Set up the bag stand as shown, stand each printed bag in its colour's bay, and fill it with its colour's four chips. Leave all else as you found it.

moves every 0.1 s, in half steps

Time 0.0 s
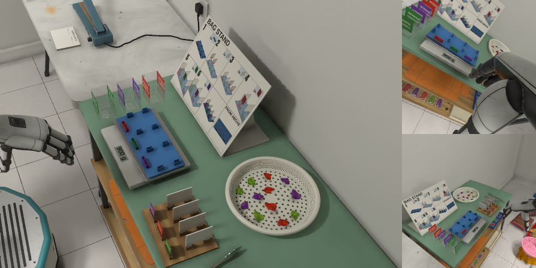C547 R401750458500600500592500538136t521485675i530648677m506649678r482650673l460647646e304629492

hold
B502497500
B506488500
R502500499 B512476500
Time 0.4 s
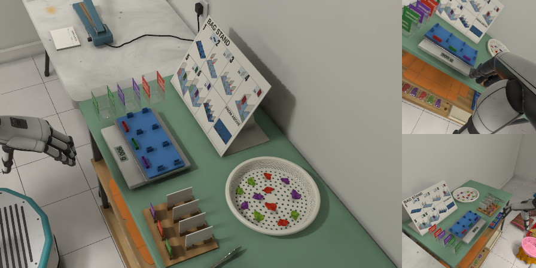C547 R403750456501600500592500538136t521485675i530648677m506649678r482650673l460647646e305629490

B518465500
B523455500
B526449500
B527446499
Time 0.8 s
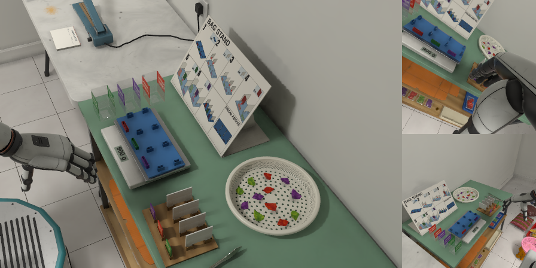C547 R421751441500600500592500538136t521485675i530648677m506649678r482650673l460647646e321629477

B527447499
B527448500
B524453500
B520460500
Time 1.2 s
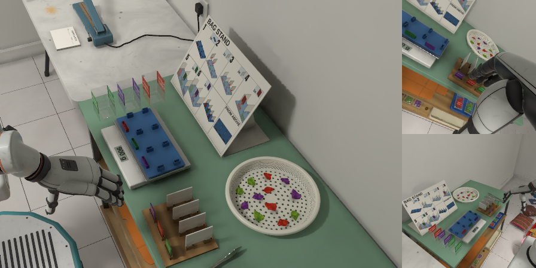C547 R440751424500600500593500538136t521485675i530648677m506649678r482650673l460647646e341629460

B515470500
B509482500
hold
hold
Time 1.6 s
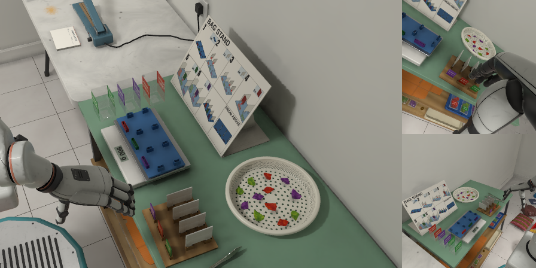C547 R445751420500600500593500538136t521485675i530648677m506649678r482650673l460647646e348629453

R497498502500500500500 B500500500
hold
Ri501500500m501500500r500485502l500497502
Ri503500500m502500500r501441491l502469509
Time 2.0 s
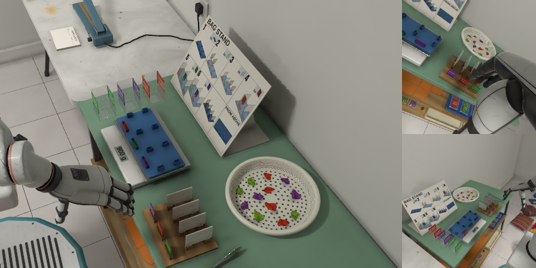C547 R445751420500600500593500538136t521485675i530648677m506649678r482640674l460645647e348629453

Ri503500500m503500500r502416458l509424494
Rr503429424l510414454
Rr501468434l507445436
Ri501500500r501494465l501486451
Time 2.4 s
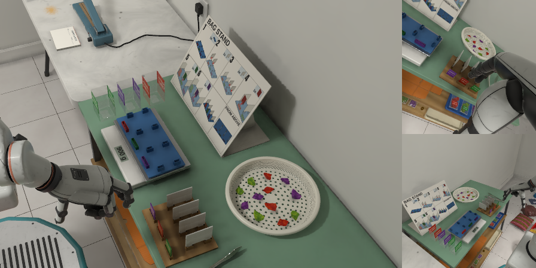C547 R445750420500600500593500538136t521484675i533648677m509649678r485556599l470553599e348629453

Rl501501482
Ri500498501r501500498l501502491
R513494502500508500500t500506501i500491501m500494500r501501499
R533488501500522500500t500511502i500486501m500488500
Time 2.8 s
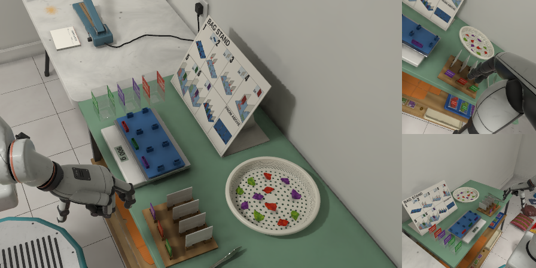C547 R447750420500600500594500533134t522488676i533641679m509646678r486557594l470556585e348629453

R547482504500530500500t500512501i500488500m500488500l500500499
R553480506499534498500t500513500i500490499m500488500
R553478506499534498500t500510500i500489500m500488500
R553476506499534498500t500511500i500488500m500488500
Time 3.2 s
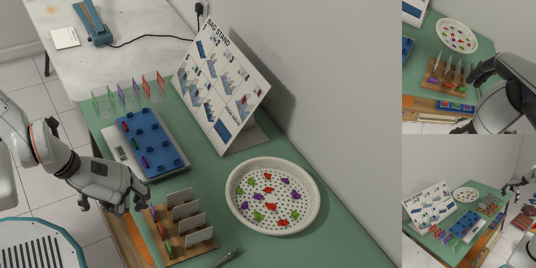C547 R459746421499600501600501509103t522503677i533626678m509629678r486557594l470556585e348629453

R550478505499532498500t500512500i500487500m500488500
R549478503499532498500t500511500i500488500m500488500
R546480503499530498500t500510500i500488500m500488500
R544480504498528497500t500510500i500488500m500488500
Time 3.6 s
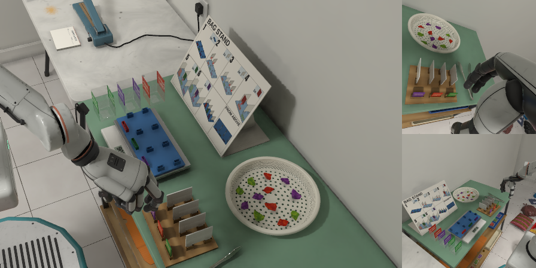C547 R469741421499600501599501484074t522517677i533610678m509614678r486557594l470556585e351629452

R544480504498526497500t500510500i500488500m500488500
R543480505499526498500t500510500i500488500m500488500
R543482505497528499500t500510500i500488500m500488500
R547480504497530499500t500510500i500488500m500488500
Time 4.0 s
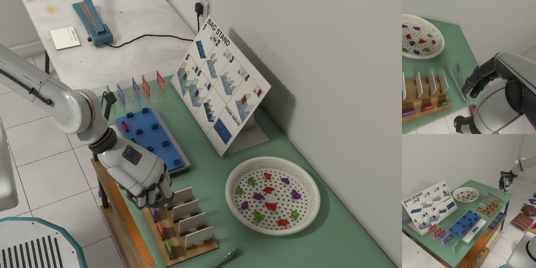C547 R479737422500600500593500464046t522529677i533595678m509598678r486557594l470556585e355630451

R551478504499532498500t500511500i500489500m500488500
R552476501499532498500t500511500i500494500m500489500
R550476502497532499500t500512500i500496500m500495500
R551478504498534501500t500502499i500498499m500499499
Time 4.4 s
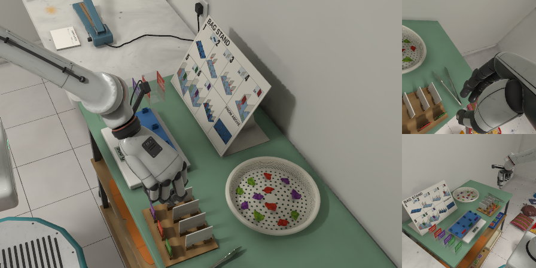C547 R491732423500600500581500442022t522543677i533586678m509587678r486557594l470556585e364631451

R554478505500534500500t500509497i499494498m500494498r500500497l501500498
R553478503499534498500t500504500i500499500m500498500r499500500l501500500
R551476504497534499500t500502501i500501501
R550478505498532501500t500500501r500500501l500500501
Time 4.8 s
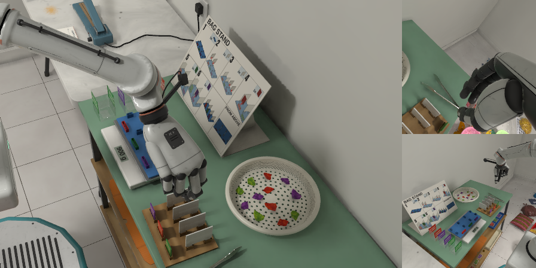C547 R503727424500600500563500422017t522546677i533584678m509585678r485557594l470556585e377634451

R549480503498532501500t500505498i500498499m500498499r500500499l500500499
R547480504500532500500t500502500i500501500m500501500r501500500l500499500
R545482505500530500500m500501500
R534488503500522500500r500500501l500500501
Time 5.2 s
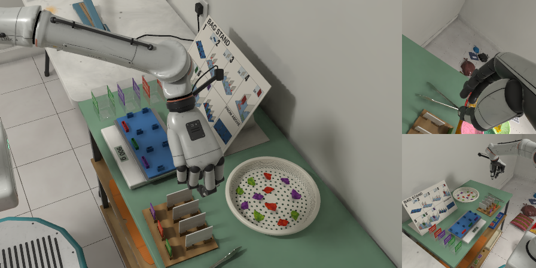C547 R514723425500600500543500410016t522548676i533585678m509585678r487557594l470555585e392640452

R514496501
R500498500
hold
hold
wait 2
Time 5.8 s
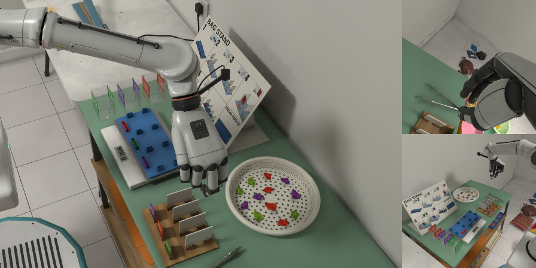C547 R515723425500600500541500409016t522548677i533585678m509585678r486557594l469555585e395642453

R497496499
hold
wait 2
R496500500
R496506500e498508501
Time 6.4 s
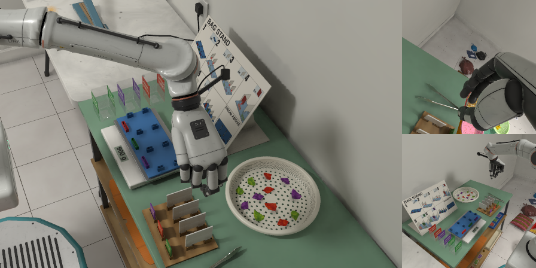C547 R515723425500600500541500409016t522548677i533585678m509585678r486557594l469555585e395642453

R497516499e500520500
R497528499e500532500
R497538499e500540500
R497546499e501544502
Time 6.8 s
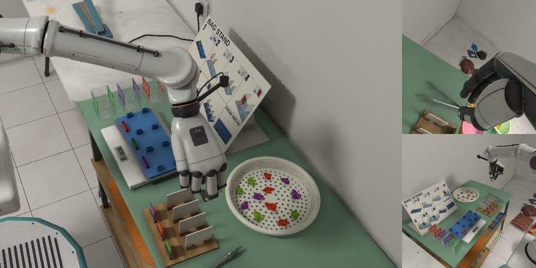C547 R515728425500600500541500409016t522548677i533585678m509585678r486557594l469555585e395648453

R497550499e503544501
R497548499e503542501
R497542499e501540502
R497536499e500540500
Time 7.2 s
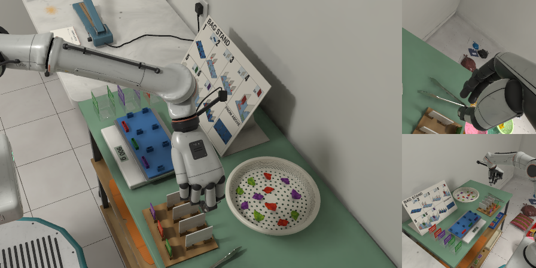C547 R515741425500600500541500409016t522548677i533585678m509585678r486557594l469555585e395658453

R497536499e500540500
R498538501e500540500
R498536501e500540500
R497538499e500540500
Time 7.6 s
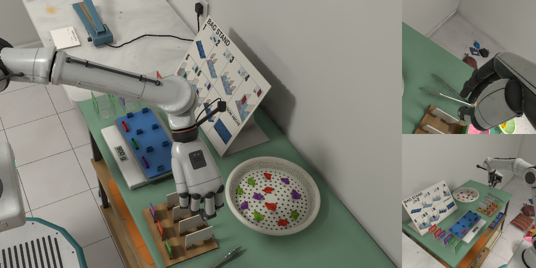C547 R515750425500600500541500409016t522548677i533585678m509585678r486557594l469555585e395667453

R497536499e500540500
R497536499e500540500
R497536499e500540500
R497536499e500540500
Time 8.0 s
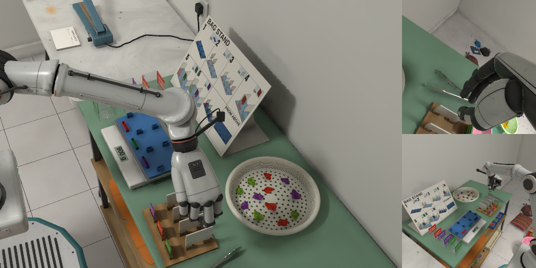C547 R515758425500600500541500409016t522548677i533585678m509585678r486557594l469555585e395676453

R498538501e500540500
R498538501e500540500
R497538499e500540500
R497536499e500540500
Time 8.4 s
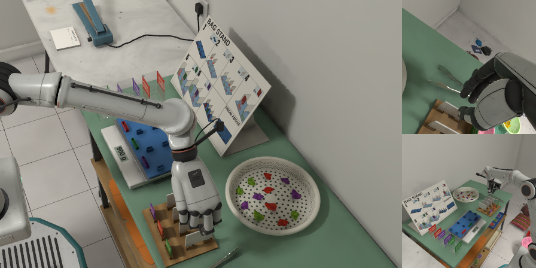C547 R515767425500600500541500409016t522548677i533585678m509585678r486557594l469555585e395684453

R497534499e498540501
R498528501e498540501
R498516501e498528501
hold
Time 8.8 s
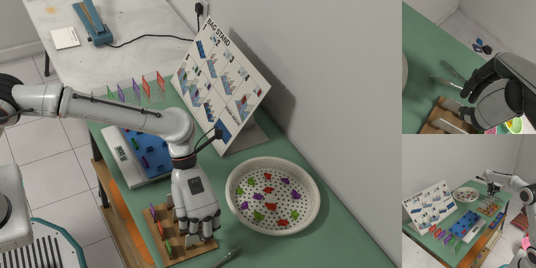C547 R515774425500600500541500409016t522548677i533585678m509585678r486557594l469555585e395692453

R497498499
hold
hold
hold
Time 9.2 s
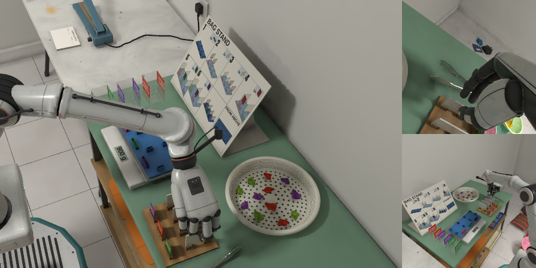C547 R515773425500600500541500409016t522548677i533585678m509585678r486557594l469555585e394692453

R494508494
R491518489497500499500
R494528490
R498530497
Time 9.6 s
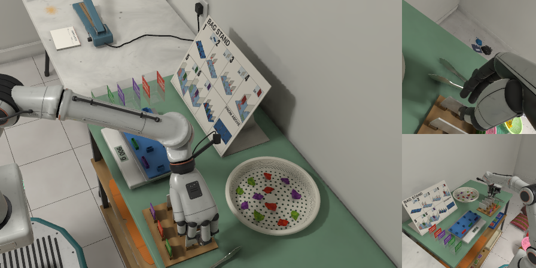C547 R514777423500600499541499409016t522548677i533585678m509585678r486557594l469555585e394692452

R498526501
R498516501
R498504501500500500500
R498500501
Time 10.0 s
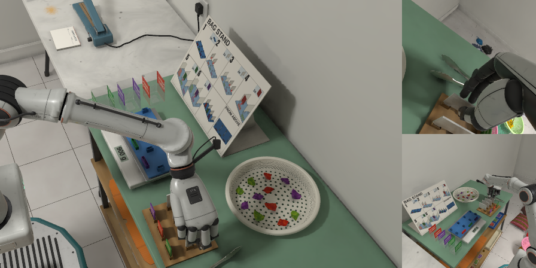C547 R514782423500600499541499409016t522548677i533585678m509585678r486557594l469555585e395693452

hold
hold
Rt500503500i500497500m500498500
Rt500505500i500495500m500496500
Rt500505500i500495500m500496500
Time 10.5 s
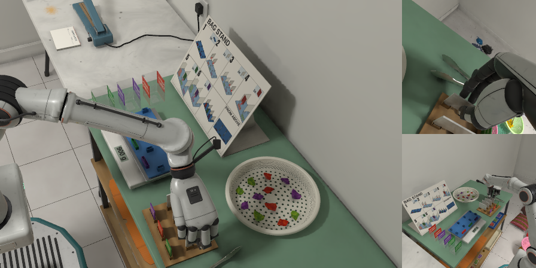C547 R514782423500600499541499409012t522551677i533583678m509584678r486557594l469555585e396693452

Rt500505500i500495500m500496500
Rt500504500i500495500m500496500
Rt500504500i500494500m500496500
Rt500504500i500495500m500496500
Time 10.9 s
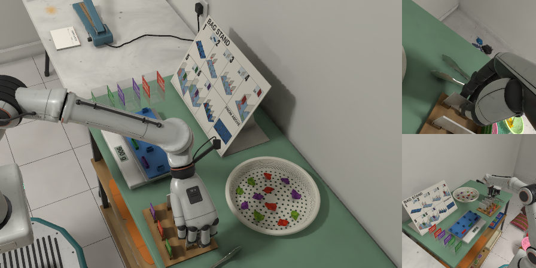C547 R514782423500600499541499409001t522555677i534577679m509578678r486557594l469555585e396693452

Rt500500499i500499499m500496500
R497496499t500504499i500497499m500499500
R497480499t500510497i499495498m500498498r500501497l501500497
R496458498t501516495i498492497m500496497r500500496l501501496
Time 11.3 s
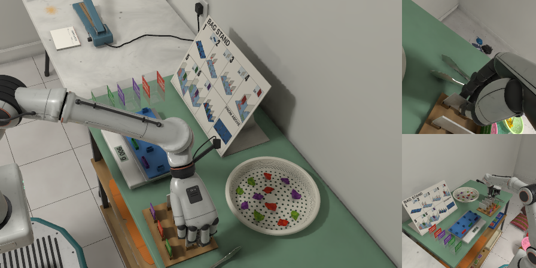C547 R514780423500600499541499409000t522555677i534576679m509577678r486557593l470555584e395693452

R497434499t501517495i498491497m500494497r500500496
R498420504r500500496l501501496
R491414520t502515495r500500496
R480420540r500500496l501501497
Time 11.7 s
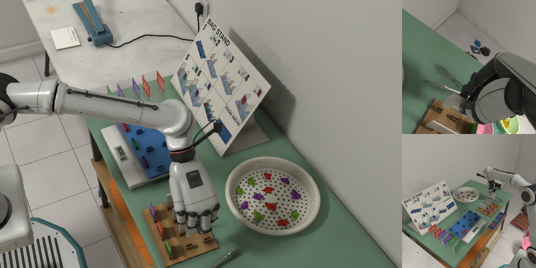C547 R513764425500600499541499409000t521557677i534575679m509577678r486557588l470557579e392691453

R468446566r500501496l500501497
R458476586498498501500
R455494595r500501496l500501497
R458500593500498500500
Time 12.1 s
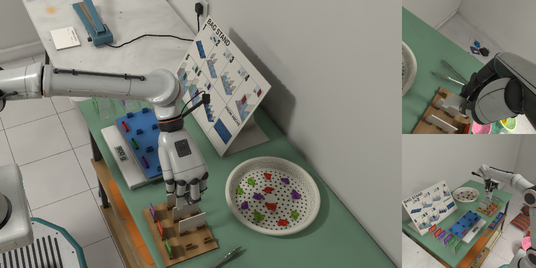C547 R505756442501600498542498409000t522557677i534575679m509577678r486558584l470558576e384687457

R458502593r499501497l500501497
R457502596
R457502596499498503500r499502498l500501498
R456502597
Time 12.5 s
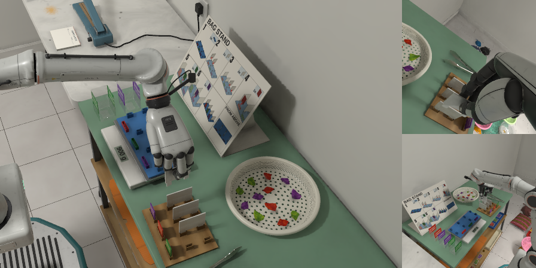C547 R497757462501600497543497410000t522557677i534575679m509577678r486559581l469559573e378685462

R456502597500498500500
R456502597r500502499
R456502594501498502500
R457502591
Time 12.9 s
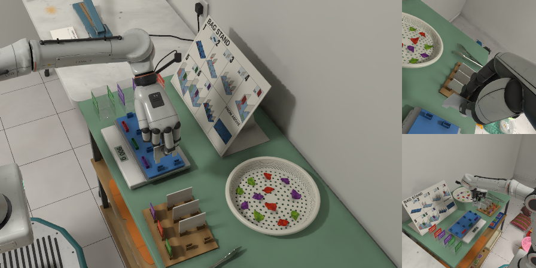C547 R487757484502600496544496410000t522557677i534575679m509577678r486561580l469560572e375685466

R457502591501498502500
R455500592
R455500595t503515495m499493496
R456502594501498502500
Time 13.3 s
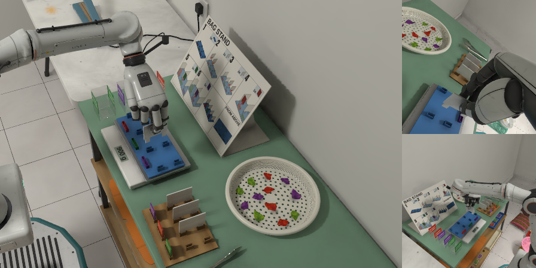C547 R478757504502600496544495410000t522557677i534575679m509577678r486561579l469560572e374686472

R459502595
R459504595500498500500
R459502590
R455502588501498502500
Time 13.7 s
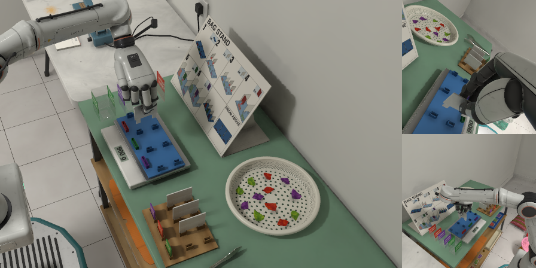C547 R469757525503600495545494411000t522557677i534575679m509577677r486561579l469560572e376688481

R457504587
R463510581501498502500
R473526560
R483540538
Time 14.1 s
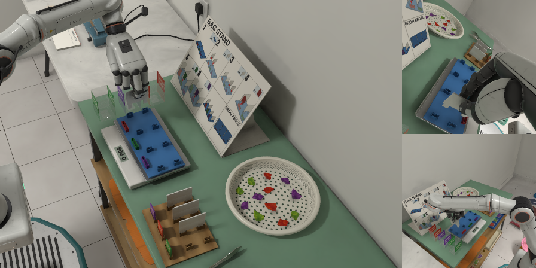C547 R461760542503600494546493411000t522557677i534575679m509577677r486561579l469560572e377693490

R493540516
R498528504
R499514498
hold
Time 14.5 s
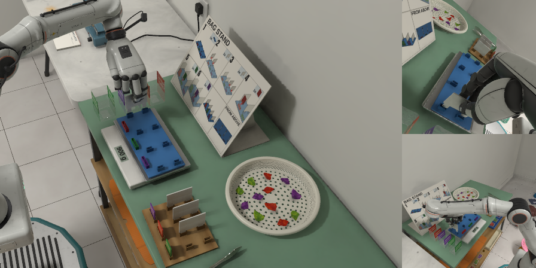C547 R460767545502600495546494412000t522557677i534575679m509577677r486561579l469560572e378694492

hold
hold
hold
R500498496
R501498495
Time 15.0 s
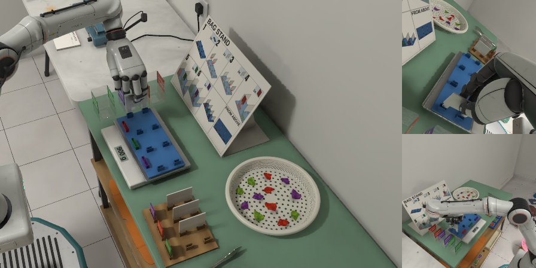C547 R460767545502600495546495411000t522557677i534575679m509577677r486561579l469560572e378694492

hold
hold
hold
R498500497499502498500
R498504497500508496500
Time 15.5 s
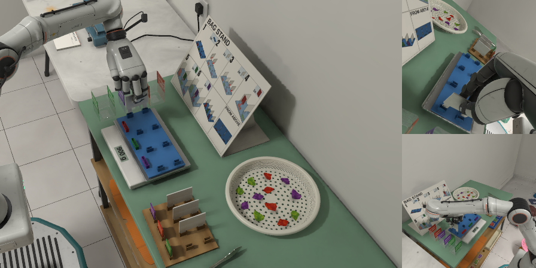C547 R460767544503600495545494411000t522557677i534575679m509577677r486561579l469560572e378694492

R498508497501510497500
R498508497
R501508497
R499508498
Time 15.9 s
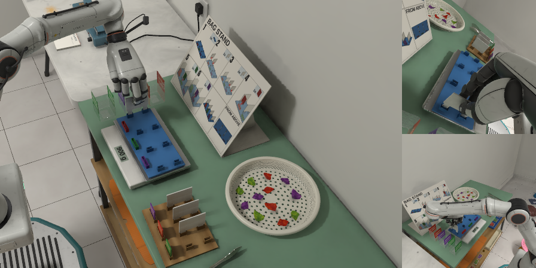C547 R460770544504600495542494409000t522557677i534575679m509577677r486561579l469560572e378695493

R498508497
R498508497i497491496m499494497
R498508497
R498508497
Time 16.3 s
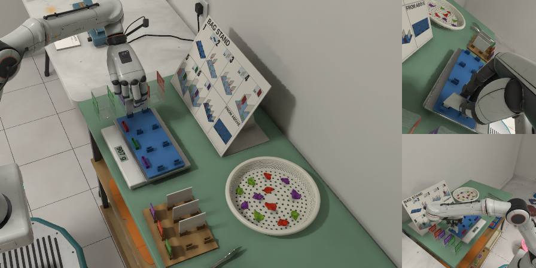C547 R460772544504600495542494409000t522557677i534575678m509577677r486561579l469560572e378695493

R499508498
R499508498
R499506498
hold
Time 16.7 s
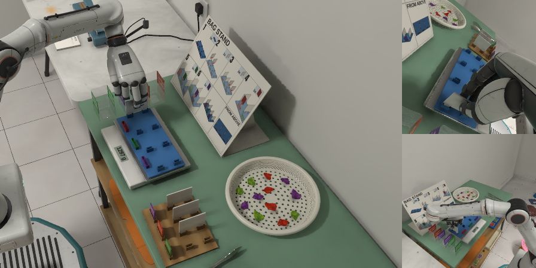C547 R460773545504600495542494409000t522557677i534575678m508577677r486561579l469560572e379695493

hold
R499498498
hold
hold
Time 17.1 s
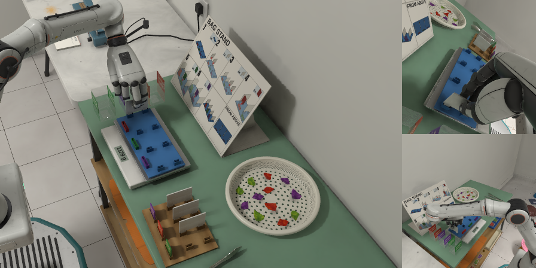C547 R460773545504600495542494409000t522557677i534575678m508577677r486561579l469560572e379695493

hold
Rt502509497i499494498m500496498
Rt500502500i500499500m500499500
Rt500499500i500501500m500501500
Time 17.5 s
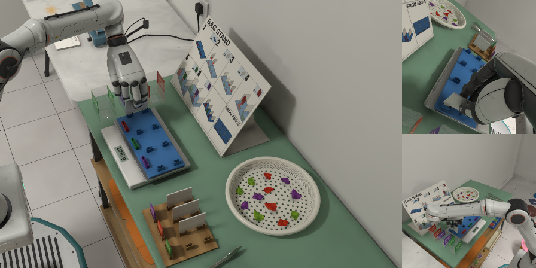C547 R460773545504600495542494409000t522556677i534576678m509577677r486561579l469560572e379695493

Rt500499500i500502500m500502500
Rt500498500i500502500m500502500
Rt500498500i500503500m500503500
Rt500492500i500508500m500507500r500498503l501498503
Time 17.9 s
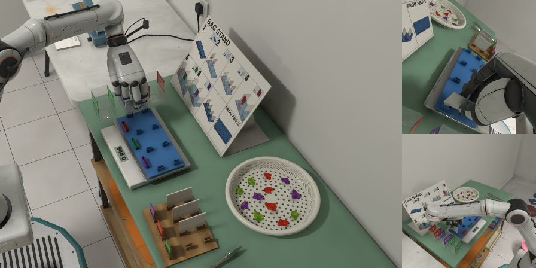C547 R460773545504600495542494409005t521554677i534579678m509581677r486561580l469560572e379695493

Rt500493499m500506500r500496505l500498505
Ri500505500m500503501r500497509l501497508
Rt500499500r500500506
R500488496r500500504l500500504
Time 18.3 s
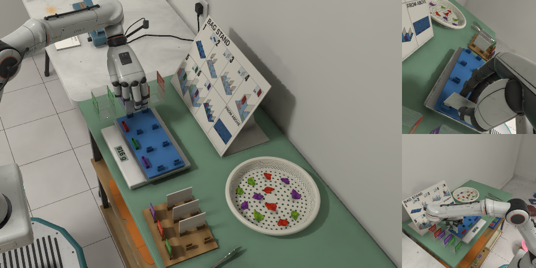C547 R460773545504600495542494409017t521547677i534585678m509585678r486558588l470556580e379695493

R500466493r500500503l500500502
R505448481r500500503l501499503
R516446453r500500503l501499503
R529458429r500500503
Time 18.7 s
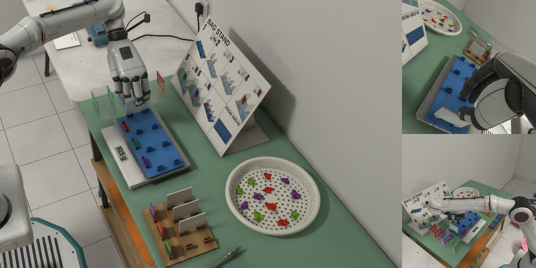C547 R463763538504600495542494409016t521548677i534585678m509585678r486558592l470555584e377693489

R535480415501500502500r500499502
R540496408
R542500407
R542500407500502500500
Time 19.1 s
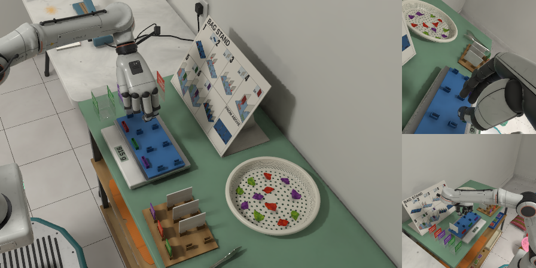C547 R472762518502600496542495409016t521548677i534585678m509585678r486557593l470556584e377688479

R541500405
R541500405500500500500
R541496402
R541496402502500499500
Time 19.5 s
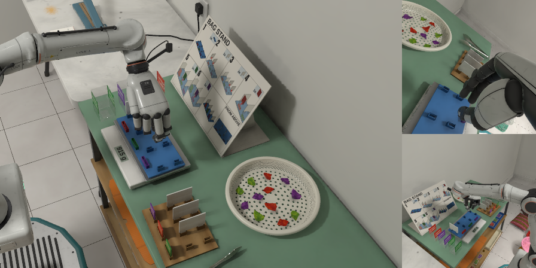C547 R481762497501600497542497409016t521548677i534585678m509585678r486557593l470556584e376686471

R538496405
R539498406
R541500405499502498500
R544500403
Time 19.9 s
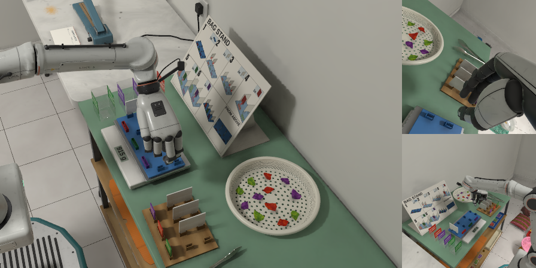C547 R490762477501600498541498409016t521548677i534585678m509585678r486557593l470556584e377685466

R546498402500500500500
R544496403
R543494404
R543494404
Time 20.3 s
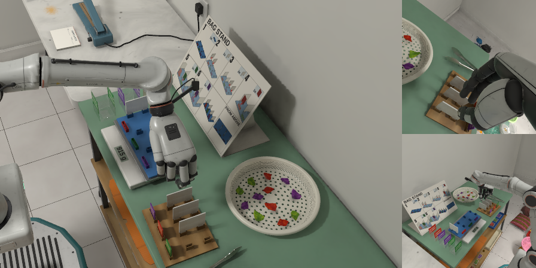C547 R499762458500600499541499409016t521548677i534585678m509585678r486557593l470556584e381686461

R541500402499502498500
R540510408
R532530422502500499500
R521546443
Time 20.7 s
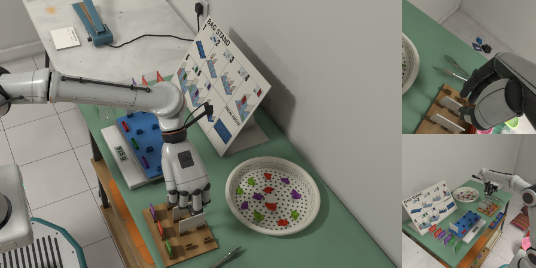C547 R508767437499600501541501409016t521548677i534586678m509585678r486557593l470556584e388689456

R510550470
R502540492
R499520503
hold
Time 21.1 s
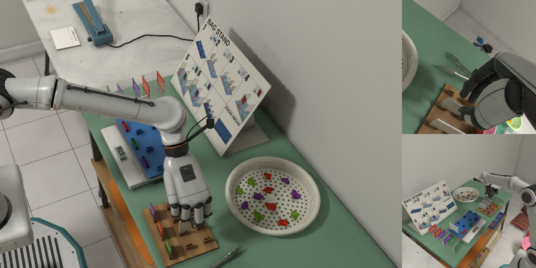C547 R509774435500600500541500409016t521548677i534586678m509585678r486557593l470556584e390690456

hold
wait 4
R498498501
hold
hold
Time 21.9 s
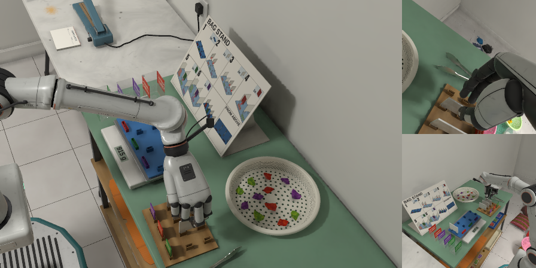C547 R510774435500600500541500409016t521548677i534586678m509585678r486557593l470556584e390690456

R497510499
R496522500
R495528499
R495526499497500499500
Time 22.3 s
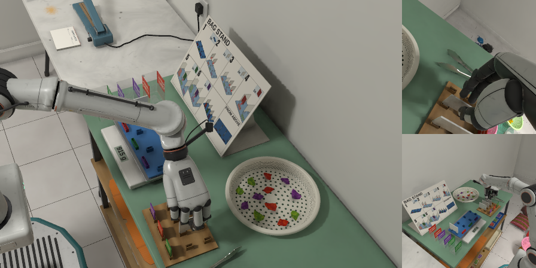C547 R509779435500600500541500409016t521548677i534586678m509585678r486557593l470556584e390690456

R495520499
R496512500
hold
R498500501
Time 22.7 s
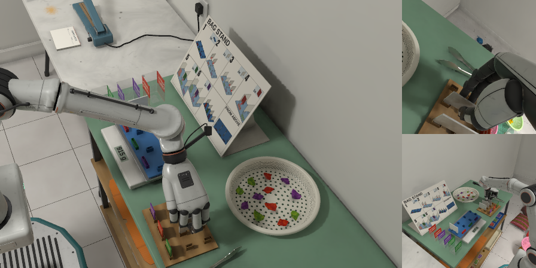C547 R509781435500600499541499409016t521548677i534586678m509585678r486557593l470556584e391690456

hold
hold
Rt500504500i500496500m500496500
Rt500506500i500494500m500494500
Rt500506500i500494500
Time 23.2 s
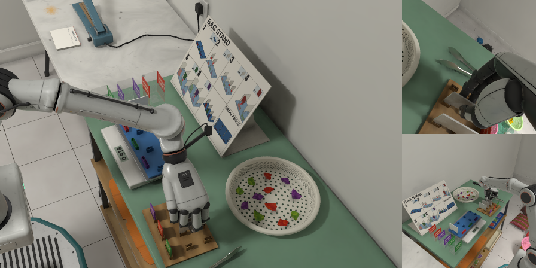C547 R509781435500600499541499409007t521552677i534581679m509581678r486557593l470556584e391690456

Rt500505500i500493500m500494500
Rt500505500i500493500m500494500
Rt500505499m500495499
Ri499498498m500499498
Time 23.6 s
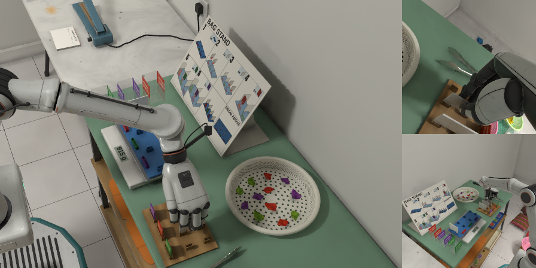C547 R509781435500600499541499409000t521555677i535576679m509576679r486557593l470556584e391690456

Rt501510496i498496497m500497497r500500497l500500497
Rt502515494i498493496m500494496r500500496l501501496
Ri498492497r500500496
R497494499m499493497r500500496l501501496
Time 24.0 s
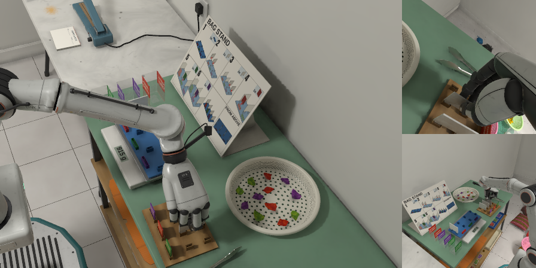C547 R509781435500600499541499409000t522557676i534576678m509577677r486557589l470556580e391690456

R497480499r500500496
R498460501r500501496l501501497
R498436501r500501496l500501497
R495422503
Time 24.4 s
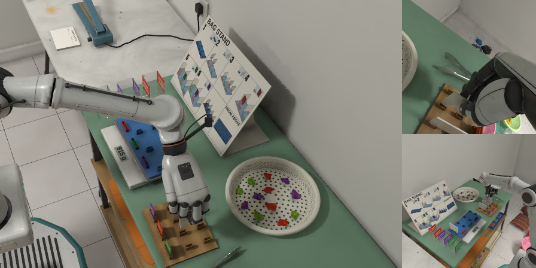C547 R509773435500600499541499409000t521557676i534576678m509576677r486558585l470558577e389689456

R488416519r499501496l500501497
R480420540
R470446567r499501497l500501497
R464476587500498500500
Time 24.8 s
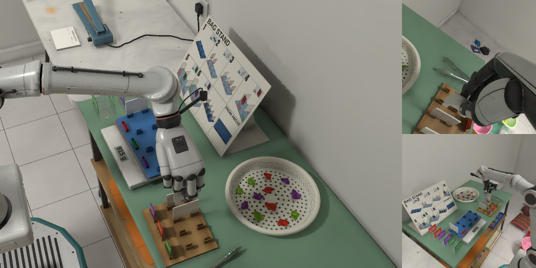C547 R504757446501600499541498409000t521557676i534576678m509576677r486559581l469559573e384687458

R462494595498498501500r500502498l500501499
R461500594498498501500
R461504594
R457504596500498500500
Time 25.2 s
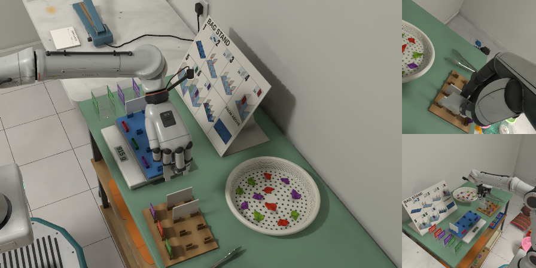C547 R497757464501600497542497409000t521557676i534576678m509576677r486560579l469560572e379685462

R457502596500496500500
R456502594
R456502594501498502500
R457502596499498503500
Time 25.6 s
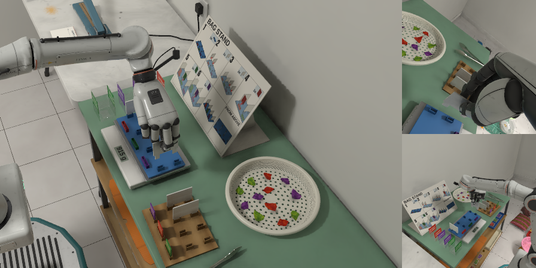C547 R486757488502600496544495410000t521557676i534576678m509576678r486560579l469560572e375685467

R459500598499498503500
R457500596500498500500
R458500593500498500500
R461502594
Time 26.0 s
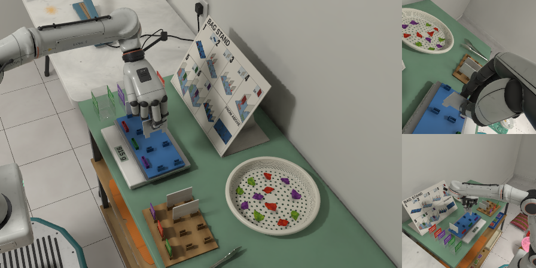C547 R477757509503600494545494411000t521557676i534576678m509576678r486560579l469560572e375686473

R462506591501498502500
R464512583
R471526560501498502500
R479542538
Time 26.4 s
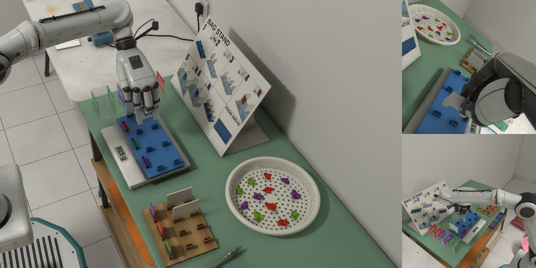C547 R470762525503600494546493411000t521557676i534576678m509576678r486560579l469560572e377689481

R490540518
R497528502
R500514496
hold
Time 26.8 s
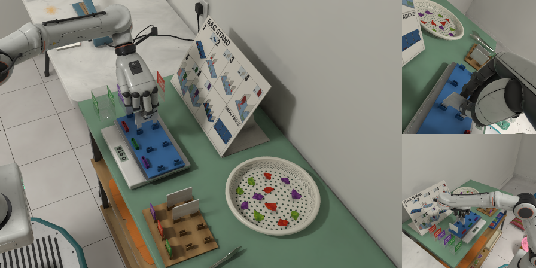C547 R470767526502600494546494412000t521557676i534576678m509576678r486560579l469560572e377690483

hold
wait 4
R500498496
hold
hold
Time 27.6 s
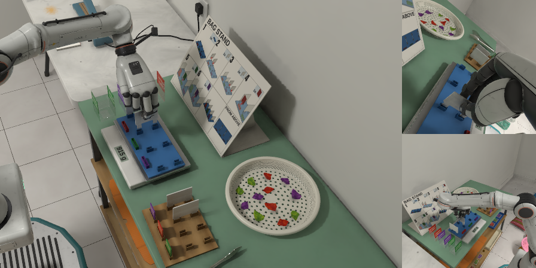C547 R470767526502600495546494412000t521557676i534576678m509576678r486560579l469560572e377690482

hold
R499500498
R500504496
R501506495498498501500t501513496r499501500
R501506495
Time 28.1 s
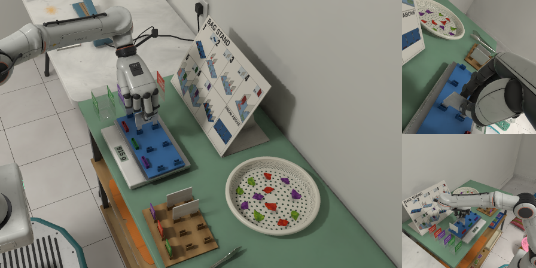C547 R470768526502600494547494412000t521557676i534576678m509576678r486560580l469560572e378690482

R499508498500500500500
R496508498
R498506497
R499504498
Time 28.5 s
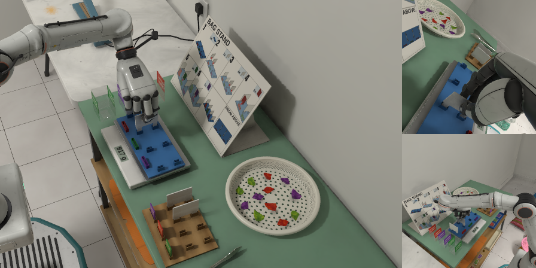C547 R470770525502600494547494412000t521557676i534576678m509576678r485561580l469560572e378690483

R499506498
R499508498
R499508498
R499508498
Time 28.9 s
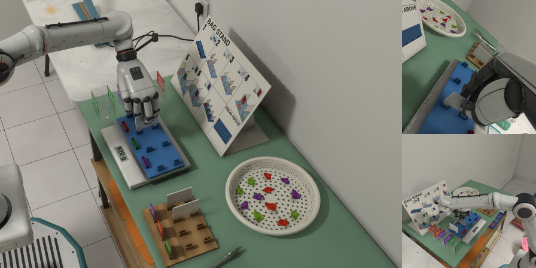C547 R470773526502600494547494412000t521557676i534576678m509576678r485561580l469560572e378690483

R499506498
hold
hold
Rt500507498i499497499m500497499
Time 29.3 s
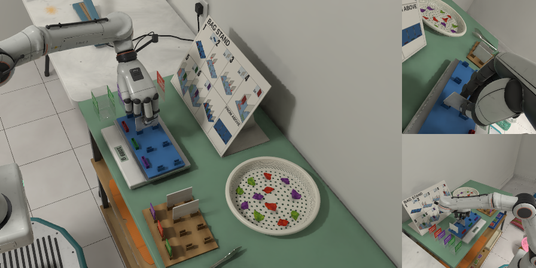C547 R470773526502600494547494412000t521557676i534576678m509576678r485561580l469560572e378690483

Rt499500500i500499500m500499500
Rt500499500i500501500m500501500
Rt500498500i500502500m500502500
Rt500498500i500503500m500503500
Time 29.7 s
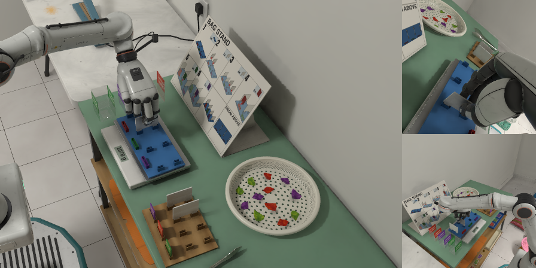C547 R470773526502600494547494412002t521554676i534578678m509578678r485561580l469560572e378690483

Rt500498500i500503500m500503500
Rt500494500i500506500m500506500r500499502l501497503
Rr501497509l500498504
Rt501496500i500504500m500504500r500499507l501497508
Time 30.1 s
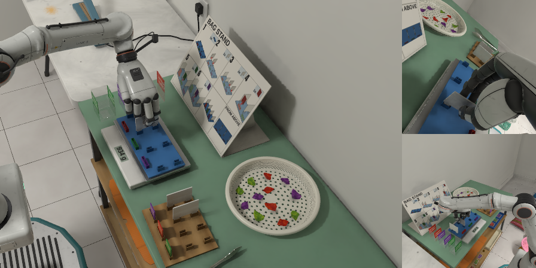C547 R470773526502600494547494412014t521549676i534584678m509584678r486558585l469557576e378690483

Ri500502500r500499504l501499505
R500484496r500500503
R500460496r500500503l500500502
R505446478r500500503l500500502
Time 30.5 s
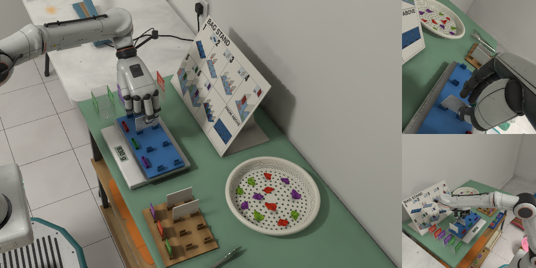C547 R470769525502600494547494412015t521548676i534585678m509585678r486558589l469556580e378690482

R519450446501502502500r500500503l500500502
R531468420r500500503l501500502
R536486408503502501500r500499502l501500502
R539496402r500499502
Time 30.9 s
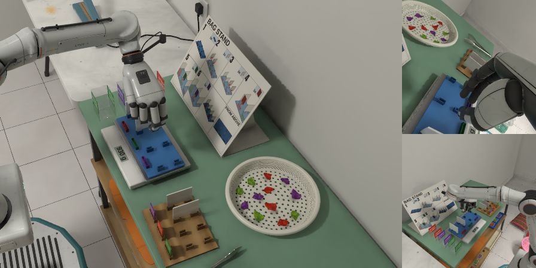C547 R477762508501600496546496411016t521548676i534585678m509585678r486558593l470556583e376687475

R539498399502502499500l501499501
R540498401502504499500
R541496402
R543496404500502500500
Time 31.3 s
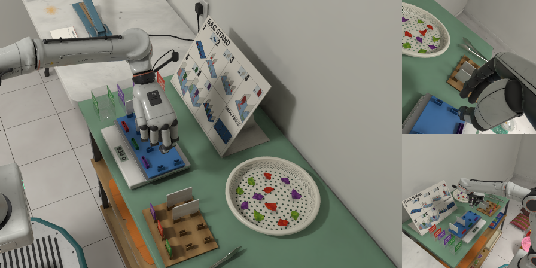C547 R487762486500600497544498410016t521548676i534585678m509585678r486557594l470555584e376685468

R541498402
R540498403501504497500
R538498405501504497500
R539498406
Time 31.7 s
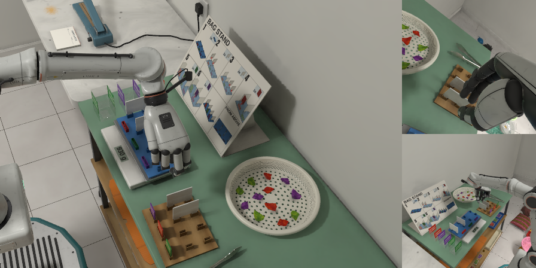C547 R496762466499600499543499409016t521548676i534585678m509585678r486557594l470555584e379686463

R541500402499502498500
R538512409502504499500
R531536423
R520550448
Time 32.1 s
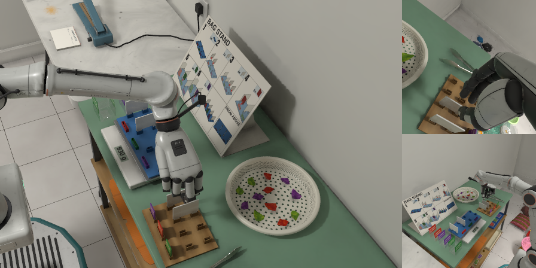C547 R504767447499600501541501409016t521548676i534585678m509585678r486557594l470555584e385687459

R508552474
R500536493
R497516499
R498502501
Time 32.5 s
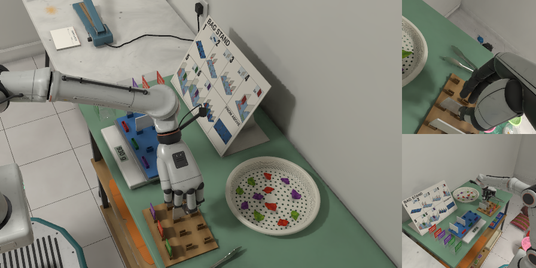C547 R504774445499600500541500409016t521548676i534585678m509585678r486557594l470555584e386688458

hold
hold
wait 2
R497498502
hold
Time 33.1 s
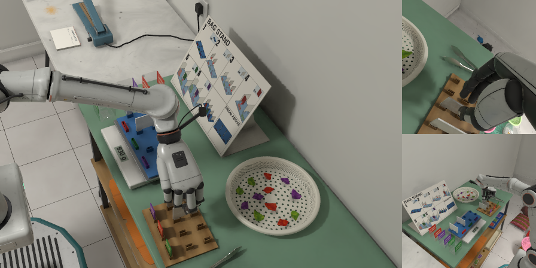C547 R504774446500600500541500409016t521548676i534585678m509585678r486557594l470555584e386688458

hold
hold
R499510498
R496520498
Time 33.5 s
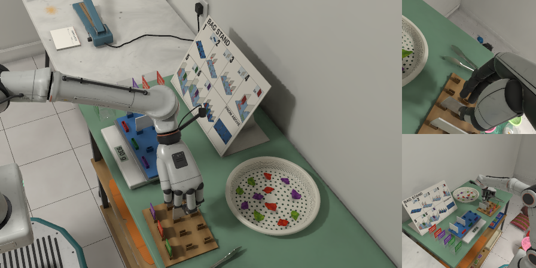C547 R504776446500600500541500409016t521548676i534585678m509585678r486557594l470555584e386688459

R497528499
R497526499
R496520500
R497510499
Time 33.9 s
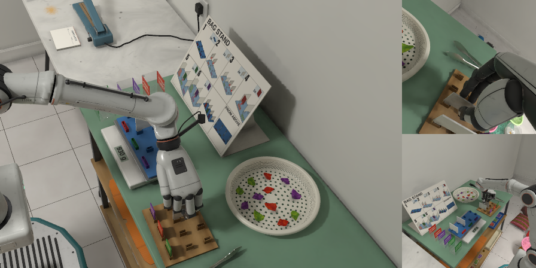C547 R504781446500600500541500409016t521548676i534585678m509585678r486557594l470555584e387689459

hold
R497500499
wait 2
Rt500502500i500497500m500497500
Rt500504500i500495500m500495500
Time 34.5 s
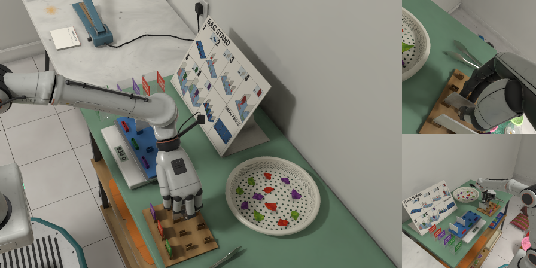C547 R504781446500600500541500409015t521549676i534585678m509584678r486557594l470555584e387689459

Rt500504500i500495500m500495500
Rt500504500i500495500m500495500
Rt500504500i500495500m500495500
Rt500504500i500495500m500495500
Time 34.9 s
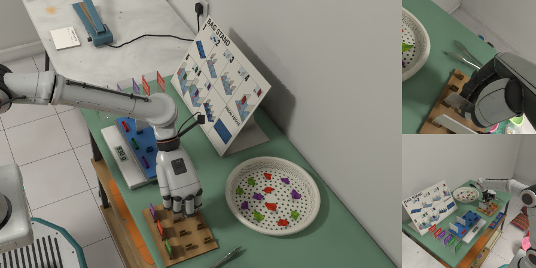C547 R504781446500600500541500409005t522553676i534579678m509579678r486557594l470555584e387689459

Rt500504500i500495500m500495500
Rt500502499i500498499m500499499
Rt500508497i499497498m500497498r500500497l500501498
Rt501514495i498495497m499495496r500500496l501500496
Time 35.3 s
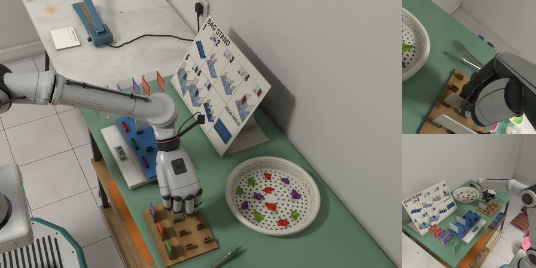C547 R504781446500600500541500409000t522555676i534576678m509576678r486557593l470555584e387689459

R498494501t501515495i498494498m499494497r500500496l501501496
R498478501i498493498m499493497r500500496l501501496
R497458499r500500496l501501496
R497434499r500501496
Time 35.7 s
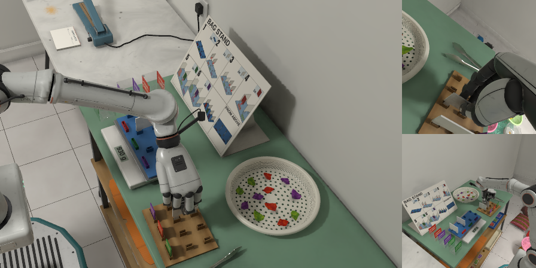C547 R504777446500600500541500409000t521556676i533575678m508575678r486557588l470557578e386688459

R495418503m500494497r500501496l500501497
R489412521r500501496l500501497
R481418542
R471446569497498499500r499501497l500501497
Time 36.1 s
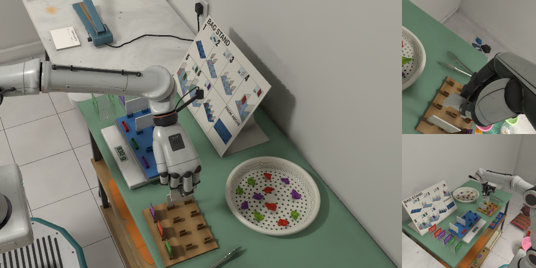C547 R502759450500600500541500409000t521556676i533575678m509575678r486558583l470558575e382686459

R463474590497496499500
R461494601497496499500i499493497r499502498
R462498600
R462500600498498501500
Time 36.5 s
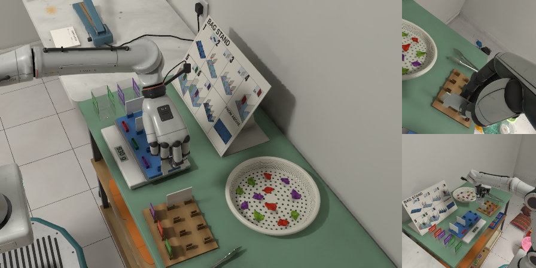C547 R494756471502600497543497410000t521556676i534575678m509575678r486559581l469559573e377685464

R462500600498496501500r500502498l500501499
R459500602498496501500
R460500599500496500500
R463506593500496500500
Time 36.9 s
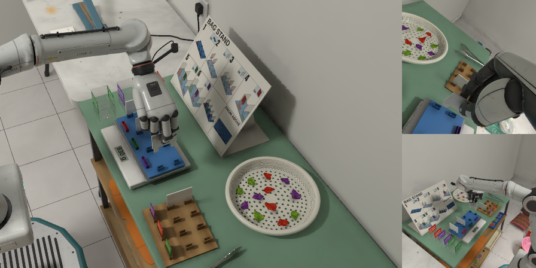C547 R485755493503600495545494411000t521556676i534575678m509575678r486561579l469560572e376686469

R464516583
R472534559499498503500
R485546533
R495542515
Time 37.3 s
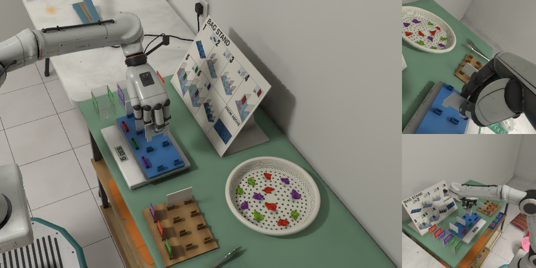C547 R480762506502600494546493411000t521556676i534575678m509575678r486561579l469560572e377687474

R498528504
R499514498
hold
R499498498502500499500
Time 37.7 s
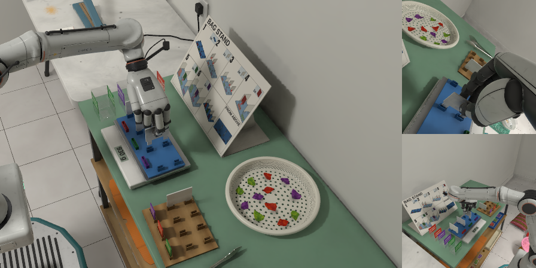C547 R480766507502600494546494412000t521556676i534575678m509575678r486561579l469560572e378687475

hold
hold
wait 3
R500498496
hold
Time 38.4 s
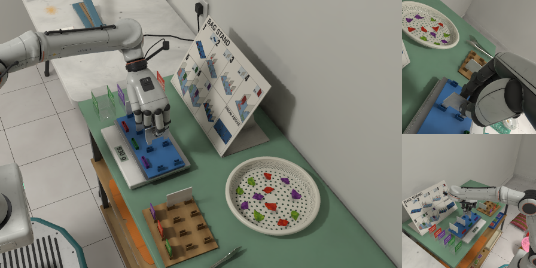C547 R480766507502600495546494412000t521556676i534575678m509575678r486561579l469560572e377687475

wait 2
R499500498
R500504496
R499510494498500501500
R500510496
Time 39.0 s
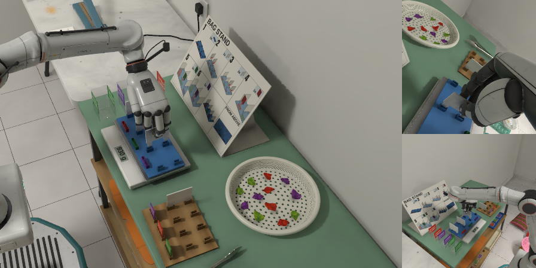C547 R480767507502600495546494411000t521556676i534575678m509575678r486561579l469560572e378687475

R501510497
R498510497t503513496
R498510497
R499508498
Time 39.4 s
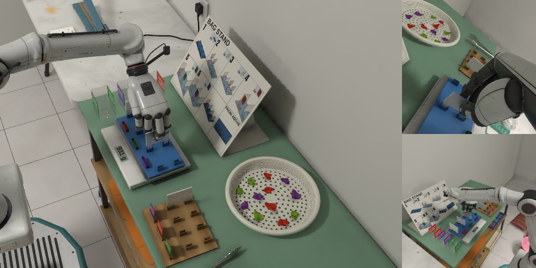C547 R480770506502600494546494412000t522556676i534575678m509575678r486561579l469560572e378688475

R501508497
R498510497
R498510497
R499508498
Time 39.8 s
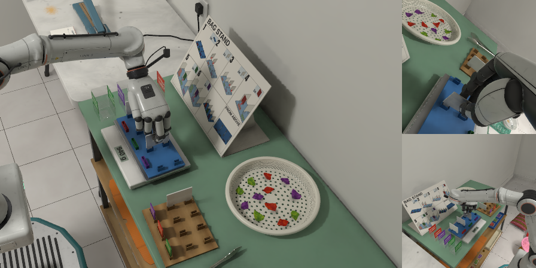C547 R480773506502600494546494412000t522556676i534575678m509575678r486561579l469560572e379688475

R499506498
hold
hold
R499498498
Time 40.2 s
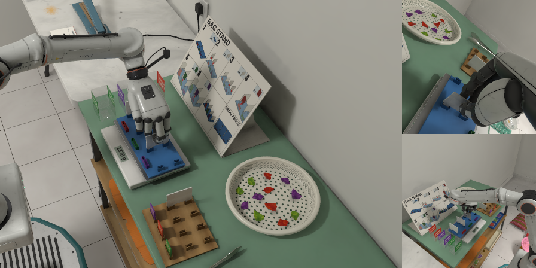C547 R480773506502600494546494412000t522556676i534575678m509575678r486561579l469560572e379688475

hold
hold
hold
Rt501508497i499496498m500496498
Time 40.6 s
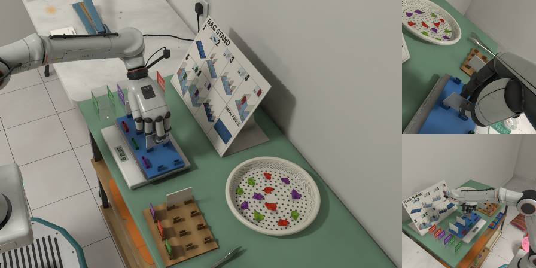C547 R480773506502600494546494412000t522556676i534575678m509575678r486561579l469560572e379688475

Rt500501500i500499500m500499500
Rt500499500i500501500m500501500
Rt500499500i500501500m500502500
Rt500498500i500502500m500502500
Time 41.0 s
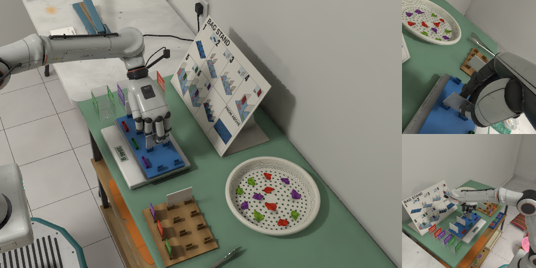C547 R480773506502600494546494412001t522554676i534576678m509577678r486561579l469560572e379688475

Rt500498500i500503500m500503500
Rt500493500i500508500m500507500r500498503l501498503
Rt500495500m500507500r500498505l500498504
Rr500495507l501497508
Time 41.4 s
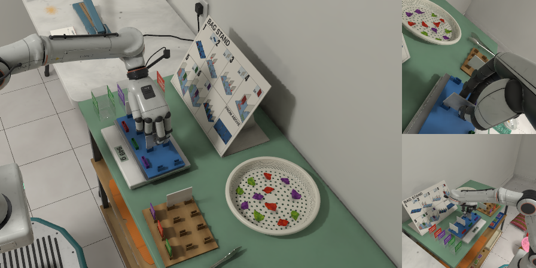C547 R480773506502600494546494412014t521549676i534583678m509583678r486559582l469558574e379688475

Rr500498508l500498504
R499488498r500500506l502497505
R499464498r500501505l501498504
R503446486r500500503
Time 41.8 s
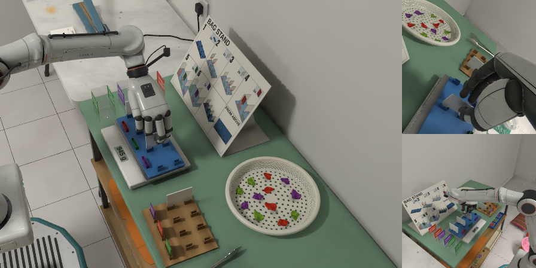C547 R480770506502600494546494412016t521548676i534585678m509585678r486557590l470555581e378688475

R515448458503502501500r500500503l500500502
R526462428504504502500r500500502l500501502
R530480407
R532494399503502501500
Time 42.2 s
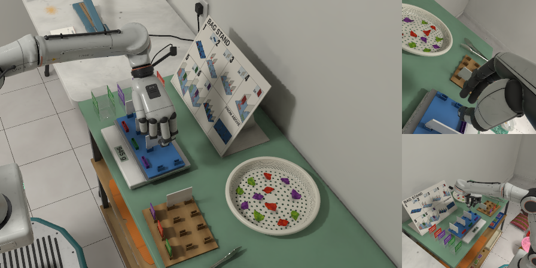C547 R484762495501600496545496411016t521548676i534585678m509585678r486557593l469555583e377686469

R534500398503504501500
R538500397502504499500
R539500399502504499500
R536510406502504499500
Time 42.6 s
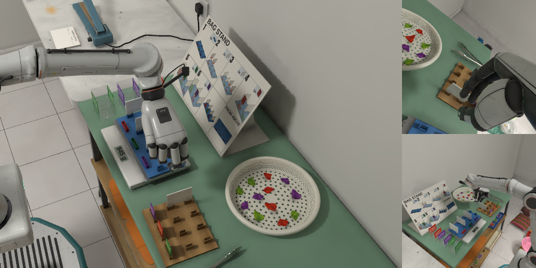C547 R494762470499600499542499409016t521548676i534585678m509585678r486557593l469555584e379686464

R530530419502504499500
R521546438
R512552465
R503544489
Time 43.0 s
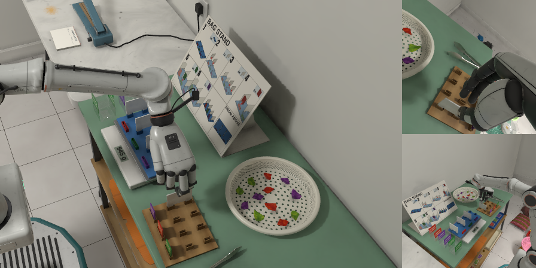C547 R499769457499600501541501409016t521548676i534585678m509585678r486557593l469555584e383687461

R500522500
hold
hold
hold
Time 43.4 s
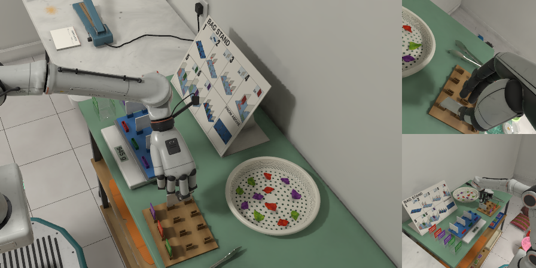C547 R499774457499600500541500409016t521548676i534585678m509585678r486557593l469555584e383687461

hold
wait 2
R498498501
hold
hold
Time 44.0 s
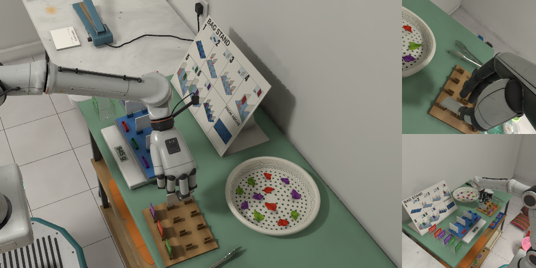C547 R499774457500600500541500409016t521548676i534585678m509585678r486557593l469555584e383687461

R497510499
R497520499
R499526498
R499526498
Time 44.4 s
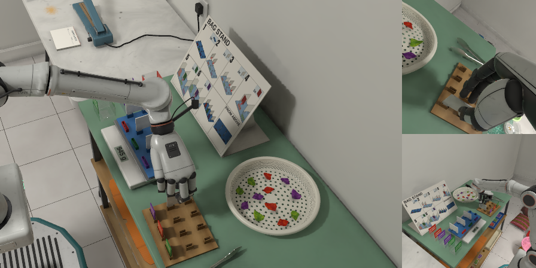C547 R499779457499600500541500409016t521548676i534585678m509585678r486557593l469555584e384687461

R499520498
R497510499
R497504499
hold
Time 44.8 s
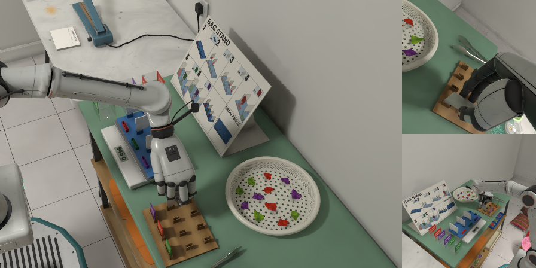C547 R499781457500600500541500409016t521548676i534585678m509585678r486557593l469555584e385688461

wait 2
Rt500504500i500495500m500495500
hold
Rt500504500i500495500m500495500
Rt500504500i500495500m500495500
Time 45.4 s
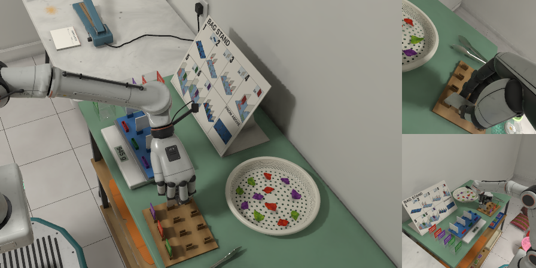C547 R499781457500600500541500409008t522552676i534580678m509580678r486557593l469555584e385688462

Rt500504500i500495500m500495500
Rt500504500i499495500m500494500
Rt500502500i499496500
Rt500505498i499498499m500498498r500500499
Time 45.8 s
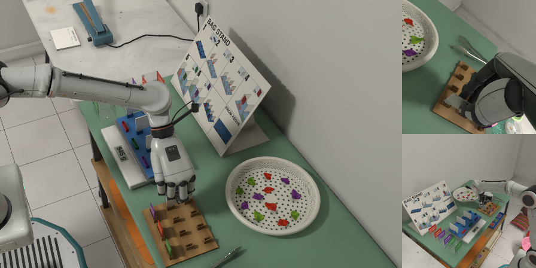C547 R499781457500600500541500409000t522554677i534576679m509575679r486557593l469555584e385688461

Rt501511496i499496498m499496497r500500496l501501497
Rt501515494i498494497m499494496l501501496
R497488499t501514495r500500496
R499470498m500493497r500500496l501501496
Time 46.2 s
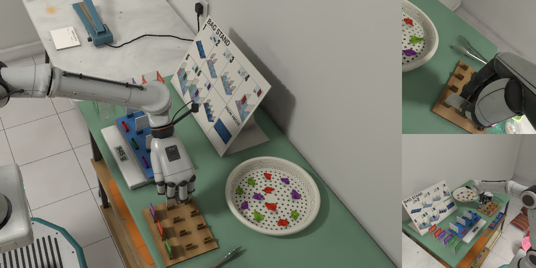C547 R499781457500600500541500409000t521556676i533575678m509576678r486557589l470556581e385688461

R500444500r500500496
R498422501r500501496l501501497
R492414514r500501496l500501497
R487416536499498498500
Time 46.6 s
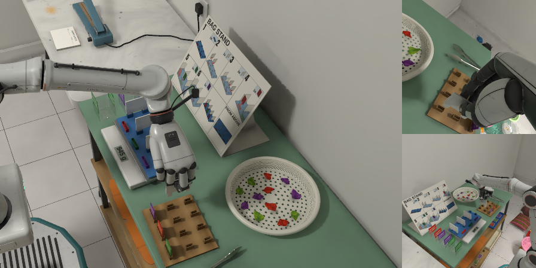C547 R499765458500600500541500409000t521556676i533575678m509575678r486558585l470558576e381686461

R480436564497496499500r499501496l500501497
R473466587495494499500
R470492598495494499500r499501497l500501498
R471504595497494499500
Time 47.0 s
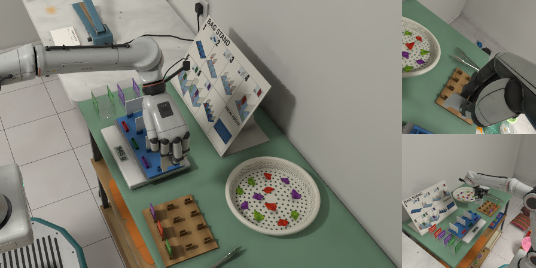C547 R495757472502600497544496410000t521556676i533575678m509575678r486559581l469559574e378686465

R477518575497496499500r500502499l500501499
R484538552
R490544527501498502500
R495536510
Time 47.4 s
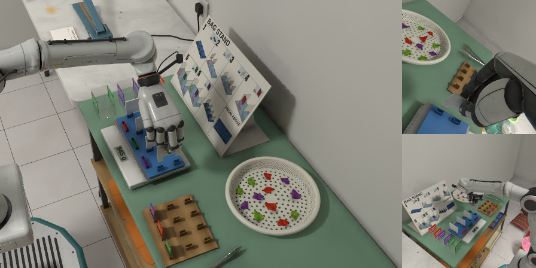C547 R490763487502600494546494411000t521556676i533575678m509575678r486560580l469560572e379686469

R496520500
hold
hold
hold
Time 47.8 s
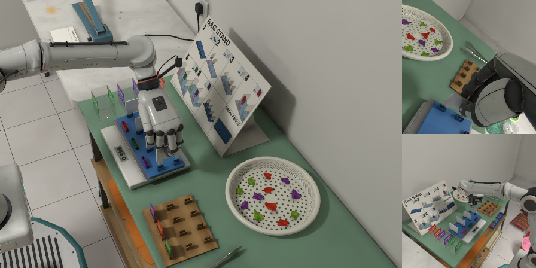C547 R490766487502600495546494412000t521556676i533575678m509575678r486560580l469560572e379686469

hold
hold
R500500500
R500504500499498498500
R499508498
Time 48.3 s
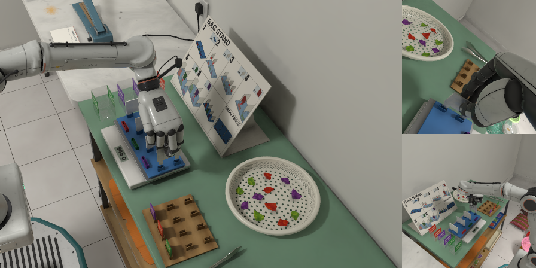C547 R490767488503600494547494412000t521556676i533575678m509575678r486560580l469560572e379687469

R497508499499498498500
R497510499
R499510498
R499508498
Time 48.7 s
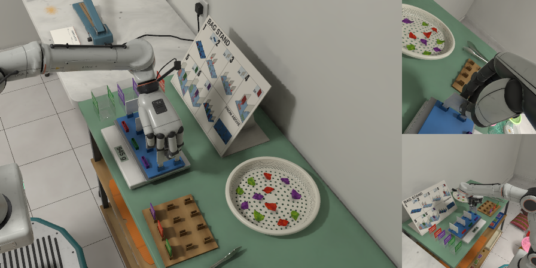C547 R490770488503600494548493412000t521556676i533575678m509575678r486560580l469560572e379687469

R499508498
R499510498
R499510498
R499510498
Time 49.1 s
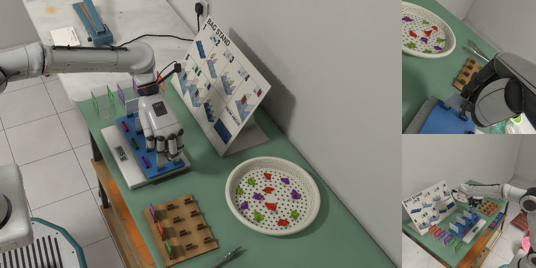C547 R490772488503600494547493412000t521556676i533575678m509575678r486560580l469560572e379687469

R497510499
R497510499
hold
hold
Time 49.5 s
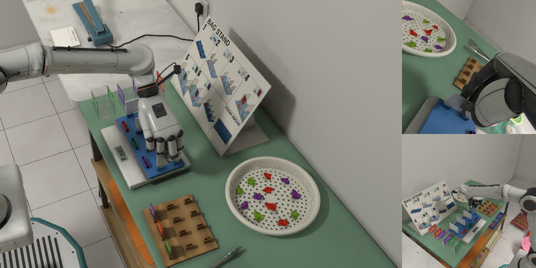C547 R490773488503600494548493412000t521556676i533575678m509575678r486560580l469560572e380687469

R499498498
hold
hold
hold
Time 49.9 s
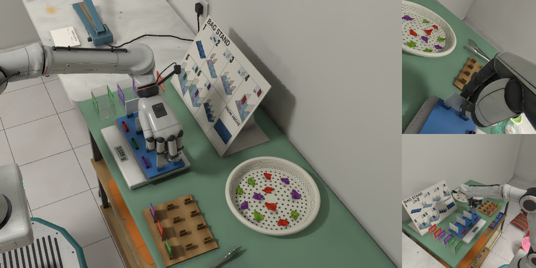C547 R490773487503600494548493412000t521556676i533575678m509575678r486560580l469560572e380687469

Rt501508498i500496499m499496498
Rt500501500i500499500m500499500
Rt500499500i500501500m500501500
Rt500499500i499502500m500502500
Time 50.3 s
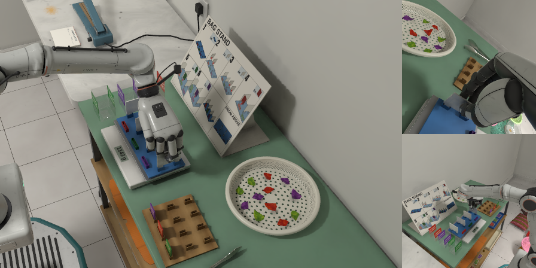C547 R490773487503600494548493412001t521554676i533577678m509576678r486560580l469560572e380687469

Rt500498500i500502500m500502500
Rt500498500i500503500m500503500
Rt500494500i500507500m500508500r500499502l501498503
Rr500496505l500498504
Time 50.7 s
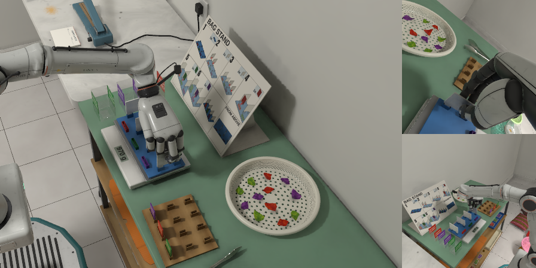C547 R490773488503600494548493412011t521550676i533582678m509582678r486559581l469558574e380687469

Rt500497500i500505500r500498508l501497508
Rt500499500i501502500r500499506l500499505
R499490498r500500504l500500504
R499470498r500500503l500500502
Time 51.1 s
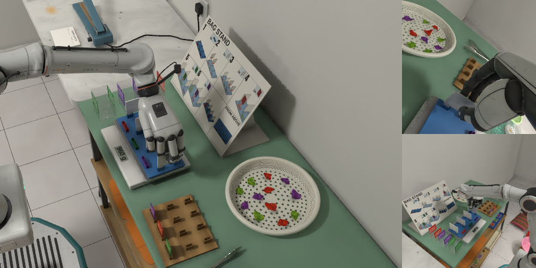C547 R490772487503600494547493412016t521548676i534585678m509585678r486557589l469557580e379687469

R499454494500498500500r500500503l501500502
R496452481500492500500r500500503l501500502
R496462470500484500500r500500503l501500502
R495478461500474500500l500499502
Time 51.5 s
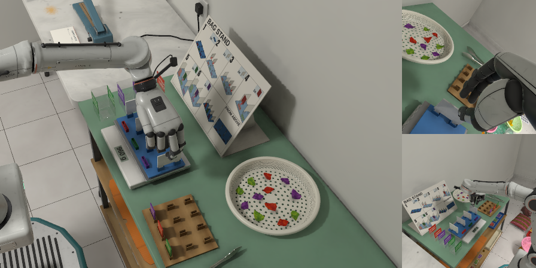C547 R490763483504600494555493417016t521548676i534585678m509585678r486557593l470557583e375685466

R496490458501466502500r500500502
R495496456503466501500l500499501
R495496454502466499500
R496496455502466499500
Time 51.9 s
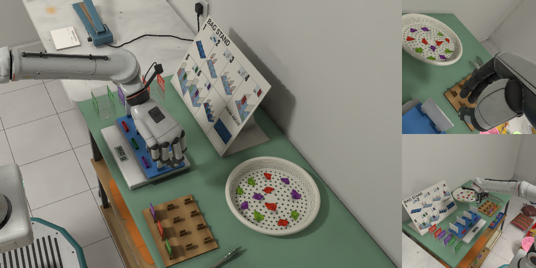C547 R489762474503600496575495435016t521548676i534585678m509585678r486557594l469555584e365681459

R496498455502464499500l501500500
R497498457502464499500
R497498457500466500500
R496498455501466502500
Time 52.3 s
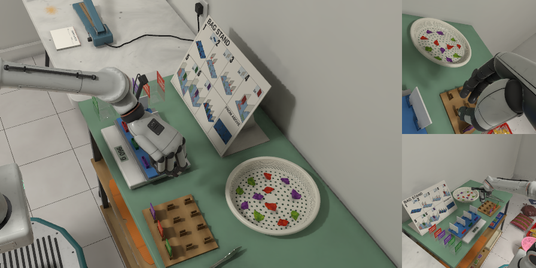C547 R489762464503600498590496457016t521548676i534585678m509585678r486557594l470556584e356680455

R496498455503466501500
R496498455502466499500
R496500455500466500500
R496500455500466500500
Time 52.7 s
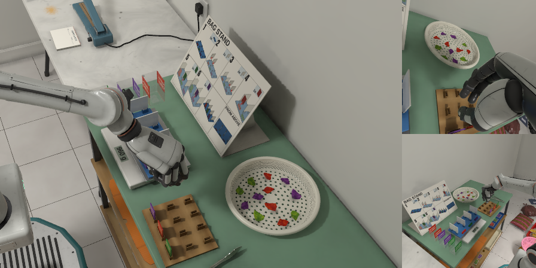C547 R488762455502600499599498483016t521548676i534585678m509585678r486557594l470556584e353680453

R496500455502466499500
R496498455501468502500
R496498455501468502500
R495500456501466502500
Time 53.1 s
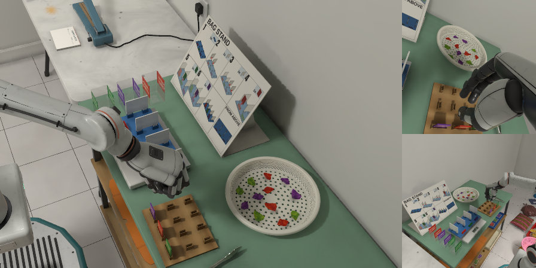C547 R488762445501600500600499509016t521548676i534585678m509585678r486557594l470556584e354680452

R496502458501466502500
R497504457501464502500
R498510459500466500500
R498518462500472500500
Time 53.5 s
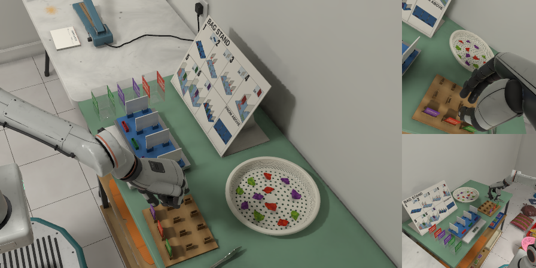C547 R487764436501600500594499535016t521548676i534585678m509585678r486557594l470556584e360680450

R498532466501480502500
R496550474499490503500
R497562483
R496558493
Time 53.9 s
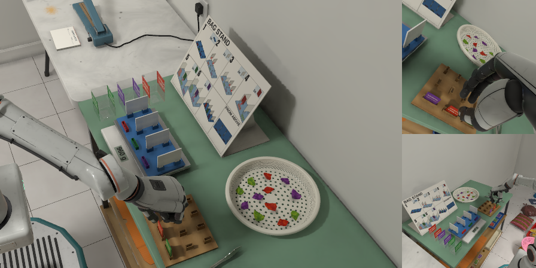C547 R487775431500600500591500541016t521548676i534585678m509585678r486557594l470556584e366682447

R496542498
R497520499
hold
hold
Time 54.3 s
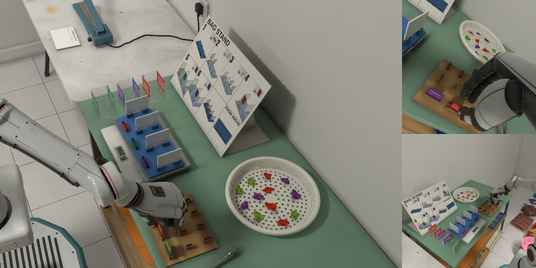C547 R487779431500600500591500541016t521548676i534585678m509585678r486557594l470556584e368682446

R499508503
R499518503
R499526503501500497500
R498526504
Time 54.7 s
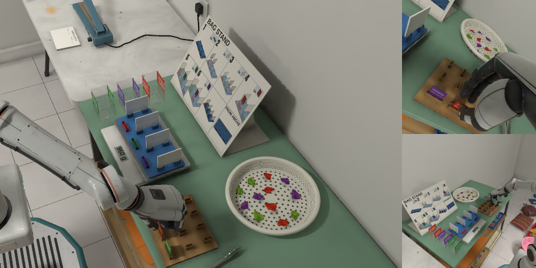C547 R487783431500600500591500541016t521548676i534585678m509585678r486557594l470556584e368682446

R498522501
R498514501
hold
hold
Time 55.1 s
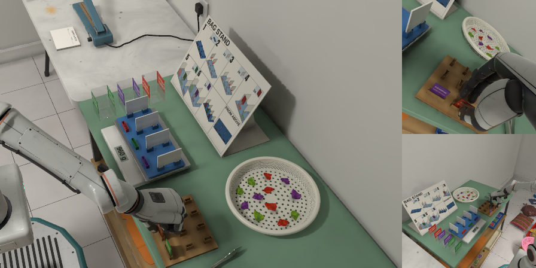C547 R487787431501600500591499541016t521548676i534585678m509585678r486557594l470556584e369682445

hold
Rt500504501i500495500m500495500
hold
Rt500504500i500494500m500494500
Rt500506500i500494500m500494500
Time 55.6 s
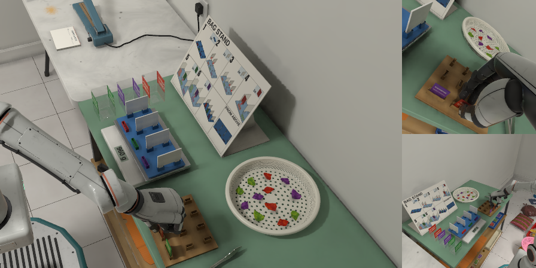C547 R487787431501600500591499541007t521552677i534580678m509580678r486557594l470556584e369682445

Rt500506500i500494500m500494500
Rt500505500i500495500m500495500
R498488501t500503499i499498499m500498499
R497470499t501509496i498496498m499496497r500500497l500500498
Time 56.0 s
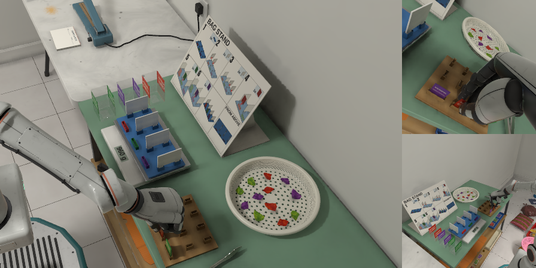C547 R487786432501600500591499541000t521554678i534576679m509576679r486557594l470556584e369682446

R497446499t502515494i498494497m499494496r500500496l501500496
R497426499t502515494r500500496
R496408505t502515495i499493497m499493497r500500496l501501496
R494396513r500500496l501501496
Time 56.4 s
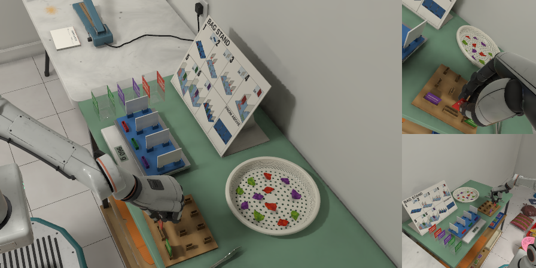C547 R486771432501600500591499541000t521556676i534575678m509576678r486557589l470556580e364681448

R487410536r500500496
R476438568500498500500r500501496l500501497
R469468591r499501496l500501497
R464488599500498500500
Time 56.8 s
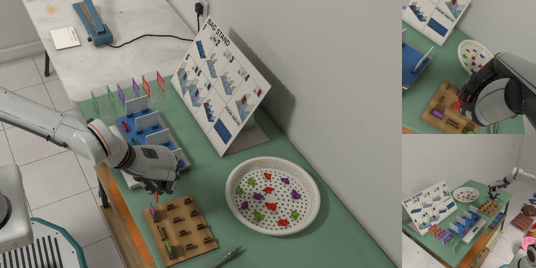C547 R482756445502600500591498541000t521556676i534575678m508575678r486558584l470557576e354680452

R462498600502496499500r499501496l500501497
R460500599
R461500601503498498500
R462500600503498498500r500502499l500501499
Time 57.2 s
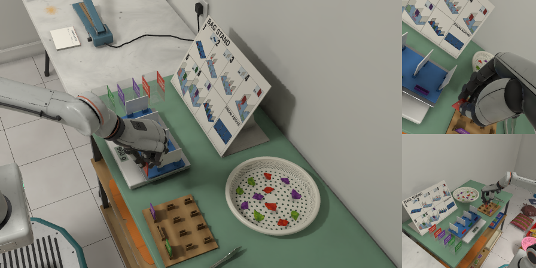C547 R474756464503600500590498543000t521556676i534575678m508575678r486558581l469558573e342680453

R464500599
R463500602502498499500
R464500599503496498500r500502499
R462500600
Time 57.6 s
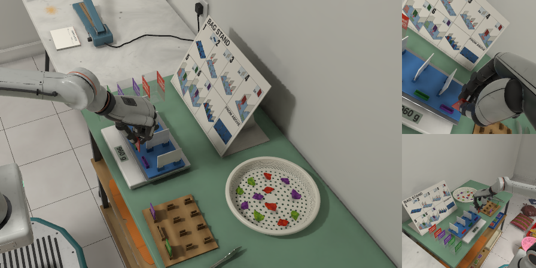C547 R465757490504600501590496544000t521556676i534575678m508575678r486560580l469559572e335681450

R461500598
R460498597503498498500
R460498597503496498500
R465500596
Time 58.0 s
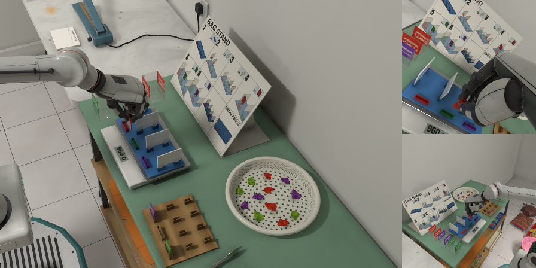C547 R458757509506600501589494545000t521556676i534575678m508575678r486561579l469559572e335681446

R470512586504498500500
R474528569
R484546543
R494558520
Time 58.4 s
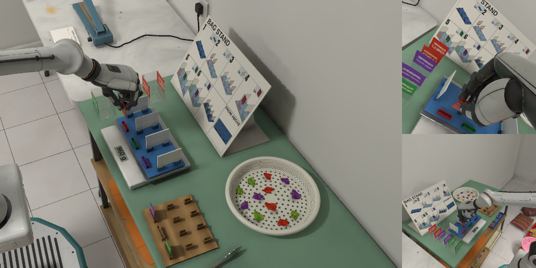C547 R451762527506600502589494546000t521556676i534575678m508575678r486561579l469559572e339681446

R499554503
R501542497
R501524497
hold
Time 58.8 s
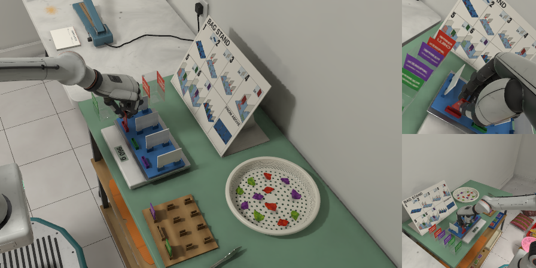C547 R451772528506600503589493546000t521556676i534575678m508575678r486561579l469559572e342680447

hold
R499500498t501514496
R499500498
R498502497
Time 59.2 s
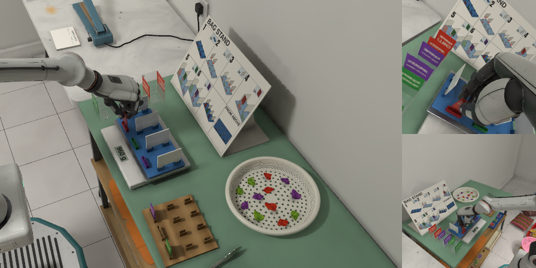C547 R451772528506600503589493546000t521556677i534575678m508576678r486561579l469559572e341680447

R496504498501498497500
R495506499500498496500
R496508500
R497510499
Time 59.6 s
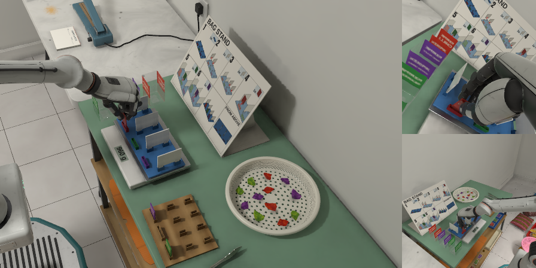C547 R450774528508600503588492547000t521556677i534575678m508576678r486561579l469559572e341680447

R500510500
R500510500
R500510500
R499510498
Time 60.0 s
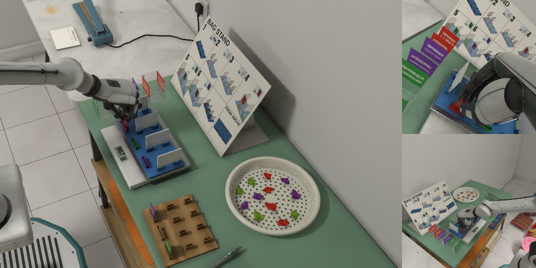C547 R450776528508600503588492547000t521556677i534575678m508576678r486561579l469559572e342680447

R499510498
R500510500
R498510501
R497508499
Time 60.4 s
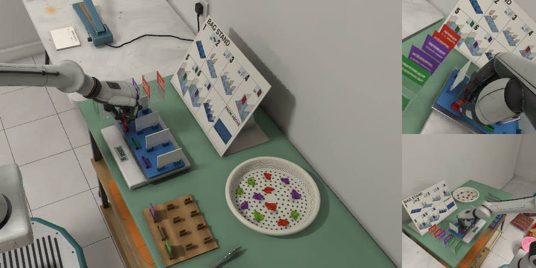C547 R450778528508600503588492547000t520556677i534575678m508576678r486561579l469559572e342680448

hold
hold
R500500500500500500500
hold
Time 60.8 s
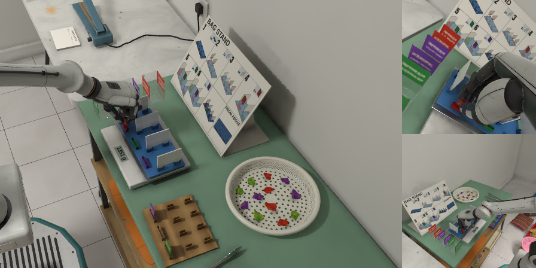C547 R450778528508600503588491547000t521556677i534575678m508576678r486561579l469559572e342680448

hold
R499500498
hold
hold
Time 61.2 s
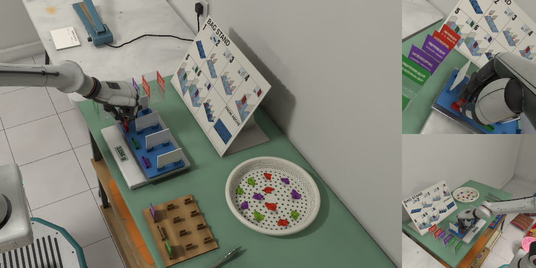C547 R450778528508600503588491547000t521556677i534575678m508576678r486561579l469559572e342680448

R500498500
hold
hold
hold
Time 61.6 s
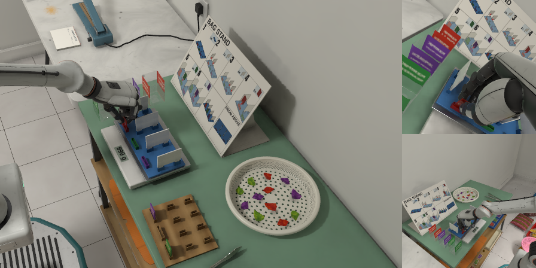C547 R450778528508600503588492547000t521556677i534575678m508576678r486561579l469559572e342680448

Rt501508497i499496499m500496498
Rt500501500i500499500m500499500
Rt500499500i500501500m500501500
Rt500499500i500502500m500502500
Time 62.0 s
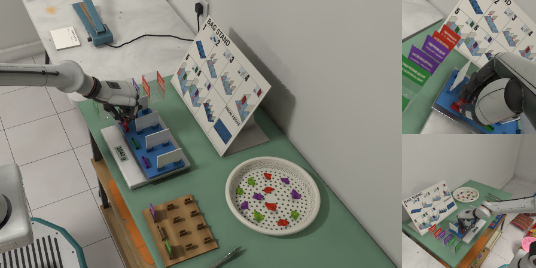C547 R450778528508600503588491547001t520554677i534576678m508577678r486561579l469559572e342680448

Rt500499500i500503500m500503500
Rt500498500i500503500m500503500
Rt500493500i500507500m500507500r500499502l500499502
Rt501494500r500497509l501497507
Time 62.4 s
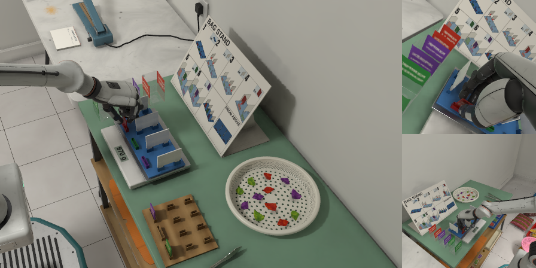C547 R450778528508600503588491547011t520550677i534582678m508582678r486560581l469559573e342680448

Rr500498506l500498505
Rr500496506l501497505
Rr500497505l501498504
Rl501498504
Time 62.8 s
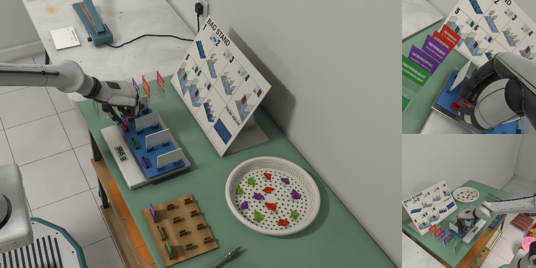C547 R450778528508600503588491547016t521548677i534585678m508585678r486556590l470555581e342680448

R499490498r500500503
R499468498r500501502l501500502
R502444492r500501502l501501502
R505426478
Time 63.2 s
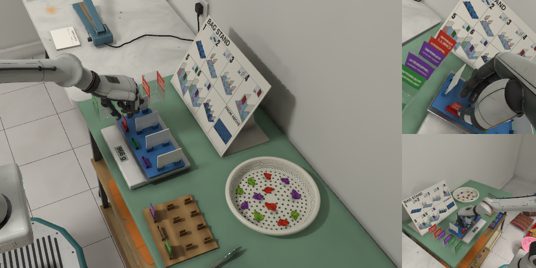C547 R451770527508600503588491547016t521548677i534585678m508585678r486556593l470555584e340680446

R515432456498502501500r500501501l500501501
R528460430l500500501
R537486410499502503500
R539496402499502503500
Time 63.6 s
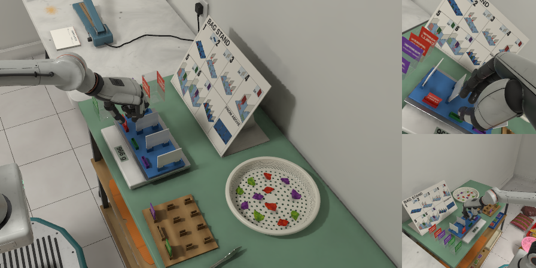C547 R457762511507600503589492546016t521548677i534585678m508585678r486557593l470555585e335681445

R539500402
R538500405497502502500
R537498403497502502500
R537496403497502502500
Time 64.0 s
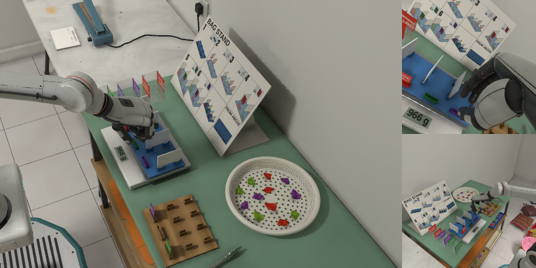C547 R465762490505600503589494545016t521548677i534585678m508585678r486557593l470555585e335681450

R537498403497502502500
R538500400497502502500
R538500400
R536500406497502502500
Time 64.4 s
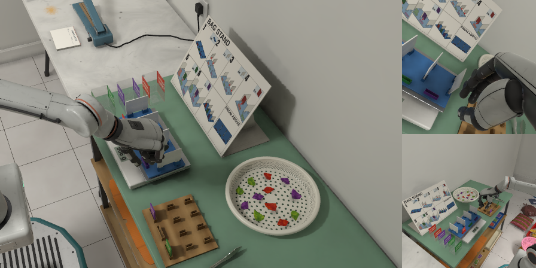C547 R473762468504600502590495544016t521548677i534585678m508585678r486557593l470555585e341680453

R536500406497504502500
R538500405
R538502405498502501500
R537502403498502504500
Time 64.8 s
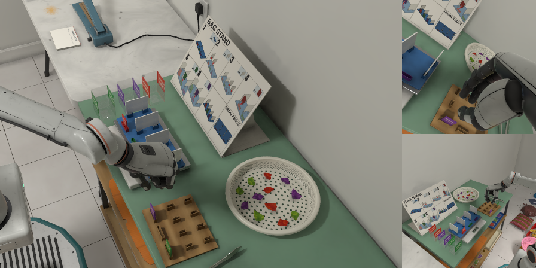C547 R482762447502600502590497543016t521548677i534585678m508585678r486557593l470555585e353680452

R537500403
R535500404498502501500
R535506407498504501500
R534516409497504502500
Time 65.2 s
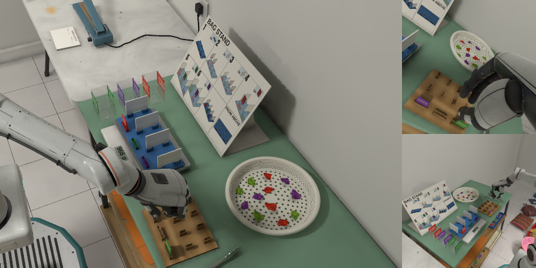C547 R490763426500600501591499541016t521548677i534585678m508585678r486557593l470555585e366682446

R529534424
R519558454
R506568480
R500560496
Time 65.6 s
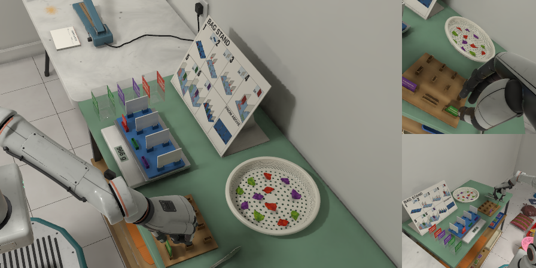C547 R494776416499600501591500541016t521548677i534585678m508585678r486557593l470555585e376685440

R496540500
R497518502
hold
hold
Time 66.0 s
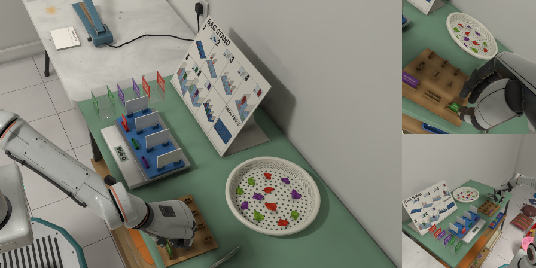C547 R493779416500600500591500541016t521548677i534585678m508585678r486557593l470555585e376685440

hold
hold
R497510502
R497522502
R497530502
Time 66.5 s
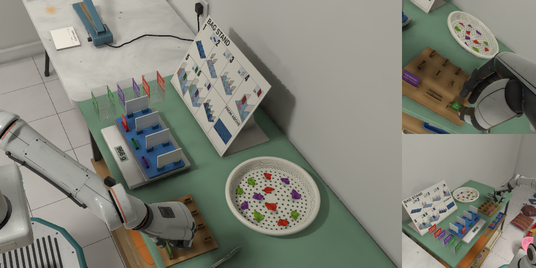C547 R493782417500600500591500541016t521548677i534585678m508585678r486557593l470555585e377685440

R496528500
R496520500
R497512499499500498500
hold
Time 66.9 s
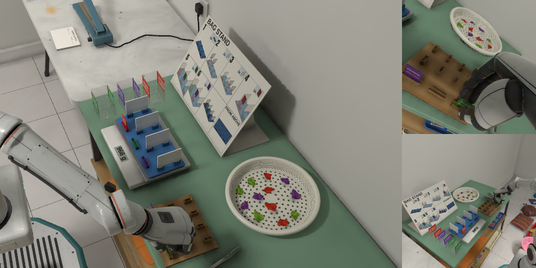C547 R493787417500600500591500541016t521548677i534585678m508585678r486557593l470555585e378686439

R498500501
hold
hold
Rt500504500i499497500m501497500
Rt500506500i499495500m501495500
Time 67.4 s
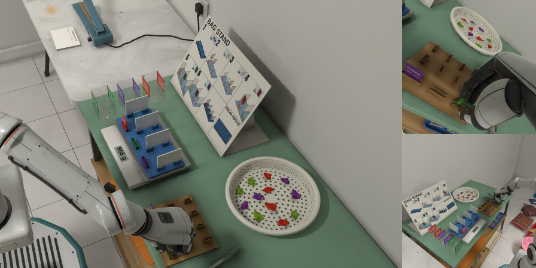C547 R493787417501600499591500541013t521549677i534583678m509583678r486557593l470555585e378686439

Ri500495500m500495500
Rt500505500i500495500m500494500
Rt500505500i500495500m500494500
Rt500505500i500494500m500494500
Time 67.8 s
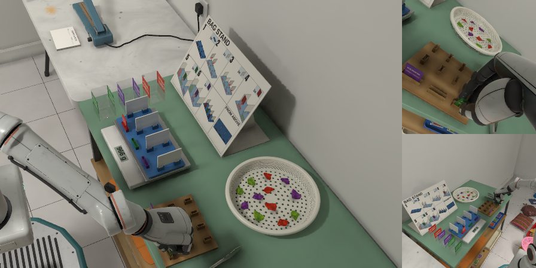C547 R493787417501600499591500541001t521555677i534577679m509577679r486557593l470555585e378686439

R498496501t500502499i500499499m500499499
R500480500t500507497i499497498m499497497r499500499l500501499
R500460500t501513495i498496498m499495497r500500496l501500496
R500436500t502516495i498493498m499493497l501501496
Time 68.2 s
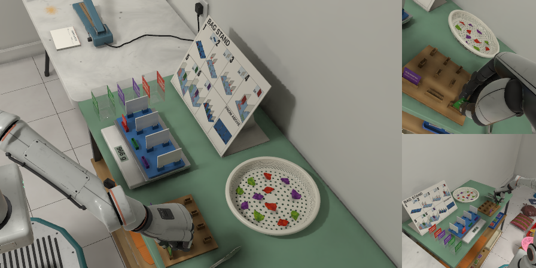C547 R493781417501600499591499541000t521557676i533577678m509576678r486557591l470556582e376685440

R499420503t502514495r500500496l501501496
R500406507r500500496l501501496
R494402518i499493497m500493497r500500496
R484424547r500501496l500501497
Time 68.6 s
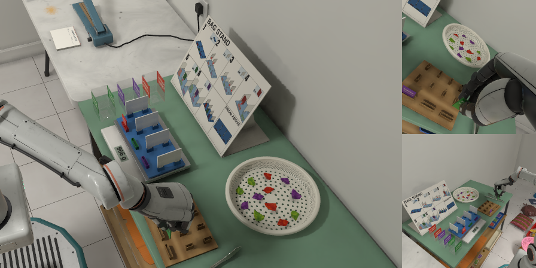C547 R492761419501600499591499541000t521556676i533576678m509576678r486557586l471557578e371683443

R474452577502498499500r499501496l500501497
R468478594
R467494600502498499500r499501496l500501497
R466500598
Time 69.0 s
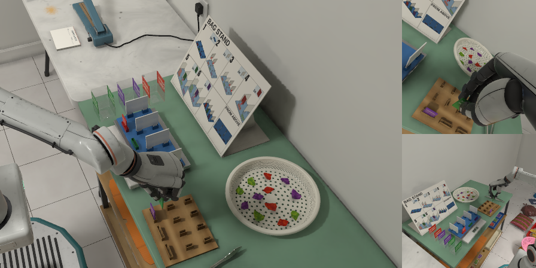C547 R486758440502600500591498542000t522557676i534576678m509576678r486558582l469558574e360681449

R462498595502498499500
R462498595502496499500r500502498l500501499
R465498596
R465498596503498498500
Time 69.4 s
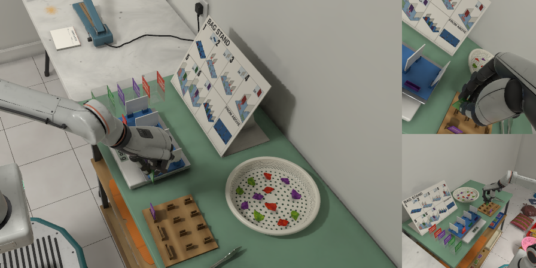C547 R478757461503600500590497543000t522557676i534576678m509576678r486560580l469560573e348680453

R464498594503498498500
R463498593503498498500
R464498594503496498500
R465498596
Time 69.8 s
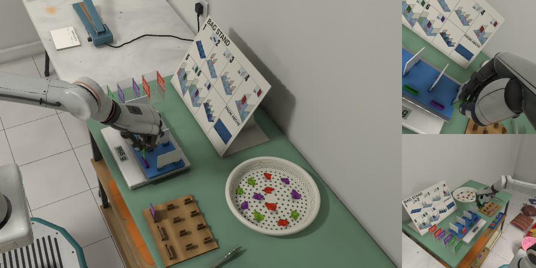C547 R470757482505600501589495545000t522557676i534576678m509576678r486560580l469560573e339680452

R464500599
R465502596503498498500
R468506590
R475522571
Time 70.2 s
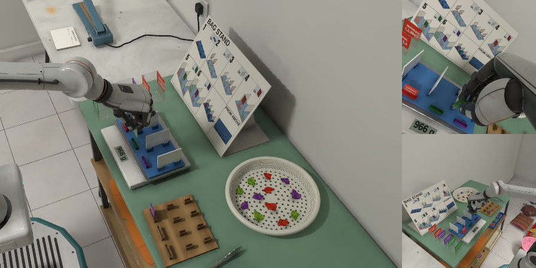C547 R463758503506600502589494545000t522557676i534576678m509576678r486560580l469560573e336681449

R483540553503498501500
R492552529
R496556509
R500546500
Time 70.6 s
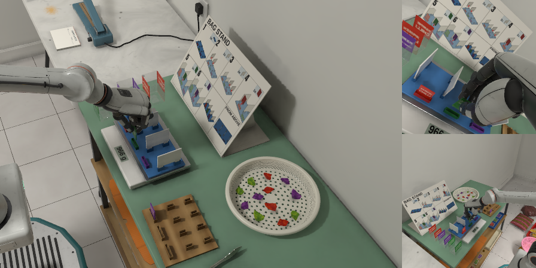C547 R461770509506600502589494546000t522557676i534576678m509576678r486560580l469560573e339680449

R499530498
R500514496
hold
hold
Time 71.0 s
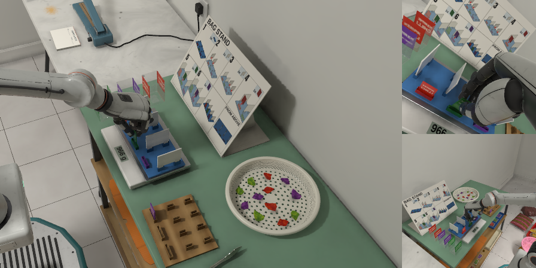C547 R461773509506600503589494546000t522557676i534576678m509576678r486560580l469560573e340680449

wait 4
R502500499
hold
hold
hold
R499500498
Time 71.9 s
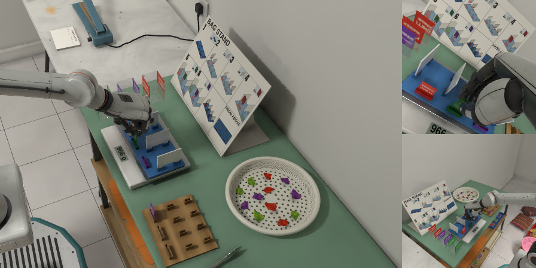C547 R461773509506600503589494546000t522557676i534576678m509576678r486560580l469560573e340680449

R496504498499498503500
R497508499500498504500
R500510500
R500510500
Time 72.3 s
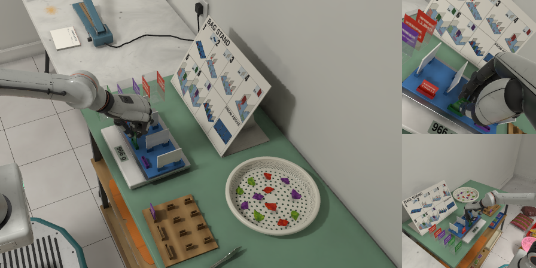C547 R461774509504600503588495547000t522557676i534576678m509576678r486560580l469560573e341680450

R500510500
R500510500
R499510498
R499510498
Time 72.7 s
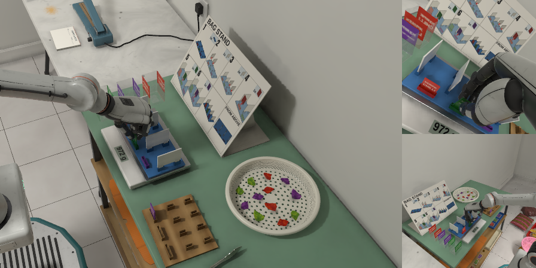C547 R461777509504600503588495547000t522557676i534576678m509576678r486560580l469560573e342680450

R499512498
R499508498
hold
hold
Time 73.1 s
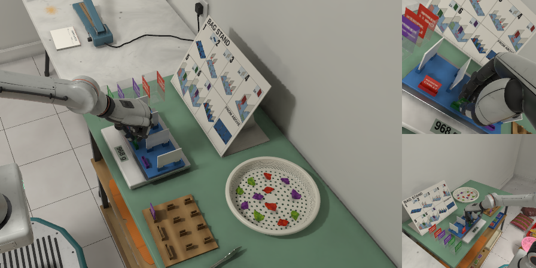C547 R461779508504600503588495547000t522557676i534576678m509576678r486560580l469560573e343680450

Rt501510497i499495498m499494497r500501500
Rt500504499i500498499m500498499
Rt500499500i500501500m500501500r500499500
Rt500499500i500501500r500499500
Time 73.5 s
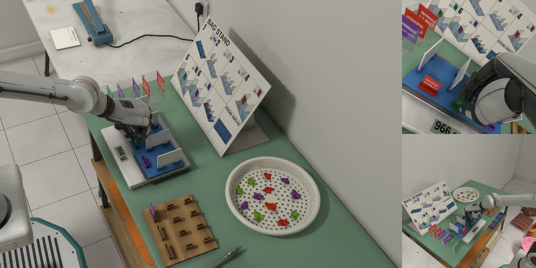C547 R461779508504600503588495547000t521555677i534577678m509576678r486560580l469560573e342680450

Rt500498500i500502500m500502500
Rt500498500i500503500m500503500
Rt500494500i500506500m500507500r500500502l500499502
Ri500506500m500507500r500497504l500500504
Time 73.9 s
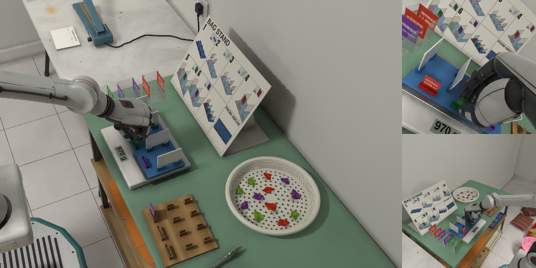C547 R461779508504600503588495547005t521553677i534579678m509579678r486559580l469560573e342680450

Rr500498508l500499505
Rr500499506l501497508
R499496498r500500504l501496505
R499472498r500500503l501499503
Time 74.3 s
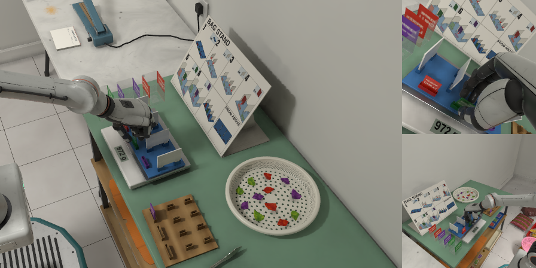C547 R461778508504600503588495547015t521548677i534584678m509585678r486557588l469556581e342680450

R500444496r500500503l501500503
R504422484r500500503
R512422465498502501500r500500503
R522446435r500500503
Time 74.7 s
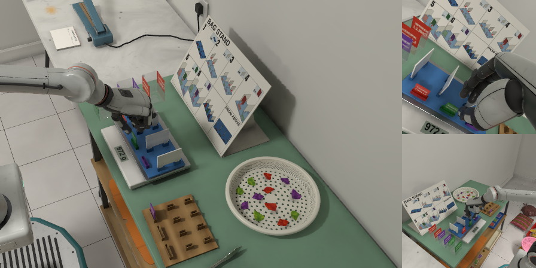C547 R462764505504600503589495546015t521548677i534585678m509585678r486557592l470556584e338681449

R528480411499502503500
R533498396499504503500
R533502396497504502500
R534502398497504502500
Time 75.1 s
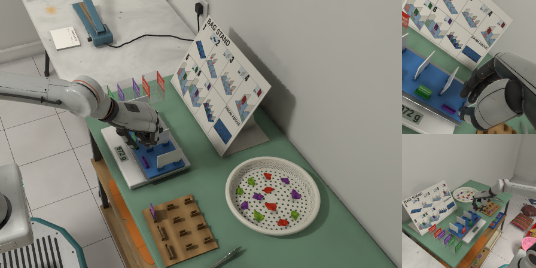C547 R469761484503600502589496544015t521548677i534585678m509585678r486557594l470556584e339680452

R534502398497504502500
R531500397497504502500
R527502397497504502500
R526510400497504502500
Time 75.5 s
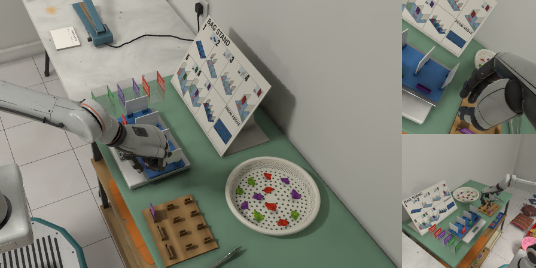C547 R475761462501600501591498542015t521548677i534585678m509585678r486557594l470556584e346680453

R526520405497504502500
R521550431
R513574459
R504572484
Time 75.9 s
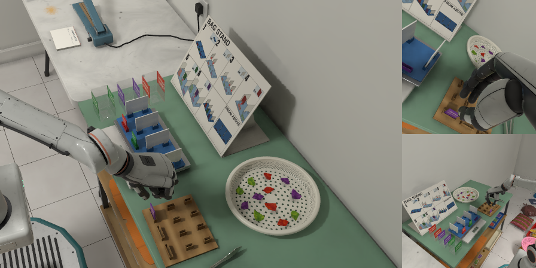C547 R480771446500600501591500541015t521548677i534585678m509585678r486557594l470556584e356680451

R501552497
R499528503
hold
R498498501
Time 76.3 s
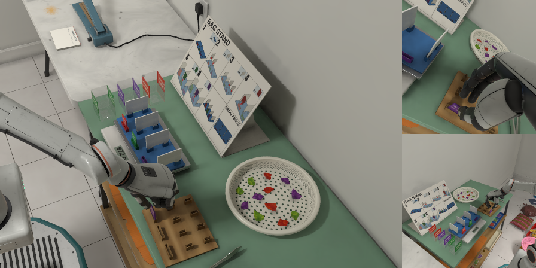C547 R480779446500600500591500541015t521548677i534585678m509585678r486557594l470556584e358680451

hold
hold
hold
R498500501
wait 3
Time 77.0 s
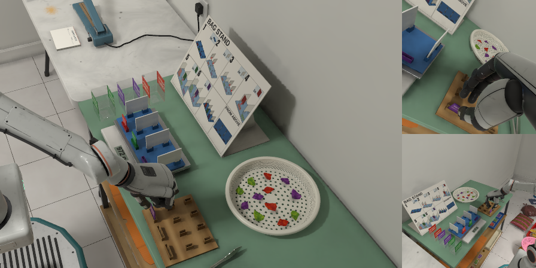C547 R480779446501600500591500541015t521548677i534585678m509585678r486557594l470556584e358680451

R498510501
R498522501
R498530501
R497528499
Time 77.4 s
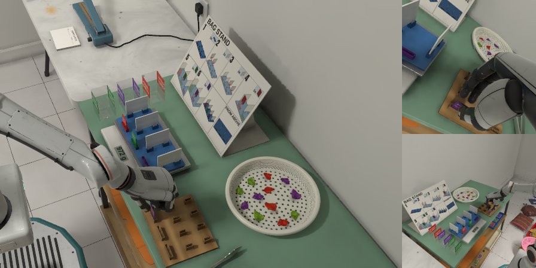C547 R480784446500600500591500541015t521548677i534585678m509585678r486557594l470556584e359680450

R497522499
R497514499
R498506501
hold
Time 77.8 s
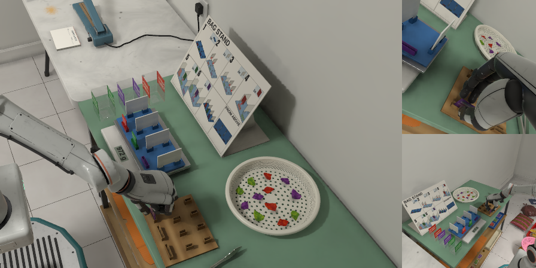C547 R480787446500600500591500541015t521548677i534585678m509585678r486557594l470556584e360681450

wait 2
Rt500505500i500496500m500494500
hold
Rt500505500i500496500m500494500
Rt500504500i500496500m500494500
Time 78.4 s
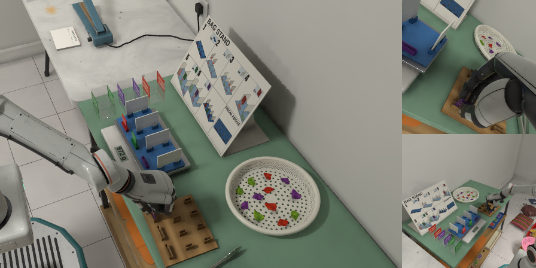C547 R480787446501600500591500541007t522552677i534581678m509580678r486557594l470556584e360681450

Rt500504500i500496500m500494500
Rt500504500i500495500
R500488500t500499500i500495500m499499499
R500470500t500504498i499499499m499497498
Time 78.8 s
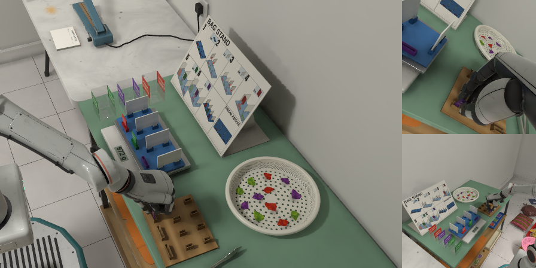C547 R480786446500600500591500541001t521554677i534576678m509576679r486557594l470556584e360681450

R500446500t501510496i498498498m499494497r500500497l500500498
R500426500t501517495i498497498m500492497r500500496l501500496
R499412505t501516495i499494498r500500496
R495400515i499493498r500500496l501501496
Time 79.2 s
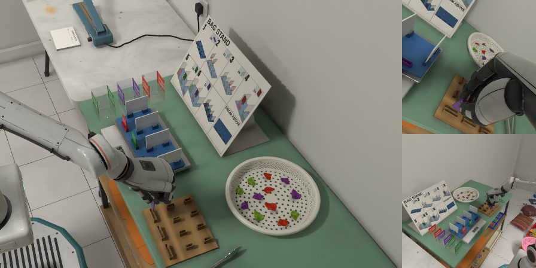C547 R480771446501600500591499541000t522556676i533577678m510575678r486557590l470556581e355680451

R489412539500498500500t501514495m499492496r499500496l501501496
R485446572502496499500r499500496
R483476595502496499500r500501496l500501497
R479490604502496496500r500501496l500501497
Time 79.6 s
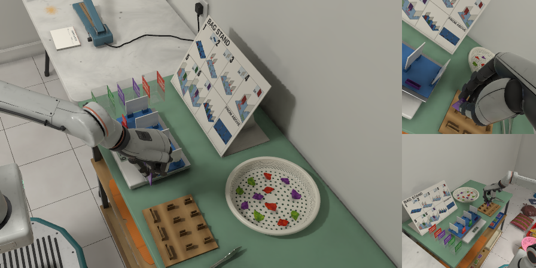C547 R477758461502600500591498542000t522556676i534577678m509574678r486557585l470557577e347680453

R478494602504494495500
R478498602504494495500r499501497l500501497
R480508591504496495500
R484526570
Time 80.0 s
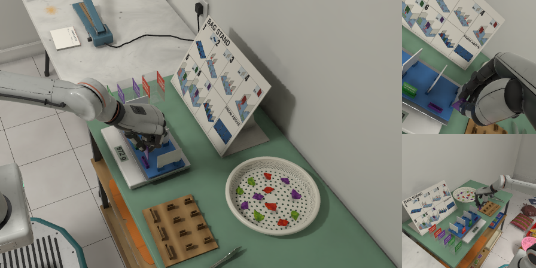C547 R473758480505600501589495545000t522556676i534577678m509574678r486558582l469559574e341680452

R489544547503498498500t500514495r500502499
R493558523
R495556508
R497542502r499502499
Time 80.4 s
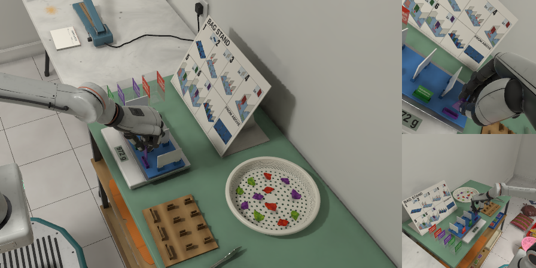C547 R471769489506600502589493546000t522556676i534576678m509574678r486560580l469559573e343680452

R497526499
R499510498
hold
hold
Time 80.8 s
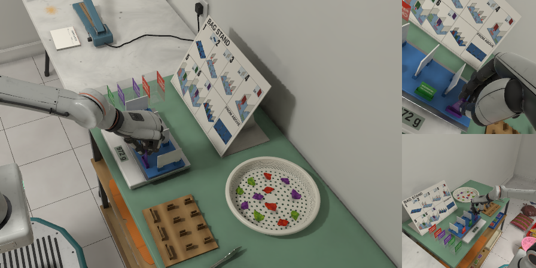C547 R471772490506600503589493546000t522556676i534576678m509574678r485561580l469559573e343680452

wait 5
R499502498500498500500
R497506499501494497500
R495508499501494495500
R496508498
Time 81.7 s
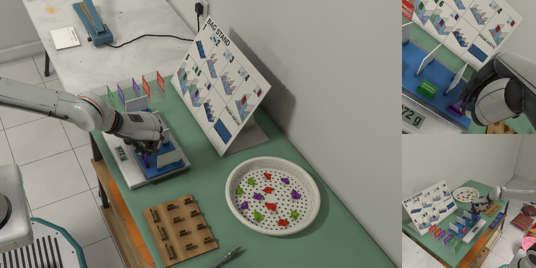C547 R471774489508600503587491549000t522556676i534576678m509574678r485561580l469559573e343680452

R499510498
R499510498
R497510499
R499508498
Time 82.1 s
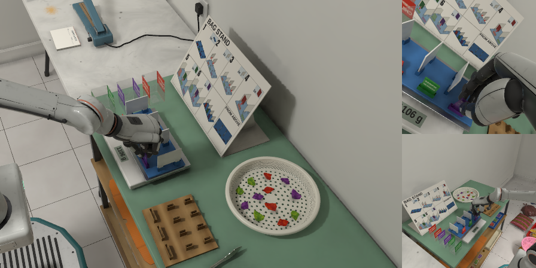C547 R470776489509600504587490549000t522556676i534576678m509575678r485561580l469559573e343680452

R500512500
R500510500
R497510499
R499508498
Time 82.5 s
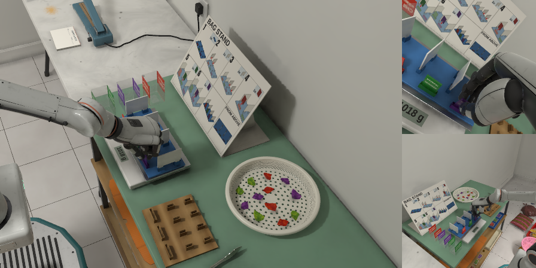C547 R470778489509600504587491549000t522556676i534576678m509575678r485561580l469559573e344680452

R499506498
hold
hold
hold
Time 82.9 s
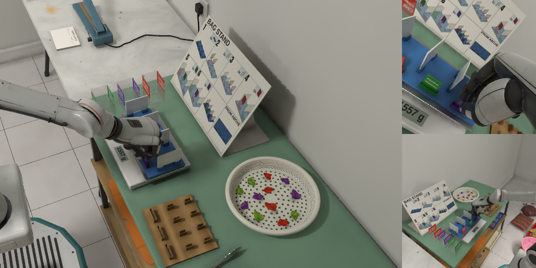C547 R470778489509600504587490549000t521556676i534576678m509575678r485561580l469559573e344680452

R500500500
hold
hold
R499500498
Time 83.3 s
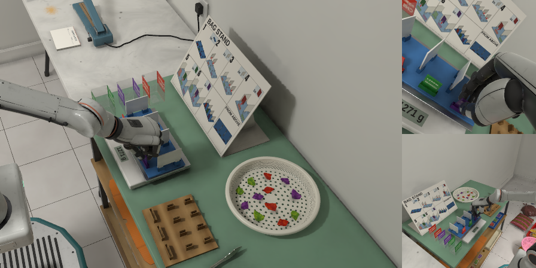C547 R470778489509600504587491549000t521556676i534576678m509574678r485561580l469559573e344680452

hold
R500500500
hold
hold
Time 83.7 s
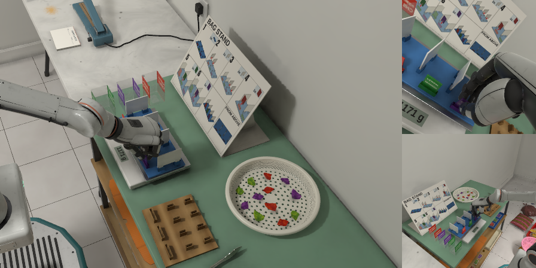C547 R471778490509600504587491549000t521556676i534576678m509574678r485561580l469559573e344680452

hold
Rt500507498i499497499m499496499
Rt501500500i500499500m500499500
Rt500499500i500501500m500501500
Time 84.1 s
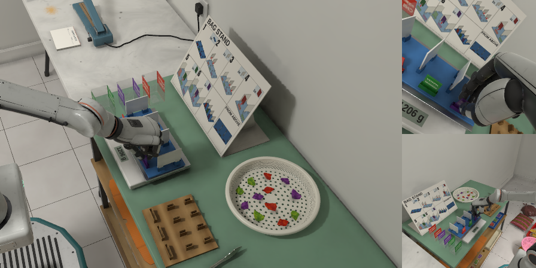C547 R471778490509600504587491549000t521555677i534577678m509575679r485561580l469559573e344680452

Rt500499500i500502500m500502500
Rt500499500i500503500m500503500
Rt500498500i500503500m500503500
Rt500492500i500508500m500510499r500499502l500499502
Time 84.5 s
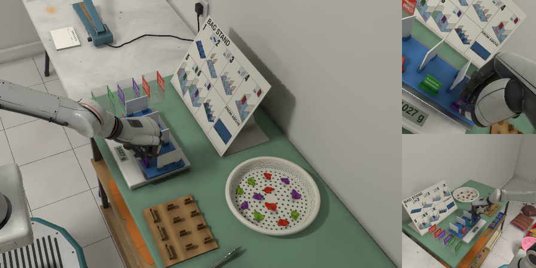C547 R471779490509600504587491549004t522553677i534579678m509578679r485561580l469559573e344680452

Rt500494500i500506500r500497509l501497508
Ri500505500m500506500r500499507l500499506
Rt500499500r500499504l500499503
R499486498r500500503l500500502
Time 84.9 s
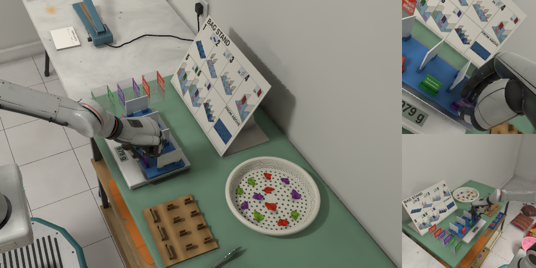C547 R471778490509600504587491549017t522548677i534586678m509586678r485559587l469557579e344680452

R498466497
R497442499r500500503l501500502
R496424505r500500503l501500502
R482430525r500500503l501500502
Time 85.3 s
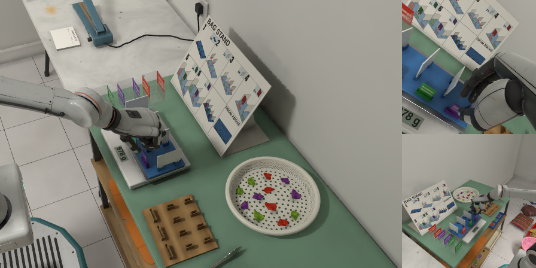C547 R470767490509600504587490549018t522547677i534586678m509586678r486558591l469556581e340680451

R462460553499500503500l501500502
R450486575498500504500r500499502l501500502
R444498581498500504500l501499502
R442500582
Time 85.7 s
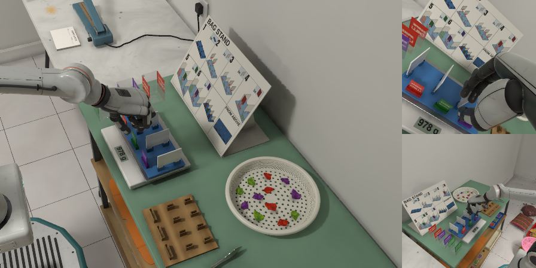C547 R462762502508600502587492548018t522547677i534586678m509586678r486558593l470556584e334681447

R441500580500500504500
R439500581
R440498583500500504500
R439498584500500504500
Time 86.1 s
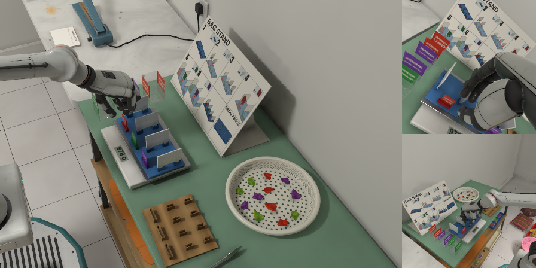C547 R447762522506600501588495548018t522547677i534586678m509586678r486557594l470555585e334682442

R440498583501498506500
R441498580501498506500
R443498579499500505500
R445504575500500504500
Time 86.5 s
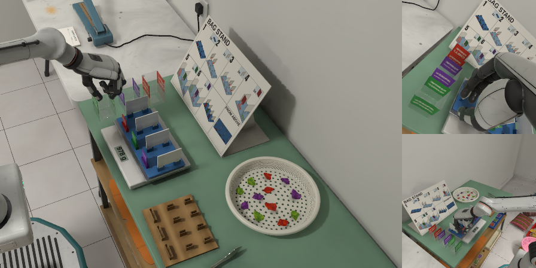C547 R435762538503600500588497548018t522547677i534586678m509586678r486557594l470555585e340681442

R449514571501498506500
R461526552
R478538530
R492534510
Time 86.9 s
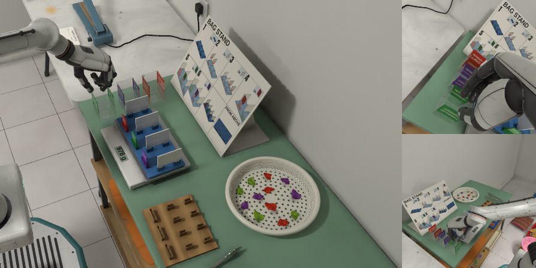C547 R425767552501600499587499548018t522547677i534586678m509586678r486557594l470555585e345680446

R497518499
hold
hold
hold
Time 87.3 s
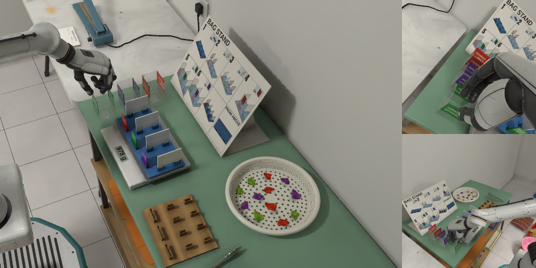C547 R425769552500600500587500549018t522547677i534586678m509586678r486557594l470555585e345680447

hold
hold
R501498497
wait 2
R498510497500506500500
R496520493500510500500
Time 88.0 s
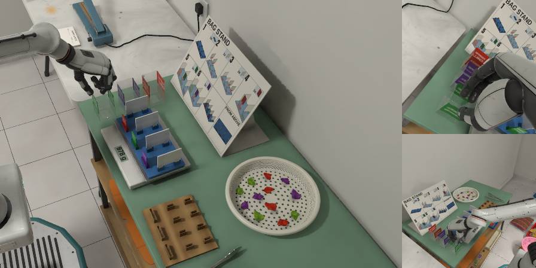C547 R425770552500600500588500547018t522547677i534586678m509586678r486557594l470555585e345680447

R496530493500508500500
R497530495
R500526496
R502516499
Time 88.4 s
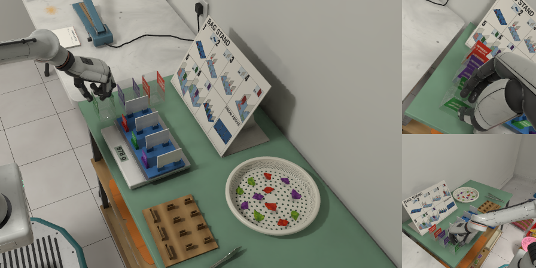C547 R424776551500600500590500544018t522547677i534586678m509586678r486557594l470555585e346680448

R502508499
hold
hold
Rt500503500i500498500m500496500
Rt500505500i500496500m500494500
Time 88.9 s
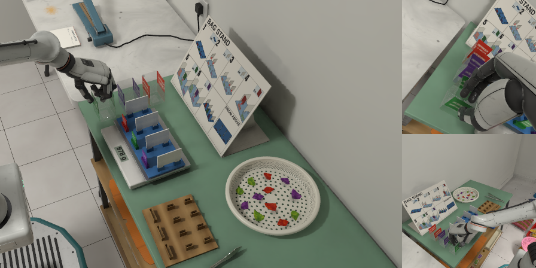C547 R424777551500600500590500544017t522548677i534586678m509585678r486557594l470555585e346680448

Ri500496500m500494499
Rt500505500i500496500m500494499
Rt500504500i500496500m500494500
Rt500504500i500495500
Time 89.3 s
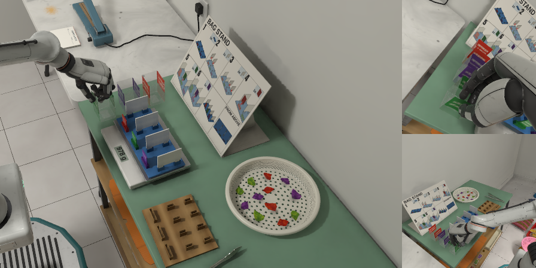C547 R424777551500600500590500544004t522554677i534581678m509577678r486557594l470555585e346680448

Rt500504500i500495500m500495500
Rt500504500i500495500m500494500
Rt499505500i500495500
Rt500506500i500494500
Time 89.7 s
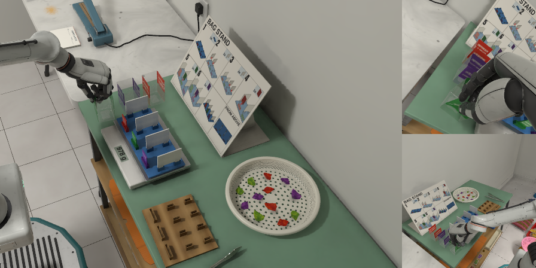C547 R424777551500600500590500544000t522555678i534575679m510573679r486557594l470555585e346680448

R499496498t500503499i500494499
R499490498t500508497i499496498m499494497r500500499l500500499
R502478499t500509497i498496498r500500496l500500497
R501460497l501500496
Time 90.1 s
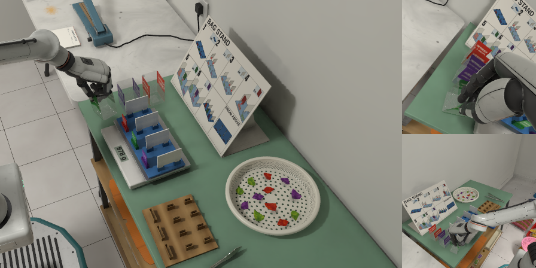C547 R424775551501600500590500544000t521555678i534572678m509572679r486557593l470555583e346680448

R499442498r500500496l501501496
R499420498r500501496l501501497
R502406499
R503398498l500501498
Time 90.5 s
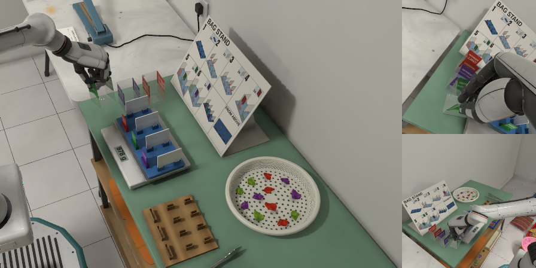C547 R424759551501600500590499544000t521556678i534573678m509573679r486558587l470557579e344680444

R512402493r500501499
R542428481502500499500r500501499
R575458469506498499500
R591482461508498498500
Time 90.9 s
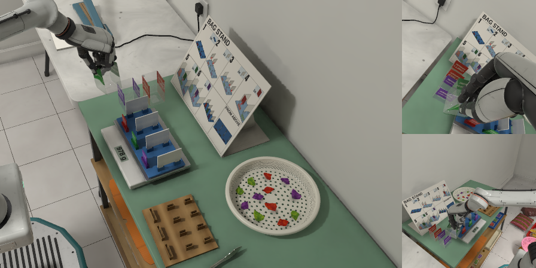C547 R430744549501600502590498544000t521556678i534573678m509573679r486559586l470557578e343680445

R599492459509498495500
R599498459509500495500
R601500458509500495500
R599502459509500495500
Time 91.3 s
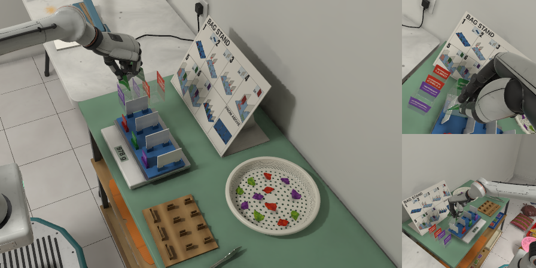C547 R452742541503600508589494545000t521556678i534573678m509573679r486559586l470557578e345680450

R601502458510500494500
R600500456510500494500
R600500456510500494500
R596504458509500492500
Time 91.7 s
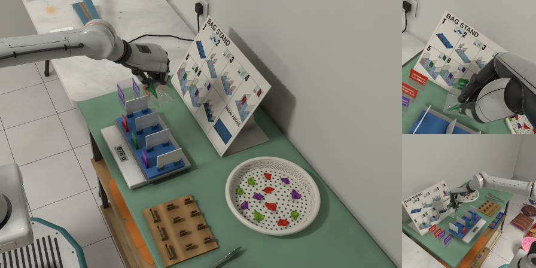C547 R476742531505599516588488546000t521556678i534573678m509573679r486559586l470557578e354680455

R587512459508500493500
R558536465
R528560473502500496500
R509568483
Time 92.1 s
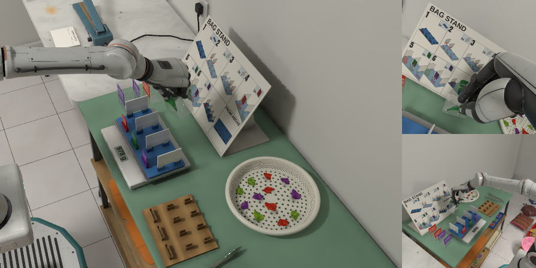C547 R490750525507598519587485547000t521556678i534573678m509573679r486559586l470557578e363681458

R500564488
R498544492
R498524497
R499508498
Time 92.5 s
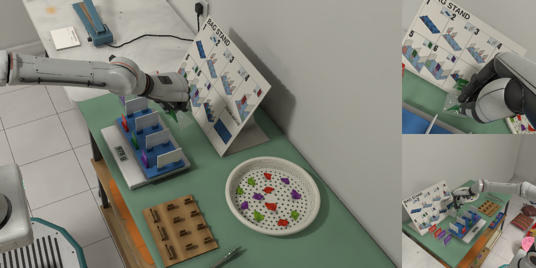C547 R490760523508598519587484546000t521556678i534573678m509573679r486559586l470557578e364681458

hold
hold
hold
hold
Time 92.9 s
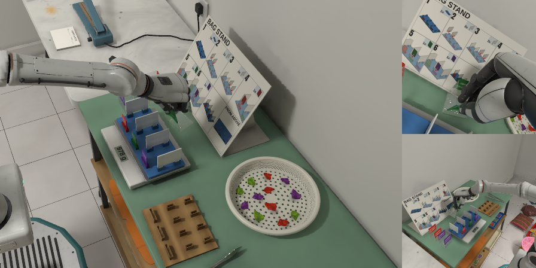C547 R490760523508598519587484546000t521556678i534573678m509573679r486559586l470557578e364681458

hold
R497498499
hold
R497498499
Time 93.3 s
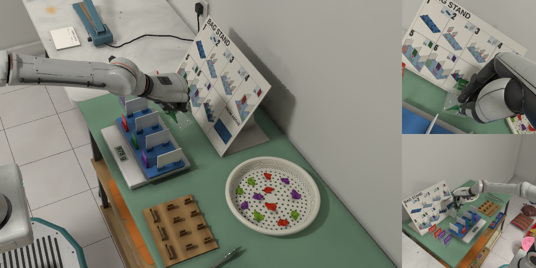C547 R490760523508598519587484546000t521556678i534573678m509573679r486559586l470557578e363681458

hold
hold
R491504496499512505500
R484510493498522508500
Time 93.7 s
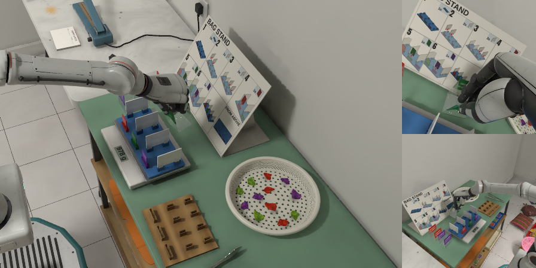C547 R488761523506598518590486541000t521556678i534573678m509573679r486559586l470557578e363681458

R479512492496528509500
R478512490495528510500
R474508488495520508500
R469504484498512504500
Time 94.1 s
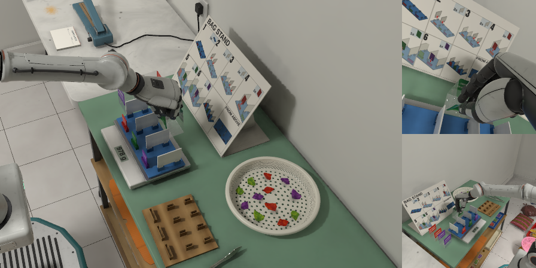C547 R483764520504599516597493525000t521556678i534573678m509573679r486559586l470557578e359680457

R464500480498506501500
R459498478
R459498478
R459500478
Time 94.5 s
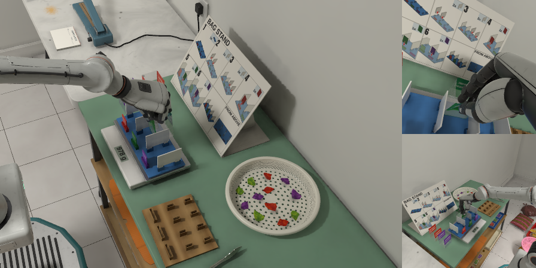C547 R476764516504599515597492523000t521556678i534573678m509573679r486559586l470557578e351680454

R463502481
R466502483
R476504487
R485506490
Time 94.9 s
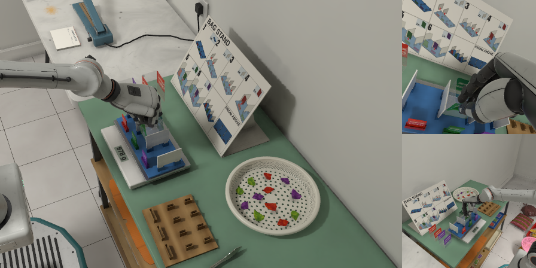C547 R468764513504599515597492523000t521556678i534573678m509573679r486559586l470557578e343680450

R492510495
R499510498
hold
hold
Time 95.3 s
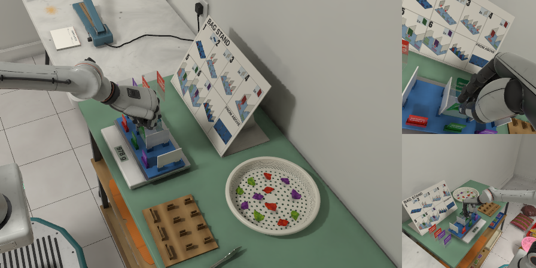C547 R468766512503599515597493523000t521556678i534573678m509573679r486559586l470557578e343680450

hold
Rt500508498i500498500m499496498l501500501
Rt500501498i500504500m500503498r500500503l500500502
Rt500494499i500510500m500511499r500501504l501498504
Rt500491499i500513499m500513499r500501504l501498504
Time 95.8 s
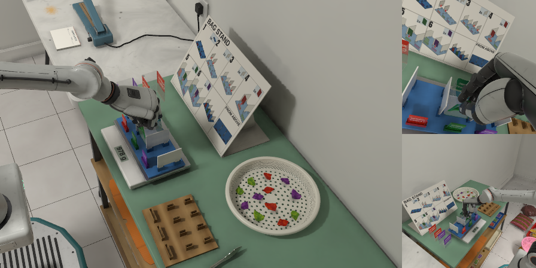C547 R468766512503599515597493523000t521556676i534576678m509576678r486559589l470557580e343680450

Rt500490500i500511500r500500503l501498504
Rt500495500i500505500l500500503
Rr500499502
hold
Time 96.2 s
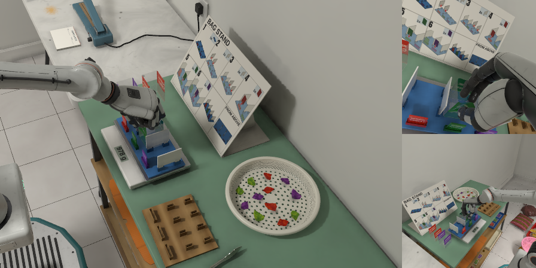C547 R468766512503599515597493523018t521547677i534586678m509586678r486559592l470555584e343680450

R500486500r500499501
R500462500r500499501
R494446513500498500500
R483446538496494500500
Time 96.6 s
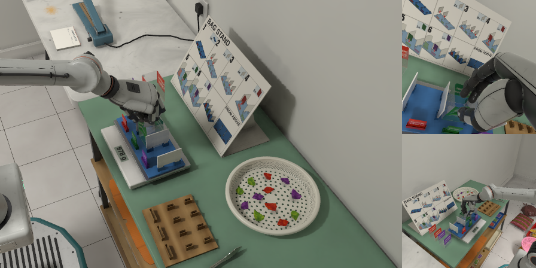C547 R467760514503599515597493524019t521546677i534586678m509586678r486557594l470556585e342680450

R473460563494490501500
R464480580494488501500
R461496589492486502500
R461500594492484502500
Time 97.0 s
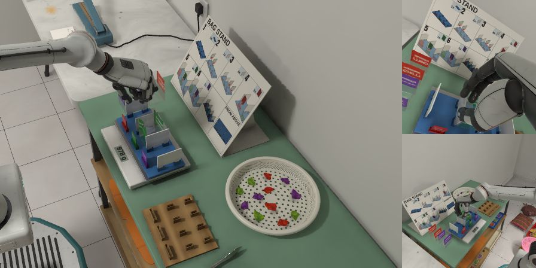C547 R460754530502600509595495532019t521546677i534586678m509586678r486557594l470556585e345680450

R463500593494484501500
R461498594494486501500
R459500595494486501500
R460502592494484501500
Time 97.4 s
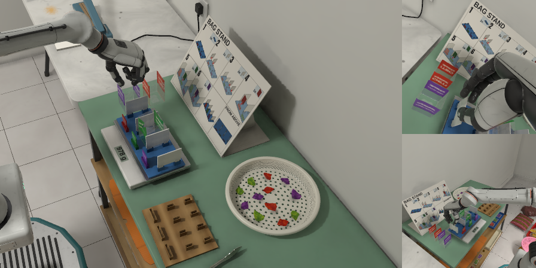C547 R451755550501600502591498542019t521546677i534586678m509586678r486557594l470556585e352680456

R465518577496486500500
R477546551
R488562526501498502500
R495556508503498501500
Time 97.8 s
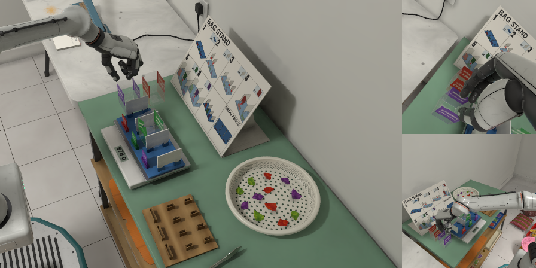C547 R446763563500600499588500548019t521546677i534586678m509586678r486557594l470556585e357681463

R500536496
R500516493
hold
hold
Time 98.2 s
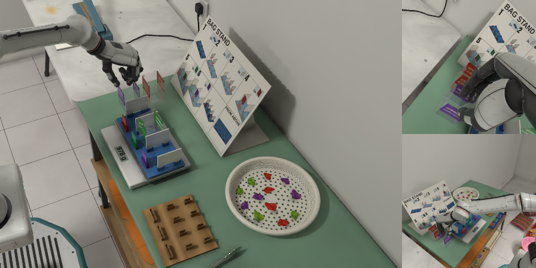C547 R446768563500600500587500549019t521546677i534586678m509586678r486557594l470556585e357681463

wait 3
R501498497
hold
R501498497
hold
hold
R494508494500504500500
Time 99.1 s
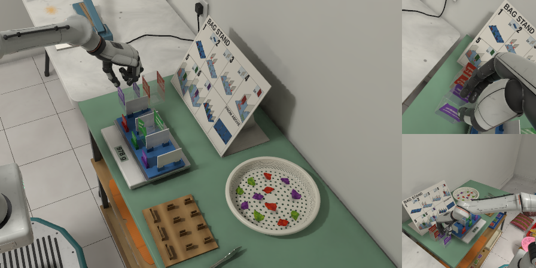C547 R446768563500600500588500548019t521546677i534586678m509586678r486557594l470556585e357681463

R489520493500508500500
R491530496
R495532499
R497528499
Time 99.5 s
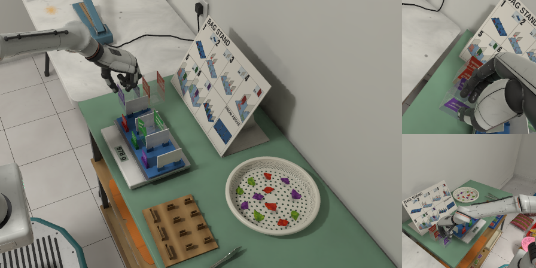C547 R444775562500600500589500545019t521546677i534586678m509586678r486557594l470556585e357681464

R502516499
R501506497
hold
hold
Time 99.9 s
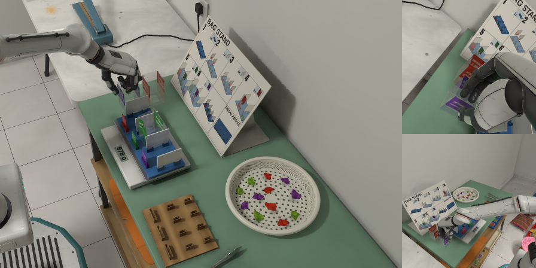C547 R445777562500600500589500545019t521546677i534586678m509586678r486557594l470556585e358681465

hold
Rt500503500i500497500m500497500
Rt500505500i500495500m500495500
Rt500505500i500495500m500495500
Rt500505500i500495500m500495500
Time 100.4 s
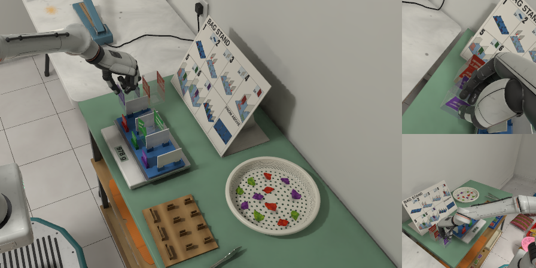C547 R445777562500600500589500545009t521551677i534581678m509581678r486557594l470556585e358681464

Rt500504500i500495500m500495500
Rt500504500i500495500m500495500
Rt500504500i500494500m500495500
Rt500504500m500496500
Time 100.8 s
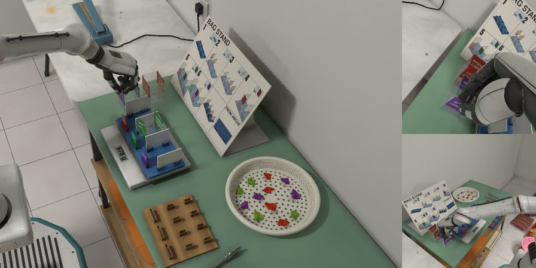C547 R445777562500600500589500545000t522556677i534575679m509575678r486557594l470556585e358681464

Rt500505500i500495500m500495500
Rt500505500i500495500m500494500
Rt500507499i499495499
R499490498t500505498m500497498
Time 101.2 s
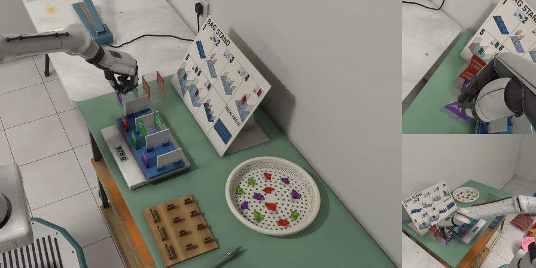C547 R445777562500600500589500545000t521556678i535572679m509573680r486557594l470556585e358681464

R499478498t500509497i498495498m499495497r500500497l500500497
R499460498r500500496l501500496
R500444500r500500496
R501422502i499496499r500501496l501501497
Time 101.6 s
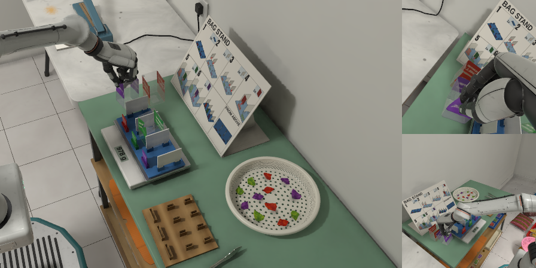C547 R445767563501600500589499545000t521556678i534571678m509573679r486557590l470556581e357681463

R500404500
R497394499r499501497l500501498
R498396497
R511402484l500500499
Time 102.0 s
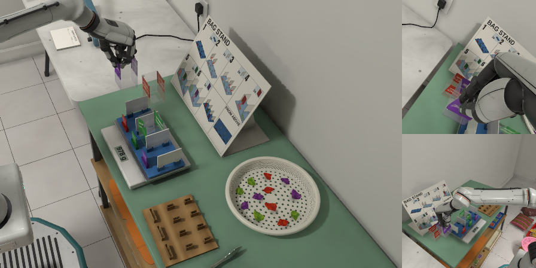C547 R445745562501600500589499545000t521556678i534571678m509573679r486558586l470557579e355680460

R530416465502500499500
R553452445504500500500
R569484428506500499500
R575498419508500498500
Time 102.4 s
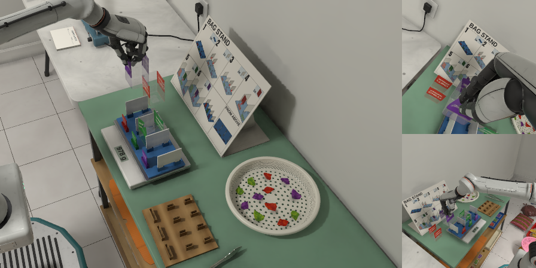C547 R457736550502600504589497546000t521556678i534571678m509573679r486558586l470557578e354680458

R572498419510500497500
R571500420509500495500
R571502424507500496500
R572500426507500496500
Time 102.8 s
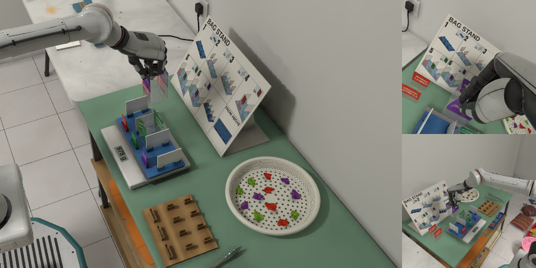C547 R473736534503599510588492546000t521556678i534571678m509573679r486558586l470557578e354680456

R574500425507500496500
R574500422507500496500
R572502422507500496500
R571500424509500495500
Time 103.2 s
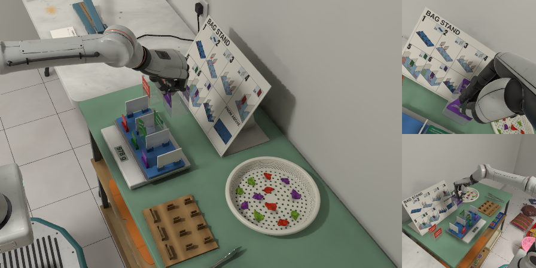C547 R490737517505599516588488546000t521556678i534571678m509573679r486558586l470557578e360681457

R569500428508500493500
R553524440
R531548458503502498500
R512566477
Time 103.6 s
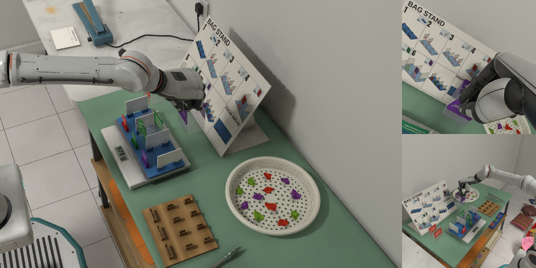C547 R500744506507598520587484546000t521556678i534571678m509573679r486558586l470557578e367682456

R502570487
R498568492499500498500
R497560495
R497542495
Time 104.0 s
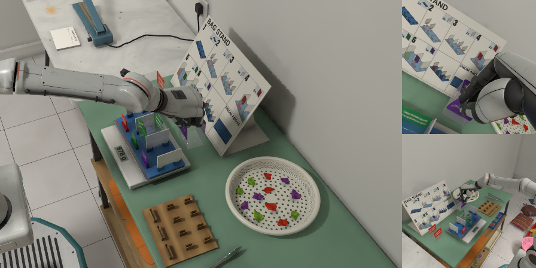C547 R500758505508598520587484546000t521556678i534571678m509573679r486558586l470557578e369682456

R497526495
R496510498
R497502499
hold
hold
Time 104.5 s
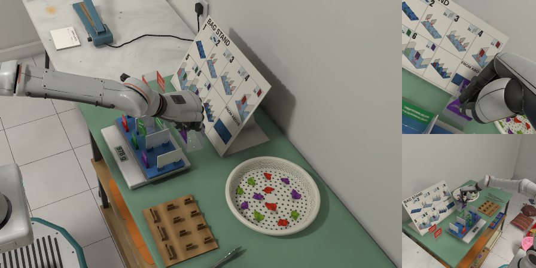C547 R500761504508598520587484546000t521556678i534571678m509573679r486558586l470557578e369682456

hold
hold
R498498501
hold
R497498499
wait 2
R492504495501496502500
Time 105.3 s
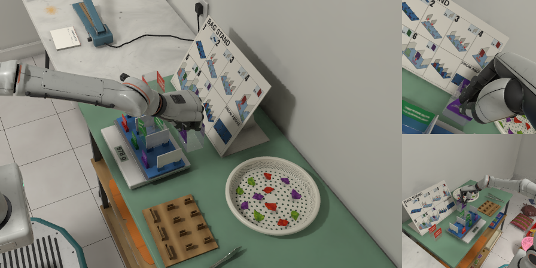C547 R500760505508598520587484546000t521556678i534571678m509573679r486558586l470557578e369682456

R485510490502492503500
R478514487504490502500
R475512485504488502500
R470508481502492503500
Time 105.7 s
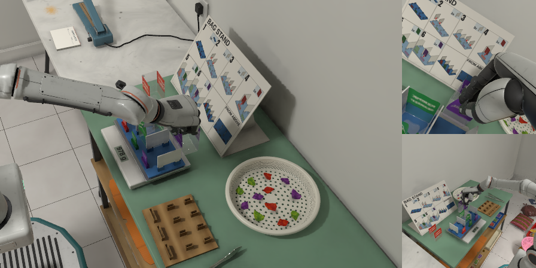C547 R495763502505597522584484552000t521556678i534571678m509573679r486558586l470557578e368682455

R466506479
R462500479
R462498479
R462498479
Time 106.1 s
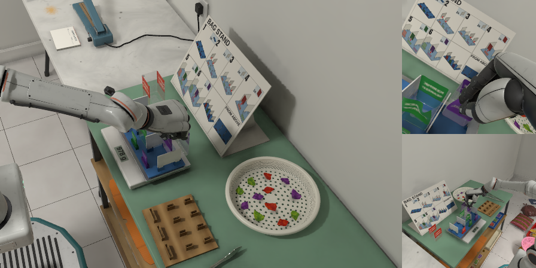C547 R489764498504597523584485553000t521556678i534571678m509573679r486558586l470557578e361681454

R463500478
R465500481
R469500484
R477502488
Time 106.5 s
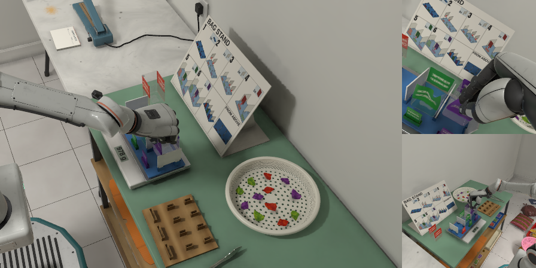C547 R480764494504597523584484552000t521556678i534571678m509573679r486558586l470557578e354680453

R487506494
R495510499
R497510499
R500506500
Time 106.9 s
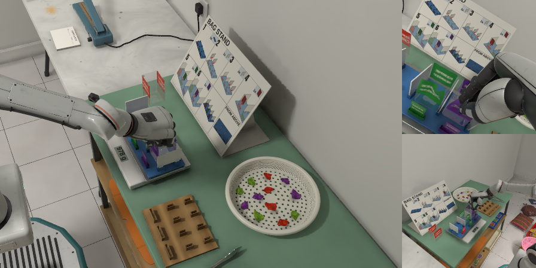C547 R478766493503597522584485553000t521556678i534571678m509573679r486558586l470557578e353680453

hold
hold
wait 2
Rt501508498i499497499m500496498
Rt501503499i500504501m500502499r500500502l501499502
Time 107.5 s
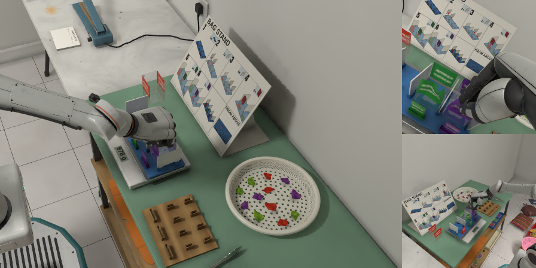C547 R479766493503597522584485553000t521556678i534571678m509573679r486558586l470557578e353680453

Rt501495499i498503498m500510499r500499506l501498504
Rt500491499i500513501m500513499r500499507l501498504
Rt500490499i500515499r500499504l500500503
Rr500500502l500500502
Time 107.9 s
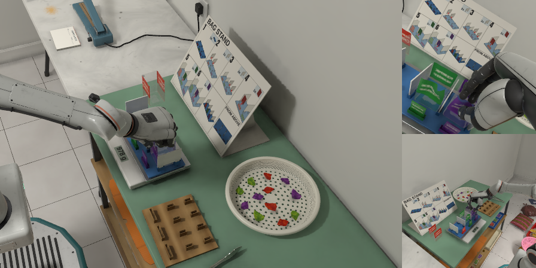C547 R479766493503597522584485553016t521547676i533584678m509586678r486557593l470555583e353680453

Rt500498500i500505499l500500502
hold
R497490499i500499500
R497464499
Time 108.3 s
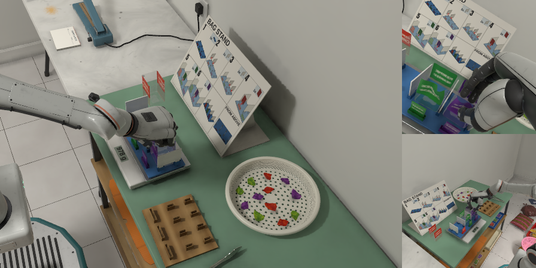C547 R478765493503597522584485553019t521546677i533586678m509586678r486557593l469555584e353680453

R497444511
R496446540498500501500
R493462570494500501500
R489478591491502501500
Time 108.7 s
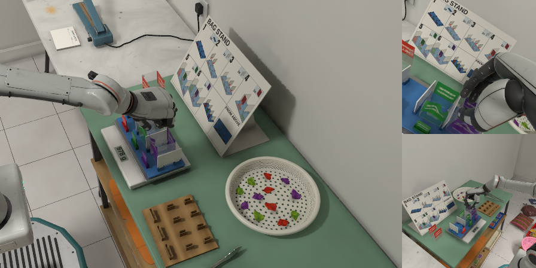C547 R477755504502598519584488553019t521546677i533586678m509586678r486557593l469555585e351680453

R486490600491502501500
R482496605493502500500
R482500602493502500500
R485500603494502501500
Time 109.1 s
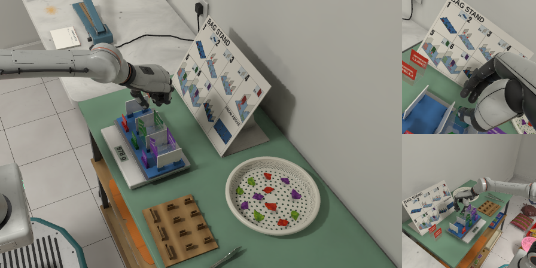C547 R474755526502599512585492552019t521546677i533586678m509586678r486557593l469555585e353680455

R487498606494502501500
R484498605493502500500
R484498605495502499500
R486498604496502500500
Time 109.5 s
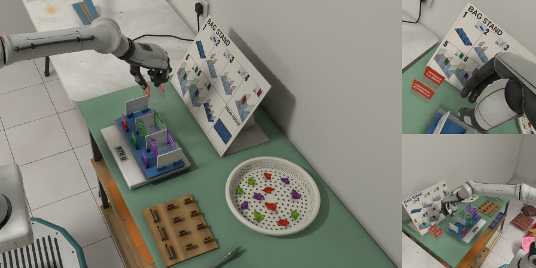C547 R471755549501600506586496551019t521546677i533586678m509586678r486557593l469555585e361681462

R484498605494502501500
R485500603494502501500
R487510594496502500500
R490538569497502499500
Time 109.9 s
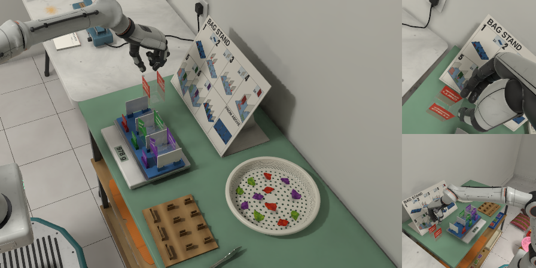C547 R468757571500600500587500549019t521546677i533586678m509586678r486557593l469555585e370685474

R494558541
R497558514502500499500
R496542498
R499520494
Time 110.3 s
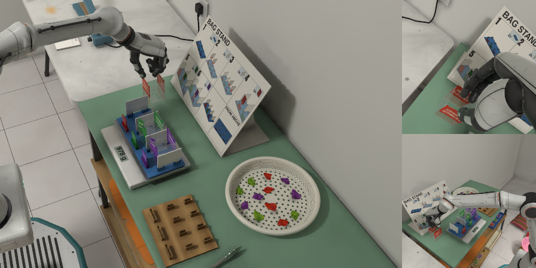C547 R467768575500600500587500549019t521546677i533586678m509586678r486557593l469555585e372687479

hold
hold
hold
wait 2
R499496494
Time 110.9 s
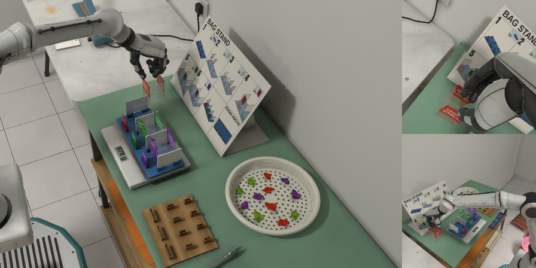C547 R467768575501600500587500549019t521546677i533586678m509586678r486557593l470555585e372687479

hold
hold
hold
R492508495500504500500
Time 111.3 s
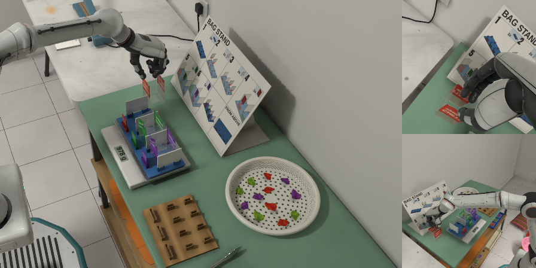C547 R467768574501600500588499548019t521546677i533586678m509586678r486557593l469555585e372687478

R487520494500506500500
R489528493500504500500
R494530494500502500500
R498526497
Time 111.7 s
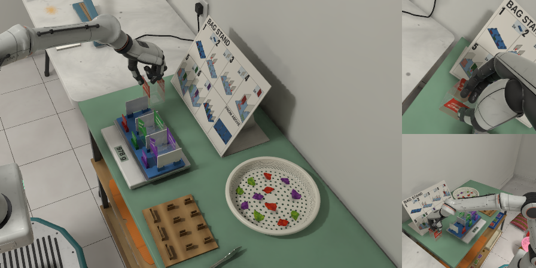C547 R465775573500600500589500546019t521546677i533586678m509586678r486557593l469555585e372687478

R499518498
R499506498
hold
hold
Rt500503500i500498500m500497500
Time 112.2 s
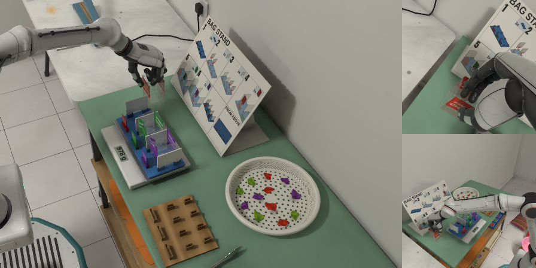C547 R465777573500600500589500546019t521546677i533586678m509586678r486557593l469555585e372687479

Rt500505500i500496500m500495500
Rt500505500m500495500
Rt500505500i500496500m500495500
Rt500504500i500496500m500495500
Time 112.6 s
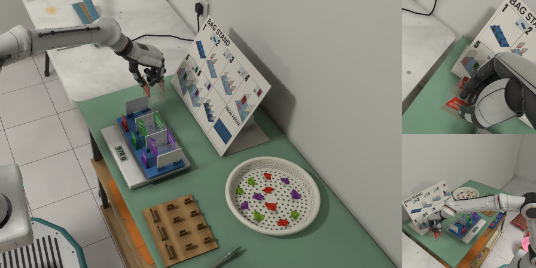C547 R465777573500600500589500546009t521552677i533582678m509581678r486557593l469555585e372687479

Rt500504500i500496500m500495500
Rt500505500i500495500m500495500
Rt500505500i500495500m500496500
Rt500505500i500495500m500495500
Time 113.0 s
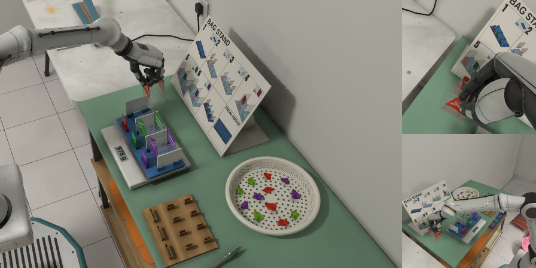C547 R465777573500600500589500546000t521557677i533576678m509575678r486557593l469555585e372687479

Rt500505500i500495500m500495500
Rt500506499i500494499m500495499
R499492498t500506498i500497499
R499482498t500509497i499496498m499494497r500501497l501501497
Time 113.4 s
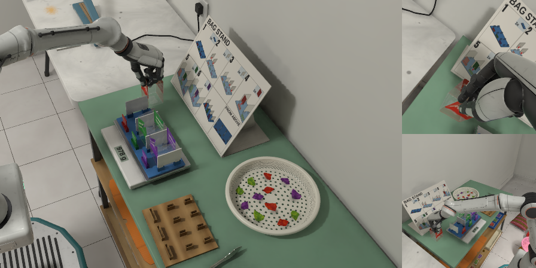C547 R465776573500600500589500546000t521556678i534573678m510573680r486557593l469555585e372687479

R498464497i499497499r500500496
R499448494r500500496l501501496
R503432486r500501496l500501497
R512428474502500499500l500501497
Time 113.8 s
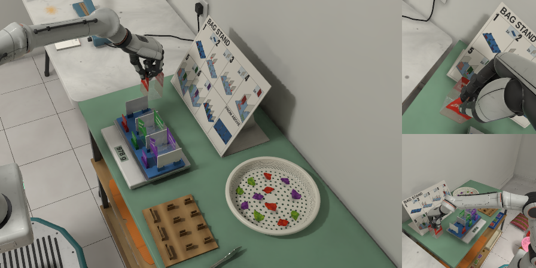C547 R466766572501600500589499546000t521557678i534573678m509573679r486557589l470556580e370686477

R526446447510500497500r500501497
R537472422516498495500
R542492411517498494500
R543498413519498493500
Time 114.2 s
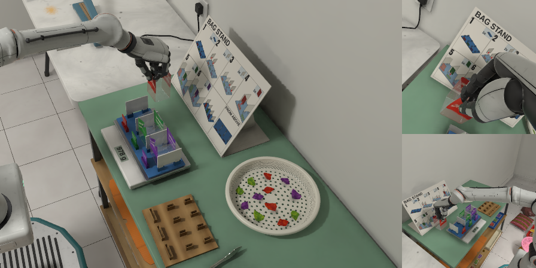C547 R472759561503600508588493546000t521557678i534573678m509573679r486558586l470557578e366683467

R537500419517500494500
R528500430513500494500
R512506451
R501508467502500499500
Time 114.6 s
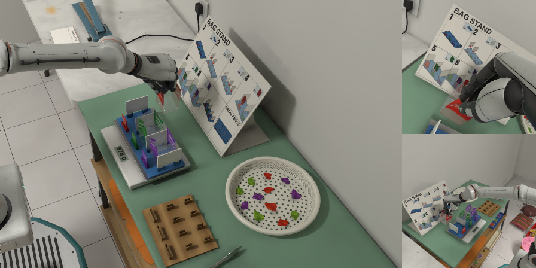C547 R480760544508598520587484546000t521557678i534573678m509573679r486558586l470557578e362681461

R498506485
R499500494
hold
R499498498
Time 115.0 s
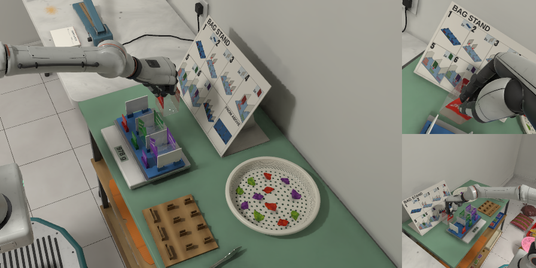C547 R480760542508598520587484546000t521557678i534573678m509573679r486558586l470557578e361681460

hold
hold
hold
hold
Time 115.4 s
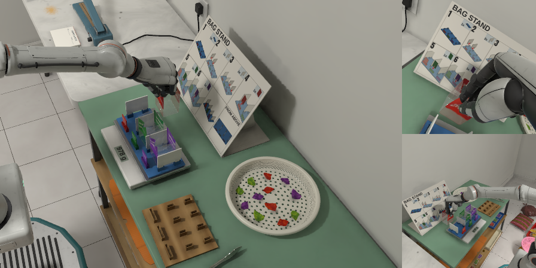C547 R480760542508598520587484546000t521557678i534573678m509573679r486558586l470557578e361681460

hold
hold
hold
hold
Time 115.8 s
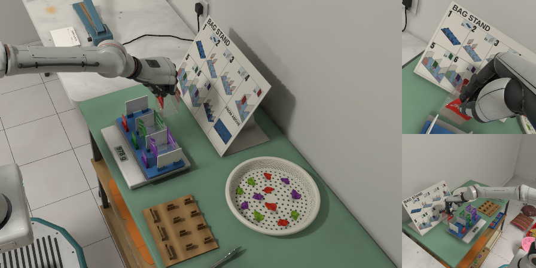C547 R480760542508598520587484546000t521557678i534573678m509573679r486558586l470557578e361681460

hold
hold
hold
hold
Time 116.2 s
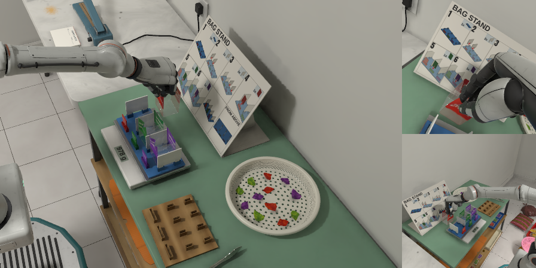C547 R480760542508598520587484546000t521557678i534573678m509573679r486558586l470557578e361681460

hold
hold
hold
hold
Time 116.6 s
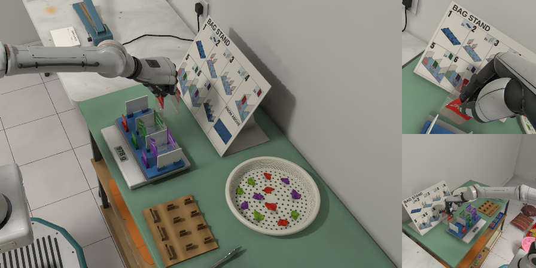C547 R480760542508598520587484546000t521557678i534573678m509573679r486558586l470557578e361681460

hold
hold
hold
hold
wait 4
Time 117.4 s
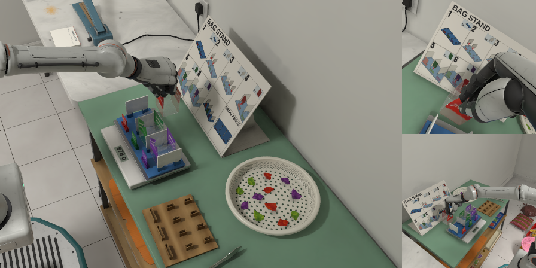C547 R480760542508598520587484546000t521557678i534573678m509573679r486558586l470557578e361681460

hold
hold
hold
hold
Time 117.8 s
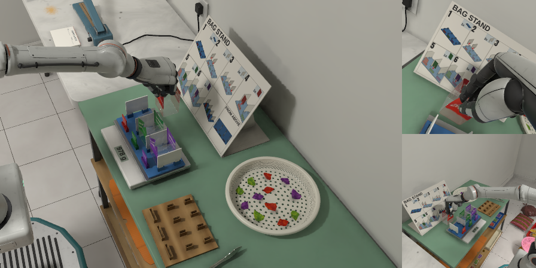C547 R480760542508598520587484546000t521557678i534573678m509573679r486558586l470557578e361681460

hold
hold
hold
hold
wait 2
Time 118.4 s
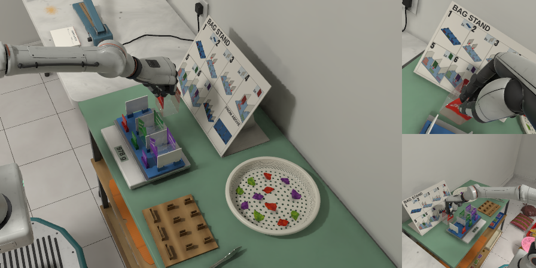C547 R480760542508598520587484546000t521557678i534573678m509573679r486558586l470557578e361681460

hold
hold
hold
hold
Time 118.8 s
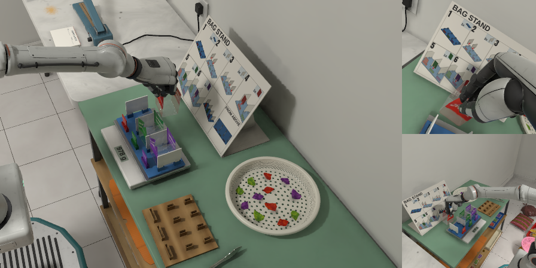C547 R480760542508598520587484546000t521557678i534573678m509573679r486558586l470557578e361681460

hold
hold
hold
hold
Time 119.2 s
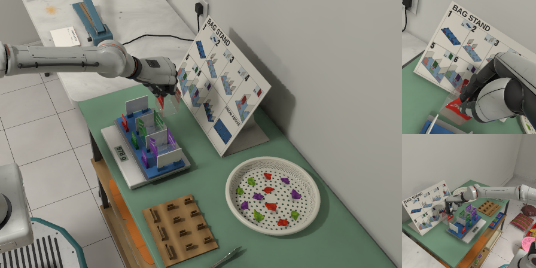C547 R480760542508598520587484546000t521557678i534573678m509573679r486558586l470557578e361681460

hold
hold
hold
hold
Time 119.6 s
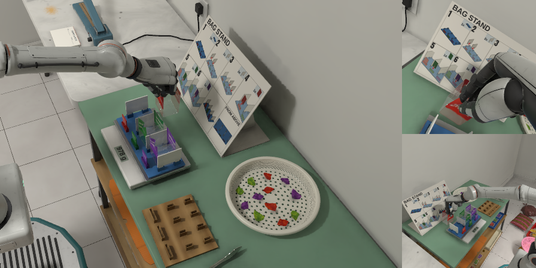C547 R480760542508598520587484546000t521557678i534573678m509573679r486558586l470557578e361681460

hold
hold
hold
hold
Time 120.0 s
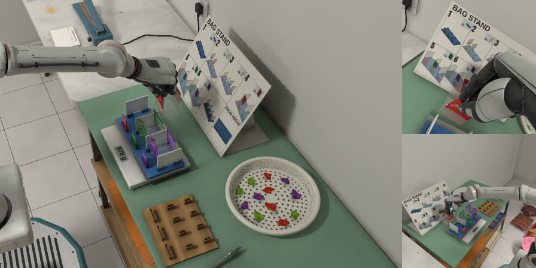C547 R480760542508598520587484546000t521557678i534573678m509573679r486558586l470557578e361681460

hold
hold
hold
hold
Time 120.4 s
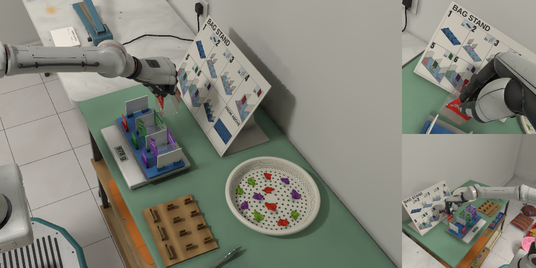C547 R480760542508598520587484546000t521557678i534573678m509573679r486558586l470557578e361681460

hold
R492504495497500499500
R484510493493498497500
R478512490491496496500
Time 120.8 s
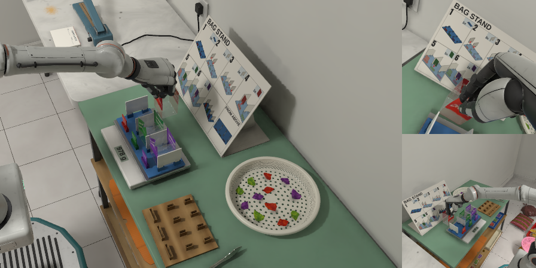C547 R478762542508598517587484547000t521557678i534573678m509573679r486558586l470557578e360681460

R473512486491494496500
R469508484495496499500
R465504481
R462502479
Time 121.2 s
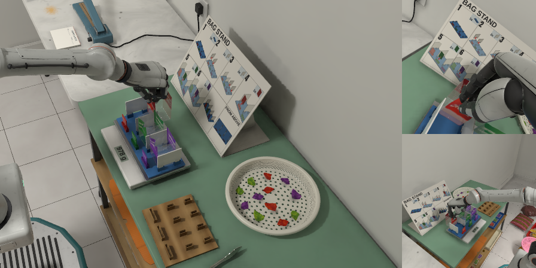C547 R472764538510599513585485550000t521557678i534573678m509573679r486558586l470557578e355680457

R462500479
R463500478
R464498480
R465498481
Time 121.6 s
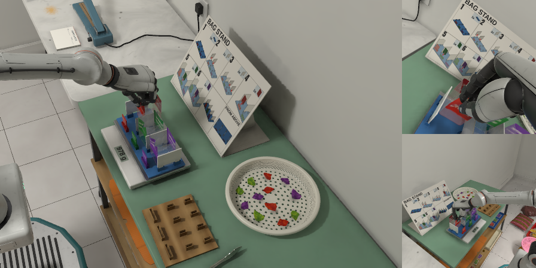C547 R464764534510599514585484550000t521557678i534573678m509573679r486558586l470557578e347680452

R472498484
R478504487
R488506491
R493510497
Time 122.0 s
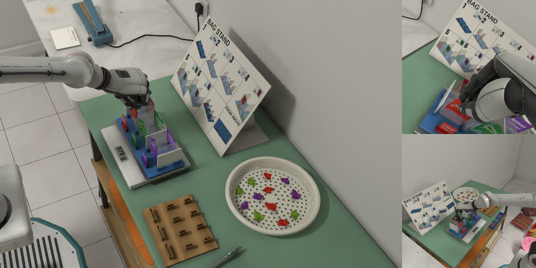C547 R459765531510599513585485550000t521557678i534573678m509573679r486558586l470557578e343680449

R500508500
R500506500
hold
hold
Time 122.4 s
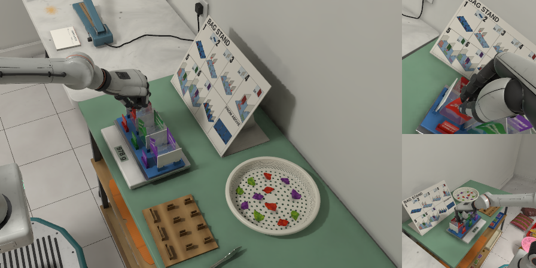C547 R459766531509599513585485550000t521557678i534573678m509573679r486558586l470557578e343680449

hold
hold
hold
R500500500
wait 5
Rt500506498i499499499m500497498r500500501l501500501
Rt500499499i500506500m500505499r500500503l500500502
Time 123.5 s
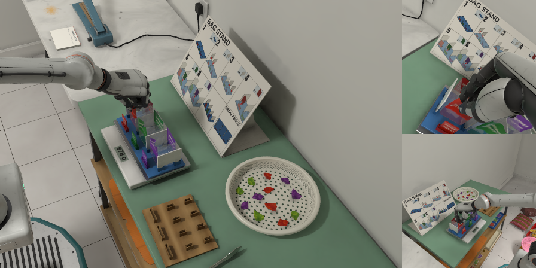C547 R459767531509599513585485550000t521557678i534573678m509573679r486558587l470557579e343680449

Rt500492499i500512501m500511499r500499507l500499506
Rt500490499i500512500m500512499
Rt500491500m500509500r500500503l501499504
Rr500500501
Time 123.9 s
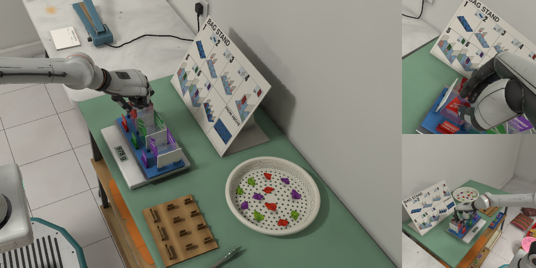C547 R459767531509599513585485550016t521548676i534585678m509585678r486557593l470556584e343680449

Rm500501500
hold
R500494500498500501500
R500486500497500502500
R502470499491500505500
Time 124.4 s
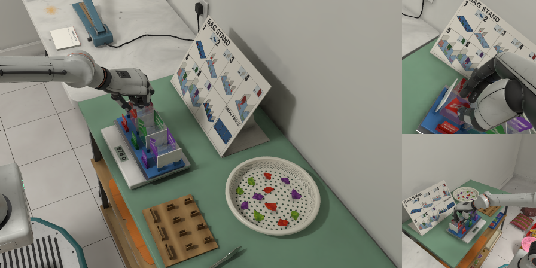C547 R459766531509599512586486550018t521547677i534586678m509586678r486557593l470555585e344680450

R503454501487500510500
R503448501486500511500
R501450502485500509500
R499466503490500506500
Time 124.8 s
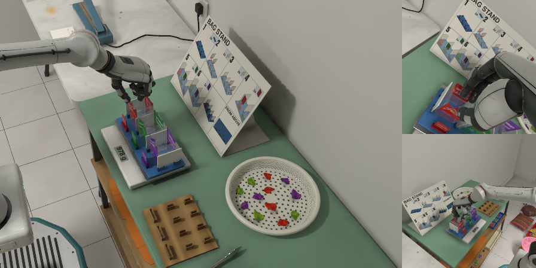C547 R459755531502600502586498551018t521547677i534586678m509586678r486557593l470555585e347680452

R501484502
hold
R499500498
hold
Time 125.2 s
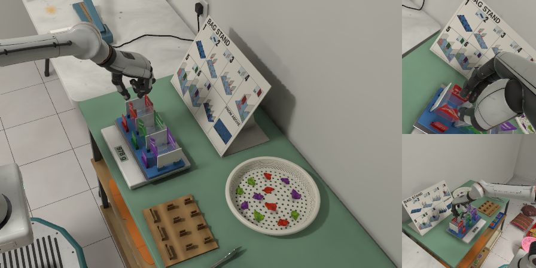C547 R459754531500600500586500551018t521547677i534586678m509586678r486557593l470555585e348680452

B504497500
B512489500
B522480500
B531472500
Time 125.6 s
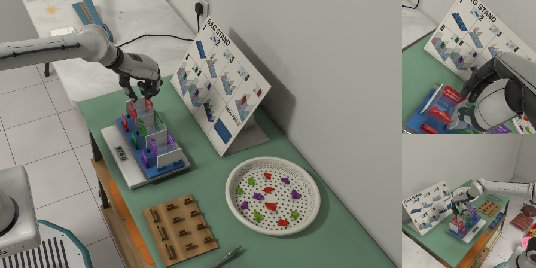C547 R467753528501600500586499551018t521547677i534586678m509586678r486557593l470555585e354680450

B538465500
B542461500
B544460499
B543461499
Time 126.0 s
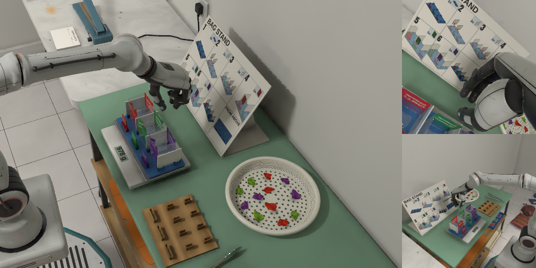C547 R491753519501600500586500550018t521547677i534586678m509586678r486557593l470555585e377680442

B539464500
B532470500
B524478500
B514488500
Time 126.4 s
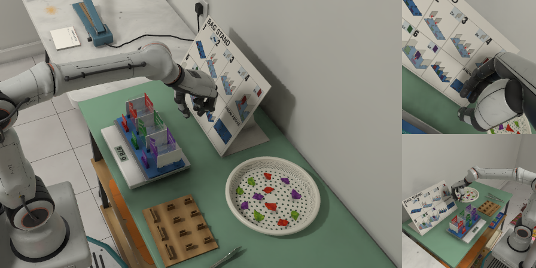C547 R508754513500600500586500551018t521547677i534586678m509586678r486557593l470555585e396680435

hold
hold
hold
hold
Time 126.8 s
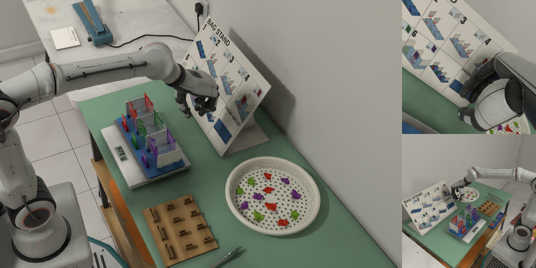C547 R508753513500600500586500550018t521547677i534586678m509586678r486557593l470555585e397680434

hold
R499498498t500496501i500506502m500497498
Rt499479503i498525504m498484484
Rt499458503i497544503m498474458
Rt500450499i493548498m500481447
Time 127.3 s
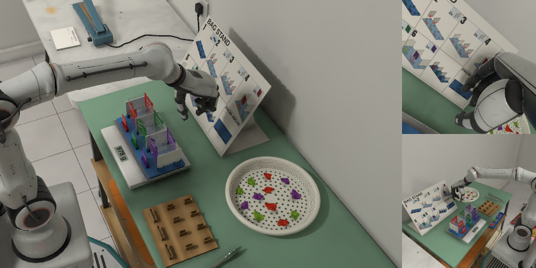C547 R508753513500600500586500550043t520526680i533612683m507568658r486557593l470555585e397680434

Rt502463497i490536494m501495450
Rt501477495i492519494m501501470
Ri495507497m501500486
Rm501499495
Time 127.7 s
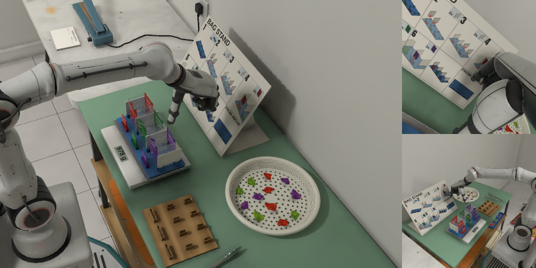C547 R508753513500600500586500550096t522486676i523644678m508562607r486557593l470555585e397680434

hold
hold
R513506483500508500500t500505501i499496500
R528514469503518501500t500511501i499491500
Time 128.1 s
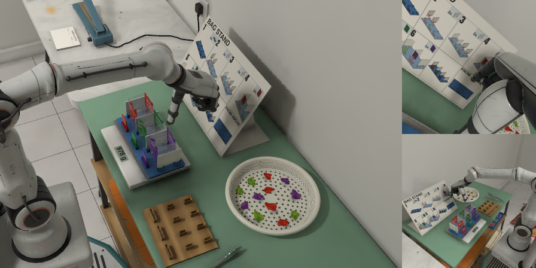C547 R509754512501600500588500548095t522486676i522641679m509562605r486557593l470555585e397680434

R541524456503526501500t500513501i500492499
R546530449502532499500t500513500i500494498
R550530447502534499500t500512500i500493499
R552524447502534499500t500512500i500489500
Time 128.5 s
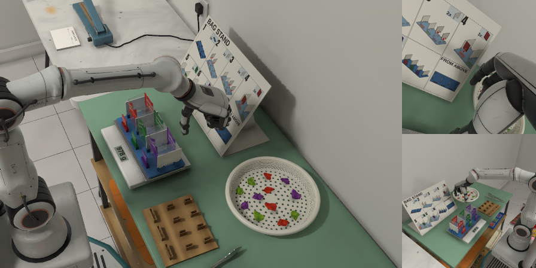C547 R519760502500600503596500527072t522503677i521630678m509562605r486557593l470555585e400680436

R554526446501534497500t500513500i500487500
R551528446501534497500t500512500i500487500
R551528448499534498500t500510500i500487493
R551526448499536498500t500509495i500488486
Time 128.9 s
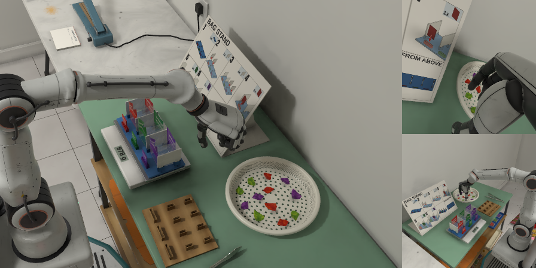C547 R531766491500600504600499502048t522517677i521612676m509562605r486557593l470555585e407680439

R553528449501536497500t500509488i502488480
R555528448500534496500t500509483i502490486
R556528445500534496500t500504490i502491493
R553528445501534497500t501504490i500497498
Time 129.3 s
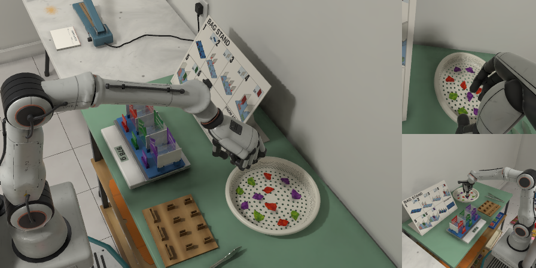C547 R543773480502600505597499475029t522529661i524597657m509562605r486557593l470555585e416682442

R554528446501536497500t501505494i500497500
R552530447498536497500
R548538452498530497500t501503498
R541546459498524497500t501503499
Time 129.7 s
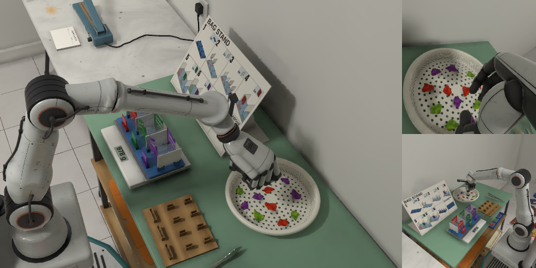C547 R554780468504600505588499452023t523534655i524595657m509561605r486557593l470555585e427685445

R527546475498516497500
R510538489
R502520496t500503500i500497499m500500498r500500499l500500498
Ri500500499m499500500r499500500l500499500
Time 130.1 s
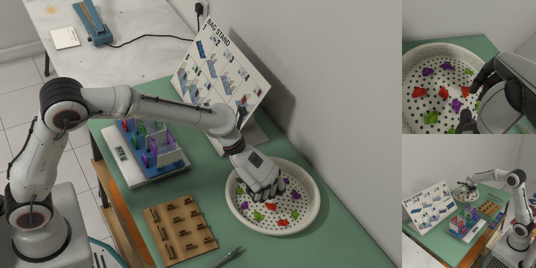C547 R558789465506600504584498446021t524536655i524594657m509562605r486557593l470556584e433688446

Ri500499499l500500499
R497498499i500501500m500500502r500500501l500500501
hold
hold
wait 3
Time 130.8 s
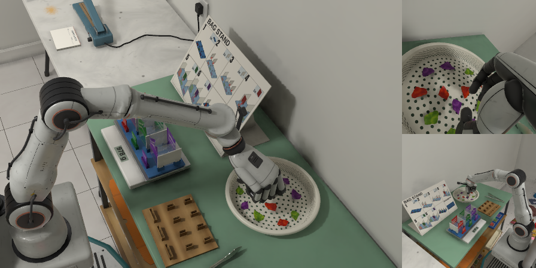C547 R558789465506600504584497446018t524538655i524594656m509561606r486557594l469555585e433688446

R499516503
R501534506
R504538507
R503530505
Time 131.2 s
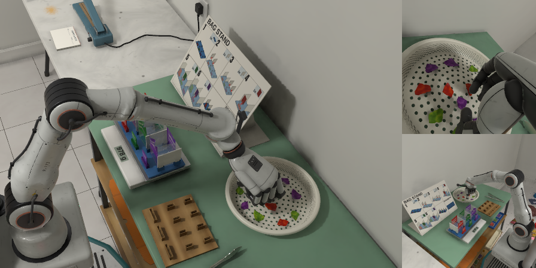C547 R559795466506600504584497446018t524538655i524594656m509561606r486557594l469555585e436689447

R499522503
R498520501
R500516500
R499510498
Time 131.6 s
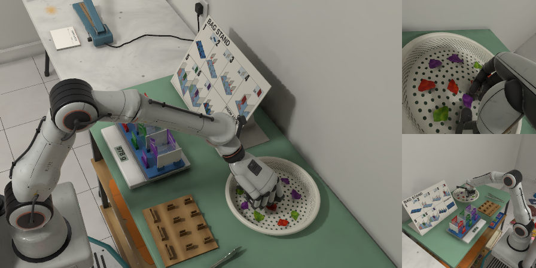C547 R559800467506600504584497446018t524538655i524594656m509561606r486557594l469555585e438690448

R499504498
hold
hold
Rt500504500i500497500
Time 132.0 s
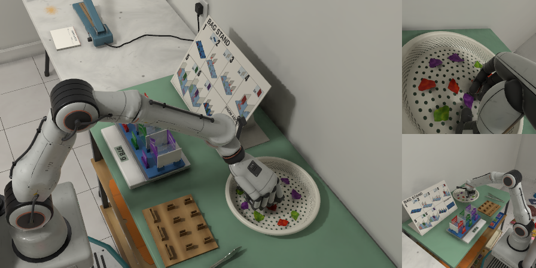C547 R559800466506600504584497446018t524538654i524594656m509561606r486557594l469555585e438690448

Rt501505500i501495500
hold
Ri500495500
Ri500495500
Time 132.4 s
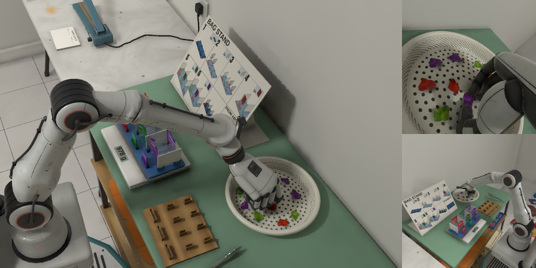C547 R559800466506600504584497446011t524543654i525589656m509561606r486557594l469555585e438690448

R499500498t500501500
Rt500498500i500499500
Rt500501499i500499499m500500498r500500498l501500499
R497502499t500502499i500498499m500499495r500500496l501501496
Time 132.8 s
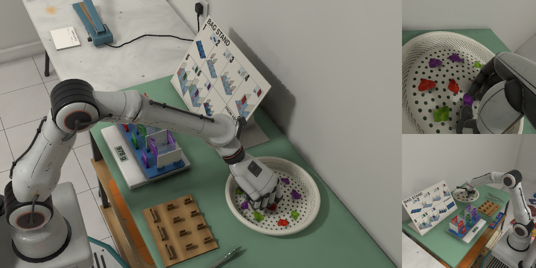C547 R559800466506600504584497446011t524542654i525587656m509561605r486557594l470555585e438690448

Rr500500496
Rt500504500i500497500m500500495r500500496l501501496
Rm500500495r500500496l501501497
Rr500500496l500501497
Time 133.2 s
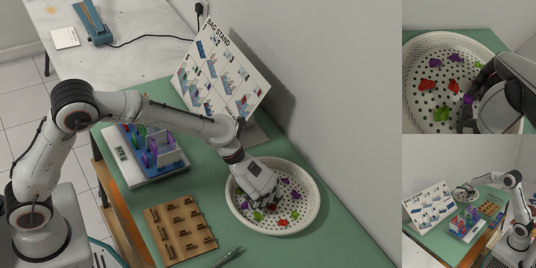C547 R559800466506600504584497446009t524544654i525586656m509561599r486557588l470557579e438690448

Ri501496499m500500496r500501496l500501497
Rm500501496r500501496l500501497
hold
Rm500501497r499501497l500501498
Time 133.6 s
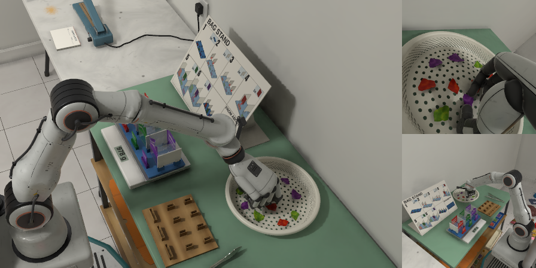C547 R559800466506600504584497446009t524544654i525586656m509562593r486558583l470558576e438690448

R499500498i500497499m500502498r499502498
R499494498t500502499i500498499m500501500r499502499
R497484499m500500502r500501501l501499501
R496470500t500501500m500499503r500500503l501499502
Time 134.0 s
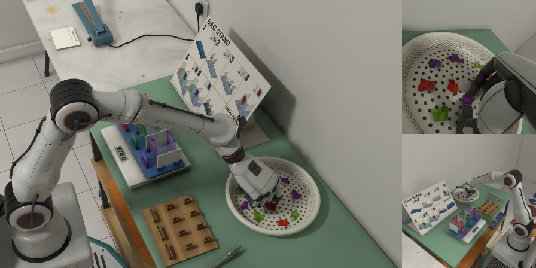C547 R559799466506600504584497446009t524544654i525586656m509563593r486560582l469559575e437690448

R494458501t500501500m500500503r500499503l501499503
R490442503m500500503r500499503
R485434507500498500500i500498500m500500503l500499502
R477438509500490500500r500500502
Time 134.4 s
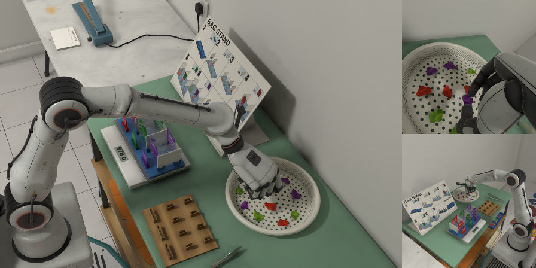C547 R557787467507600504584496447009t524544654i525586656m509562597r486558586l470557578e432687446

R470452511501480502500m500500502
R463460513499472503500t500502500r500500501l501500501
R458468511499466503500
R456472513501464502500m500500501r500500501
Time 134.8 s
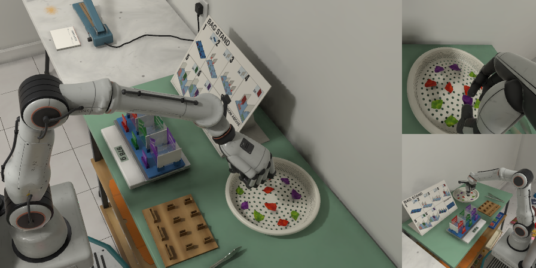C547 R550779470505600504593497464008t524545655i525586657m509562598r486558587l470557579e421683443

R454472514501464502500
R455472515500466500500
R455472515500466500500
R455472515499464503500
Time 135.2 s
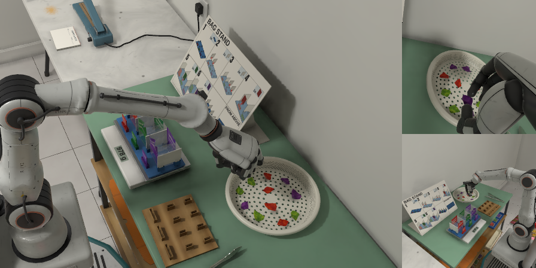C547 R540773474504600504599496490008t524545655i525586657m509562599r486558588l470557579e410681439

R455472515499464503500
R454474516501464502500
R454478516501464502500
R457478517500466504500
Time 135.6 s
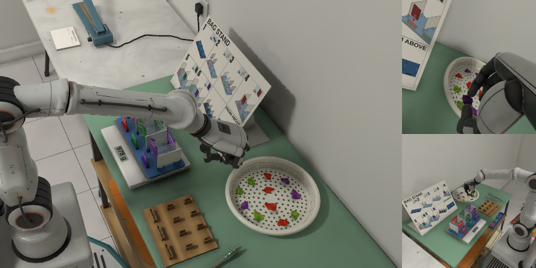C547 R530767477503600503598497518008t524545655i525586657m509562599r486558588l470557579e401680436

R455480518500466504500
R452482517501464502500
R452484517501464502500
R450486518501464502500
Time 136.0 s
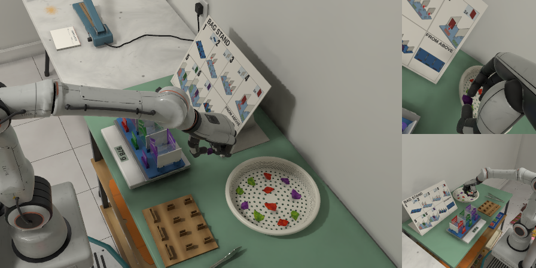C547 R520763481501600503590498543008t524545655i525586657m509562599r486558588l470557579e394680434

R449490519501464502500
R450492521501464502500
R451494520499466503500t501502500l500500501
R451496520499466503500
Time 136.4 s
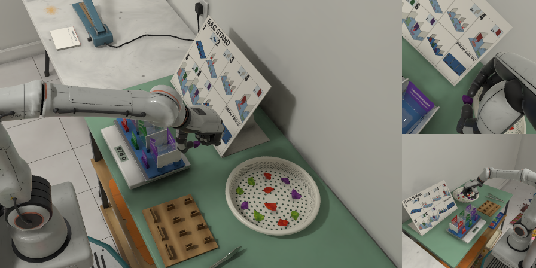C547 R509761486501600501575498566008t525545655i525586657m509562599r486558588l470557580e389680432

R450498521499464503500
R449500519501464502500t500501499
R448502518501466502500
R449502517499466503500
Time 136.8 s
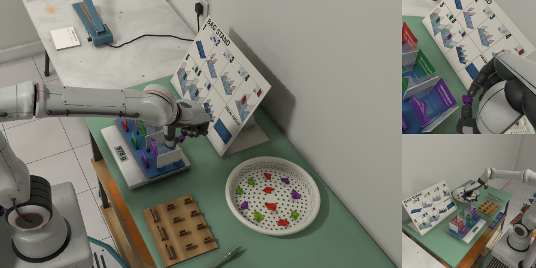C547 R497761490501600501555499584008t525545655i525586657m509562599r486558588l469557580e385681431

R450502518499464503500
R451504520499464503500
R457508517499468503500
R471516510499482503500
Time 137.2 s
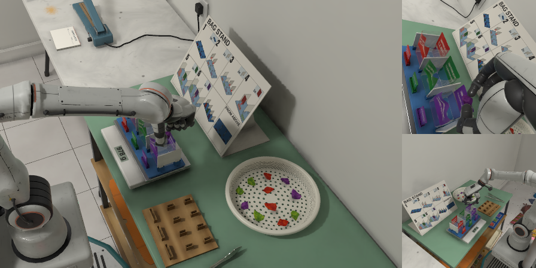C547 R487762494502600500531500595008t525545654i525586657m509562599r486558588l469557580e384681431

R484522505502492503500
R494514501
R499504498
hold
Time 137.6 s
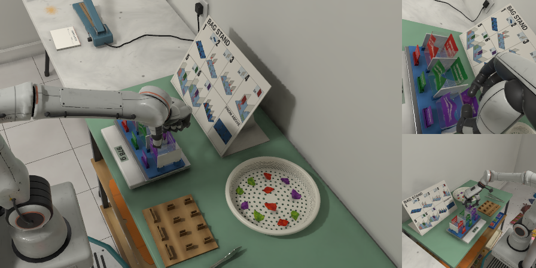C547 R485765495501600501528499596008t525545654i525586657m509562599r486558588l469557580e385681431

hold
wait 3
R502500499
hold
hold
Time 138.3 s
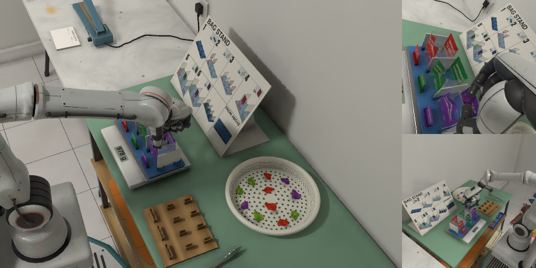C547 R485765495500600501528499596008t525545654i525586657m509562599r486558588l469557580e385681431

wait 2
Rt500501500i500499500
Rt500499500i500501500
Rt500498500i500502500
Rt500497500i500503500
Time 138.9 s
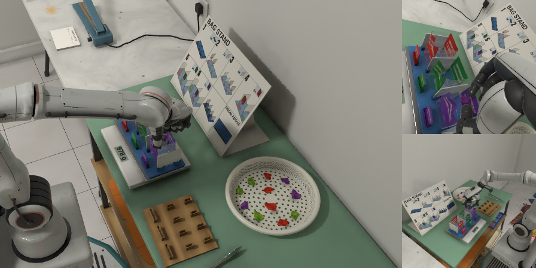C547 R485765495500600501528499596010t525543654i525587657m509562599r486558588l469557580e385681431

Rt500495500i499506500m500500502r500500501l500500501
Rt499494500i499508499m500500503r500500503l500500502
Rt499496500i499506499m500500505r500499504l500500502
Rr500500503l500500502
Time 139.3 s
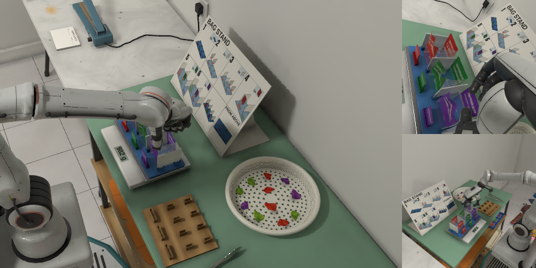C547 R485765495500600501528499596020t524538654i524595656m509562603r486558592l469557582e385681431

Rm499500503r500499502
R499498498r500499502l501499501
R498490501l501499501
R500482500m500500501l501499501
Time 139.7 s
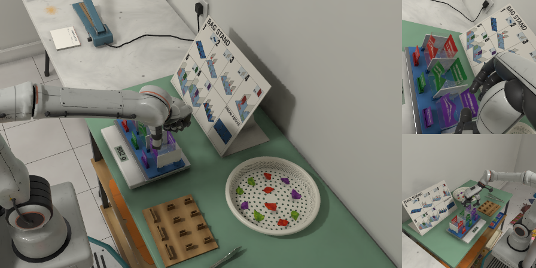C547 R485764495500600501528499596020t524538654i524596656m508562605r486557594l470556584e385681431

R504474500
R516472495
R535480488500502500500
R555490483501504502500
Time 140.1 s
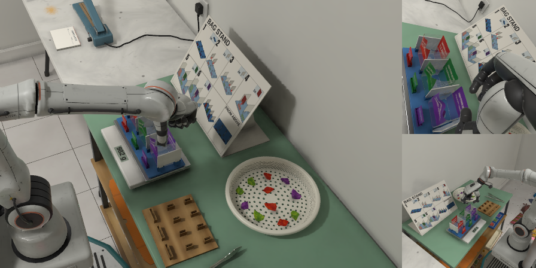C547 R491759494500600501529499596020t524538654i524596656m509562605r486557594l470555584e387681432

R576496479501506502500
R589500477501506502500
R594506474501506502500
R596510473501506502500
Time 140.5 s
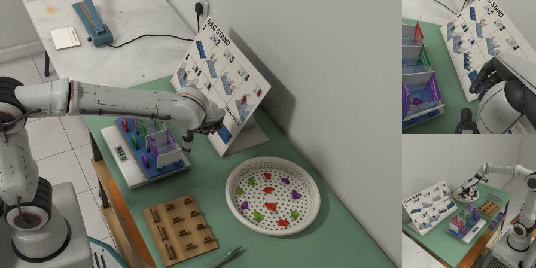C547 R510760488498600502533499594020t524538654i524596656m509562605r486557594l470555584e403680436

R595516471500506500500
R595522471502506499500
R592528475502508499500
R590532476502508499500
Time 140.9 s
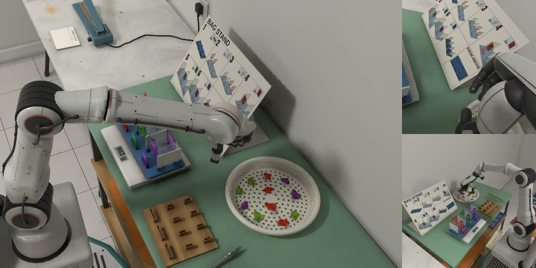C547 R529764483496600503537499593020t524538654i524596656m509562605r486557594l470555584e423683438

R590534476501506497500
R590536476501506497500
R586536476502508499500
R585536474502508499500
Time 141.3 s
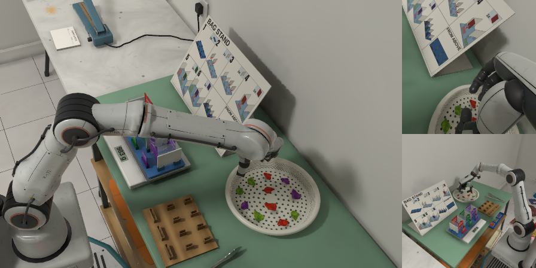C547 R549772478495600504541499591020t524538654i524596656m509562605r486557594l470555584e442691437

R587534473503506498500
R583536475502506496500
R572544480501506497500
R554550486501506497500
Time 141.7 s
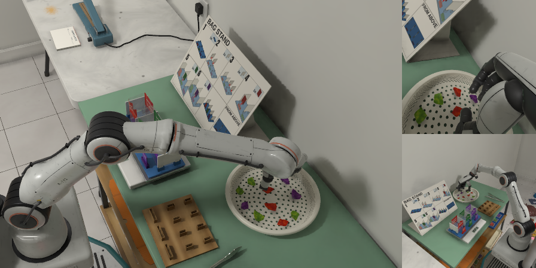C547 R568783473494600505545498589020t524538654i524596656m509562605r486557594l470555584e458703436

R530548491
R511534498
R501514502
R498502501
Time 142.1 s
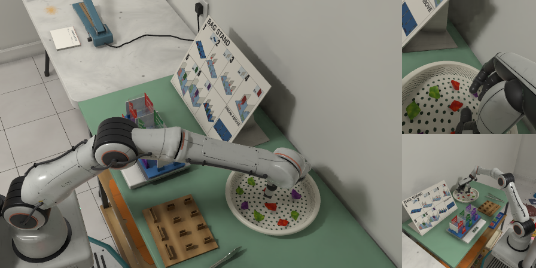C547 R571789472495600506546497589020t524538654i524596656m509562605r486557594l470555584e462707436

hold
hold
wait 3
R497496502
hold
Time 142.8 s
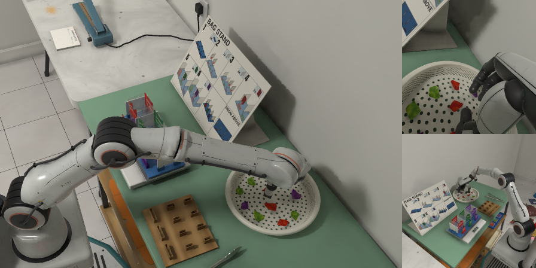C547 R571789472495600506547497588020t524538654i524596656m509562605r486557594l470555584e462707436

hold
hold
R491518501
R486534504
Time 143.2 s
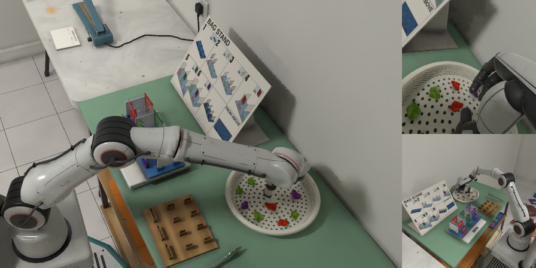C547 R570790472495600506547497588020t524538654i524596656m509562605r486557594l470555584e461706436

R486538504
R489530502
R493526500
R496522500
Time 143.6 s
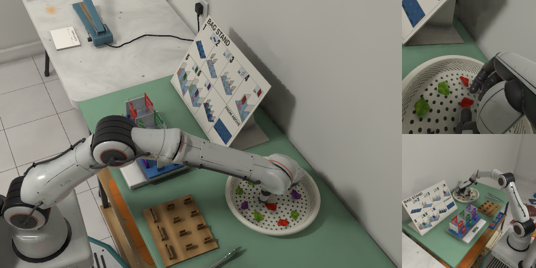C547 R568798473495600505547497588020t524538654i524596656m509562605r486557594l470555584e461706436

R497516502
R498508501
hold
hold
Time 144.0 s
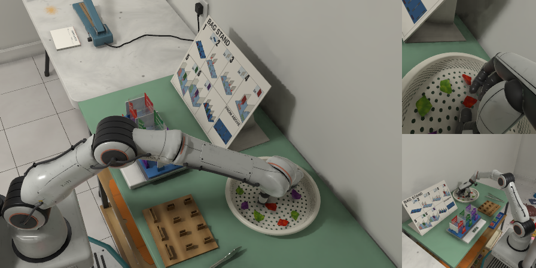C547 R568800473495600506547497588020t524538654i524596656m509562605r486557594l470555584e462707436

Rt500504500i500496500
Ri500495500
hold
R497502499t500502500i500495500
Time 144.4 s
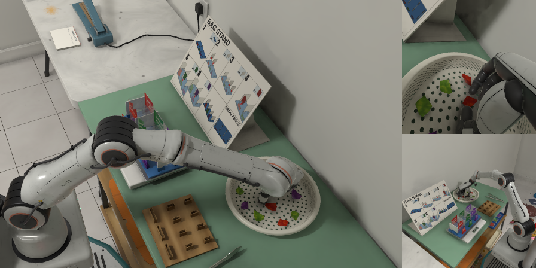C547 R568800473495600506547497588015t524541654i524592656m509562605r486557594l470555584e462707436

Rt500502501
Ri500496501
R499502498t500502501i500496501
Rt500503500i500495500
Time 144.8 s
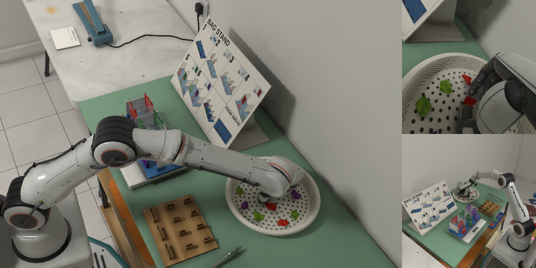C547 R568800473496600506547497588010t524544655i525587657m509562605r486557594l470555584e462707436

Rt500504500i501495500
Rt500504500i501495500
Rt500499500i500499500
R497500499t500500499i500498499m500500499r500500499
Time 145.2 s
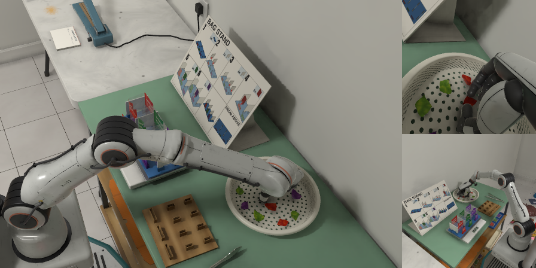C547 R568800473496600506547497588006t524546655i526585657m509562605r486557594l470555584e462707436

R497494499t500501499m500500496r500500496l500501497
R496484498i500497499m500499495l501500496
R496470500t500502500m500500495r500500496l501501496
R494456501m500500496r500501497l500501497
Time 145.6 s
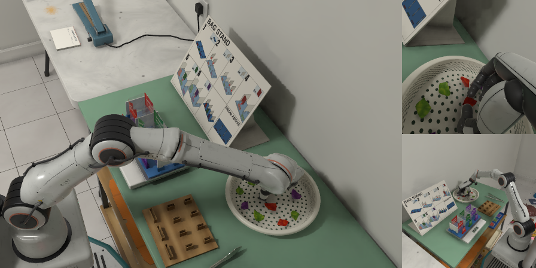C547 R567796473496600506547497588007t524545655i525584656m509561600r486557589l470556580e461706436

R489440505i500498500
R478428513
R458432528500498500500l501500500
R439444542m500500501
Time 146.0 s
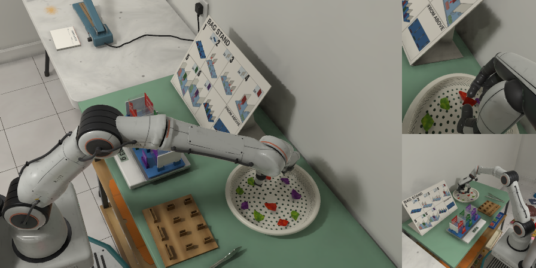C547 R563783477496600506546497589006t524545655i525584657m509562598r486558588l470557579e454699437

R426454552498496501500
R421460555497496499500l500499501
R417464560498496501500
R417466560498496501500
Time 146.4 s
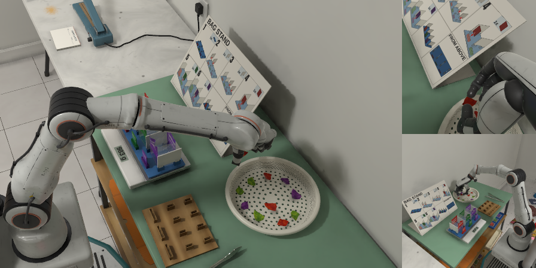C547 R543774490497600504544498590006t524545655i525584657m509561599r486558588l470556580e438689440

R419466559498496501500
R419464559500496500500
R419464556500496500500
R417466555500496500500
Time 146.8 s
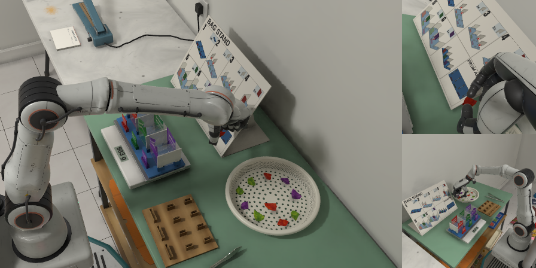C547 R528767501498600503542498591006t524545655i525584657m509561599r486558588l470556580e423684441

R418468557498496501500
R417472560498496501500
R418480561500496500500
R415488561500496500500
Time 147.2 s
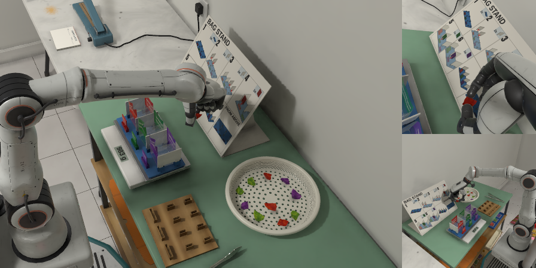C547 R507761516499600502539499592006t524545655i525584657m509561599r486558588l470556580e410681440

R416494558500496500500
R415498553500496500500
R412498548500496500500
R407498540500496500500
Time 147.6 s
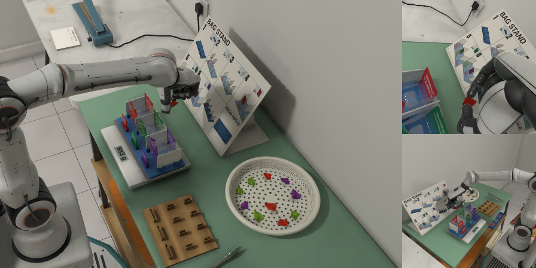C547 R488761528500600500537500593006t524545655i525584657m509561599r486558588l470556580e400680436

R404500530500496500500
R405502525r499500501
R417502517500496500500
R436506513
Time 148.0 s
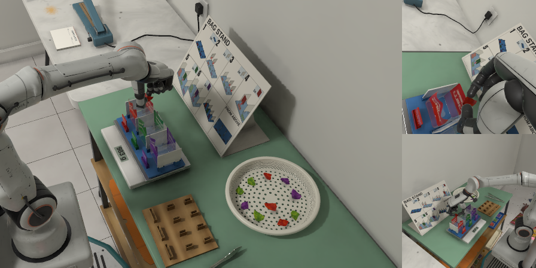C547 R469762533501600500535500594006t524545655i525584657m509561599r486557589l469556580e392680429

R464516506
R484520500
R495512499
hold
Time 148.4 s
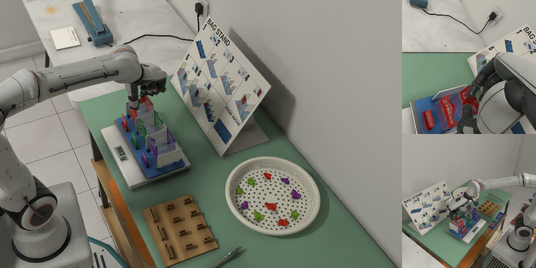C547 R465765534501600500534500594006t524545655i525584657m509561599r486557589l469556580e391680427

hold
hold
hold
R503500498
hold
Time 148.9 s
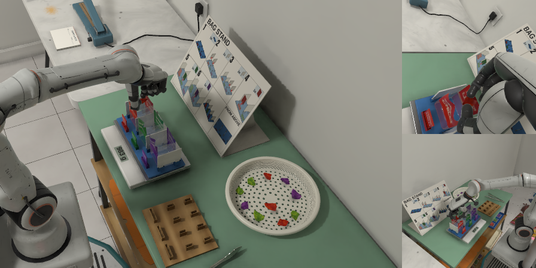C547 R466765534500600500534500594006t524545655i525584657m509561599r486557589l469556580e391680427

hold
hold
Rt500501500i500499499
Rt500501500i500499500
Rt500499500i500501500
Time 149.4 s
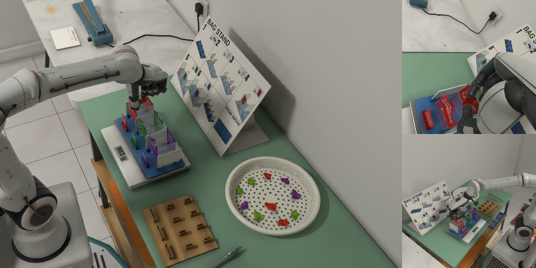C547 R466765534500600500534500594006t524545655i525584657m509561599r486557589l469556580e391680427

Rt500498500i500502500
Rt500497500i500503500
Rt500495500i499507500m500500501r500500501l500500501
Rt500493500i499509499m500500503r500500503l500500502
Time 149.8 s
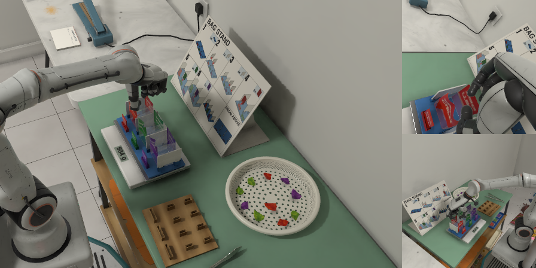C547 R466765534500600500534500594011t524542655i525588657m509562599r486557589l469556580e391680427

Rt500496500m500500503l500500502
Rm500500505r500500503l501500502
Rr500500503l501500502
R499496498
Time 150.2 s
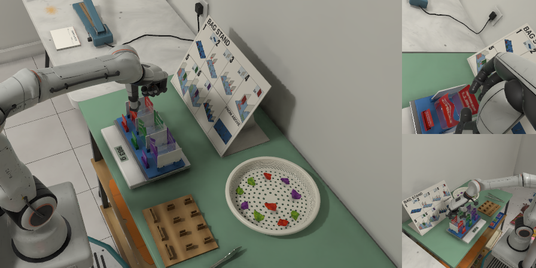C547 R466765534500600500534500594019t524538655i524595656m509561605r486557593l470556583e391680427

R499488498l501499502
R501480497
R505472497
R515472491500504500500
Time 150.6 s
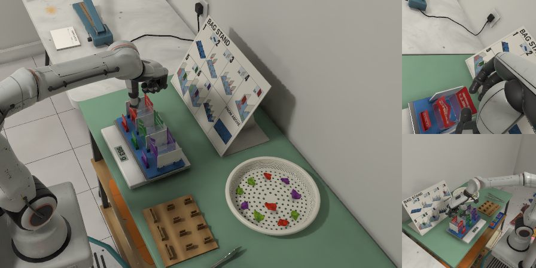C547 R466761534500600500534500594019t524538655i524595656m509561605r486557594l470555585e390681427

R534482479500512500500
R555492471501518502500
R574498464501524502500
R587500459501528502500
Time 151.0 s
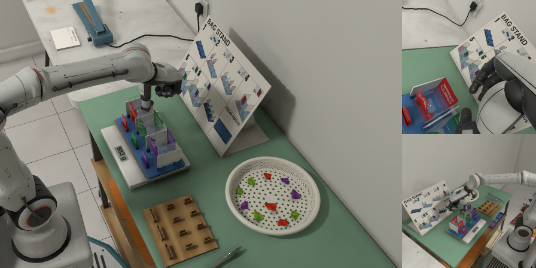C547 R480759527499600501549500587019t524538655i524595656m509561605r486557594l470555585e391680429

R591498454502528499500
R592498451502530499500
R591502450501530497500
R592508451499530498500
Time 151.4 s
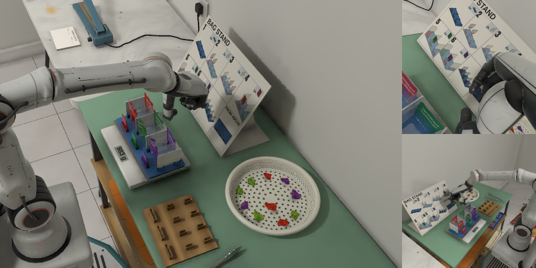C547 R500760517498600503567499574019t524538655i524595656m509561605r486557594l470555585e395680433

R590514455499530498500
R591520457501530497500
R590526455501530497500
R591530454501530497500
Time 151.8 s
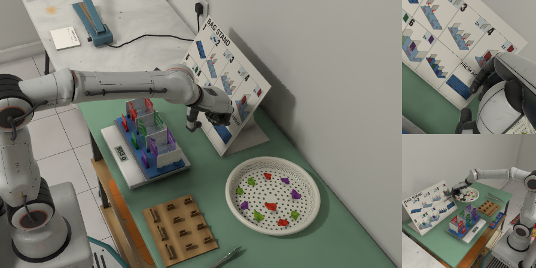C547 R520764508498600504582499557019t524538655i524595656m509561605r486557594l470555585e405680438

R591532457501530497500
R587530459501530497500
R585528458500530496500
R586526457500530496500
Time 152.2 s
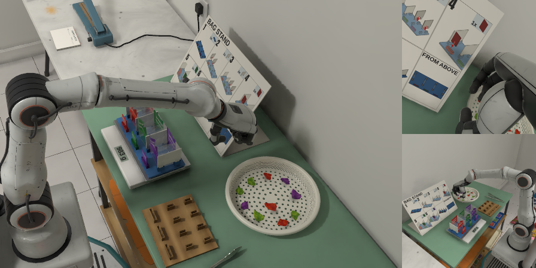C547 R540771498499600506593499537019t524538655i524595656m509561605r486557594l470555585e417682442

R588526456501532497500
R588528456502530496500
R587532454501530495500
R582536458500528496500
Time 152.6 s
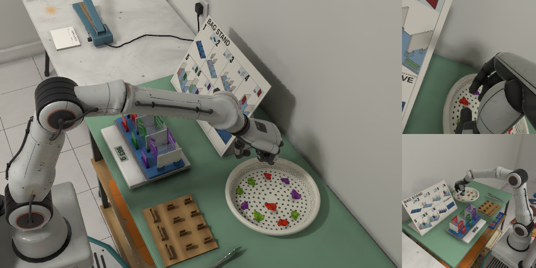C547 R557777490500600507598499518019t524538655i524595656m509561605r486557594l470555585e430686445

R570540465500524496500
R552546473500520496500
R527546486
R510536497
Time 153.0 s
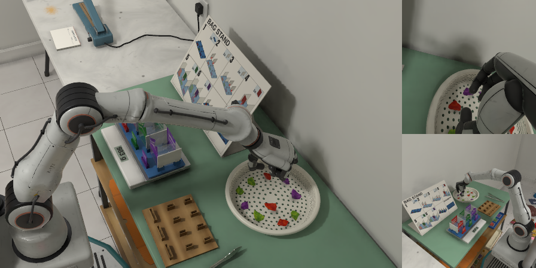C547 R569787484501600508600498504019t524538655i524595656m509561605r486557594l470555585e441692447

R502518499
hold
hold
hold
hold
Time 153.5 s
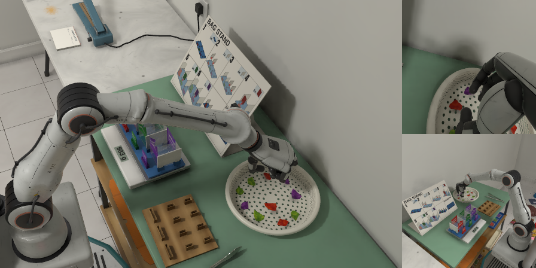C547 R569790484503600507600497504019t524538655i524595656m509561605r486557594l470555585e441692447

hold
R497498499
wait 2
R497518507t500502500i500498500
R497536511t500502499r500500499l500501499
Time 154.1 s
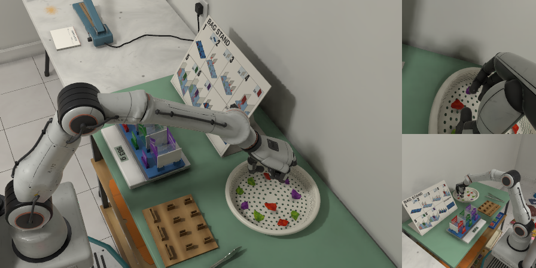C547 R569792485503600507600497504017t524539655i524594656m509561605r486557594l470555585e441692447

R497540511m500500498r500500497l500501497
R499530510m500501500r500500499l500501500
R499522505i500499499m500500499r500500499l501500499
R498520501t500499501i500499500m500500502r500500502l501499502
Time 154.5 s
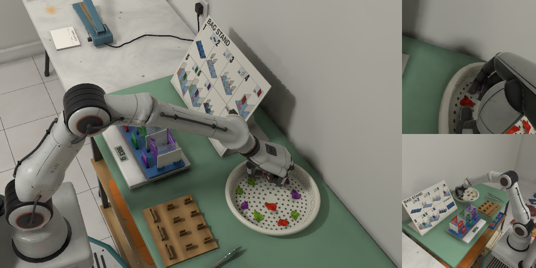C547 R569799487502600507600497504016t524540654i524593656m509562604r486557592l470556583e444694449

R499514498t500500501
R500508500i500500501l500500501
hold
hold
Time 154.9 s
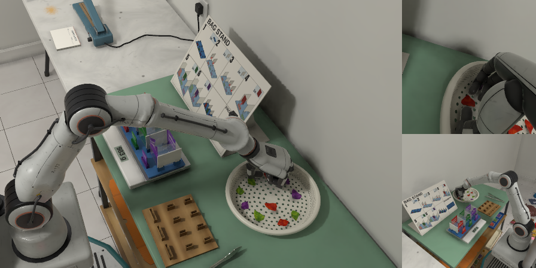C547 R569800487503600507600497504015t524540654i525592656m509561605r486557594l470556585e445694449

Rt500502501i500498500
Rt500504500i500495500
hold
R497502499i500495500
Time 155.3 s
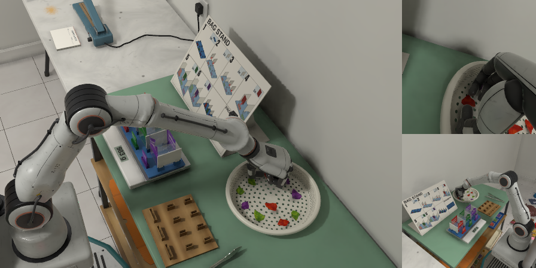C547 R569800487503600507600497504010t524544654i525588656m509561605r486557594l470556585e445695449

Rt500502501i500496501
Rt500502501i500496501
Rt500503501i500496501
R496502498t500504500i501495500
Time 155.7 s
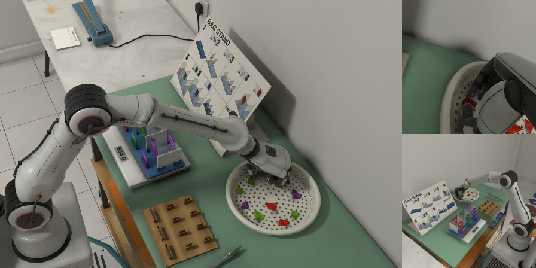C547 R569800487503600507600497504005t524546655i525584657m509561605r486557594l470556585e445694449

Rt500504500i501495500
Rt500501499i500498499m500500499r500500499
Rt500503498i500496497m500500496r500500496l501500496
Rm500499495
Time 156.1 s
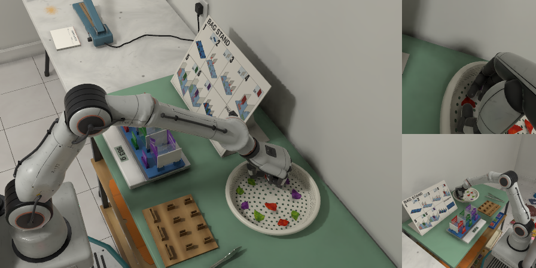C547 R569800487503600507600497504005t524546654i525583657m509562603r486557592l470556582e445694449

Rt501502499i501497498m500500495r500500496l501501496
R499494498m500500495r500500496l501501496
R497486499i500498499m500500496r500500496
R496470500t500501499m500501497r500501497l500501498
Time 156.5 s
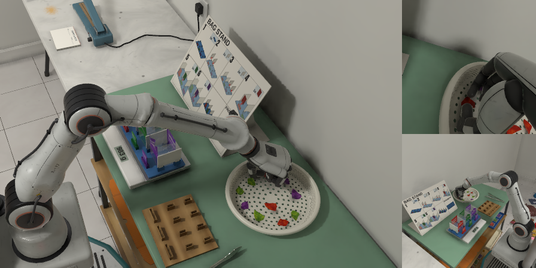C547 R569799487503600507600497504005t525546654i525583656m509561597r486557587l470557578e444694449

R494456501t499501500r500502498
R489438505m500501500r500501500
R476428510500498500500m500500501l500499501
R452432525498488501500i500499500m500500502r499500501
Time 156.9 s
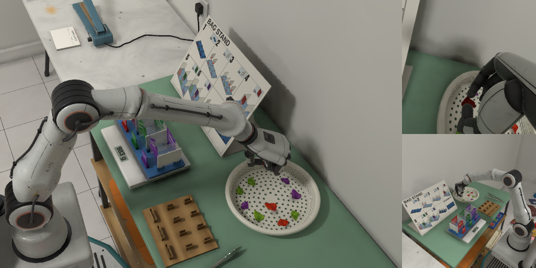C547 R565785489503600507600496506006t524546655i525583656m509562597r486558586l469557578e438690448

R430446535497478502500r499500501l501499501
R416456544498474501500t500502500i500498500m500500502r500500501l501500501
R411462549499472503500r500500501
R410464548499470503500
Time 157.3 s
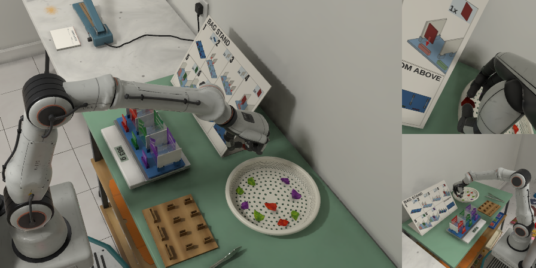C547 R546776499502600506597497525005t524546655i525583657m509562599r486558587l470557579e425684445

R410464548498470504500i501497499r500500501
R410466548498470504500l500500501
R410466548499470503500
R410466548499470503500
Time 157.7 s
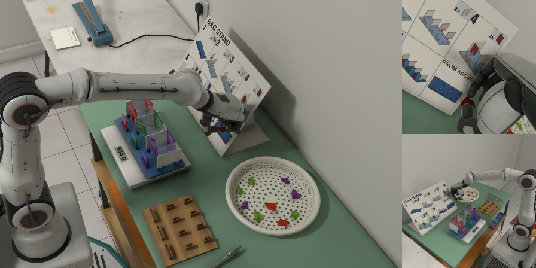C547 R527768509501600504589497546005t524546655i526583657m509562599r486558588l469557580e412681442

R411466549499470503500
R408472549499470503500
R407476547499470503500
R404486546499470503500
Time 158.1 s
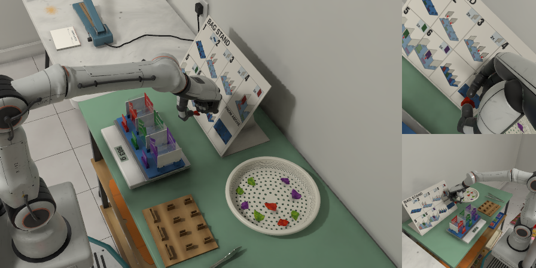C547 R507762520501600502576497565005t524546655i526583657m509562599r486558588l469557580e401680437

R400494547499470503500
R399500545499470503500
R398502541499470503500
R397504534499470503500
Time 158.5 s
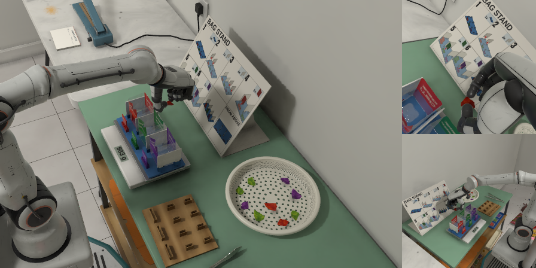C547 R485762529502600501560498580005t524546655i526583657m509562599r486558588l469557580e394680432

R397502527499470503500
R411504519499474503500
R428508513499480503500
R455516506500488504500t501502499i500498499l501500500
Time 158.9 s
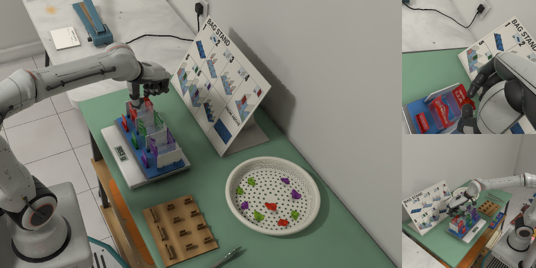C547 R467764533502600500545499589005t524546655i526583657m509562599r486558588l469557580e390681426

R479520504
R491514501
R497504499501498502500
hold
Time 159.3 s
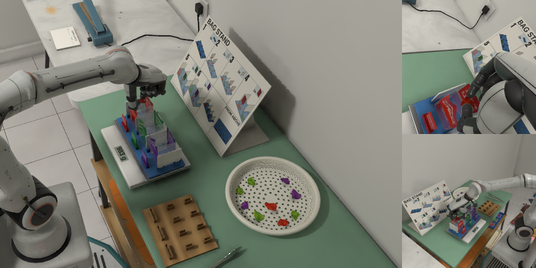C547 R465766534500600500543500590005t525546655i526583657m509562599r486558588l470557580e390681425

hold
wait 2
R502500499
hold
hold
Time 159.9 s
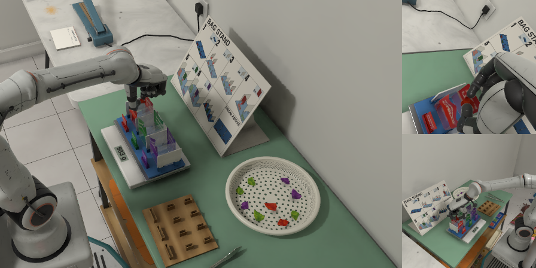C547 R465766534500600500543500590005t525546655i526583657m509562599r486558588l470557580e390681426

R501498497
Rt500501500i500499500
Rt500499500i500501500
hold
Rt500498500i500502500
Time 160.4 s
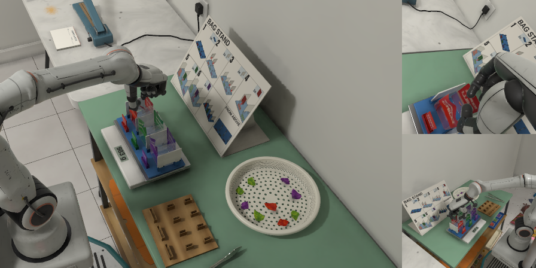C547 R466766534500600500543500590006t525545655i526584657m509562599r486558588l470557580e390681425

Rt500494500i499508500m500500503r500500502l500499502
Rt499492500i498511499r500500503l500500502
Rt500495500m500500503l500500502
Rm499500504r500500503l500500502
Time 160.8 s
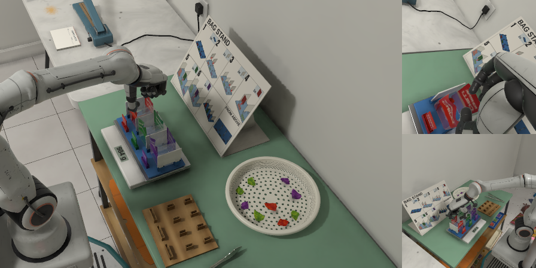C547 R466766534500600500543500590018t524539655i524594657m509562602r486558591l469556582e390681425

Ri500501500
Rr500499502l501500502
R499492498m500500501l501500501
R499484498
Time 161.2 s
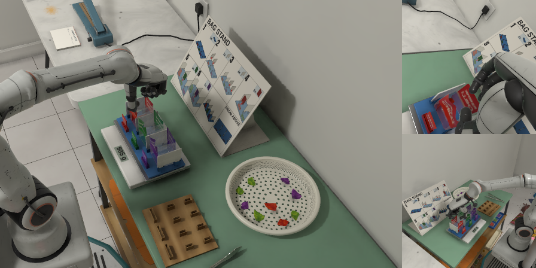C547 R465765534500600500543500590019t525539655i524595657m509562605r486557593l470556584e390681425

R502474499
R505468497t499500500
R522474487
R543484474501502502500
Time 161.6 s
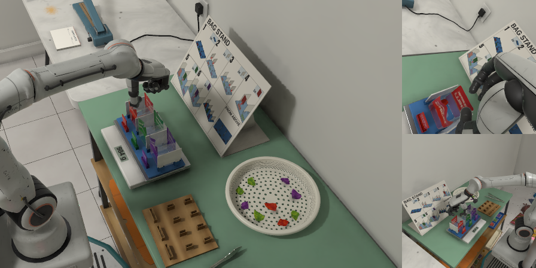C547 R469759532500600501543499590019t524539655i524595657m509562605r486557594l470556584e389681425

R565496461502504503500
R582500450500504504500
R591500445500504504500
R595500440502504503500
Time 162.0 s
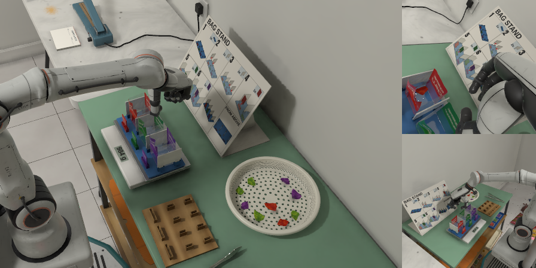C547 R487759521497600502546500589019t524539655i524595657m509562605r486557594l470556584e393680431

R595500440502504503500
R594500443502504503500
R592504447502504503500
R592512447
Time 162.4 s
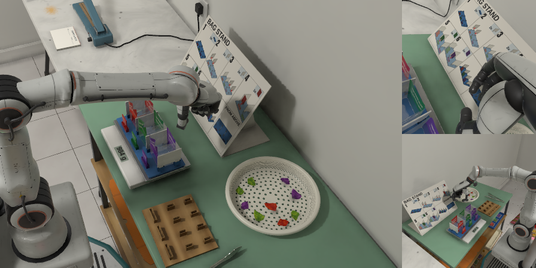C547 R508760509493600505548499588019t524539655i524595657m509562605r486557594l470556584e404680437

R587522447499504503500
R585528447500504504500
R583534448502504503500
R583540448501504502500
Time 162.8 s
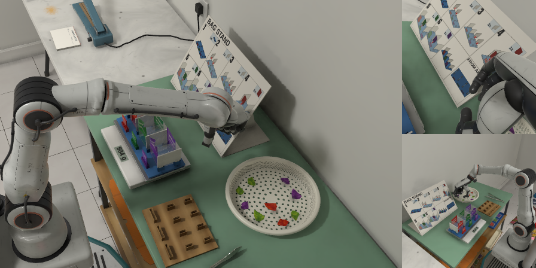C547 R527767498490599506550500587019t524539655i524595657m509562605r486557594l470556584e421683440

R582544450501504502500
R581542453503504501500
R583540452503504501500
R582538450502504503500
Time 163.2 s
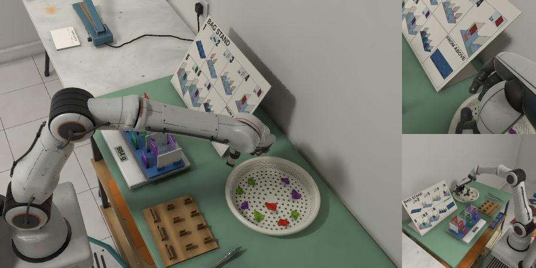C547 R545776487487599508552500585019t524539655i524595657m509562605r486557594l470556584e439690440

R575542454501504502500
R562546463503504501500
R543546474
R522544487
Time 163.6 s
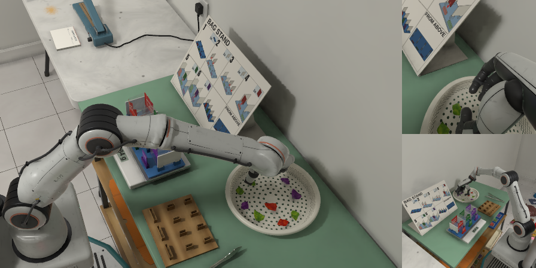C547 R558787480485598510554500584019t524539655i524595657m509562605r486557594l470556584e453699438

R507530496
hold
hold
hold
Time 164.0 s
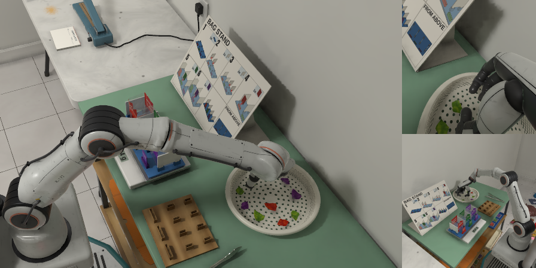C547 R558789480486598510554499584019t524539655i524595657m509562605r486557594l470556584e455700438

hold
hold
R496498500
hold
hold
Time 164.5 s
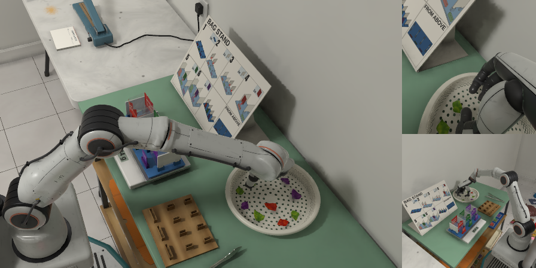C547 R558789480486599510554499584019t524539655i524595657m509562605r486557594l470556584e454700438

R498502501
R494518501
R488534503
R487536501
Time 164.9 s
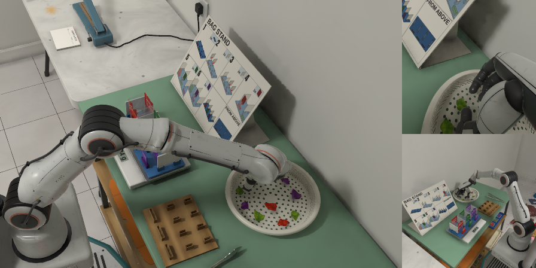C547 R557794480486598510554500584019t524539655i524595657m509562605r486557594l470556584e455700438

R488530500
R493524500
R496518500
R499512498
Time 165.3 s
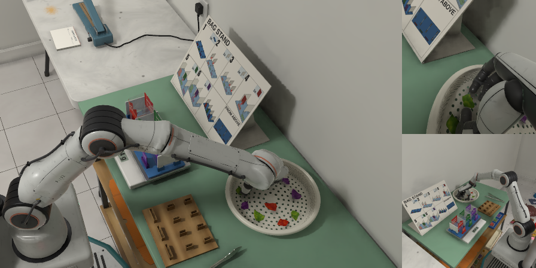C547 R555800480486598510554499584019t524539655i524595657m509562605r486557594l470556584e455701438

R499508498
R500504500
Ri500499500
hold
hold
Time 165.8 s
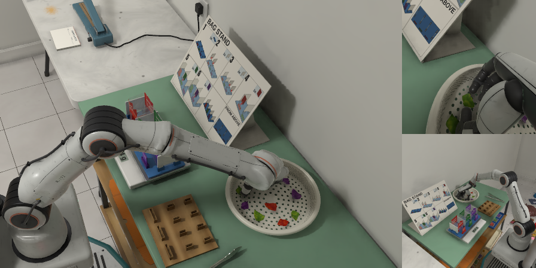C547 R556800480486599510554499584018t524539654i524594656m509562605r486557594l470556584e455701438

Rt500504500i500495500
hold
R499502498
Rt500502501i500496501
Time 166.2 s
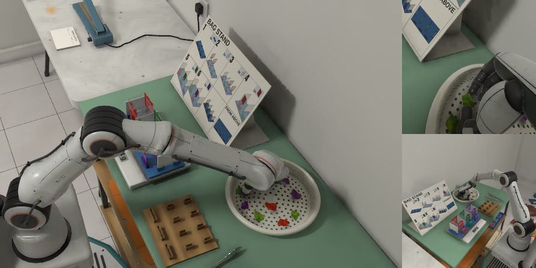C547 R556800480486599510554499584012t524543654i525590656m509562605r486557594l470556584e456701438

Ri500496501
R497500499t500502500i501495500
Rt500503500i501495500
Rt500503500i501495500
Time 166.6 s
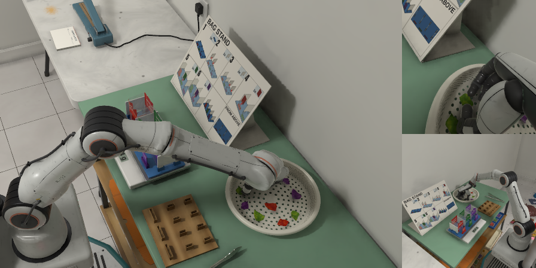C547 R556800480486599510554499584007t525545654i526585656m509562605r486557594l470556584e456701438

Rt500503500i500495500
Rt500503500i500495500
Rt500503500i500495500
Rt500504500i501495500
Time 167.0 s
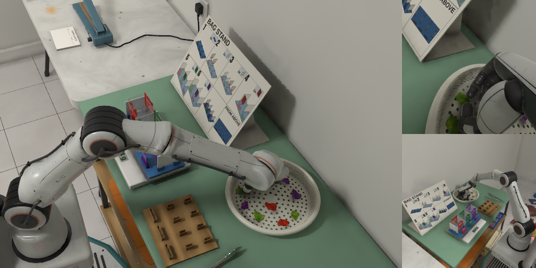C547 R556800480486599510554499584000t525549654i526579657m509562605r486557594l470556584e456701438

R497496499i501495500
R497488499t500504500i501495500
R497476499t500504500i500497500
R496464500t500504500
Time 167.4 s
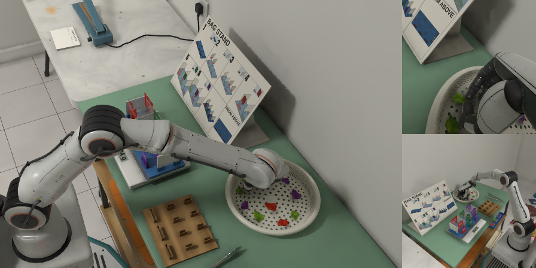C547 R555797480486599510554499584000t525554654i527574657m509562605r486557594l470556584e455700438

R489446502t500504500
R483428506t500504500
R465422516499498498500t500504500
R446426530498494497500t500500499i500498499
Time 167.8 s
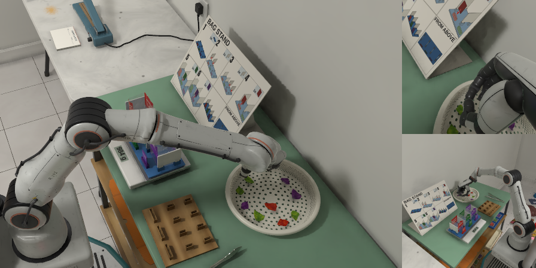C547 R550782483487599510553499585000t524557655i527575657m509562605r486557594l470556584e447695438

R429434538496492498500t500500499i500497499m500500498r500500498l500500498
R421438543496492498500m500500496r500501497l500500497
R415440545498490497500r500501496
R414444543498490497500m500500497l501500498
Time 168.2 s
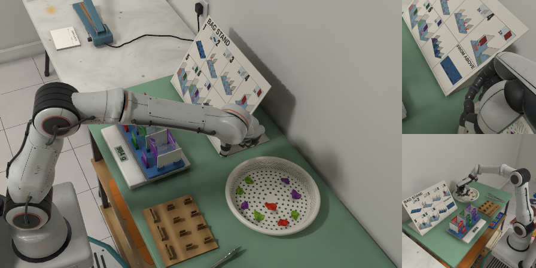C547 R533769492491599507548499588000t524555654i527573657m509562601r486558590l470556581e431686440

R411450542496490498500
R411458542496490498500
R409468546498490497500
R402480550498490497500r499500499
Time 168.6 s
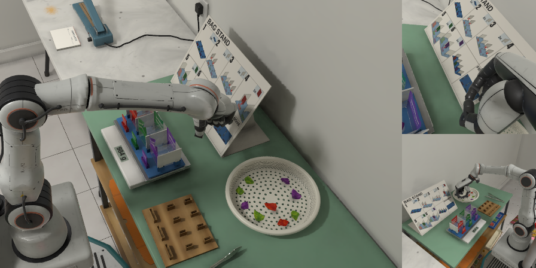C547 R513761502495600503541499591000t524555654i527573657m509562600r486558589l470556581e413681439

R399492549498490497500
R398496543498490497500
R396498537498490497500
R397500530498490497500m500500499
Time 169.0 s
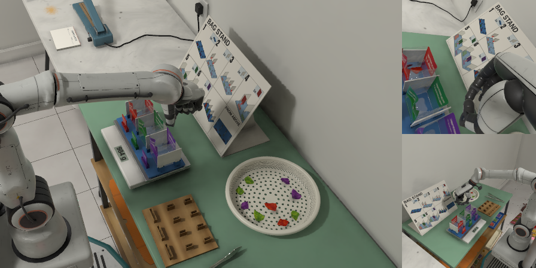C547 R491760511499600501535500594000t524555654i527573657m509562600r486558589l470556580e396680434

R405504520499492498500
R418504515501494497500
R443512511500494500500
R471522506
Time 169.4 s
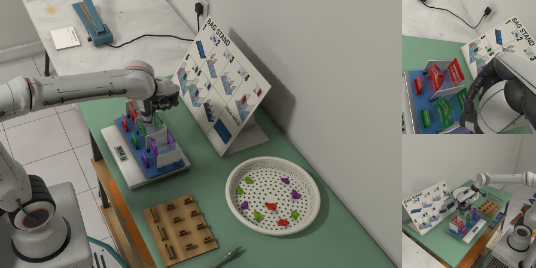C547 R475763514501600500530500595000t524555654i527573657m509562599r486558589l470556580e385681426

R489520502
R497508499
hold
hold
hold
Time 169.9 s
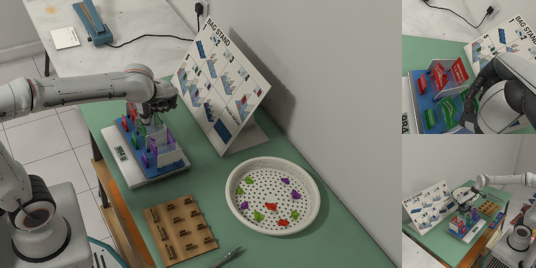C547 R474765515500600500530500595000t524555654i527573657m509562599r486558589l470556580e385681426

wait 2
R501500497
hold
R502498499
R502498499
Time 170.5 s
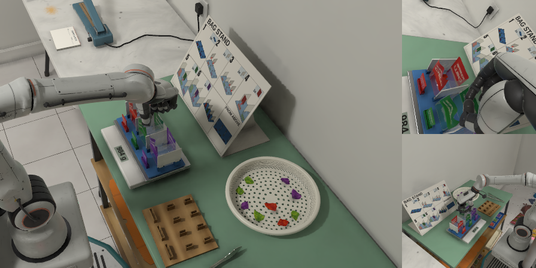C547 R475765515500600500530500595000t524555654i527573657m509562599r486558589l470556580e385681427

hold
R501494497i500500499
R504474495t500494500i499508500m500500502r500500501l500500501
R514462489502506499500t499486501i498515500m500500503r500500503l500500503
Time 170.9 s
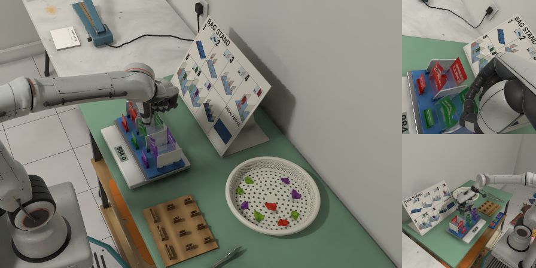C547 R475764514500600500530500595000t524555654i527574657m509562599r486558589l470556581e385681426

R536472471500520500500t499479501i497520500
R558490458501532502500i498516499m499500503r500500503l500500503
R568498454501536502500t500490501i499512500m499500503r500500502
R570500453500536500500t500497500m500500503
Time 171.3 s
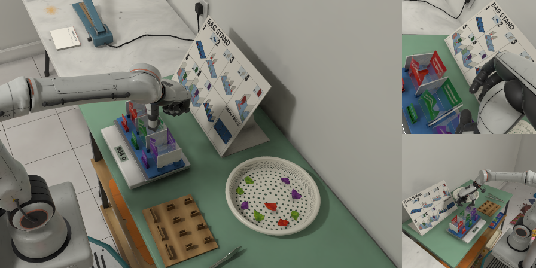C547 R486759507499600501549499587024t523534655i524597656m509562604r486557593l469556584e384681428

R573498451500536500500
R575498450500536500500l501500500
R574498448499538498500
R570500450501538497500
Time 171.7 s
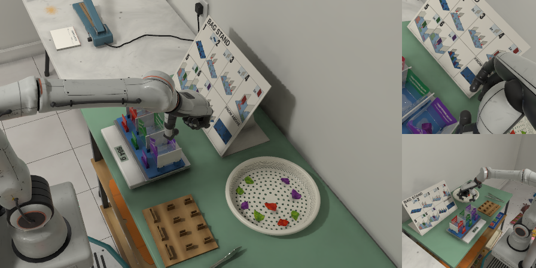C547 R502758496498600503571499570026t523533655i524600657m509562606r486558593l470556584e388680431

R570504453501536497500
R571508455499536498500
R571514455499536498500
R571518455501536497500
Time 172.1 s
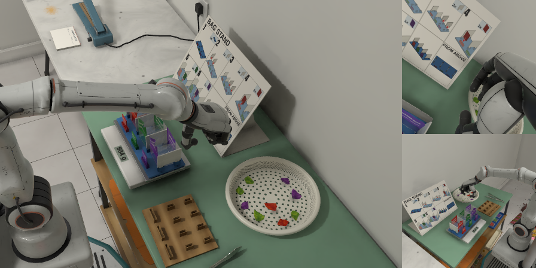C547 R518760486499600504588499548026t523533655i524600657m509562606r486558593l470556584e395680434

R567526457501538497500
R568530459498538497500
R570530458498536497500
R569528456501536497500
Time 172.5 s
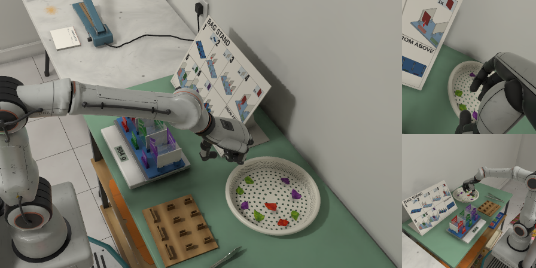C547 R533766477500600505598499522026t523533655i524600657m509562606r486558593l470556584e405680437

R570530453501538497500
R568532454498536497500
R566532458498536497500
R566530458500538496500
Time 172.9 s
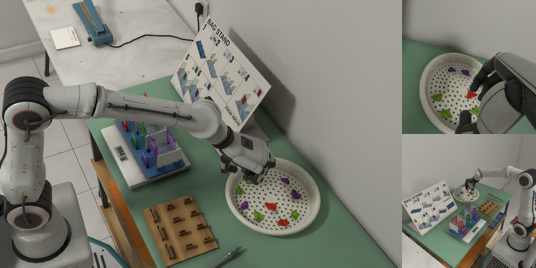C547 R548773468501600506600499494026t523533655i524600657m509562606r486558593l470556584e417682439

R566528455500536496500
R565530456500536496500
R560538459498534497500
R549546468498528497500
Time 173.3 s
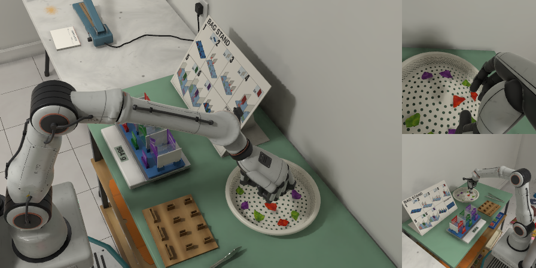C547 R563780458504600506595499467026t523533655i524600657m509562606r486558593l470556584e431686441

R529548482
R512538493498504497500
R501520497
hold
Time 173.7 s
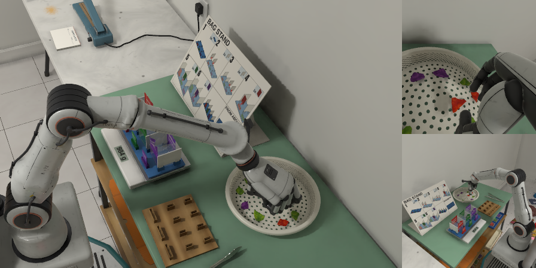C547 R567789456505600505592498461026t523533655i524600657m509562606r486558593l470556584e437689442

hold
R500498500500500500500
hold
hold
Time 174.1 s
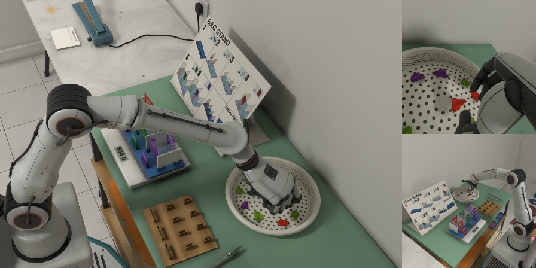C547 R567789456505600505592497461026t523533655i524600657m509562606r486558593l470556584e437689442

R502516503
R504534507
R502540508
R501532506
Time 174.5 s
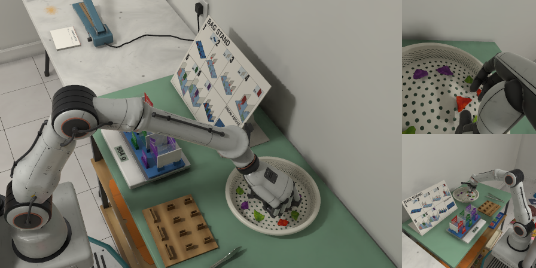C547 R568794457505600505592498461026t523533655i524600657m509562606r486558593l470556584e440691443

R500524504
R498520501
R499514498
R499510498
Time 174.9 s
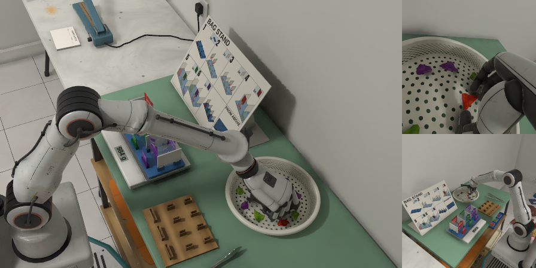C547 R568799458505600505592497461026t523533655i524600657m509562606r486558593l470556584e442692444

hold
hold
Rt501504500i500497500
Rt501506500i500495500
R498502501t501506500i500495500
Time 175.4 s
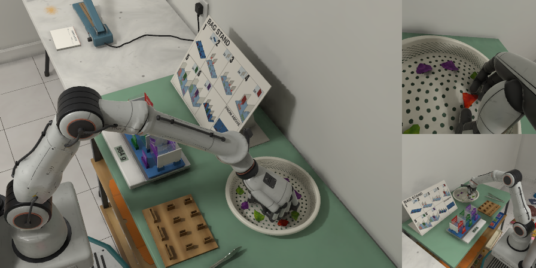C547 R568800458505600505592497461020t524538655i524596657m509562606r486558593l470556584e442692444

Ri500495500
R497500499i501495500
Rt500501500i501495500
R499500498t500502500i501495500
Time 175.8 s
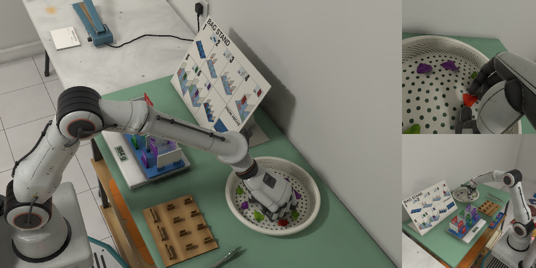C547 R568800458505600505592497461014t524540654i525590656m509562606r486558593l470556584e442692444

Rt500503500i500495500
Rt500503500i500495500
Rt500503500i500495500
R497502499t500500499i500499500
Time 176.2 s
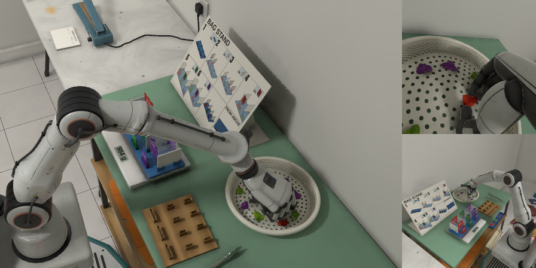C547 R568800458505600505592497461011t524542655i525587657m509562605r486558593l470556584e442692444

Rt500502499i501497498m500500496r500500497l500500497
Rm500499495r500500496l501500496
Rt500504499i500496498r500500496
Ri500496499m500500495r500500496l501501496
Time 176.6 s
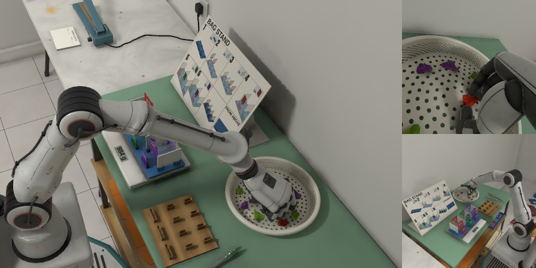C547 R568800458505600505592497461011t524542654i525587656m509561601r486557589l470556581e442692444

R499500498
R499496498t500503500m500500496r500501496l500501497
R497490499i500497499m500501497r500501497l500501497
R499482498r500502498l500500499
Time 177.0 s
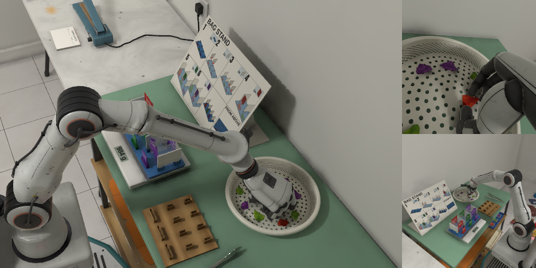C547 R568799458505600505592497461011t524542655i525586657m509562595r486558585l469558577e442692444

R498476497t500503499i500498499m500501500r500501500
R497466495t500502499m500500502r500500501l501499501
R493458492r500500502l501500502
R493460492m500500502
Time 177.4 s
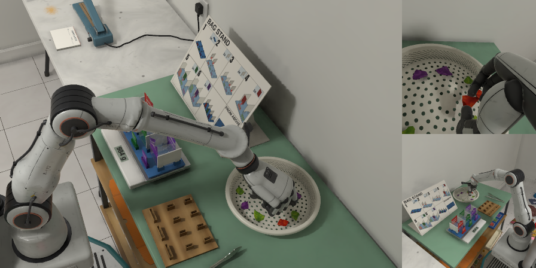C547 R567792456505600505592497461011t524542655i525586656m509562597r486559586l470557578e439690443

R494470494r500500502
R498484497m500500502
Rl500499501
hold
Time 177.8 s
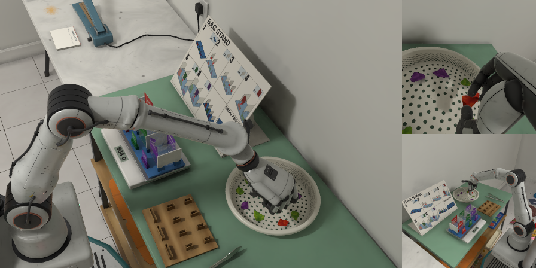C547 R567789456505600505592497461011t524542655i525586656m509562599r486558588l469556579e437689442

R497498499
R497496499
R497488502
R491480505
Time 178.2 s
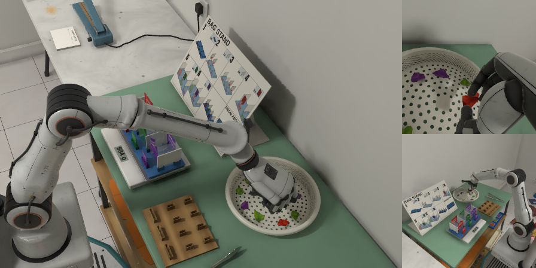C547 R567788456505600505592497461011t524542655i525586656m509562599r486558588l469556580e436689442

R482468516500498500500
R467460527500496500500
R450460544498492501500
R435464558498488501500
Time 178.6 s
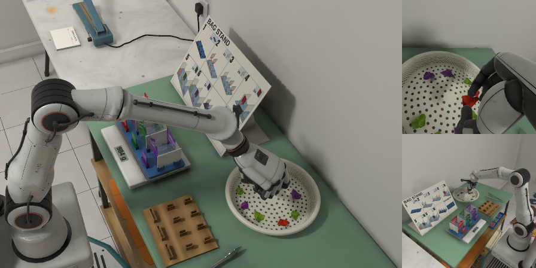C547 R558780464505600505594497466011t524542655i525586656m509562599r486558588l469556580e429686442

R428466567499486503500
R426466571499484503500
R425464573499484503500
R426464571499486503500
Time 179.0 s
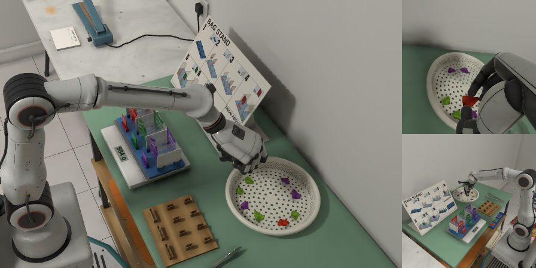C547 R542772479505600504597496476011t524542655i525586656m509562599r486558588l469556580e416682442

R426464571500484504500
R425466569499484505500
R424466572499484505500t501502499i500499500r500500501
R422472573500486504500
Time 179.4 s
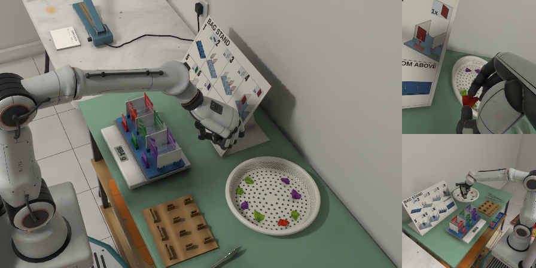C547 R526765495503600503599497487011t524542655i525587657m509562599r486558588l469556580e406680439

R422476573500486504500
R422482573499484503500
R422488573499484503500
R422494573500484504500
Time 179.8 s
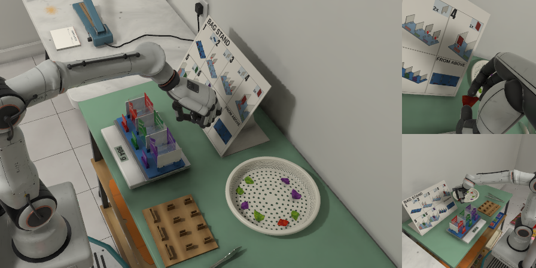C547 R509761511503600502600497498011t525542654i525587657m509562599r486558588l469556580e400680436

R421498574500484504500
R417498571499486503500
R412498567499484503500
R409500558500484504500
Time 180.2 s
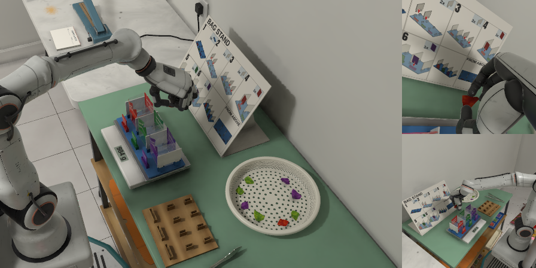C547 R490761526502600501600497510011t525542654i525587657m509562599r486558588l469556580e398680435

R403500545500486504500
R399498533499486503500
R407500521499486503500
R424506513500488504500
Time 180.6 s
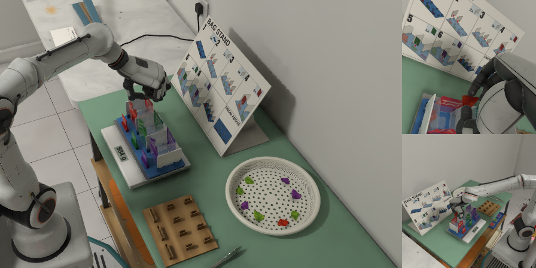C547 R471761533503600500598497518011t525542654i525587657m509562599r486558588l469556580e395680429

R453518507
R477524505500496504500
R492518502
hold
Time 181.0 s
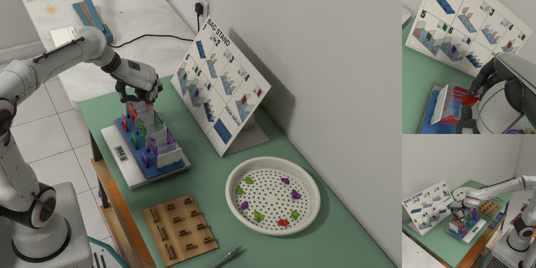C547 R464765534501600500598499522011t525542654i525587657m509562599r486558588l469556580e395680428

hold
R501498497
hold
hold
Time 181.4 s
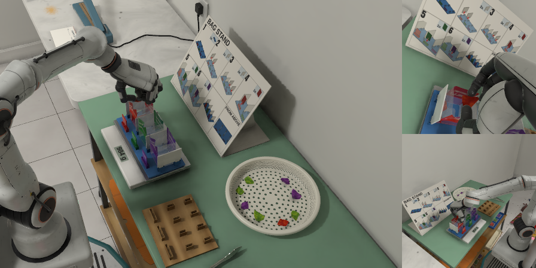C547 R464765534500600500598500522011t525542654i525587657m509562599r486558588l469556580e395680428

Rt500501500
Rt500501500i500499500
Rt500499500i500501500
Rt500498500i500502500
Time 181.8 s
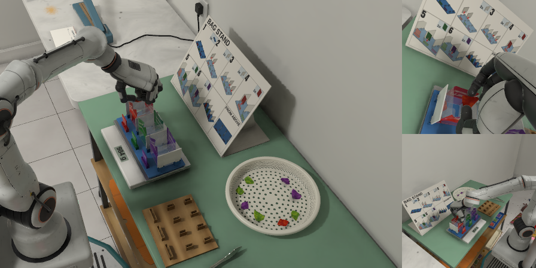C547 R464765534500600500598500522012t525542655i525587657m509562599r486558588l469556580e395680428

Rt500497500i500503500
Rt499495500i499507500m500500502r500500501l500500501
Rt499490502i499511500m500500503r500500503l500500502
Rt499492500i499510499m500500505l500500502
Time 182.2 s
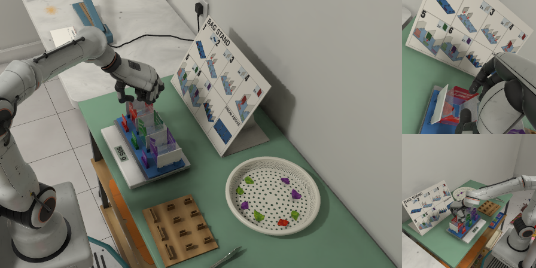C547 R464765534500600500598500522024t524534656i524597657m509562601r486558590l469556581e395680428

Rt499496500r499500503l501500502
Rm500500503r499499502l501500502
Rr500499502l501500502
hold
R501494497l500500501
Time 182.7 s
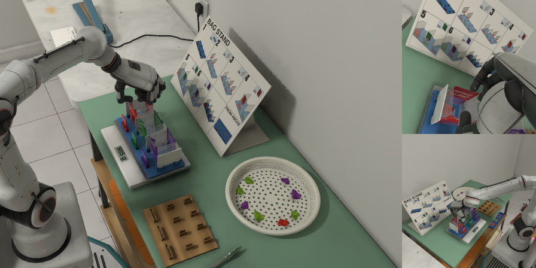C547 R464765534500600500598500522028t523532655i524600656m509562605r486557593l470556584e395680428

R501486497
R502478496
R509472495500502500500
R522474487500504500500
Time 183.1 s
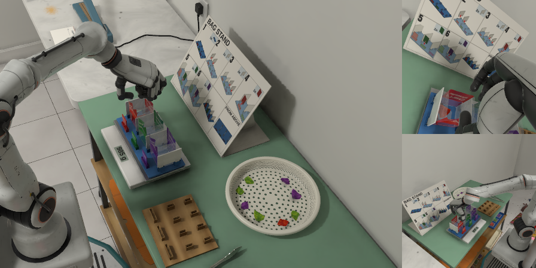C547 R466760533500600500598499521028t523532655i524600656m509562605r486557593l469556584e395680427

R540484478500510500500
R561494470503514501500
R578498462503518501500
R588498456502522499500
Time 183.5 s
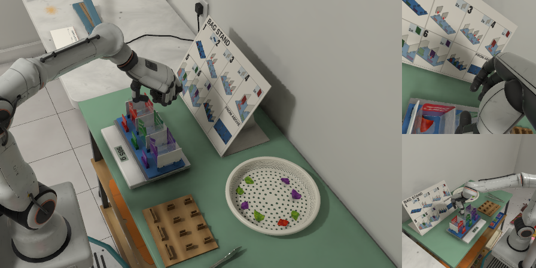C547 R480759526499600502600500510028t523532655i524600656m509562605r486557593l469556584e395680429

R591498457503524498500
R591502457502522496500
R595502456502522496500
R597508455501524497500
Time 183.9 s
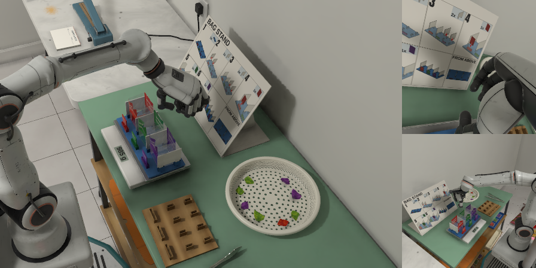C547 R498759519500600504600500495028t523532655i524600656m509562605r486557593l469556584e398680435

R594512455501522497500
R592518456502522496500
R592522456501524495500
R590526455501524495500
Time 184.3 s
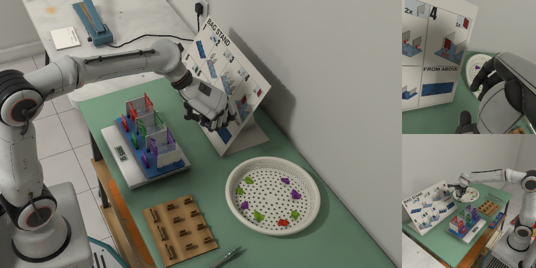C547 R522764508501600505597500476028t523532655i524600656m509562605r486557593l469556584e407681443

R589528453502522496500
R589526453501522495500
R591526454501524495500
R589524458501522495500
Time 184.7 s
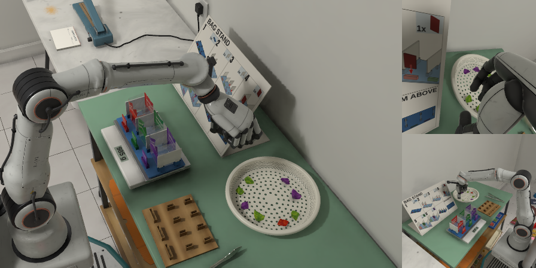C547 R542770498503600507591500459028t523532655i524600656m509562605r486557593l469556584e420684449

R589526458501522495500
R587526459501524495500
R589526458502524496500
R590526460501522495500
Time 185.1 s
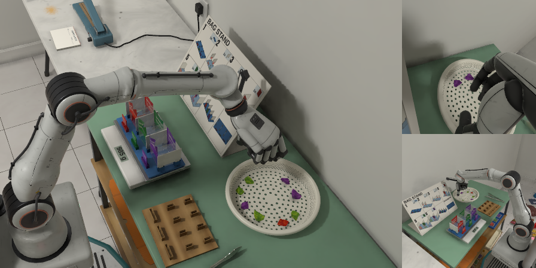C547 R562776489505600508583500444028t523532655i524600656m509562605r486557593l469556584e435690453

R587524462501522495500
R582530465501522495500
R570538469501518495500
R550544479500512496500
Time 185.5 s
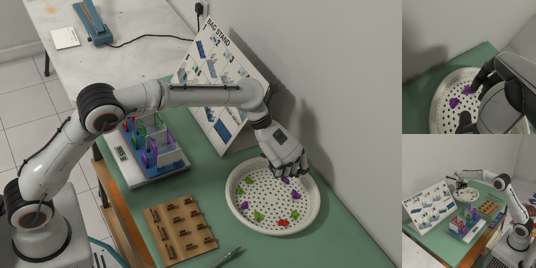C547 R579784482508599508574500433028t523532655i524600656m509562605r486557593l469556584e450700456

R525540487
R506528494
R499510498
hold
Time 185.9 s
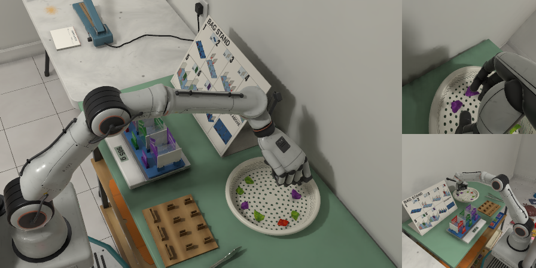C547 R581789481509599508573499432028t523532655i524600656m509562605r486557593l469556584e454703457

R498498501
hold
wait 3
R497496499
hold
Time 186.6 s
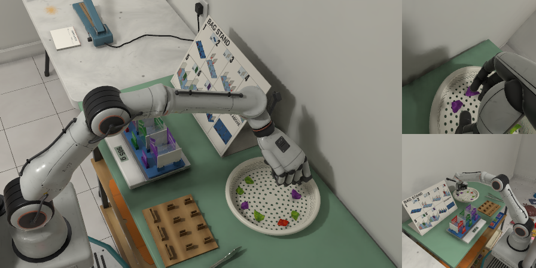C547 R581789481509599508573498432028t523532655i524600656m509562605r486557593l469556584e453703457

hold
hold
R505518504t501503499i500498500
R511534507t501504499i500499500m500500499r500500499
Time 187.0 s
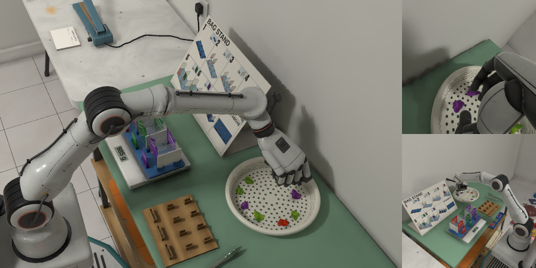C547 R581791482509599508573498432026t524533655i524600656m509562605r486557593l469556584e454703457

R510540505i500499500m500500497r500500498l501500498
R505532504t500501500m500500501r500500501l501500500
R501524502t500501500i500499500m500500499r500500499l501500499
R500520500m500500498r500500498l500500499
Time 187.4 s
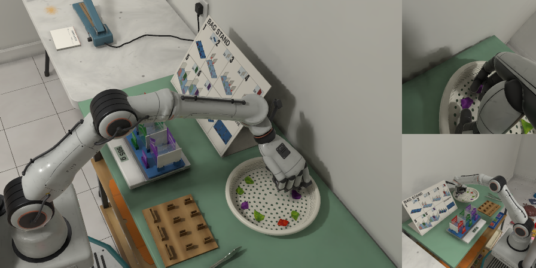C547 R583798483509599507574498432023t524536654i524599656m509562604r486557593l470556583e457707459

R499514498t500500501i500499500m500500501r500500501l500500501
R497510499
Rt500499500
hold
hold
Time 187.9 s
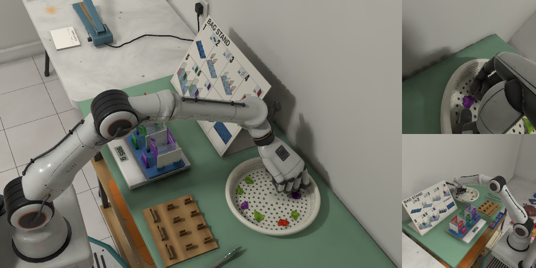C547 R583800483509599508573498432023t524536654i524598656m509562605r486557594l470556584e458707459

Rt500504500i500496500
R499500498
Rt500504501i500496501
Rt500502501i500496501
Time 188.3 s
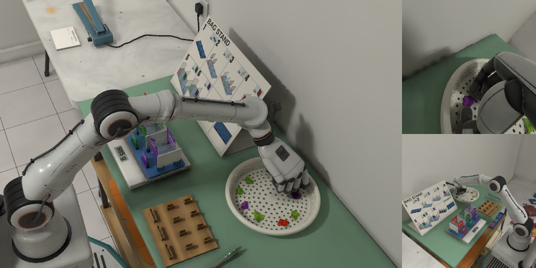C547 R583800483509599508573498432017t524540654i524594656m509562605r486557594l470556585e458707459

Ri500495501
Rt500502500i500495500
Rt500502500i501495500
Rt500503500i501495500
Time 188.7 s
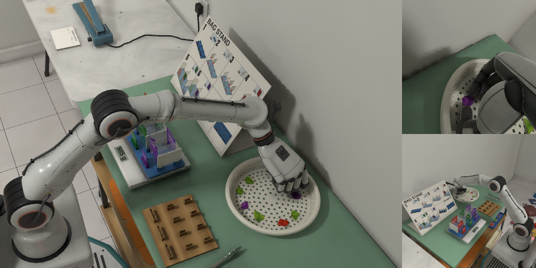C547 R583800483510599508573498432013t524541655i525590657m509562605r486557594l470556585e458707459

Rt500500499i500498499
Rt500502499i500496498m500500496r500500496l500500497
Rm500499495l501500496
Rt501504499i501495498r500500496
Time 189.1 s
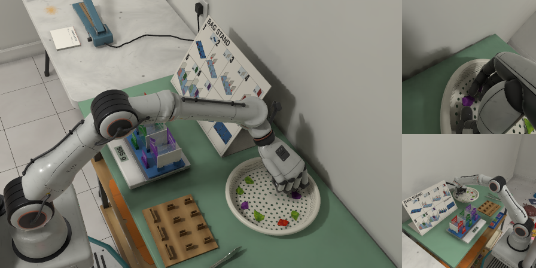C547 R583800483509599508573498432013t524541654i525589657m509561601r486557590l470556581e458707459

Rm500500495r500500496l501501496
hold
Rm500500496r499500496l500501497
R498498501i500496499m500500496r499501496l500501497
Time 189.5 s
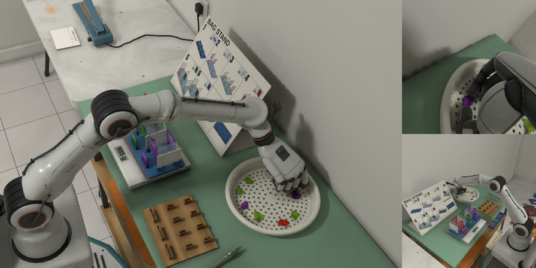C547 R583800483509599508573498432013t524541654i525589657m509561596r486557586l470557578e458707459

R498492501t500503500m500501497
R497480499i500497499m500501499r500502499l500500499
R497464499m500501501l501500501
R493448500t500502499m500500502r500501502l501499502
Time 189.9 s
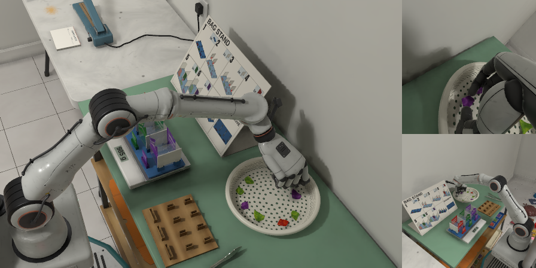C547 R583795483510599508573498432014t524541655i525589657m509563595r486559584l470558576e457706459

R484434500t501502499m500500503
R466428502r500500502l500499502
R444434504499500503500i500498499m500500502
R423444507498500504500r500500501
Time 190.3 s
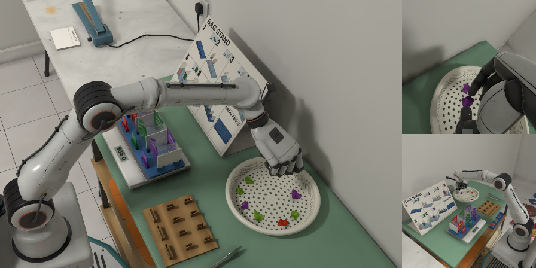C547 R573781484509599507573498432014t525540655i525588657m509562598r486559587l469557579e449699457

R410452510498498504500m500500501r500500501l501500501
R403458514498498504500t500502499m500500501
R402462515496500505500
R402464515497500507500
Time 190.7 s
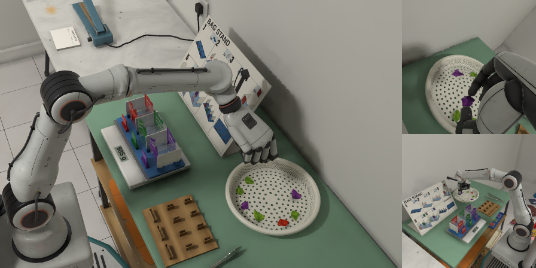C547 R552772487508600505574498433014t525540655i525589657m509562598r486559588l470557579e432689453

R401464513497500507500
R398464513497498507500
R396468514497498507500
R397472511497500507500
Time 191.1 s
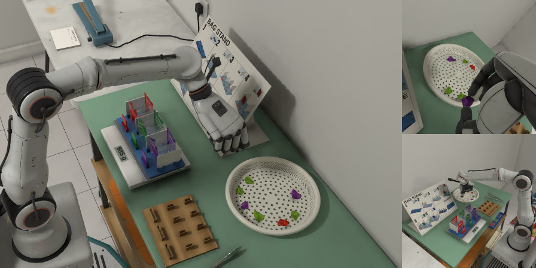C547 R533765490506600504575498433014t524540655i525588657m509562599r486559588l470557579e417683448

R394478510497500507500
R392484511497498507500
R393492513497498507500
R393496513497500507500
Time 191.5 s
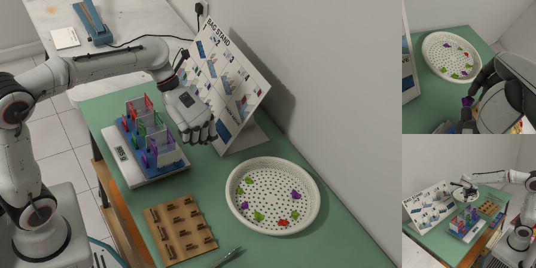C547 R507761493504600502575498434014t524540655i525588657m509562599r486559588l470557579e404680440

R392498511498500508500
R404502511
R417504510497500507500
R441510507
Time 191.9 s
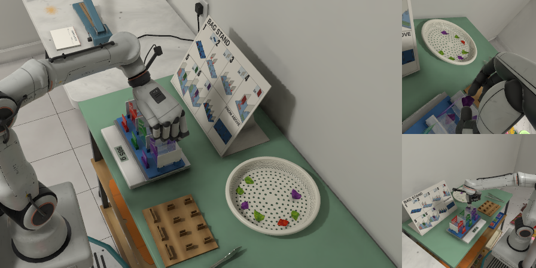C547 R487762495502600500575498434014t524540655i525588657m509562599r486559588l470557579e396680432

R467520504
R487520501m500500501r500499501
R495510499
hold
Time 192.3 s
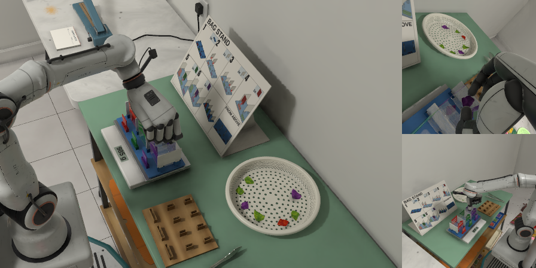C547 R484765495501600499575499434014t524540655i525588657m509562599r486558588l470557580e396680432

R499500498501498502500
R500500500
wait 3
R501500497
hold
hold
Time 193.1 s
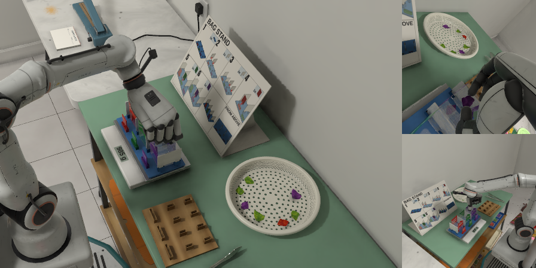C547 R484765495500600500576500435014t524540655i525588657m509562599r486558588l470557580e395680431

R501498497
hold
Ri500499499
Rt500501500i500499500
Rt500499500i500501500
Rt500498500
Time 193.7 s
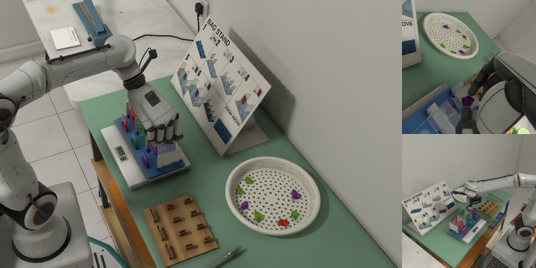C547 R484765495500600500576500435014t524540655i525589657m509562599r486558588l470557580e395680431

Rt500497500i500502500
Rt499494500i499508500m500500503r500500502l500499502
Rt499492500i499511500r500500503
Rt499495500m499500504l500500502
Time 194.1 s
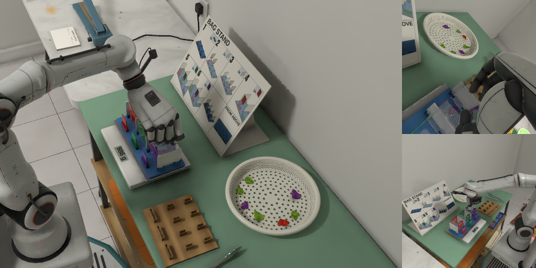C547 R484765495500600500576500435026t524533655i524598657m509562602r486557591l469556581e395680431

Rm499500503r500500503l500500503
Rm500500503
R500498500
R500490500m500500501r499500501l501500501
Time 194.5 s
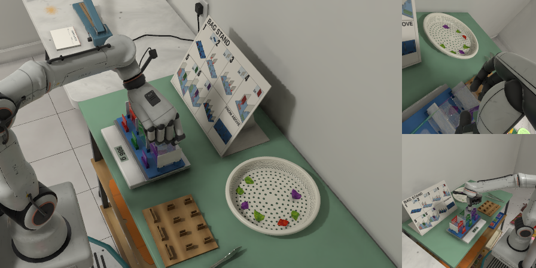C547 R484765495500600500576500435028t523532655i524601657m509562605r486557593l469556584e395680431

R502482499
R507474496
R515472493500502500500
R534480491500506500500
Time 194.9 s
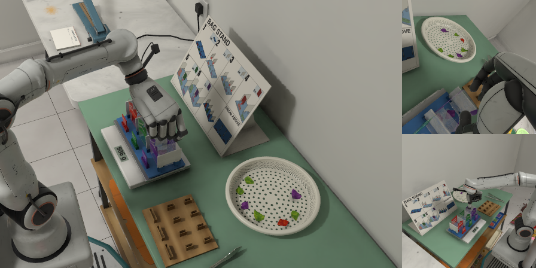C547 R487759495500600500575500434028t523532655i524601657m509562605r486557594l470556585e395680431

R557490486502510499500
R576496479502514499500
R588498475502516496500
R597502474501518495500
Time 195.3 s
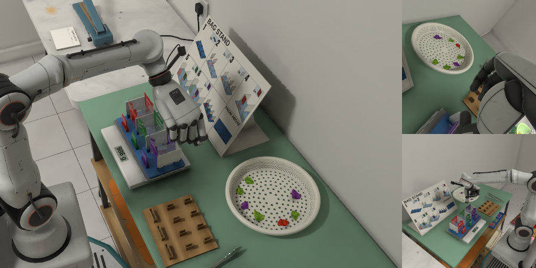C547 R504759490501600501567500426028t523532655i524601657m509562605r486557594l470556585e402680439

R598506473501518495500
R600512472501518495500
R597520472501518495500
R596524473500518493500
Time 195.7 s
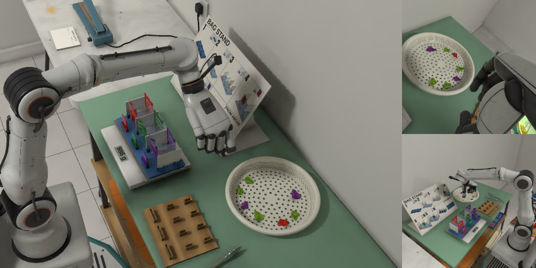C547 R526762485503600502556500417028t523532655i524601657m509562605r486557594l470556585e416682448

R594526474500518493500
R592526475500518493500
R595526475501518495500
R595528475501518495500
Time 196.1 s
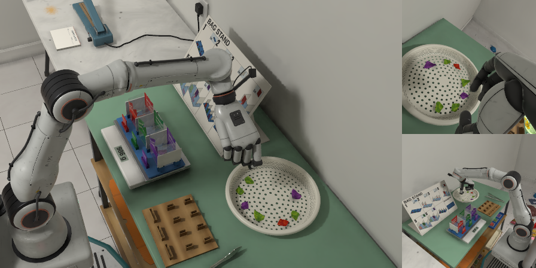C547 R547768480505600502544500410028t523532655i524601657m509562605r486557594l470556585e433689455

R591530477500518493500
R590532476500518493500
R592532475500516493500
R595534475500516493500
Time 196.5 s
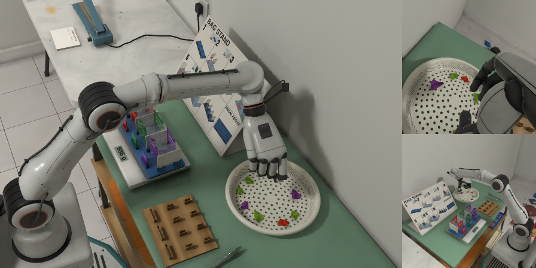C547 R568776474508600501532499405028t523532655i524601657m509562605r486557594l470556585e451702459

R591536477500518493500
R581540479501516495500
R565544484501512495500
R541544491
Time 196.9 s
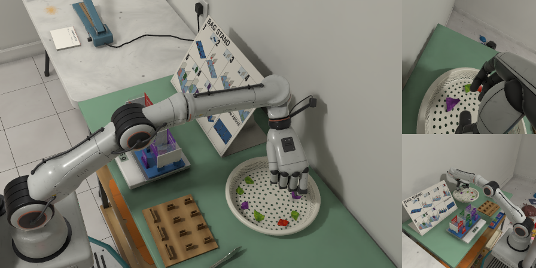C547 R585785470510599501521499402028t523532655i524601657m509562605r486557594l470556585e468721463

R520540498
R504520500
R498506501
R498496501501500497500
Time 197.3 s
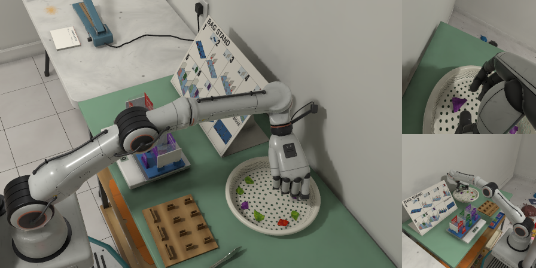C547 R586790470512599501521498402028t523532655i524601657m509562605r486557594l470556585e470725463

hold
R500502500
R504518500
R512532500
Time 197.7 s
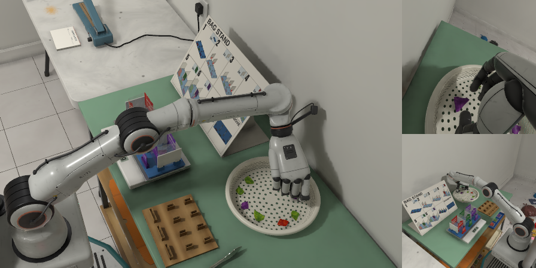C547 R587792470512599501521498402028t523532655i524601657m509562605r486557594l470556585e470725463

R512534500
R507530500
R504524500
R502520499
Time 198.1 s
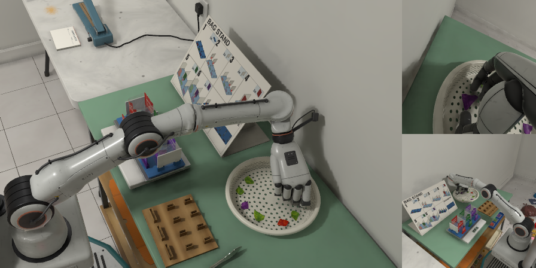C547 R589799470512599501521498402028t523532655i524601657m509562605r486557594l470556585e473730464

R499514498
R498508497
Ri500500499
Rt500501500
Ri499500500
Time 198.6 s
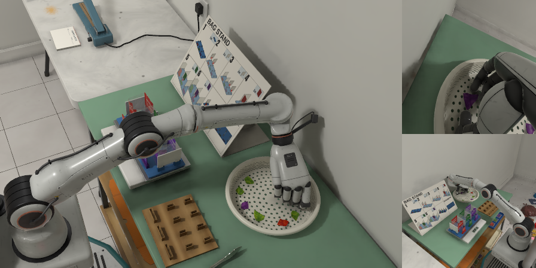C547 R589800470512599501521499402027t523533654i524600656m509562605r486557594l470556585e473730464

hold
Rt500504501i500498500
Rt501506501i501495501
hold
Ri500495500
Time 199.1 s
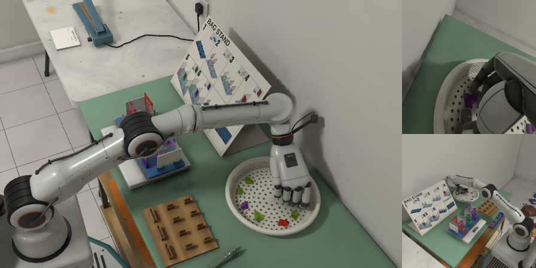C547 R589800470512599501521498402020t524538654i524596657m509562605r486557594l470556585e473730463

Rt500502500i500495500
Ri500495500
Rt500502500i501495500
Rt500502500i500495500
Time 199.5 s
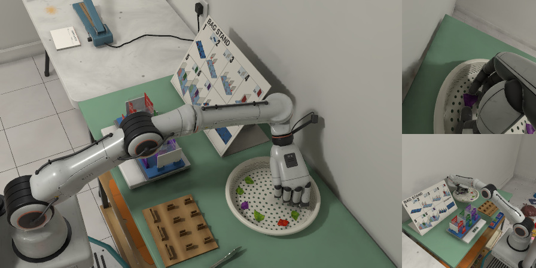C547 R589800470512599501521498402015t524540654i525591656m509562605r486557594l470556585e473730463

Rt500503500i500495500
Rt500503501i500495501
Rt500503501
R497500499t500499500i500499499
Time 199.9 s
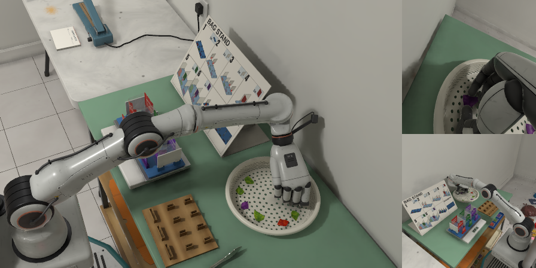C547 R589800470512599501521498402011t524542655i525587657m509562605r486557594l470556585e473730463

R497498499t500501499i500498498m500500497r500500497l500500497
R498490501m500499495r500500496l501500496
R497474502t500503500i500497500r500500496
R494460501i500498500m500500496r500501496l501501497
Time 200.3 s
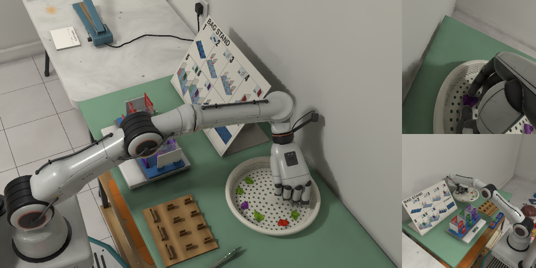C547 R589798471512599501521498402011t524542654i525587656m509561601r486557590l470556581e472729464

R490444499m500501497l500501498
R482432501t500502499
R461432509501492502500
R439440516499486503500
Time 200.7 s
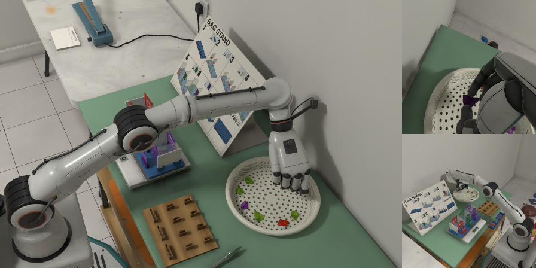C547 R585785472512599502524499403011t524542655i525586657m509562598r486558587l469557579e468721463

R423450519499480503500m500500501
R412462521499476503500
R405466520498476504500r500500501l501500501
R403468521499476505500
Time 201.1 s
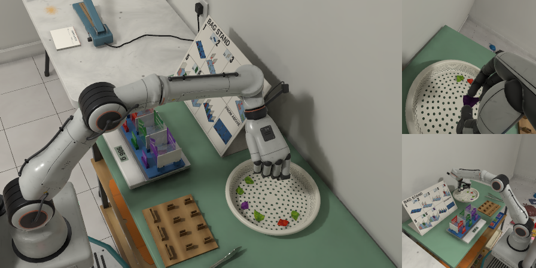C547 R566776476510599502540498408011t524543655i525586657m509562599r486558588l470557579e449700459

R403466521499474505500
R403466521499474505500
R403464521499476505500
R404464519499476505500
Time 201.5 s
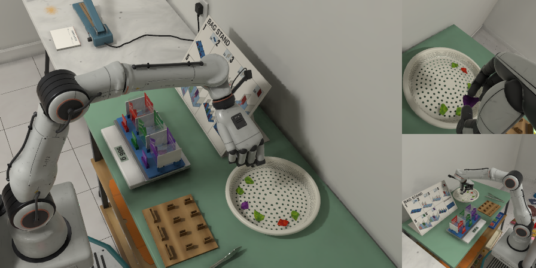C547 R544769481508600503557498418010t524543655i525586657m509562599r486558589l470557580e428687452

R404466519499474505500
R402468520497474507500
R403474521497474507500
R405482525499474505500
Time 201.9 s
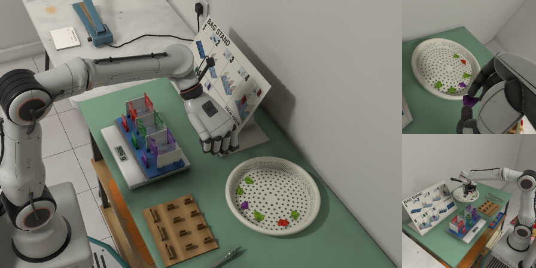C547 R523762486505600502573498431010t524543655i525586657m509562599r486558589l470557580e410681443

R403490526499474505500
R399494526499474505500
R401496525499476505500
R404498523499476505500
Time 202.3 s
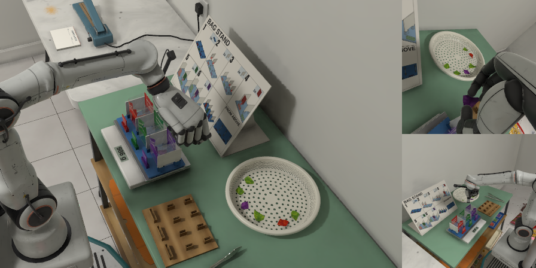C547 R501761491503600501585498447010t524543655i525586657m509562599r486558589l470557580e396680432

R416502523497478507500
R429504522498482504500
R453514515500488504500
R475522506500494504500
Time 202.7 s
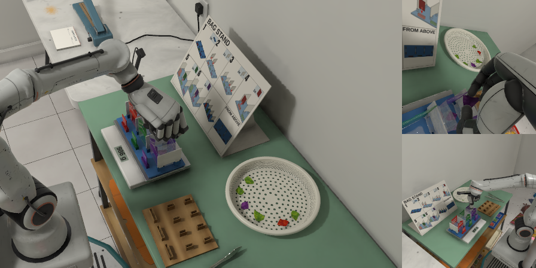C547 R485763495502600500591498459010t524543655i525586657m509562599r486558589l470557580e390681424

R494516501
hold
R500500500
hold
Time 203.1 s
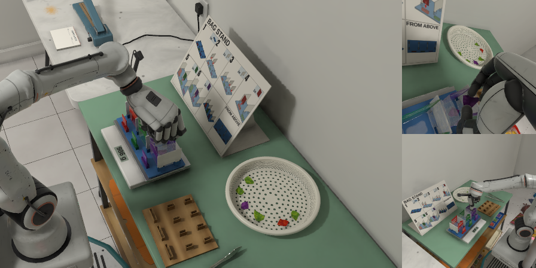C547 R484765496501600500592499460010t524543655i525586657m509562599r486558589l470557580e390681424

Ri500499500
R502498499t500501500
Rt500499500i500501500
hold
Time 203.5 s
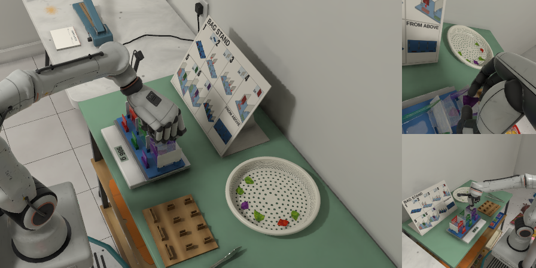C547 R484765496500600500592500460011t524543655i525587657m509562599r486558589l470557580e390681424

Rt500498500i500502500
Rt500497500i500503500
Rt500493500i499509500m500500503r500500502l500499502
Rt499490501i498512499r500500503
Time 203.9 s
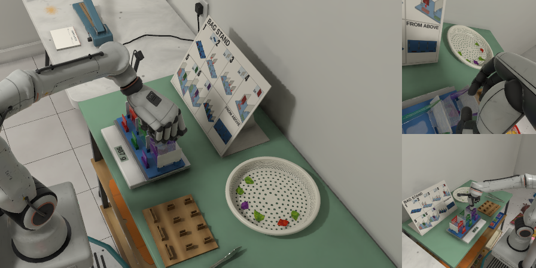C547 R484765496500600500592500460017t524539655i525591657m509562600r486558589l470557580e390681424

Rt499493501m500500505r500500503l500500502
Rt499497500r500500503l500500502
Rt500500499m500500503l501500502
Rr500499502
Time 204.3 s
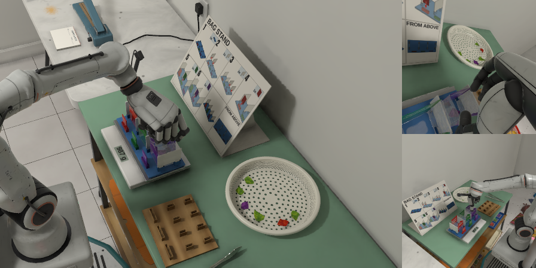C547 R484765496500600500592500460028t523532655i523601656m509562604r486558593l469556583e390681424

hold
R499492498l500500501
R500484496
R504476495500498500500
R514472496500496500500
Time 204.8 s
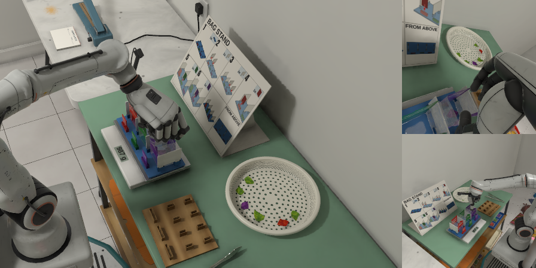C547 R484762495500600500592499460028t523532655i523601656m509562605r486557594l470556585e389681424

R534480491502486499500
R556492485504474500500
R567496483504468500500
R569494482505466497500
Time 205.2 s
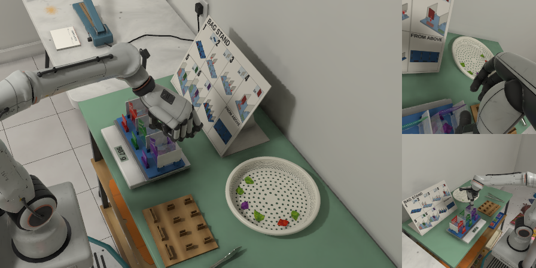C547 R495759493499600501597501476028t523532655i523601656m509562605r486557594l470556585e388681425

R569498482507464496500
R569502479507466496500
R570506481507466496500
R573508482507466496500
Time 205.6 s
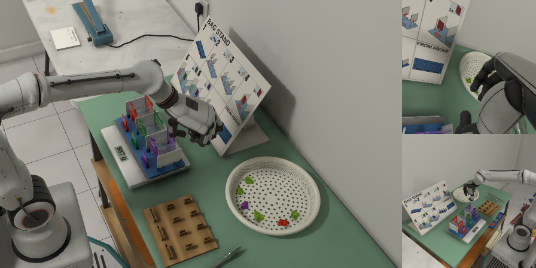C547 R510760490499600505600501504028t523532655i523601656m509562605r486557594l470556585e390680430

R570516481506466499500
R566522481506466499500
R562526483508466498500
R562530483508468498500
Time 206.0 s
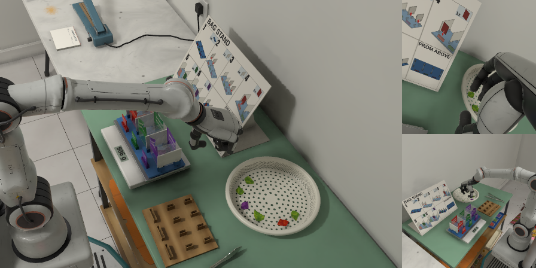C547 R525764487496600508595502531028t523532655i523601656m509562605r486557594l470556585e401680436

R564534482506468499500
R563534485506466499500
R563534485506466499500
R565534484507466500500
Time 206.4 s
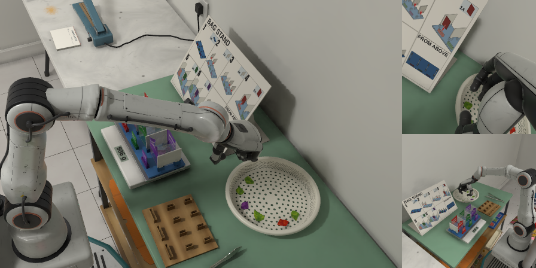C547 R539772483493599510584501554028t523532655i523601656m509562605r486557594l470556585e420683438

R564534487508466502500
R562536486505466501500
R556542487504470502500
R548548490504474502500
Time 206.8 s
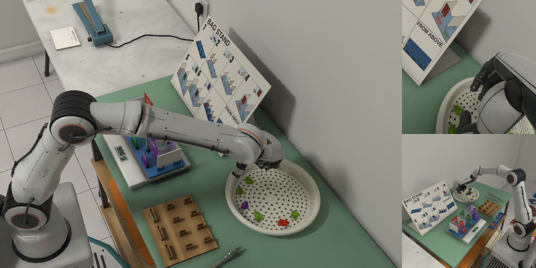C547 R552780481488599510567501574028t523532655i523601656m509562605r486557594l470556585e442692438

R531550493504484500500
R514544496
R502524496502500499500
R499508498
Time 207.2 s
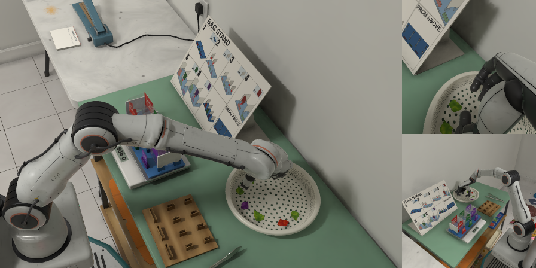C547 R557789479486598511561500579028t523532655i523601656m509562605r486557594l470556585e451697438

hold
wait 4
R497498499
hold
hold
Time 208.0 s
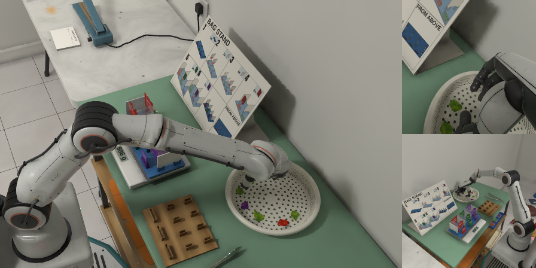C547 R557789480487598511561499579028t523532655i523601656m509562605r486557594l470556585e451697438

R489516505t500504500i500499500
R480532510t501507500i501495500
R481536511
R486528508i500495500
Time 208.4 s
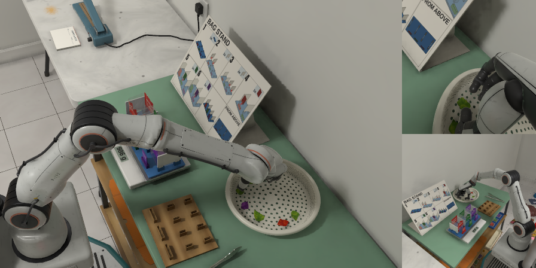C547 R554796481487598511561499579019t524539655i524596656m509562605r486557594l470556585e450697438

R491524505t500499500i499500500
R496520500t500499500i500499500m500500498r500501497l501500498
R497516499t500501500i500498500m500500501r500501500l501500500
R497510499t499500500i500498500m500500499r500500499l500500499
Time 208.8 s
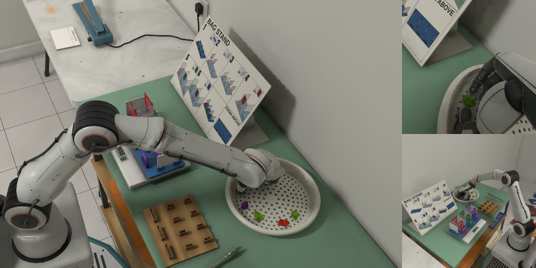C547 R553800482486598511561499579018t524539654i524595656m509562605r486557593l470556584e451697439

Rt500501500m500500501r500500501l500499501
Rt500501500i500499500m500500499r500500499l500500499
Rm500500498r500500498l501500498
Rm500500497r500500497
Rt500502500i500498500m500500497r500501497l500500498
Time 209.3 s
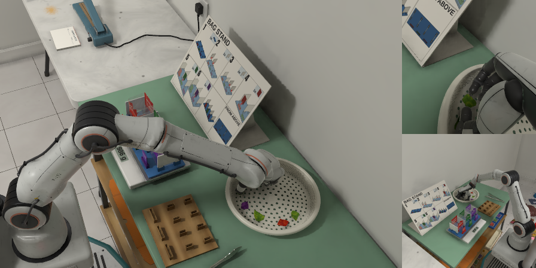C547 R553800482487598511561499579017t524540654i524594656m509562603r486557591l470556582e451698439

Rt500503499i500497499m500500495r500500496l500501497
R497502499r500500496l501501496
Rt500503499i500498499m500500496r500500496
Rt500502500m500500496r500501496l500501497
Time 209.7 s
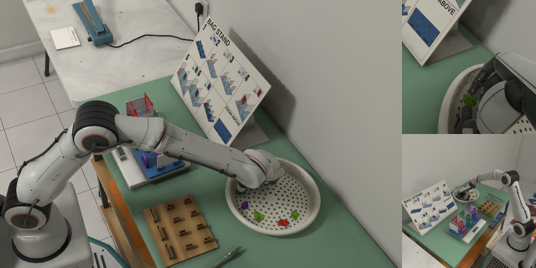C547 R553801482486598511561499579013t524542653i525591655m509562598r486557587l470557578e451698439

R500500500i500499500m500500496r499501496l500501497
Rt500502500i500498500m500501496l500501497
Rm500501497r499502498l500501498
Ri500498500r500502498
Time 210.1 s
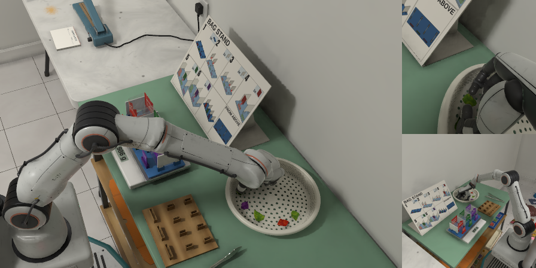C547 R553801482486598511561500579010t525544653i525589655m509563592r486558583l469558575e451698439

Rt500502500
Ri500499500
Ri500499500
Rt500502500i500498500
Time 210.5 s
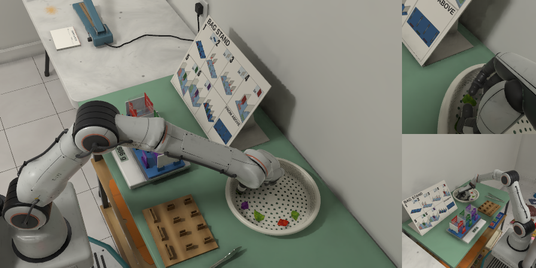C547 R553801482486598511561499579008t525546653i525587655m509563592r486560582l469559574e451698439

hold
hold
Rt500502500i500498500
hold
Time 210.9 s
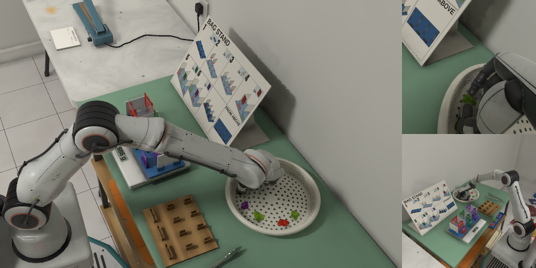C547 R553801482486598511561499579007t525547653i525586655m509563592r486560582l469559574e451698439

hold
Rt500503500
Ri500498500
hold
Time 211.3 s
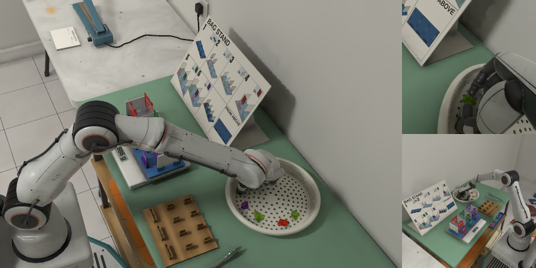C547 R553801482487598511561499579006t525547653i525586655m509563592r486560582l469559574e451698439

R497496499t500502500m500500501r500500501
R497490499i500499500m500500502l501499501
R501482497t500501500m500500503r500499502l501499502
R504474495m500499503r500499503l501499503
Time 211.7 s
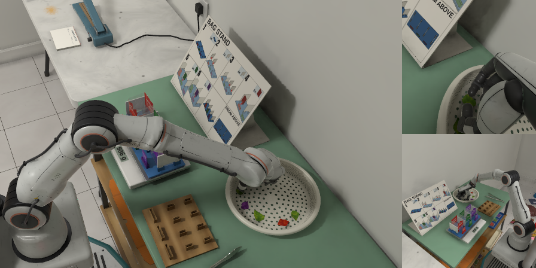C547 R553798481487598511561499579006t524547654i525586656m509563594r486559583l470558576e451697439

R508464493t500502500m500499503
R511458491m500500503r500500502l500499502
R510462489r500500502
R508472493m500500502l501500502
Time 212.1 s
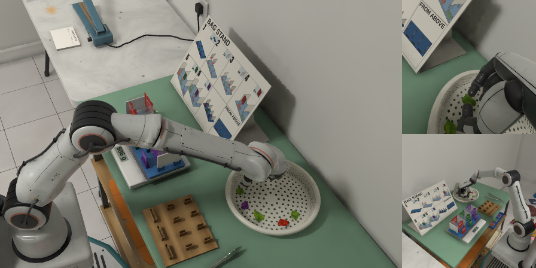C547 R556790480487598511561499579006t524547655i525586656m509562597r486559586l469557578e450697438

R504486495l501500501
Rr500500501
R497500499m500500501l500500501
hold
hold
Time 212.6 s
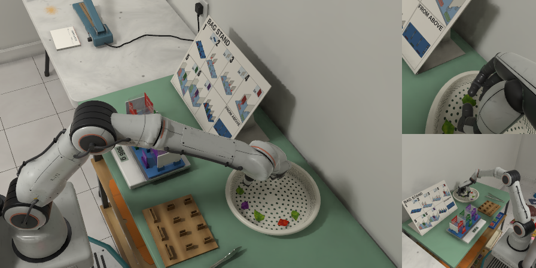C547 R556789479486598511561499579005t524547655i525586656m509562598r486559588l470557579e450697438

hold
R496490500
R490480503
R480464510499496498500
R466454518499492498500
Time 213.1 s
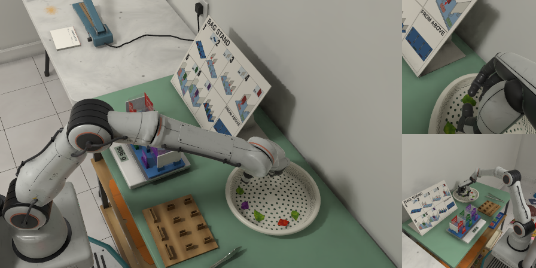C547 R554785480487599511560499580005t524547655i525586656m509562599r486559588l469557580e448695438

R447448528498484497500
R430448535496474498500
R423446542496470498500
R423446547498468497500
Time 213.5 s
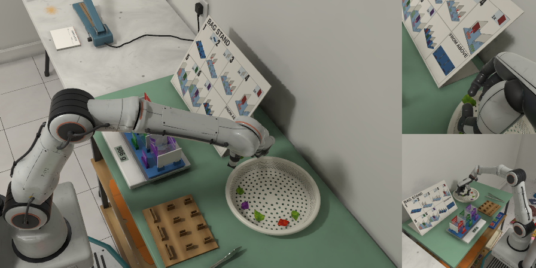C547 R540774488489599507546499589005t524547655i525586656m509562599r486559588l470557580e437689440

R420446546498468497500
R418446545498468497500
R416454546499468498500
R411466547499468498500i500499500m500500501r499499501
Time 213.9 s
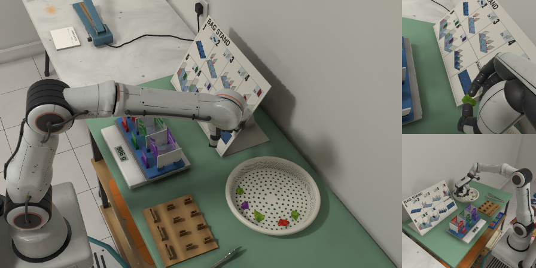C547 R523763498492600503523499597005t524547655i525586656m509562599r486559588l470557580e426684441

R407480547499468498500
R405488548501468497500
R402496543501468497500
R399498538501468497500
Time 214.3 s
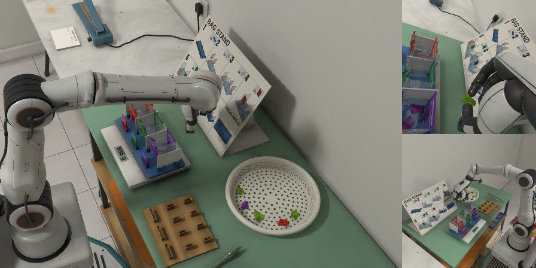C547 R502761508496600500499500600005t524547655i525586656m509562599r485558588l469557580e414681441

R398498532501470497500
R398500524501470497500
R411504519502472499500
R429506515502478499500
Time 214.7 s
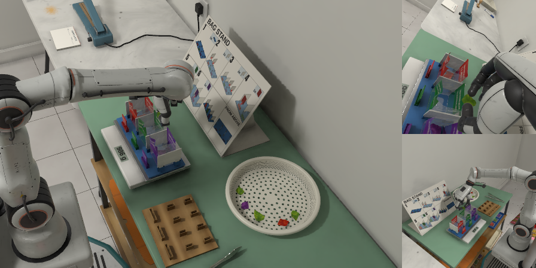C547 R481761514501600500477500597005t524547655i525586656m509562599r485558588l469557580e403680437

R454514509501488502500
R476520503
R493516500
R500504500501498502500
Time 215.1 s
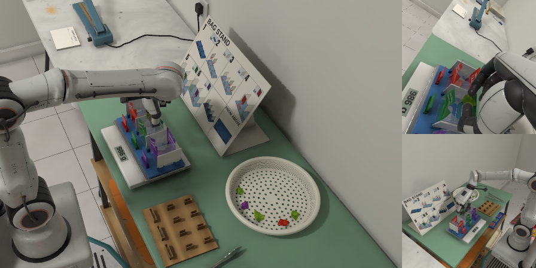C547 R475764515500600500472500596005t524547655i525586656m509562599r485558588l469557580e400680436

hold
R501500497
hold
Rt500501500i500499500
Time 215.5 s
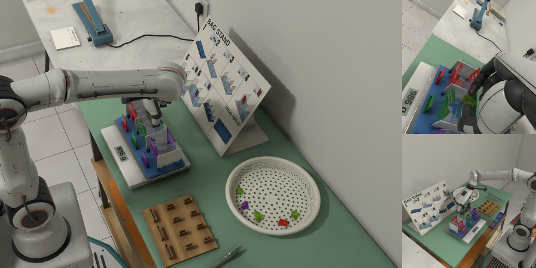C547 R475765515500600500471500596005t524547655i525586656m509562599r485558588l469557580e401680436

Rt500499500i500501500
Rt500498500i500502500
Rt500497500i500502500
Rt500495500i499504500m500500501r500500501l500500501
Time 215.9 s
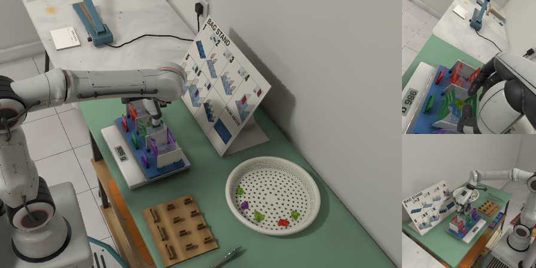C547 R475765515500600500471500596008t524546655i525588656m509562600r485558588l469557580e401680436

Rt500494500i499506500m500500503r500500503l500500502
Rt500495500l500500502
Rm500500503r500500503l501500502
Rm500500503r500500503
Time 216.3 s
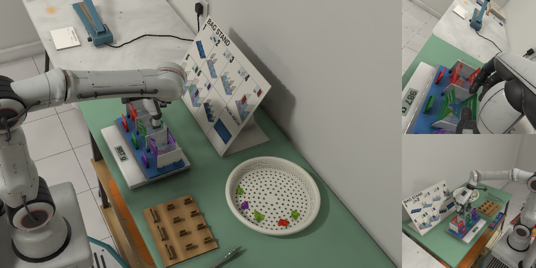C547 R475765515500600500471500596017t524539655i524594657m509562603r486558592l469557583e401680436

Rl501499501
Rl500499501
R499498498l500499501
R499490498
R499482498l501500501
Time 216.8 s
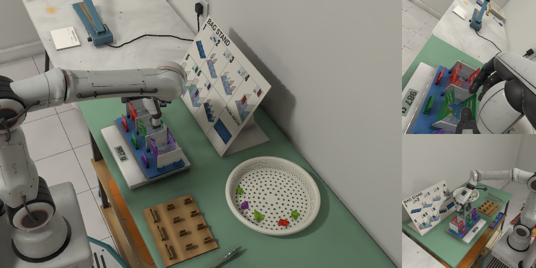C547 R475763515500600501471500596017t524539655i524594657m509562605r486557594l469555584e401680436

R504474495
R513472487
R532480476
R550492463
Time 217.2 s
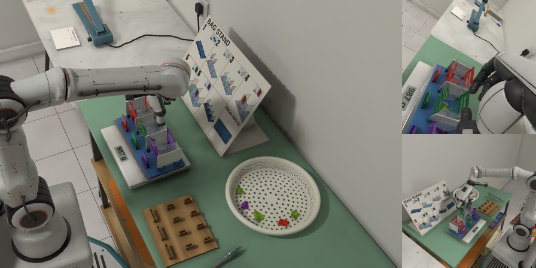C547 R480759511500600501471499596017t524539655i524594657m509562605r486558594l470556585e402680437

R567500448
R578502439501500502500
R583502436
R584500435500500500500
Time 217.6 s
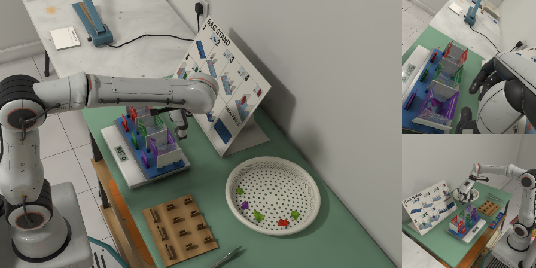C547 R497759498499600502471498596017t524539655i524594657m509562605r486558594l470556585e412681439

R586500434
R586504434
R583514436
R579524438500500500500
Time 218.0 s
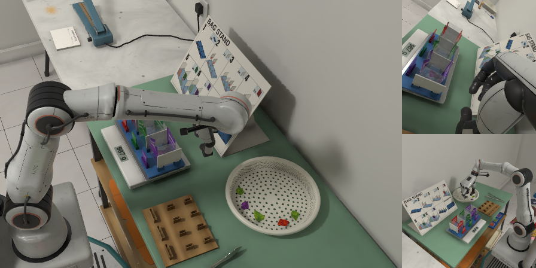C547 R516761484499600503471497596017t524539655i524594657m509562605r486558594l470556585e428685439

R577532442
R575538443
R572544445499500498500
R572548445
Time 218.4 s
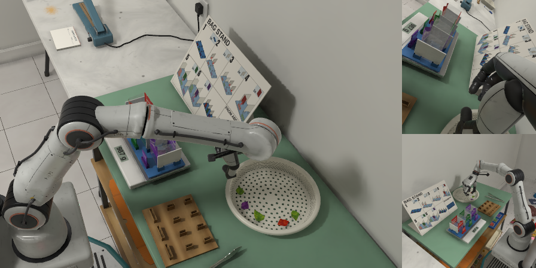C547 R533770472498600504471496596017t524539655i524594657m509562605r486558594l470556585e444693437

R574548444499498498500
R574546444
R566550451501500497500
R552554462
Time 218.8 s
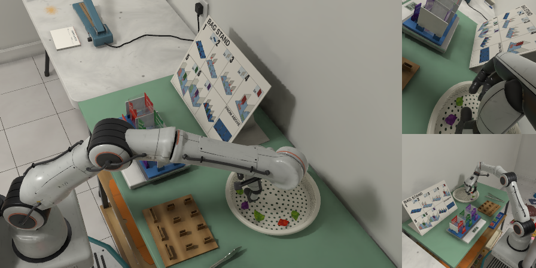C547 R547779461498600505470495595017t524539655i524594657m509562605r486558594l470556585e460705433

R530552477
R513544490
R502524499
hold
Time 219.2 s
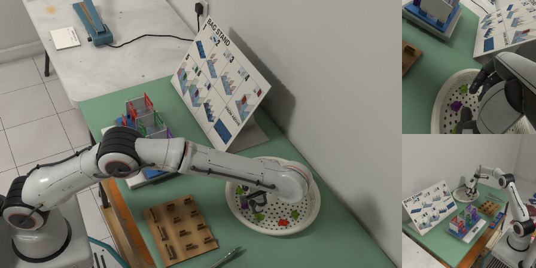C547 R551789458499600504470495595017t524539655i524594657m509562605r486558594l470556585e465710431

hold
hold
R494518501500496500500
R489536502500494500500
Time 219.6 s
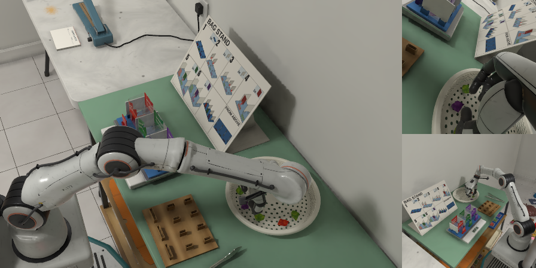C547 R550791458499600504469496595017t524539655i524594657m509562605r486558594l470556585e465710431

R491540501500494500500
R491530501500494500500
R493524500
R496520498
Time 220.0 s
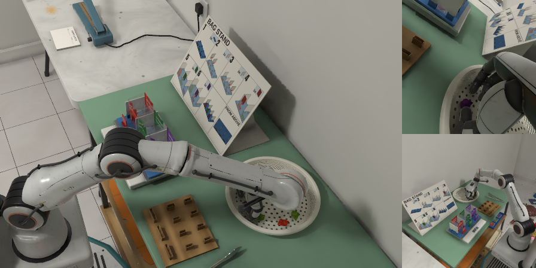C547 R549798458498600504465496594017t524539655i524594657m509562605r486558594l470556585e466711432

R499514498
R499508498
R497504499
hold
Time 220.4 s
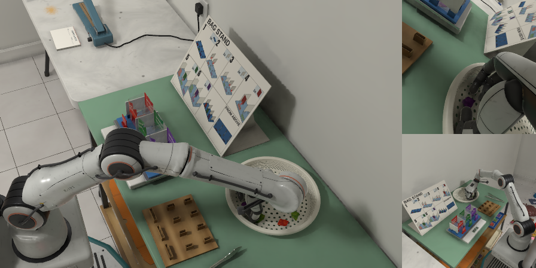C547 R549800458499600504466496594017t524540654i524594657m509562605r486558594l470556585e466712432

hold
Rt500502500i500497500
Rt501504500i501495500
hold
Ri501495500
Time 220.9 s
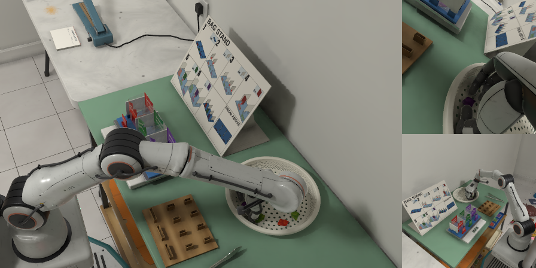C547 R549800458499600504466496594011t524543654i525590656m509562605r486558594l470556585e466712432

Rt500502500i500495500
Ri500495500
Rt500502500i500495500
Rt500503500i501495500
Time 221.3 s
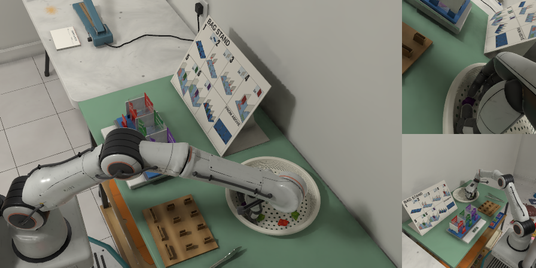C547 R549800458498600504466496594007t524545654i525584656m509562605r486558594l470556585e466712432

Rt500499500i500500501
R500502500t500501499i500499499m500500499r500500499l500500499
Rt500503499i500497498m500500496r500500496l501500496
Rt500503499i500498499m500500495
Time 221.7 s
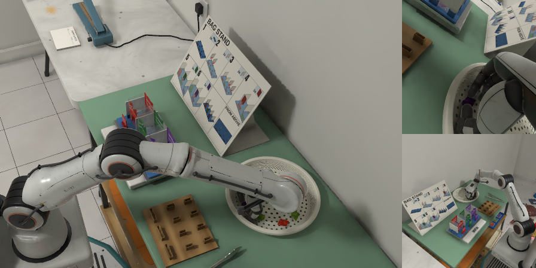C547 R549800458498600504466496594007t525545654i525584656m509562602r486557592l470556582e467712432

R498496501i500497500m500500495r500500496l501501496
R500490500m500500495r500500496l500501496
R500482500t500502500i500498499r500500496
R501476497r500501497
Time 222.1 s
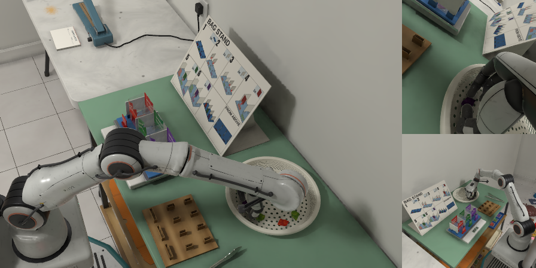C547 R549798458499600504466496594007t524545654i525584657m509562597r486557587l470557578e466712432

R502466499r500501499
R504460500m500500501r500501500l501500501
R504460500
R504470500m500500502r500500501
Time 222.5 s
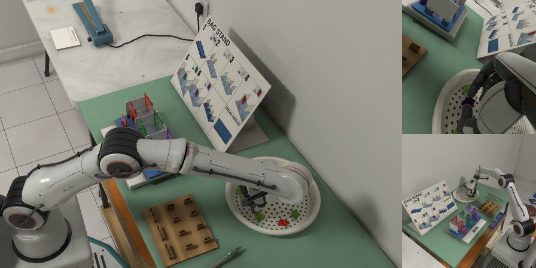C547 R551790458499600504466496594007t524545655i525584656m509562597r486558587l470557578e466711431

R502484499l500500501
Rr500500501
hold
hold
R497490502
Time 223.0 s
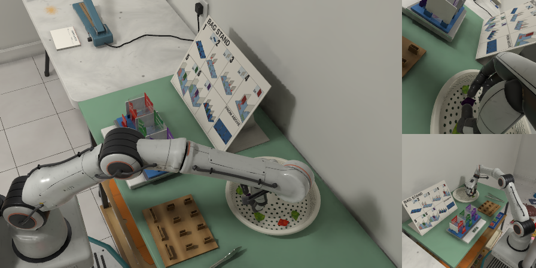C547 R551789458498600504466496594006t524545655i525584656m509562598r486558588l469557579e466711431

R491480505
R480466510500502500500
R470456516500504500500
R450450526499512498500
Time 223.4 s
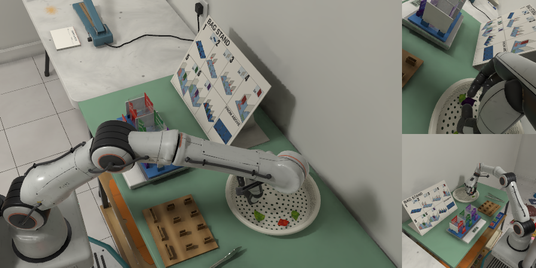C547 R546781461499600504468496595006t524545655i525584656m509562598r486558588l469557579e461706432

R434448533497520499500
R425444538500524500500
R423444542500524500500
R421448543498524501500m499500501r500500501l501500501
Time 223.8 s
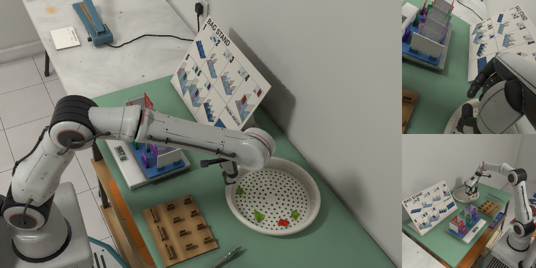C547 R530770470500600503486498599004t525547654i526583656m509562598r486558588l469557579e441691435

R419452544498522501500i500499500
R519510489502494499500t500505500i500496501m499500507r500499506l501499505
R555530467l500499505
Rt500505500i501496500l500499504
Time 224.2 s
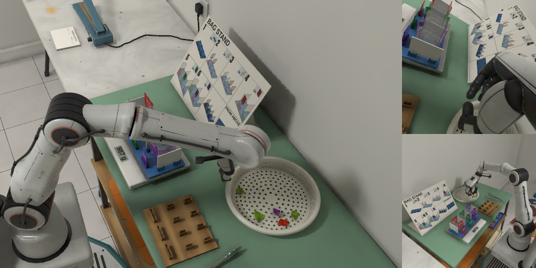C547 R530770470500600503486498599000t525550654i526580657m509561604r486557593l470556583e437689435

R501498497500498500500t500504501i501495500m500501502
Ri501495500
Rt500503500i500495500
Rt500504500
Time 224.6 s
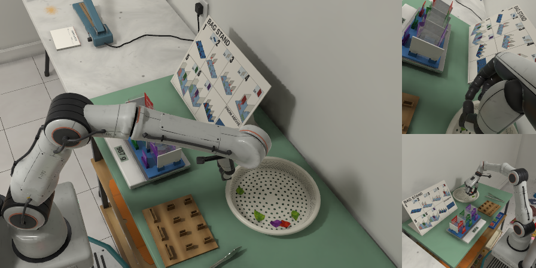C547 R530770469500600503486498599000t525555655i527575657m509561605r486557594l470555585e438689435

R507504500499502503500t500496500i499508500
R520512502499508505500t500490500i498514499
R534522503498514508500t500484500i498518500
R545528501499518510500t499484501i498515499
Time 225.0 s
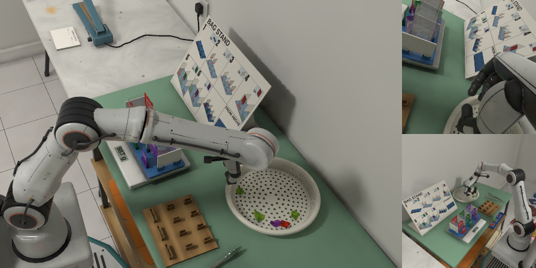C547 R536774470495600501493498600012t525543655i525591657m509562606r486557594l470555585e443692435

R550532502498520513500i499509500
R552532501498520513500
R548536502499520510500t500499499
R545542501500518507500
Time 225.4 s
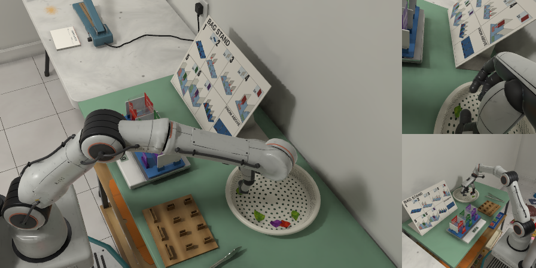C547 R546782470484599502508500600023t524535655i524597657m509562606r486557594l470555585e456701435

R533544501500514504500
R518540499
R506526499
R500510500
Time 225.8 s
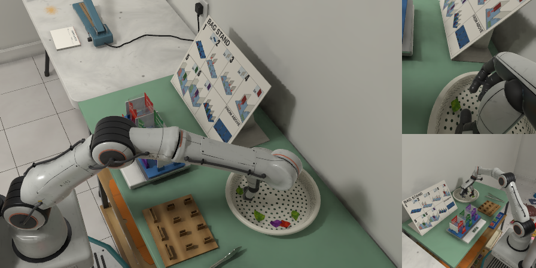C547 R550789471483598502513500599023t524536655i524597657m509562606r486557594l470555585e461706435

R497502499499500498500
hold
hold
R492516498500504500500
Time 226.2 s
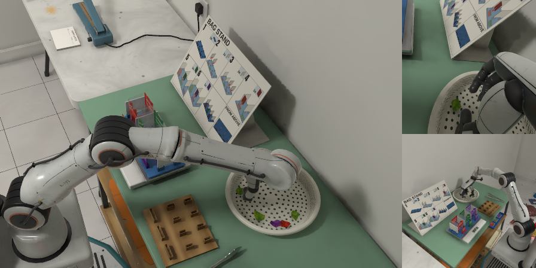C547 R550790470483599502513500599023t524536655i524597657m509562606r486557594l470555585e461706435

R485532498500508500500
R483536499
R487528498502504499500
R493524500502504499500
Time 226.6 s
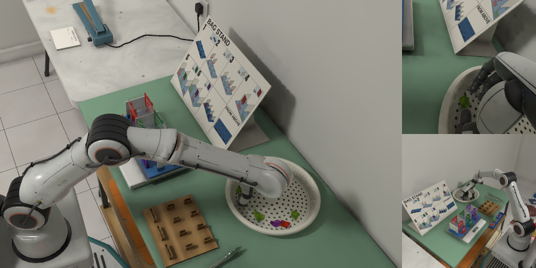C547 R547798470483598503518500598023t524536655i524597657m509562606r486557594l470555585e459704435

R496520500
R498514501
R499510498
hold
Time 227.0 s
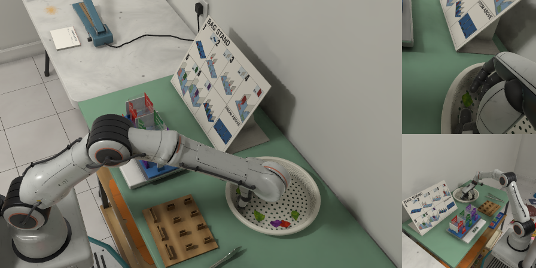C547 R547800470483599504518499598022t524536654i524597656m509562606r486557594l470555585e459704435

hold
Rt500504500i500497500
Rt500506500i500495500
hold
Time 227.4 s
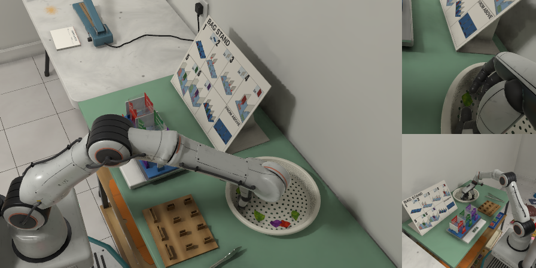C547 R547800470483599504518499598016t524540654i524594656m509562605r486557594l470555585e459704435

Ri500496500
Ri500496501
Ri500496501
Rt500502501i500496501
Rt500503500i500495500
R497502499t500504500i501495500
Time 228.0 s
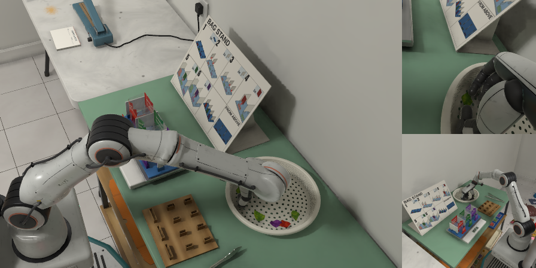C547 R547800470483599504518499598010t524543654i525588657m509562605r486557594l470555585e459704435

Ri501495500
Rt500503500i501495500
R497500499t500499500i500499500
R497498499t500501499i500498498m500500497r500500497l500500497
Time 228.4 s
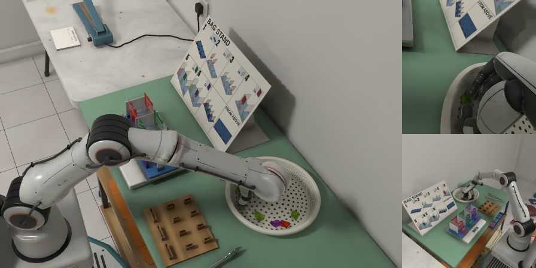C547 R547800470483599504518499598006t524545654i526585657m509562605r486557594l470555585e459704435

R499492498t500500499m500499495r500500496l501500496
R502484499t500503499i500497499r500500496
R503476498t500502500i500498500m500500496r500501496l501501497
R508468498m500501497l500501498
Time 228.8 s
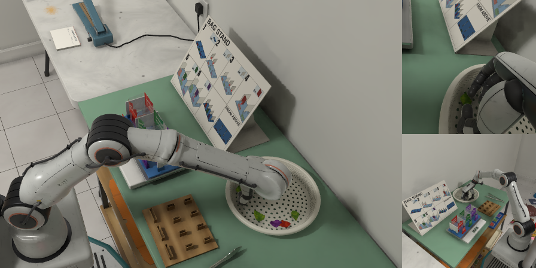C547 R547798470483599504518500598006t524545654i525584656m509561601r486557590l470556581e459704435

R511460498
R511464498
R509472499
R504484500m500500501
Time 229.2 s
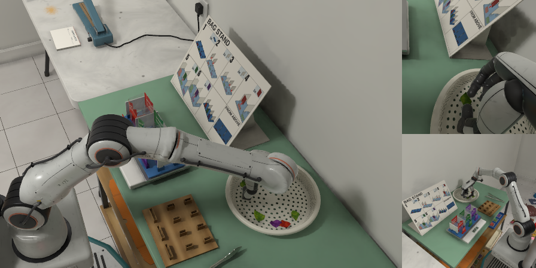C547 R550790470483599503518500598007t524545654i525584657m509562598r486558588l470557579e459704435

hold
hold
R497490502r499500500
R491480505l500500501
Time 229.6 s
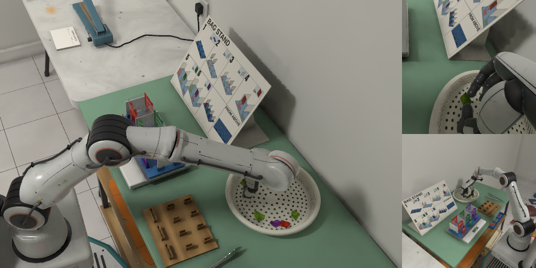C547 R550788470483599504518499598007t524545654i525584657m509562599r486558588l470557579e459704435

R483466510
R471456518499500498500
R454446528498498497500
R439442539498498497500
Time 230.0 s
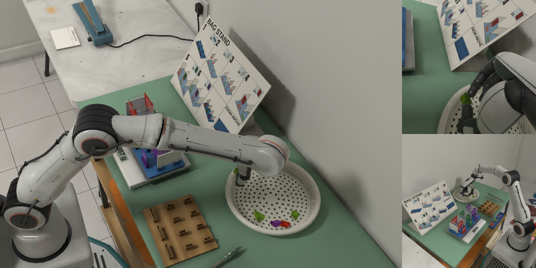C547 R542779475485599503517500598007t524545654i525584657m509562599r486558588l469557580e452698436

R431440549500498496500
R428442555500496496500
R426444556500496496500
R426448559500498496500
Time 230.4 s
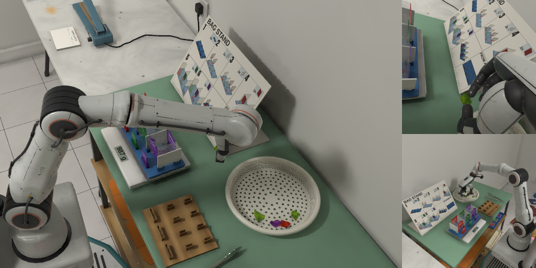C547 R527766487490599502515500599007t524545654i525584657m509562599r486558588l469557580e435688439

R424462560500498496500
R418474561500496496500
R414484563500496496500
R414492563500498496500
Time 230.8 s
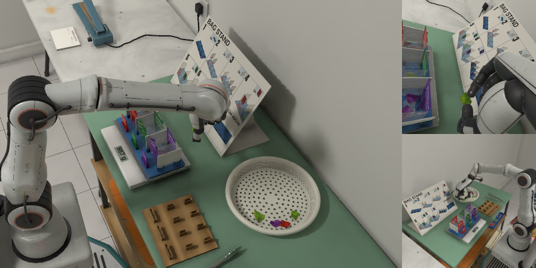C547 R511762499494600500514501599007t524545654i525584657m509562599r486558588l469557580e418682440

R410498557500498496500
R405500548501496495500
R402502536502496496500
R401502525502498496500
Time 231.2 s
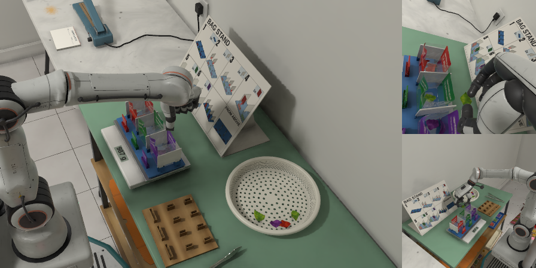C547 R488763511498600499511501599006t524545654i525584657m509562599r486558588l469557580e401680436

R413502518501498497500
R431502514501498497500
R457512507
R478520502
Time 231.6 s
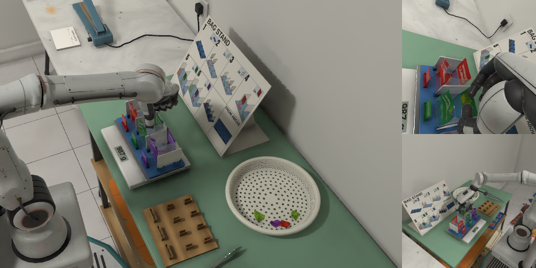C547 R475765514501600499511501599006t524545654i525584657m509562599r486558588l469557580e390680430

R493514500
hold
hold
R502500499
Ri500499499
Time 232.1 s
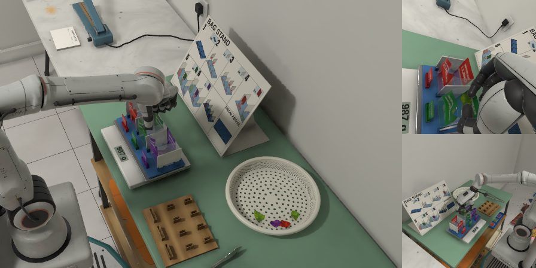C547 R475766514500600500511500599006t524545654i525584657m509562599r486558588l469557580e390680430

Rt500501500i500499500
Rt500499500i500501500
Rt500498500i500501500
Rt500497500i500502500
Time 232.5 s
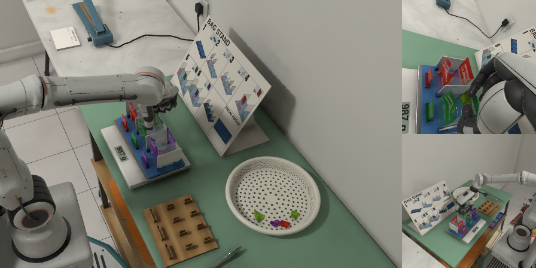C547 R475766514500600500511500599007t524545654i525585657m509562599r486558588l469557580e390680430

Rt500497500i499504500
Rt500492501i499510500m500500503r500500503l500500502
Rt499488501i498513499
Rt499491501m500500503r500500503l501499503
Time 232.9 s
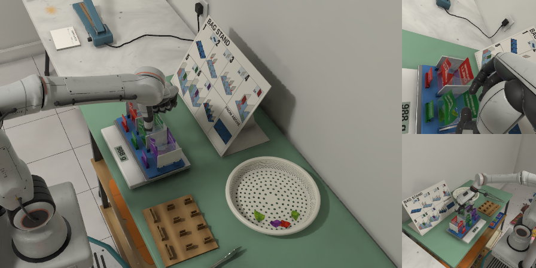C547 R475766514500600500511500599021t524537655i524595657m509562601r486558590l469557582e390680430

Rt499496500m500500504r500500503l501500502
Rt500500499l501500502
Rl501500502
R499496498
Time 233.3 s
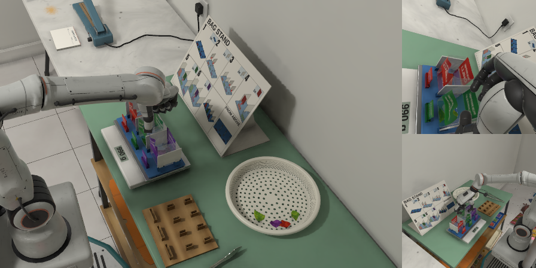C547 R475766514500600500511500599027t523533655i523600656m509562605r486558593l470556584e390680430

R499488498
R501480497
R504472495
R511470491
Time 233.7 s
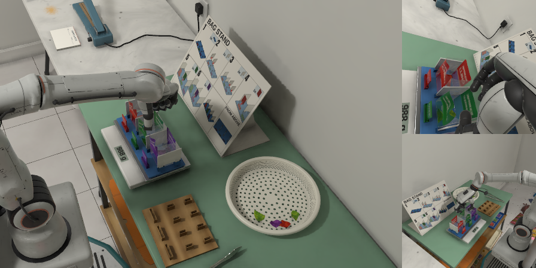C547 R475762514500600500511500599027t523533654i523600656m509562605r486558593l470556585e389680430

R531478479502506499500
R551490464502510499500
R572498452503514501500
R585498444503516501500
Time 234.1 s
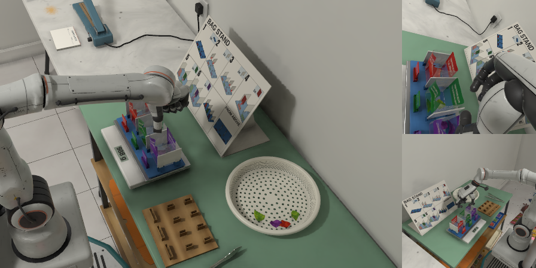C547 R486759507501600502517498598027t523533654i523600656m509562605r486558593l470556585e392680432

R589500439502518499500
R589500439503518498500
R589502439503518498500
R591506438501518497500
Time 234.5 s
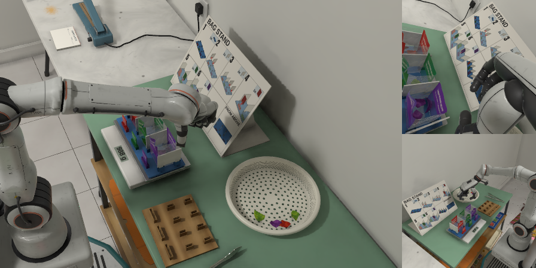C547 R506759494501600505530495595027t523533654i523600656m509562605r486558593l470556585e401680436

R589512439501518497500
R588516440502518496500
R587518443502518496500
R587520443501518495500
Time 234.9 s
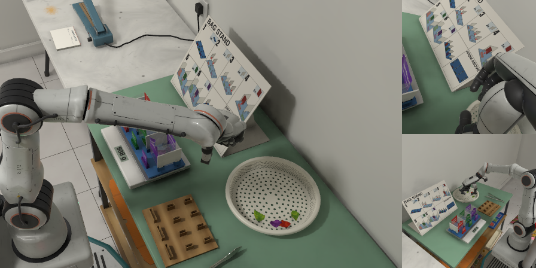C547 R526762481502600507543493590027t523533654i523600656m509562605r486558593l470556585e414681436

R586520441501518495500
R583520440502518496500
R585522444502518496500
R588524444501520495500
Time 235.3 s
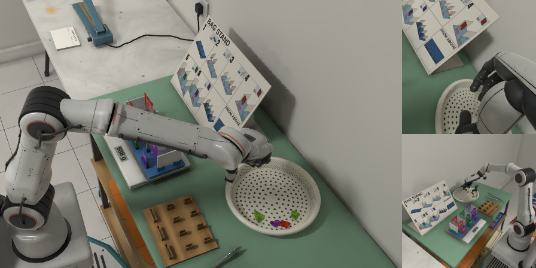C547 R545767468504600509554491583027t523533654i523600656m509562605r486558593l470556585e428685434

R588524444501520495500
R587522443503518493500
R587522443503518493500
R585522444501518495500
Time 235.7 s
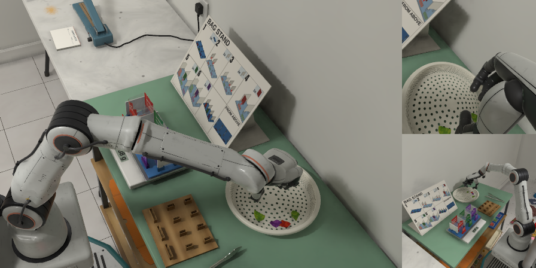C547 R565773455507599510565488575027t523533654i523600656m509562605r486558593l470556585e442692431

R578526451501518495500
R569528456500516493500
R545532470500510493500
R522532487500504496500
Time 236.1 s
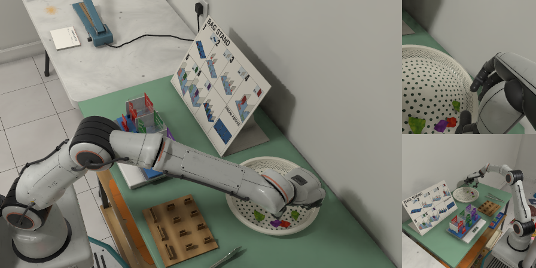C547 R579779446510599510572486568027t523533654i523600656m509562605r486558593l470556585e453699427

R507520496
hold
hold
hold
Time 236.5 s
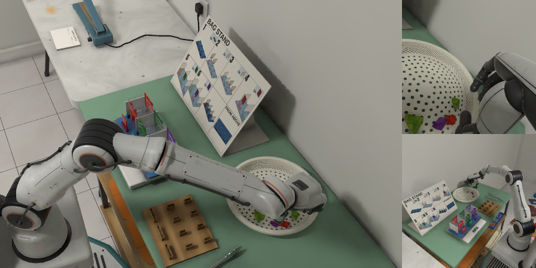C547 R581782445511599510572485567027t523533654i523600656m509562605r486558593l470556585e454700427

hold
hold
Rt498496507i498505507
Rt496492515i498510517
Rt499489519i499507517
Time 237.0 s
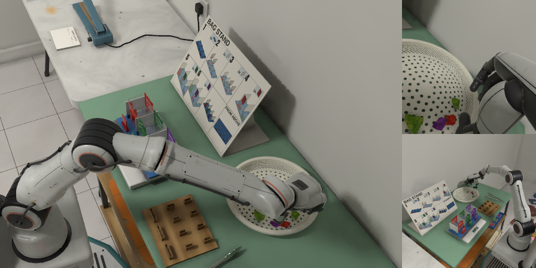C547 R581782445511599510572485567034t522529662i522606665m509562605r486558593l470556585e454700427

Rt500490514
Rt501496506i500502504
Rt500498502
hold
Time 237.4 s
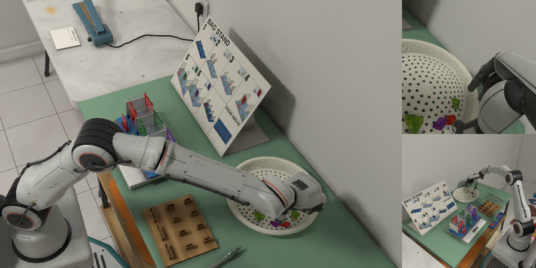C547 R581782445511599510572485567045t522520676i521611676m509562605r486558593l470556585e454700427

Rt500501499
R497506499t500501499
R496522500
R496534500
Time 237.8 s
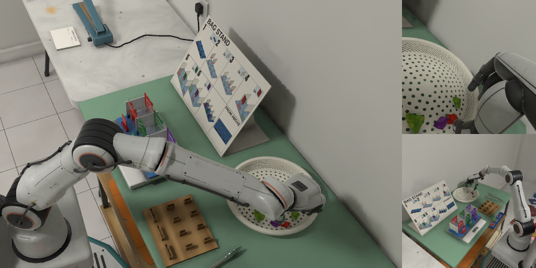C547 R580784445511599510572485567045t521521675i521612676m509562605r486558593l470556585e454700427

R496532500
R496528500
R498522501
R498516501
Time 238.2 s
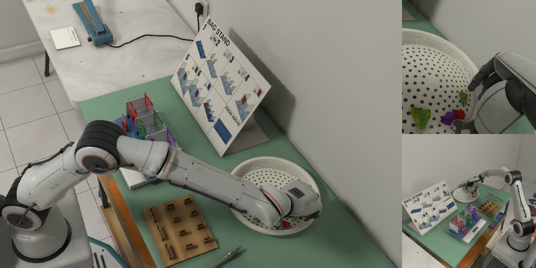C547 R580791445511599510572485567045t521521675i521612676m509562605r486558593l470556585e455701427

R497510499
R497504502t501501500
R497502507t501501500
R493500516t499500500
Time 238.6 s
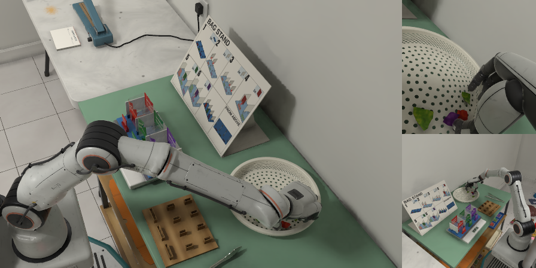C547 R580793446511599510572485567044t522521675i521612676m509562605r486558593l470556585e456701427

R491496524t497501500
R491496531t496501500
R488496535t500499500
R489498532t502499500
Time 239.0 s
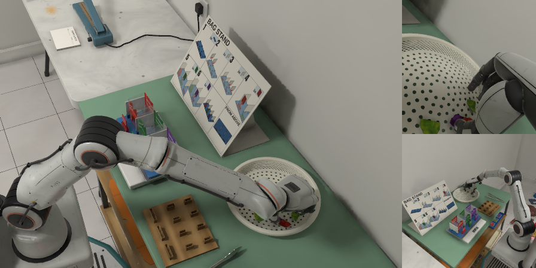C547 R578793452511599510572485567044t519522675i521612676m509562605r486558593l470556585e454700429

R492496526
R493492519
R494482509
R497464502
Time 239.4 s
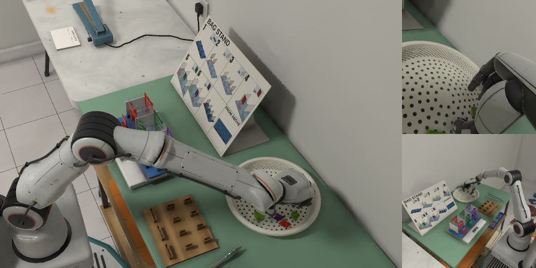C547 R577791456511599510573485567045t521521675i521612676m509562605r486558593l470556585e452698431

R497446499
R497442499
R499452498
R500470500
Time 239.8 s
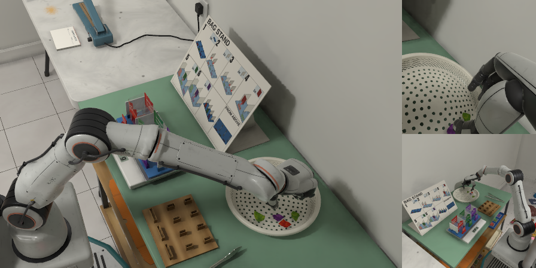C547 R576780456512599510572485567045t521521675i521612676m509562605r486558593l470556585e449696431

hold
hold
hold
R496506486499496505500t500502497i500495490
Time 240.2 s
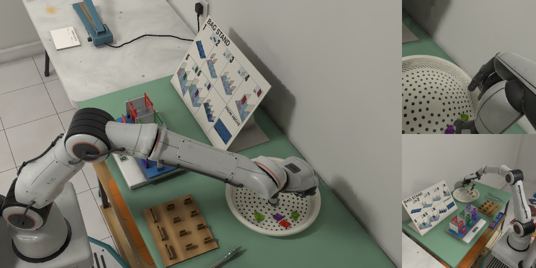C547 R577779456511599510572485567045t521521675i521612676m509562605r486558593l470556585e449696431

R494516471497492511500t501507489i502489480
R497526460496490516500t502510480i502490482
R497530460495490519500t501506486i502490491
R496532470497492514500t501506490i501497498
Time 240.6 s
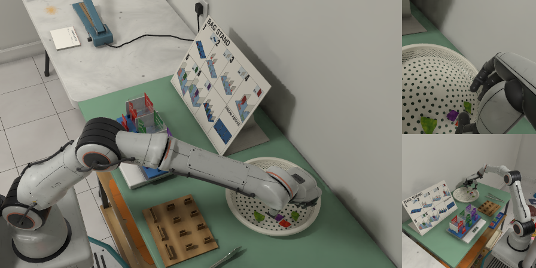C547 R576783450502600508569493572029t523531660i523600657m509562605r486558593l470556585e456702428

R498530485499496505500i501495500
R497516495
Rt500501500
Rt501502500
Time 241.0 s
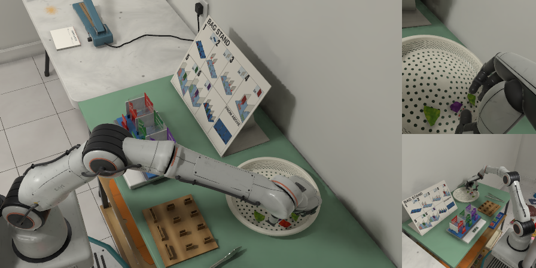C547 R575788447497600507568497574022t523535654i524594656m509562605r486558593l470556585e459704427

Rt500502500
R498502501t500503500
R495520503i500499500l500500499
R491536505m500500498r500500498l500500498
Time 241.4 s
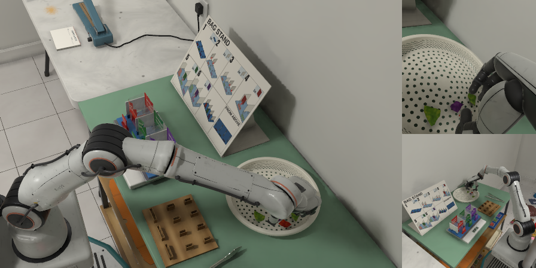C547 R575790447497600506568497574019t524537655i525594656m509562605r486558593l470556585e459704427

R491538508m500500501r500499500l500499500
R492530507t500502500i499501500m500500501
R495524503
R497520499
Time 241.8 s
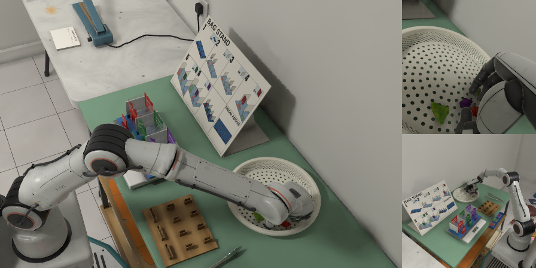C547 R574798448497600506568497574018t524539655i524594657m509562606r486557593l469555585e459705428

R498512501
R498508501
hold
R497500499
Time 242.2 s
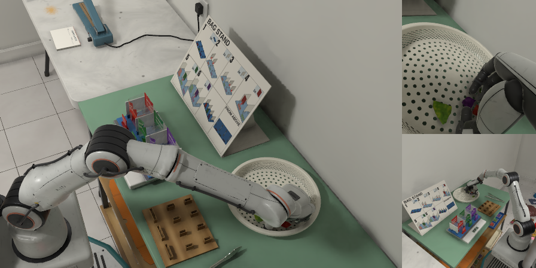C547 R574800448497600507568497574017t524540654i524594656m509562606r486557593l469555585e460705428

Rt500499500
Ri500499500
Rt500501500i500497500
Rt501504500i501495500
R497502499
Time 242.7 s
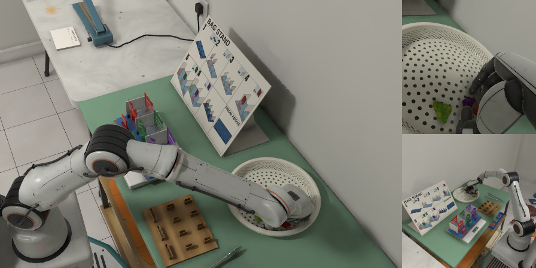C547 R573800448497600507568497574013t524542654i525591656m509562606r486557593l469555585e460705428

Ri500495500
R498500501t500502500i500495500
hold
R498502501t500502500i501495500
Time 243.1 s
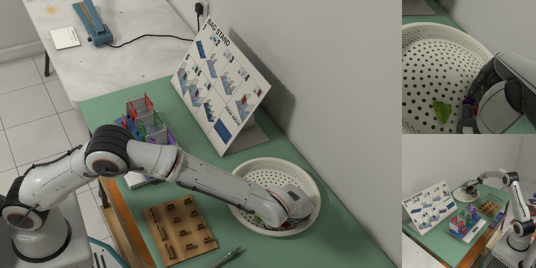C547 R573800448497600507568497574008t525545654i525586656m509562605r486557593l469555585e460705428

Rt500503501
R497500499i501496501
Rt499500500i500499500m500500499r500501500l501501500
Rt500502498i500497498m500500496r500501497l501501497
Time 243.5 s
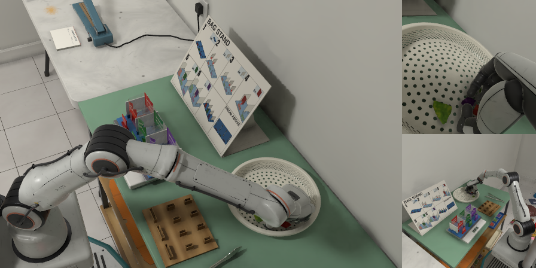C547 R573800448497600507568497574006t525546655i526584657m509562605r486557593l470555585e460705428

Rm500499495r500500496l501501496
Rt500504499i500496499m500500495r500500496
Rm500500495r500500496l501501496
R497496499t500503500m500500495r500500496
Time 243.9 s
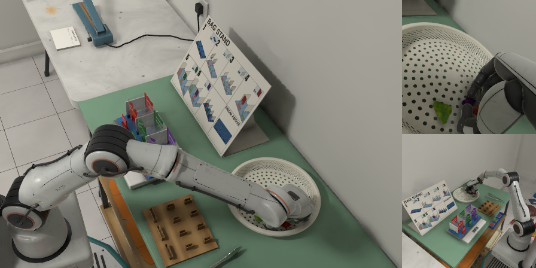C547 R573800448497600507568497574006t524546654i525584657m509562598r486557588l470557579e460705428

R499492498i500497499m500500496r500501496l500501497
R501484497m500501498
R502476496t500502499i500498499m500501500r500502499
R504464495m500501502r500501501l500500501
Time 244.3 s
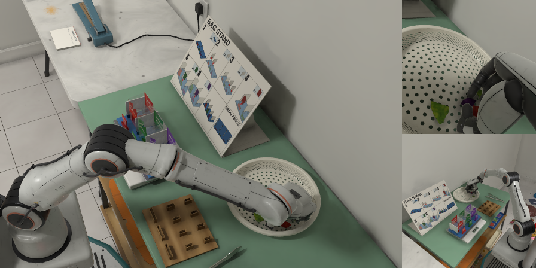C547 R574798447497600506568497574006t524546655i525583657m509562595r486558585l470557577e459705427

R505458492m500500502
R505460492m500500502
R504468495m500500502r500500501l501499501
R501482497
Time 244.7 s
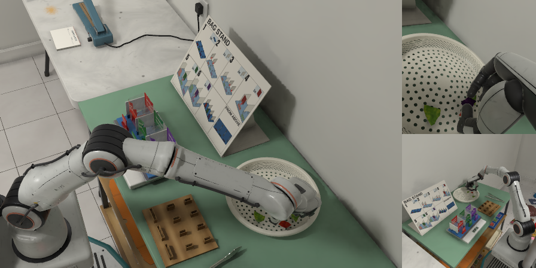C547 R575790446497600506568497574006t524546655i525583657m509562598r486558586l469557578e459704427

R499494498r500500501
hold
hold
R497490502
R490482503
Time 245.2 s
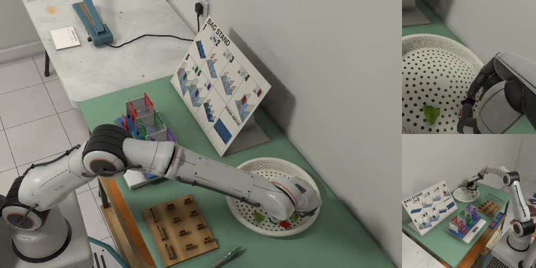C547 R575789446497600507568497574006t524546655i525583657m509562598r486558587l470556579e459704427

R478468511500502500500
R465460519500508500500
R446456530497520499500
R427460542497530499500
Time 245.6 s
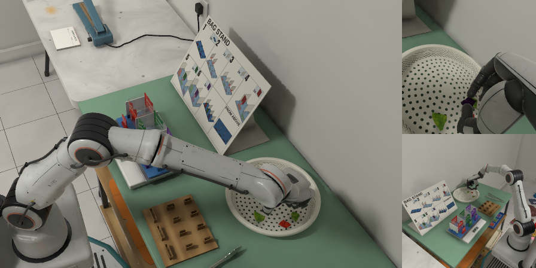C547 R568781450498600506573497568006t524546655i525583657m509562598r486558587l470556579e448696430

R415460545497534499500
R410462545497534499500
R410464545497534499500
R411466547497534502500
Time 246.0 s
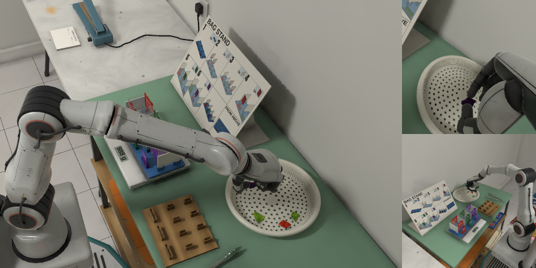C547 R549773460501600506589497546006t524546655i525583657m509562598r486558587l470556579e422683435

R416466546497532502500
R422468545497532502500
R425470543497530502500
R424474541497528502500i500499499m500500501r499500501l500500501
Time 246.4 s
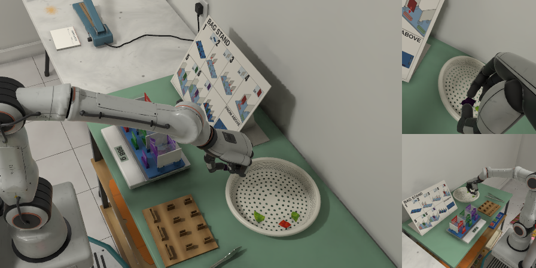C547 R531767470502600504597497522006t524546655i525583657m509562598r486558587l470556579e401680435

R422476540498528504500
R419480544498530504500
R418484545496532505500
R413488546495534503500
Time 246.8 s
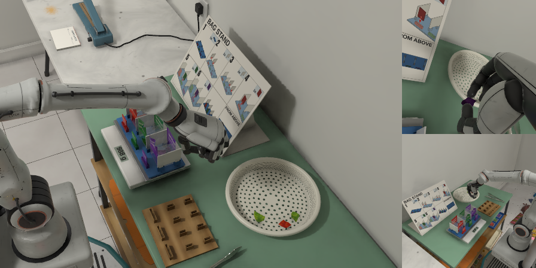C547 R513763479502600503600498499006t524546654i525584656m509562599r486558588l469556580e387681430

R411492547496534505500
R410496548496536505500
R410502548496536505500
R423504542499530505500
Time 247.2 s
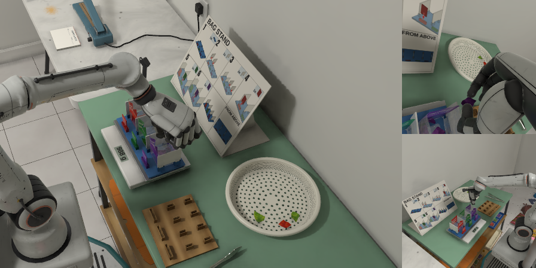C547 R493762489503600500596497471006t524546654i525584656m509562599r486558588l469556580e385682423

R436508534499524505500
R461516521497514507500
R483522510
R495514503
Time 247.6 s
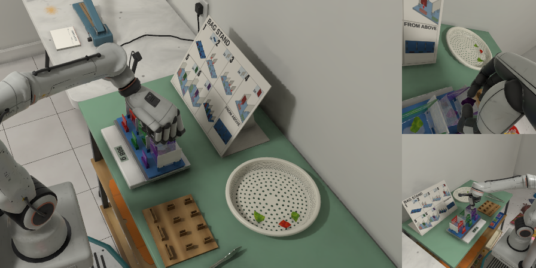C547 R484765495502600499592498460006t524546654i525584656m509562599r486558588l469556580e389681423

hold
R500498500501500502500
hold
hold
hold
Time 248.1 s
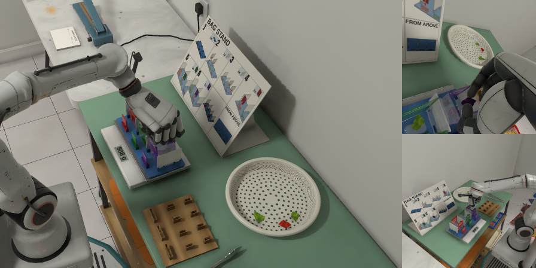C547 R484765495500600499592499460006t524546654i525584656m509562599r486558588l469556580e389681423

hold
R501500497
hold
R501500497
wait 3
Rt500501500i500499500
Rt500499500i500501500
hold
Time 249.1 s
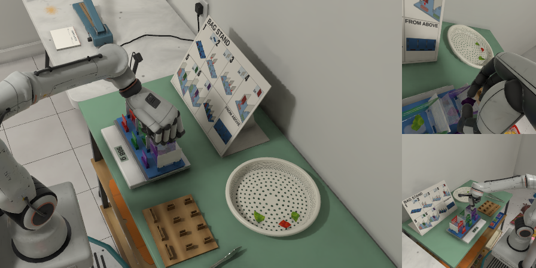C547 R484766495500600499592499460006t524546655i525584657m509562599r486558588l469556580e389681423

Rt500498500i500502500
Rt500497500i500503500
Rt500494500i499508500m500500502r500499502l500500502
Rt499489501i498512500m500500503r500500503
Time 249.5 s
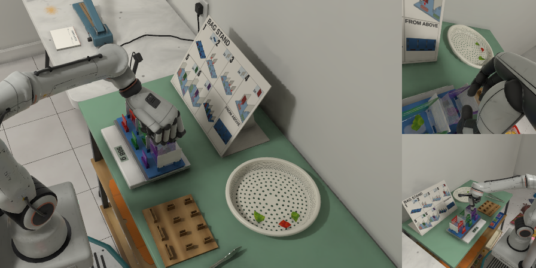C547 R484766495500600499592499460012t524542655i525588657m509562600r486558589l469556580e389681423

Rt499490502i498512500m500500505r500500503l500500502
Rt499494501r500500503l501500502
Rt500498499
Rm499500501r500499502
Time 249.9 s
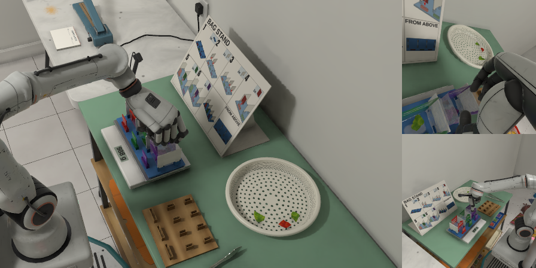C547 R484766495500600499592499460027t523533655i523600657m509562605r486557593l469556583e389681423

Rl501499501
hold
Rm500500501
R502494499
R502486499
R503478498
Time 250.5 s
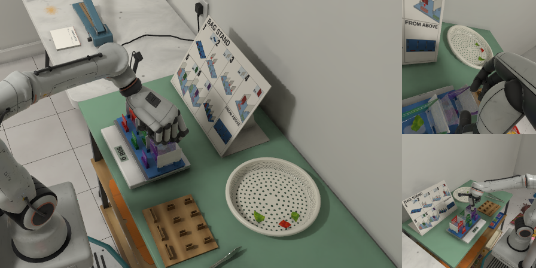C547 R484764495500600499592499460027t524532655i523600657m509562606r486557594l470555584e389681423

R508470493500502500500
R525474483500504500500
R547486469500508500500
R567494457500512500500
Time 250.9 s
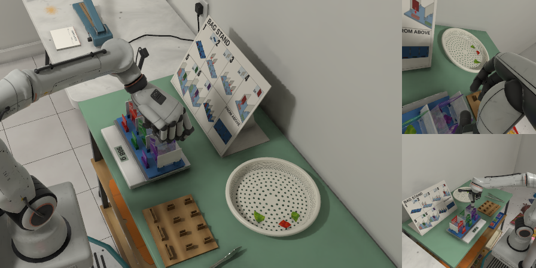C547 R490759491500600500590500457027t524532655i523600657m509562606r486557594l470555584e389681425

R580496447499516498500
R587500443498518497500
R589508442498518497500
R588518440498518497500
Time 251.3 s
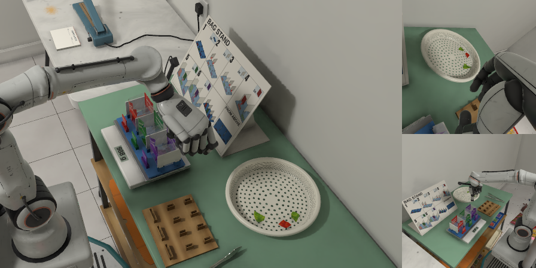C547 R508760479500600499584500446027t524533655i523600657m509562606r486557594l470555584e395680433

R585526439497518495500
R583532440497518495500
R584538442497518495500
R583540445497518495500
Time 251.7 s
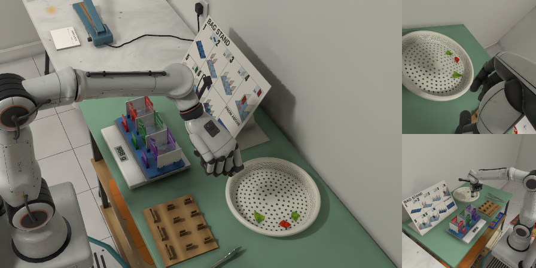C547 R527767466500600498576498435027t524533655i523600657m509562606r486557594l470555584e408680440

R582540446500518496500
R583540448500518496500
R586540448497518495500
R581544453497518495500
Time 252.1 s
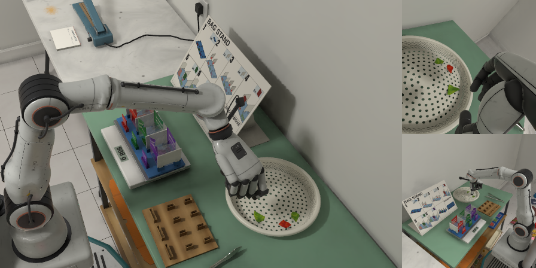C547 R546776455501600498567498426027t524533655i523600657m509562606r486557594l470555584e425685444

R568550459498516497500
R546552472498510497500
R524548486
R507532496
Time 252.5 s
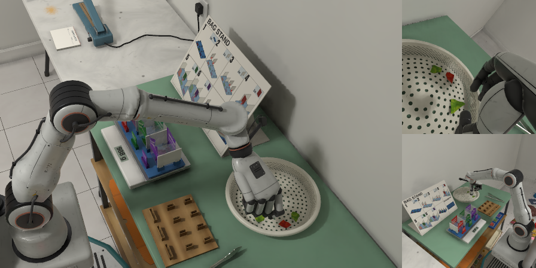C547 R557787448501600497561497421027t524533655i523600657m509562606r486557594l470555584e438690446

R499514498
hold
hold
R498498501
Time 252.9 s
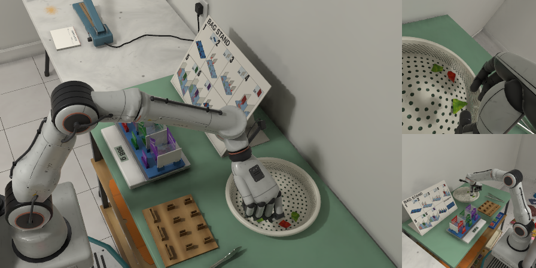C547 R557789448502600496561496421027t524533655i523600657m509562606r486557594l470555584e438690446

hold
hold
R498496501
hold
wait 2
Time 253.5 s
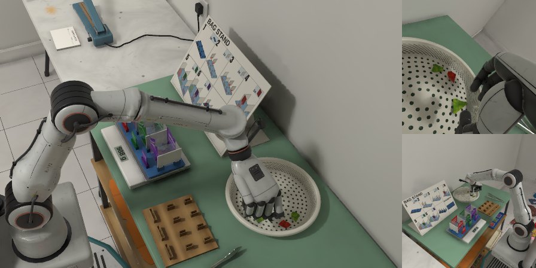C547 R557788448502600496561496421027t524533655i523600657m509562606r486557594l470555584e438690446

R500520500
R501538502
R501542502
R503532501
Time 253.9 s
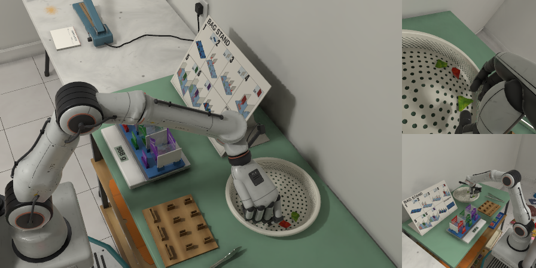C547 R557794449502600496561496421027t524533655i523600657m509562606r486557594l470555584e441692447

R502524499
R499520498
R497514499
R497510499
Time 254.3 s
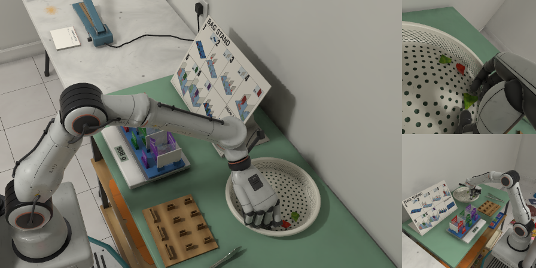C547 R558800449502600496561496421027t524533655i523600657m509562606r486557594l470555584e443693448

hold
hold
Rt501507500i501495500
hold
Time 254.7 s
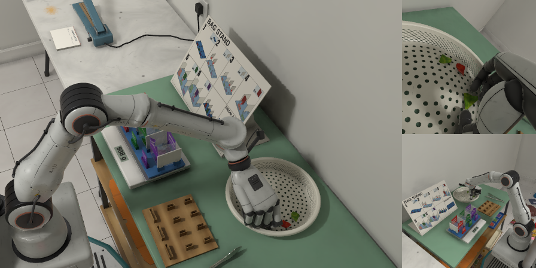C547 R558800449502600496561495421026t524534654i523599657m509562606r486557594l470555584e443693448

Ri501495500
R497502499i500495500
Ri500495500
R497500499t500501500i501495500
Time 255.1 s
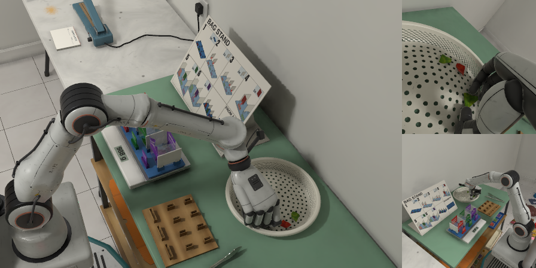C547 R558800449502600496561495421017t525540654i524593657m509562606r486557594l470555584e443693448

Rt500502500i501495500
Rt500503500i501495500
Rt500504500i500495500
Ri500494500
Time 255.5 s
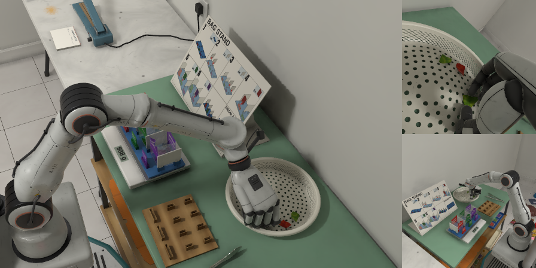C547 R558800449502600496561495421011t525542655i525588657m509562606r486557594l470555584e443693448

Rt500499500i500499499
Rt500502499i500497498m500500498r500501498l500500498
Rt500503498i501497497m500499495r500500496l501500496
Rt500505498i500495498r500500496
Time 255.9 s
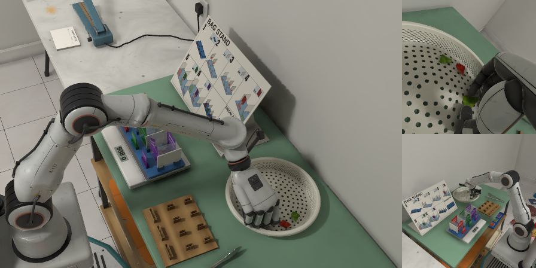C547 R558800449502600496561495421011t525542655i525586656m509562603r486557592l470555582e443693448

Rm500500495r500500496l501501496
Rt500504499m500500495r500500496l501501496
Rr500501496
Rm500500496r500501496l500501497
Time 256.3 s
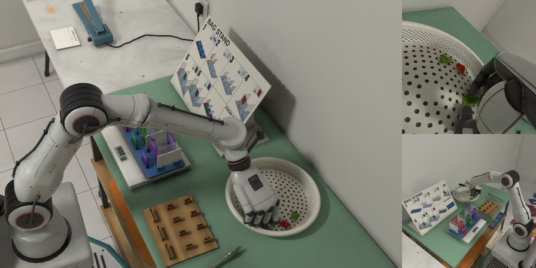C547 R558800449502600496561495421010t524542655i525586656m509561597r486557587l470556578e443693448

Rm500500496r500501496l500501497
hold
Rm500501497r500501497l500501498
Ri500497499m500502499r499502499
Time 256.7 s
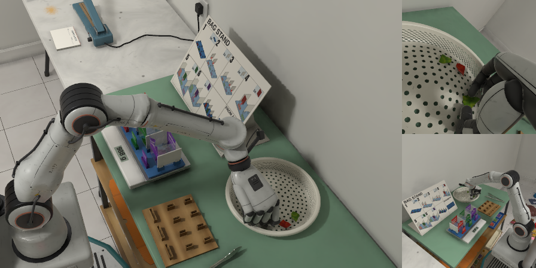C547 R558800449502600496561496421011t524542655i525586656m509562592r486558582l469558574e443693448

R497494499t500503499i500498500m500501500l500500501
R497488499m500500502r500501501
R497480499m500500503r500500502l501499503
R495472499m500500503r500499503
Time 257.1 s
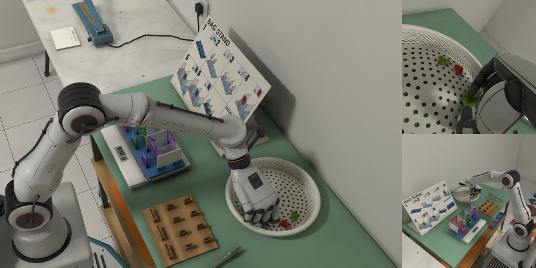C547 R558797449502600496561496421011t524542655i525586657m509563594r486559584l469557576e442692448

R493464500t500502499m500500503l501500502
R492460498i500498499m500500503r500499502l501500502
R493464497
R496476498i500499499m500500502r500500502
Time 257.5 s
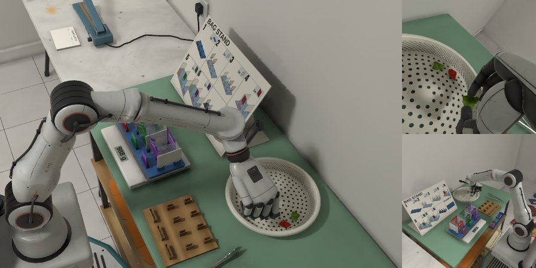C547 R556790448503600496561496421011t524542655i525586657m509562597r486558587l470557578e438690446

Rl500500501
Rr500500501
hold
hold
R496490500
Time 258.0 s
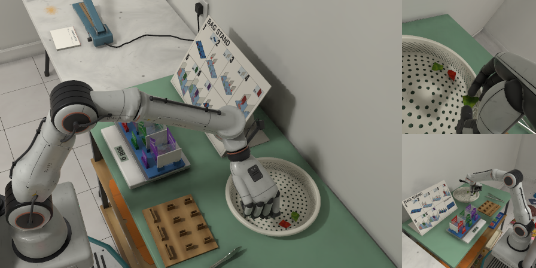C547 R556789448502600496561496421011t524542655i525586657m509562598r486558588l469557579e438690446

R493480504
R487468513500498500500
R477460523500496500500
R460456543500488500500
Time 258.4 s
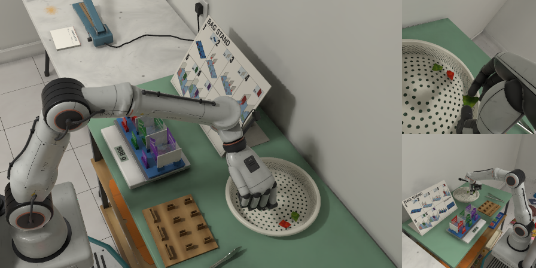C547 R552782452503600496563495422011t524542655i525586657m509562598r486558588l469557579e434688446

R446456558500482500500
R439458565501478502500
R439460565502476503500
R437462566502476503500
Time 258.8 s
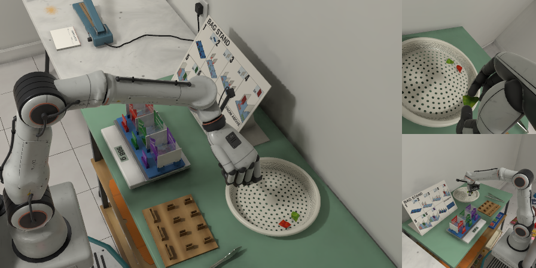C547 R539773467503600497575496434011t524542655i525586657m509562598r486558588l469557579e420683445

R436462564501476502500
R433462564502476503500
R430462566502476503500
R432466569502476503500
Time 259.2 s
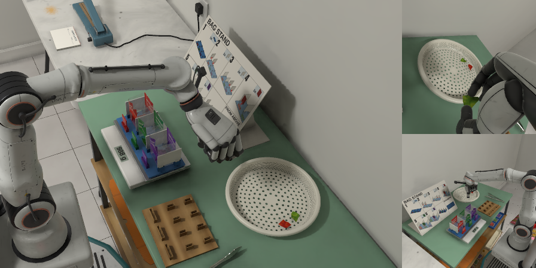C547 R525765482503600498586496449011t524542655i525586657m509562598r486558588l469557579e408681441

R432472569502476503500m500500501r500500501l501499501
R432482569502476503500
R430488573502476503500
R428494574502476503500
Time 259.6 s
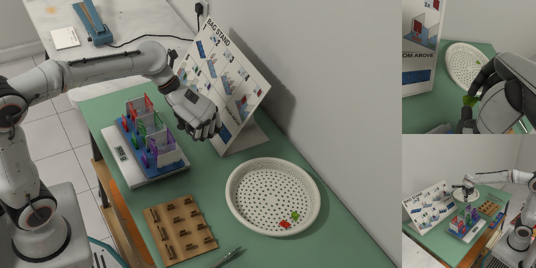C547 R510761498503600498594496465011t524542655i525586657m509562599r486558589l470556580e400680437

R426498571502476503500
R421500562503476505500
R414500552503476505500
R409502539502476503500
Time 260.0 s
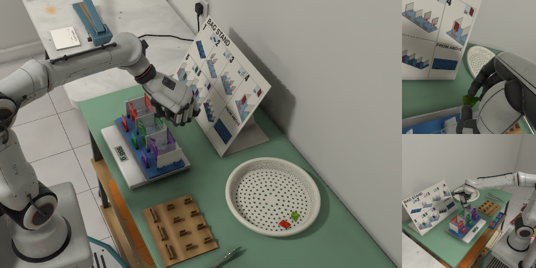C547 R491761510502600499598498482011t524542655i525586657m509562599r486558589l470556580e396680432

R406504526502478503500
R419506516500480504500
R436506511500484504500
R459514506500490504500
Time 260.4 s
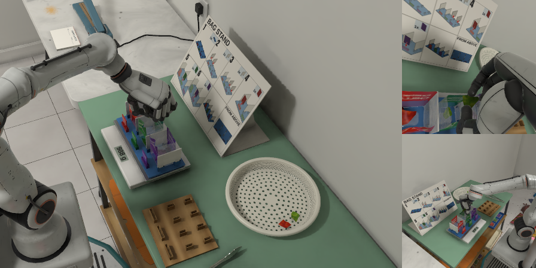C547 R475762514502600499600498496011t524542655i525586657m509562599r486558589l470556580e391681423

R479520501
R495516499
hold
R500498500501500502500
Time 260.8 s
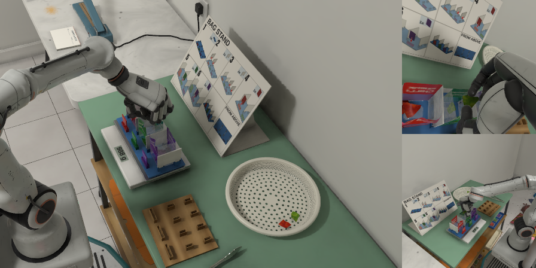C547 R474765514501600499600499496011t524542655i525586657m509562599r486558589l470556580e391681422

R500498500
hold
Rt500501500i500499500
Rt500499500i500501500
Rt500498500i500502500
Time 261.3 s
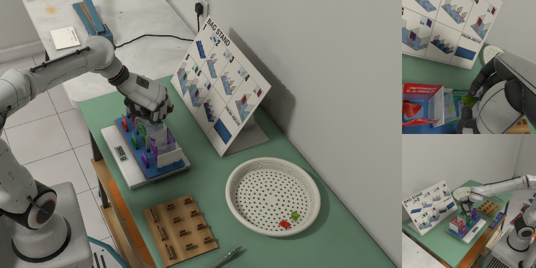C547 R474765514500600499600500496011t524542655i525587657m509562599r486558589l470556580e391681422

Rt500497500i500502500
Rt500496500i499505500m500500501r500500501l500500501
Rt499492500i498510500m500500503r500500503l500500502
Rt498491502i498512500m500500503l500500503
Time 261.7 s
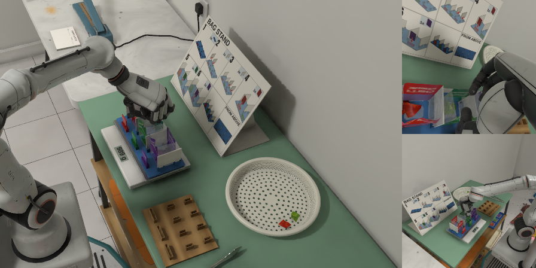C547 R474765514500600499600500496019t524537655i524593657m509562600r486558590l470556581e391681422

Rt499494501m500500503r500500503
Rt500498500m500500503r500499502l500500502
Rm500500503r500499502
Rt500500499
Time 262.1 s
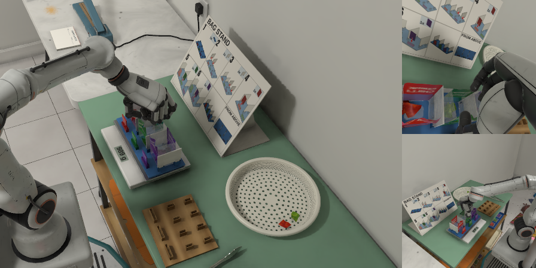C547 R474765514500600499600500496029t523532655i523601657m509562604r486557593l469556584e391681422

hold
R499492498
R500482500
R505474497
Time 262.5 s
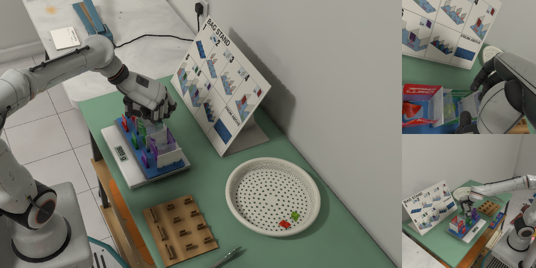C547 R473763514500600499600500496029t523532655i523601657m509562605r486557594l469556584e391681422

R511472491
R526480477501504502500
R544490464501508502500
R561496454501512502500
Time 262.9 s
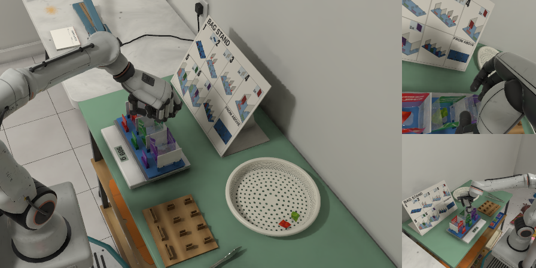C547 R479759510499600500600501493029t523532655i523601657m509562605r486557594l469556584e389681422

R572498445499514503500
R580500440499516503500
R585498439501516502500
R585496439501516502500
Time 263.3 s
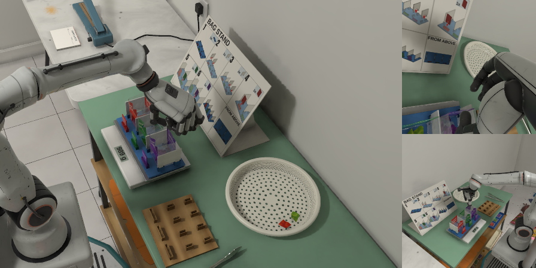C547 R496759498496600501598505482029t523532655i523601657m509562605r486557594l469556584e391680428

R582498439498516501500
R582502439498516501500
R581506437500516500500
R581514437500516500500
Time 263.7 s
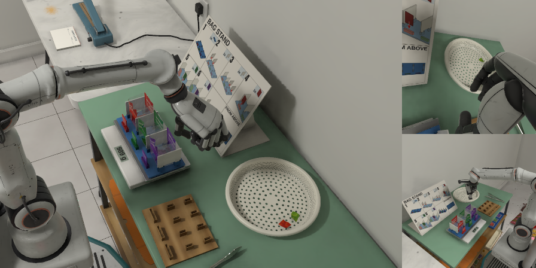C547 R514759485493600502595508471029t523532655i523601657m509562605r486557594l469556584e398680435

R583522436500516500500
R582526439500516500500
R580526440500516500500
R579524441500516500500
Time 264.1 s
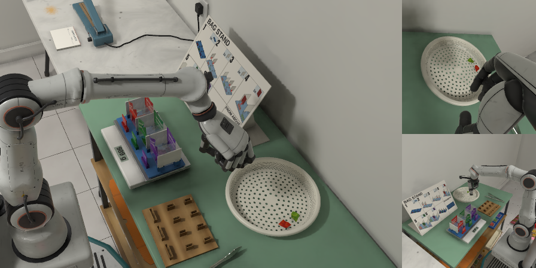C547 R532765471490599504591510460029t523532655i523601657m509562605r486557594l469556584e411681440

R579526441500516500500
R580526440500516500500
R578526439500516500500
R577526437500516500500
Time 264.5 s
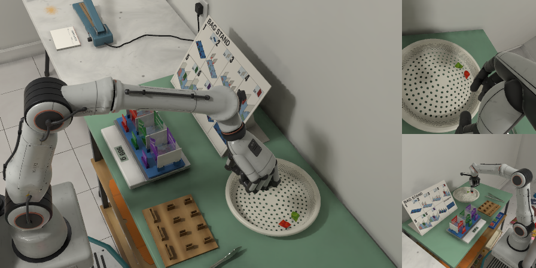C547 R550770458488599507585513450029t523532655i523601657m509562605r486557594l469556584e427685442

R576528440500516500500
R571530448500514500500
R562532456500512500500
R536534471499508498500
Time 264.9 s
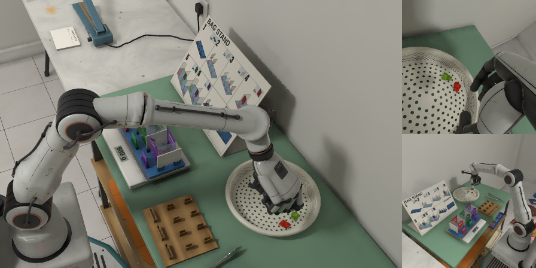C547 R565777447487599509579516441029t523532655i523601657m509562605r486557594l469556584e443693441

R517534485
R503520498
hold
hold
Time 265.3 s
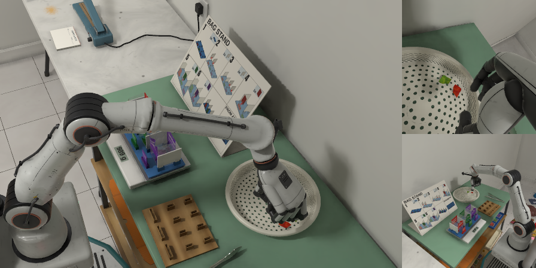C547 R568782445487599509579515440029t523532655i523601657m509562605r486557594l469556584e446694441

R498498501
Rt499499503i499502502
Rt496494512i498507512
Rt498490519i499507518
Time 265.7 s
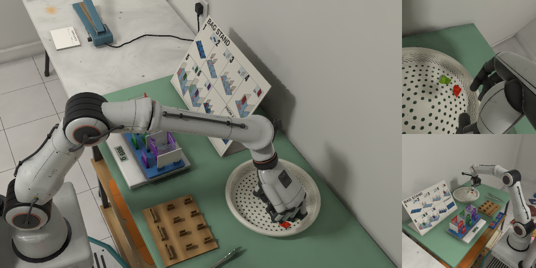C547 R568782445488599508579515440036t521528663i521607665m509562605r486557594l469556584e446694441

Rt500491516
Ri500501506
Ri500502502
Rt500499500
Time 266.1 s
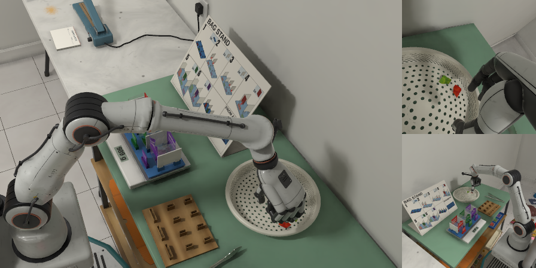C547 R568782445488599508579515440044t522521675i521610676m509562605r486557594l469556584e446694441

Rt500499500i500502501
Rt500502499
Rt500501500
R499500498
R497514499t500499501
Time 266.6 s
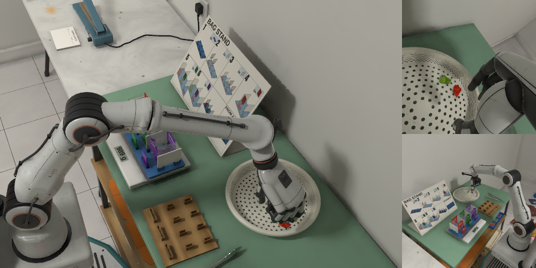C547 R568782445488599508579514440044t522522675i521612677m509562605r486557594l469556584e446694441

R496530498
R496536498
R495532499
R497524499
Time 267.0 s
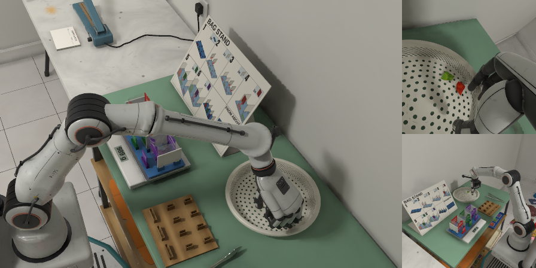C547 R567789444488599508579515440045t522521676i521612677m509562605r486557594l469556584e447695441

R497518499
R497512499
R498506501
R501502506
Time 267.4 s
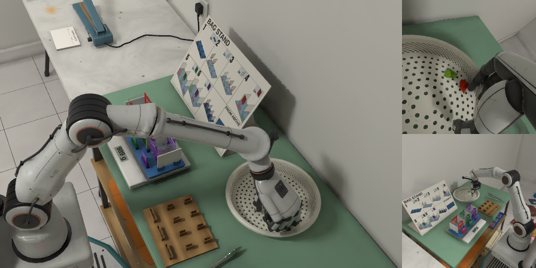C547 R567793445488599508579515440045t522521676i521612677m509562605r486557594l469556584e447695441

R505500511
R508498521
R512498528
R515498533
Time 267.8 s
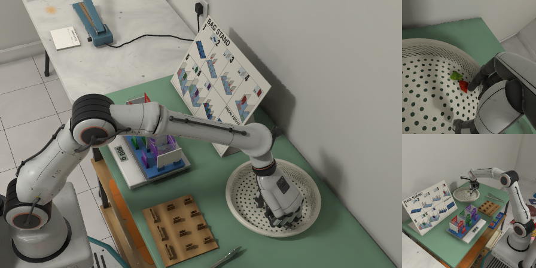C547 R569793449488599508579514440045t522521676i521612677m509562605r486557594l469556584e450697443

R515498533
R513498529
R509496523
R504488514502500499500
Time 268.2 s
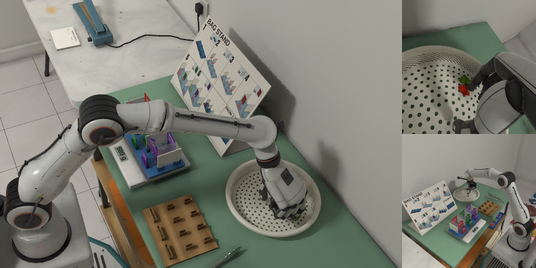C547 R572793455488599508579515440045t522521676i521612677m509562605r486557594l469556584e453699446

R502476508
R502458503
R500444500
R499444498
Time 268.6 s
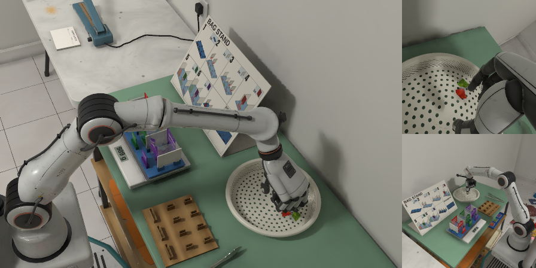C547 R573786457488599509579514440045t522521676i521612677m509562605r486557594l469556584e451698446

R499456498
R499478498
R499492498
hold
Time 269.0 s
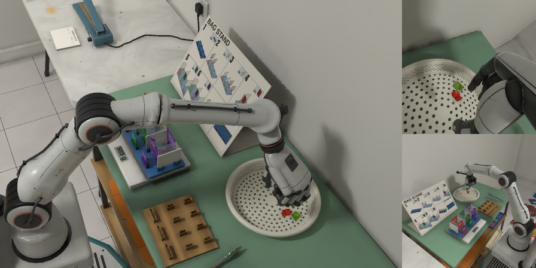C547 R573779456488599509579515440045t522521676i521612677m509562605r486557594l469556584e451698446

hold
R501502497499486498500t500501498i500497495
R504504495499472494500t500505492i501492484
R506504494500468493500t501510484i502489481
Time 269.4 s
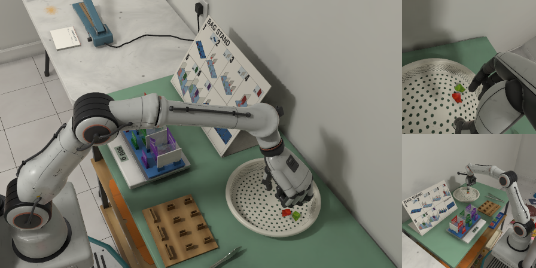C547 R574780456490599506586512451037t522525671i522604665m509562605r486557594l469556584e450697445

R506504494500466493500t501508482i502490486
R506506494500466493500t501503489i501497495
R506506494500468493500t501506494i501497499
R506506494503468493500t500504498i500498500
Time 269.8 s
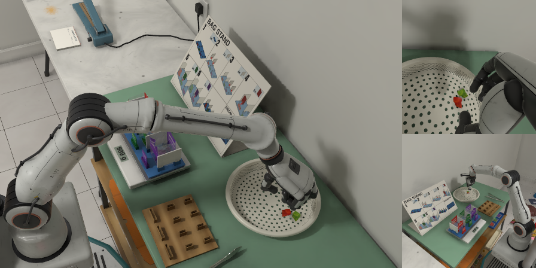C547 R576781455492600503596508475025t524534656i524598656m509562605r486557594l469556584e447695442

R506506491503466493500
R506504491503466493500
R506504491505468492500t501502500
R506506491505468492500t500502499i500499499m500500499r500500499l501500499
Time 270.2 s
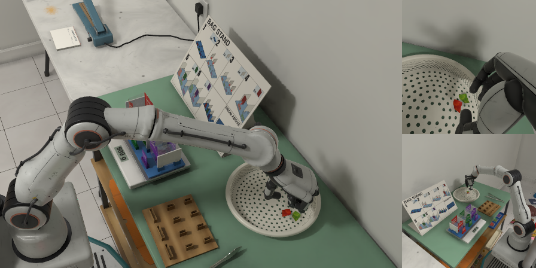C547 R578783453496600504600504501022t524536655i524596656m509562605r486557594l469556584e447695439

R506506491505466492500t500502500i500499500m500500501r500500501l501500500
R505508492506466494500t500501500i500498500m500500499r500500499
R504508491506468494500m500500498r500500498l500500498
R503508493506468494500i500501500m500500501r499500500l500500501
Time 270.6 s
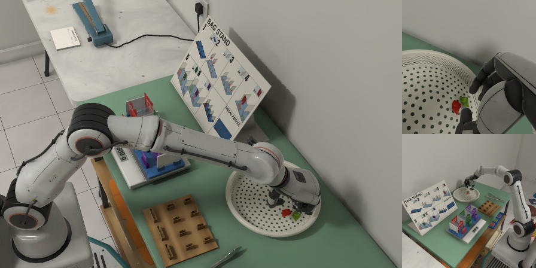C547 R579785451499600505597500526020t524538655i524595656m509562604r486557592l470556583e449696435

R504510495506470494500i500501500r500500501
R507516496505480497500m500500502
R505520497
R501514497502498499500
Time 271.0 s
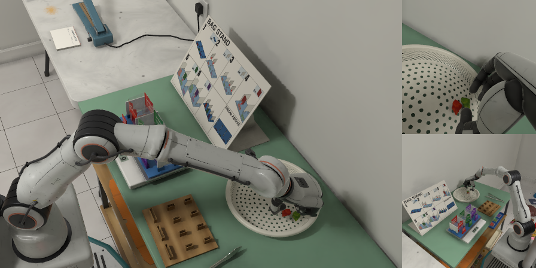C547 R581788451500600507592498538020t524538655i524596656m509562606r486557594l470556585e453699433

hold
hold
hold
R496516505
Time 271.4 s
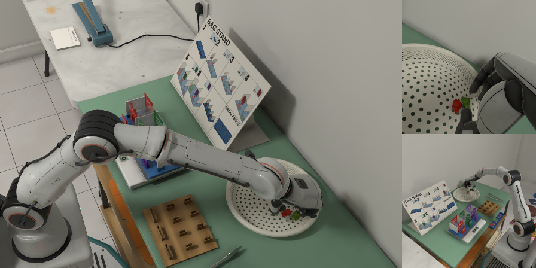C547 R581789451500600507592497538020t524538655i524596656m509562606r486557594l470556585e453699432

R494532509
R495540510
R495532508
R496526505
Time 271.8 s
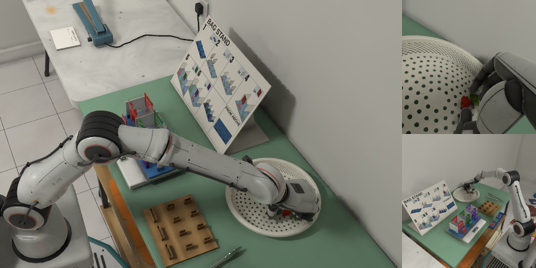C547 R580797452500600507592497538020t524538655i524596656m509562606r486557594l470556585e454700433

R497520502
R498514501
R498510501
hold
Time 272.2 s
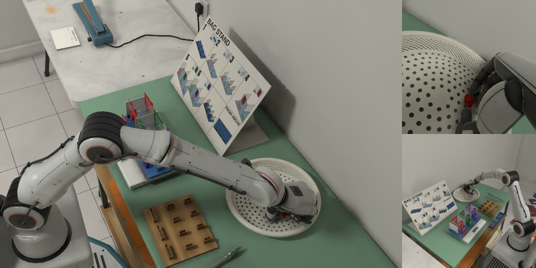C547 R580800453500600507592497538020t524538654i524596656m509562606r486557594l470556585e455701433

hold
Rt501502500i500498500
Rt501505500i501495500
hold
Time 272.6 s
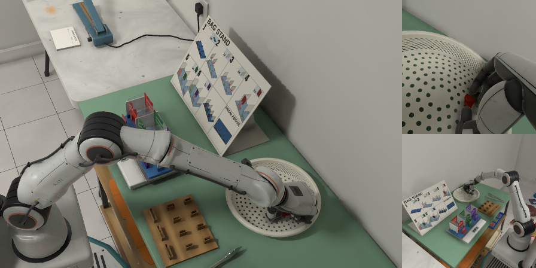C547 R580800453500600507592497538016t524541654i525593656m509562606r486557594l470556585e455701433

Ri500495500
Ri500496501
Ri500496501
Rt500502501i501495501
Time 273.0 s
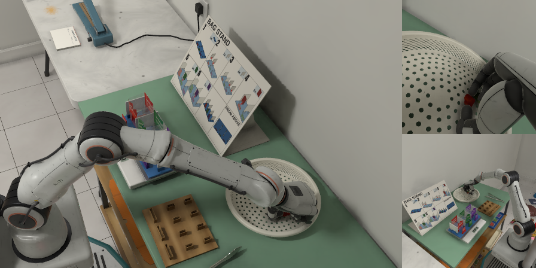C547 R580800453500600508592497538011t525543654i525588657m509562606r486557594l470556585e455701433

Rt500503500i501495500
Rt500500499i500499499m500500499l500500499
Rt500503499i500497498m500500496r500500496l500500497
Rm500499495l501500496
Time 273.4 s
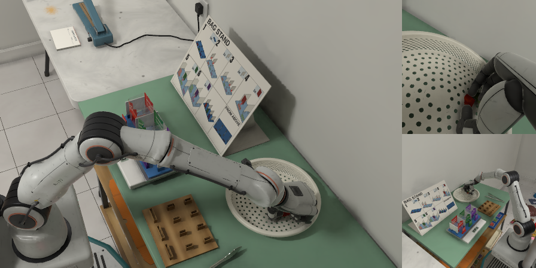C547 R580800453500600508592497538010t524543654i525587656m509562603r486557592l470556583e455701433

Rm500500495r500500496l501501496
R497496499m500500495r500500496l501501496
R497490499t500502500m500500495r500500496
R496476500i500498499m500501496r500501497l500501497
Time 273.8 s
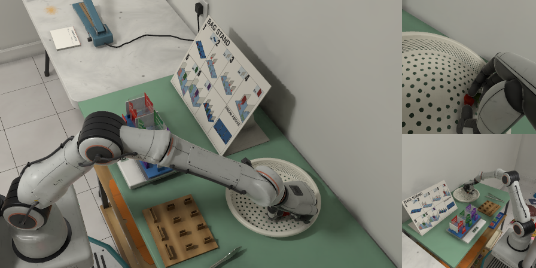C547 R580799453500600507592497538010t524543655i525587656m509562597r486557587l470557578e455700433

R494464501m500501499r499502498l500500499
R492446502r499501500
R488432507m500500502l500499501
R471430525500494500500r500500501
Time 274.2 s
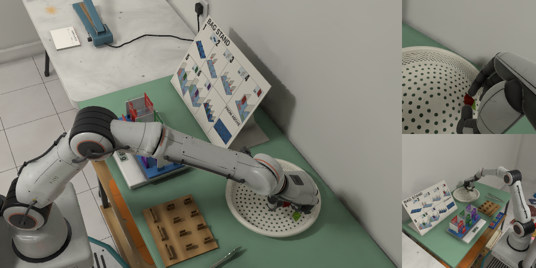C547 R578787454501600508592497539010t524543655i525587656m509562597r486558586l469557578e451697434

R450440544498486501500m500500502r500500501l501500501
R435456558498480501500r500500501l501500501
R426466563498478501500i500499500r500500501
R423472565498476501500t501501499m500500501
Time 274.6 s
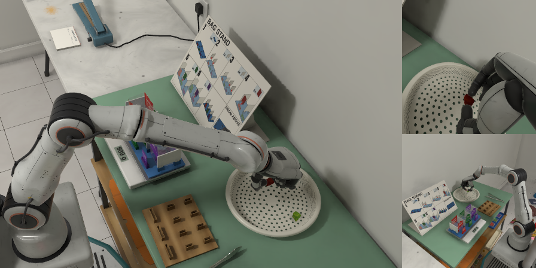C547 R563778467500600506586497552010t524543655i525587657m509562598r486558587l470557579e439690436

R421472566499474503500
R419472568499476503500
R419472568499476503500
R421474566499474503500
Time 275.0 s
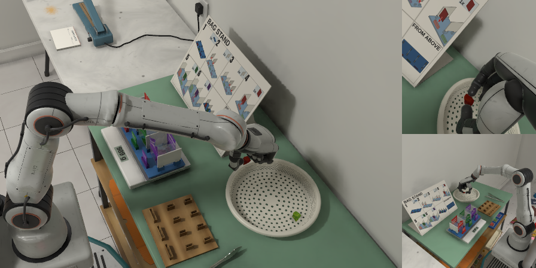C547 R546772481500600504575498567010t525543654i525588657m509562599r486558587l470557579e427685439

R423476563499476503500
R423474563499476503500
R422472564501476502500
R420472565500476500500
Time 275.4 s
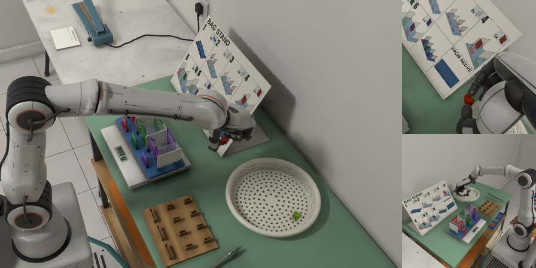C547 R529766496499600503561498579010t525543654i525588657m509562599r486558587l470557579e417682439

R421474562498476501500
R422476564499474503500
R420482565501474502500
R420486565501476502500
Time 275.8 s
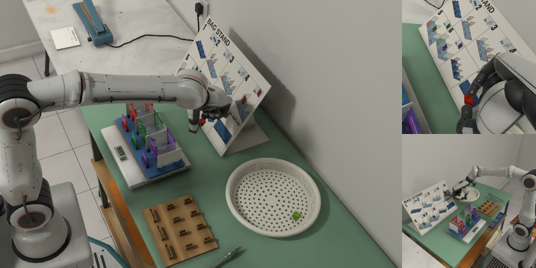C547 R512762510500600502546499589010t525543654i525588657m509562599r486558587l470557579e409680439

R420492565501476502500
R418498566501476502500
R417502567501476502500i501497499m500500501r500500501l500500501
R414502559500476500500
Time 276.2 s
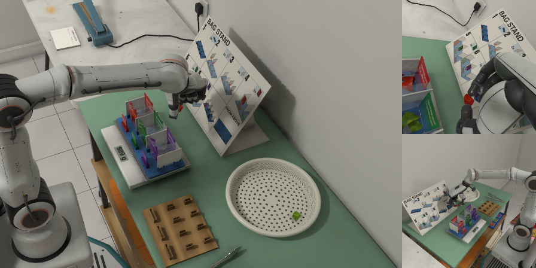C547 R494761524500600501529499596010t525543654i525587657m509562599r486558588l469557580e403680438

R412498551500476500500i500498499
R407496540501476502500t500502500l501500500
R405496529501476502500
R414500520501480502500
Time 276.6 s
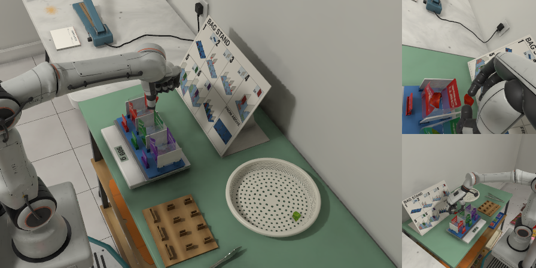C547 R474761532501600500512500599010t525543654i525587657m509562600r486558588l470557580e398680435

R427506514501484502500
R451516508501488502500
R475524506
R492518502
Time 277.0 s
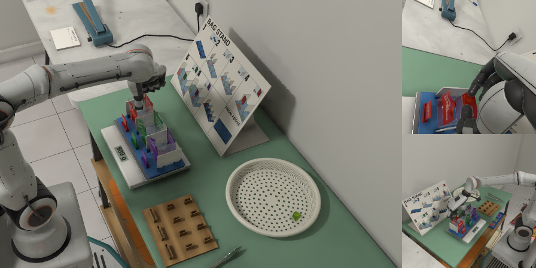C547 R465765534501600500505500600010t525543654i525587657m509562600r486558588l470557580e395680432

hold
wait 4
R501498497
hold
hold
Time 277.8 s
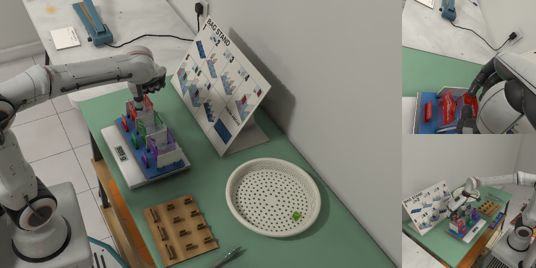C547 R465765534500600500505500600010t525543654i525587657m509562600r486558588l470557580e395680432

R501500497t500501500
Ri500499500
Rt500499500i500501500
Rt500499500
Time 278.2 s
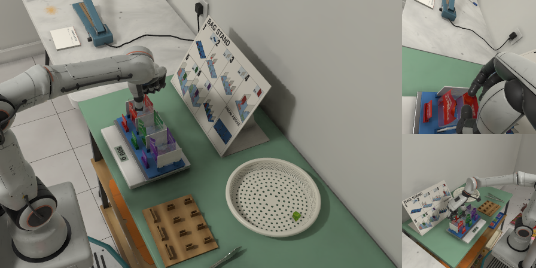C547 R465765534500600500505500600011t525543655i525588657m509562600r486558588l470557580e395680432

Rt500498500i500502500
Rt500497500i499505500
Rt499493500i499509500m500500503r500500503l500500502
Rt499495500
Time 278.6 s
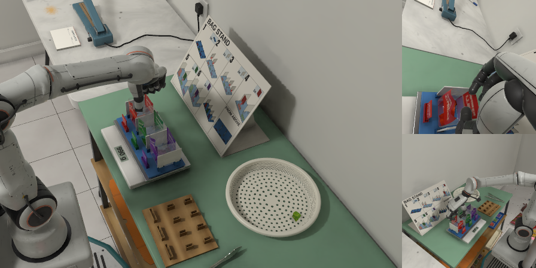C547 R465765534500600500505500600017t524540655i524593657m509562600r486558589l470557580e395680432

Rm500500504r500500503l500500502
Rm500500503r500500502l500500502
Rr500499502
Rr500499502l501499502
R499498498
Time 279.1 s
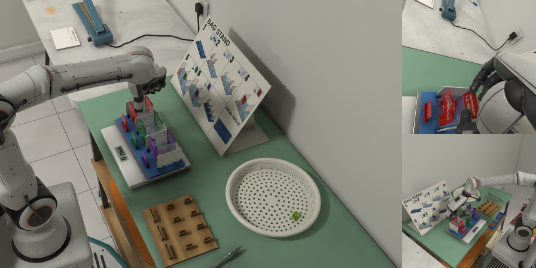C547 R465765534500600500505500600022t524536655i524597657m509562605r486557593l469556584e395680432

R499490498
R499482498
R502476496
R509474492
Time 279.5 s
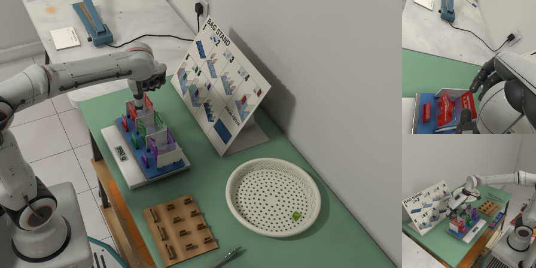C547 R466761534500600500505500600022t524536655i524597657m509562605r486557594l470556584e394680431

R525480480500502500500
R544490464500506500500
R560498452501508502500
R572500445501510502500
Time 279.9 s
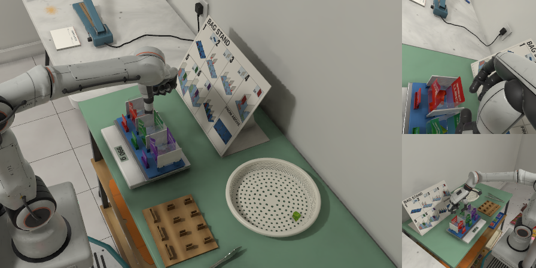C547 R476759526500600501510499600022t524536655i524597657m509562605r486557594l470555584e395680432

R580500440500510500500
R583498440499510498500
R589498442499510498500
R589500442499510498500
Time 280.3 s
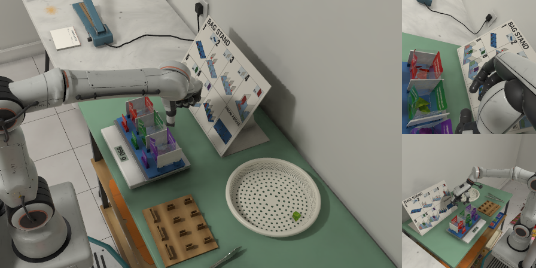C547 R495759513500600502517498598022t524536655i524597657m509562605r486557594l470555584e401680436

R584502442497510499500
R580504442497510499500
R581510441499510498500
R584514442501510497500
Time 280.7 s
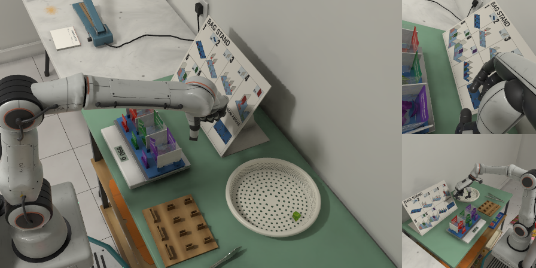C547 R514761500500600502525498597022t524536655i524597657m509562605r486557594l470555584e411681439

R585518444499510498500
R583522445499512498500
R581522444499512498500
R581520444501510497500
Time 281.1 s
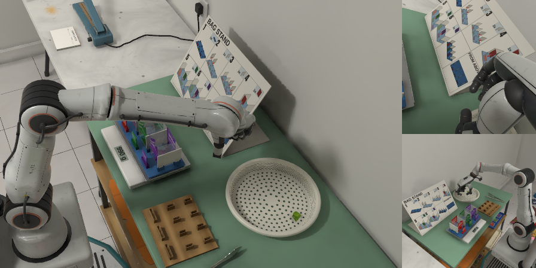C547 R532765488500600503532498595022t524536655i524597657m509562605r486557594l470555584e424684439

R581522441501510497500
R582524439499510498500
R579524441498510497500
R579524441500510496500
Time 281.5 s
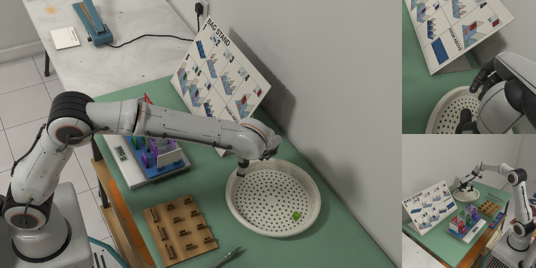C547 R550771475500600503539497592022t524536655i524597657m509562605r486557594l470555584e439690437

R578524443501512497500
R580522442501512497500
R578520443500510496500
R581518444500510496500
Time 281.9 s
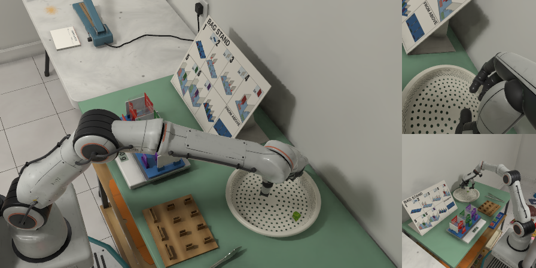C547 R568776462501600504546496589022t524536655i524597657m509562605r486557594l470555584e453699433

R583520445501510497500
R582522446501510497500
R572532452500510496500
R556540461498508497500
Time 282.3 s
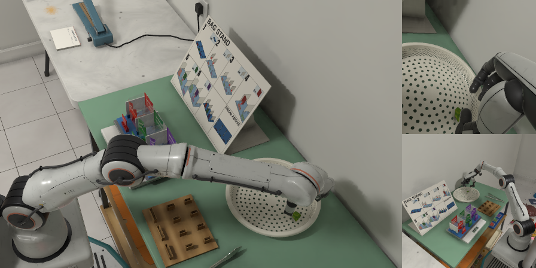C547 R585782451501600504553496585022t524536655i524597657m509562605r486557594l470555584e467714428

R536542478
R518540491
R504522500500502496500
R498506501
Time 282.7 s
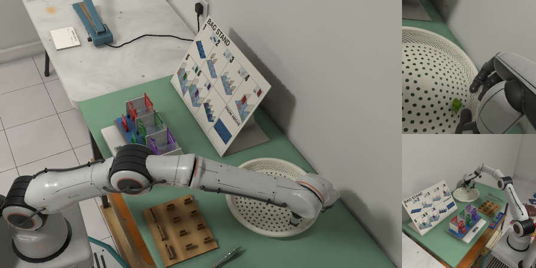C547 R589789448502600504554496584022t524536655i524597657m509562605r486557594l470555584e472720427

R498496501
R499498503500500500500
hold
R498498501
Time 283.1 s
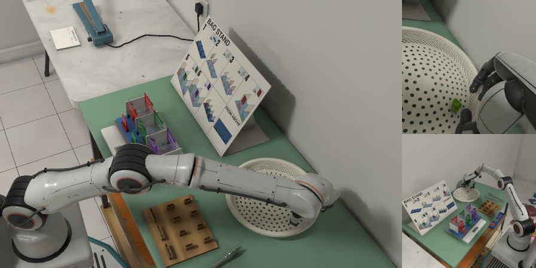C547 R589789448502600504554496584022t524536655i524597657m509562605r486557594l470555584e472720427

hold
hold
hold
R497496502
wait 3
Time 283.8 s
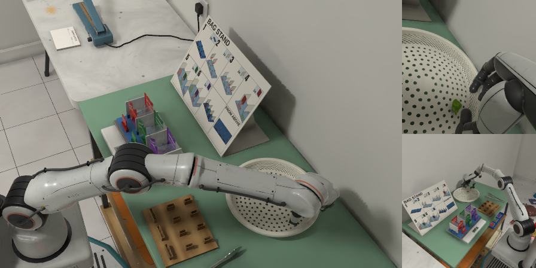C547 R589789449502600504554496584022t524536655i524597657m509562605r486557594l470555584e472719427

R494518501
R490534503
R490538506
R494532506
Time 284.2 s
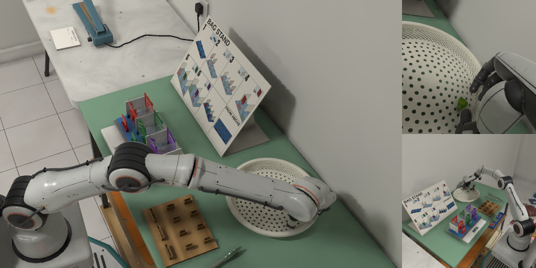C547 R587795449502600504554496584022t524536655i524597657m509562605r486557594l470555584e471719427

R495526503
R497520502
R498512501
R497510499
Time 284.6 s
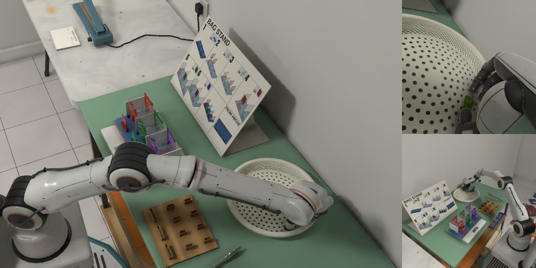C547 R587800450502600504554496584022t524537655i524597657m509562605r486557594l470555584e471719427

hold
hold
Rt500503500i500497500
Rt500505500i500495500
Ri500495500
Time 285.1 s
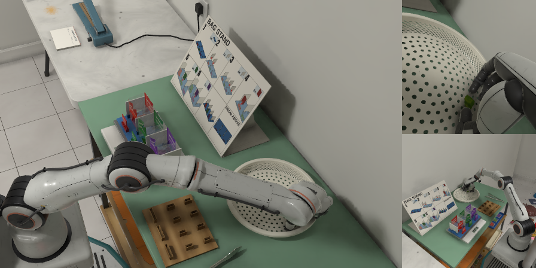C547 R587800450503600504554495584018t524539655i524595657m509562605r486557594l470555585e471719427

Ri501495500
R496502500i501494500
Rt501501500i501494500m499500501
R497502499t500502500i500494500
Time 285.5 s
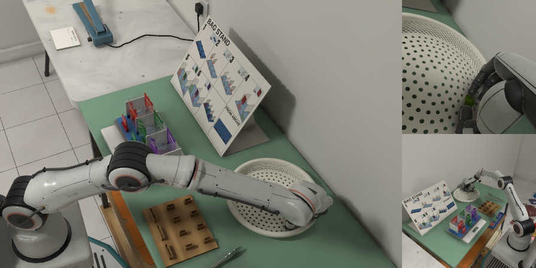C547 R587800450503600504554495584012t524542655i525588657m509562605r486557594l470555585e471718427

Rt500503500i500494500
Rt500500499i500499499
Rt501502499i501497498m500500498r500500498l500500498
Rt501503498i501496497m500499495r500500496l501500496
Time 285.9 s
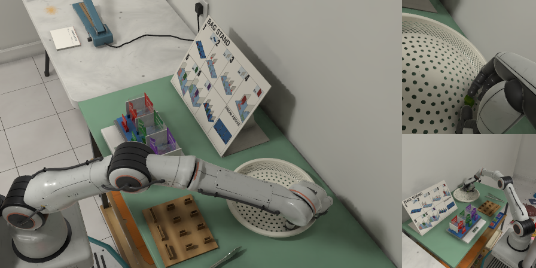C547 R587800450503600504554495584011t524542654i525586657m509562605r486557594l470555584e471719427

Rt501504499i501495498r500500496
Rm500500495r500500496l501501496
Rm500500495r500500496l501501496
Ri500496499r500500496
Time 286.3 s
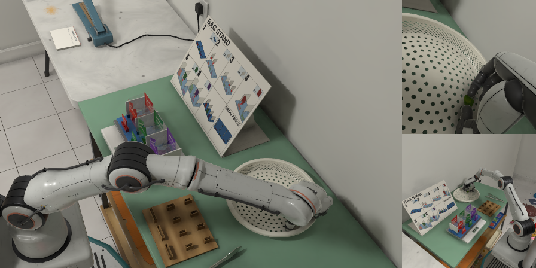C547 R587800450503600504554495584009t524543654i526585656m509561598r486557588l470556579e471719427

Rm500500496r500501496l500501497
Rm500501496r499501496l500501497
R497500499
R497494499t500503499i500497499m500501498r499502498l500501499
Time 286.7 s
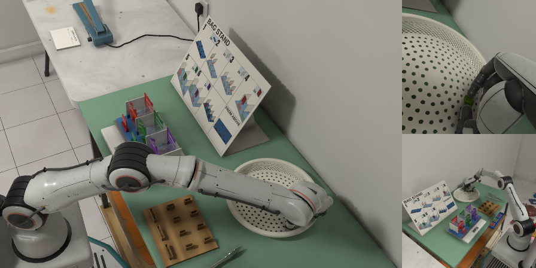C547 R587800450503600504554496584010t524543654i525585657m509562593r486557584l470558575e471719427

R497486499i500498499m500501501
R496472500t500502500m500500502r500501501l500500502
R494460501m500500503r500500502l501499502
R490444506m500500503r500500503l501499503
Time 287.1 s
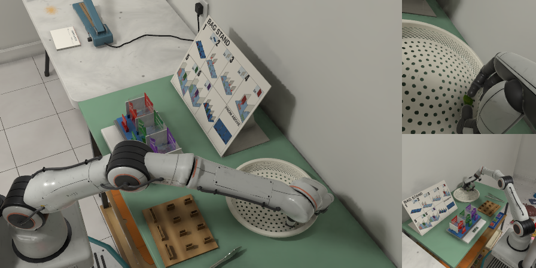C547 R587796450502600504554496584009t524543654i525585657m509562594r486559584l469558576e470717427

R481430511m500500503l501499502
R463430524500498500500r500500502
R444440539500494500500m500500502l501499501
R428458551498492501500
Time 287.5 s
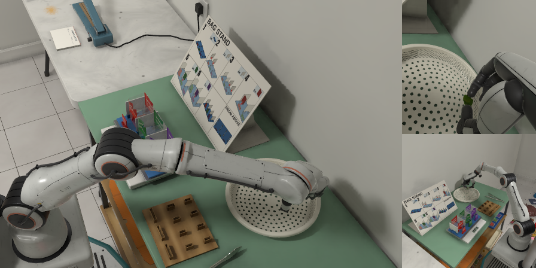C547 R579781455503600504552495585009t524543655i525585657m509562597r486558587l470557578e462707430

R417470555499492503500r500500501l500500501
R412474556499492503500m500500501
R413470553499490503500
R415470553499490503500
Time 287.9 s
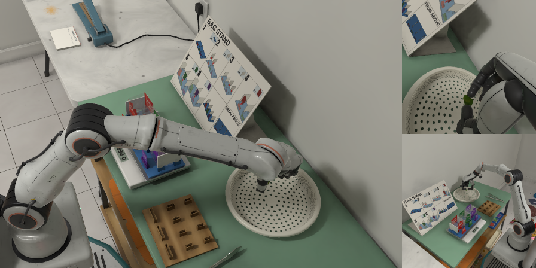C547 R561775467503600503547496588009t524543655i525585657m509562598r486558588l469557579e447694434

R418472554499492503500
R418472557499492503500
R417472555499490503500
R415472556499490503500
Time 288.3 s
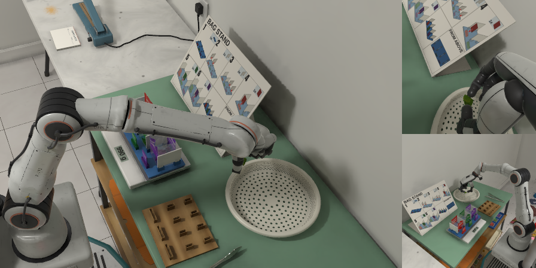C547 R543769479503600502541497591009t524543655i525585657m509562598r486558588l469557579e431686437

R416470558499490503500
R416470558499492503500
R415472556499492503500
R413476557499490503500
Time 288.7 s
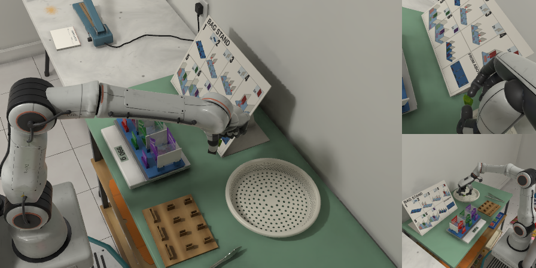C547 R527764490502600501537498593009t524543655i525585657m509562598r486558588l469557579e416682438

R413482557500490504500
R413490557500492504500
R414496555501492502500
R409498550501492502500
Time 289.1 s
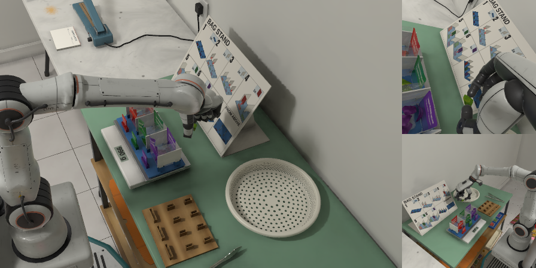C547 R505761504501600501530499596009t524543655i525585657m509562598r486558588l469557579e404680437

R408500544501492502500
R402502536501490502500m500500501l501500501
R402504524499490503500
R414504517499492503500
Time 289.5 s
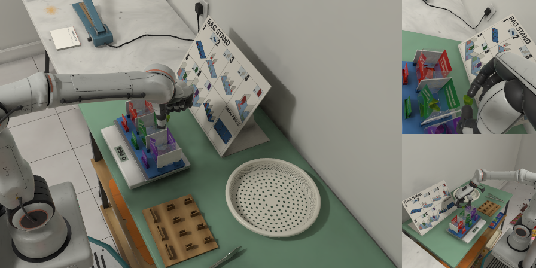C547 R484761512501600500523500597009t524543655i525585657m509562599r486558588l470557580e391680431

R432506515501494502500
R460514510
R481522504
R496516500
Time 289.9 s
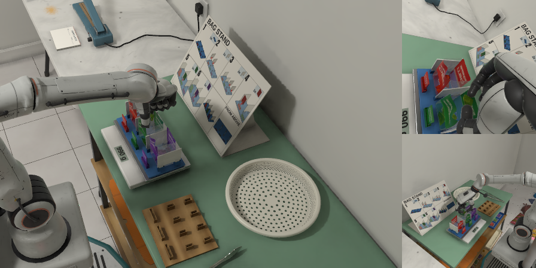C547 R474765514501600500521500598009t524543655i525585657m509562599r486558588l470557580e386681427

hold
hold
hold
hold
R501500497
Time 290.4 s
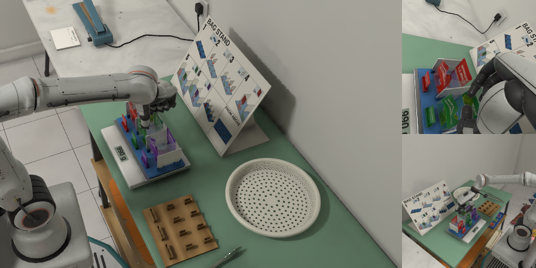C547 R474765515500600500521500598009t524543655i525585657m509562599r486558588l470557580e386681428

hold
R501500497
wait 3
Rt500501500i500499500
Rt499500500i500499500
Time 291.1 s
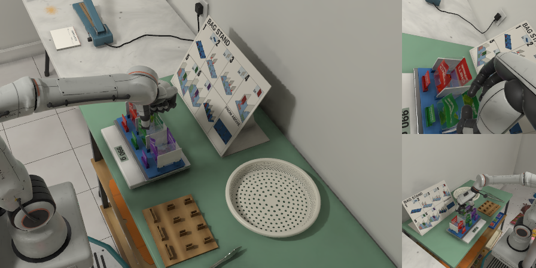C547 R474765514500600500521500598009t524543655i525585657m509562599r486558588l470557580e386681428

Rt500499500i500501500
Rt500498500i500502500
Rt501497500i500503500
Rt500495500i499507500m500500502r500500502l500500501
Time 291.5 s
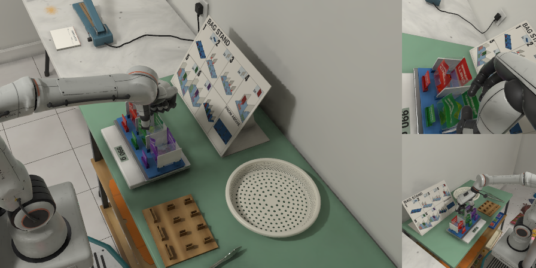C547 R474765514500600500521500598011t524542655i525587657m509562599r486558588l470557580e386681428

Rt500493500i499509499m500500503r500500503l500500502
Rt500496500m500500503l500500502
Rm500500504r500500503l500500502
Rr500499502l500499502
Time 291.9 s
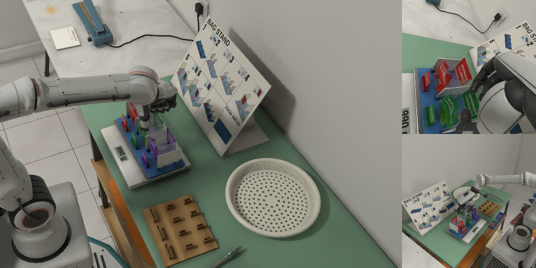C547 R474765514500600500521500598022t524536655i524596656m509562603r486558591l469557582e386681428

Rr500499502
Rm500500501l501499501
R500496500
R499488498r500500501l501500501
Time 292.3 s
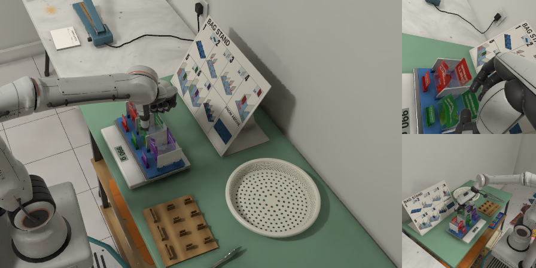C547 R474765514500600500521500598022t524536655i524596656m509562605r486557593l470555584e386681428

R499480498
R500472500
R502468499
R502468496
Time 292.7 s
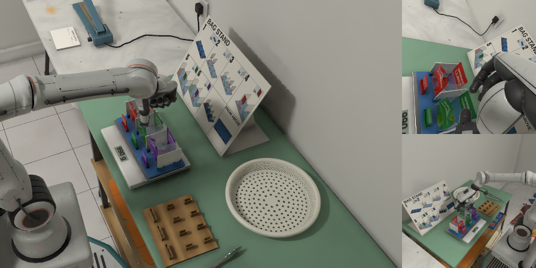C547 R474759514501600500521499598022t524536655i524596656m509562605r486557594l470556585e385681427

R510466489500504500500
R520464479498510501500
R528458469500514500500
R534456460500518500500
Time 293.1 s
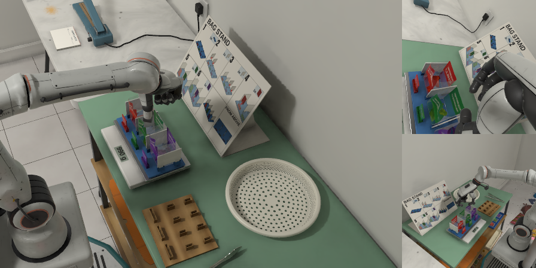C547 R479750509501600501529499596022t524536655i524596656m509562605r486557594l470556585e384681427

R532456460500518500500
R527466467498514501500
R517478478498510501500
R508492490
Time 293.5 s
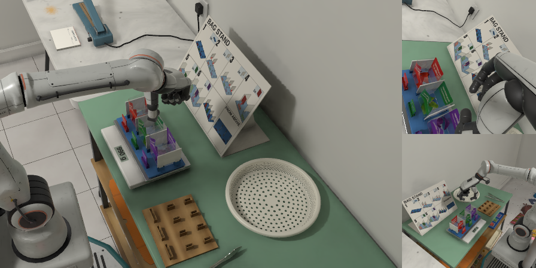C547 R484744503500600501538499592022t524536655i524596656m509562605r486557594l470556585e383681428

hold
hold
hold
hold
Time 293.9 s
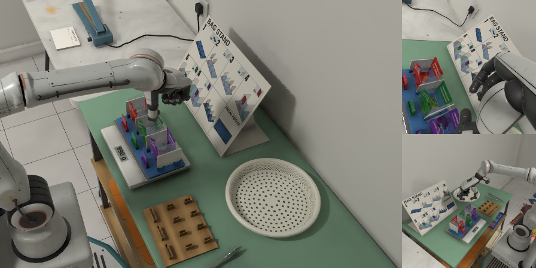C547 R484744503500600500538500592022t524536655i524596656m509562605r486557594l470556585e383681428

hold
hold
hold
hold
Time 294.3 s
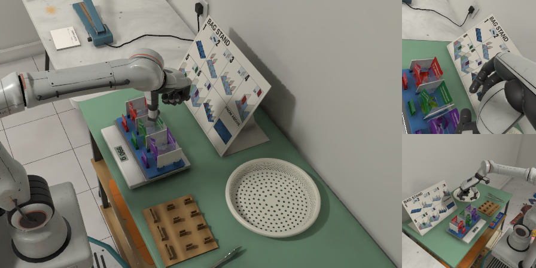C547 R484744503500600500538500592022t524536655i524596656m509562605r486557594l470556585e383681428

hold
hold
hold
hold
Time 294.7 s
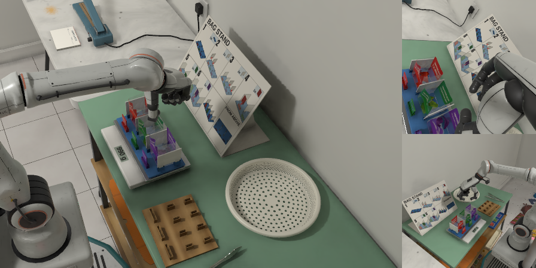C547 R484744503500600500538500592022t524536655i524596656m509562605r486557594l470556585e383681428

done
